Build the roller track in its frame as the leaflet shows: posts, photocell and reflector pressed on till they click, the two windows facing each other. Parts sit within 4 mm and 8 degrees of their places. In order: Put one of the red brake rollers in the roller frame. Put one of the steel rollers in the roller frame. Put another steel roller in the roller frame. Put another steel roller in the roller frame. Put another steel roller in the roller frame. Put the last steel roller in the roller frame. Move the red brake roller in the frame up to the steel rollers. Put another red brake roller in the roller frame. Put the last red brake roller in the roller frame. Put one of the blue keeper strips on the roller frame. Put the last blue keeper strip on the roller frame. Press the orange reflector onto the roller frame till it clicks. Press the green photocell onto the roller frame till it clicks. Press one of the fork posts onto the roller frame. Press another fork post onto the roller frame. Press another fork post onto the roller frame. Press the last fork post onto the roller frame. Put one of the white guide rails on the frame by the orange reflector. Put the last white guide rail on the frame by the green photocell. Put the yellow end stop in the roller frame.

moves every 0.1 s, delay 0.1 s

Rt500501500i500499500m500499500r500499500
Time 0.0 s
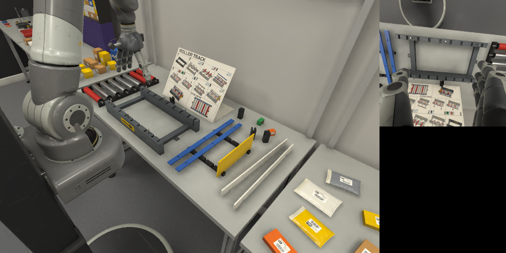C539 R439610484500600500428500569152t500408676i530590678m500590678r470590678e436491398

R500498500t500509500i500491500m500491500r500491500
R500496500t500512500i500488500m500488500r500488500
R500496500t500511499i500489499m500489499r500489499
Rt500508499i500490499m500490499r500490499
Rt500507500i500489500m500489500r500489500
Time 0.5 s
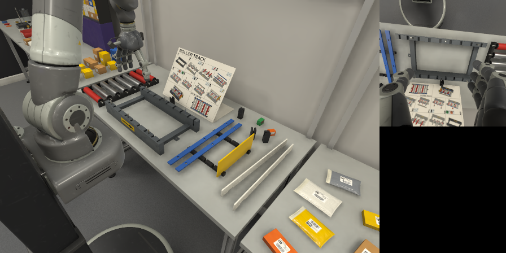C539 R439608484500600500428500569131t500421676i530575678m500575678r470575678e436490398

Rt500506500i500488500m500488500r500488500
Rt500507500i500488500m500488500r500488500
Rt500507499i500488500m500488500r500488500
Rt500508499i500488500m500488500r500488500
Rt500509499i500488500m500488500r500488500 B500500502
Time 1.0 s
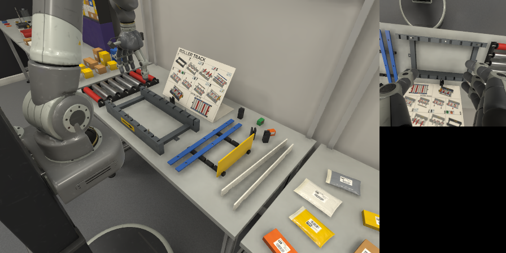C539 R439608484500600500428500569100t500432676i530555678m500555678r470555678e436490398

Rt500510500i500488500m500488500r500488500 B498500510
Rt500511500i500488500m500488500r500488500 B496500520
Rt500511500i500488500m500488500r500488500 B495500531
Rt500511500i500488500m500488500r500488500 B493500540
R499500500t500510500i500488500m500488500r500488500 B491500549
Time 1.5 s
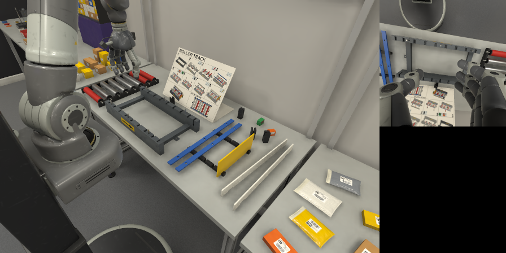C539 R422609484500600500421500561067t500447676i530537678m500537678r470537678e430490398

Rt500512500i500495500m500495500r500495500 B490499557
Rt500512500i500495500m500495500r500495500 B489499564
Rt500512500 B488499568
Rt500512500 B488499572
Rt500502500i500498500m500498500r500498500 B487499575
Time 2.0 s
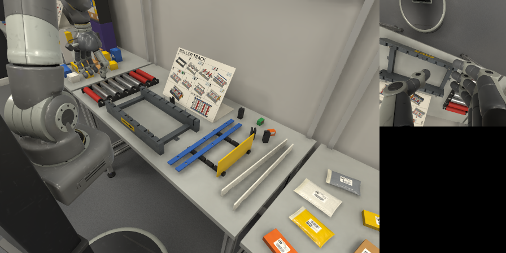C539 R383608477500600500407500538044t500463676i530531678m500531678r470531678e414490397

R499500500t500508498i500495499m500495499r500495499 B487499577
Rt500501500i500499500m500499500r500499500 B487499577
Rt500508498i500498499m500498499r500498499 B487499576
Rt500501501i500503501m500503501r500503501 B487499572
Rt500501501 B488499567
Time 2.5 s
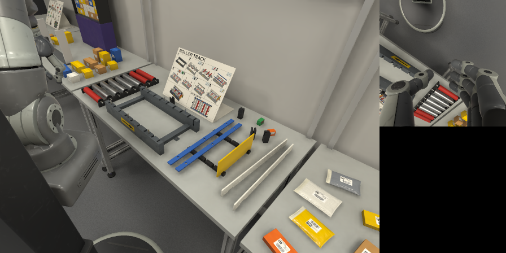C539 R346609460500600500401500512037t500468675i530528678m500528678r470528678e396490390

B489499562
Ri500501500m500501500r500501500 B490499555
R501500500 B492499547
B494499538
R502500501 B495500529
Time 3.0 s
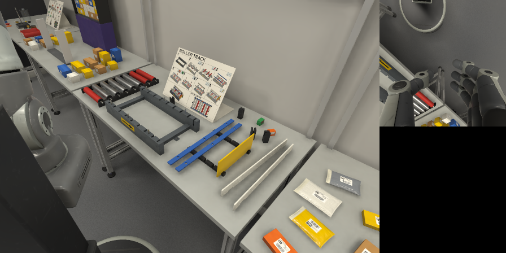C539 R321609440500600500400500491040t500467676i530531678m500531678r470531678e385490382

B497500519
R501500501 B499500509
R501500502 B504500503
B513500503
B523500506
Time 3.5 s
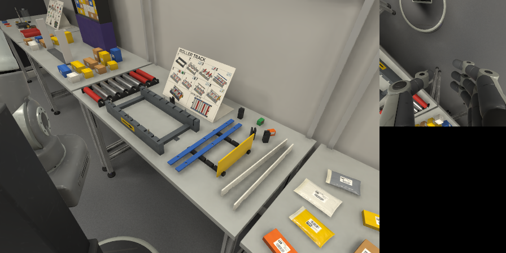C539 R319608440500600500401500488040t500467676i530531678m500531678r470531678e383490383

B533500509
B543500512
B550500514
B556501515
B561501517
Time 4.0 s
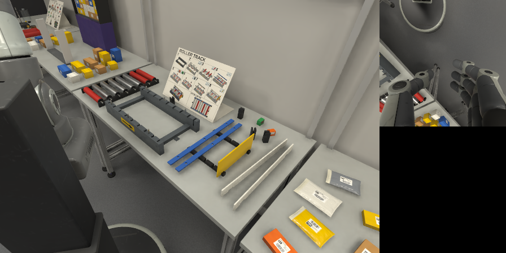C539 R311608461500600500401500484040t500467676i530531678m500531678r470531678e378490407

B564501516
B566501515
R500500500 B565501515
B562501515
B557501514
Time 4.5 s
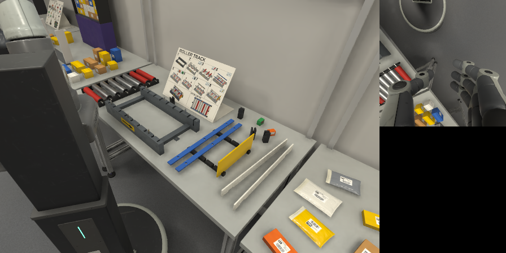C539 R297609491500600500402500478040t500467676i530531678m500531678r470531678e368490441

B552501513
B545500510
B536500508
B526500507
B516500505
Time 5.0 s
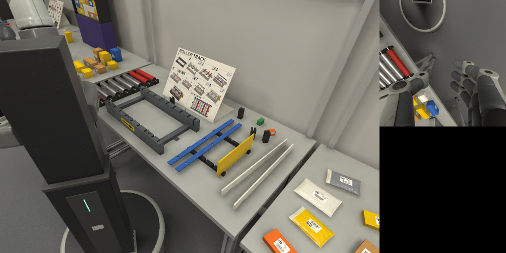C539 R288609510500600500403500474040t500467676i530531678m500531678r470531678e360490462

hold
hold
hold
hold
hold
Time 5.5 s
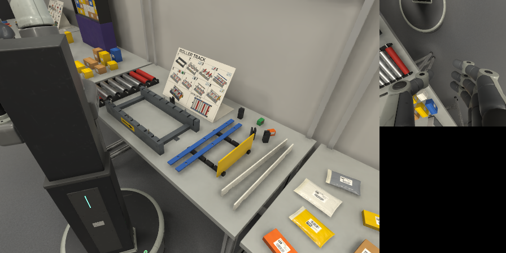C539 R287608510500600500403500474040t500467676i530531678m500531678r470531678e360490463

hold
hold
hold
R501500501
R509501505500499500500
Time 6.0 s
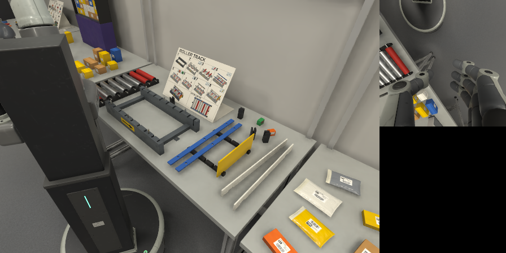C539 R288609510500600500403500474040t500467676i530531678m500531678r470531678e360490463

R518502510500497499500
R530505517501495498500
R539510523501493498500
R543514524501492498500
R543516524501493497500
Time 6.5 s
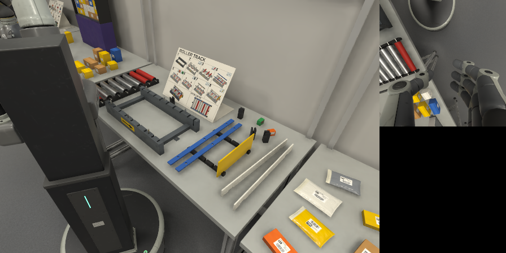C539 R308614521503600501407503462040t500467676i530531678m500531678r470531678e365489464

R541519523501493497500
R540522523501492497500
R540523522502492497500
R539525522502493497500
R537528521502493498500
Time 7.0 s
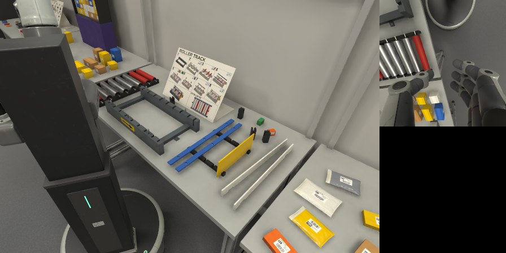C539 R330627534508600504414509449040t500467676i530531678m500531678r470531678e369492471

R536531520502493498500
R534533519502493498500
R531536517502492498500
R527540515502492497500
R523543513503493497500
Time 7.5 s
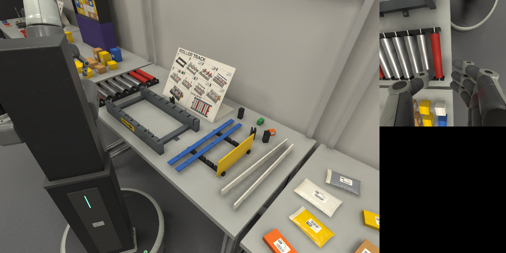C539 R347645542511599507422513439040t500467676i530531678m500531678r470531678e371499485

R517544510503493498500
R510541506502493499500
R505531503502496499500
R501520501502498499500
R499509499
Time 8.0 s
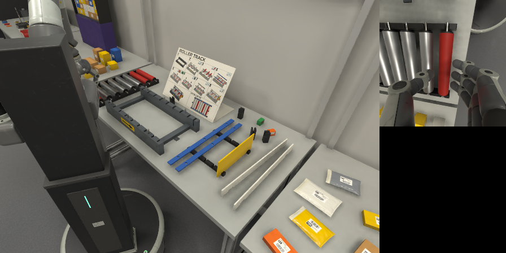C539 R352665545513599512429517432040t500467676i530531678m500531678r470531678e366509496

hold
hold
hold
R500504501
R500509501
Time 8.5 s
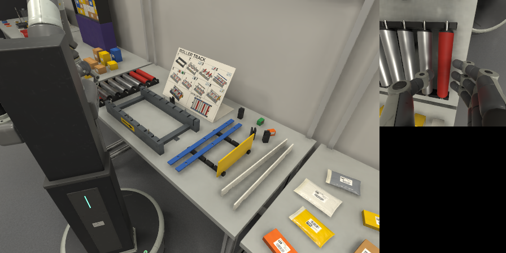C539 R352666545513598512429517432040t500467676i530531678m500531678r470531678e365510497

R500513501500499500500
R499513500
R499511499
R500507500
R501504500
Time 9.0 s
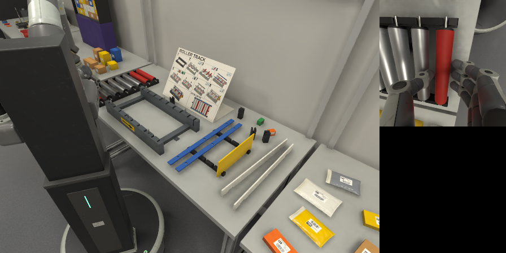C539 R352672546513598512430517431040t500467676i530531678m500531678r470531678e362514500

hold
hold
hold
Rt500505500i500494500m500494500r500494500
hold
Rt500505500
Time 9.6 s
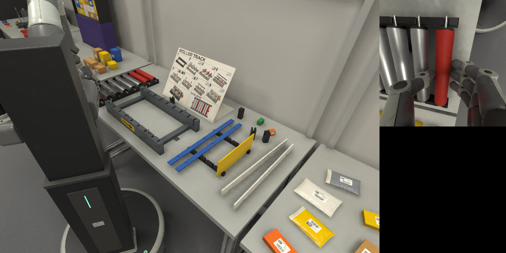C539 R352673546513598512430518431033t500471676i530527678m500527678r470527678e362514500

Rt500501500i500499500m500499500r500499500
Rt500509497i500495498m500495498r500496498
Rt500517494i500491497m500491497r500491497
Rt500523491i500487496m500487496r500488496
hold
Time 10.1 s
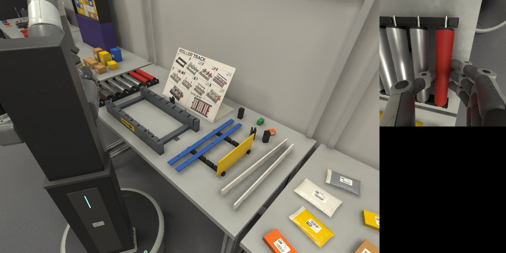C539 R352673546513598512429517431030t500473675i530526678m500526678r470525678e362514500

Ri500487496r500488496
Rt500522492
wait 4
R499497500
R500493500
R501487500500501500500
R502482500
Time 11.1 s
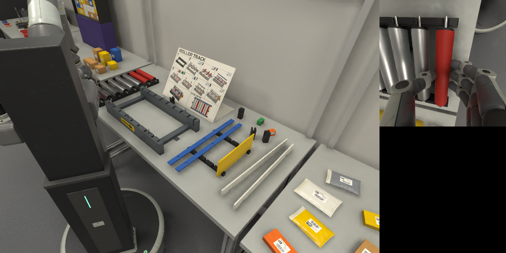C539 R352670546513598512429517432029t500473675i530526678m500525678r470525678e363513499

R502481500500501500500
R501486499
R501492500500501500500
R500496500
hold
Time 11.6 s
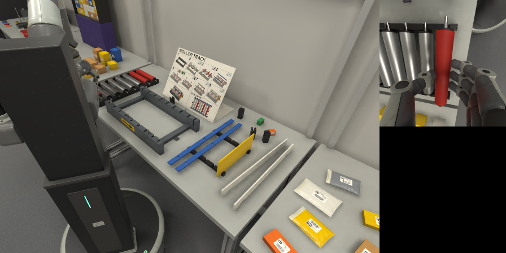C539 R353664546513598512428517433029t500473675i530526678m500525678r470525678e366509495

R500499500
hold
R501494499500501500500
R503484498500503501500
R513477493499506501500
R529475484499510501500
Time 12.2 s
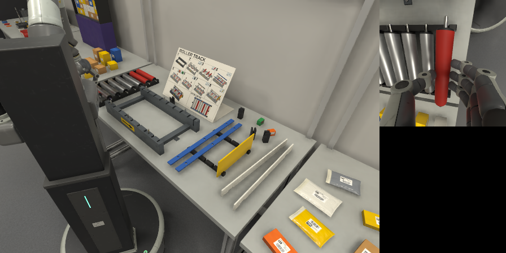C539 R354659545512599511426517435029t500473675i530526678m500525678r470525678e370505492

R540477478499513501500
R544481476499514501500
R545486476499514501500
R545489475498514501500
R545491474498514501500
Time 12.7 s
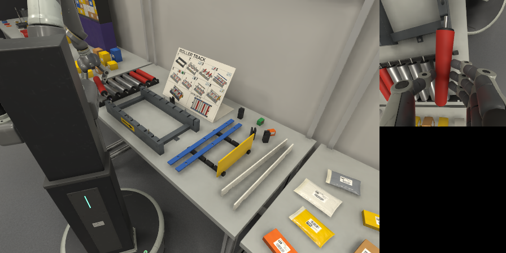C539 R379649531512599506410514458029t500473675i530526678m500525678r470525678e382494478

R546492474499514501500
R545493474499514501500
R545493473499514501500
R545494472499513501500
R544495471499513501500
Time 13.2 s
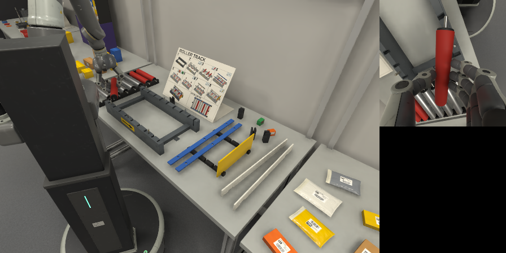C539 R402646517510599502402511481029t500473675i530526678m500525678r470525678e392489467

R544496472500514501500
R544497471500514501500
R543497470499514501500
R543497469499514501500
R543498469500513501500
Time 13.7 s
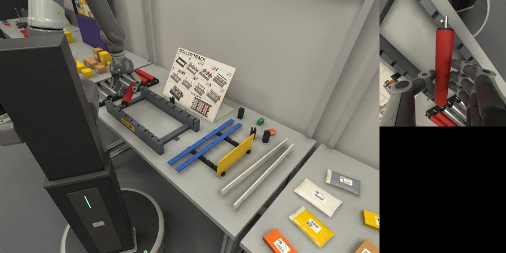C539 R426644500507600499401507507029t500473675i530526678m500525678r470525678e401488458

R542499469500513501500
R541500468500514501500
R541500467500514501500
R541500467500514501500
R541501466500514501500
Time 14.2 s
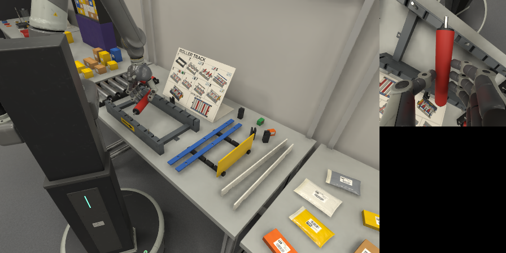C539 R449645481504600499406504533029t500473675i530526678m500525678r470525678e411489452

R540503466500514500500
R540504466500513500500
R540505465500513501500
R540506466500514501500
R538510468500513500500
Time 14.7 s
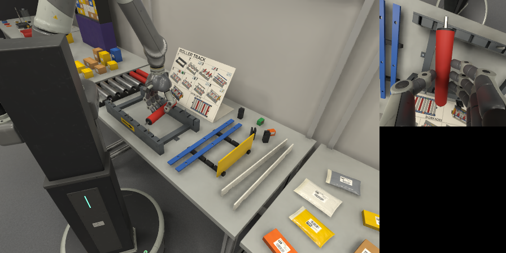C539 R472647462501600499418501557029t500473675i530526678m500525678r470525678e426493446

R535513471501512500500
R528515478501510500500
R517514488500507500500
R506509497
R500503501500501499500
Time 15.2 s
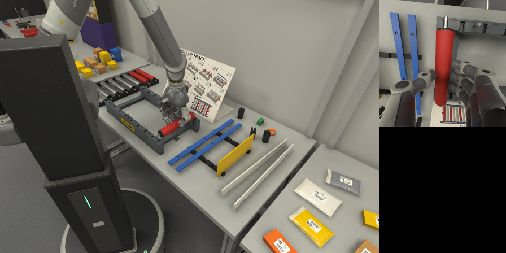C539 R487655450499600500430499571029t500473675i530526678m500525678r470525678e438500443

hold
hold
hold
R500502500
R499505498
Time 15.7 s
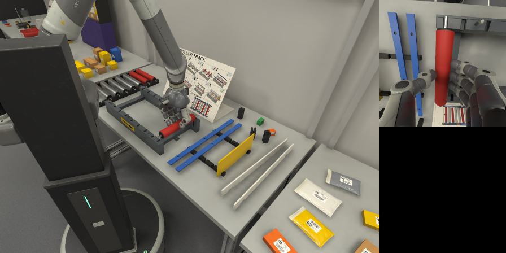C539 R486656450500600500430500572029t500473675i530526678m500525678r470525678e439501443

R499507498
R499507500
R500506500
R500504500
R500502500
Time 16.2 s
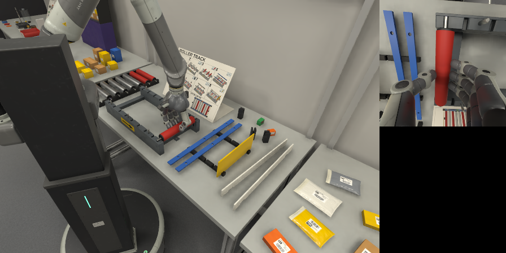C539 R486660449500600500430500572029t500473675i530526678m500525678r470525678e442503443

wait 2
R500500500t500516495i500490497m500490497r500491498
R500501500t500505498i500497499m500497499r500497499
R500500500t500499500i500501500m500501500r500501500
R500498500t500498500i500502500m500502500r500502500
R500491500t500497500i500503500m500503500r500503500
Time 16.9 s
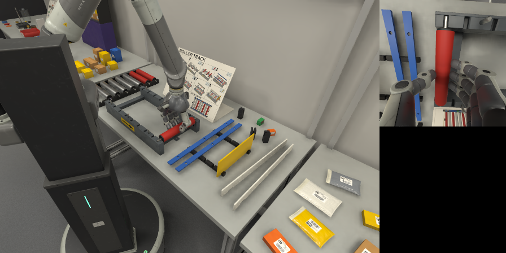C539 R486661450500600500430500572032t500472675i530527678m500527678r470526678e442503443

R499483500i500503500m500503500r500503500
R498478501t500497500
R495480504m500502500r500502500
R484491515t500498500
R471502526
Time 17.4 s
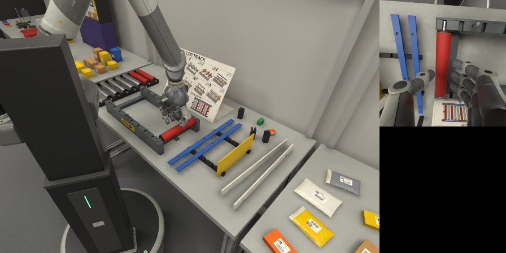C539 R484652451500600500430500572038t500468676i530530678m500530678r470530678e433497444

R464505533499494500500
R462504536498488499500
R461503536498486498500
R461503536499485497500
R461502535499483497500
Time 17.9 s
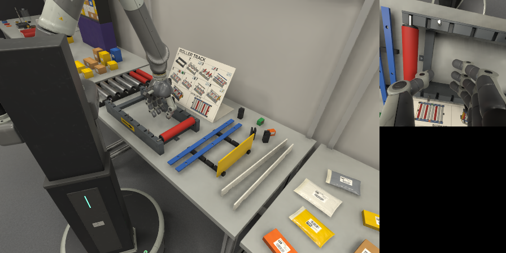C539 R464654470503600498419504558040t500468676i530530678m500531678r470530678e423495456

R461502534498483498500
R461502534499484498500
R462502534499485498500
R462501532499485497500
R462501532500484497500
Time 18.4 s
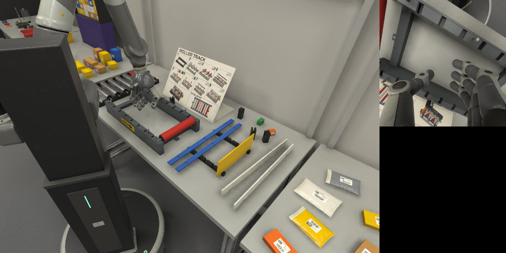C539 R441655492510599497404511527040t500468676i530530678m500531678r470530678e408494470

R461502533500484498500
R460502533500484498500e465503519
R460502533500484497500e462503517
R457501533500483497500
R458501532500484497500
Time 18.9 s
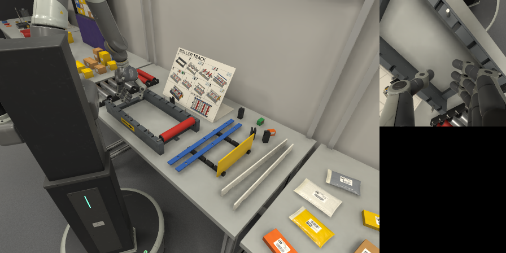C539 R421656509515599500401515499040t500468676i530530678m500531678r470530678e389495479

R459502531501484497500
R458502531501484497500
R458502531501484497500
R458502531502483497500
R458503530502483498500
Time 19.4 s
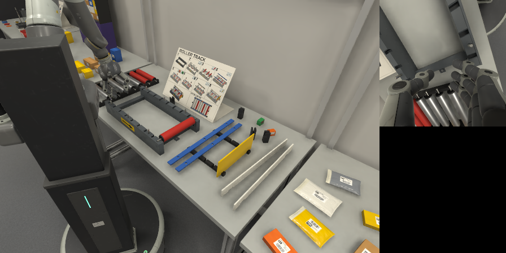C539 R398657527521598506407522469040t500468676i530530678m500531678r470530678e371499484

R458503530502484498500
R458503530502484498500
R458504529502484498500
R459505529502484497500
R461506529502486498500
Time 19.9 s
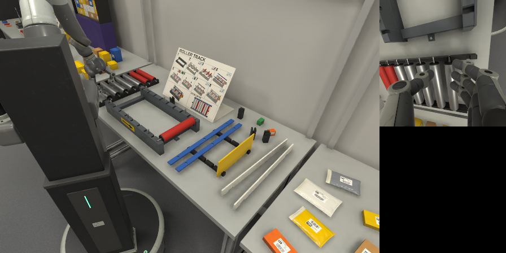C539 R373659546522596517425528440040t500468676i530530678m500531678r470530678e357505488

R465508527502490499500
R479514518502495500500e481516510
R491521508501498500500
R498522502
R500519500
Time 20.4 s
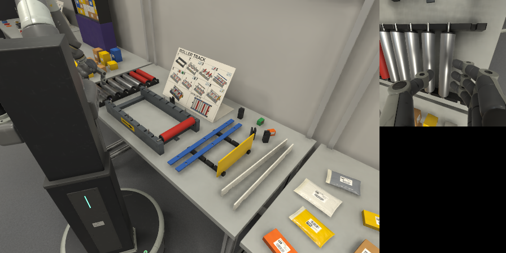C539 R362667555522595520431530434040t500468676i530530678m500531678r470530678e348514495

R501516500
R500513500
R500508499
hold
R501501499
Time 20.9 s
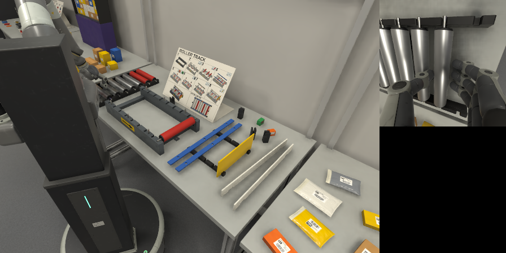C539 R362674555522595521431530434040t500467676i530530678m500531678r470530678e345519497

hold
R500500500
hold
Rt500499500i500495500m500495500r500495500
hold
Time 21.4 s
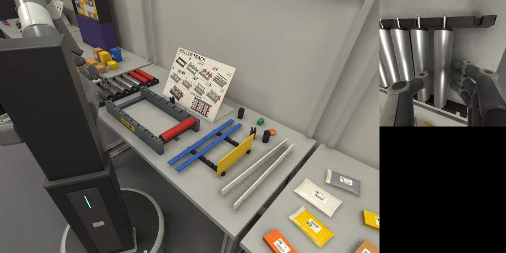C539 R362674555522595521431530434040t500467676i530530678m500530678r470530678e345519497

Ri500495500m500495500r500495500
Ri500495500m500495500r500495500
Ri500495500m500495500r500495500
Ri500499500m500495500r500499500
Rt500507499i500497499m500497499r500497499
Rt500516495i500493497m500494497r500493497
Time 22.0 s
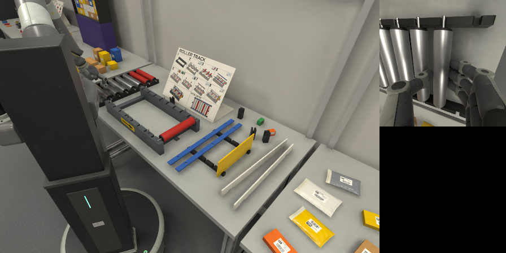C539 R362674554522595521431530434034t500466676i530524679m500523679r470524678e345519497

Rt500524492i500488496m500489496r500489496
Ri500488496r500489496
Ri500487496m500488496r500488496
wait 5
R500497500
R500491500
R501484500500501500500
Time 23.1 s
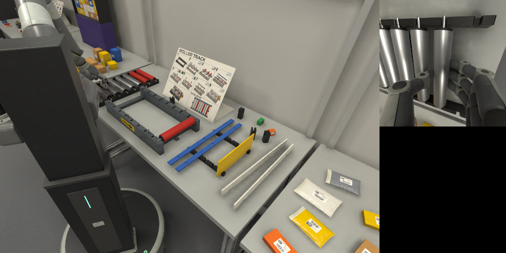C539 R362673555522595521431530434031t500469675i530523678m500523678r470523678e346518497

R501479499500503501500
R502479499499506501500
R505483498498509501500
R506487497499510502500
R505491497499508502500
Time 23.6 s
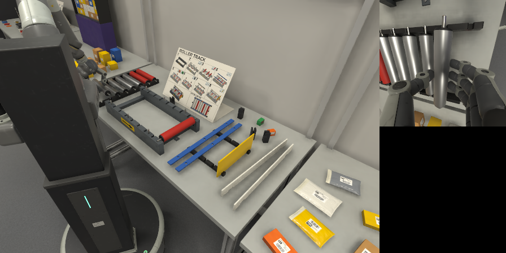C539 R364663554522596517423527443031t500469675i530523678m500523678r470523678e353511493

R503494498499505501500
hold
R500499500
R500499500
hold
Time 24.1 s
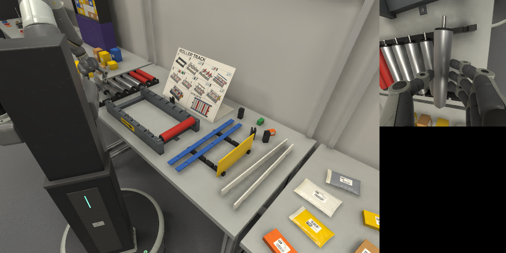C539 R365662553522596515420526446031t500469675i530523678m500523678r470523678e355510493

R501498499500501500500
R505497497500504500500
R510495495499508501500
R515492493499513502500
R518491491499516503500
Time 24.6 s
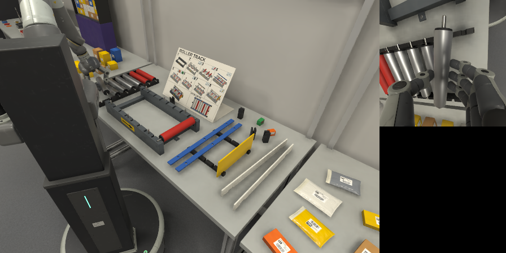C539 R370659550522597511412524459031t500469675i530523678m500523678r470523678e358508492

R519492490498517503500
R520493489498518503500
R520493490499518503500
R520493490499517503500
R520493490499517504500
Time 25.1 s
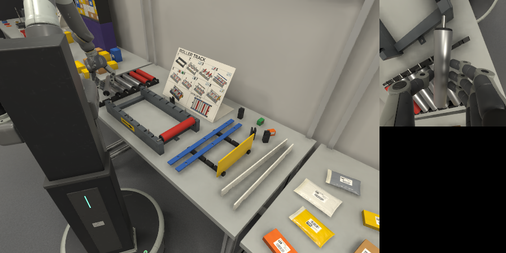C539 R380656545518598502402518488031t500469675i530523678m500523678r470523678e367504491

R521494490500517504500
R521494489500517503500
R521494489500517503500
R521495489500517503500
R521496489500517503500
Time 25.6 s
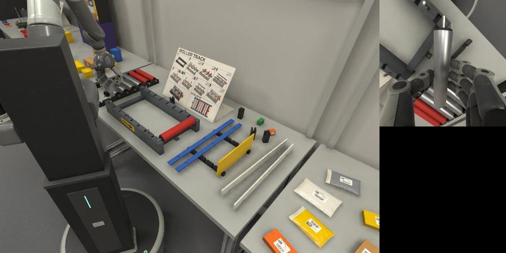C539 R392653538510599497404511524031t500469675i530523678m500523678r470523678e376501488

R520495489501517503500
R520495489501517503500
R521496488501517503500e511496494
R521497489501517503500
R521497489502517503500
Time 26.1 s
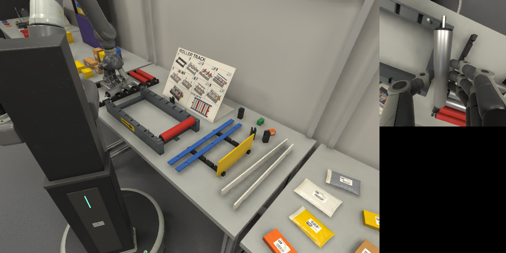C539 R403652532504600497415505552031t500469675i530523678m500523678r470523678e383498485

R520499489502517502500
R517503490502516502500
R512508493501513502500
R506512497500507501500
R502512500
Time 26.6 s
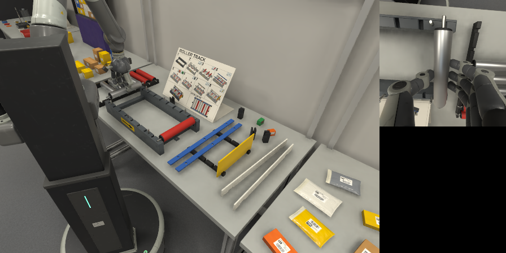C539 R410655528500600499431500572031t500469675i530523678m500523678r470523678e390499485

hold
hold
hold
hold
R500502501
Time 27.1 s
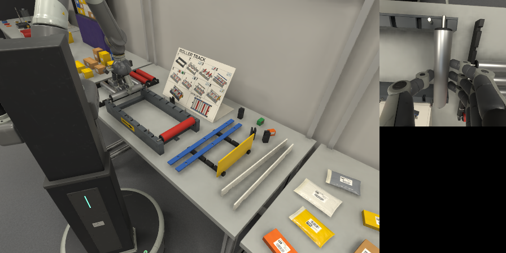C539 R410657528500600500431500572031t500469675i530523678m500523678r470523678e390500487

R500504501501500500500
R500507500
R500509500
R500509500
R500508500
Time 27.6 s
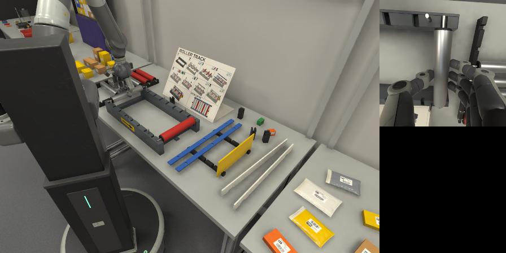C539 R410661528500600500431500572031t500469675i530523678m500523678r470523678e392503490

R500506500
R500504500
R500502499
hold
hold
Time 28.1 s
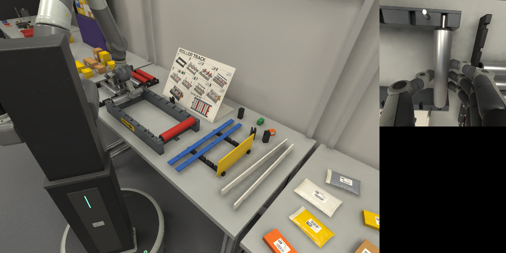C539 R411664528500600500431500572031t500469675i530523678m500523678r470523678e393504492

hold
R500500500t500516495i500490497m500491497r500491497
R500501500t500505499i500497499m500497499r500497499
R500500500t500499500i500501500m500501500r500501500
R500498500t500498500i500502500m500502500r500502500
R500491500t500497500i500503500m500503500r500503500
R500483500
R498480501499496499500t500499500i500506500m500506500r500505500
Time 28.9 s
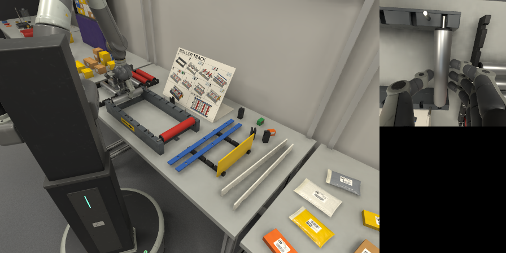C539 R410661528500600500431500572037t500466675i530526678m500526678r470526678e391502489

R496481503498491498500t500501500r500505500
R491487510498487498500t500502500
R487494515498484498500
R485498517498482497500
R484500518498482497500
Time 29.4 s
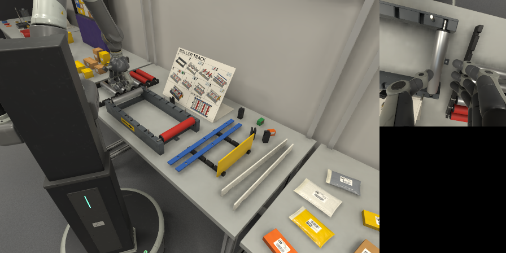C539 R406654533504600498416504555041t500466675i530531678m500531678r470531678e385500487

R484501517498482497500
R484501517499482496500
R484501516499483496500
R483502516499483497500
R483503516500482497500
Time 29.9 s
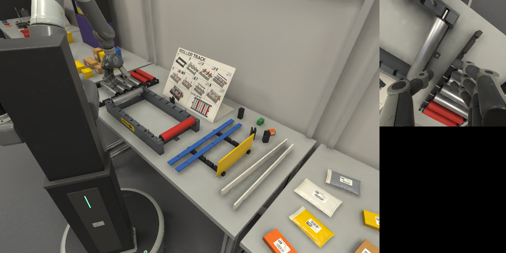C539 R397654543511599497403511523041t500467675i530531678m500531678r470531678e378503491

R483503515500482497500e483506506
R483504514500482496500e483506505
R482504515501482496500e486506505
R483505514501483497500e486506504
R483505514501482497500
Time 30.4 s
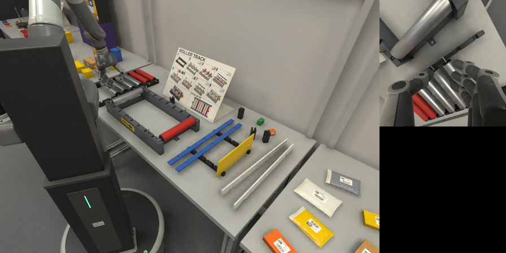C539 R388656551518598502402518488041t500467675i530531678m500531678r470531678e370507495

R483506514501482497500
R483507513501483497500
R483507513502483497500
R483508512502482497500
R484511511502482497500
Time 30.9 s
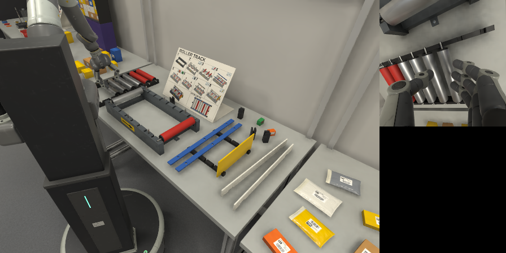C539 R379660559521597511413524456041t500467675i530531678m500531678r470531678e363511497

R486512511503483497500
R489513509503484497500
R492513506502487498500
R496515503501493499500
R499517501501498500500
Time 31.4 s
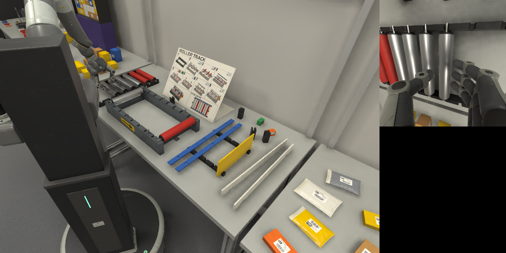C539 R372668564522595520431530434041t500467675i530531678m500531678r470531678e357517501

R500516500
R500513500
R500507499
hold
Rt500500501
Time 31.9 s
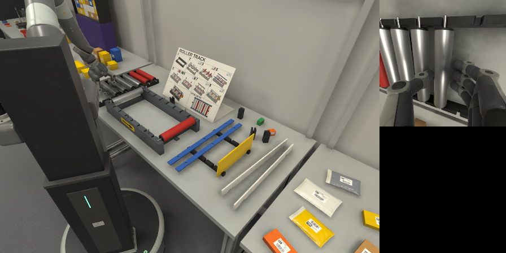C539 R372674565522595521431530434041t500467675i530531678m500531678r470531678e354521503

hold
hold
Rt500504500i500496500m500496500r500496500
Rt500505500i500495500m500495500
Rt500501500i500495500m500495500r500495500
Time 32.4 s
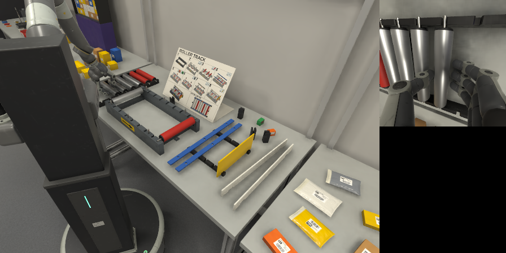C539 R372674564522595521431530434037t500468676i530528678m500528678r470529678e354521503

Ri500495500m500495500r500495500
Ri500499500m500499500
Rt500506498i500498499m500498499r500499499
Rt500516495i500494498m500495498r500496498
Rt500524492i500490497m500490497r500491497
R500500500t500524492i500488497m500489497r500489497
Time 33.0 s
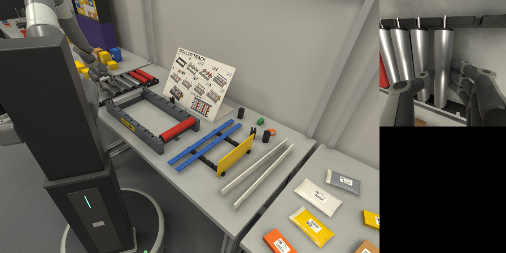C539 R372674564522595521431530434033t500470676i530526678m500526678r470526678e354521503

Rm500488497
R500499500i500488496
R500494500
R500487500m500488496
R498481499500502501500
R498478498499504502500
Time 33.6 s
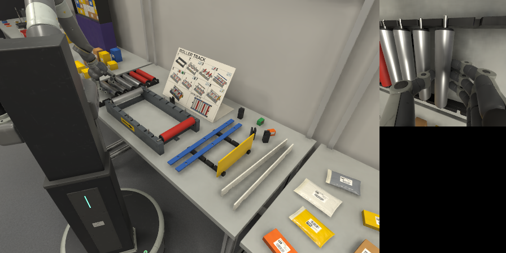C539 R372670564522595521431530434032t500471675i530526678m500526678r470526678e356517501

R500480495498507502500
R503484493497509503500
R503489493498508503500
R503493496499505501500
R501496498499503500500
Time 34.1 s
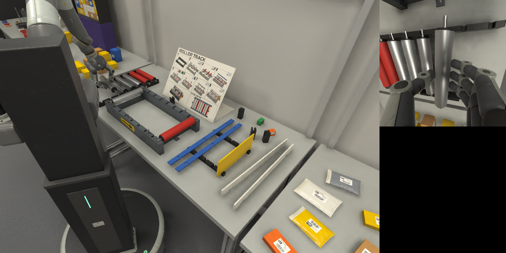C539 R373662561520597515421525444031t500471675i530526678m500526678r470526678e362512498

R500498500499501500500
hold
hold
R501496495499503501500
R502493491499507502500
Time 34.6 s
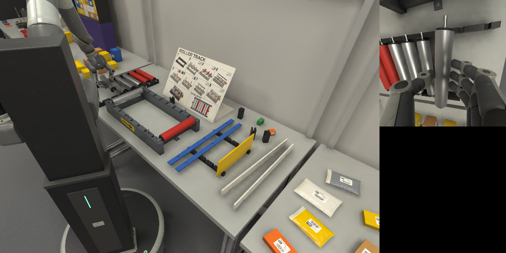C539 R373661560520597513419523445031t500471675i530526678m500526678r470526678e364511497

R507490486498511504500
R512488483497514506500
R518488483497515506500
R521490484497516506500
R521491484498516506500
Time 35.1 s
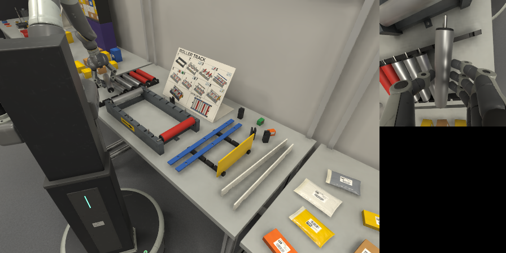C539 R379656552513599505408514465031t500471675i530526678m500526678r470526678e374505493

R523492485498516507500
R523492486498516507500
R524494486499516507500
R523494485499516506500
R523494484499516506500
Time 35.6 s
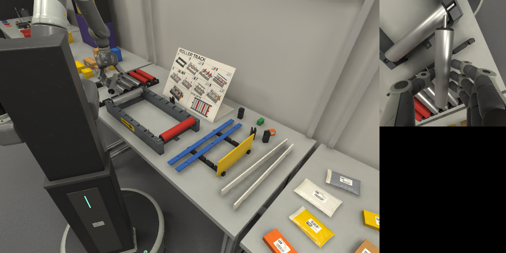C539 R391653544501600501400501495031t500471675i530526678m500526678r470526678e388501488

R523495484500516507500
R523496484501516507500
R522497483501516506500
R521497482501516506500
R521497481502515507500
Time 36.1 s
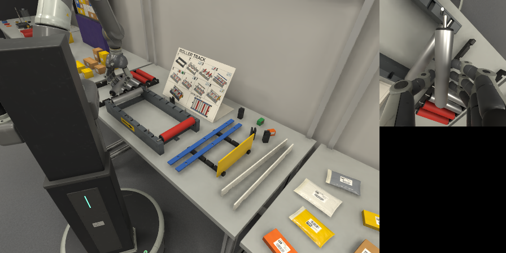C539 R403651535490599503404489526031t500471675i530526678m500526678r470526678e401498480

R521498480502515507500e520495484
R521499479502516506500
R519500480503516505500
R519502480504516505500
R519504480504516506500
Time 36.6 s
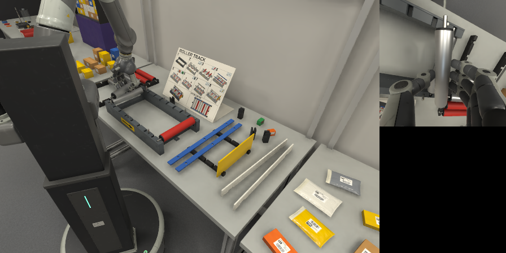C539 R414651524481597513419477553031t500471675i530526678m500526678r470526678e412496470

R518507482503515505500
R515510486503513504500r500488496
R508512493502508503500
R503512497501503501500
R500507500
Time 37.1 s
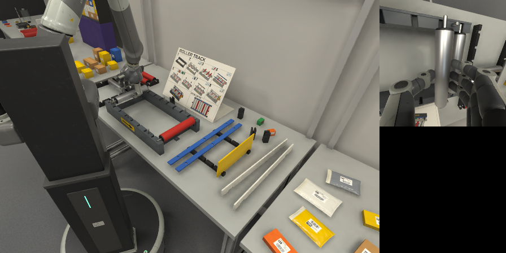C539 R422657517478595524435468568031t500471675i530526678m500526678r470526678e426499465

hold
hold
hold
R499501500
R499503501
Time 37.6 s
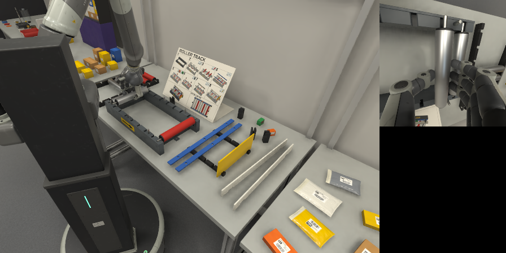C539 R422657517478595524434468568031t500471675i530526678m500526678r470526678e427500465

R500506501
R500508500
R500509499
R500508500
R500506500
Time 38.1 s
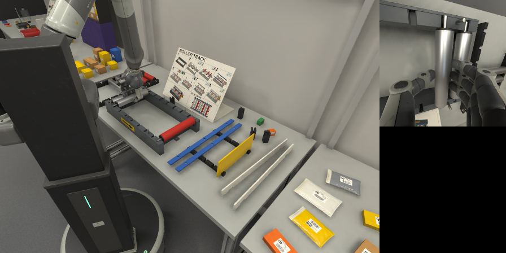C539 R421662517478595524434468568031t500471675i530526678m500526678r470526678e432504467

R500505500
hold
hold
hold
R500501500t500516495i500491497m500491497r500491497
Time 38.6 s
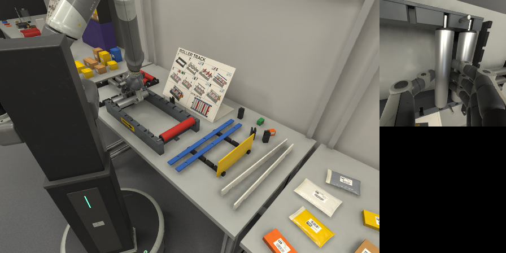C539 R421664517478595524434468568031t500471675i530526678m500526678r470526678e434505467

Rt500506498i500497499m500497499r500497499
R500500499t500499500i500501500m500501500r500501500
R500498500t500498500i500502500m500502500r500502500
R500491500t500497500i500503500m500503500r500503500
R499482500
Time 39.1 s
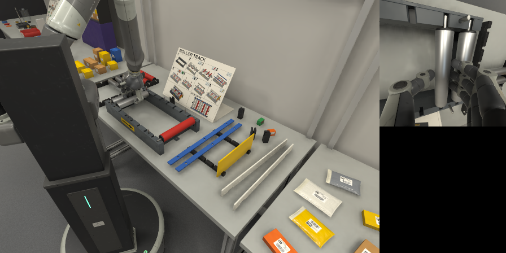C539 R422662517478595524435468568036t500469676i530528678m500528678r470528678e432504467

R498475501500498500500
R497474503499495499500i500502500m500502500r500502500
R492482512497490497500
R486492520495486495500
R483498524495484494500
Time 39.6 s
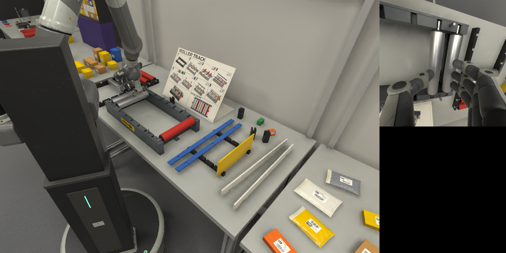C539 R418652522479596517424473559040t500467676i530531678m500531678r470531678e416496469

R482500524496483494500
R483501522497483494500t500499500
R483501522497483494500
R483501523497483494500
R483502523498483493500
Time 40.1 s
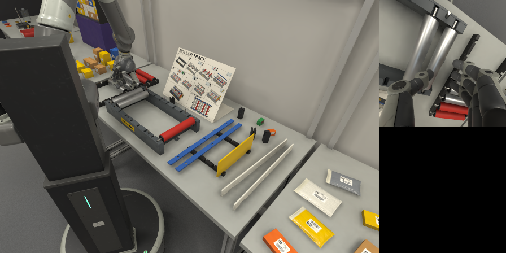C539 R409652534486599505406486532041t500467676i530531678m500531678r470531678e404499482

R483502523499484493500
R483503523499484493500
R483503523499483493500
R483503522500483493500e474508515
R484503522501483493500e474508513
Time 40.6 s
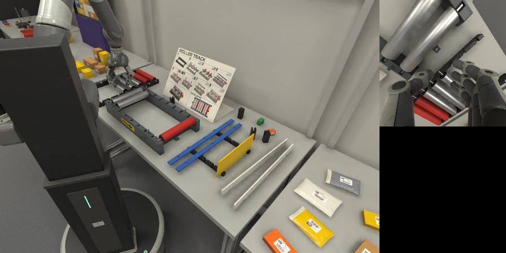C539 R399654549500600500400500497041t500466676i530531678m500531678r470531678e391503491

R484504522501484493500e477509512
R484505522501484493500e479510511
R485506522502483493500
R484506522503483493500
R484506522503484493500
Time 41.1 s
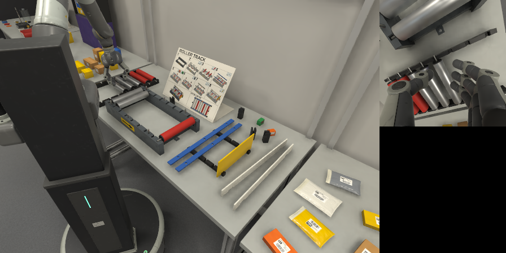C539 R391657560511599504406512468041t500466676i530531678m500531678r470531678e380509498

R485507522503483493500
R486510521503483494500
R486512520504484494500
R487514517505484494500
R490515513505485495500
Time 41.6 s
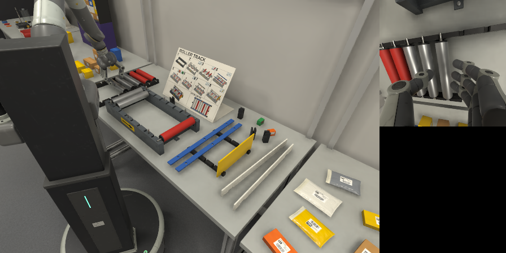C539 R383664573521596517425527439041t500466676i530531678m500531678r470531678e369516503

R494516508504488497500
R499518503502493498500
R500518500
R500516500
R500513500
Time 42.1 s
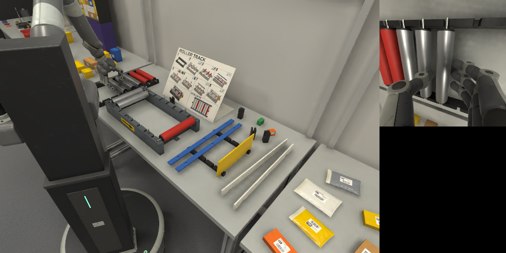C539 R382672574522595521431530434041t500466676i530531678m500531678r470531678e364522507

R500507499
hold
R500500500
hold
Rt500504500i500496500m500496500r500497500
Ri500495500m500495500r500496500
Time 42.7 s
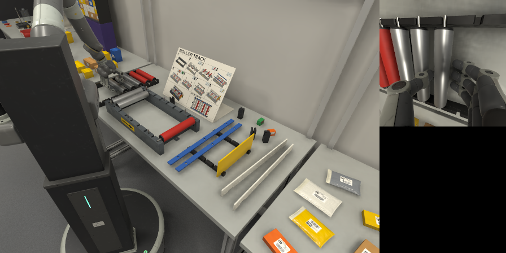C539 R382674574522595521431530434040t500467676i530530678m500530678r470531678e363524508

Rt500504500r500496500
Rt500499500i500495500m500495500r500496500
Ri500499500m500495500r500496500
Rm500501500r500496500
Ri500501500m500501500r500496500
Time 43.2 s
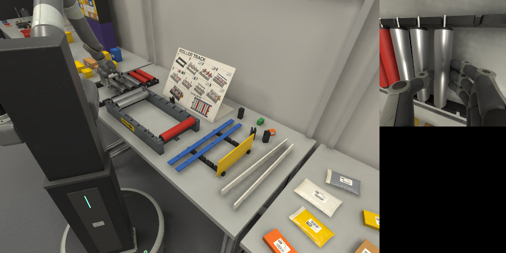C539 R382674574522595521431530434036t500466676i530526678m500526678r470525678e363524508

Rt500505499i500497499m500497499r500499500
Rt500514496i500492498m500491498r500495498
Rt500522493i500488497m500487497r500490497
Rt500523492i500488496m500488496r500489496
Rm500487496r500488496
R500499500
R500495500
R500490500
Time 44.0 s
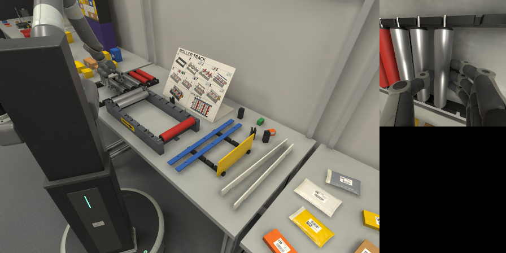C539 R382674574522595521431530434032t500469675i530524678m500524678r470524678e364523508

R501484499500501500500
R502481499500502500500
R502484500500502501500
R502489500500502501500
R501494500
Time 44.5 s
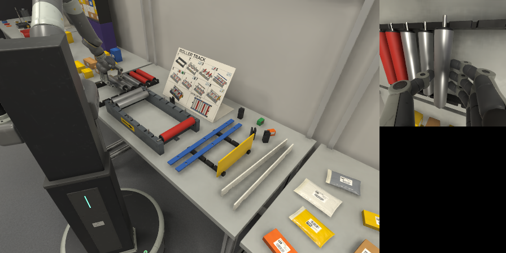C539 R383666574521596520429529436032t500469675i530524678m500524678r470524678e366518504

hold
hold
hold
R502492498499503500500
R504485494499507500500
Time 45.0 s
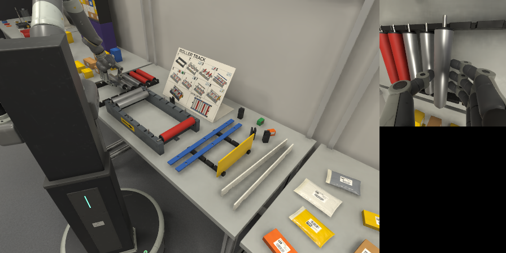C539 R383665574522596520429529436032t500469675i530524678m500524678r470524678e367517504

R510480487499511502500
R518480478498515503500
R524482474498517503500
R525485473498517503500
R525488472498517503500e510487488
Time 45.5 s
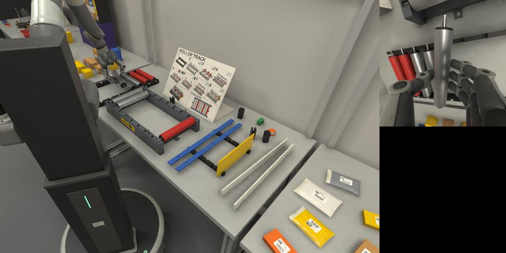C539 R392655564521597512413524456032t500469675i530524678m500524678r470524678e373508496

R526490471498517503500e510488488
R526492471498517503500e514489488
R526493470499518503500e515489488
R525493470499518503500
R525494470499517503500
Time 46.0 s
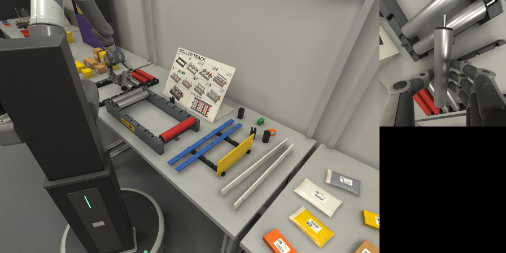C539 R407651545517599502402517491031t500469675i530524678m500524678r470524678e380501489

R525496469499517503500
R525496469500517503500
R524496469500517503500
R524497468500517503500
R524499468500517503500
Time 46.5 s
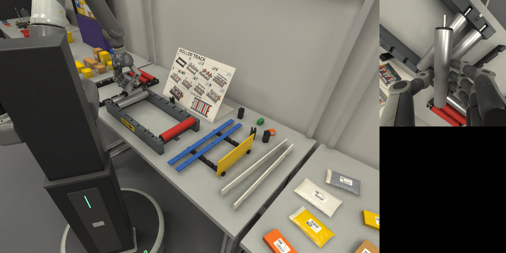C539 R419649529512599498403512520031t500469675i530524678m500524678r470524678e389496481

R523499468501517503500
R523500468501517503500
R523501467501517503500
R522503467501517503500
R521505468501517503500
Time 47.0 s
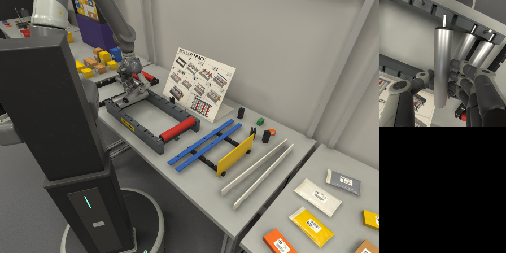C539 R432650511505600498414505552031t500469675i530524678m500524678r470524678e400494474

R520508471501516502500
R517512474501514502500
R510513484501510501500
R504512494501505501500
R501506499
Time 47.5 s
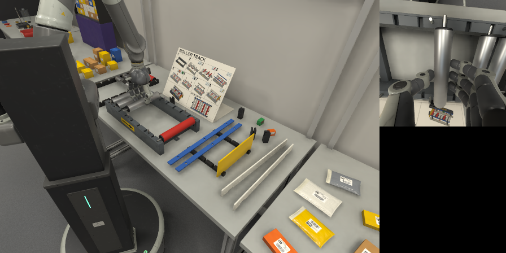C539 R440657498500600500430500572031t500469675i530524678m500524678r470524678e410496473

R500501500
hold
hold
R500501500
R500503500
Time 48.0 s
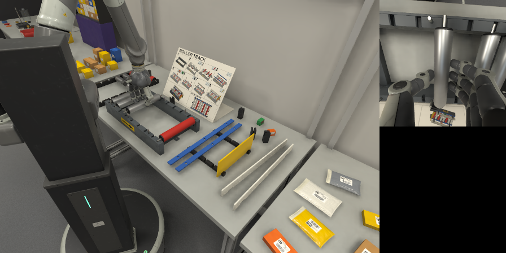C539 R440657498500600500430500572031t500469675i530524678m500524678r470524678e411497474

R500506500
R500509501
R500509501
R499508500
R500506499
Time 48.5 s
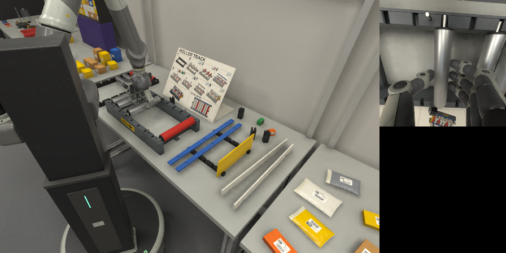C539 R440662498500600500430500572031t500469675i530524678m500524678r470524678e414500477

R500505499
hold
hold
hold
R500501500t500517495i500492498m500490497r500491497
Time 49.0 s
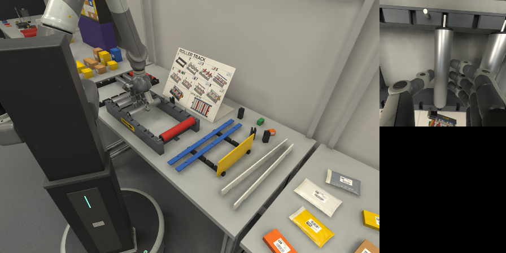C539 R440664498500600500430500572031t500469675i530524678m500524678r470524678e416501478

R500501500t500506498i500497499m500497499r500497499
Rt500499500i500501500m500501500r500501500
R500498500t500498500i500502500m500502500r500502500
R500491500t500497500i500503500m500503500r500503500
R500483500
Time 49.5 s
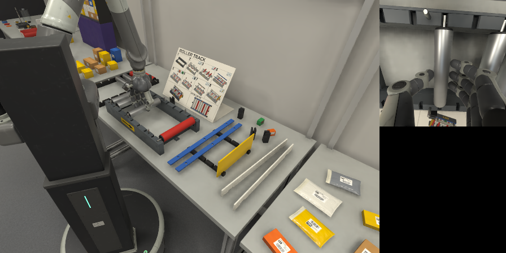C539 R440662498500600500430500572036t500467675i530526678m500526678r470526678e414500477

R499476500500499500500t500499500i500504500m500505500r500504500e479486487
R497473503500497500500t500501500r500504500e476485486
R491481515499492499500i500503500e478491495
R484491526497487498500
R480497533497484497500
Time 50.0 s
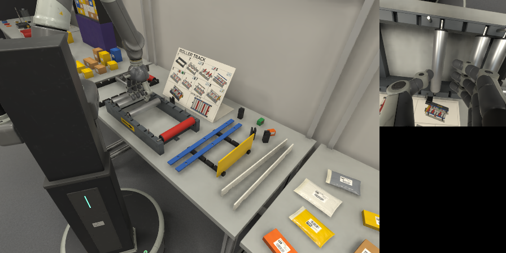C539 R436651504502600499422502563041t500466675i530531678m500531678r470531678e403494473

R479499535498482497500
R479499534498482497500
R480500534499483497500
R479501534499483497500
R479501534499482497500
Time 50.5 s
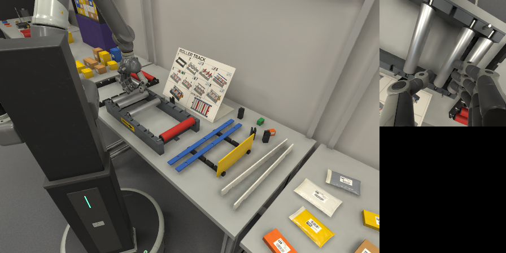C539 R424651525509600497405510529041t500467675i530531678m500531678r470531678e393497482

R479501534500482496500
R480501534500483496500
R480501534500483497500
R480502534500483497500
R480503534501483497500
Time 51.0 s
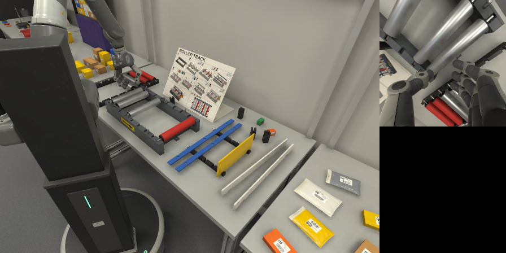C539 R414652543516599500401516499041t500467675i530531678m500531678r470531678e385502490

R480503534501482497500
R481503534501482496500
R481504534501483496500e484512513
R481505534502483497500e486513513
R481506534502483497500
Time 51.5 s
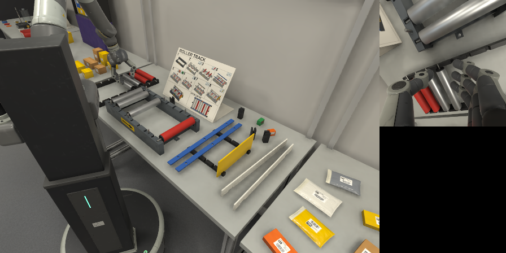C539 R402655565521597508410523464041t500467675i530531678m500531678r470531678e378509498

R482507534502482497500
R482509534502482497500
R483512533503483497500
R484515529503484498500
R489521519503487498500
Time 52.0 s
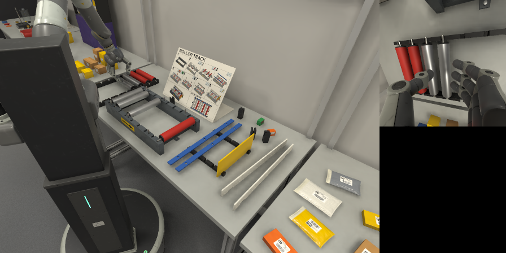C539 R394660581522596517426528439041t500467675i530531678m500531678r470531678e374518506

R495526509502491499500
R498524503
R501519500501499500500
R501515499
R500512499
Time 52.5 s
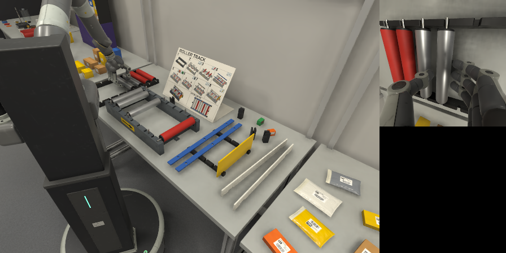C539 R392672584522595521431530434041t500467675i530531678m500531678r470531678e372526511

R500507499
hold
hold
R500500500
Rt500503500i500496500m500496500r500497500
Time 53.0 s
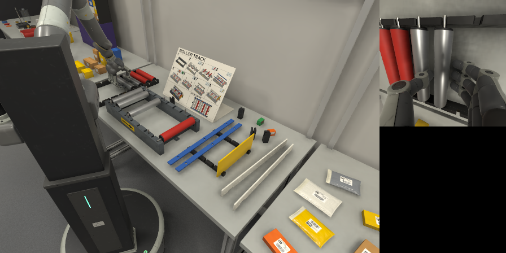C539 R392674584522595521431530434041t500467675i530531678m500531678r470531678e372527512

Rt500501500m500495500r500496500
Rt500499500i500496500m500495500r500496500
Ri500496500m500495500r500496500
Ri500496500m500495500r500496500
Ri500496500m500499500r500496500
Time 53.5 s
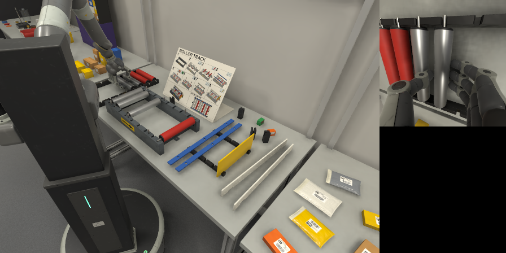C539 R392674584522595521431530434035t500466676i530525678m500525678r470525678e372527512

Ri500496500r500496500
Ri500501500m500499499r500501500
Rt500509498i500496499m500494498r500497499
Rt500517495i500492497m500490497r500492497
Rt500523492i500488496m500487496r500488496
Rt500521493
R500499500t500521493i500488496m500487496
R500494500
R500487500
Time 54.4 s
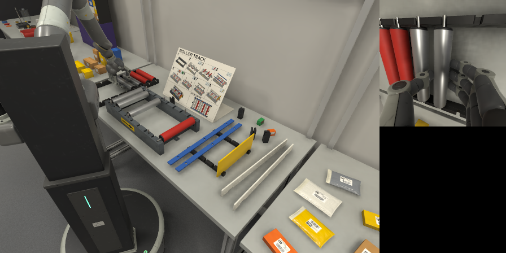C539 R392674584522595521431530434031t500469675i530524678m500523678r470524677e372527512

R500479498500502501500
R500475494499505502500
R503475488498508502500
R506478484497509502500
R506485486497507502500
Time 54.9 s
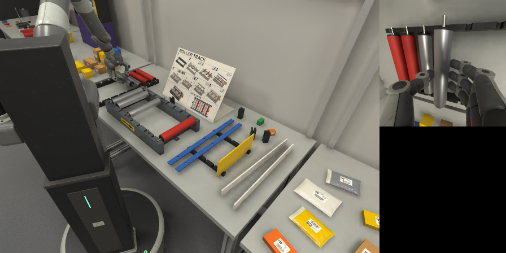C539 R393663580521596517425527440031t500469675i530524678m500523678r470524677e376518505

R504492492498505502500
R502497496
hold
hold
hold
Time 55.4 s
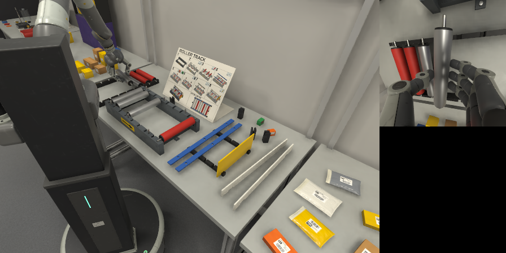C539 R395659577520597514421524444031t500469675i530524678m500523678r470524677e377516504

R503495493499503501500
R507490483499507502500
R515486473498512504500e510484486
R521485465497516506500
R525487463497517507500
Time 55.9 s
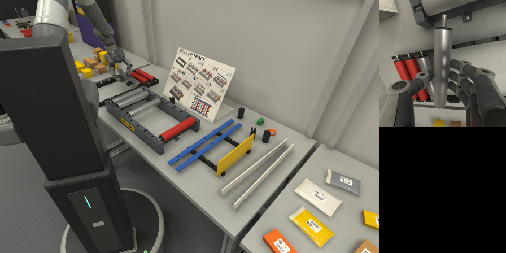C539 R400654565516598508411518458031t500469675i530524678m500523678r470523677e382509498

R527488463497517507500
R528489463497517507500
R529490463497517507500
R529491463498517507500
R529492463499517507500
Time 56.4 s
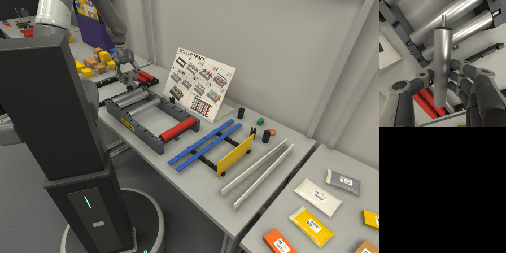C539 R415649544504600501401504489031t500469675i530523678m500523678r470523677e396501486

R529493462499517507500
R528494462500518507500
R527495461500517507500
R527495460500517507500
R526496460501517507500
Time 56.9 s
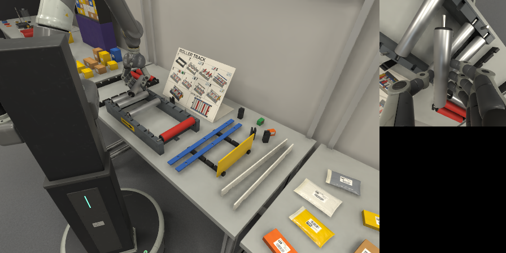C539 R430646522491600503403490523031t500469675i530523677m500523678r470523677e408495473

R525498459502517507500e517495477
R524500458502517507500
R523501459503517506500
R523504458503517506500
R521507458503516506500
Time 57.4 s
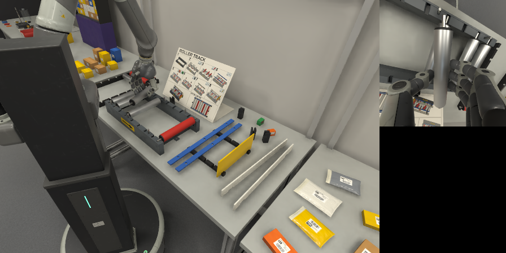C539 R443647499481597513418477552031t500469675i530523677m500523678r470523677e419494459

R519514464503516506500
R517520471503515505500
R511520484502511503500
R504515495501506501500
R500508500
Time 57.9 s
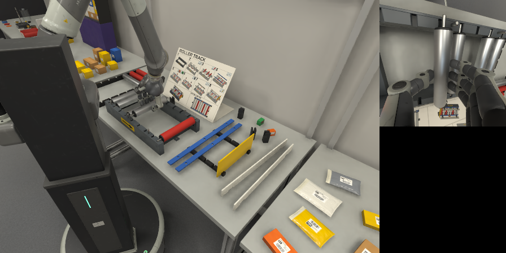C539 R450656487477595523434467568031t500469675i530523677m500523678r470523677e433499453

hold
hold
hold
R500500500501501500500
R500502500
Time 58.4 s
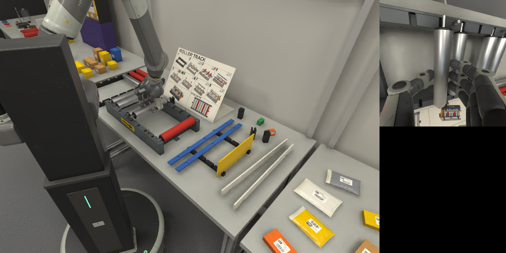C539 R450657487478594524435467568031t500469675i530523677m500523678r470523677e434500452

R500506500
R500509501
R500510500
R500508500
R500506500
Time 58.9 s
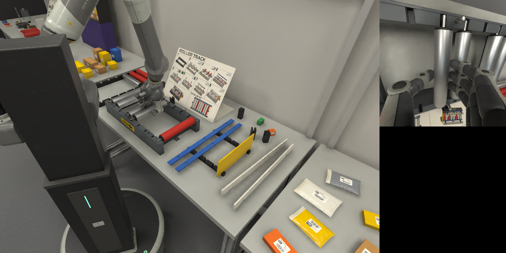C539 R450662487478594524435467568031t500469675i530523677m500523678r470523677e439503453

R500504500
R500502499
R500500499
hold
hold
R500500500t500516495i500491497m500490497r500491497
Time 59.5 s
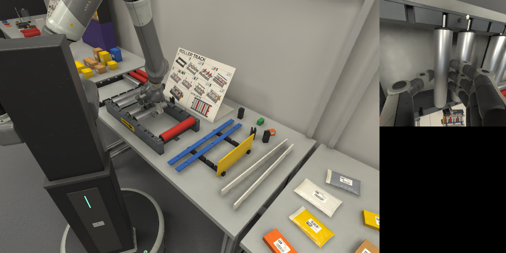C539 R450664487478594524435467568031t500469675i530523677m500523678r470523677e440504453

R500501500t500505499i500497499m500497499r500497499
R500500500t500499500i500501500m500501500r500501500
R500498500t500498500i500502500m500502500r500502500
R500491500t500498500i500503500m500502500r500503500
R499483500i500502500m500502500r500502500
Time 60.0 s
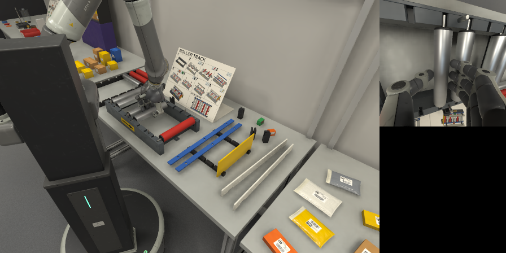C539 R451661487478594524435467568036t500466675i530526678m500525678r470526678e439503453

R498476500i500504500m500504500r500504500
R497473503499498499500t500501500i500504500m500505500r500504500
R490480514497492498500i500504500r500504500
R482489527496488497500m500503500
R479494536496485495500
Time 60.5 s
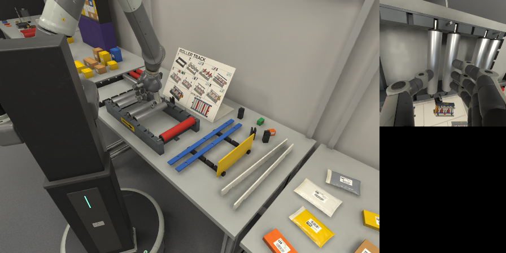C539 R445651495479596518425473560041t500466675i530531678m500531678r470531678e425495456

R479496539496484495500
R479496540496484495500
R480497541497483494500
R481498541498483494500
R481498540498484494500
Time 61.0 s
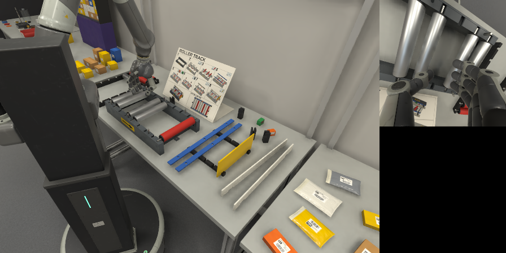C539 R434649518486599505407485534041t500467675i530531678m500531678r470531678e414496470

R481499541498484494500
R480500541499484493500
R481500541499484493500
R482500540500484493500
R482500541500484493500
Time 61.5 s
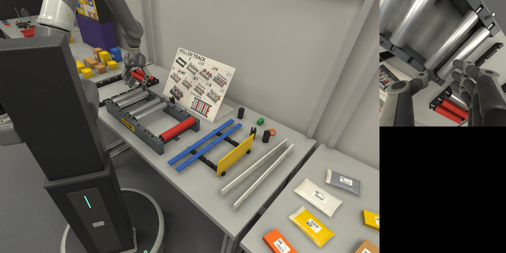C539 R424649541498600500400498503041t500467675i530531678m500531678r470531678e404501484

R482501541500484494500
R481502540501484494500
R482503540502484493500e478512520
R482504540502484493500
R482505540502484493500
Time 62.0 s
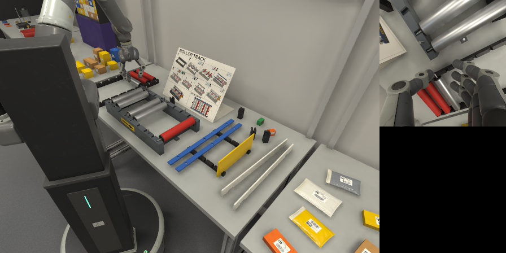C539 R415651564510599503405511472041t500467675i530531678m500531678r470531678e393508496

R483506540503484494500
R484507540504483494500
R484509539504483494500
R483512538504484494500
R484517536505484494500
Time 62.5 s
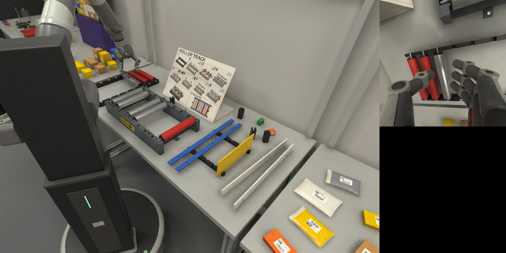C539 R407655584519598511418522447041t500467675i530531678m500531678r470531678e386518506

R486522531505484495500
R491525519504488496500
R496526507503493498500
R499523502502496499500
R501519500
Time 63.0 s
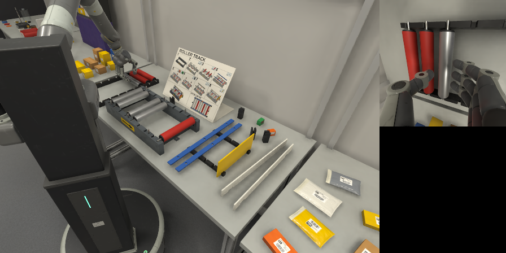C539 R402668594522595520431530434041t500467675i530531678m500531678r470531678e381529514

R501516499
R500513499
R500507499
hold
hold
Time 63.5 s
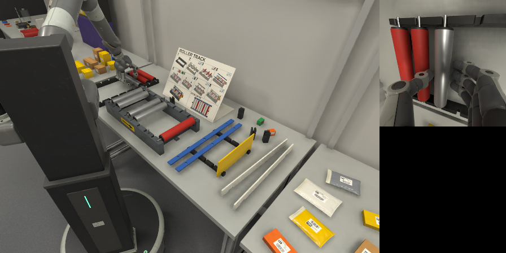C539 R402674594522595521431530434041t500467675i530531678m500531678r470531678e381532516

Rt500503500i500497500m500496500r500497500
Ri500496500m500495500r500496500
Rt500503500i500496500
Rt500498500i500496500m500495500r500496500
Ri500496500m500495500r500496500
R500500500i500496500m500501500
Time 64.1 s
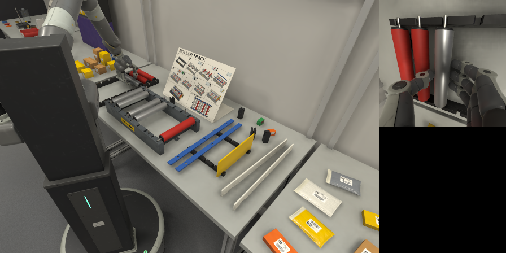C539 R402674594522595521431530434035t500467675i530526678m500526678r470526678e381532516

Ri500501500m500501500r500496500
Rt500503500i500499500m500497500r500499500
Rt500512497i500494498m500492498r500495498
Rt500520494i500489497m500488497r500490497
Rt500521493i500488496m500487496r500489496
Rt500521493i500488497m500486496r500488497
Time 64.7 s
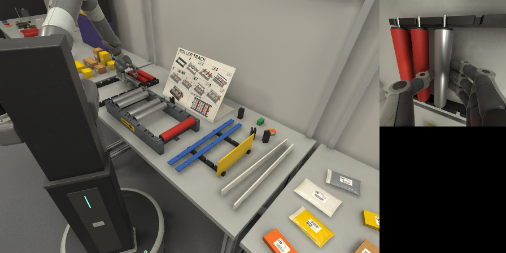C539 R402674594522595521431530434031t500470675i530524678m500524678r470524678e381532516

R500499500
R500495500
R500490500i500488496r500488496
R501484500500501500500
R501481499500502500500
R500483499e498489493
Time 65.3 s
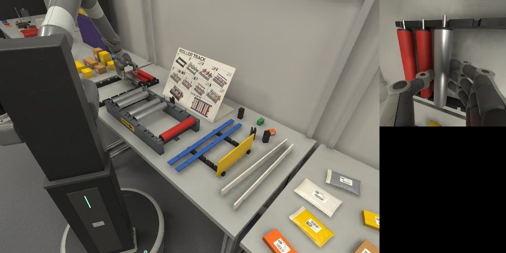C539 R403667593522595521430530435031t500469675i530524678m500524678r470524678e381528513

R499488499500501500500e497493496
Re499497498
R500498500
hold
hold
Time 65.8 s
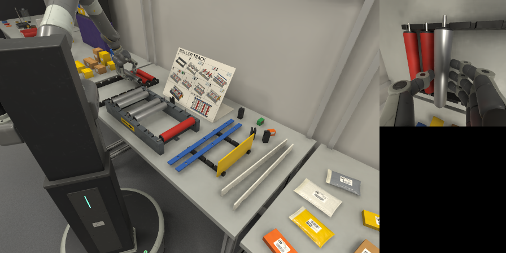C539 R403665593522595520430530435031t500469675i530524678m500524678r470524678e381526512

R501490497500502501500
R503481493499505501500
R511476481499509501500
R519477468498514502500
R524481460498516503500
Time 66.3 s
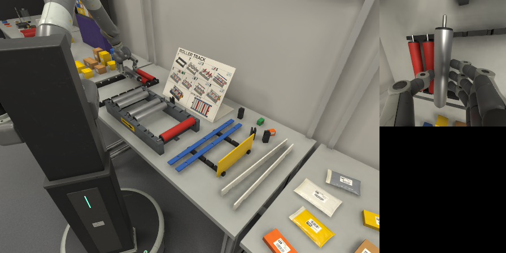C539 R408655583522596515419527448031t500469675i530524678m500524678r470524678e383518506

R526486457498516503500
R526489457498516503500e507480482
R525490457498516503500e507482482
R525492456498516503500
R526493456498517503500
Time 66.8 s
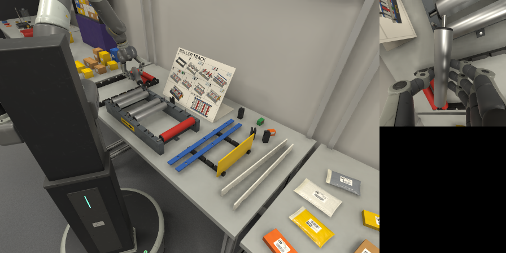C539 R421650560520598507406521472031t500470675i530524678m500524678r470524678e388507495

R526494456499516503500
R525495456499516503500
R525495456499516503500
R525495456499516503500
R525496455499516503500
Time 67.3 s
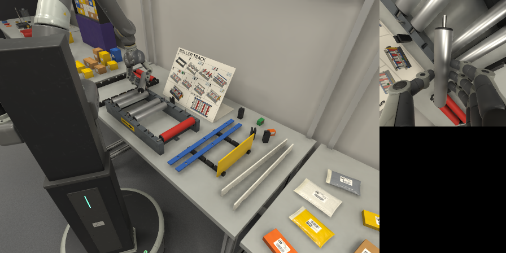C539 R435648535515599501401515502031t500469675i530524678m500524678r470524678e396499484

R525497455499516503500
R524498455500516503500
R524498454500516503500
R524498454500516503500
R523499455501516503500
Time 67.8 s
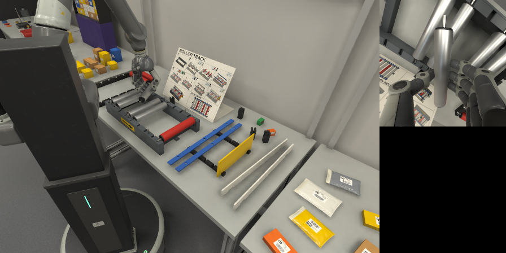C539 R448647510509600498406509533031t500469675i530524678m500524678r470524678e405495473

R523500455501516503500
R523500454501516503500
R523501454501516503500
R523502454501516502500e516500486
R523504455501516502500e518502487
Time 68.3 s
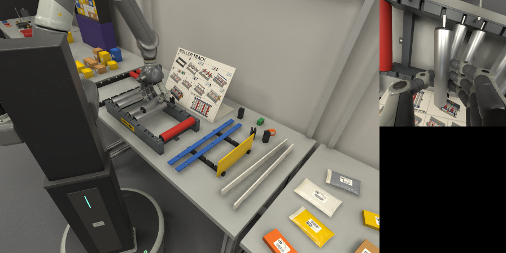C539 R462648481502600499422502563031t500469675i530524678m500524678r470524678e414493463

R522506457501514502500e521504486
R519510465500509501500e522507489
R515514476500504500500e522509495
R508515488e518510501
R502514497e513508504
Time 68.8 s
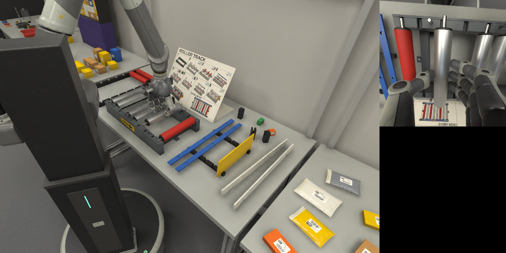C539 R469655467500600500431500572031t500469675i530524678m500524678r470524678e426497458

R499508500e506505504
Re500501501
hold
hold
R500500501
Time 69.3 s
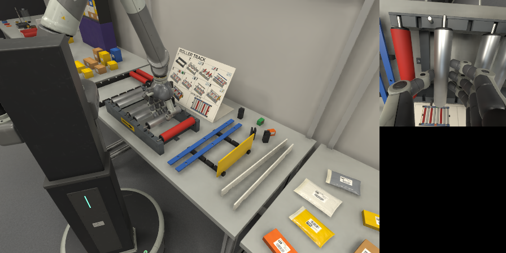C539 R469657467500600500430500572031t500469675i530524678m500524678r470524678e428498459

R500502501
R500506501
R500509500500501501500
R500509500
R500508500
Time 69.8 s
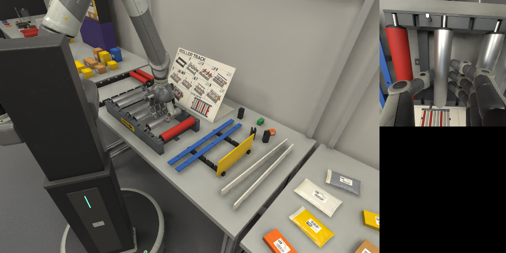C539 R469661468499600500431500572031t500469675i530524678m500524678r470524678e432500460

R499506500
R499504500
R500502499
hold
R500499500
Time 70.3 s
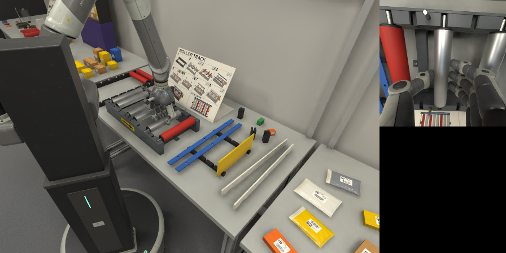C539 R469663467500600500431500572031t500469675i530524678m500524678r470524678e434502460

hold
R500500500t500516495i500491497m500490496r500491497
Rt500505499i500497499m500496499r500497499
R500500500t500499500i500501500m500501500r500501500
Rt500498500i500502500m500502500r500502500
R500498500t500497500i500503500m500503500r500503500
R499492500
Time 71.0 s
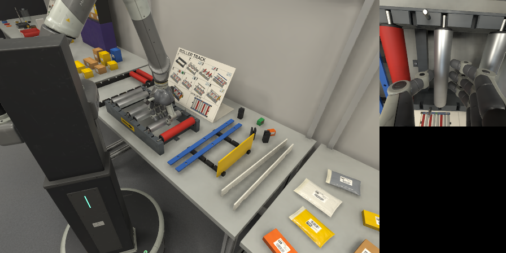C539 R469663467500600500431500572035t500467675i530526678m500526678r470525678e434502460

R499485500i500503500m500503500r500503500
R499478500t500501500i500504500m500505500r500504500
R502475498r500504500
R511483490
R521493481500500500500
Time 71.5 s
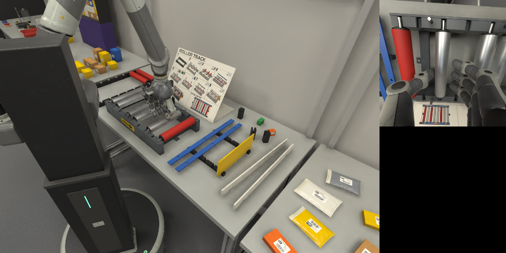C539 R470653467500600500431500572041t500467675i530530678m500531678r470530678e426496456

R528495473i500501500e510502489
R531492469e510502488
R527493472
R522497477
R513508487
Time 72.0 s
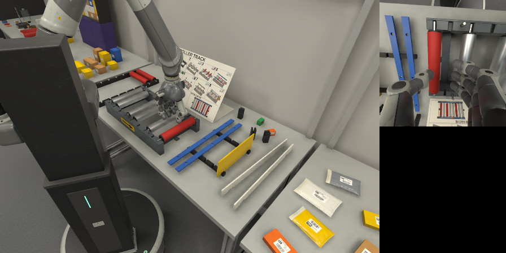C539 R485650451499600500431499572041t500467675i530531678m500532678r470531678e432497449

R504517497
R499520501t500500501
R499517501
R500514500
R500511500
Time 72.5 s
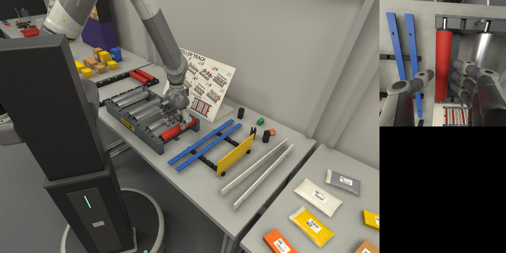C539 R486658450499600500431500572042t500467676i530531678m500532678r470531678e440503450

R499506500
hold
hold
hold
Rt500505500i500496500m500495500r500496500
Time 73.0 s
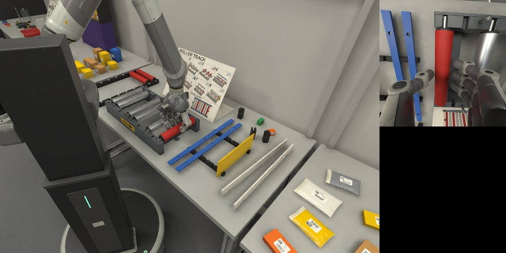C539 R486661450500600500431500572041t500467676i530531678m500532678r470531678e441504450

R500500500t500506500i500495500m500494500r500495500
Rt500506500i500495500m500494500r500495500
Rt500501500i500495500m500494500r500495500
Ri500495500m500499499r500495500
Rt500506498i500499499m500497499r500498499
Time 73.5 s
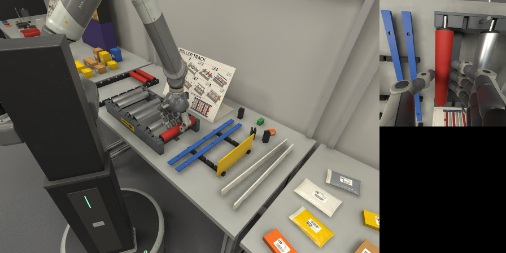C539 R486661450500600500431500572033t500470677i530525678m500526678r470525678e441504450

Rt500516495i500495498m500493498r500495498
Rt500524491i500491497m500489497r500491497
Rt500525490i500489496m500488496r500489496
Rm500487496
hold
Rt500523492i500489497
Rr500489497
hold
R500499500
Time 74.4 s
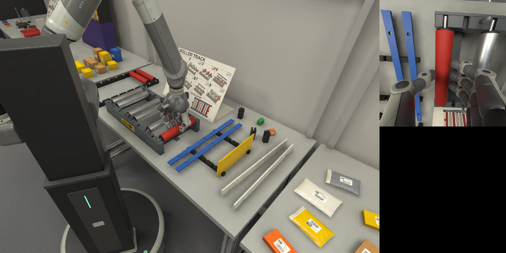C539 R486661450500600500431500572029t500473676i530525678m500525678r470525678e441504450

R500493500
R499486501
R498480501502500501500
R496479503504500503500
R490488509507500507500
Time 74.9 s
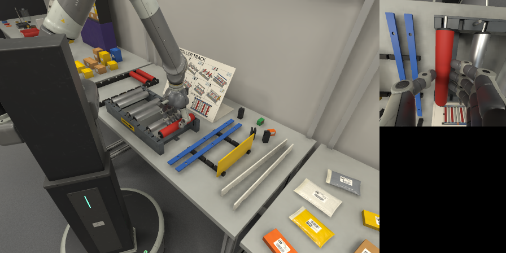C539 R485653451498600503431496572029t500473676i530525678m500525678r470525678e436499447

R484500515509500510500
R487507513508500508500
R493508508505500505500
hold
hold
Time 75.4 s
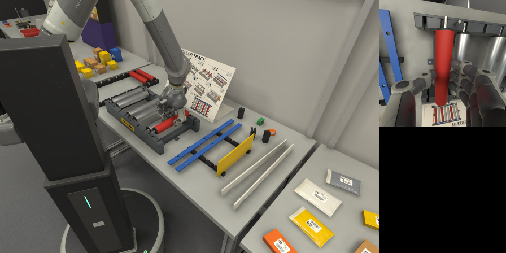C539 R480656456486598514432480571029t500473676i530525678m500525678r470525678e440502443

R500499500501500500500
hold
hold
R500501499
R500504499
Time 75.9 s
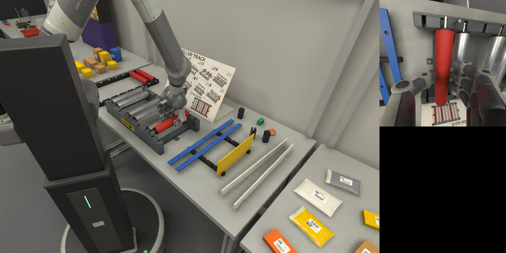C539 R480656456486598515432480571029t500473676i530525678m500525678r470525678e441502442

R500507499
R500509500
R500509500
R499508500
R500506500
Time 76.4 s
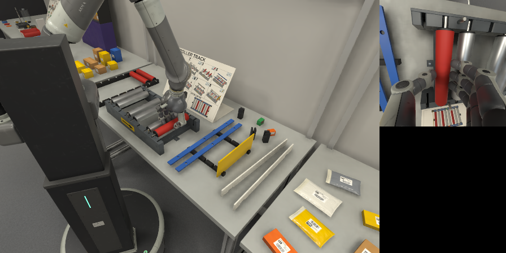C539 R480661456486598515432480571029t500473676i530525678m500525678r470525678e445505442

R500504500
R500502500
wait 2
R500501500t500511496i500494498m500493498r500494498
Rt500499500i500499500m500499500r500499500
Rt500498500i500501500m500501500r500501500
R500499500t500498500i500503500m500503500r500503500
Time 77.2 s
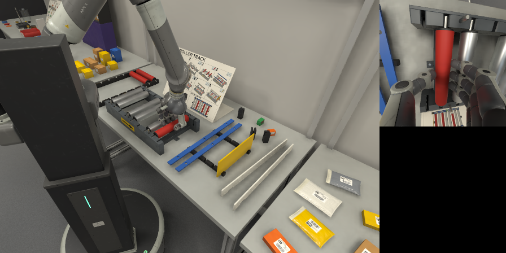C539 R480663456486598515432480571032t500471676i530526678m500526678r470526678e446506442

R500492500t500497500i500504500m500504500r500504500
R499484500t500497500
R497478500499499500500t500497500e482487505
R494477504499497500500e479486507
R485483518499493499500
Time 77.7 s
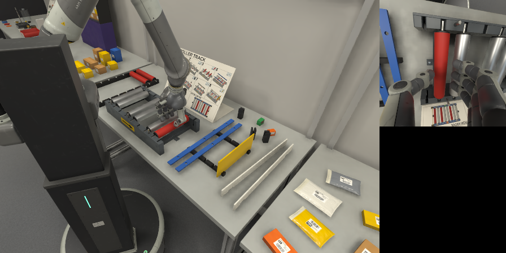C539 R478654457486598514431481569039t500468676i530530678m500530678r470530678e438500443

R475491532498488498500
R472496541497485497500
R473497545498484497500
R475498546498484497500
R476499546498485497500
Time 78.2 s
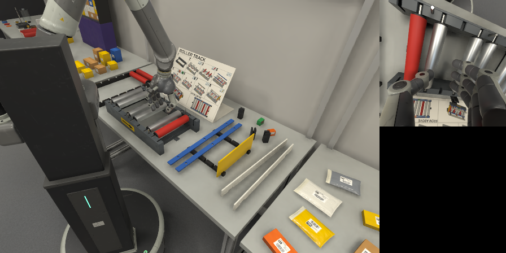C539 R463651482489599506412488546039t500468676i530530678m500530678r470530678e427496455

R476499547499485497500
R477500547499484497500
R477500547499484497500
R478500547499485497500
R478501547500485496500
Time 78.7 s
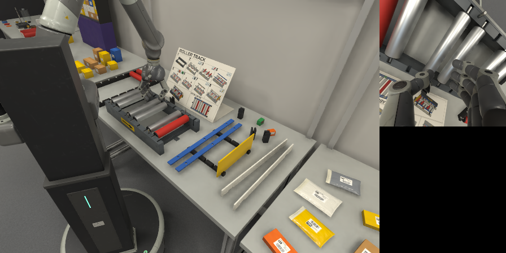C539 R452651506494600501402494520039t500468676i530530678m500530678r470530678e419498468

R478501548500484496500
R479501548500484496500e483507526
R480501548501485496500e483508525
R479502547501485496500
R479502547501484497500
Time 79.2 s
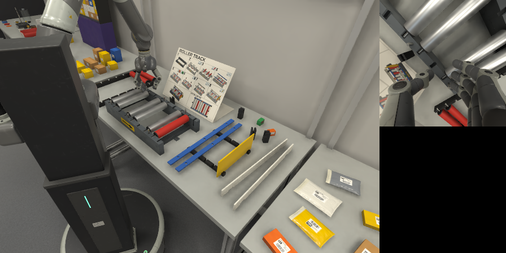C539 R441651533502600500401502490039t500467676i530530678m500530678r470530678e411502483

R480502548501484497500
R480502548502485496500
R480503547502485496500
R480503547502484496500
R481503548502484496500
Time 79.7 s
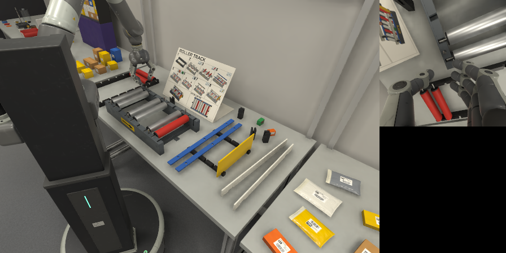C539 R430653560508600503409509460039t500467676i530530678m500530678r470530678e405510495

R481504548502485497500
R481505547503485497500
R481505548503484497500e488520520
R480506548503486497500
R480508547503488497500
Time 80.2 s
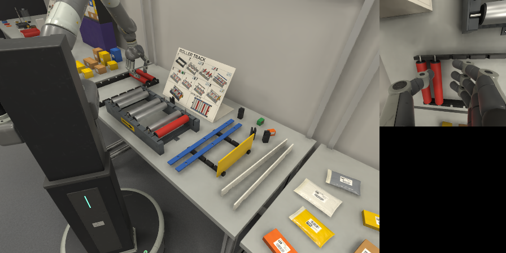C539 R420656587512599509425515436039t500467676i530530678m500530678r470530678e399522507

R481510543502493499500
R484513537502498500500
R490518523
R495522509
R499522501
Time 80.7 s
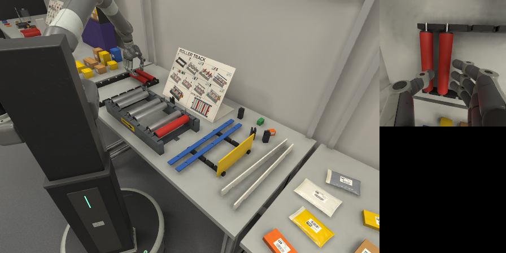C539 R413665603512599511429517432039t500467676i530530678m500530678r470530678e396537517

R501519500
R501516499
R500512499
R500507499
hold
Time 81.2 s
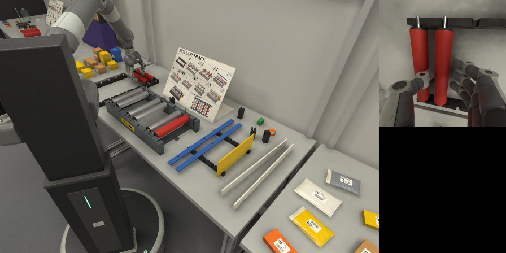C539 R413673603512598512429517432039t500467676i530530678m500530678r470530678e396541519

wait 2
Rt500505500i500495500m500494500r500495500
hold
Rt500505500i500495500m500494500r500495500
Rt500499500i500495500m500494500r500495500
Ri500499500m500499500r500499500
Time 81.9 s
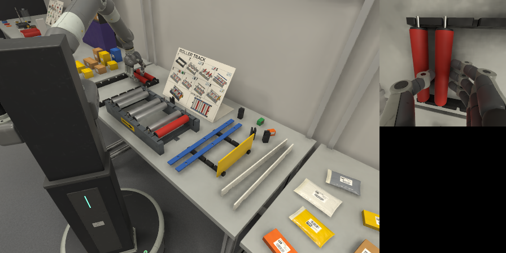C539 R413672603512598512429518432032t500470676i530526678m500526679r470526678e396541519

Rt500510497i500497499m500495498r500496499
Rt500520494i500493498m500492497r500493498
Rt500526490i500489496m500488495r500489496
Rt500524491m500487496
Ri500488496m500486496r500488496
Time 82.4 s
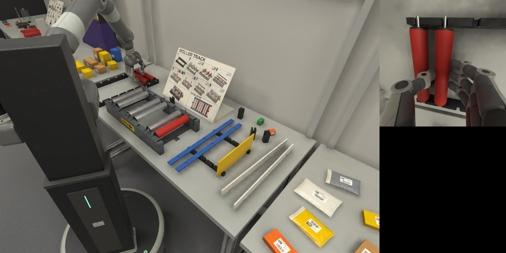C539 R413673603512598512429518432029t500472676i530524678m500524678r470524678e397541519

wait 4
R500497500
R500493500
R500486500
R499481500
R499481500500501500500
R499485500
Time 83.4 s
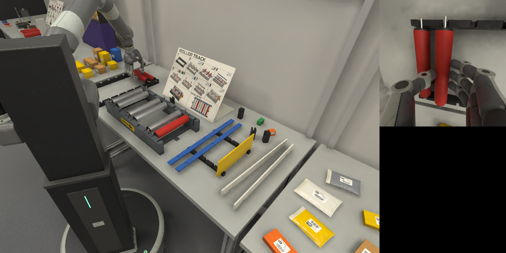C539 R413667603512598512429518432029t500472676i530524678m500524678r470524678e396537517

R499491500
R499496500
hold
hold
hold
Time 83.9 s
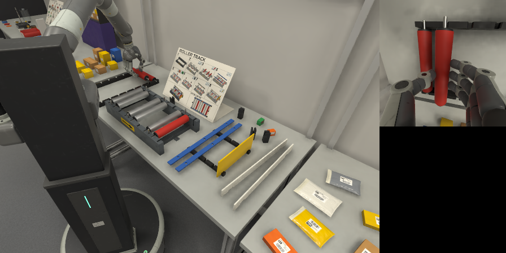C539 R412664603512598512428517432029t500472676i530524678m500524678r470524678e396536516

R501489498500502500500
R503480494499505500500
R507474480499511501500
R512475465498515502500
R515477457498517503500
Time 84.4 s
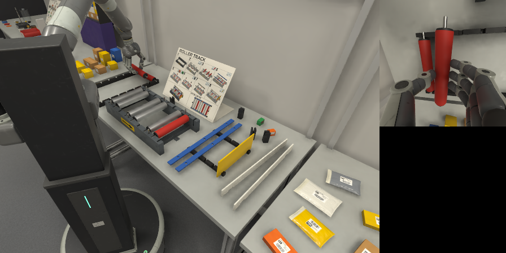C539 R415654595513599509419515444029t500472676i530524678m500524678r470524678e396526511

R516483453498518503500
R517488452498518502500
R517490452498517502500e501475478
R517491452499517503500
R517492452499518503500
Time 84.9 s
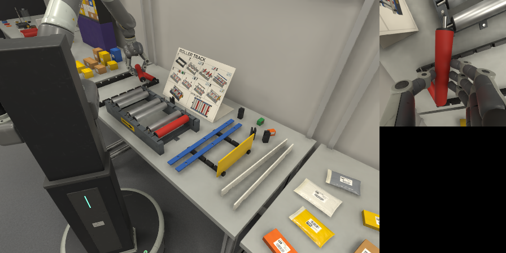C539 R424648569510599504404510474028t500472675i530524678m500524678r470524678e398510497

R518493452498518503500
R518494452499517503500
R519495452499517503500
R519496452499517503500
R519497452499517503500
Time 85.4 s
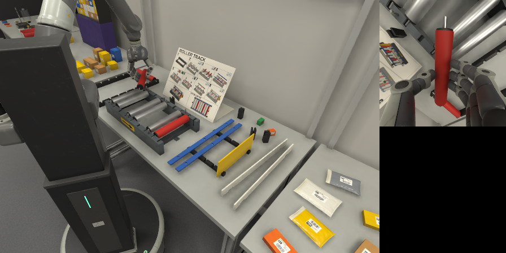C539 R434645541505600501400504508028t500473675i530524678m500524679r470524678e402500484

R519498452500517502500
R519498452500517502500
R520499452500518503500
R520500453500518503500
R520501453500517503500
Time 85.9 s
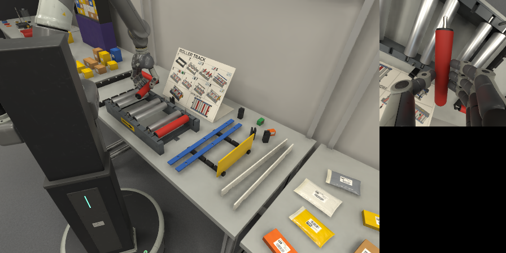C539 R445645514500600501409499541028t500473675i530524678m500524679r470524678e408494471

R520502453500517502500
R521503453501517502500e511497484
R520506453501517502500e513499485
R520508454501516502500e517501485
R518512457501511501500e520503487
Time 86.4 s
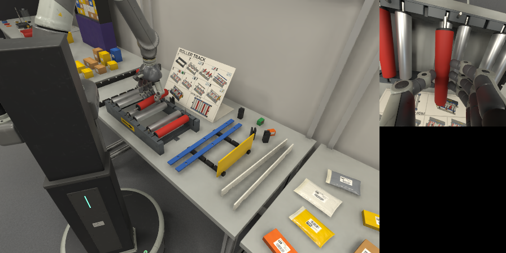C539 R457649486496600505428494569028t500473675i530524678m500524679r470524678e416493461

R515515463500506500500e522506490
R508515476e519508496
R503513490500501500500e514507502
R500507498e507505503
Re500501500
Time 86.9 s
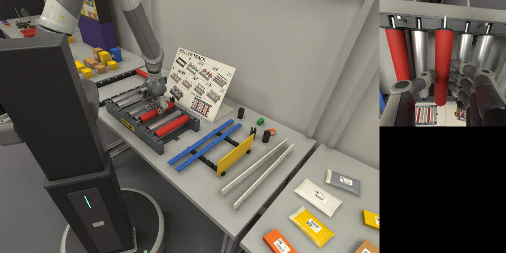C539 R460656477496600505431493572028t500473675i530524678m500524679r470524678e425496459

hold
hold
R500501501
R500503501
R500506501
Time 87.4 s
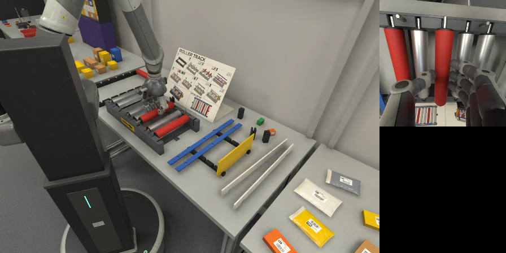C539 R460657477496600505431494572028t500473675i530524678m500524679r470524678e426497459

R500509500
R500509500500499500500
R500508500
R500505500
R500503500
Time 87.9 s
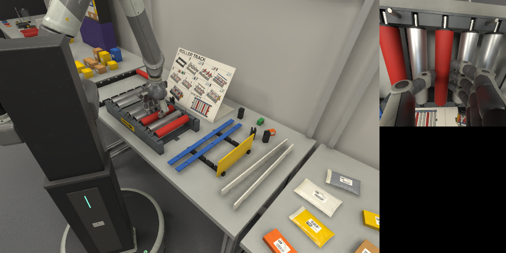C539 R460661477496600505431494572028t500473675i530524678m500524679r470524678e430500461

hold
hold
hold
R499500499t500511497i500494498m500493498r500494498
Rt500501500i500499500m500499500r500499500
Rt500498500i500502500m500501500r500502500
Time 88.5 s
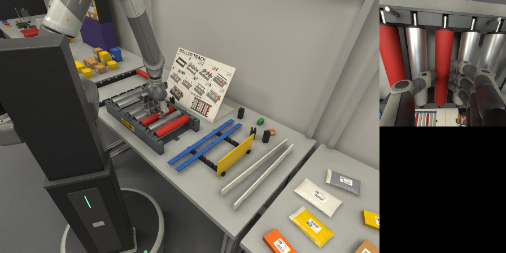C539 R460662477496600505431494572029t500472676i530525678m500524679r470524678e431500461

R500498500t500497500i500503500m500503500r500503500
R500491500t500496500i500504500m500504500r500504500
R500483500t500496500
R498477501500501500500t500498500i500503500m500504500r500503500
R496477505500503500500t500499500m500503499
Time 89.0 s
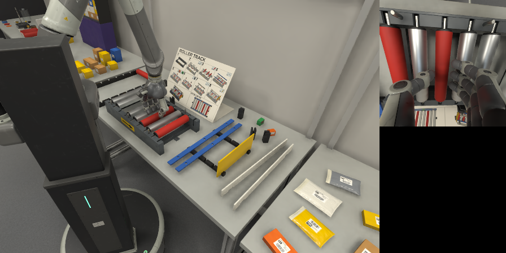C539 R459655477496600505431494572038t500468676i530529678m500529679r470529678e424496459

R491485521500508500500m500502499
R486495537499513500500m500500499r500501500
R484499547499515500500
R484499551499516500500e480506531
R485499551499517500500e478507532
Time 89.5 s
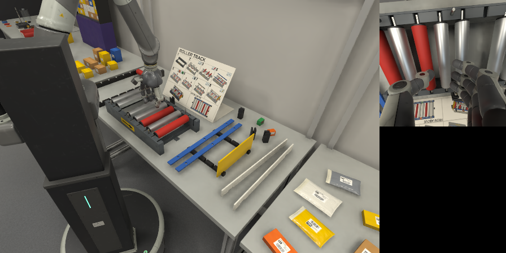C539 R453651495497600505447495585039t500468676i530530678m500530678r470530678e413495469

R486499552500517500500e479509530
R486500552500516500500e480510528
R486500551500516500500
R487500551500517499500
R487500551500517499500
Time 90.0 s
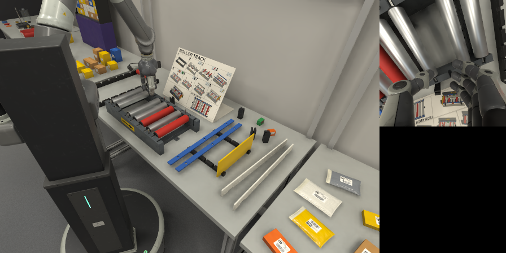C539 R445651527499600504481496598039t500468676i530530678m500530678r470530678e402502486

R486500552500516500500
R486500552500516500500
R487501551500516500500
R487502551500516500500
R487502551500516500500
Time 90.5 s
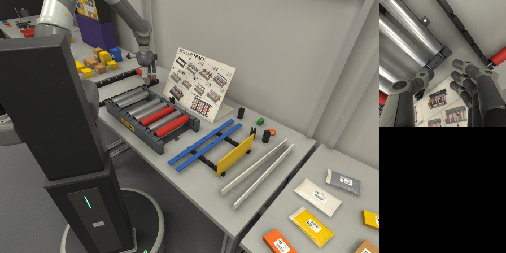C539 R438651556500600502513498599039t500468676i530530678m500530678r470530678e391513501

R486502552500516500500e481528526
R486503552500517500500
R486504552500517500500
R488504551500516500500
R488505551501516500500
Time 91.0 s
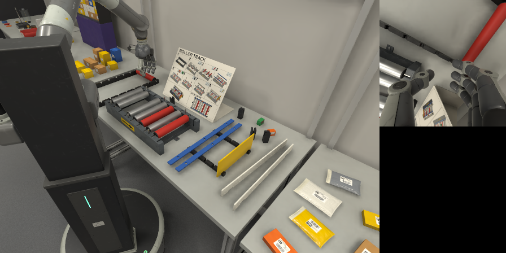C539 R432653582501600500542500591039t500468676i530530678m500530678r470530678e383532516

R488507550501516500500
R488508549501516500500
R490510543501514500500
R493511537501512500500
R495515527501509501500
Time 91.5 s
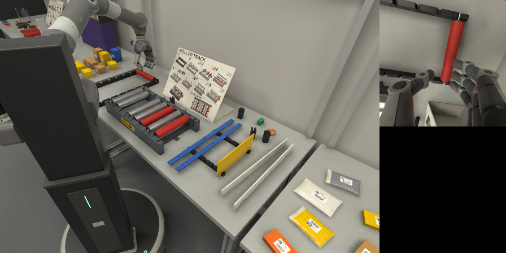C539 R425657608501600499566500575039t500468676i530530678m500530678r470530678e386557525

R498522514501506501500
R501525505
R501521501
R501517501
R501515501501500500500
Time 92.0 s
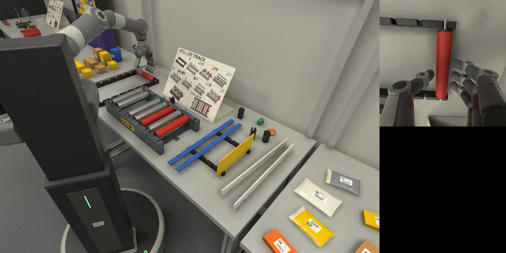C539 R424670614500600499572501570039t500468676i530530678m500530678r470530678e390570527

R501511500
hold
R500500500
hold
hold
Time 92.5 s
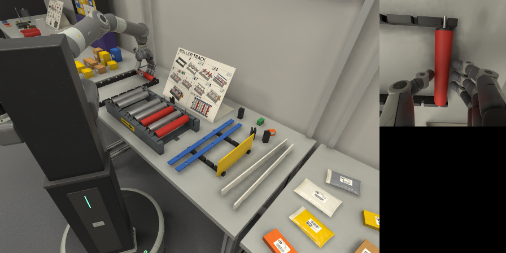C539 R424673614500600500572500569039t500468676i530530678m500530678r470530678e390571527

Rt500505500i500495500m500496500r500495500
hold
Ri500495500m500496500r500495500
Rt500499500i500495500m500496500r500495500
Ri500499500m500496501r500499500
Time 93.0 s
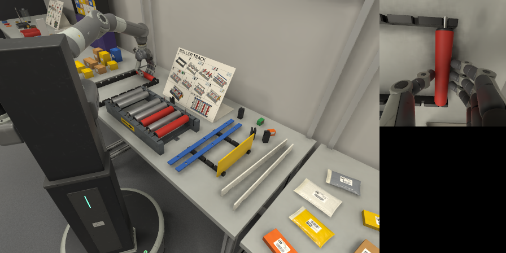C539 R424672614500600500572500569033t500470676i530526678m500526678r470526679e390571527

Rm500496501
Rt500506498i500497499m500499499r500497499
Rt500515496i500492498m500495498r500492498
Rt500522492i500488496m500491496r500488496
Rt500523492i500487496m500489496r500487496
Rm500488496r500487496
Rt500522492
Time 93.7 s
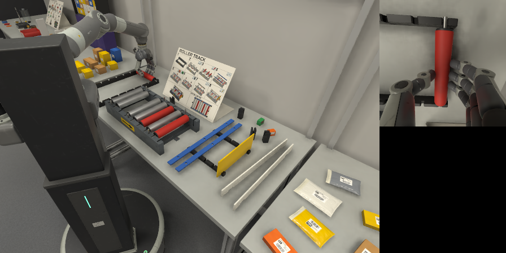C539 R424672614500600500572500569029t500472675i530524678m500524678r470524678e390571527

R500497500r500487496
R500491500
R500482498500499500500
R499475494500496500500
R500473488501493500500
R501477481500491499500e485464494
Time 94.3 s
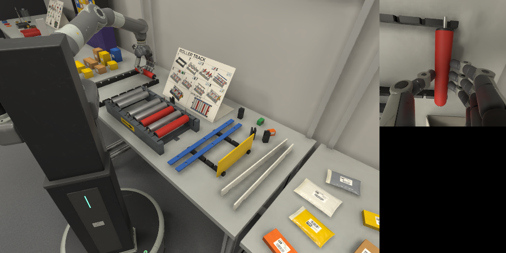C539 R424662610500600501566499575029t500472675i530524678m500524678r470524678e387560526

R501483480500491499500e487470494
R501490486500494500500e493481495
R501494493499497500500
R501497497499498500500
hold
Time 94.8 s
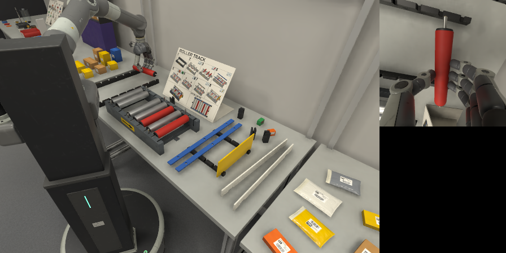C539 R424658605500600501559499581029t500472675i530524678m500524678r470524678e383551523

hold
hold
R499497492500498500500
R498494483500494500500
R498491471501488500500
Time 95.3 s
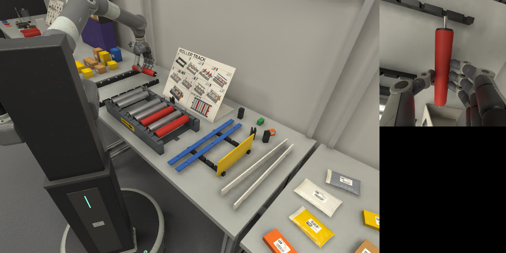C539 R424658602500600501556499583029t500472675i530524678m500524678r470524678e382546522

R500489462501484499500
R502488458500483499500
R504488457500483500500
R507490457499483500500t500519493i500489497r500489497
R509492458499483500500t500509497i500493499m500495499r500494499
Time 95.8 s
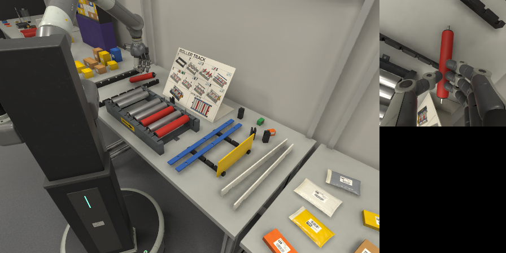C539 R426652579501600503526497596000t500491668i530513675m500514674r470512674e381524510

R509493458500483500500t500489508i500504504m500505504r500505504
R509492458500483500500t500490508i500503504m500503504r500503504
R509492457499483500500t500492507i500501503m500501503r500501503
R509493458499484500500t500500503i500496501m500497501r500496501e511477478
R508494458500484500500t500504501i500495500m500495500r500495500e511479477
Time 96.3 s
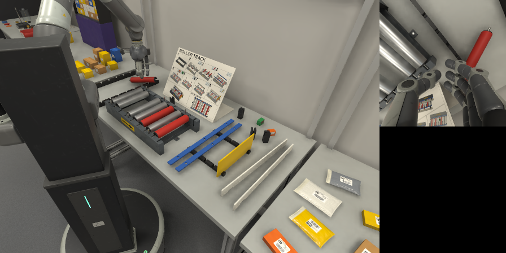C539 R430648555500600504493496600008t500484676i530512678m500516678r470512678e388508497

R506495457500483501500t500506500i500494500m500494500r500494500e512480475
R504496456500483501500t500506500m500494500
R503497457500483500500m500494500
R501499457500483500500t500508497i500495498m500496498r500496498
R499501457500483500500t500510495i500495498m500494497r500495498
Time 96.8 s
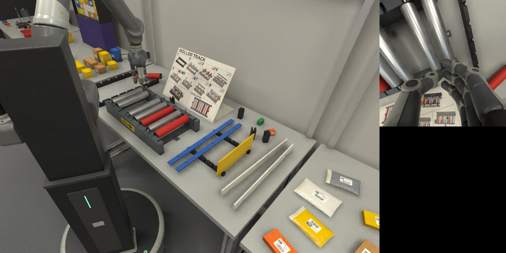C539 R432646531498600505461494592000t500490677i530506678m500510679r470506678e395498482

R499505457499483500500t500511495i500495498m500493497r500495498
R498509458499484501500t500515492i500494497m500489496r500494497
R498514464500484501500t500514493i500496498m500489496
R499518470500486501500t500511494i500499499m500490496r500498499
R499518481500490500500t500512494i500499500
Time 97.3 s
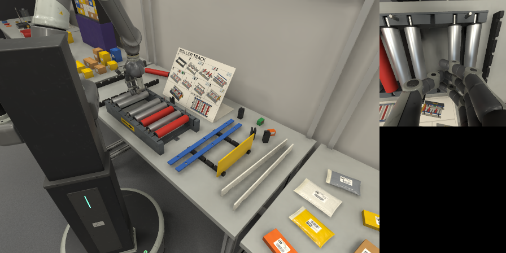C539 R431652510496600505434494575000t500494675i530499675m500512679r470499675e403495474

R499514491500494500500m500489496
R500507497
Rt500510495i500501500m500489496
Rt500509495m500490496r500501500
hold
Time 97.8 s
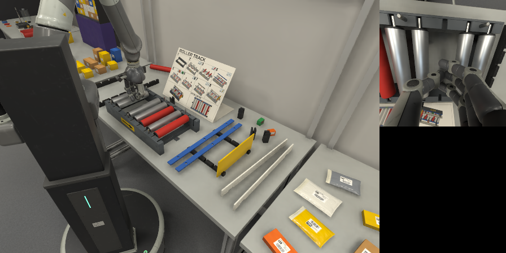C539 R431656507495600505430493571000t500494675i530499675m500512679r470500675e407496475

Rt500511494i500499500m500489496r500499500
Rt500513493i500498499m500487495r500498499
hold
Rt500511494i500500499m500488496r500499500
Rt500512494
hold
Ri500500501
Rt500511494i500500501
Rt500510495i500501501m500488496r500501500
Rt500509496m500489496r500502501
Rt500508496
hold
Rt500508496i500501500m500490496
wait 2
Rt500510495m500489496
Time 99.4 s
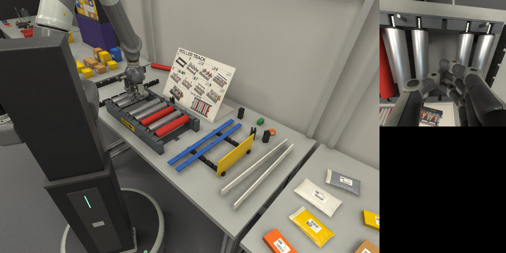C539 R431656507495600505431494572000t500495674i530499675m500513679r470499675e407496475

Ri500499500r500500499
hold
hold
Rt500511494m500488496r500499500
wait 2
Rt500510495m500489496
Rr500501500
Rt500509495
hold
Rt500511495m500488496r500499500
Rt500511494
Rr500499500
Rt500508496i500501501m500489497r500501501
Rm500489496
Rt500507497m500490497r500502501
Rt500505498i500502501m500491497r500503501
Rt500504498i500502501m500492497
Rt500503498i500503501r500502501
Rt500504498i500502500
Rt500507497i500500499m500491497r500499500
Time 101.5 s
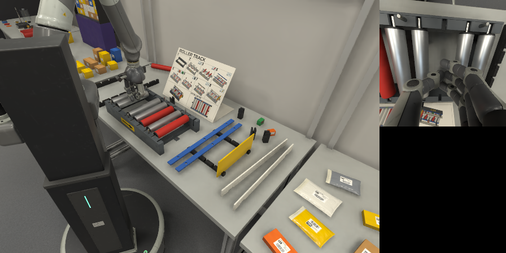C539 R431656507495600505431494572000t500494675i530503676m500512679r470502677e407496475

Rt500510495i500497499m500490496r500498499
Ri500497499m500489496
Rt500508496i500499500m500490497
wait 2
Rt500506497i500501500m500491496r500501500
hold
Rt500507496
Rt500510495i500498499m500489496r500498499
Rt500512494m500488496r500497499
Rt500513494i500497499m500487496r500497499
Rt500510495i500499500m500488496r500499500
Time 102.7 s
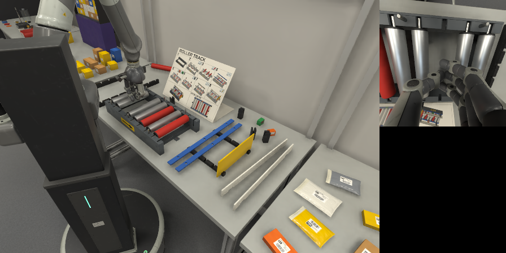C539 R431656507495600505431494572000t500496674i530499675m500513680r470499675e407496475

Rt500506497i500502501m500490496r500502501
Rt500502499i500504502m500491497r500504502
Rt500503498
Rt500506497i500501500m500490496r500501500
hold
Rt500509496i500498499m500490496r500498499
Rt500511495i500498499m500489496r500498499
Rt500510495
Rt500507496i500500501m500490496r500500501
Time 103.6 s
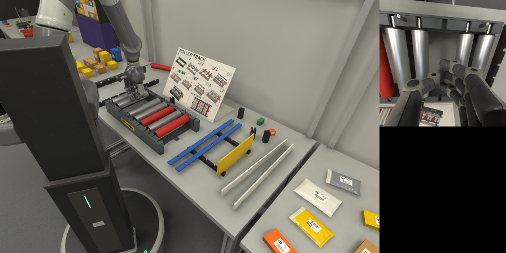C539 R431656507495600505431494572000t500495675i530501676m500513679r470501676e407496475

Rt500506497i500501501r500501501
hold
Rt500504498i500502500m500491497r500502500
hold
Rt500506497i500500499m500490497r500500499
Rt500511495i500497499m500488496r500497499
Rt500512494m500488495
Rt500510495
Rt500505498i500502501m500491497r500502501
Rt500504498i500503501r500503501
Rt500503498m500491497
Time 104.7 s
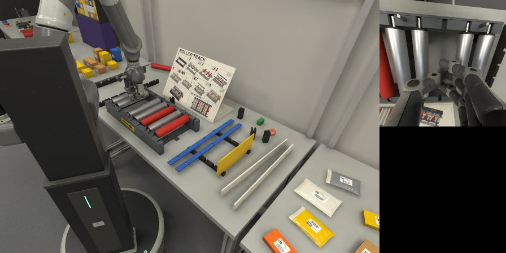C539 R431656507495600505431494572000t500495675i530500676m500513680r470500676e407496475

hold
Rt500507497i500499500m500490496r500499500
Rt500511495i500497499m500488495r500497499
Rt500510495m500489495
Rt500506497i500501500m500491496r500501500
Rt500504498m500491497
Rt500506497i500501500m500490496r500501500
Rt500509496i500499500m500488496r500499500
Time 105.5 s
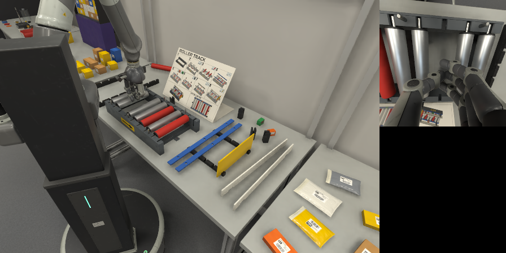C539 R431656507495600505431494572000t500496674i530501676m500513680r470501676e407496475

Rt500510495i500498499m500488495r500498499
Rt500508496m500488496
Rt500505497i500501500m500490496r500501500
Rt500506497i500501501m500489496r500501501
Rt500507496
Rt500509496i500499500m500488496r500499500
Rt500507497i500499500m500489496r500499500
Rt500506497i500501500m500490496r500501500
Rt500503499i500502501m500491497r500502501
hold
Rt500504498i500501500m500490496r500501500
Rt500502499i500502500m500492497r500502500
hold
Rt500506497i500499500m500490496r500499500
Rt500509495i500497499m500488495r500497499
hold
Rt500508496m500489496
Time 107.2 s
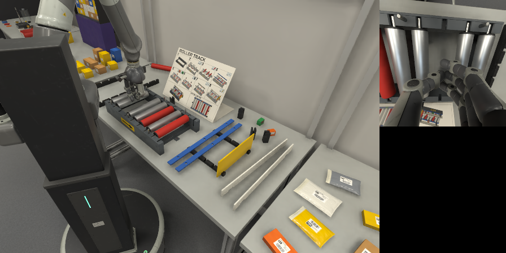C539 R431656507495600505431494572000t500495674i530501676m500513680r470501676e407496475

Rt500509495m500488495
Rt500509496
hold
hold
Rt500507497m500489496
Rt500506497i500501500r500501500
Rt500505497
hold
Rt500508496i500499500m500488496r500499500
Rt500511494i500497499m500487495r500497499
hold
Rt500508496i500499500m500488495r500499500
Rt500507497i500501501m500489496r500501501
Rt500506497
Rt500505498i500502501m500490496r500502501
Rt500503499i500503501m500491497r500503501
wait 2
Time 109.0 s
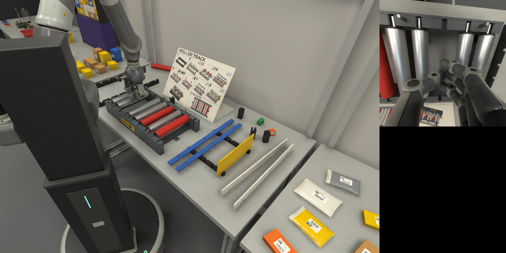C539 R431656507495600505431494572000t500495674i530502677m500513680r470502677e407496475

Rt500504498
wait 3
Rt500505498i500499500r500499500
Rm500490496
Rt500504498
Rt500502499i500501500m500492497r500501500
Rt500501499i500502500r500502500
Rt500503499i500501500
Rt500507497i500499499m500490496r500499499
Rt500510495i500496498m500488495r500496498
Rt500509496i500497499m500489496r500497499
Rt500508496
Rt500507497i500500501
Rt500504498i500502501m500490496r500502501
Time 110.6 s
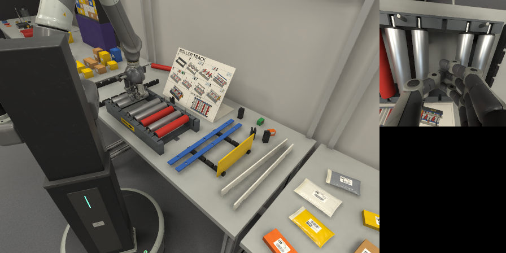C539 R431656507495600505431494572000t500495675i530502676m500513680r470502676e407496475

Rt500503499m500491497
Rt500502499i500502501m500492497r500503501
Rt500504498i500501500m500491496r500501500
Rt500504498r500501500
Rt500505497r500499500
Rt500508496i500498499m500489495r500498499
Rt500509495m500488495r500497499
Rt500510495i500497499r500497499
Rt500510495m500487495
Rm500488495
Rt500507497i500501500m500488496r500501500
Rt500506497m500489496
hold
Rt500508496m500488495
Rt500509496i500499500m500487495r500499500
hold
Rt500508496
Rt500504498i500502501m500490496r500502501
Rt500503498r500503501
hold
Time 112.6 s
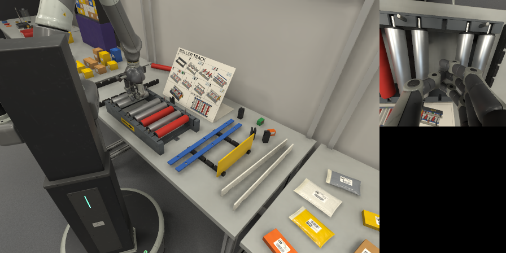C539 R431656507495600505431494572000t500496674i530501676m500513680r470501676e407496475

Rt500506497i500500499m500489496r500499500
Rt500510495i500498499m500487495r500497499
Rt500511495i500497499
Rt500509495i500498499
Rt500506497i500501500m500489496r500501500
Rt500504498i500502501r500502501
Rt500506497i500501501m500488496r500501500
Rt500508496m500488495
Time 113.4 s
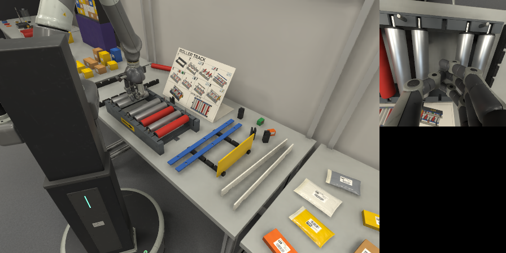C539 R431656507495600505431494572000t500496674i530501676m500513680r470501675e407496475

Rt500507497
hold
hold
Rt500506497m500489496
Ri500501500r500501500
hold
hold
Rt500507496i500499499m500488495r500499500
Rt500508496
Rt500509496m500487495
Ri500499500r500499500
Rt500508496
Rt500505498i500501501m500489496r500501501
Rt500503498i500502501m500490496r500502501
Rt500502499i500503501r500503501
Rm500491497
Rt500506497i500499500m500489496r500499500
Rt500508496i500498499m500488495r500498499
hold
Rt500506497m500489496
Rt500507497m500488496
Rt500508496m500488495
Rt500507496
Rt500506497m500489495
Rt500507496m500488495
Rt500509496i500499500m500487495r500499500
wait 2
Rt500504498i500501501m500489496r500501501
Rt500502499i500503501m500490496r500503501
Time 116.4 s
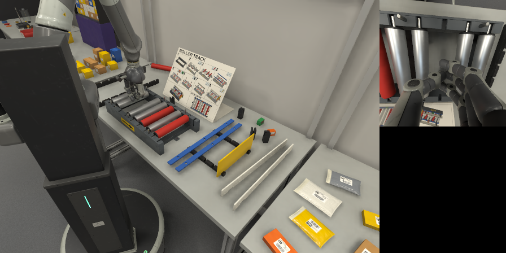C539 R431656507495600505431494572000t500496674i530500676m500514680r470500676e407496475

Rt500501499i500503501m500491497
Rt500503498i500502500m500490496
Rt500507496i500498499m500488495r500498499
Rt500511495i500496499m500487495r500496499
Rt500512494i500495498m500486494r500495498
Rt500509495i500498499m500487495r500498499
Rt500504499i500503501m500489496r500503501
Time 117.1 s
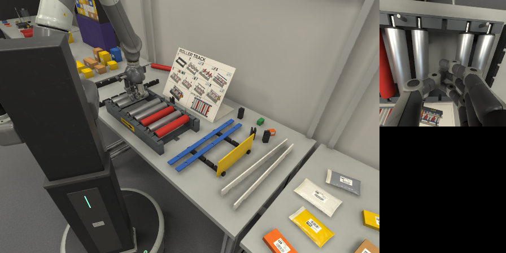C539 R431656507495600505431494572000t500497673i530499675m500514680r470499675e407496475

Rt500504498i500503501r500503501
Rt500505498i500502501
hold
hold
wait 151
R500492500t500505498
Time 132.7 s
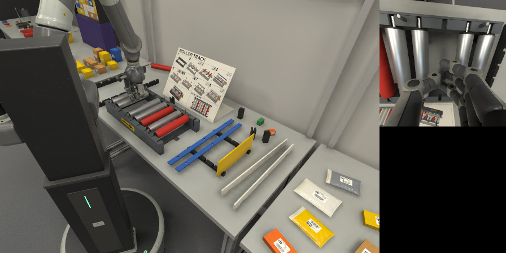C539 R431656507495600505431494572000t500496674i530501676m500514680r470501676e407496475

R500484502500499500500t500497499i500507501m500496497r500507501
R502481510499494499500t500484501i500517502m500509499r500520502
R505484520498490498500t500478502i500522502m500517500r500528502
R508489531497486497500t500475502i500517501m500514499r500522501
R509492537497484497500t500482501i500516500m500511499r500513500
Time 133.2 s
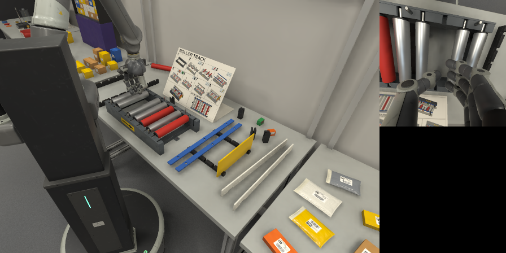C539 R433647516498600502421497561025t500477675i530521678m500526679r470525678e401494474

R509494538498483497500i500510500m500505499
R510496538498483496500
R510497538498483496500
R509497539499483496500e496512520
R509498538500484496500
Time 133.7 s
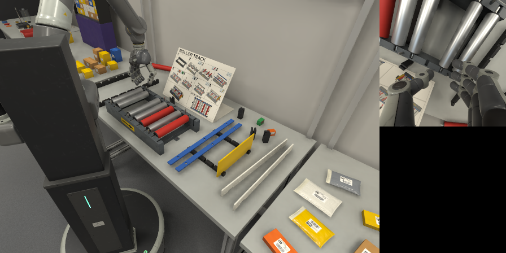C539 R439645537504600498405505532041t500467676i530530678m500531678r470530678e400501485

R509498538500484495500
R510498538500483495500
R509499538500483496500
R509499537500484496500
R510499537501484495500
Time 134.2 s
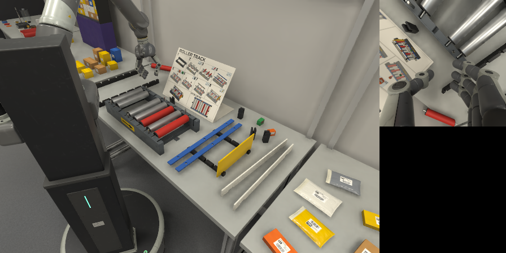C539 R444644558513599499401513500041t500467676i530531678m500531678r470530678e401508495

R509500538502483496500
R509501538501483496500
R510501537502483495500
R509502537502483496500
R508504533502485496500
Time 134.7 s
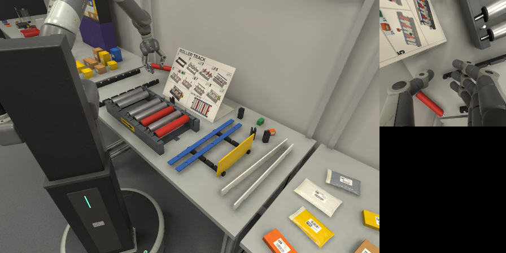C539 R450644580520598506408520468041t500467676i530531678m500531678r470530678e404518503

R507507526502487497500
R504511515502492498500
R502512504
R499508499
R499502499501500500500
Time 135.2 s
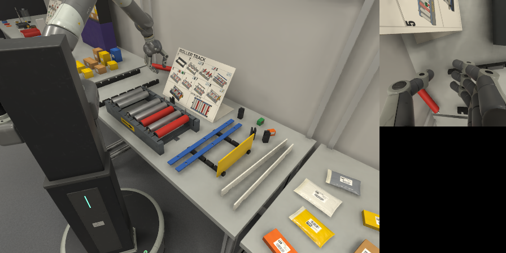C539 R452649587522597510413524457041t500467676i530531678m500531678r470530678e406523507

hold
hold
B501500500
B510500501
B525500503
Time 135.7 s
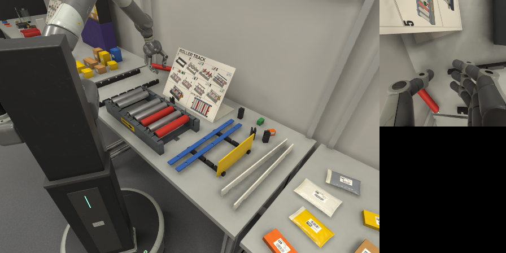C539 R452649588522597511413524457041t500467676i530531678m500531678r470530678e406523508

B537500507
B539500508
B532500507
B518500505
R501499498
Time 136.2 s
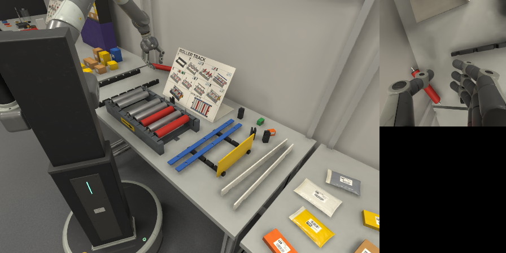C539 R444650607521597511414524455041t500467676i530531678m500531678r470530678e400523525

hold
hold
hold
hold
hold
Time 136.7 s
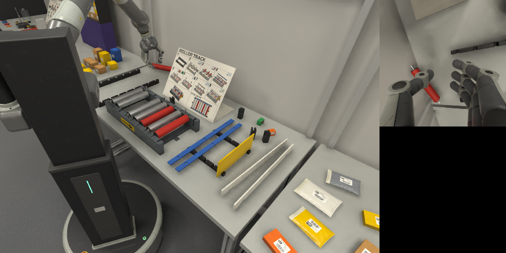C539 R444650606521597511414524455041t500467676i530531678m500531678r470530678e400523525

hold
hold
R500499509500496499500
R501498521501492498500
R501499534502488498500
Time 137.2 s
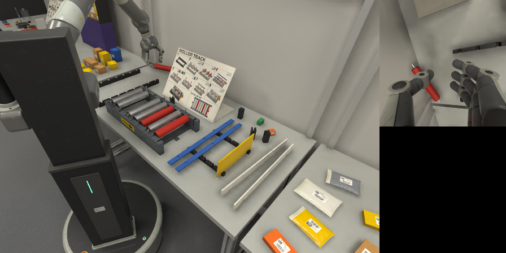C539 R445649610522597513417526450041t500467676i530531678m500531678r470530678e400525526

R501501543502484497500
R502504547503482496500
R502508547504482497500
R501512546504482497500
R502516544505482497500
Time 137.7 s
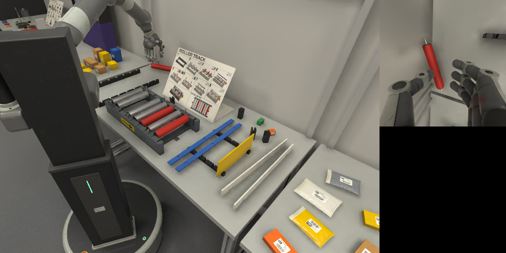C539 R446652636521595524439532428041t500467676i530531678m500531678r470530678e406543534

R501521536505484498500
R501525527504486498500
R501524518504488498500e515529502
R501520509504492499500e517517498
R502512503503496500500e511507497
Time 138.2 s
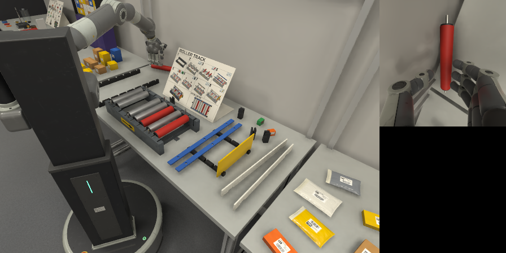C539 R447665649517592534460538417041t500467676i530531678m500531678r470530678e412562537

R500504500501498500500e505502498
R499501500
hold
hold
R500504500501499500500
R500509500501498500500
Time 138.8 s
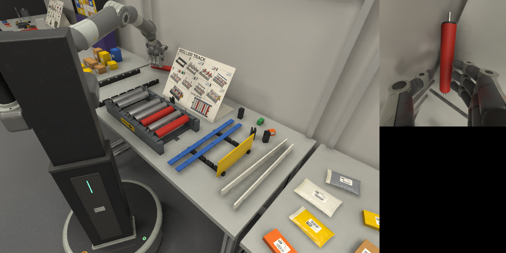C539 R447666649517592535461539417041t500467676i530531678m500531678r470530678e414563537

R500514500
R500516501
R499514500
R499511499
R500505500
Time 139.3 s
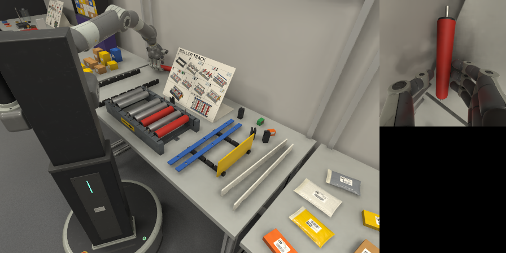C539 R446674649516592536462539416041t500467676i530531678m500531678r470530678e414568538

hold
hold
hold
Rt500505500i500496500m500495500r500496500
hold
Ri500496500m500495500r500496500
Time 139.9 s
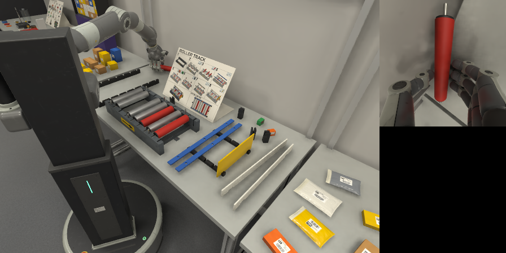C539 R446674650516592536462540416035t500470676i530528678m500528678r470528678e414569538

Rt500499500i500496500m500495500r500496500
Rt500498500i500496500m500495500r500496500
Ri500496500m500500499r500496500
Rt500506499i500500499m500498499r500499500
Rt500516496i500497499m500495498r500497499
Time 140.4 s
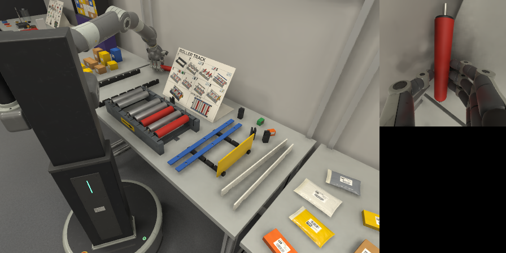C539 R446674649516592536462539416033t500468676i530524678m500525678r470524678e414568538

Rt500524492i500492497m500489497r500492497
Rt500523491i500490497m500488496r500490496
Rt500522492i500488497m500486496r500488496
hold
R500497500
R500491500
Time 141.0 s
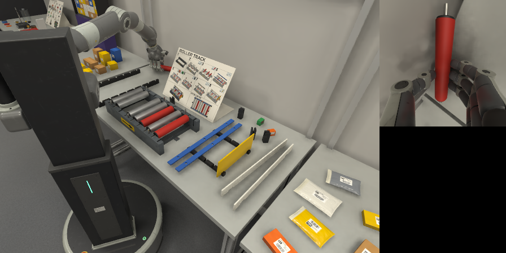C539 R446674649516592536462539416029t500472675i530525678m500525678r470525678e414568538

R499485497500502500500
R498479492499505500500
R496480489498505501500e500477496
R497484491499504501500e502482497
R499491494499503500500
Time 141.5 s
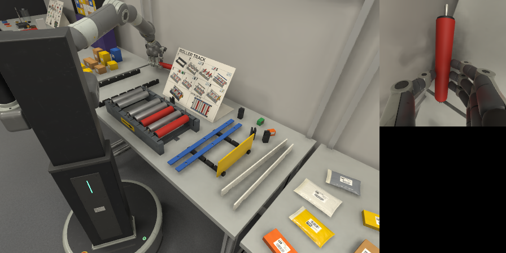C539 R445665645518593533455538419029t500473675i530525678m500525678r470525678e414558536

hold
hold
hold
hold
R499495491499504500500
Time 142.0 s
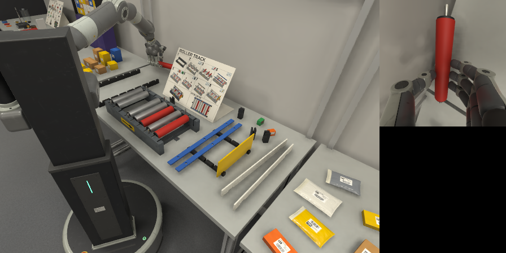C539 R445665645518593532454537419029t500473675i530525678m500525678r470525678e414557536

R497492482499508501500
R497488470498512501500
R499487460496516502500
R501487457496517502500
R502488455496518502500
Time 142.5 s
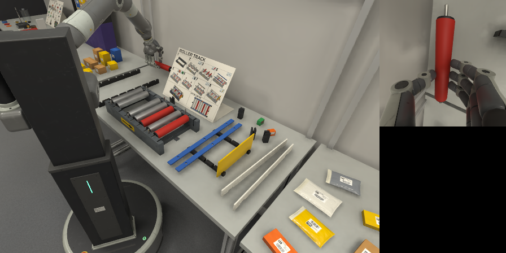C539 R444660628522595524435533431029t500473675i530525678m500525678r470525678e410540531

R502489455496518503500
R502489455496518504500
R503490454496518504500
R504491454496518503500
R503492454497518504500
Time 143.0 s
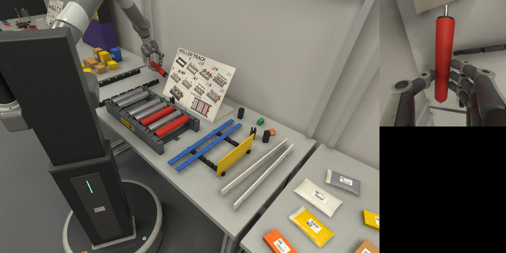C539 R445654600522597510412524459028t500473675i530525678m500524678r470525678e407524522

R502492455497518504500
R503492454497518504500
R502492455497517504500
R501493454498517504500
R500494454498518505500
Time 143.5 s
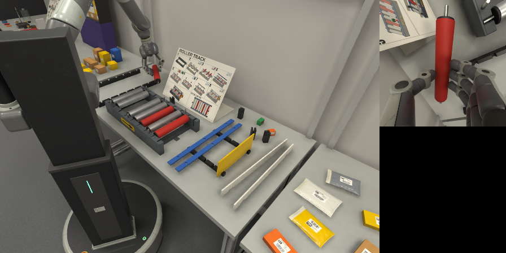C539 R446651577517599502402517487028t500473675i530524678m500524678r470524678e407512512

R499494454499518505500
R499494454499518505500
R497495454499518505500
R496496455499518504500
R495496455500517504500
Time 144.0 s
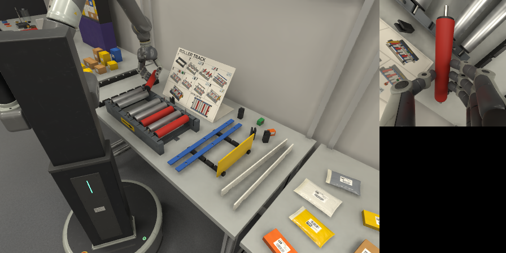C539 R444649549507600498403507525028t500473675i530524678m500524678r470524678e408502500

R494497454500517505500
R493498453500518505500
R492500455501517504500
R491502455501517504500
R490504456501517504500
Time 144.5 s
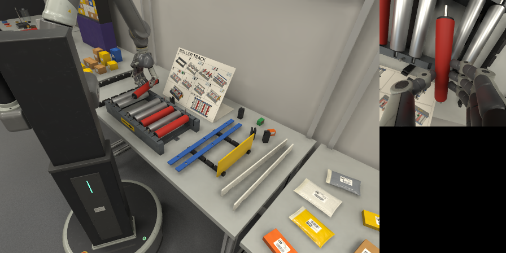C539 R439649526500600500415500553028t500473675i530524678m500524678r470524677e408495486

R489508459501517504500
R489512465501515504500
R491513478501510503500
R495512490500506502500
R498506497500503501500
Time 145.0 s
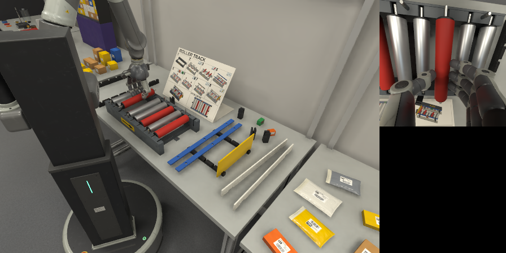C539 R434656510494600503430494571028t500473675i530524678m500524678r470524677e413495481

R499501500
hold
hold
R501500501499500501500
R501501501498500502500
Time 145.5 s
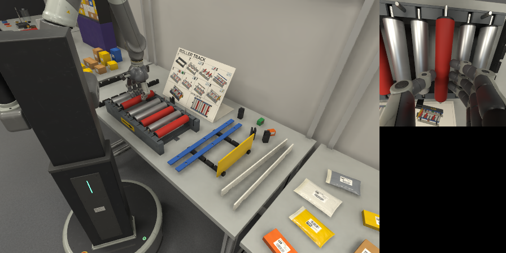C539 R434656511494600503431493572028t500473675i530524678m500524678r470524677e413495481

R501505501t500520493i500488496m500486495r500489497
R500509500
R499509500
R500508500
R500505500
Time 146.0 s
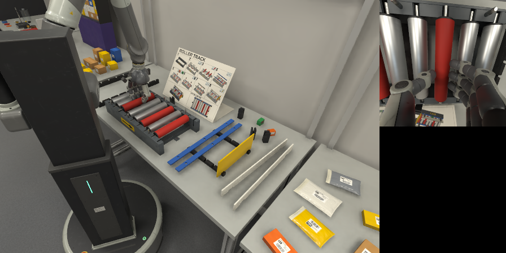C539 R434661511493600502431493572028t500472675i530524678m500524678r470524678e417499485

R500503500
hold
hold
R500499499
hold
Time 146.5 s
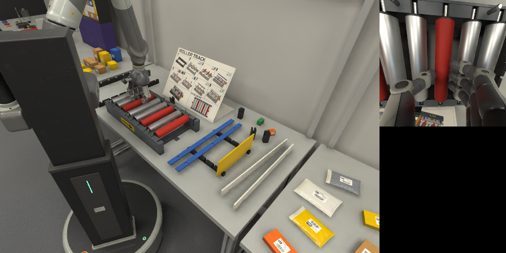C539 R434662511493600502431493572028t500473675i530524678m500524678r470524678e418499486

R500500500t500516495i500491497m500490497r500492498
R500501500t500505498i500497499m500496499r500497499
Rt500499500i500501500m500501500r500501500
Rt500498500i500502500m500502500r500502500
R501498499t500497500i500503500m500503500r500503500
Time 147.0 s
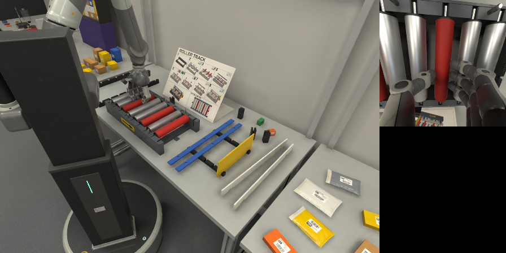C539 R434662511493600502431494572031t500472675i530525678m500526678r470525678e418499486

R500491499t500495500i500504500m500503500r500504500
R500484499
R501476500i500503500m500503500r500503500
R504471500i500502500
R517470499500501500500m500502500
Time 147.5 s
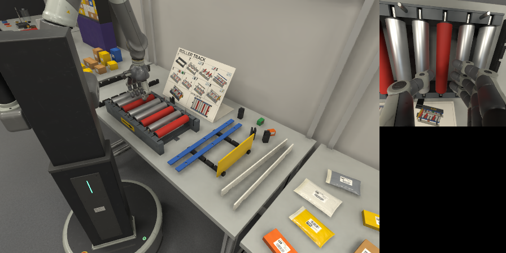C539 R435652511493600502431493572039t500467675i530530678m500530678r470530678e411493479

R532472497500502500500i500501500r500501500
R543480496500502500500
R546489497500502500500e511504499
R539499498e516507505
R529506498500501499500e517508506
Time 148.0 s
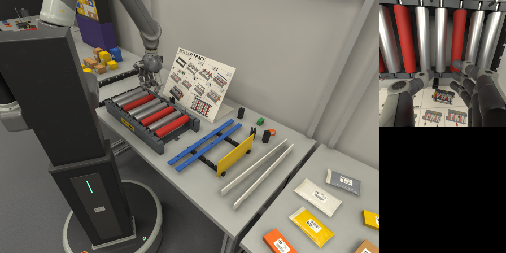C539 R457643509493600503433493574040t500467675i530531678m500531678r470531678e413493475

R516511498e514508506
R505513499e510507506
R500508500
hold
hold
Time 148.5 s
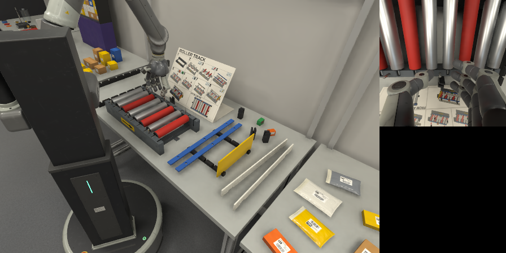C539 R460647508494600503434494574040t500467675i530531678m500531678r470531678e418496477

hold
hold
B493500502
R500500500 B481500506
B468500509
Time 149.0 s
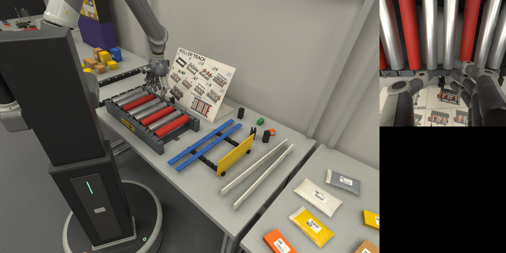C539 R460647506494600503433494574040t500467675i530531678m500531678r470531678e419496474

B456500512
B448499515
B443499517
B440499517
B440499517
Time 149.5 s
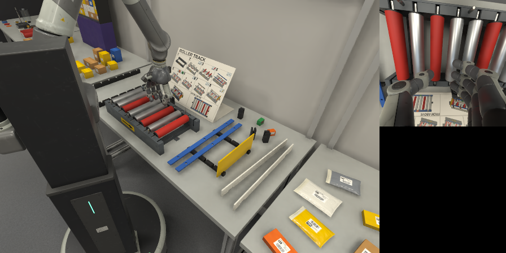C539 R465647482494600503429494570040t500467675i530531678m500531678r470531678e425496448

R500500500 B444499516
B452499514
B462500511
B473500507
B486500505
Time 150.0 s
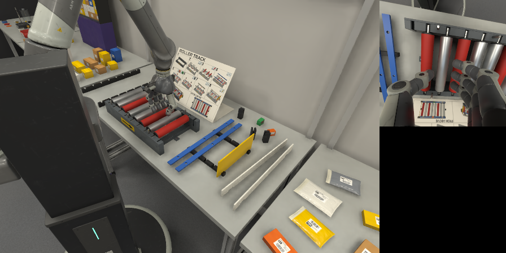C539 R470647463494600503425493566040t500467675i530531678m500531678r470531678e432496427

hold
hold
hold
hold
hold
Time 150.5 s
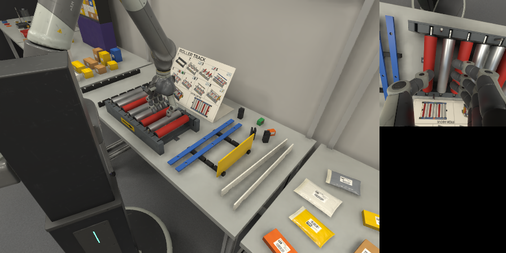C539 R470647462494600502425494566040t500467675i530531678m500531678r470531678e432496426

hold
R508499497t500504500i500495500m500495500r500495500
R518498492500501500500
R530499486
R540501482500501500500t500500501i500499500m500499500r500500501
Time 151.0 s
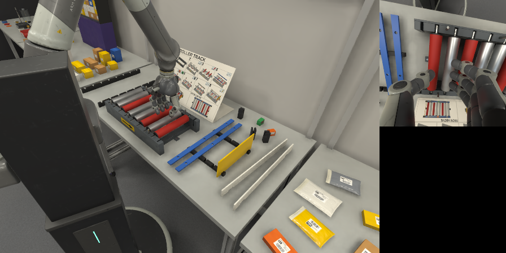C539 R478647459494600502426494567033t500470675i530526678m500526678r470526678e435497425

R545503481501502500500t500503499i500498499m500497499r500498499
R544505481501502499500t500502500i500499500m500499500r500499500
R544507481500502499500t500503499i500498499m500498499r500498499
R544509481t500505499i500497500m500497500r500497500
R544512481500502499500t500500501i500500501m500501500r500500501
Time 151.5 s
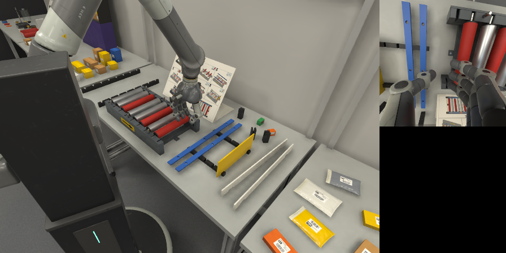C539 R502650448494600503428493569028t500473675i530524677m500524678r470525678e450504422

R542515482501502499500t500501500i500499500m500499500r500499500
R540520483t500498501i500501500m500502500r500501500
R537525484500502499500i500501500
R529530487
R521532491501501498500
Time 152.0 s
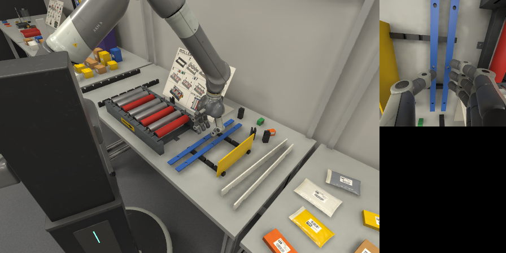C539 R523663438494600504430493571029t500473676i530525678m500525678r470525678e466518419

R511526495501501498500
R503517498
R499508501
hold
hold
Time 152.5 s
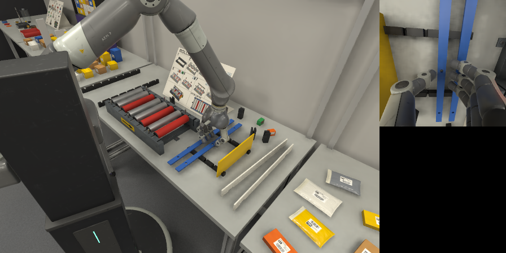C539 R526671437495600505431494572029t500473676i530525678m500525678r470525678e471524419

hold
R500505500
R500510499
R500511499
R500508500
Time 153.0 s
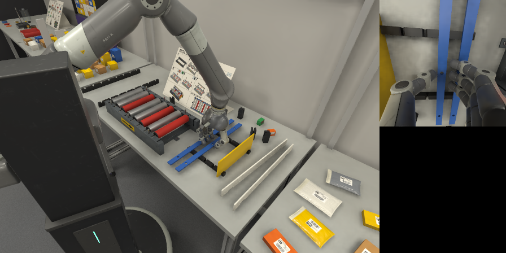C539 R526675437496600504430494572029t500473676i530525678m500525678r470525678e472526419

R500505500
hold
hold
hold
Rt500505500i500495500m500496500r500495500
hold
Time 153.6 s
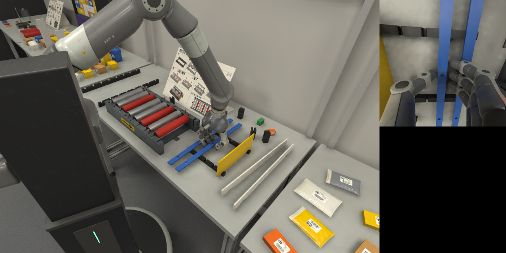C539 R526676437496600505430494572028t500473676i530524678m500525678r470524678e473527419

Ri500495500m500496500
Rt500505500i500495500m500496500r500495500
Rt500500501i500495500m500496500r500495500
Rt500499500i500500499m500496500r500499500
Ri500501499m500496500
Rt500506498i500497499m500499500r500498499
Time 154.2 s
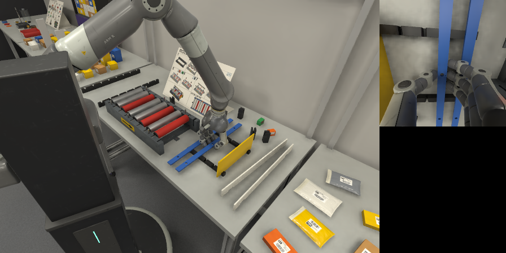C539 R526676437496600505430494572020t500475676i530520678m500518678r470519678e473527419

Rt500515495i500492498m500495498r500493498
Rt500522491i500488496m500491496r500489496
Rt500524490i500487496m500489496r500487496
Rm500489496
R499496500t500522491
R499489500i500487495r500487495
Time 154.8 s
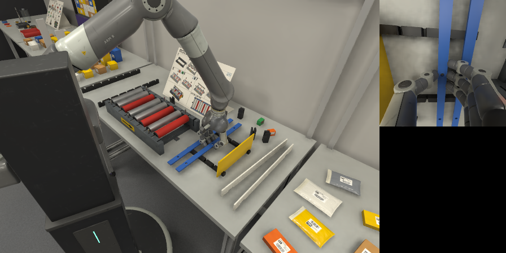C539 R526676437496600505430494572016t500479675i530518678m500518678r470518678e473526419

R496483500500497500500
R489478501500492500500
R486479501500491500500
R489484501500493500500
R493491501500495501500
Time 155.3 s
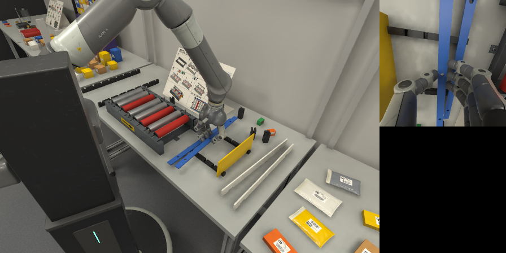C539 R522666437496600504423494564016t500479675i530518678m500518678r470518678e467518417

hold
hold
hold
R495494500500497500500
R487487501500494500500
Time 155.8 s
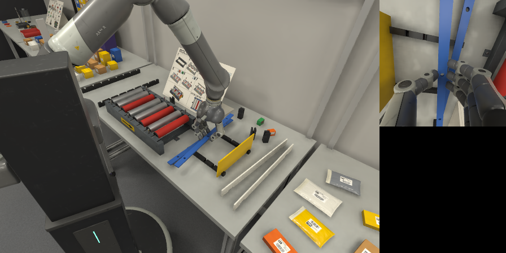C539 R520664437495600504421493561016t500479675i530518678m500518678r470518678e465516416

R475483504500489500500
R465482507500485500500
R459484509500483500500
R458487510499482500500
R457489512499483501500
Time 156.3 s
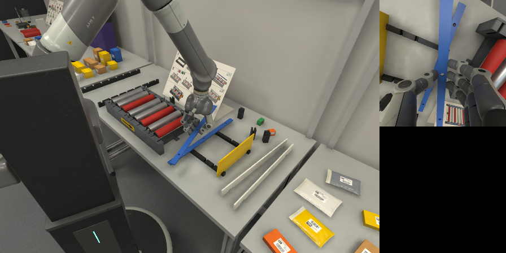C539 R501655442495600502407494535016t500479675i530518678m500518678r470518678e453505416

R457490512500483501500
R457492512500482501500
R457493512500482501500
R457494514500483501500
R458495514500483501500
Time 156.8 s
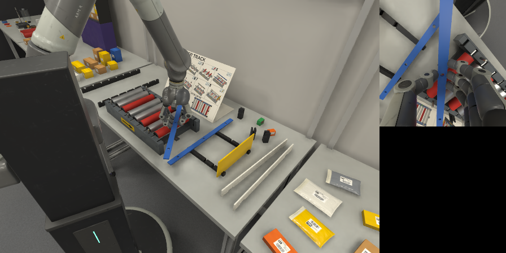C539 R479651448494600500400494505016t500479675i530518678m500518678r470518678e441497417

R457496514500483501500
R457497514499483501500
R457498515499483501500
R457498516500483501500
R458499515500482500500
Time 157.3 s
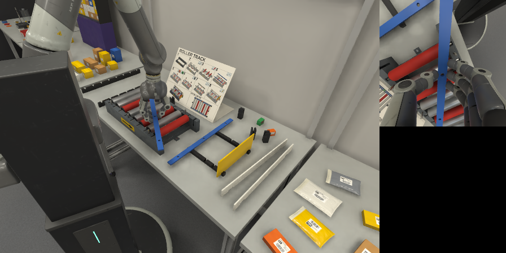C539 R453649458493600497405493469016t500479675i530518678m500518678r470518678e431493420

R458501516500482500500e483498513
R459503518500483501500
R460505519500483501500
R463508519500484501500
R468509518500485501500t500521492i500486495
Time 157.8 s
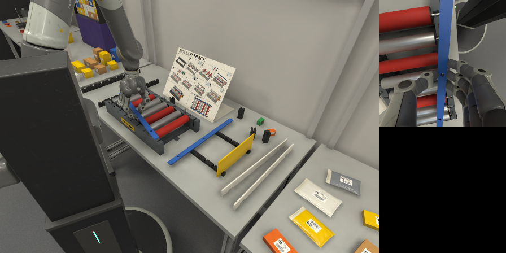C539 R432651467495600495419493442016t500479675i530518678m500518678r470518678e424494429

R478509514500489501500
R489508509501494500500
R496505503
hold
hold
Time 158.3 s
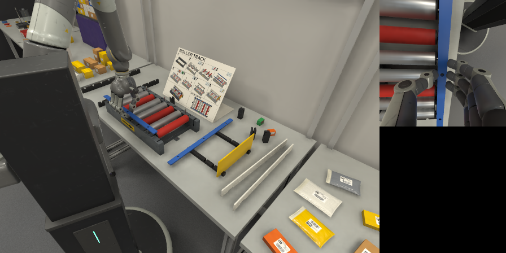C539 R424655472495600494428493431016t500478676i530517678m500518678r470518678e423496435

hold
hold
hold
R500502501
R500505501501501499500
R500506501
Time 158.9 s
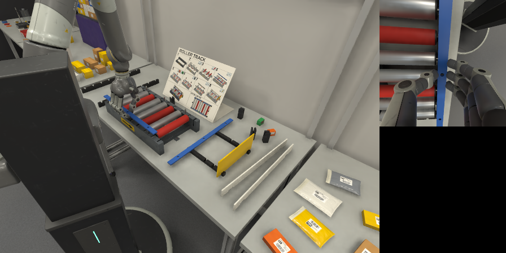C539 R424656473495600495428493431016t500478676i530517678m500518678r470518678e423497436

R499506500
hold
R501501500
hold
hold
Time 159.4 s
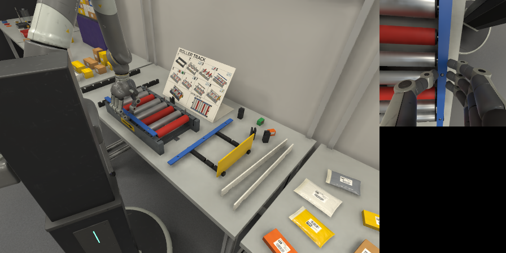C539 R424658473496600495427494431016t500478676i530517678m500518678r470518678e424497437

R500504500
R500509500
R500510500
R500508500
R500504500
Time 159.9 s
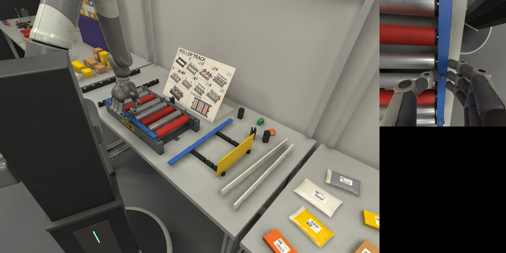C539 R424662473496600495427494432016t500478676i530517678m500518678r470518678e425500441

hold
hold
R500502500t500516494i500489496m500492497r500490497
Rt500505498i500496499m500497499r500497499
Rt500499500i500501500m500501500r500501500
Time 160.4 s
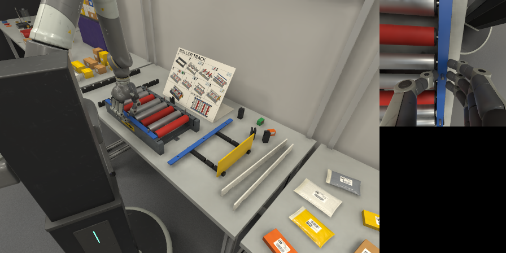C539 R424662472496600495427494432017t500477676i530518678m500518678r470518678e425500441

R500500501t500498500i500502500m500502500r500502500
R500493500t500497500i500503500m500503500r500503500
R502483500500501500500t500496500i500504500m500504500r500504500
R508476497500506500500t500496500i500506500m500505500r500505500
R516475494500512500500t500498500i500504500
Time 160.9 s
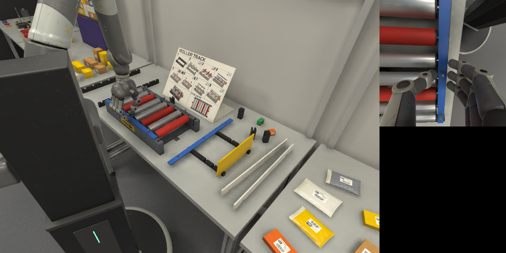C539 R427654472496600496423494437028t500473676i530524678m500524678r470524678e424496434

R528481491500516500500
R537489489500518500500i500501500
R541495487500518501500
R542497486499518501500
R542499486499518500500
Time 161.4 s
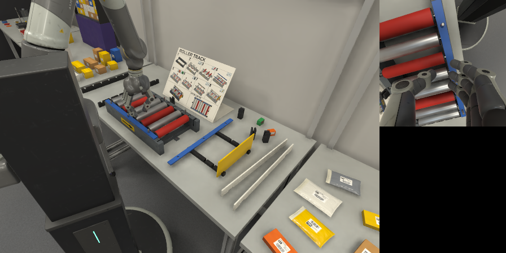C539 R445649465494600497407493463029t500472676i530525678m500525678r470525678e428493424

R541501487500518499500
R541503486500518499500
R541503486500518500500
R541504487500518500500
R541506487500518499500
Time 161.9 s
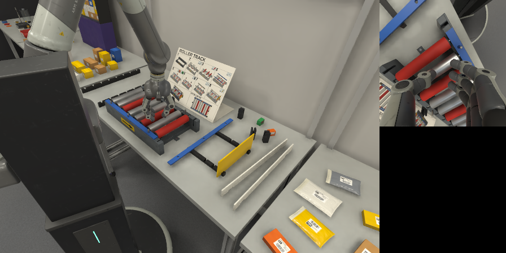C539 R468650457493600500400493498029t500472676i530525678m500525678r470525678e438496421

R541507487500518499500
R541507486500518499500
R541508487500518500500
R540510487500518500500
R540511488500518499500
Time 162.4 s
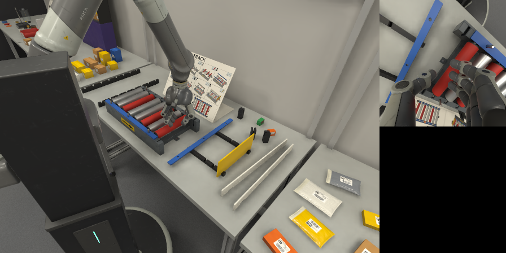C539 R491655450493600502406493533029t500472676i530525678m500525678r470525678e450503419

R540512489500517499500e519516504
R539515491500517499500
R538518493500518499500
R534521497500517499500
R527523501500515499500
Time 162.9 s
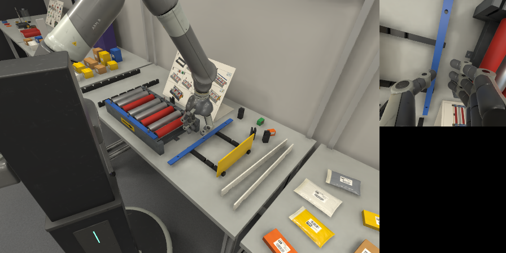C539 R514666445495600504424493565029t500472676i530525678m500525678r470525678e462515422

R515520504500511499500
R505514504500506499500
R501507502
hold
hold
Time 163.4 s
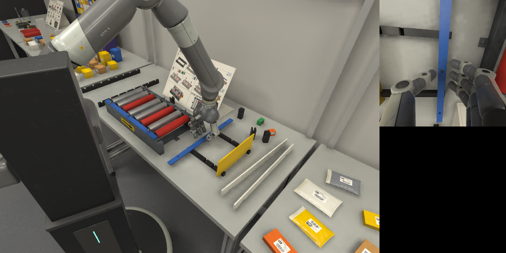C539 R517671446496600504430494571029t500472676i530525678m500525678r470525678e466521424

hold
R499505500501500500500
R499510500
R499511500
R500509500
R500505500
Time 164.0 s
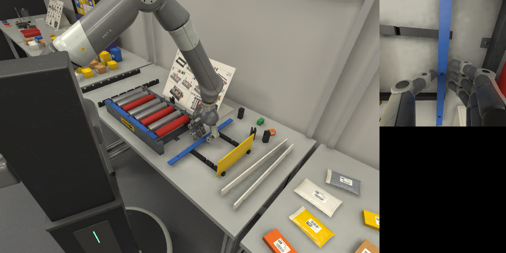C539 R517675447495600505430493571029t500472676i530525678m500525678r470525678e469524424

hold
hold
Rt500505500i500495500m500496500r500496500
Rt500506500m500495500r500495500
Ri500495500r500495500
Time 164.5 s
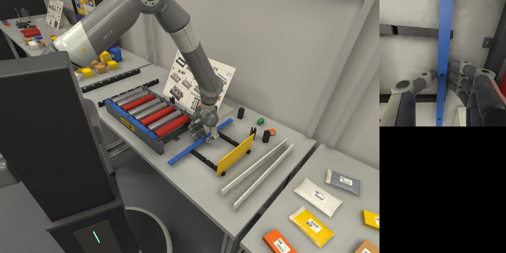C539 R517676446496600505430493571024t500475676i530522678m500522678r470522678e469524424

Rt500506500i500495500m500495500r500495500
Rt500501500i500495500m500495500r500495500
Rt500502499i500499500m500499500r500499500
Rt500510496i500496498m500497498r500496498
Rt500520492i500492497m500493497r500492497
Rt500524489i500488495m500489496r500488495
hold
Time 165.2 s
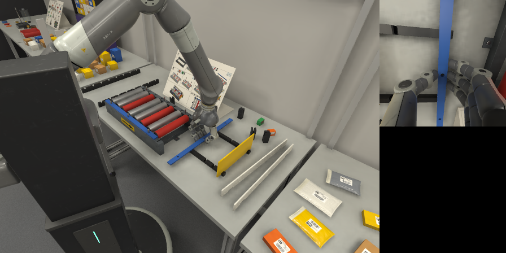C539 R517676446496600505430493571017t500479676i530519678m500519678r470519678e469524424

Rt500522490i500487495m500488496r500487495
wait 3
R500499500
R500494500
R499487500500501500500
R499480500500503500500
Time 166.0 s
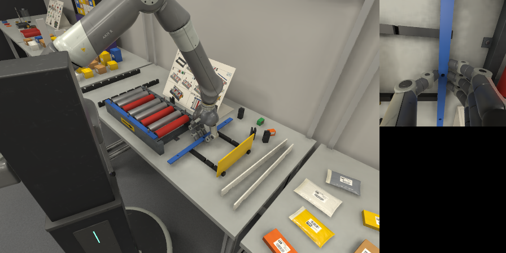C539 R516672447496600505430493572016t500480675i530519678m500519678r470519678e467522424

R499476501500505500500
R499480502500505500500
R499487501500504500500
R499493500
R500498500
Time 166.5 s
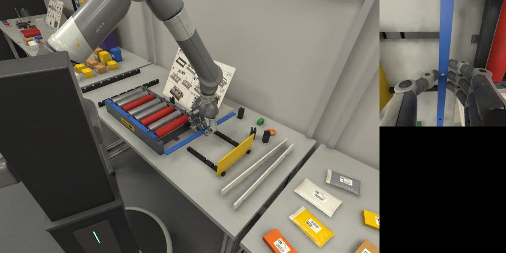C539 R516664447496600505435493576016t500480675i530519678m500519678r470519678e463516423

hold
hold
R500493504500503500500
R499487509500507500500
R493483517500512500500
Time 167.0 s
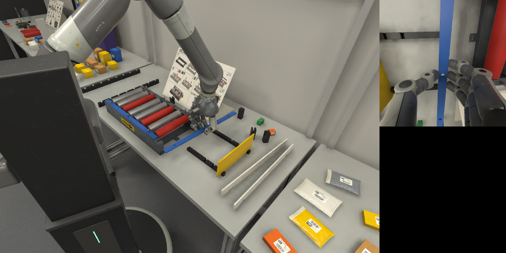C539 R516661450497600506441493581016t500480675i530519678m500519678r470519678e461515424

R486483524500516500500
R481485528500518500500
R479487527500519501500
R477489527500518501500
R476490527500518500500
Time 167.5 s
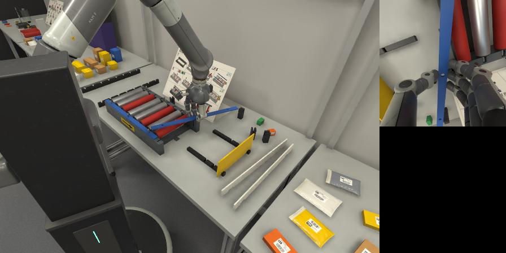C539 R505653465498600507473493596016t500480675i530519678m500519678r470519678e449509433

R475492527500518500500
R476492527500518500500
R476493527500518500500
R476494528500518500500
R477495529501518500500
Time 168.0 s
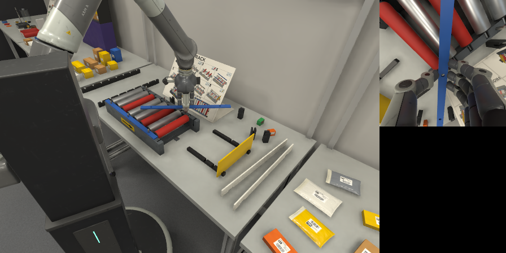C539 R492649481501600507509493599016t500480675i530519678m500519678r470519678e436506442

R477496529501518500500e475501519
R477497529500518500500e474503520
R477498530500517500500t500521491
R478499530500518500500
R478501530500518500500
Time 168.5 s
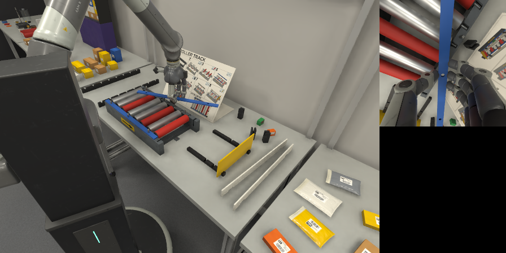C539 R481648496503600507539492592016t500480675i530519678m500519678r470519678e423507452

R477503529501518500500
R477505528501518500500
R477508524500517500500
R478511520500515499500
R484512512501511499500
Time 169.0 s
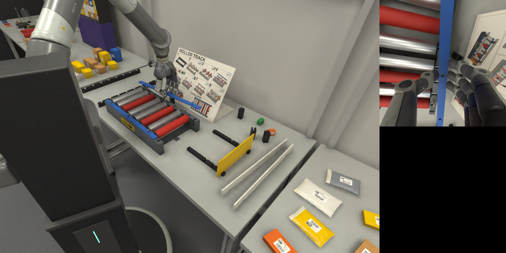C539 R467653512506600506569492572016t500480675i530519678m500519678r470519678e410513462

R491509505501506500500
R497505500
R499501500500501500500
hold
hold
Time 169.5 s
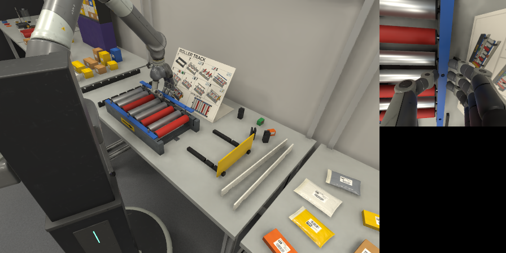C539 R466655512507600506572491569016t500480675i530519678m500519678r470519678e408514464

R501500499
hold
hold
R500500499
R501500499
hold
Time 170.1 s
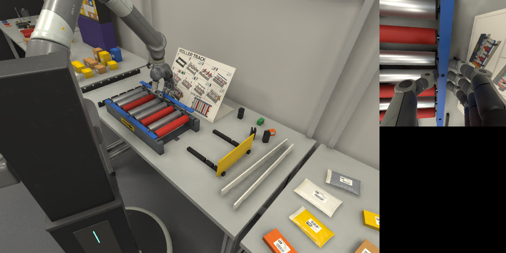C539 R466655512507600506572491569016t500480675i530519678m500519678r470519678e409514464

hold
hold
R499500500
R498501501
hold
hold
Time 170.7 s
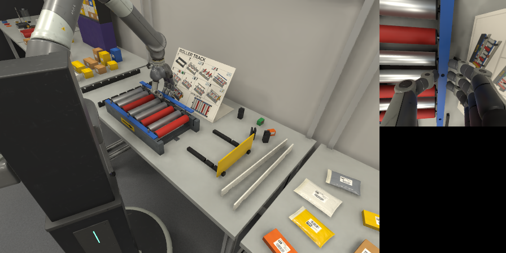C539 R466655512507600506572491569016t500480675i530519678m500519678r470519678e408515465

hold
hold
R500500500
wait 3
R500502500
R500504500t500520492i500486495
R500505500
R500506499
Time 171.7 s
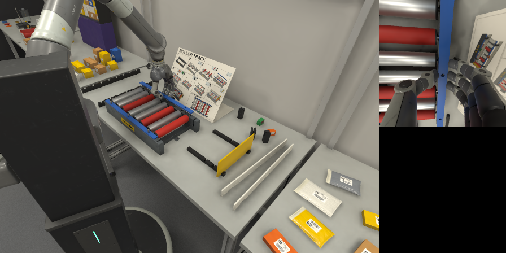C539 R466657512506600506572491569016t500480675i530519678m500519678r470519678e409516465

hold
R499501500
hold
hold
R500505500
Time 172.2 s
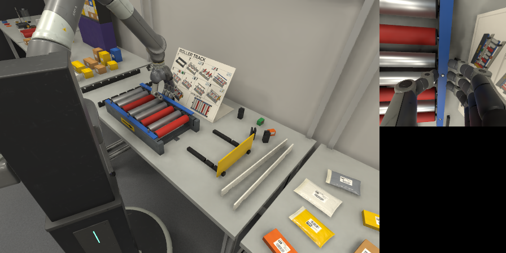C539 R466658512507600506572491569016t500479676i530519678m500519678r470519678e409516466

R500509500
R500509500
R500507500
R500504500
hold
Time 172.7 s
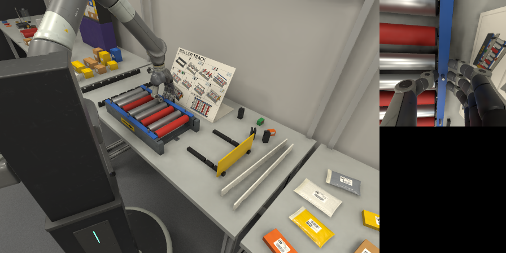C539 R466662512507600506572491569016t500479676i530519678m500519678r470519678e411518467

hold
hold
hold
R500502500t500516494i500490496m500491496r500490496
Rt500505498i500497499m500497499r500497499
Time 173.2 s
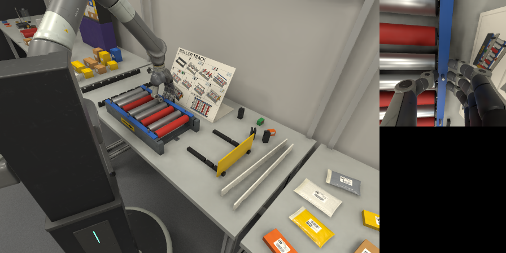C539 R466662512507600506572491569016t500479676i530519678m500519677r470519678e411518467

Rt500499500i500501500m500501500r500501500
R500500500t500498500i500502500m500502500r500502500
R500494500t500497500i500503500m500503500r500503500
R499487500t500496500i500504500m500504500r500504500
R500484499t500496500i500504500m500504500r500504500
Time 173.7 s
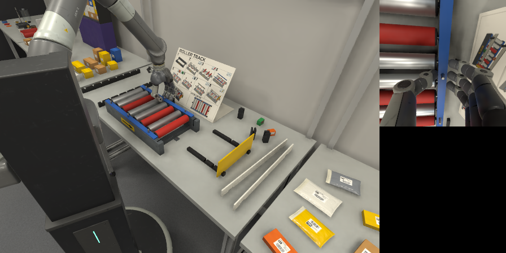C539 R466659512507600506572491569023t500475676i530522678m500522678r470522678e410517466

R500487499
R500493500
hold
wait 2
Rt500497501i500506502m500504501r500506502
Rt500481505i500523504m500519505r500523504
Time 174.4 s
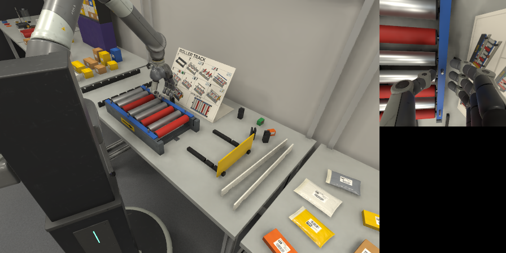C539 R466655512507600506572491569029t500473676i530525678m500525678r470525678e409515465

Rt500457506i500555501m500536505r500556502
Rt500443500i500582484m500553500r500582485
Rt500452495i500567481m500548495r500566481
Rt500471494r500536483
Rt500486496i500516489m500513497r500516489
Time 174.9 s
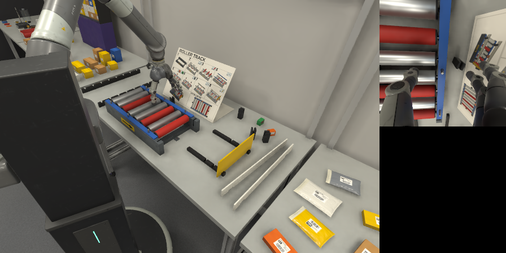C539 R466655512507600506572491569144t500416679i530610668m500583680r470609669e409515465

Rt500493497i500512491r500513490
hold
R500498500500499500500t500507499m500491500
R500496500500496500500t500511500m500488500
R500492500500491500500t500511499m500489499
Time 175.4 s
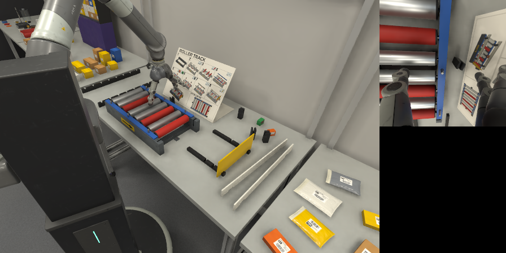C539 R466655512506600506570491571144t500414677i530625657m500582679r470624657e409514464

R500488499500487500500t500509499m500490499
R499485499500485500500t500508499m500489499
R500484500500484500500t500507500m500488500
R500485500500484500500t500507500m500488500
R501486501500485500500t500507500m500487500
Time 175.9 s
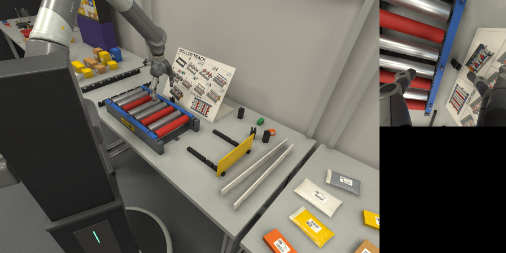C539 R466647512505600508549491587118t500426676i530625657m500567678r470625657e411508458

R500488500499489501500t500507500m500488500
R500492500499493501500t500508500m500488500
R500496500500496500500t500509500m500488501
Rt500509500m500488500
Rt500510500m500488500
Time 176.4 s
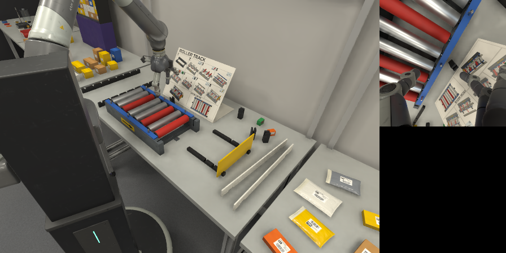C539 R466643512503600508534491593086t500437676i530625657m500546678r470625657e413506455

Rt500510500m500488500
Rt500510500m500488500
Rt500509500m500488500
Rt500511500m500495500
Rt500512500m500495500 B498500496
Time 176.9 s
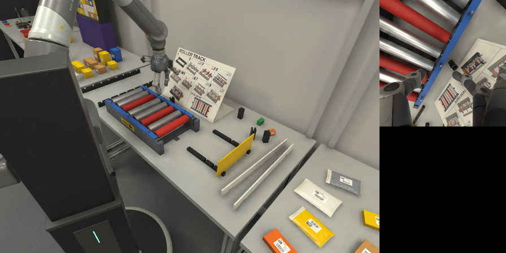C539 R466643512503600508535491593058t500449676i530625657m500530678r470625657e413506455

Rt500512500m500497500 B491500486
R501500499t500512500 B481500470
R503499497t500513500 B472501455
Rt500503499i500499501m500495499 B465502443
Rt500507498i500497503m500486496r500497503 B461502437
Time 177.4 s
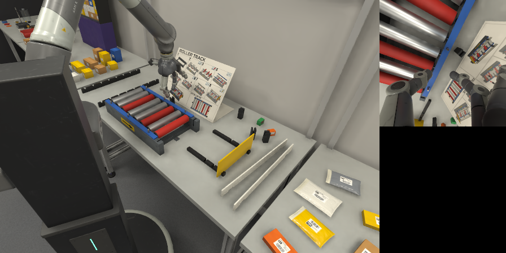C539 R484643495504600507545492589037t500467676i530625657m500527678r470625657e427506442

R500500499t500502499i500499500m500498499r500500499 B459502436
Rt500508498i500498501m500494498r500498501 B460502436
Rt500502501i500502498m500508502r500502498 B464502441
R499500501 B470502452
B478501466
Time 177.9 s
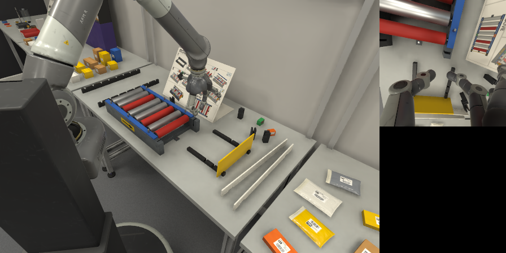C539 R515643451506600507565491576027t500472675i530624658m500522677r470624657e447506414

R498500502 B488500483
B500500492
R499500503 B514500485
B527500469
B539499453
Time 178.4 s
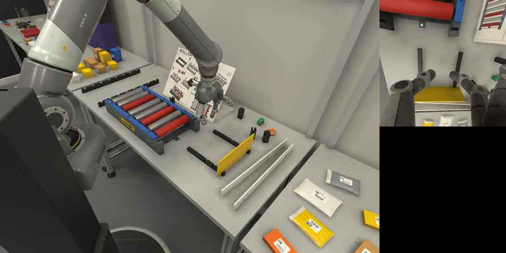C539 R522643443506600506570491571032t500471676i530625657m500526678r470625657e451506414

R502501500 B549498441
B556497434
B558497433
B556497435
R500500499 B551497440
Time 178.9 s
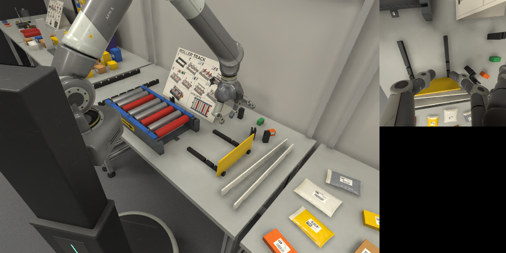C539 R545643442508600504585491552032t500471676i530625657m500526678r470625657e470506431

B543498449
B533499463
R499499500 B519499478
R498499500
R498499499
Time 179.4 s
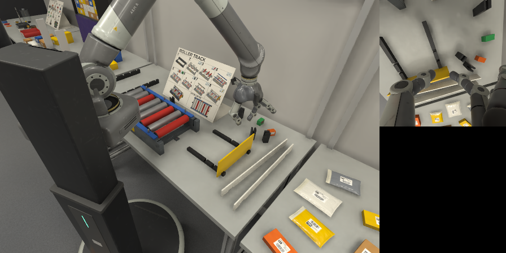C539 R559643439508600503592492539032t500471676i530625657m500526678r470625657e481506438

hold
hold
hold
hold
R504499502500497500500
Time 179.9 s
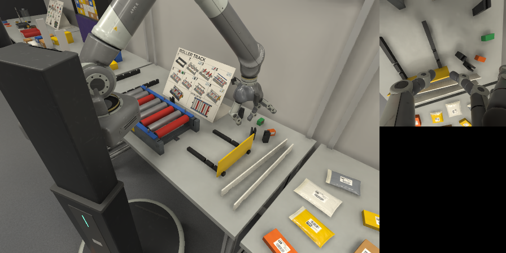C539 R558643439508600503591491540032t500471676i530625657m500526678r470625657e481506438

R510499506500492500500
R518500509500487500500
R523500510500484500500
R525501511500483500500
R525502512500482500500
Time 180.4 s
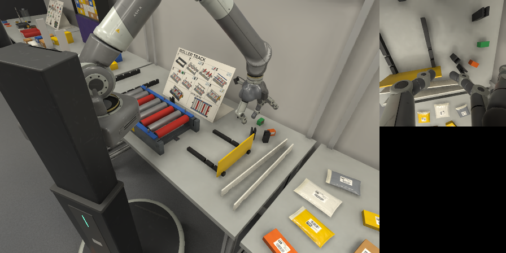C539 R569643444507600505579492561032t500471676i530625657m500526678r470625657e487512437

R525504513500482500500
R525505513500482500500
R524506512500482500500
R524508511500482500500
R523510511501482499500
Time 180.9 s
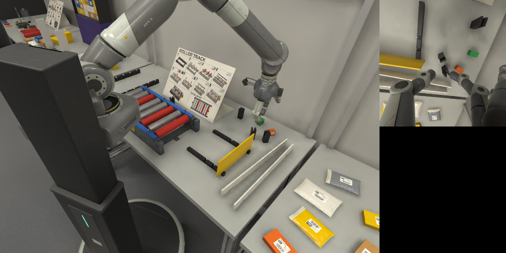C539 R582646451503600506552493585032t500471676i530625657m500526678r470625657e498523436

R523511511501483499500
R522512511500483500500
R521514511500482500500
R520517510500482499500
R518519509500482499500
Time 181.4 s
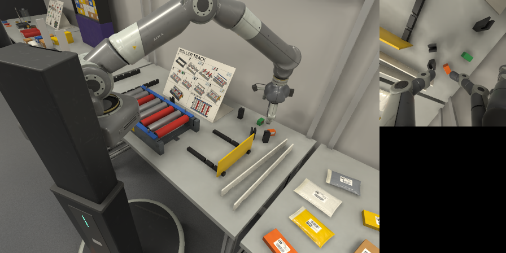C539 R594653456501600507523493597032t500471676i530625657m500526678r470625657e508539435

R515521508500482499500
R513523507501482499500
R510524504500483500500
R506523502500485500500
R502518502500490499500
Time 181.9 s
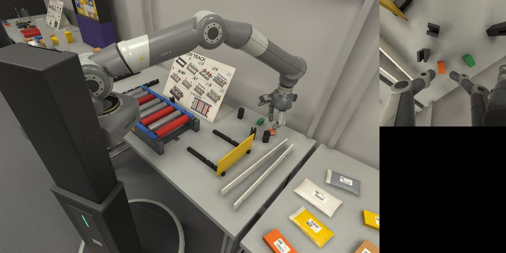C539 R601667459498600507486493599032t500471676i530625657m500526678r470625657e515556434

R501512501500494499500
R500506500
hold
hold
hold
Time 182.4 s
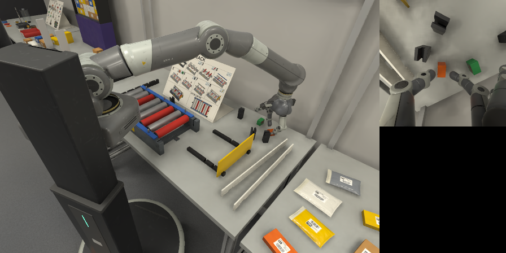C539 R601670460498600506481493598032t500471676i530625657m500526678r470625657e515559434

hold
R500506500
R500512500501500500500
R500514500
R500511499
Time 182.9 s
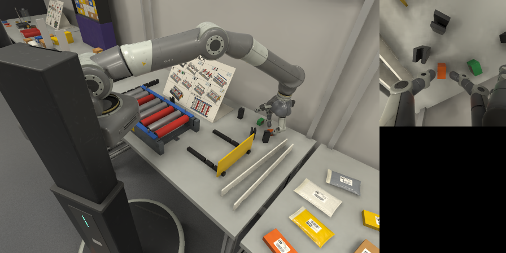C539 R601673460498600507481493598032t500471676i530625657m500526678r470625657e516562433

R500505499
R500501500
hold
hold
Rt500505500m500497500
Rm500496500
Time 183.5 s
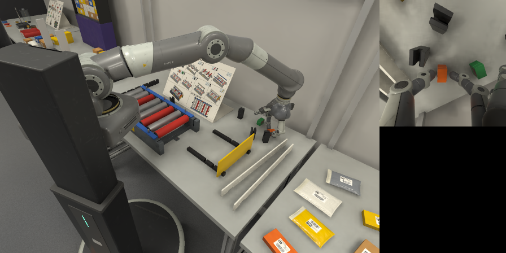C539 R601676460498600507481492598031t500472676i530625657m500526678r470625657e516563433

Rt500505500m500496500
Rt500505500m500496500
Rt500505500m500496500
Rt500505500m500496500
Rt500501500m500500501
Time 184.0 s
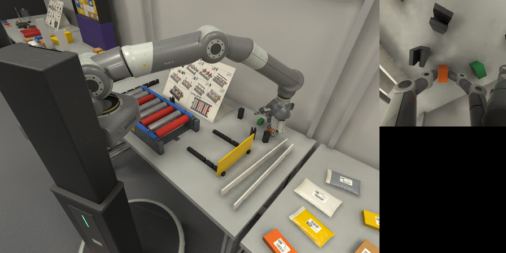C539 R601675459498600507481492598019t500478676i530625657m500521678r470625657e516563433

Rt500508497i500497503m500488496r500497503
Rt500516493i500493506m500475489r500493506
Rt500522490i500493506m500466483r500493506
Ri500492506m500468484r500492506
Rt500522490i500492506m500467484r500492506
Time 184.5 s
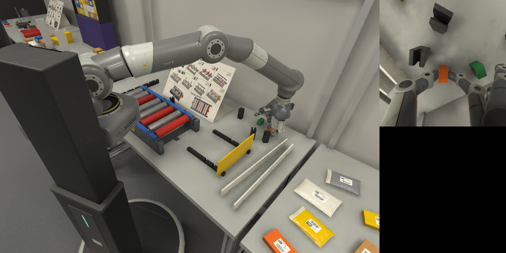C539 R601676460498600507481492598015t500480675i530617663m500519677r470618663e516563433

Ri500492506r500492506
Ri500492505r500492505
Ri500492505r500492505
Ri500492505r500492505
R500498500i500492505r500492505
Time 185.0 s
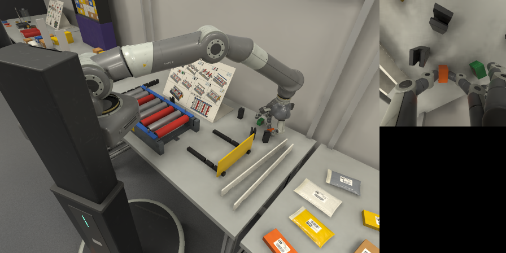C539 R601675460498600507481492598015t500480675i530604672m500519677r470604672e516563433

R500492500r500493504
R500484500
R500474500
R500469500
R499473500r500498501
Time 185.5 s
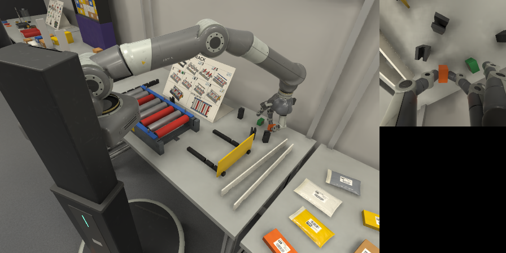C539 R601665460499600508481492598015t500480675i530600675m500519677r470599675e515555433

R499481500
R500491500
hold
hold
R492494501500502500500
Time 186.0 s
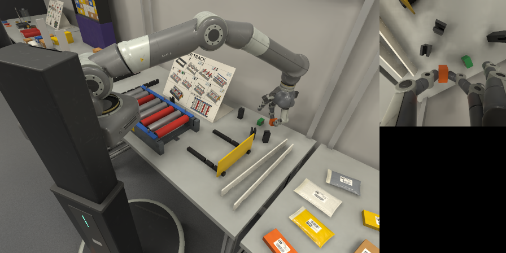C539 R601660460498600507481492598015t500480675i530600675m500519677r470597676e514552433

R482489501500504500500
R469488499500505500500
R459490497500507500500
R453491496500509500500
R450493494500509500500
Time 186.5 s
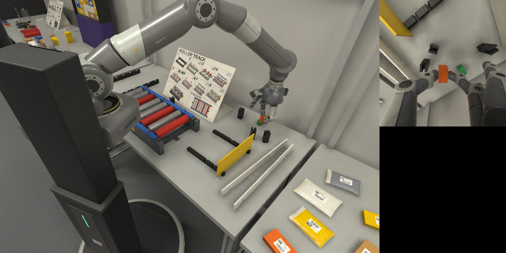C539 R583655459500600508493492599015t500480675i530600675m500519677r470597676e504530433

R448494494500509501500e472462504
R448495496500510501500e471466505
R448495498499510501500
R448496499499509501500
R449496501500509501500
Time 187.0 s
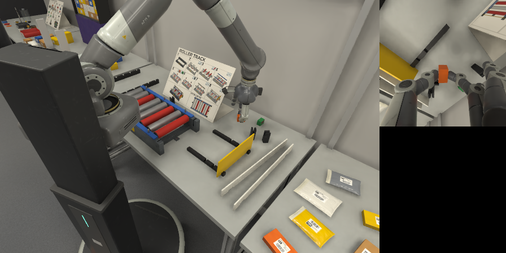C539 R552652458502600508513492599015t500480675i530600675m500519677r470597676e487511434

R449497504500509501500
R449497507500509501500
R450497510500509501500
R451497514500509501500
R451498517500510501500
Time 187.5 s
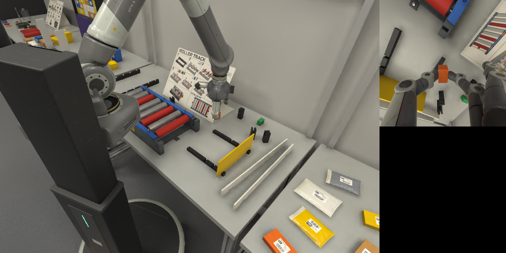C539 R526650463504600508529491595015t500480675i530600675m500519677r470597676e472500437

R453498521499510501500
R455498524499509501500
R456498527500509501500
R458498529500509501500
R460498531500509501500
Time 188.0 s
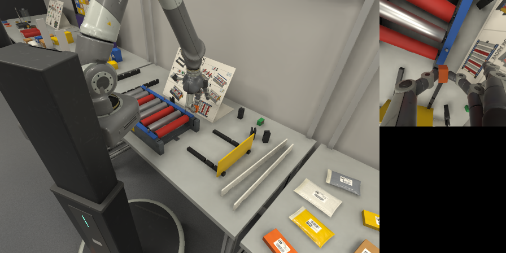C539 R501649477504600507547492588015t500480675i530600675m500519677r470597676e456495445

R461499533500509500500
R462500535500509500500
R463500536500509500500
R464500537500509500500
R465500537501509500500
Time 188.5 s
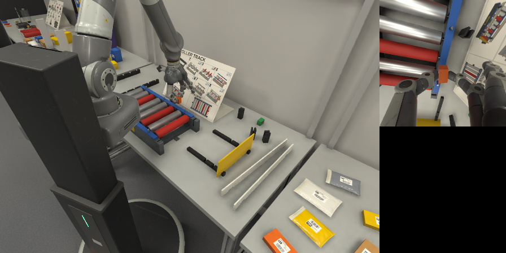C539 R479649499506600506563492577015t500480675i530600675m500519677r470597676e440496455

R466500535501509500500e471507518
R468502532500508500500
R476503523500506500500
R486505511501503500500
R493504503
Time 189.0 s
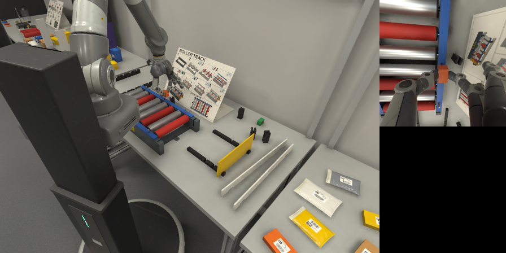C539 R466650511507600505572491569015t500480675i530600675m500519677r470597676e428499463

R498501501
hold
R500500500500501500500
hold
hold
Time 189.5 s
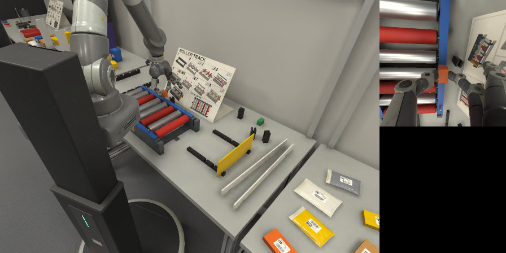C539 R465651512507600506572491568015t500480675i530600675m500519677r470597676e428500464

R501501500
R501502501
R501503501
R501504500
R500505500
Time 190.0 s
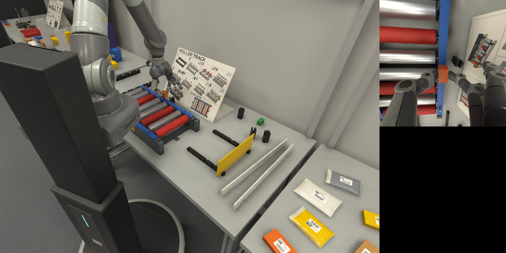C539 R466652512507600506572491569015t500480675i530600675m500519677r470597676e428501465

R500506500
R500508500
R500510500
R500509500
R500507500t500521491m500466483r500499500
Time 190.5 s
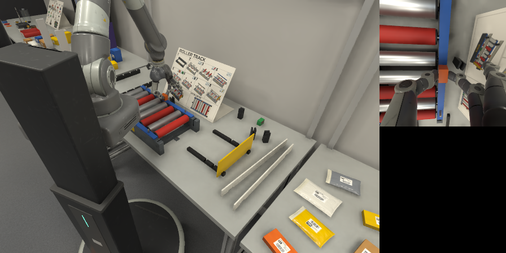C539 R466657512507600505572491568015t500480675i530600675m500519677r470597676e430503468

hold
hold
Rr500498500
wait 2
R500501500
R500498500
R500498500
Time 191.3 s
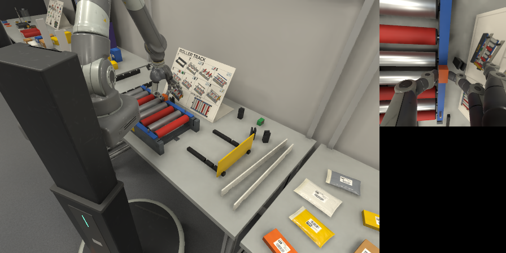C539 R466657512507600506572491568015t500480675i530600675m500519677r470594676e430503468

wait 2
R500500500t500511496m500482493
Rt500501500m500499500
Rt500498500m500501500
Rt500497500m500502500
R500499501t500496500m500503500
R500497500t500494500i500507496m500505500r500509496
R500490500i500514491r500519490
R501483499t500496500i500514491
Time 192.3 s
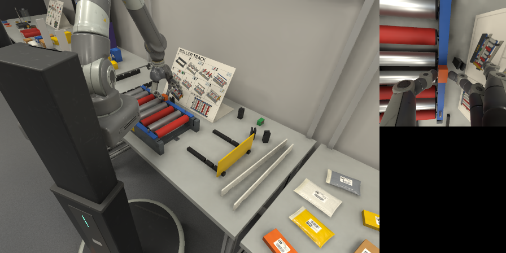C539 R466654512507600506572491568028t500474676i530605671m500525678r470603672e429502466

R501479499500502501500i500514490r500516489
R504480497500504501500i500513490r500513490
R517490486501508501500r500510492
R531500475501513502500i500506495r500506495
R540504469502517502500r500504497
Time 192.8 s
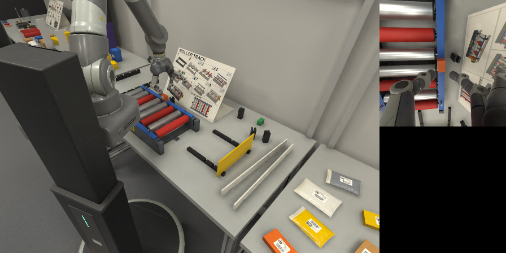C539 R471647507506600507579491561031t500472676i530623659m500526678r470621659e432497459

R542504468503518502500
R542504469503518502500
R544504471502517501500
R545504472502517501500
R546504474503517501500
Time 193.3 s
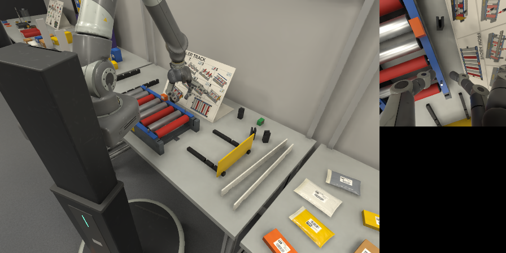C539 R495649490505599509595492531031t500472676i530624657m500526678r470625657e448497455

R547504477503517500500
R548505480503518500500
R549505484503518500500
R550505486503517500500e525514503
R552505489504517499500e524516505
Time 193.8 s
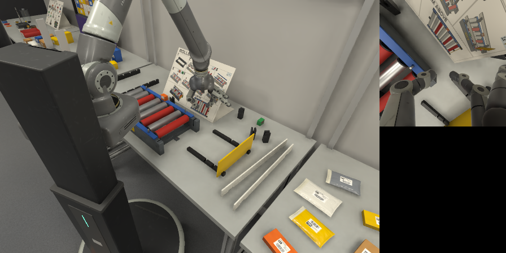C539 R522652479508599513600493496031t500472676i530624657m500526678r470625657e463503454

R551505493504518499500e525517505
R551505497503518499500
R552506500503517498500
R552507503503517498500
R551507506503518498500
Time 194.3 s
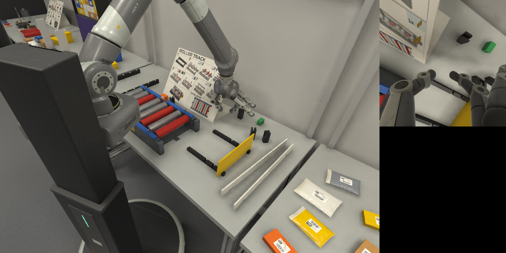C539 R551655476513598516592493462031t500472676i530624657m500526678r470625657e477516459

R551508507503518498500
R550509509503517497500
R550510510503517497500
R549512511503517497500
R546516509502512497500
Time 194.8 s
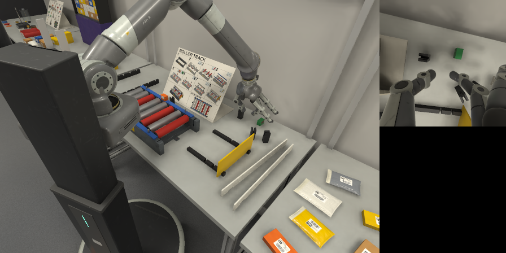C539 R582661480522597514572494431031t500472676i530624657m500526678r470625657e488535466

R540519506501507497500
R524518502501503498500
R509515499
R501508499
hold
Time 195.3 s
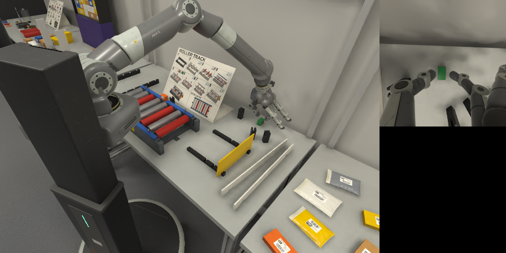C539 R594670481524596514567494426031t500472676i530624657m500526678r470625657e495548466

hold
hold
R500506500
R500512500500501500500
R500513500
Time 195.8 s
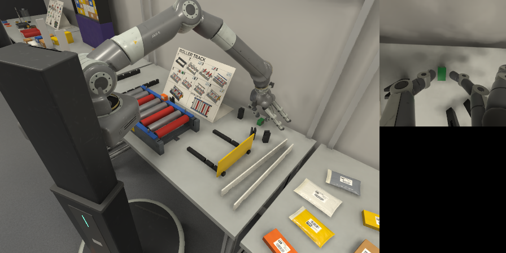C539 R594673481525596514567493426031t500472676i530624657m500526678r470625657e496550466

R500510500
R499506500
hold
hold
hold
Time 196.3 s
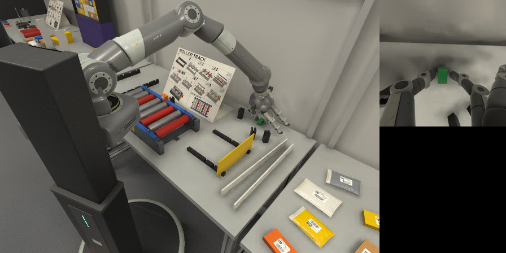C539 R594676481525596514567493426031t500472676i530624657m500526678r470625657e496551466

hold
Rt500504500m500496500
Rt500505500m500495500
hold
Rt500505500m500495500
Rt500504500m500495500
Rt500505500m500495500
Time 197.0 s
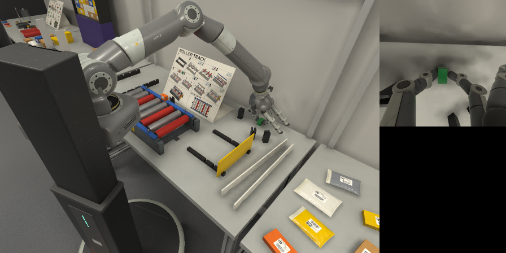C539 R594676481525596514567493426020t500477676i530624657m500521678r470625657e496551466

Rt500503499m500494498r500499501
Rt500512495i500497503m500481492r500494505
Rt500519491i500493506m500470485r500493506
Rt500521490i500491508m500467483r500492506
Rt500521491i500492506r500492506
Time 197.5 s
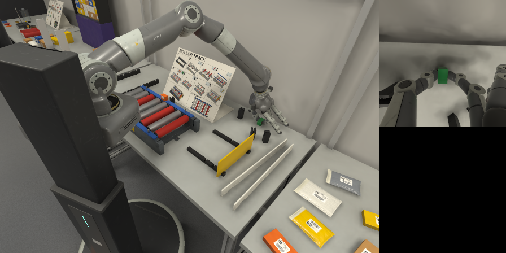C539 R594676481525596514567493426015t500480675i530619662m500518677r470618662e496551466

Ri500491506r500492506
Ri500494504r500492505
Ri500498501r500492505
Rr500492505
Rr500492505
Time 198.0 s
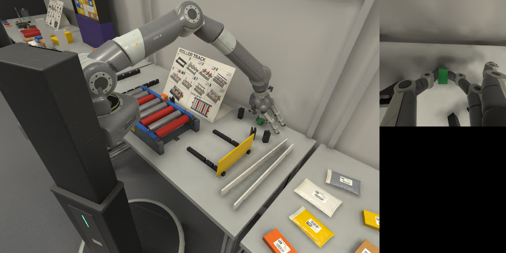C539 R594676481525596514567493426015t500480675i530603673m500518677r470606670e496551466

R500498500r500492505
R500493500i500505497r500493504
R500485500500499500500
R496472499500496500500
R491462498500493500500
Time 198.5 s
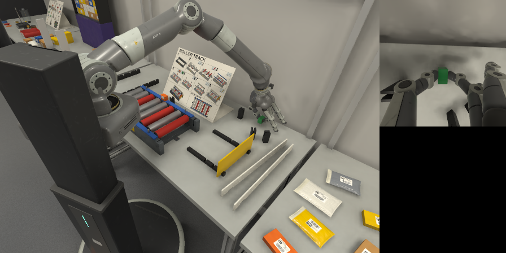C539 R593669481525596514569493428015t500480675i530607671m500518677r470597676e495546466

R481459497500491500500
R470462495500489500500
R463467495500489501500
R459471495500489501500
R456476495500488501500
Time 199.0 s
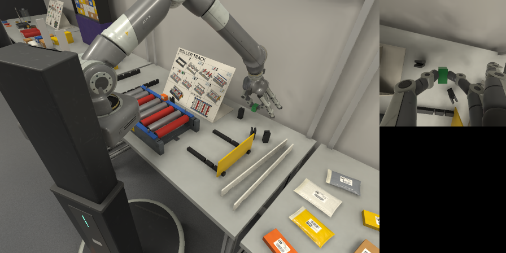C539 R577649479522595519582493443015t500480675i530608671m500518677r470597676e483522459

R454478495499488501500
R453481497499489501500e471469489
R452483500500489502500
R452485502500489502500
R452486504499489501500
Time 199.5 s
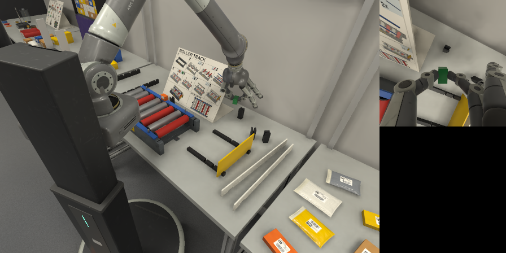C539 R550638478517596524592493462015t500480675i530608671m500518677r470597676e468504450

R451487507499488501500
R451488510500488501500
R452490513500488501500
R453490515499489501500
R454491518499489501500
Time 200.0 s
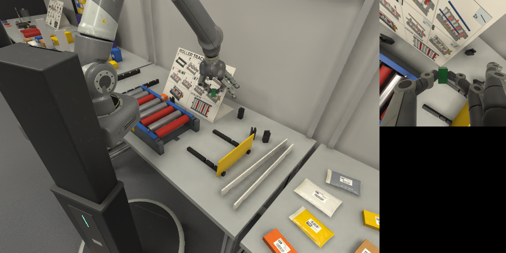C539 R521631486512596527599492485015t500480675i530608671m500518677r470597676e452493442

R454492520500488501500
R455493521500488501500
R456494521500489501500
R459495521500490501500
R465498519500491501500
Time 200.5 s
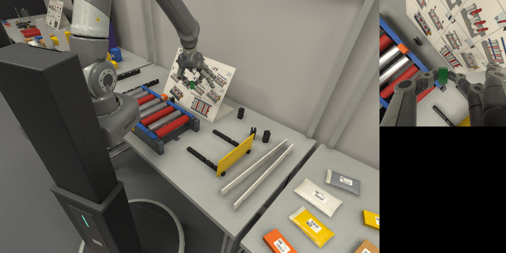C539 R499628497506596528600493504015t500480675i530608671m500518677r470597676e441488437

R479511512
R492523505500498500500
R499524502
R500517500
R500508499
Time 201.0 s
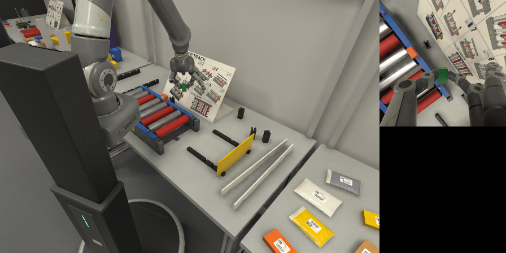C539 R493637500504596528599493510015t500480675i530608671m500518677r470597676e444491443

hold
hold
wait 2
B500500503
B501500513
B502500528
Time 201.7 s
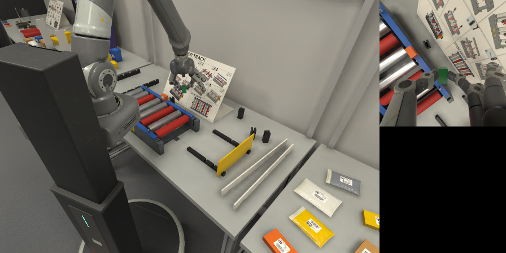C539 R492637501504596529599493510015t500480675i530608671m500518677r470597676e444491444

B503500543
R498500501 B503500554
B504500563
B505500568
B505500572
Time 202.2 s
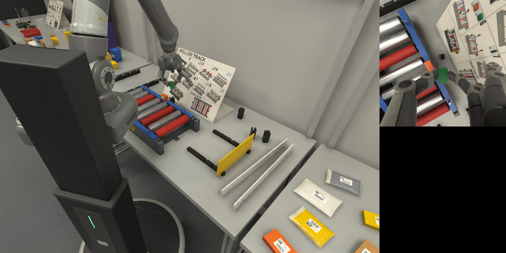C539 R468637516498596529595493531015t500480675i530608671m500518677r470597676e433491450

B505500572
B505500568
B504500561
B504500552
B504500539
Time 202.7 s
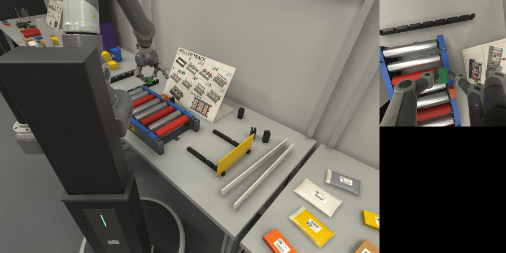C539 R439637526491596527585493552015t500480675i530608671m500518677r470597676e420491454

B503500526
R501500500 B501500512
R502499499 B494500503
B483500503
B470500505
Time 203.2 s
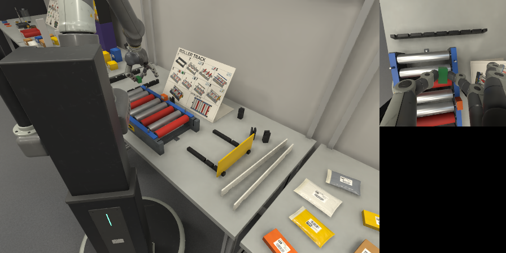C539 R430638526489596526581493559015t500480675i530608671m500518677r470597676e416491451

B458500506
B449500509
B443500512
B440500515
B440500516
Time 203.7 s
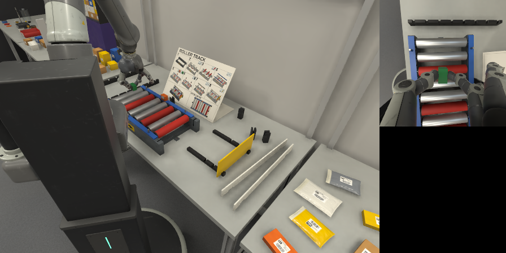C539 R427637500488596526577493563015t500480675i530608671m500518677r470597676e418491423

R500500500 B445500516
B452501514
R500501501499500500500 B461501511
B473501510
B486501506
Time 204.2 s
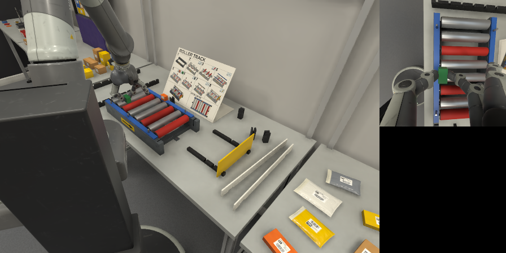C539 R425637473486596525574493567015t500480675i530608671m500518677r470597676e420491399

hold
hold
R500500501
hold
hold
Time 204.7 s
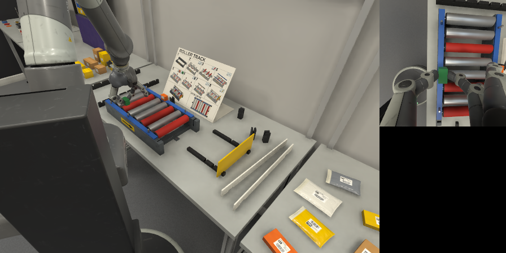C539 R425637472486596525573493568015t500480675i530608671m500518677r470597676e420491398

hold
hold
hold
R500506500 B500500500
R499514501
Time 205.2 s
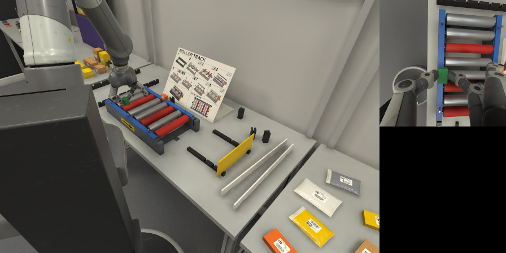C539 R425637472486596525573493568015t500480675i530608671m500518677r470597676e420492399

R499523501499500499500
R499527500
R499522500499501499500
R500513500
R500505499
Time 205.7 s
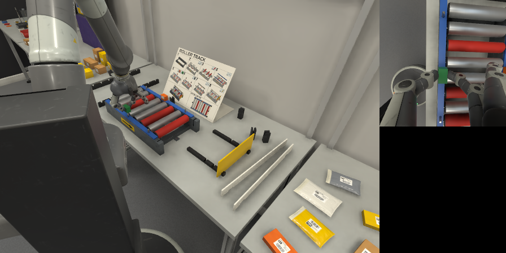C539 R424649472488597523574493567015t500480675i530608671m500518677r470597676e421497409

R500501499
hold
R500500500
hold
R500501500499500500500m500466483
R500502501498500499500
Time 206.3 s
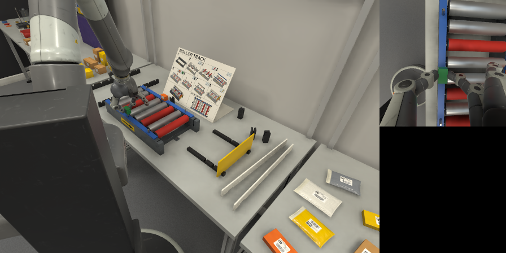C539 R424650472488597523574493567015t500480675i530608671m500518677r470597676e421497409

R500504501
R500505500
R501506499
R500506499
R499508500
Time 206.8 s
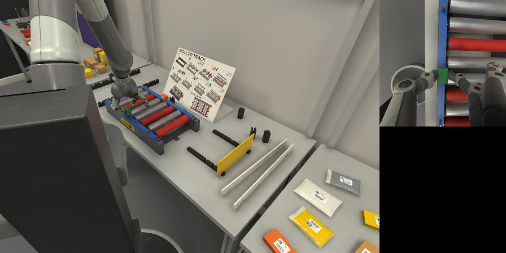C539 R424653472489597521574494567015t500480675i530608671m500518677r470597676e421499412

R500510500
R500510500
R500509500
hold
hold
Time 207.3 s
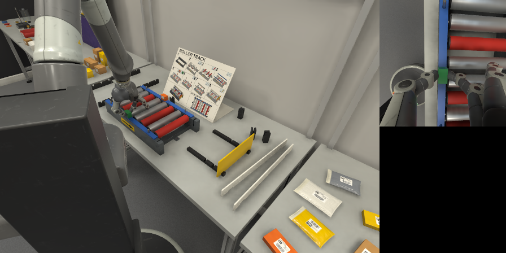C539 R424657472489597522574494567015t500480675i530608671m500518677r470597676e423501414

hold
R500501500
R500498500
hold
hold
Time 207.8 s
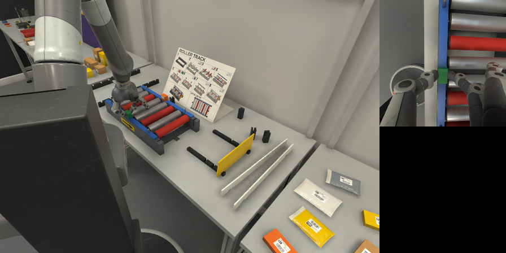C539 R424656472489597521574494567017t500479675i530608671m500519678r470597676e423501414

R500500500t500515494m500474488
Rt500505498m500491497
Rt500499500m500501500
Rt500498500m500502500
R500499500t500497500m500503500
R500497501t500496500m500503500
R500490500t500494500i500508494m500505500r500513492
R501483499t500496500i500507495r500517490
R503479496500499500500i500513490r500516490
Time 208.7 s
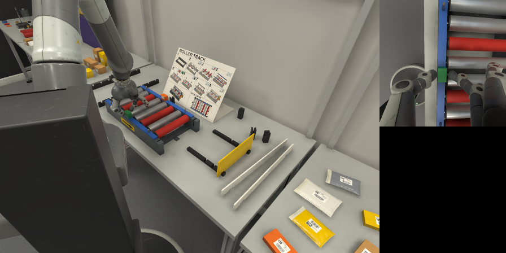C539 R424652472489597522574494567029t500473675i530611668m500525678r470607670e421498411

R510479494500498500500r500516489
R527485491499496499500i500506495r500512491
R542492489498493498500i500505495
R550497490498492499500i500505496r500504496
R553500492498493499500
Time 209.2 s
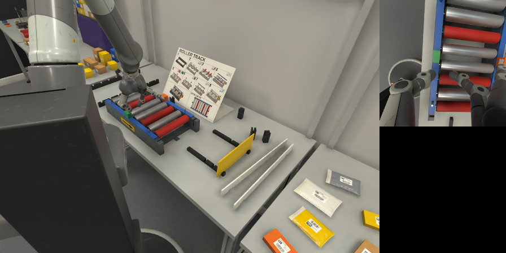C539 R441645467488597519567493574031t500472675i530622659m500526678r470622659e427494404

R553501493498493498500r500503497
R552501494498493498500r500505496
R552502495499493498500
R553502495499493498500r500503497
R553503495499493498500
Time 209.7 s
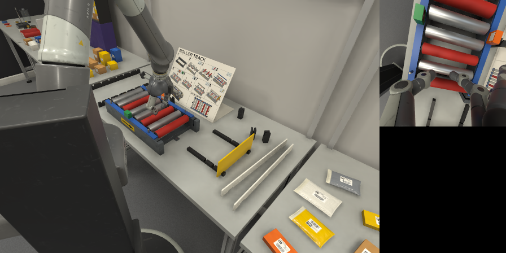C539 R471646463489598515555494583031t500472675i530625657m500526678r470625657e441498408

R553503495499493498500
R552503495499493497500
R553503496499493497500
R552503496499493498500e523515510
R552504496499493498500
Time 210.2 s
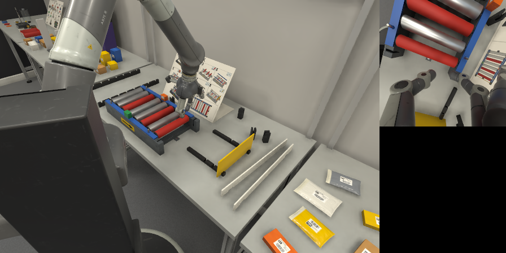C539 R503648460491599511541494591031t500472675i530625657m500526678r470625657e455505412

R553504496500493497500
R553504496500493497500
R552504495500493498500
R551505495500493498500
R552505495500493497500
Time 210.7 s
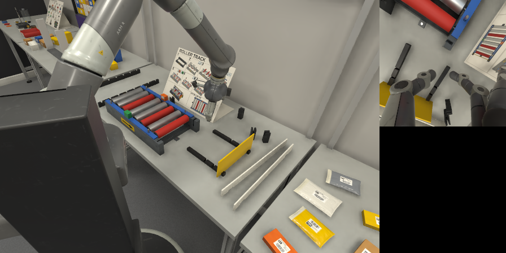C539 R533650457493599509527493596031t500472675i530625657m500526678r470625657e471515414

R552505495500493497500
R552506495500493497500
R552507495500493497500
R552507494500493497500
R552507494500493497500
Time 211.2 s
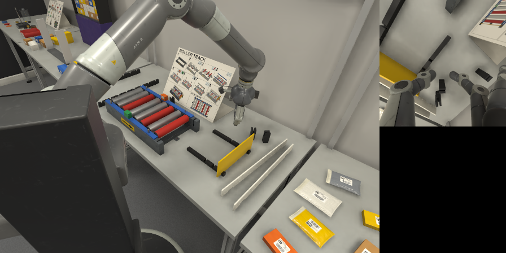C539 R562654453496600507513494599031t500472675i530625657m500526678r470625657e487530413

R552508493500493497500
R551510492501493497500
R548512491501493497500
R543512491501494497500
R529511493501496498500
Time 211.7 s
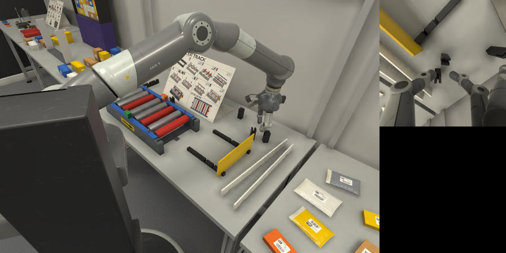C539 R587659448498600507500493600031t500472675i530625657m500526678r470625657e503552408

R516509495500498498500
R506505498500499499500
R501501500
hold
hold
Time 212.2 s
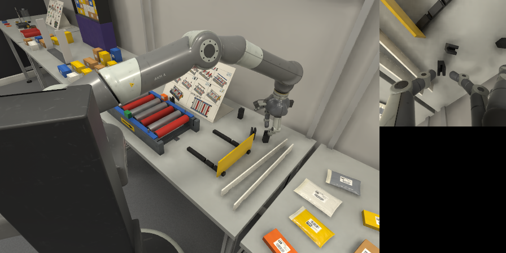C539 R591662447499600507498493600031t500472675i530625657m500526678r470625657e506558407

hold
hold
hold
R499499500
hold
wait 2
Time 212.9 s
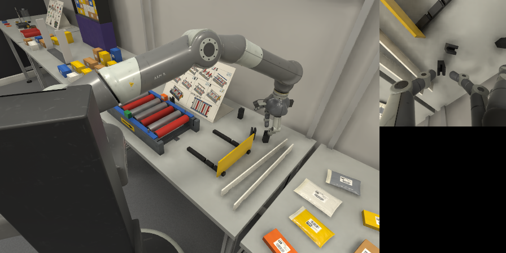C539 R591661447499600507498493600031t500472675i530625657m500526678r470625657e506557407

R500505500
R500510499500500499500
R500514499
R500514500
R500512500
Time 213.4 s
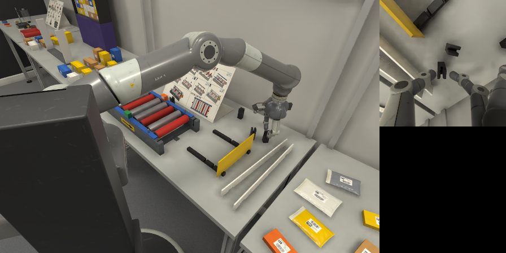C539 R591667447500600507498493600031t500472675i530625657m500526678r470625657e506560407

R500508500
R500504500
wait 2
Rt500503500m500496500
hold
Rt500503500m500496500
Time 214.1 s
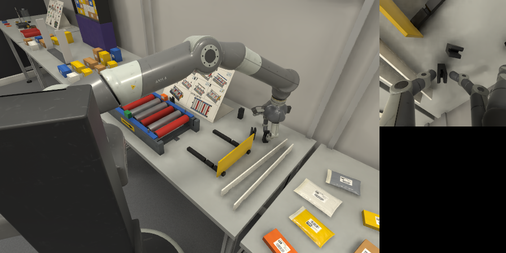C539 R591669447500600507498493600028t500473675i530625657m500524678r470625657e507562407

Rt500503501m500495500
Rt500503501
Rt500504500m500495500
Rt500501500m500495500
Rt500504499i500499501m500494498r500499501
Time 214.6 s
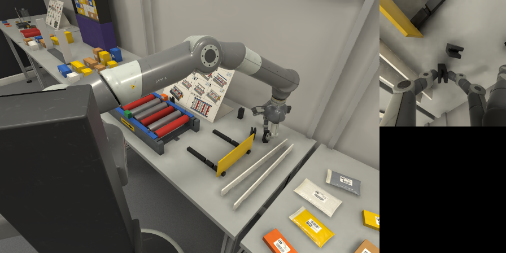C539 R591669447500600507498493600019t500477676i530625657m500519678r470625657e507561407

Rt500513495i500495504m500481492r500494505
Rt500521491i500493506m500470485r500493506
Rt500523490i500493506m500468483r500492506
Ri500492506r500492506
Ri500492506m500468484r500492506
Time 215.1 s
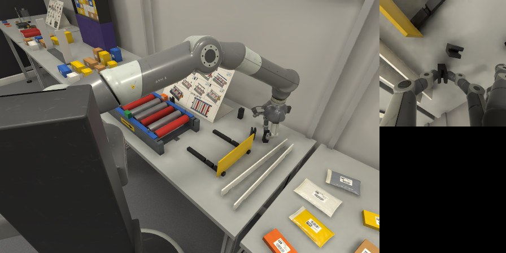C539 R591669447500600507498493600015t500478675i530618663m500517677r470617663e507562407

Ri500492506r500492505
Ri500492505r500492505
Ri500492505r500492505
R500498500r500492505
R500493500i500494503r500492505
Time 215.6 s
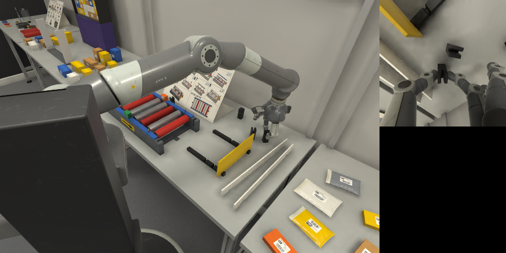C539 R591669447500600507498493600015t500478675i530605671m500517677r470605671e507561407

R500486500r500492504
R497478500500502500500
R495474501500504500500i500496502
R495477501500504500500
R496485501i500496502r500498501
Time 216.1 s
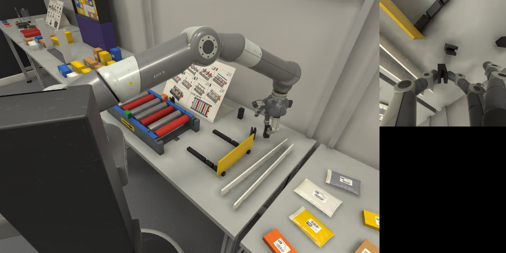C539 R590659447501600507502493600015t500478675i530599675m500517677r470596676e504552407

R498493500500501501500
R500498500
hold
R500500500
R499498500
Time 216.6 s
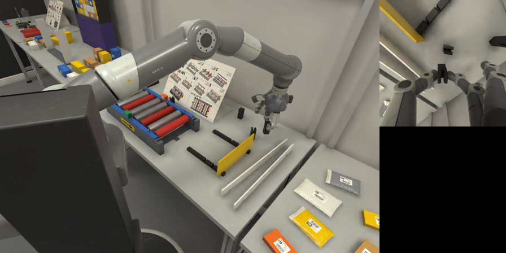C539 R589656447500600507503493600015t500478675i530596676m500517677r470594677e504551407

R495493502
R489487504e490485506
R475484507
R460484509500501500500
R453486509499505500500
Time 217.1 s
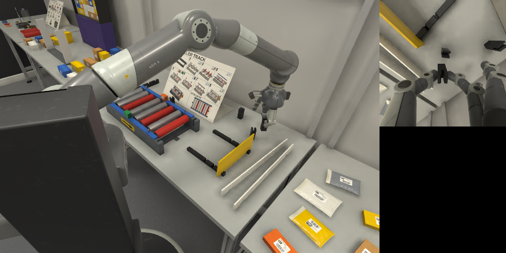C539 R579650450501600508504492600015t500478675i530596676m500517677r470594677e496539410

R451489509499509500500
R452492510500512501500
R452494511500515501500
R452494512499516501500
R452495514499516501500
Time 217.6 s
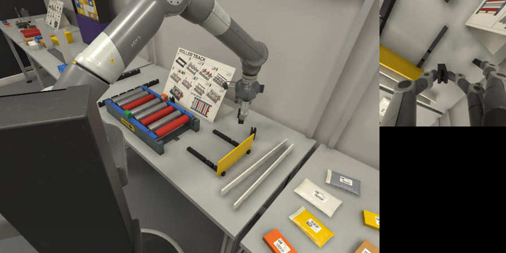C539 R554646456502600507525492596015t500478675i530596676m500517677r470594677e477521415

R453496515500516500500
R453496516500516500500
R453496518500516501500
R454497519499516500500
R455498520499515500500e462495513
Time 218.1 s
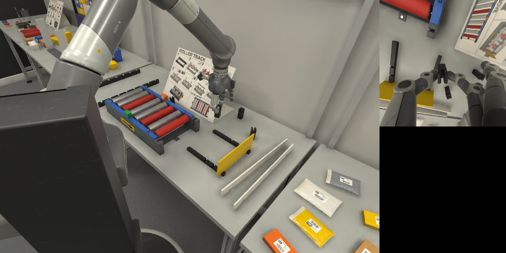C539 R528644465505600507555492583015t500478675i530596676m500517677r470594677e457513421

R455498521500515501500
R455497522500512501500
R456498521500508500500
R459498520500505500500
R463499518
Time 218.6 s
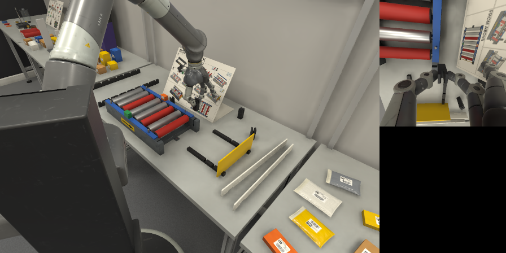C539 R503643477506600506572492569015t500478675i530596676m500517677r470594677e438511425

R477503511
R491507504
R499506501
hold
hold
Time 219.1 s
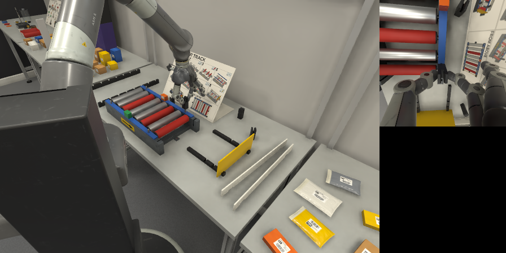C539 R495645482506600505573492568015t500478675i530596676m500517677r470594677e435512427

R499499500
hold
R500501500500499500500
R500502500
R500504500
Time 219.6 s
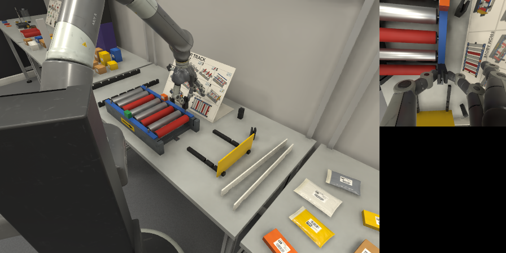C539 R495645482506600505572492569015t500478675i530596676m500517677r470594677e435512427

R500505500
R500505500
R500506500
R500508500
R500510500
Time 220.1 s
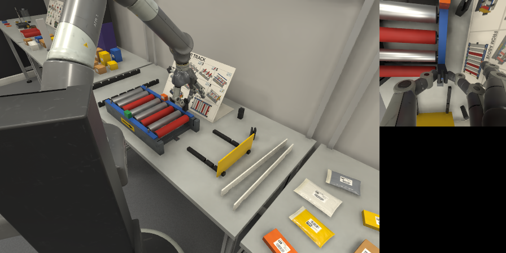C539 R495648482506600505572492569015t500478675i530596676m500517677r470594677e436514428

R500509500
R500507500
hold
hold
hold
R499500500
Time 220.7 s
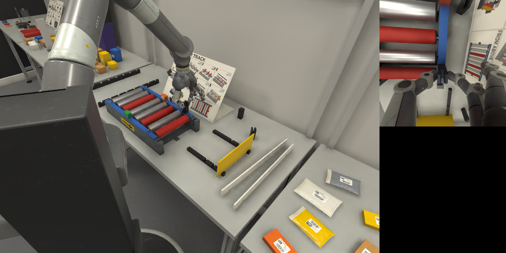C539 R495651482506600506572492569015t500479675i530596676m500517677r470594677e437515429

R499498500
R499497500
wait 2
R500499500t500511496i500499500m500483493
Rt500500501i500501500m500499500
Rt500499500i500501500m500501500
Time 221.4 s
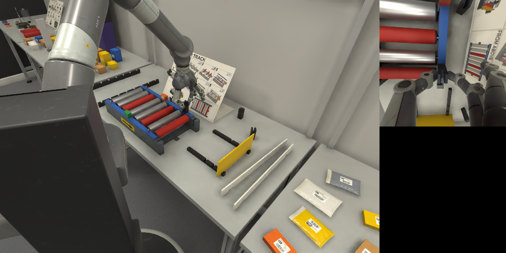C539 R495651482506600506572492569017t500478675i530596676m500518678r470594677e437515429

Rt500497500m500502500
R499499500t500497499i500499500m500503499
R499497500t500495500i500507496m500506500r500509496
R500491500i500515491m500506500r500517491
R501484499i500517490r500521487
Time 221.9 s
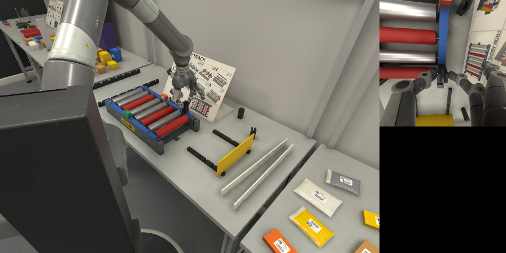C539 R495649482506600505572492569028t500473676i530603673m500524678r470603673e436514428

R501479498500501500500i500516489r500519487
R503480495499502500500i500514489r500513490
R514491486499506500500i500510492r500508493
R527504476500511500500i500507495r500504497
R537510473500514501500r500503497
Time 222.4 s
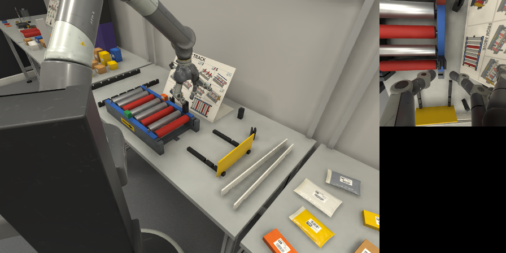C539 R501642476506600505578492562031t500472676i530624658m500526678r470620661e437510424

R543509475500515500500i500501499r500505496
R545509478500515500500
R545508481500515500500i500502498e522516509
R546509483500515500500
R547509487500514500500
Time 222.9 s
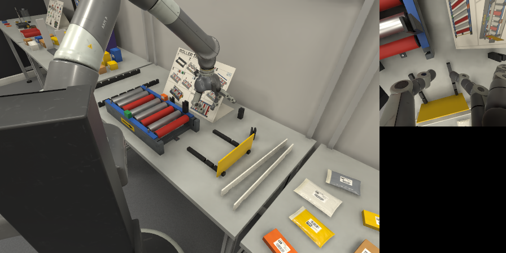C539 R528648463506600502594493534031t500472676i530622659m500526678r470625657e450518428

R548509489500514500500
R549509490500515499500
R548510492500515499500
R548510494501514499500
R548511494501514499500
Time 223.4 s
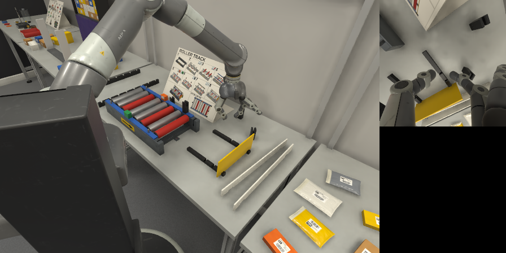C539 R553653458507600500599493509031t500472676i530622659m500526678r470625657e468533431

R548512492501515500500
R544513491501514500500
R539514490501512499500
R526512492501507499500
R513509495
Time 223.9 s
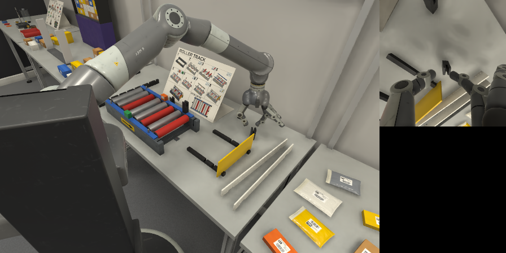C539 R575661452506600499599494485031t500472676i530622659m500526678r470625657e484550428

R504504498500500499500
R501501499
R500500500500500499500
hold
R500500500
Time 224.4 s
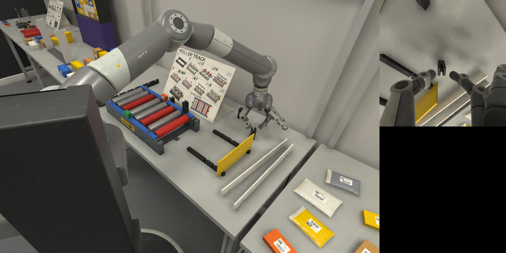C539 R576662452507600499599493485031t500472676i530622659m500526678r470625657e485551428

R500504500
R500510500
R500513500
R499514500
R499511500
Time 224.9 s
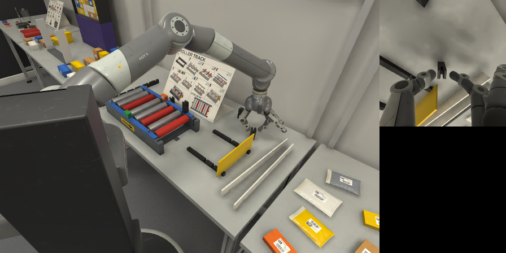C539 R576667452507600499599493485031t500472676i530622659m500526678r470625657e486554429

R500508500
R500505500
hold
hold
hold
Rt500505500i500502498m500496500
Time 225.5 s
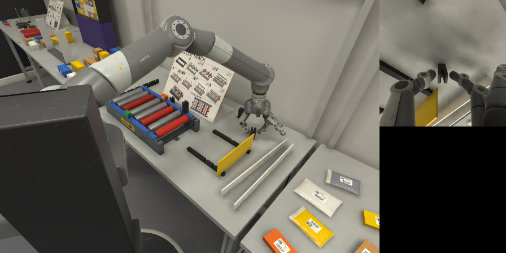C539 R576669452507600499599493485031t500472676i530622659m500526678r470625657e486556429

hold
Rm500496500
Rt500505500m500496500
Rt500504500m500496500
Rt500504500m500496500
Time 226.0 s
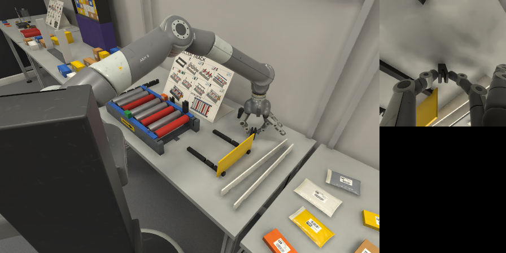C539 R576669452507600499599493485020t500478676i530621660m500521678r470625657e486556429

Rt500503499m500495498
Rt500511496i500500499m500482493r500495504
Rt500519491i500496503m500471486r500493506
Rt500522490i500493505m500468484r500493506
Ri500494504r500492506
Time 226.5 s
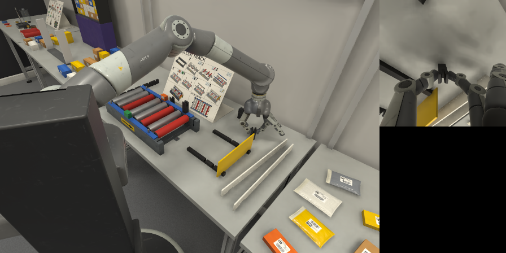C539 R576669452507600499599493485016t500480675i530614666m500519677r470619662e486556429

Ri500496502m500468485r500492506
Rr500492506
Ri500502499r500492505
Rr500492505
Rr500493504
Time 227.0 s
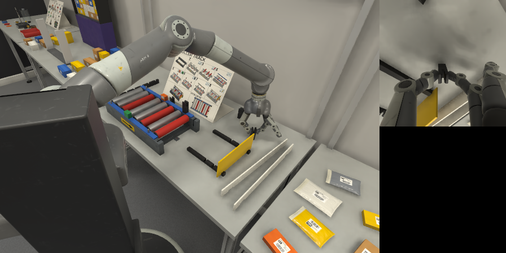C539 R576669452507600499599493485015t500480675i530606672m500518677r470606671e486556429

R499496500i500502499r500493504
R497489500
R488485499500497500500r500495502
R474486498500494500500
R465487497500492500500r500497501
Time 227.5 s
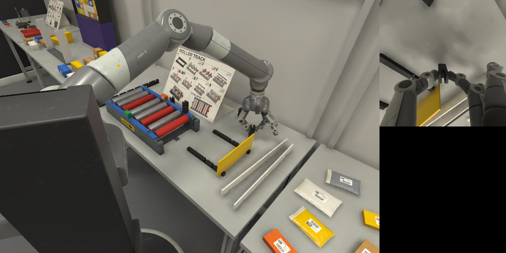C539 R570664452507600499599493490015t500480675i530608670m500518677r470598675e481547430

R462488496500491500500r500496501e473469504
R468490497500492500500
R478493498499494501500
R487496499499497501500
R495499499
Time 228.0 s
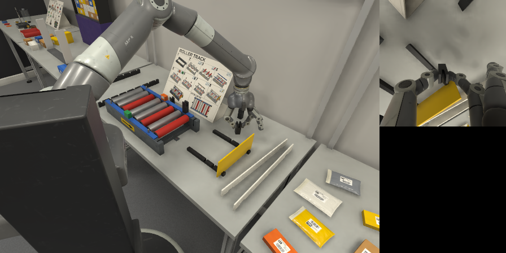C539 R555659451508600500600492502015t500480675i530608670m500518677r470594676e471535430

hold
hold
R491497499500498501500
R479492498500495500500
R466487497500492500500
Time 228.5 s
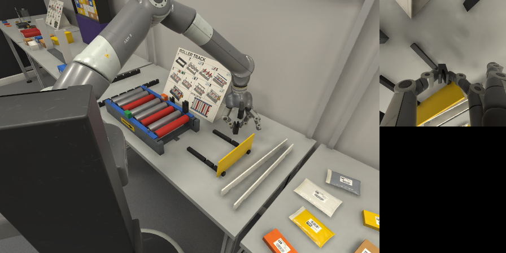C539 R551658450507600501600493506015t500480675i530608670m500518677r470594676e468531430

R455485495500491500500
R451486495499490500500
R450487495499489500500
R450488495499489500500
R449488494499490501500
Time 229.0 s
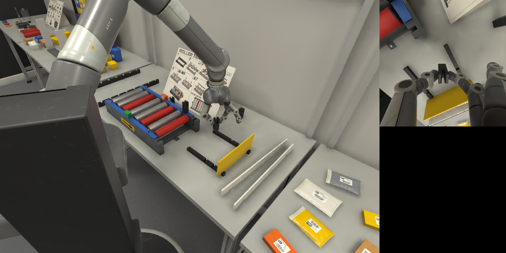C539 R521650448508600502596492527015t500480675i530608670m500518677r470594676e451513423

R449488494499490501500
R450489495500490501500
R450490495500490501500
R449491494499489500500
R449492495499489500500
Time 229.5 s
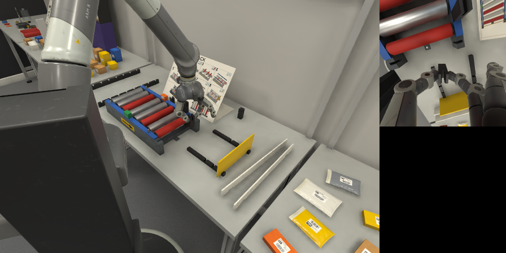C539 R493644445508600504588491546015t500480675i530608670m500518677r470594676e435499412

R449492495499490501500
R449492495499490501500
R450492495500489500500
R449493494500489500500e478488475
R451495494499490501500
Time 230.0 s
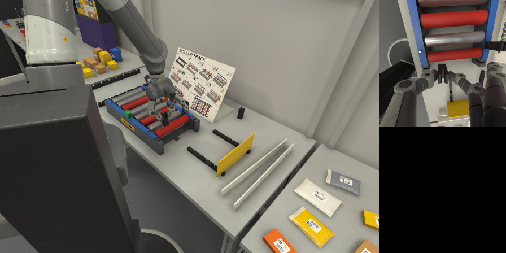C539 R467640443507600505578491562015t500480675i530608670m500518677r470594676e422491397

R459500496499492501500
R470505498500493501500
R484511499
R496513500
R500509499
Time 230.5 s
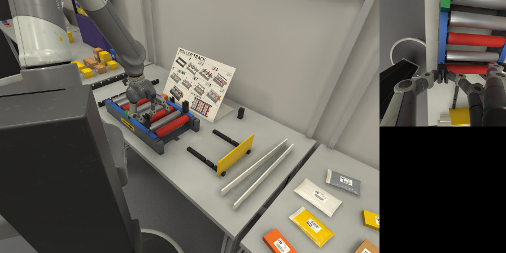C539 R453644442506600506571492570015t500480675i530608670m500518677r470594676e418491396

hold
R500499499500500500500
hold
R500500501
hold
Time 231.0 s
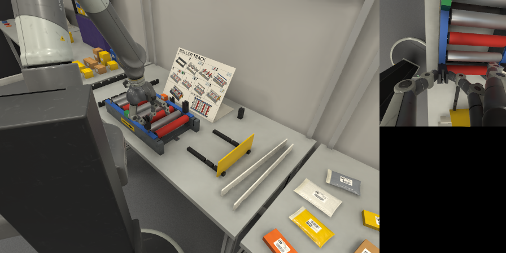C539 R453644442506600505571492570015t500480675i530608670m500518677r470594676e418491397

hold
R500501501
R500502502
R501502501500501500500
R501502500
R500503500
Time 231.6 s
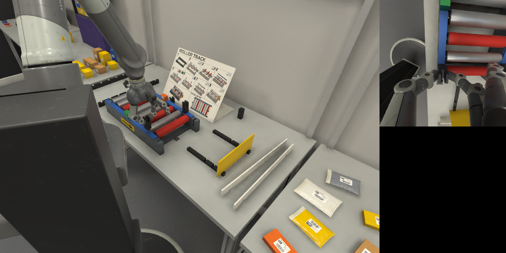C539 R453645442506600505572492569015t500480675i530608670m500518677r470594676e418491398

R500504500
R500505500
R500506500
R500508500
R500510500
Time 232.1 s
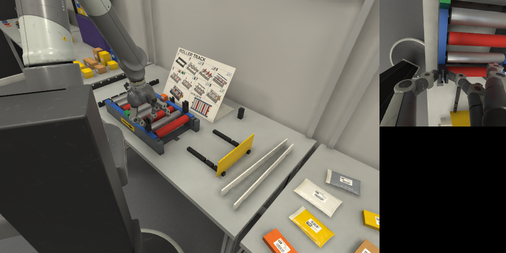C539 R453648442506600505572492569015t500480675i530608670m500518677r470594676e419493402

R500509500
R500507500
hold
hold
hold
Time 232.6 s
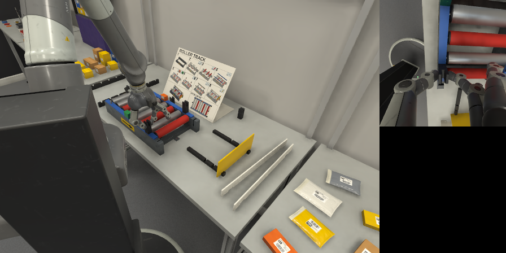C539 R453651442506600506572492569015t500480675i530608670m500519677r470594676e420494404

R500501501
R500498501
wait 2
R500500501t500516494m500476490
Rt500506498m500491497
Rt500499500m500501500
Rt500498500m500502500
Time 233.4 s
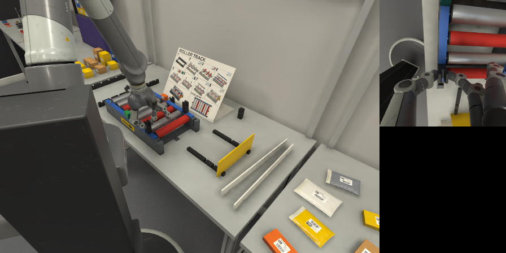C539 R453650442506600505572492569019t500478675i530608670m500520677r470594676e420494403

Rt500497500m500503500
R500498500t500496500m500504500
R500490500t500495500i500508494m500505500r500513493
R500482500r500522488
R501477500i500509493
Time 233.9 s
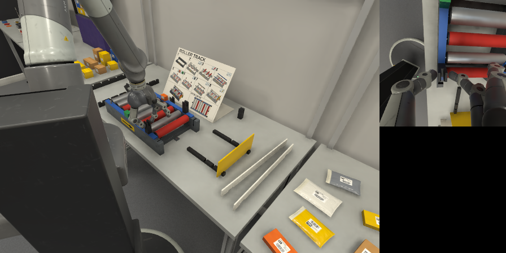C539 R453646442506600506572492569029t500473675i530613667m500525677r470605670e418492399

R505476502i500510492r500513492
R521484508502500501500t500499500i500509493r500510492
R538494513504500502500r500509493
R546500514504500502500i500503497e521506516
R547501514505500501500e523508517
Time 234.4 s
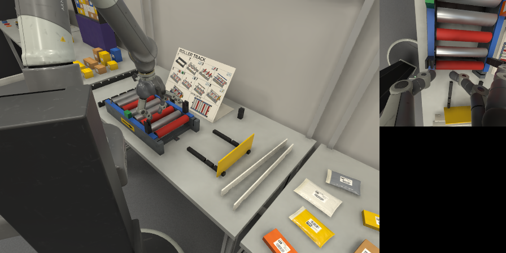C539 R470639448503599511572490569031t500472676i530622659m500526677r470624657e425491397

R547502512506500501500i500503497e529508515
R548503511506500502500e532509513
R550504513506500502500i500504496
R551504515506500501500
R550505515506500501500
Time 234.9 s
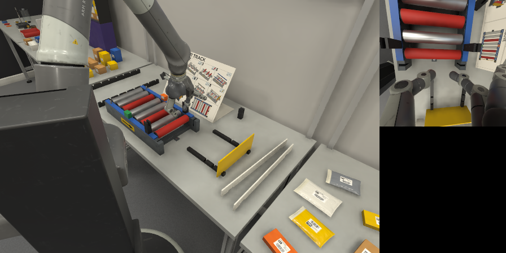C539 R495641454501598520572485568031t500472676i530622659m500526677r470624657e442497405

R549506516506500502500i500504496
R550506518507500502500
R549507520507500501500
R548507521506500501500
R546508522506501501500
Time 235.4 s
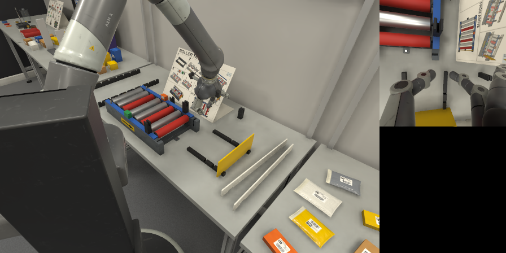C539 R523645464497595530572481567031t500472676i530622659m500526677r470624657e463509412

R546509524505501501500
R546509526
R544510528
R543511528
R542513529
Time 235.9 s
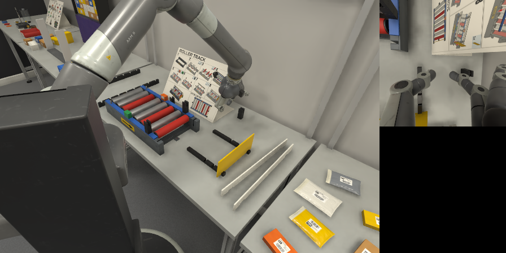C539 R551651480496594534573480565031t500472676i530622659m500526677r470624657e479528420

R542514530
R537516529
R533517527
R525516522
R515514514
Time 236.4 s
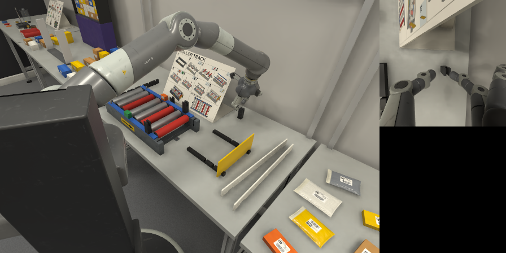C539 R568659492495594534573480566031t500472676i530622659m500526677r470624657e492556424

R506509508
R501503504
hold
hold
hold
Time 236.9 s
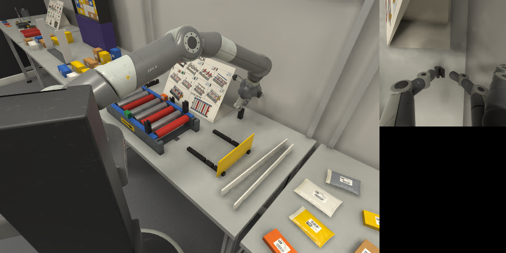C539 R570662494496594535573479565031t500472676i530622659m500526677r470624657e493560424

R500505500
R500510499
R500514499
R500514500501500499500
R499512500
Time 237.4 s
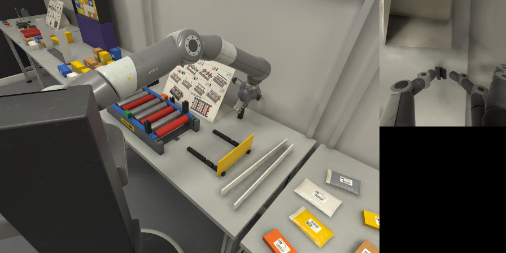C539 R570668494497594535573478565031t500472676i530622659m500526677r470624657e494563424

R500508500500500500500
R500504500
hold
hold
Rt500503500i500503497m500497500
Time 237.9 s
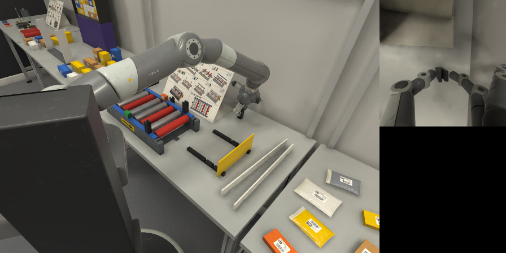C539 R570669494497594535573478565031t500472676i530622659m500526677r470624657e494565424

Rt500504500
Rt500504500m500496500
Rt500504501m500496501
Rt500504501
Rt500505500m500496500
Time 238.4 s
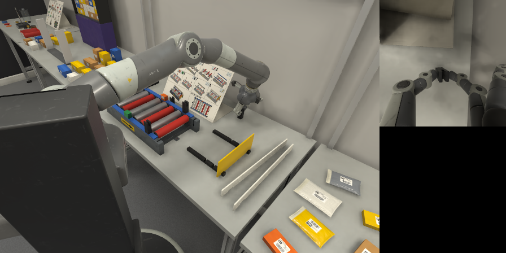C539 R570669494497594535573478565022t500476676i530621660m500521678r470624657e494565424

Rt500506500m500494500
Rt500505498i500503497m500492497
Rt500513494i500499500m500479491r500497503
Rt500521490i500496503m500468484r500493506
Rt500522489i500494505m500467483r500491507
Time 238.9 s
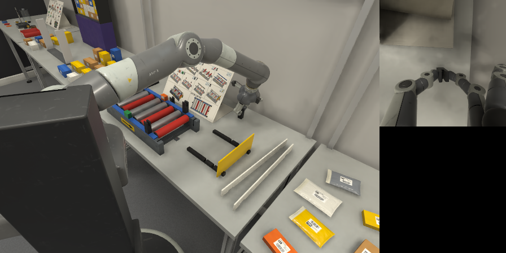C539 R570669494497594535573478565016t500479676i530616664m500519677r470621660e494565424

Rt500522490i500495504m500467484r500490508
Ri500496503r500493505
Rr500497502
Ri500497502r500498501
Rr500497502
R500499500r500496503
R500493500
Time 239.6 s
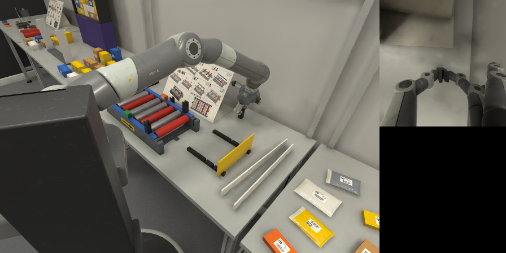C539 R570669494497594535573478565016t500480675i530608670m500518677r470608670e494565424

R500486499i500498501r500499501
R496478495r500501499e492479502
R492475491
R492479492i500497502
R495486494
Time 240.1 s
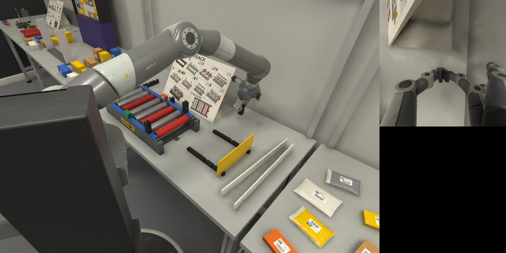C539 R568659491497593535573477565016t500480675i530606671m500518677r470603673e491553424

R498494497
R499498499
hold
Ri500501499
R500498500
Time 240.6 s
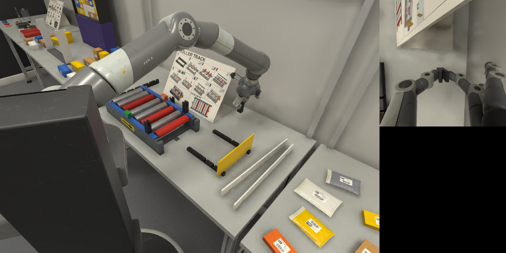C539 R567657490497594535573478565016t500480675i530604673m500518677r470603674e490551424

R500490500
R500479500i500498501
R500468499
R499461497i500496502
R493468487
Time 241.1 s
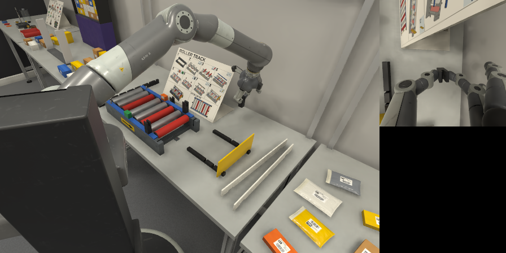C539 R567644490497594535573478565016t500480675i530602673m500518677r470602674e488543422

R486479477
R473486474i500497501
R460489475499500501500
R452492479i500497501
R450494483i500496501e468465493
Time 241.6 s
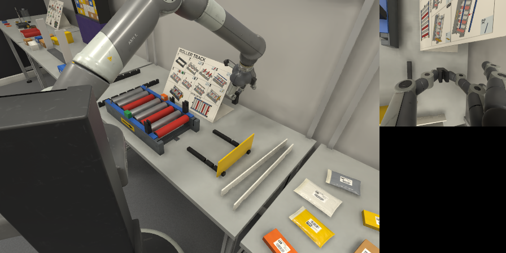C539 R550636477497593535573478565016t500480675i530598675m500518677r470602674e475521416

R449495486
R448496489498500502500
R448497491
R448498493
R448499495
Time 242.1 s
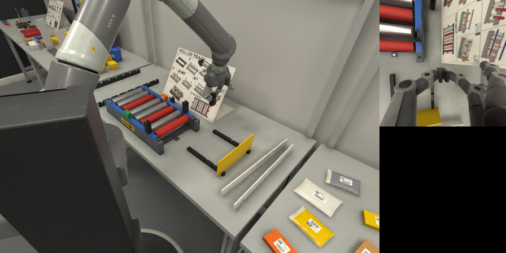C539 R521634472496594534573479565016t500480675i530594676m500518677r470602674e458505411

R448499497499500501500
R448499499498500501500
R448499500
R447500502499499501500
R447500503
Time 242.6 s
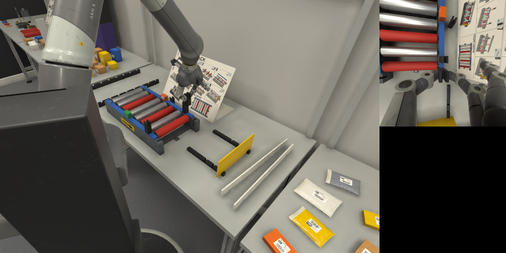C539 R492633472496594533574481565016t500480675i530594676m500518677r470602674e443496404

R448501505499500502500
R449501507
R449502508499500501500
R449501509
R449502511
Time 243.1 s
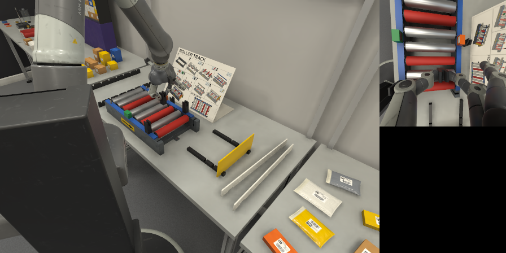C539 R460634477494595532574482565016t500480675i530594676m500518677r470602674e431493401

R449503512
R449503513
R450503514
R451503515e472505505
R451504516
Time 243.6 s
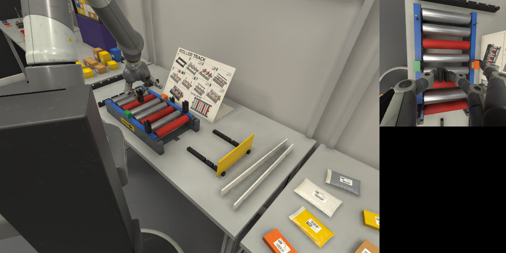C539 R435636484494595532574483565016t500480675i530594676m500518677r470602674e417494403

R451505517
R452506518
R452507519
R453508520
R456509520
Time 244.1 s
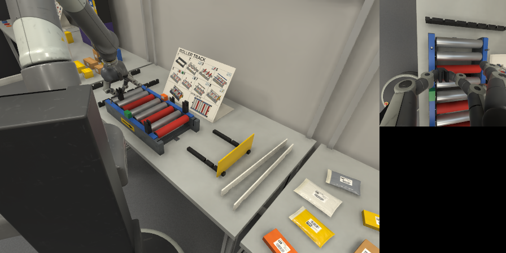C539 R408640495494595532574483565016t500480675i530594676m500518677r470602674e401500408

R461511520
R474511515
R486508509
R495504503
hold
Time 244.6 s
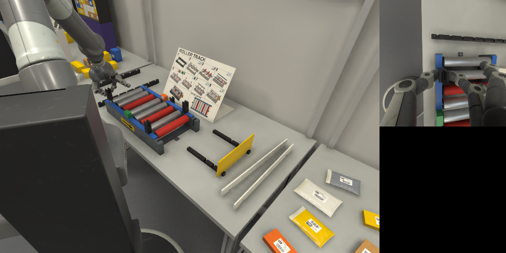C539 R395645502494595532574483565016t500480675i530594676m500518677r470602674e392507413

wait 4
R501500500
hold
hold
hold
R501500500499500500500
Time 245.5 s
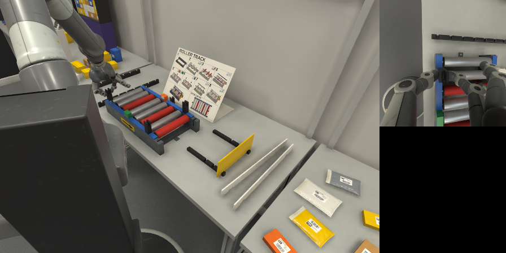C539 R395645502494595532574483565016t500480675i530594676m500518677r470602674e392507413

R501502501499499501500
R501504501
R501504500
R499505500
R499506500
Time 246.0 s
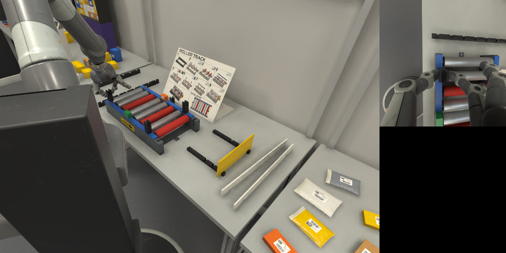C539 R395647502493595531573484566016t500480675i530594676m500518677r470602674e393508415

R500508500
R501509500
R500509500
R500507500
R501504500
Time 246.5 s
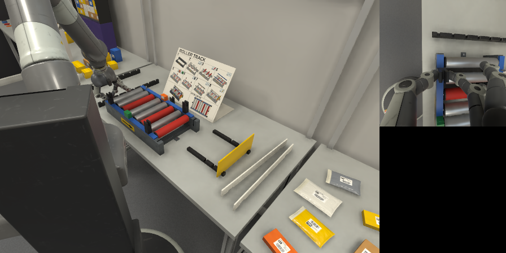C539 R395651502493595531574484566015t500480675i530594676m500518677r470602674e394510417

hold
hold
R501501500
R501498500
hold
R501498500
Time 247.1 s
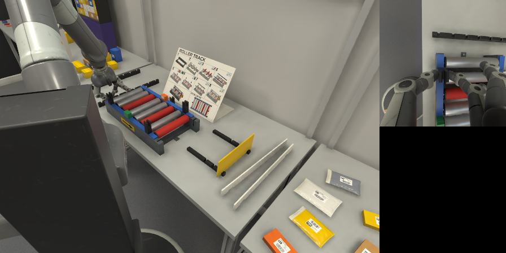C539 R395651502493595531574484566016t500480675i530594676m500518677r470602674e394509417

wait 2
R501499500t500511496m500483494r500503498
R501500500t500501500m500499500r500501500
Rt500499500m500501500
R500500500t500498500m500503500
R500499500t500497499m500503499r500501500
R500497500t500494500i500509496m500506500r500506496
R500491500t500493500i500519490m500506500r500512492
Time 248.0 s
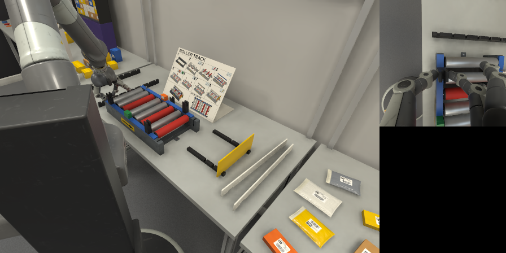C539 R396650502493595531574484566023t500476676i530594676m500522677r470604673e394509416

R500483500t500495500r500516488
R502476499499499500500t500498500i500516489r500514490
R507474500499496499500i500513490r500507495
R521480504499490498500i500511492r500505496
R535487508498485497500r500505495
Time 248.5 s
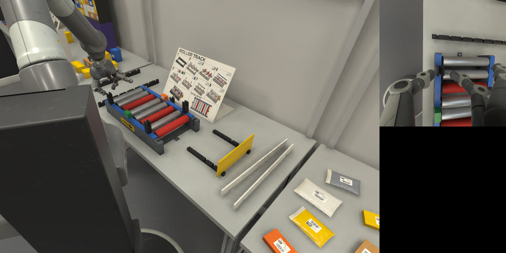C539 R398639502492595530570483570034t500470676i530619661m500527678r470618663e397504411

R543492512498483496500i500503498r500505496
R544496513498483496500r500505496
R543499513498483497500
R544500514499483497500r500504496e524508517
R545501514500482496500r500502498
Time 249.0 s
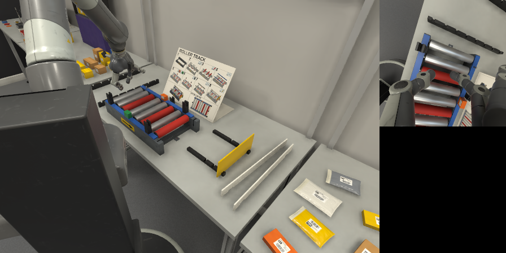C539 R422636508490597524542482589034t500470676i530624657m500527678r470623658e412506419

R543503513500482496500
R543504514500483496500
R543506514500483496500
R543508513501483496500
R542509512501483496500
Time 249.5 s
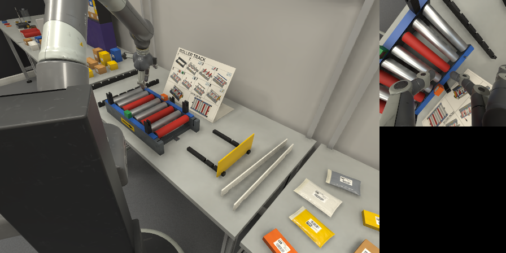C539 R446639516490597520508481598034t500470676i530624657m500527678r470625657e427513428

R542511512501483496500
R542514512502483496500
R540519512502483497500
R536524510502483497500
R527530507503484496500
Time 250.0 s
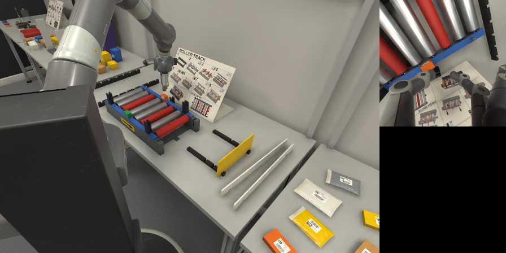C539 R469647522490598518473480594034t500470676i530624657m500527678r470625657e444525435

R516533504503486497500
R507528502502491498500
R502519501
R499509500
hold
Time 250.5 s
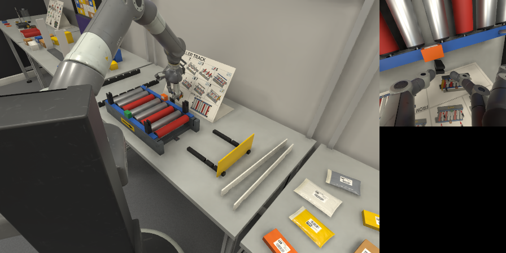C539 R476661524490598519456478587034t500470676i530624657m500527678r470625657e450533439

hold
hold
R500507499
R499514499
R500519499
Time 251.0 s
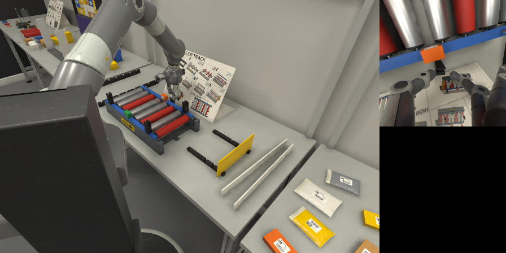C539 R476663523491598519456478587034t500470676i530624657m500527678r470625657e450535440

R500520500
R500518500
R500513500
R499506500
hold
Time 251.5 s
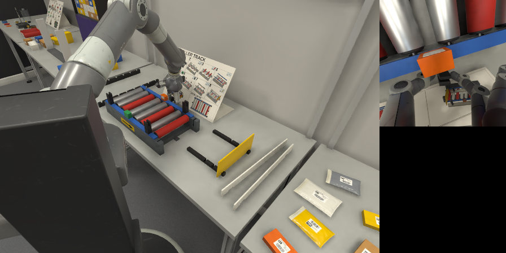C539 R476673523490598519456478587034t500470676i530624657m500527678r470625657e452540442

hold
R500500500
Rt500504500m500497500
Rt500505500m500496500
hold
Rt500505500m500496500
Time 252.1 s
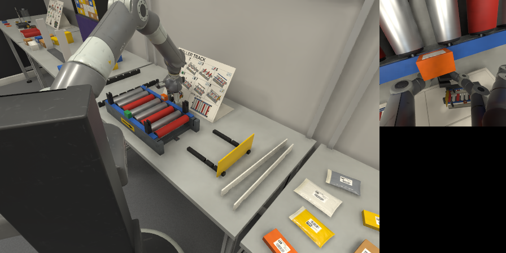C539 R476673523491598520456478587028t500474676i530624657m500525678r470625657e452540442

Rt500505500m500496500
Rm500496500
Rt500503499m500496499
Rt500511496i500497502m500483494r500494505
Rt500519492i500493506m500471487r500493506
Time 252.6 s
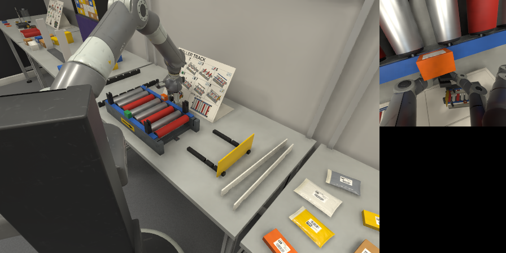C539 R476673523491598520456478587021t500477676i530624658m500522678r470625657e452540442

Rt500521490i500493506m500468484r500493506
Rt500523490i500492506m500468485r500492506
Ri500492506r500492506
R500499500i500492506r500492506
R500493500i500492505r500492505
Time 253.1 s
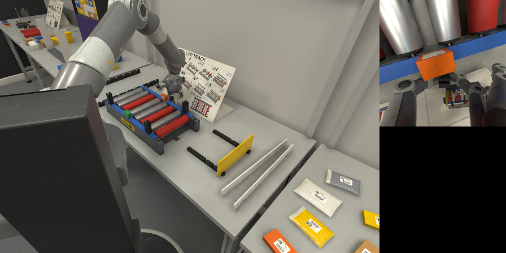C539 R476673523491598520456478587018t500478675i530613667m500519677r470613667e452540442

R500486500i500492505r500492505
R496479501500498501500r500493504e494489496
R493476503500496501500i500494503r500493504
R493480503500496500500
R496486502
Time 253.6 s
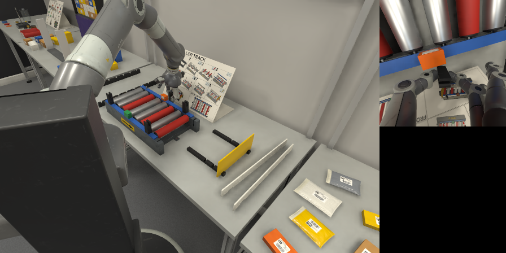C539 R474663524489597520453478585018t500478675i530602673m500519677r470602673e449534439

R498494501i500495502r500497501
R499498501
Ri500495502r500497501
Rr500497501
R499499500500499500500
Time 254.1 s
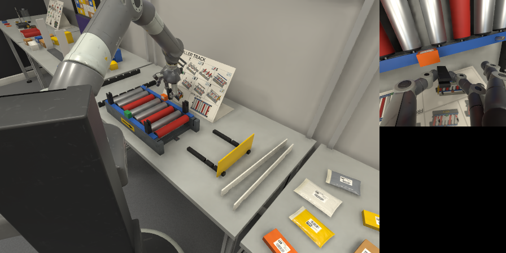C539 R473661525489598519452478585018t500478675i530595676m500519677r470596676e448533439

R494494503500498500500
R486487507499497499500
R474480512499495499500
R465476517499493499500
R460477518498492499500
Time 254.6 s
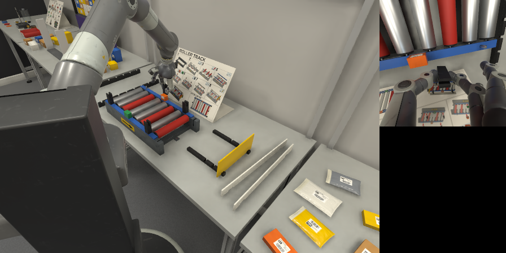C539 R460651531489598517444480580018t500478675i530595676m500519677r470595676e442531440

R458479520498492499500
R457481521498492499500
R459485519498493499500
R466493516499494499500
R476501512500495499500
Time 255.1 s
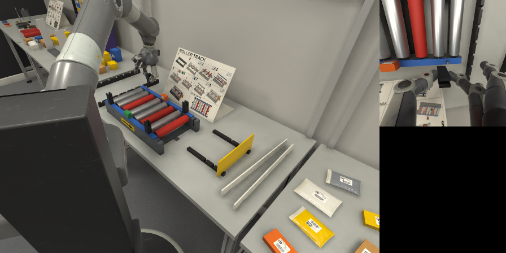C539 R439644541489599512433484572018t500479675i530595676m500519677r470595676e431535443

R488509506500497500500
R496513502
R500509500
hold
R500499499
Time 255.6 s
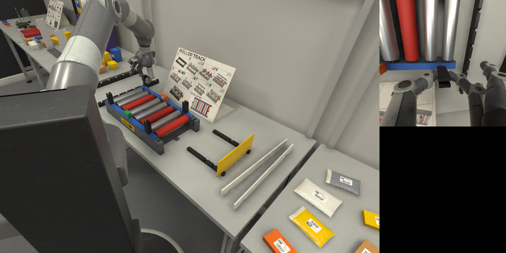C539 R437648542489599512432484571018t500479675i530595676m500519677r470595676e430539445

hold
hold
R500501500
R500503500
R500504500
R500505500
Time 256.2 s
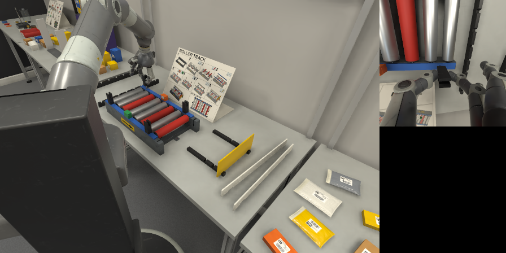C539 R437649542489599512432484571018t500479675i530595676m500519677r470595676e430539445

R500505500
R500506500
R500508500
R500510500
R500509500
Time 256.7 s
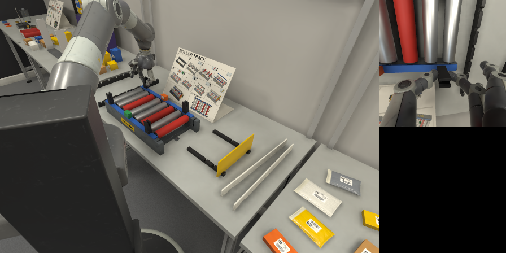C539 R437653542489599512432484571018t500478675i530595676m500519677r470595676e430542446

R500507500
hold
R500504500
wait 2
R500501500
R500498500
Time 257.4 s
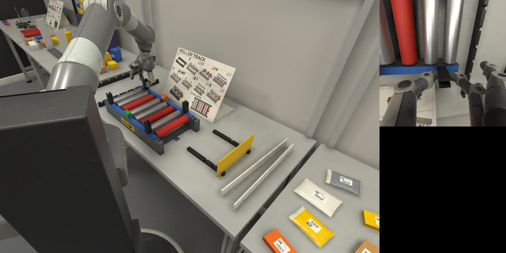C539 R437654542489599512432483571018t500479675i530595676m500519677r470595676e430542446

R500498500
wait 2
R500499500t500511496m500484494
R500500500t500501500m500499500
Rt500499500m500501500
R500500500t500498500m500502500
R500499500t500497500m500503500
R500498500t500495500i500509496m500504500r500508496
R500493500t500494500i500517491m500504500r500517491
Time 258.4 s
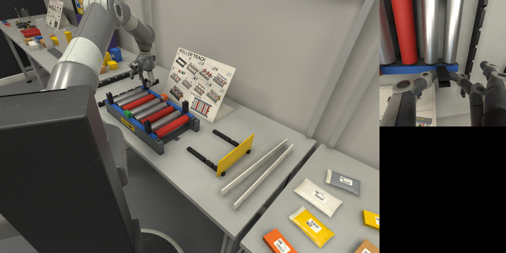C539 R437653542489599512432483571028t500473676i530600674m500525677r470599674e430542446

R500487500t500496500i500517490r500517490
R500481499i500516489m500502501r500516489
R500478499i500514489r500514490
R500481500i500511492
R499488500i500507495r500506495
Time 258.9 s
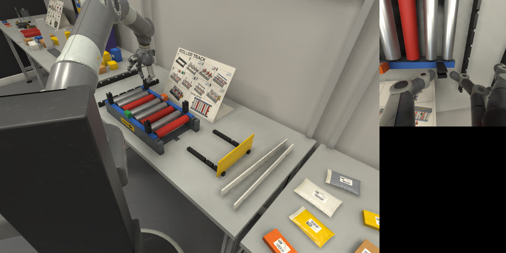C539 R437643542489599512432483571033t500470676i530623658m500527678r470623659e430536444

R499495500r500502498
R500498500r500502498
Ri500500499r500504496
hold
Rt500499500i500502498m500501500
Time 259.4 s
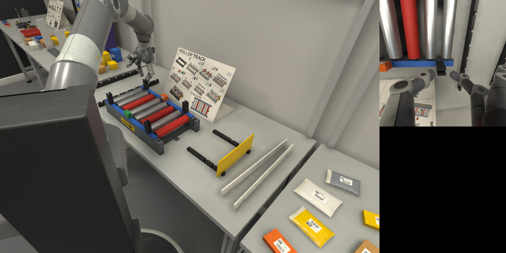C539 R437642542489599512432483571033t500470676i530621660m500527678r470622660e430536444

Rt500491504i500500499m500509503r500499501
Rt500472506i500494504m500529505r500489508
Rt500451503i500483511m500543503r500478514
Rt500447497i500477513m500550497r500478513
Rt500463495i500485507m500537494r500480510
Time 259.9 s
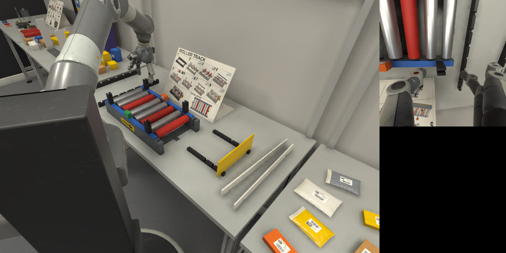C539 R437642542489599512432484571117t500429681i530600675m500570683r470603673e430536444

Ri500495502
Rt500490497
Rt500493497i500498499
R501499499t500501499i500492501m500496500r500495501
R506497492t500511499i500485500m500487500r500487500
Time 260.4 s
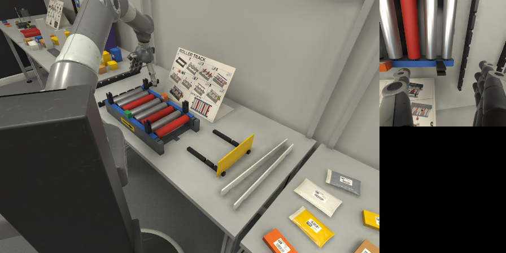C539 R437642542489599512432484571152t500409676i530590678m500589678r470590678e430536443

R513494483i500488500r500488500
R523491472t500510499i500489499m500489499r500489499
R531492464t500508500i500489500m500489500r500489500e512469480
R535494460500500501500t500507500i500488500m500488500r500488500e514470478
R535496459500500501500t500506500i500488500m500487500r500488500
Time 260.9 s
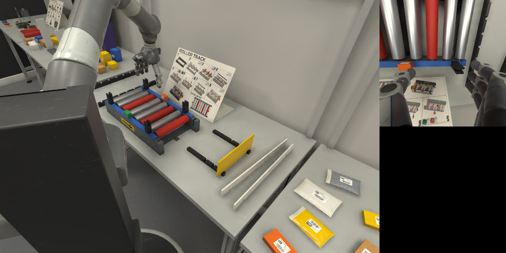C539 R450639526488598513432482571121t500424676i530569678m500569678r470570678e436521434

R535497459t500507499i500488500m500488500r500488500
R535498460500500500500t500508499i500488500m500488500r500488500
R535499460t500509499i500488500m500488500r500488500
R535500460500500501500t500509500i500488500m500488500r500488500
R535500460t500510500i500488500m500488500r500488500
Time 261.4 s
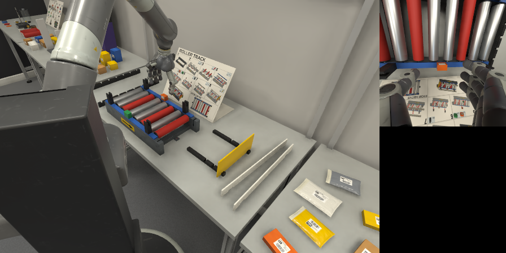C539 R470638503487598514432481571092t500435676i530551678m500550678r470551678e446509421

R536500460t500511500i500488500m500488500r500488500
R536501460t500511500i500488500m500488500r500488500
R536502461500500501500t500511500i500488500m500488500r500488500
R536502461t500512500i500488500m500488500r500488500
R536502461t500512500i500488500m500488500r500488500
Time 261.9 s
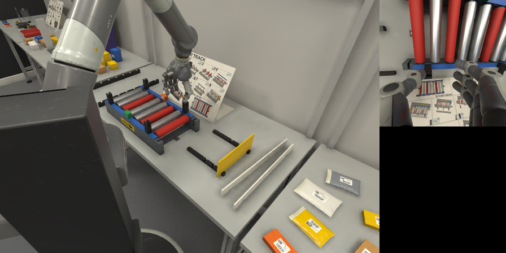C539 R489638480486598515432480570059t500450676i530533678m500532678r470533678e456504410

R536503461t500512500i500488500m500490500r500488500
R536504461t500512500i500495500m500495500r500495500
R537504461500500501500t500512500i500495500m500496500r500495500e516500487
R537504462t500512500i500498500e517501487
R536504462t500512500e520502486
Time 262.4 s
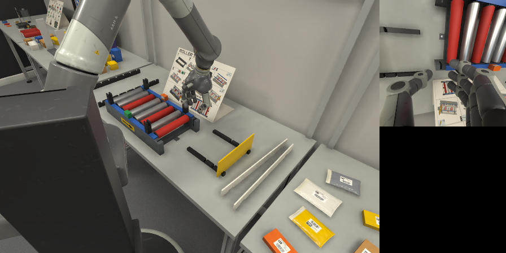C539 R510640458485598516432479570032t500467676i530522678m500522678r470522678e466503401

R537505462500501500500t500502499i500498499m500498499r500497499e520503486
R538506462t500507497i500495498m500495498r500495498e521505487
R537506462500500501500t500501500i500499500m500499500r500499500e522507487
R537506462t500507499i500498500m500498500r500498500e522508487
R538508462501500500500t500510497i500496499m500497499r500496499e523510487
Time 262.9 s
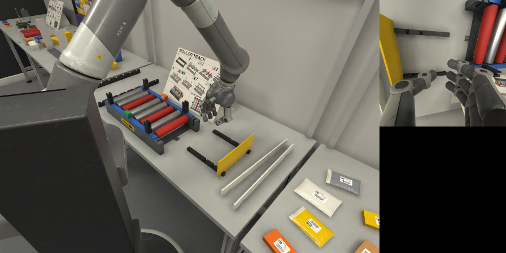C539 R532644434484597516433477570020t500476675i530519677m500519677r470519677e479506393

R538509463t500500501i500502501m500502501r500502501
R537509464t500498502i500503501
R537510465500500500500
R538511464r500502500
R538513464501500500500
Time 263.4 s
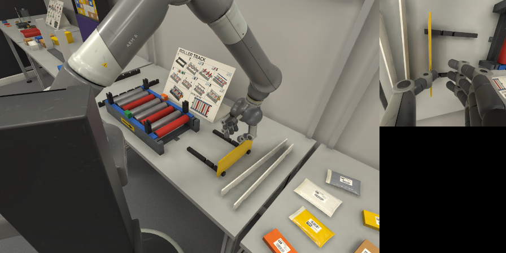C539 R551649415484597517433476570022t500476676i530521678m500521678r470521678e492515385

R538515466
R538517467500500500500
R537520468500500500500
R534524473
R530526478
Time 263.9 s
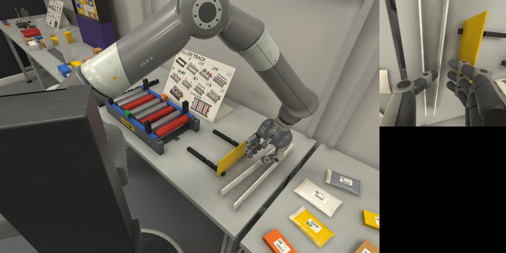C539 R572660397482597518433475570022t500476676i530521678m500521678r470521678e507531377

R520523487
R510516495
R503508499
hold
hold
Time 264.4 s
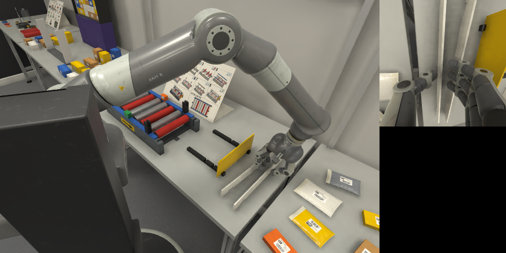C539 R577667393483597518433475570022t500476676i530521678m500521678r470521678e512539375

R500499501500500500500
hold
R500500500
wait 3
R499500500
hold
hold
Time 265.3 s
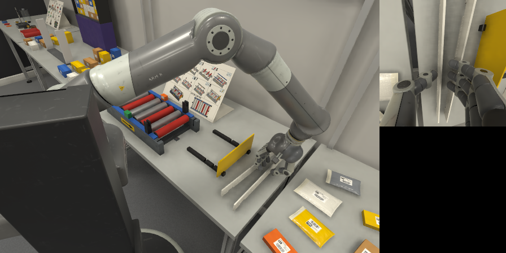C539 R577667393483597518433475570022t500476676i530521678m500521678r470521678e512539375

hold
R500507500
R500514500
R500515500
R500512501
R499507500
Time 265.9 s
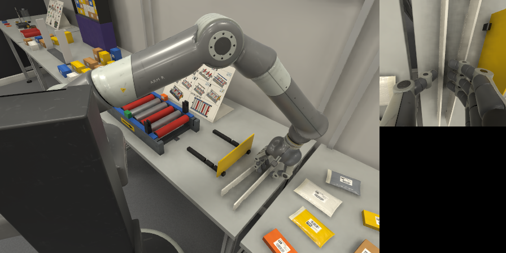C539 R577673394483597518433475570022t500476676i530521678m500521678r470521678e514543375

hold
hold
R500499500
Rt500505500i500496500m500495500r500496500
Ri500495500r500495500
Rt500505500i500495500m500494500r500495500
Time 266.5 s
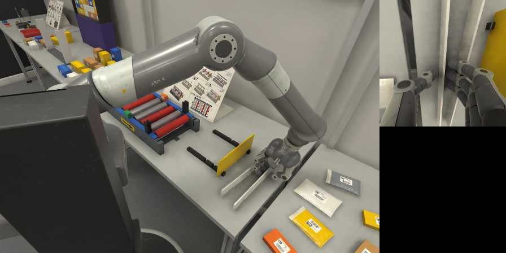C539 R577674393483597518433475570016t500479676i530519678m500518678r470519678e514543375

Rt500505500i500495500m500494500r500495500
Rt500505500i500495500m500494500r500495500
Rt500505500i500495500m500494500r500495500
Rt500505500i500495500m500494500r500495500
Rt500502500i500495500r500495500
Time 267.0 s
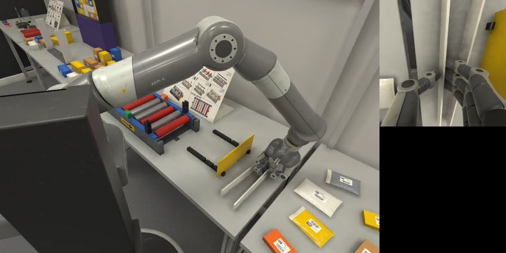C539 R577674393483597518433475570003t500484676i530512678m500511679r470512678e514543375

Rt500500499i500495500m500499499r500495500
Rt500509496i500496498m500495497r500497498
Rt500518491i500493496m500491495r500494496
Rt500525488i500491495m500488495r500491495
Rt500523489
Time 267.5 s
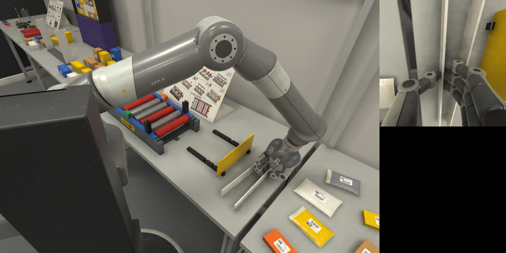C539 R577674393483597518433475570000t500486675i530509678m500509678r470509677e514543375

Ri500491496
R500498500m500488495r500490496
R500492500500501500500
R499485501500502500500
R495476503500504500500e490481505
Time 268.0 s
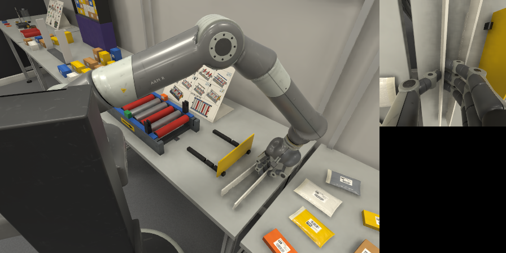C539 R577671394483597518434475571000t500487675i530509678m500509678r470510678e513540375

R492470506500507500500
R492474506500507500500
R495482504500505500500t500520490i500489495m500487494
R498492502
hold
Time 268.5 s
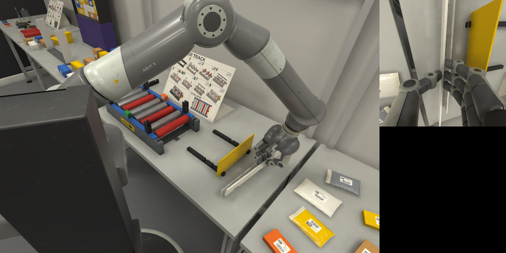C539 R574659396486597520441475577000t500487675i530510678m500509678r470510678e507530377

hold
R500499500
R499497500
R495490503
R488482508
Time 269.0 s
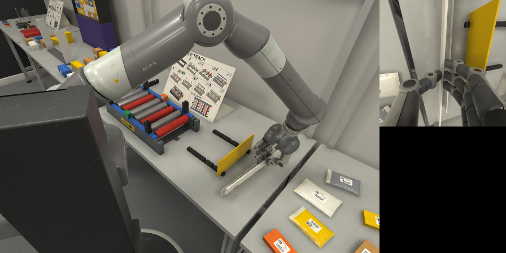C539 R573658397485597520441475577000t500487675i530510678m500509678r470510678e506529377

R478475518
R470473527500501501500
R466475534499506500500
R464480536499512500500
R464483537499515500500
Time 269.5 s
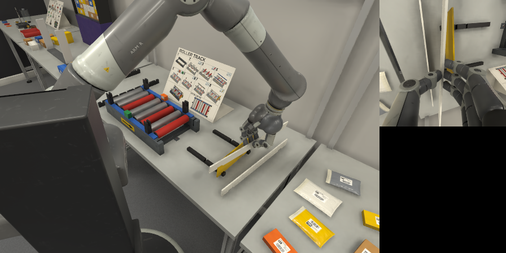C539 R558645412488597521449476582000t500487675i530509678m500509678r470510678e492513383

R464486537499515500500
R464487539499515500500
R464489540499515501500
R464490540499515501500
R464491539498515500500e466488520
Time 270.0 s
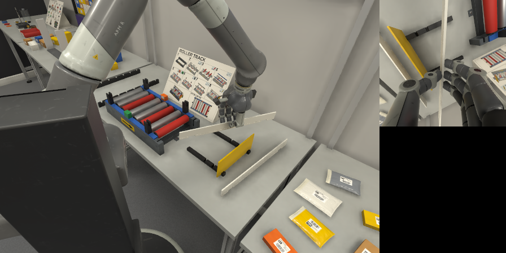C539 R536637437495598521479478595000t500487675i530510678m500509678r470510678e474503393

R463492540498515500500
R463493540499515500500
R464494539499515500500
R464494539499515500500
R463495540499515500500
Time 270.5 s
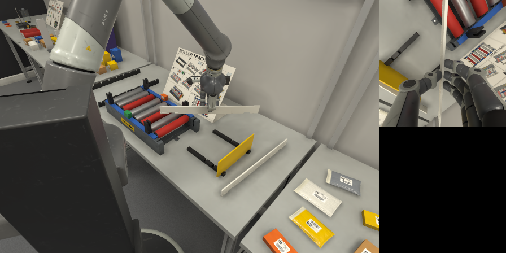C539 R516634459501598519507481598000t500487675i530509678m500509678r470510678e457499403

R463496540498515500500
R464496540498515500500
R463497540499516500500
R463498539499516500500
R463498539499515500500e466511522
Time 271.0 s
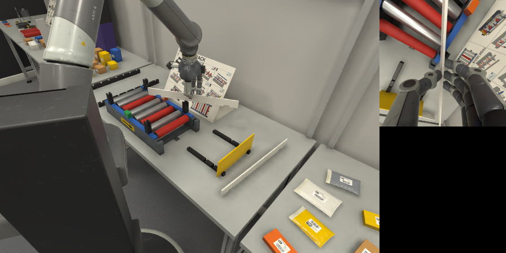C539 R498632479506599516534483593000t500487675i530509678m500509678r470510678e440502414

R463499540499515501500
R462500540499515501500
R462502539499516500500
R462503538500516500500
R463505536500514500500
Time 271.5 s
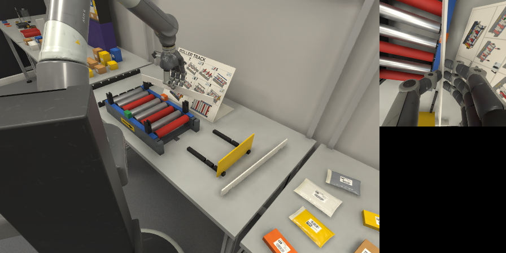C539 R475633504509599511562486577000t500487675i530509678m500509678r470510678e422511426

R467506532499513501500
R476508521500510501500
R486508511500505500500m500486494r500489495
R495504504
R499501501501500500500
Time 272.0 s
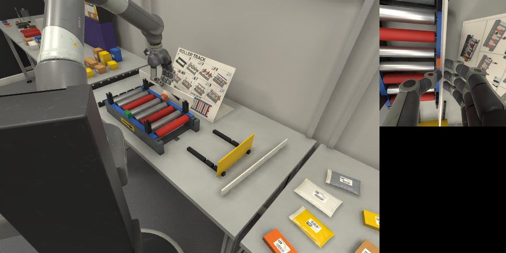C539 R466637512510599508572487569000t500487675i530509678m500509678r470510678e414519433

hold
hold
R500501500500500501500
R500503500
R500506500
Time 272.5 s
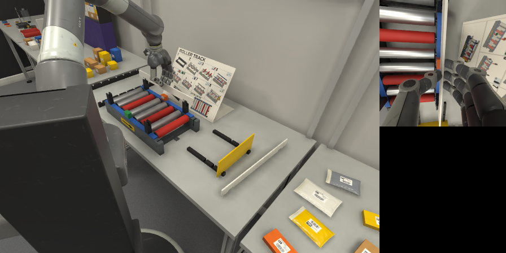C539 R466638512509599509572487568000t500487675i530509678m500509678r470510678e415519433

R500508499500501500500
R500510499
R500510500
R500509500
R500507500
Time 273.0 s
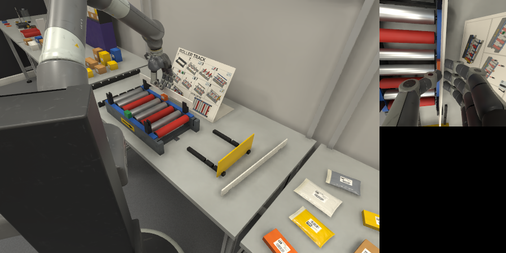C539 R466643512509599509572487568000t500487675i530509678m500509678r470510678e415522435

R500506500
R500505500
R500503500
hold
hold
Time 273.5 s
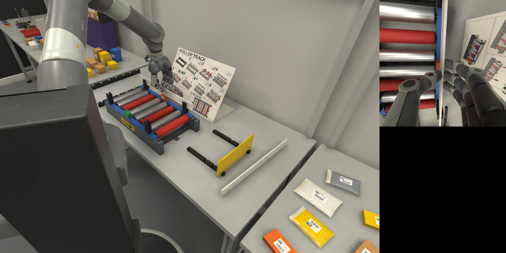C539 R466645512509599509572487568000t500487675i530509678m500509678r470510678e415523435

R500501500t500510496i500494497m500493497r500494497
Rt500499500i500499500m500499500r500499500
Rt500498500i500501500m500501500r500501500
R500499500t500497500i500503500m500503500r500503500
R500491500t500497500i500504500m500504500r500504500
R501483499t500492500i500509500m500510500r500509500
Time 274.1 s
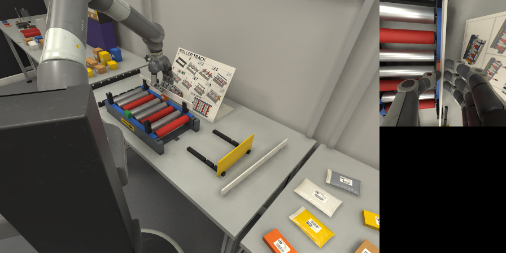C539 R466644512509599509572487568005t500484675i530512678m500512678r470513678e415522435

R503479497t500492500i500509500m500510500r500509500
R507481493t500494500
R519489481
R532496469500499500500m500501499
R538500464500494500500e521485489
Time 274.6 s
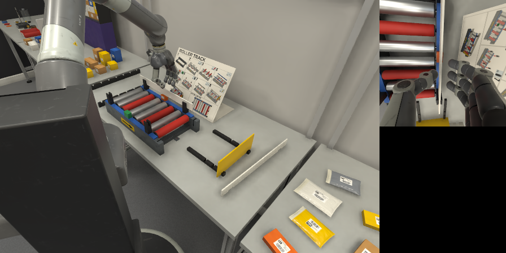C539 R476636502509599510571487569022t500476676i530521678m500522678r470522678e419515429

R539501463499489500500e525485488
R538502462499485500500e530486486
R539501462500483500500
R539501462500483500500
R539502462499483500500
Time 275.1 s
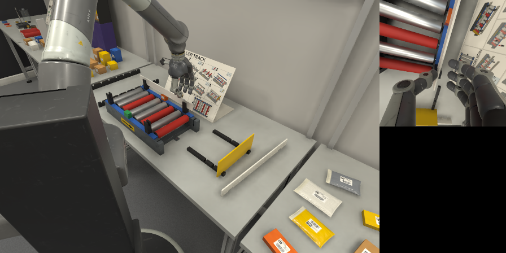C539 R498637480506599512547487587022t500476676i530521678m500522678r470522678e436506420

R539503463499482500500
R538503463500482501500
R539504462500482501500
R539504462500483500500
R538504463500483500500
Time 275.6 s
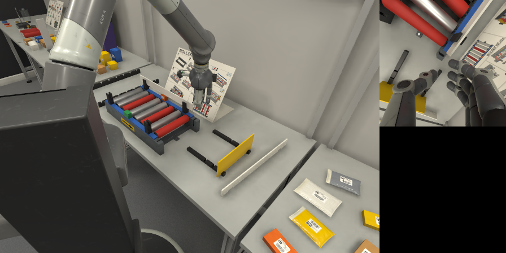C539 R517639461502599512517487598022t500476676i530521678m500522678r470522678e455504411

R538505463499482500500
R538506462499482500500
R538506463500483500500
R538507463500483500500
R538508462500482500500e529510486
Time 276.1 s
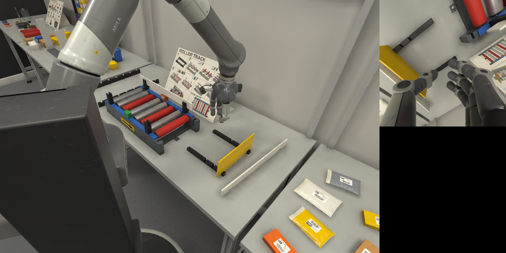C539 R538642440497599512483488598022t500476676i530521678m500522678r470522678e473507401

R538509463500482499500
R537511463500483499500
R537512463500483500500
R537514463500483500500
R535519464500482499500
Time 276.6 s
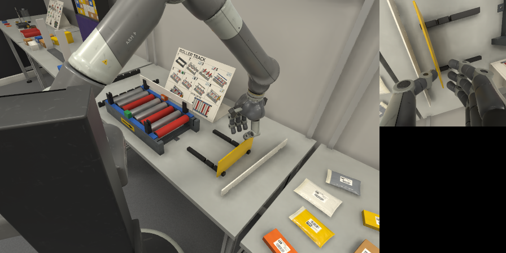C539 R558649418494599510451488586022t500476676i530521678m500522678r470522678e490516392

R532523466500483499500
R526530473500490499500
R519534481500496499500
R509529490
R502520497
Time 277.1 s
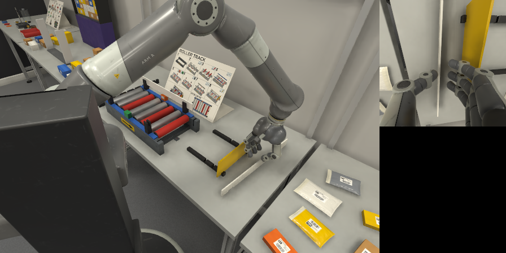C539 R571666405492599509436488576022t500476676i530521678m500522678r470522678e504529385

R499509500
hold
R499500500500500500500
hold
R500501501
R500504501
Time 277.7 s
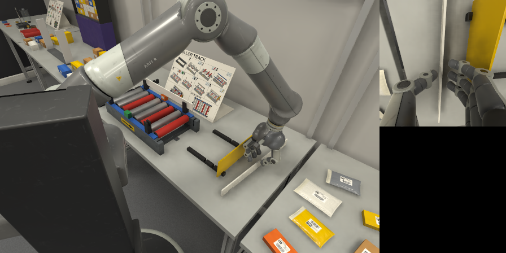C539 R571667405493599509437488576022t500476676i530521678m500522678r470522678e505531386

R500508501
R500512501
R500513500
R500511500
R500508500
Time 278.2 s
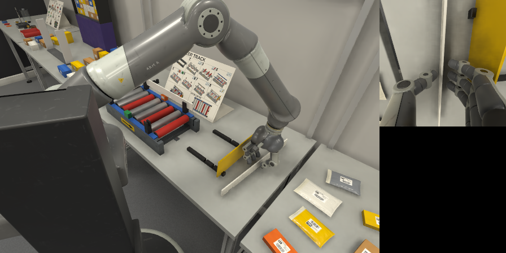C539 R571673406492599509437488576022t500476676i530521678m500522678r470522678e507535386

hold
hold
hold
hold
R500500500t500503500i500496500m500497500r500496500
Rt500504500i500495500m500496500
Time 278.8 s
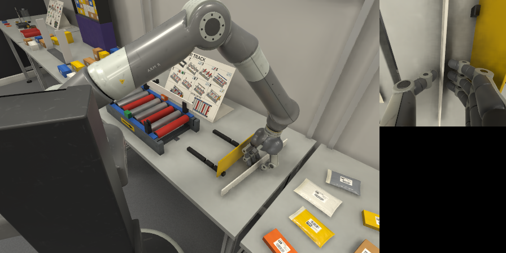C539 R571674406493599509437488576022t500476676i530521678m500522678r470522678e507535386

Rr500496500
Rt500504500i500495500m500496500r500496500
Rt500504500i500495500m500496500r500496500
Rt500504500i500495500r500496500
Rt500504500i500495500m500496500r500495500
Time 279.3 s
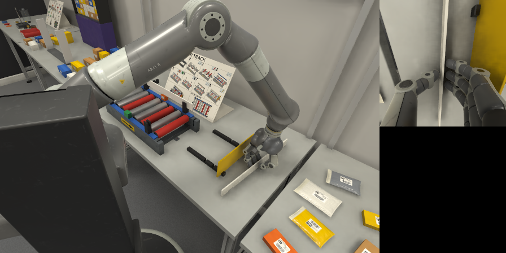C539 R571674406493599509437488576011t500482675i530514678m500516678r470515678e507535386

Rt500504500i500495500m500496500r500495500
Rt500504500i500495500m500496500r500495500
Rt500499500i500499500m500496500r500495500
Rm500496500r500499500
Rm500496501
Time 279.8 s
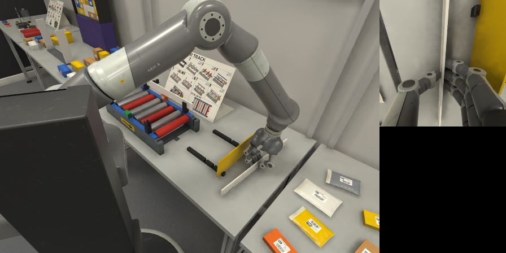C539 R571674406493599509437488576004t500484676i530510679m500511678r470510678e507535386

Rt500505499i500497499m500499500r500498499
Rt500514495i500492497m500496498r500493497
Rt500521490i500488495m500492495r500489495
Rt500522489i500487494m500490494r500488494
R500499500m500490495r500487495
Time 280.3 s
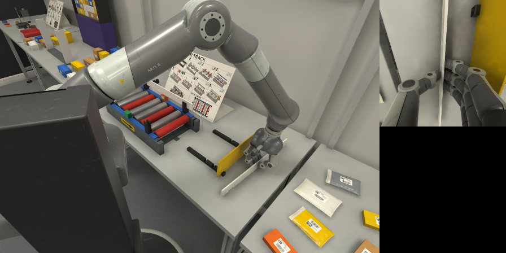C539 R571674406493599509437488576000t500486675i530508678m500509677r470509678e507536386

R500492500
R500484500
R499474500
R499468499
R500472500e490485502
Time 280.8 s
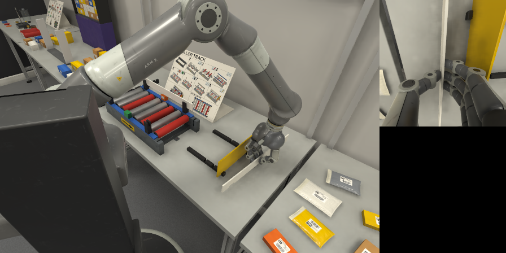C539 R571664405493599509437489576000t500486675i530508678m500509677r470508678e503529385

R500482500
R500491501
hold
hold
hold
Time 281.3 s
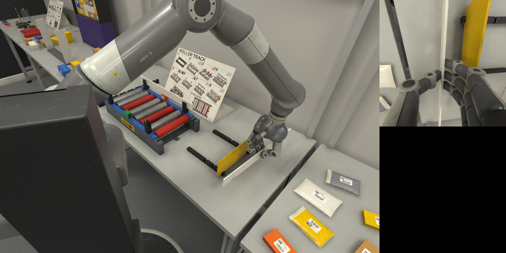C539 R571659405493599509437488576000t500486675i530508678m500509677r470508678e501526386

R498491501500502500500
R493481503500504500500
R480474509500508500500
R467474516500512500500
R459477520500513500500
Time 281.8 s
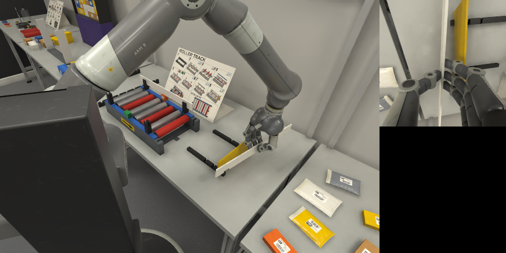C539 R560648411495599510448488585000t500486675i530508678m500509677r470508678e493516387

R456482521499513501500
R455486521499514501500
R454488521500513500500
R453489521500513500500
R453490521500513501500
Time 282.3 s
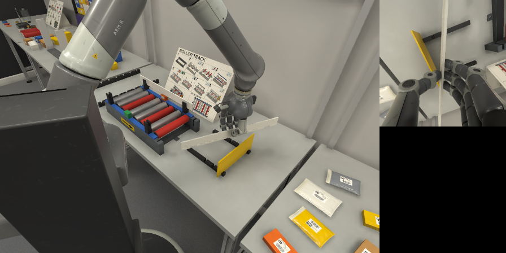C539 R535641423498599511473489595000t500486675i530508678m500509677r470508678e473502392

R454492521500513501500
R454493521500513501500
R453493521500513501500
R453494521499513501500
R454495521499513500500
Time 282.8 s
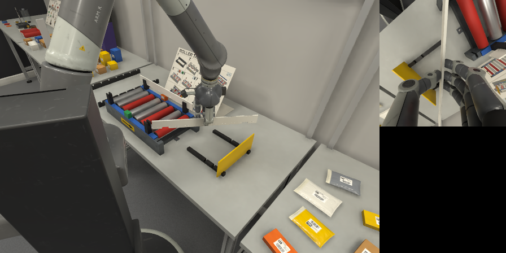C539 R509637435500599511498489599000t500486675i530508678m500509677r470508678e455494394

R453496521500513500500
R452496520500513501500
R453496520500514501500
R453497521500514500500
R453497520500513500500
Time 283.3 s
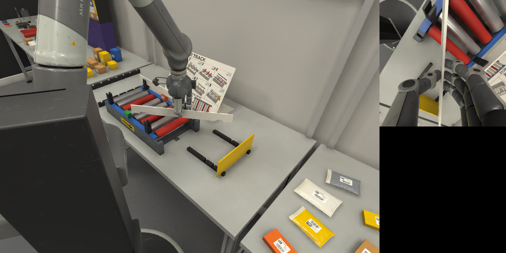C539 R485635446503599511522489597000t500486675i530508678m500509677r470508678e439490394

R452497520500513500500t500520491i500488495r500487494
R452498520500514501500
R452499520500513501500e471501505
R453500520500513500500e470503506
R452500521500514500500e472504506
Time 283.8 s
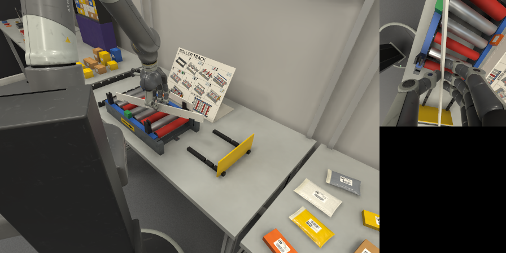C539 R456634459506599510548489587000t500486675i530508678m500509677r470508678e423490396

R452501520500514500500e473505506
R453503519500513500500
R453503519500513500500
R455505518500513501500
R460507517501511501500
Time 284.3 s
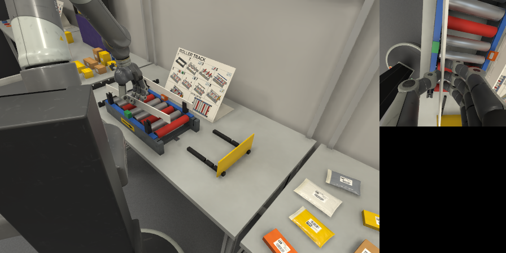C539 R432636469508599507567489573000t500486675i530508678m500509677r470508678e407494400

R473509512501507500500
R486508506
R495504502
hold
R500500500500500501500
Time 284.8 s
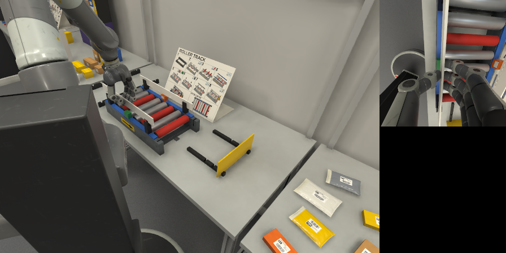C539 R424639473509599508572488569000t500486675i530508678m500509677r470508678e401497403

R500500500
hold
hold
hold
R500501500
R501503500
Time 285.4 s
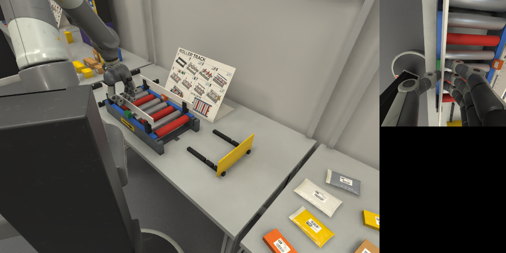C539 R424640473508599507572489569000t500486675i530508678m500509677r470508678e402497404

R501505499
R500507499
R500509500
R500510500
R500510500
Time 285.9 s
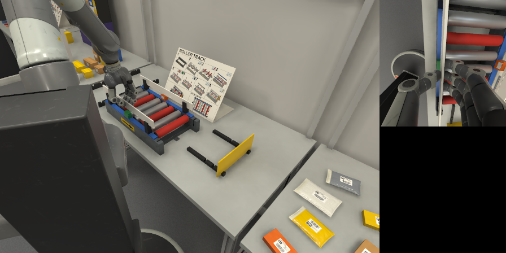C539 R425644473508599507572489569000t500486675i530508678m500509677r470508678e401499407

R500508499
R500506500
R500505500
hold
Rr500486494
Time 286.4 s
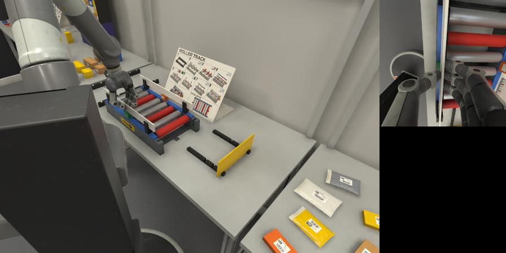C539 R424647473508599508572489569000t500486675i530508678m500509677r470508678e401501409

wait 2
R500501500t500510496i500493497m500495498r500493497
Rt500501500i500499500m500499500r500499500
Rt500498500i500502500m500502500r500501500
R500499500t500497500i500503500m500503500r500503500
R500492500t500497500i500504500m500504500r500504500
R500484500500499499500t500492500i500510500m500508500r500510500
R501477499t500492500i500510500m500509500r500510500
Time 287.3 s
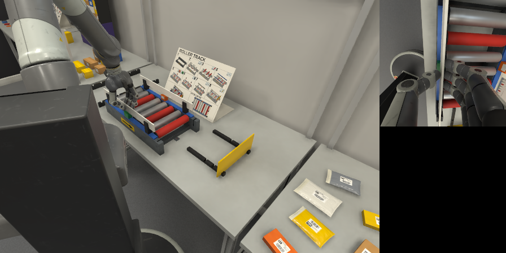C539 R424645473508599507572489569007t500482676i530512678m500513677r470512678e401499406

R505476497500498500500t500495500
R519484490500492500500m500504501
R534495482500487500500
R543499479500484500500
R547500478500483500500m500501500
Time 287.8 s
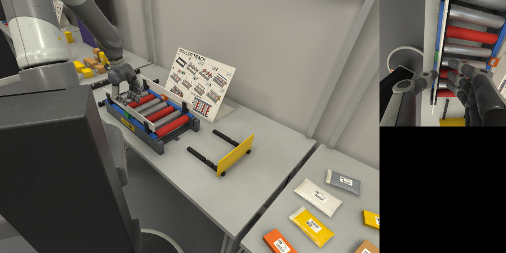C539 R438637466507599510558488581022t500476676i530521678m500521678r470521678e412492399

R547501479500483500500
R547501479500483500500
R548501479499483500500
R548502479499482500500
R548502480500482500500
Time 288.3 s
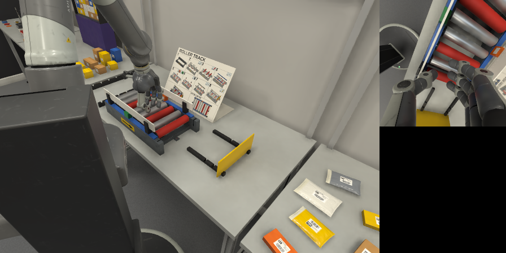C539 R461637454504599511531489594022t500476676i530521678m500522678r470521678e430490395

R548503480500483500500
R547503479500483500500
R547503479500483500500
R547503479500482499500
R548504479500482499500
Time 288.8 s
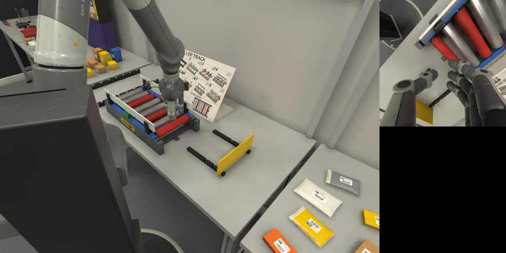C539 R491639441499599512494488599022t500476676i530521678m500522678r470521678e447492393

R547504479500483500500
R547505479500483500500
R547505479500482500500
R547506479500482499500
R547507478500483499500
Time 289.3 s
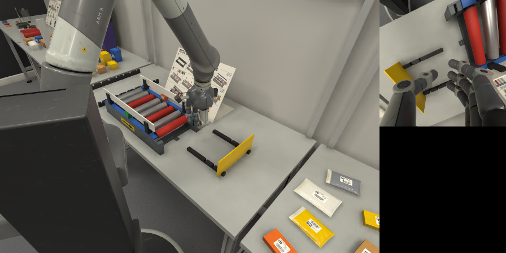C539 R514642430495599511464488592022t500476676i530521678m500522678r470521678e465497391

R546507478500483500500
R546509478500483500500
R545511479500484499500
R542514480500487499500
R537516483500490499500
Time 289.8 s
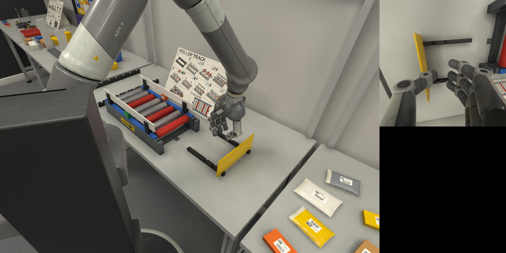C539 R542648416492599509435488575022t500476676i530521678m500522678r470521678e483507387

R524516489
R511513495e510510503
R502507499e503505504
Re500501502
R500500500500500500500
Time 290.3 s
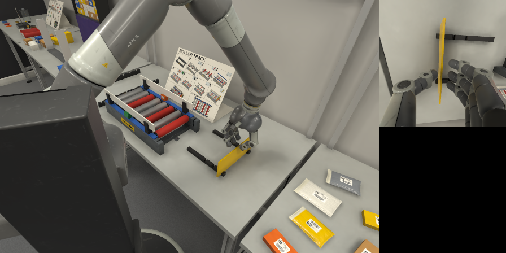C539 R548654413492599508431489572022t500476676i530521678m500522678r470521678e489513388

hold
hold
R499504501
R499510500
R500514500
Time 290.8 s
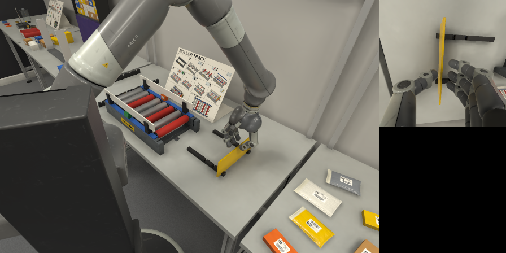C539 R548655413492599508431489572022t500476676i530521678m500522678r470521678e490514388

R500515500
R499513500
R500509500
R500505499
hold
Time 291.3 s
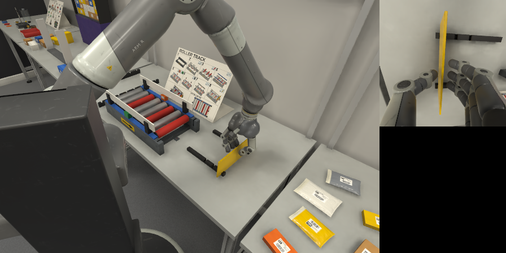C539 R549662413492599508431488572022t500476676i530521678m500522678r470521678e493517389

hold
hold
Rt500505500i500495500m500495500r500495500
hold
Rt500505500i500495500m500495500r500495500
Rt500505500i500494500m500495500r500495500
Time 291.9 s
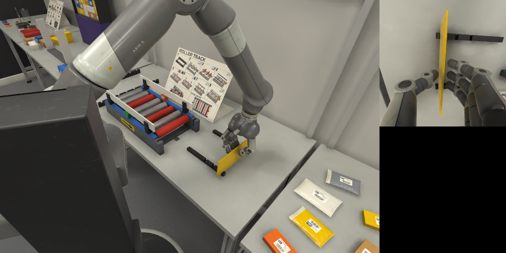C539 R549662413492599508431489572014t500480676i530517678m500517678r470517678e493517389

Rt500505500i500495500m500495500r500495500
Rt500505500i500494500m500495500r500495500
Rt500505500i500494500m500495500r500494500
Rt500505500i500494500m500495500r500494500
Rt500501500i500499500m500499500r500499500
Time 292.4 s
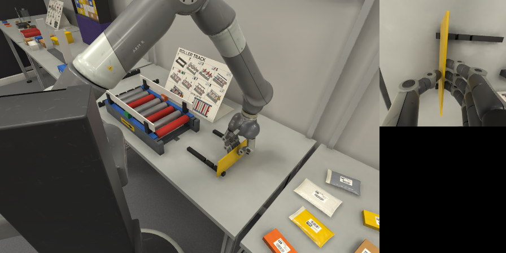C539 R549662413492599508431489572002t500485676i530510679m500511679r470510679e493517389

Rt500509496i500495498m500496498r500496498
Rt500517491i500491495m500492496r500492495
Rt500523488i500488494m500489495r500488494
hold
Ri500488494m500489495r500488495
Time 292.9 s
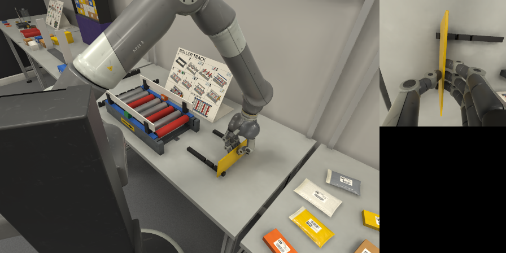C539 R549662413492599508431489572000t500487675i530509678m500510678r470510678e493517389

hold
Ri500488495
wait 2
R500496500
R500490500
R496484502
R491478505
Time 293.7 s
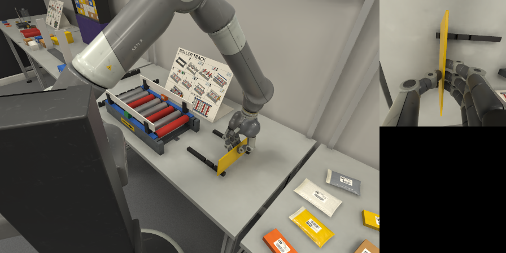C539 R548658413492599508431488572000t500487675i530509678m500510678r470510678e491515388

R485478509
R477484512
R477490512
R484494509
R492496505
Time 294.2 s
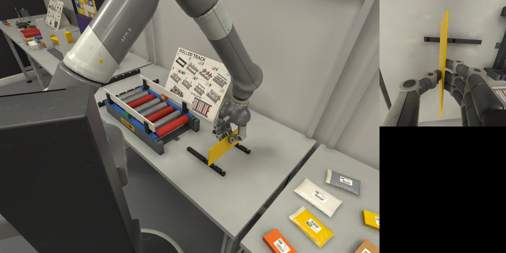C539 R538650419492599508431489572000t500487675i530509678m500510678r470510678e483507389

hold
hold
hold
R492497504
R483494509
R471491516
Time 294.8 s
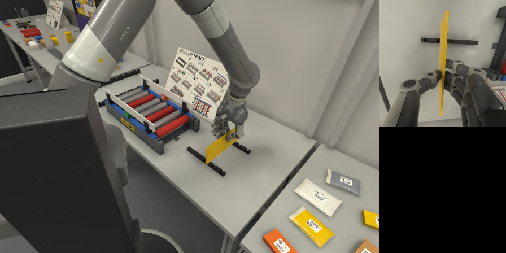C539 R534649422492599508431488572000t500487675i530509678m500510678r470510678e480506390

R462490521
R459490523
R457491524
R457492524
R457493524
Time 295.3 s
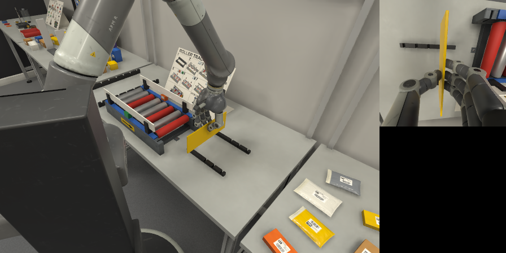C539 R514644433492599508431489572000t500487675i530509678m500510678r470510678e466498393

R458494524
R458495523
R459497522
R464499520501500501500
R476503513
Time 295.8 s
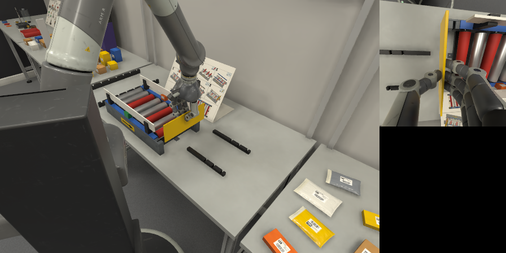C539 R491642447492599508431489572000t500487675i530509678m500510678r470510678e455495396

R488505507
R495504503
hold
hold
hold
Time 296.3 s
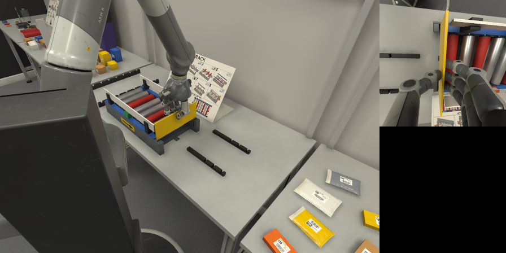C539 R486644450492599509431488572000t500487675i530509678m500510678r470510678e454496397

R501499499
R502500499500501500500
hold
R501501500
R500504500
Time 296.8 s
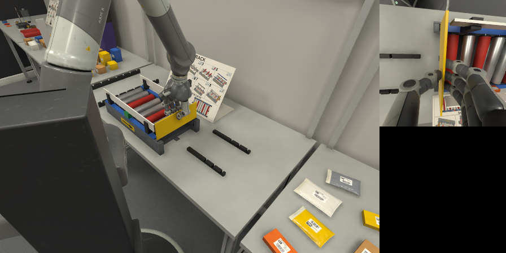C539 R486644449492599509432488572000t500487675i530509678m500510678r470510678e455496398

R500507500
R500508500
R500510500
R500514500
R500517500
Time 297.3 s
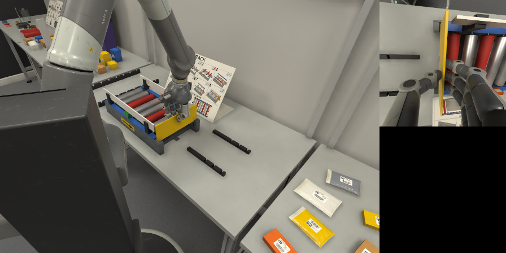C539 R486650449492599509432488572000t500487675i530509678m500510678r470510678e458499401

R500517500
R500513500
R500507500
hold
hold
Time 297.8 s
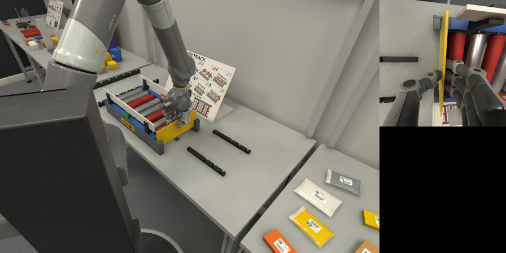C539 R486656450492599509432488572000t500487675i530509678m500510678r470510678e461502404

R499501499t500516492i500491496m500492497r500491496
Rt500506498i500497499m500497499r500497499
Rt500499500i500501500m500501500r500501500
R500499500t500498500i500502500m500502500r500502500
R500493500t500497500i500503500m500503500r500503500e492496500
R500485500t500496500i500504500m500504500r500504500e488492496
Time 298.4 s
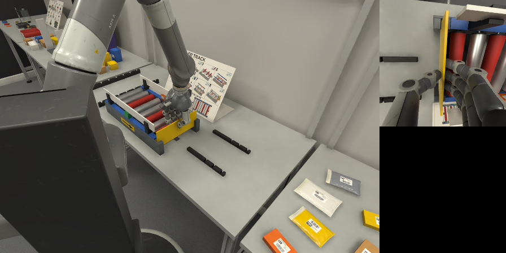C539 R486654450492599509432488572005t500484676i530512678m500513678r470513678e459501404

R499478500t500487500i500513500m500512500r500512500e487489489
R499472498t500480500i500520500m500517500r500517500e486486484
R498465496499500500500t500475500i500518500m500525500r500525500e482483478
R495459492t500472500i500520501m500521501r500521501e478481472
R491459485t500480500i500521500m500521500r500521500e476480467
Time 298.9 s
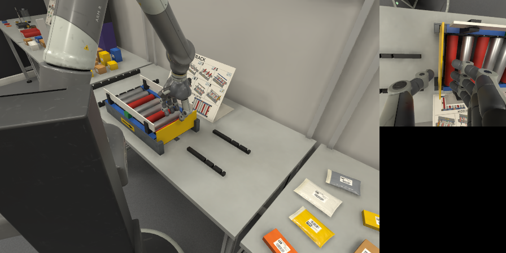C539 R485637448492599509432488572054t500459676i530534679m500537678r470537679e450492393

R488461480m500514500
R486468477i500510499
R485475476
R488485481
R492494487r500501500
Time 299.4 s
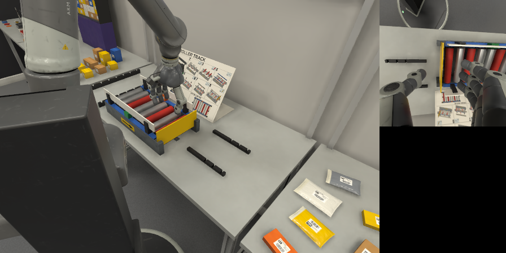C539 R477621435492599509432488572079t500448676i530550678m500550678r470550678e438484374

R496499494
hold
hold
hold
hold
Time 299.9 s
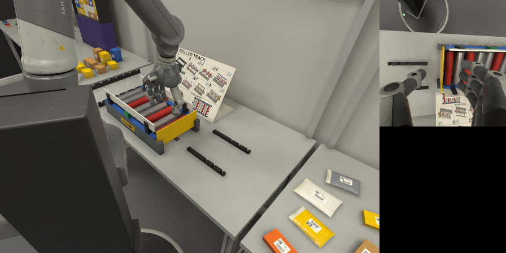C539 R477621435492599508432488572079t500448676i530551678m500550678r470550678e437484373

hold
hold
hold
hold
hold
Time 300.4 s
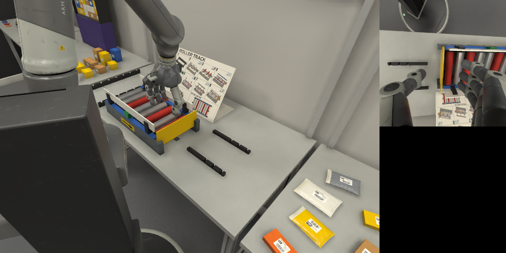C539 R477621435492599508432488572079t500448676i530551678m500550678r470550678e437484373

done
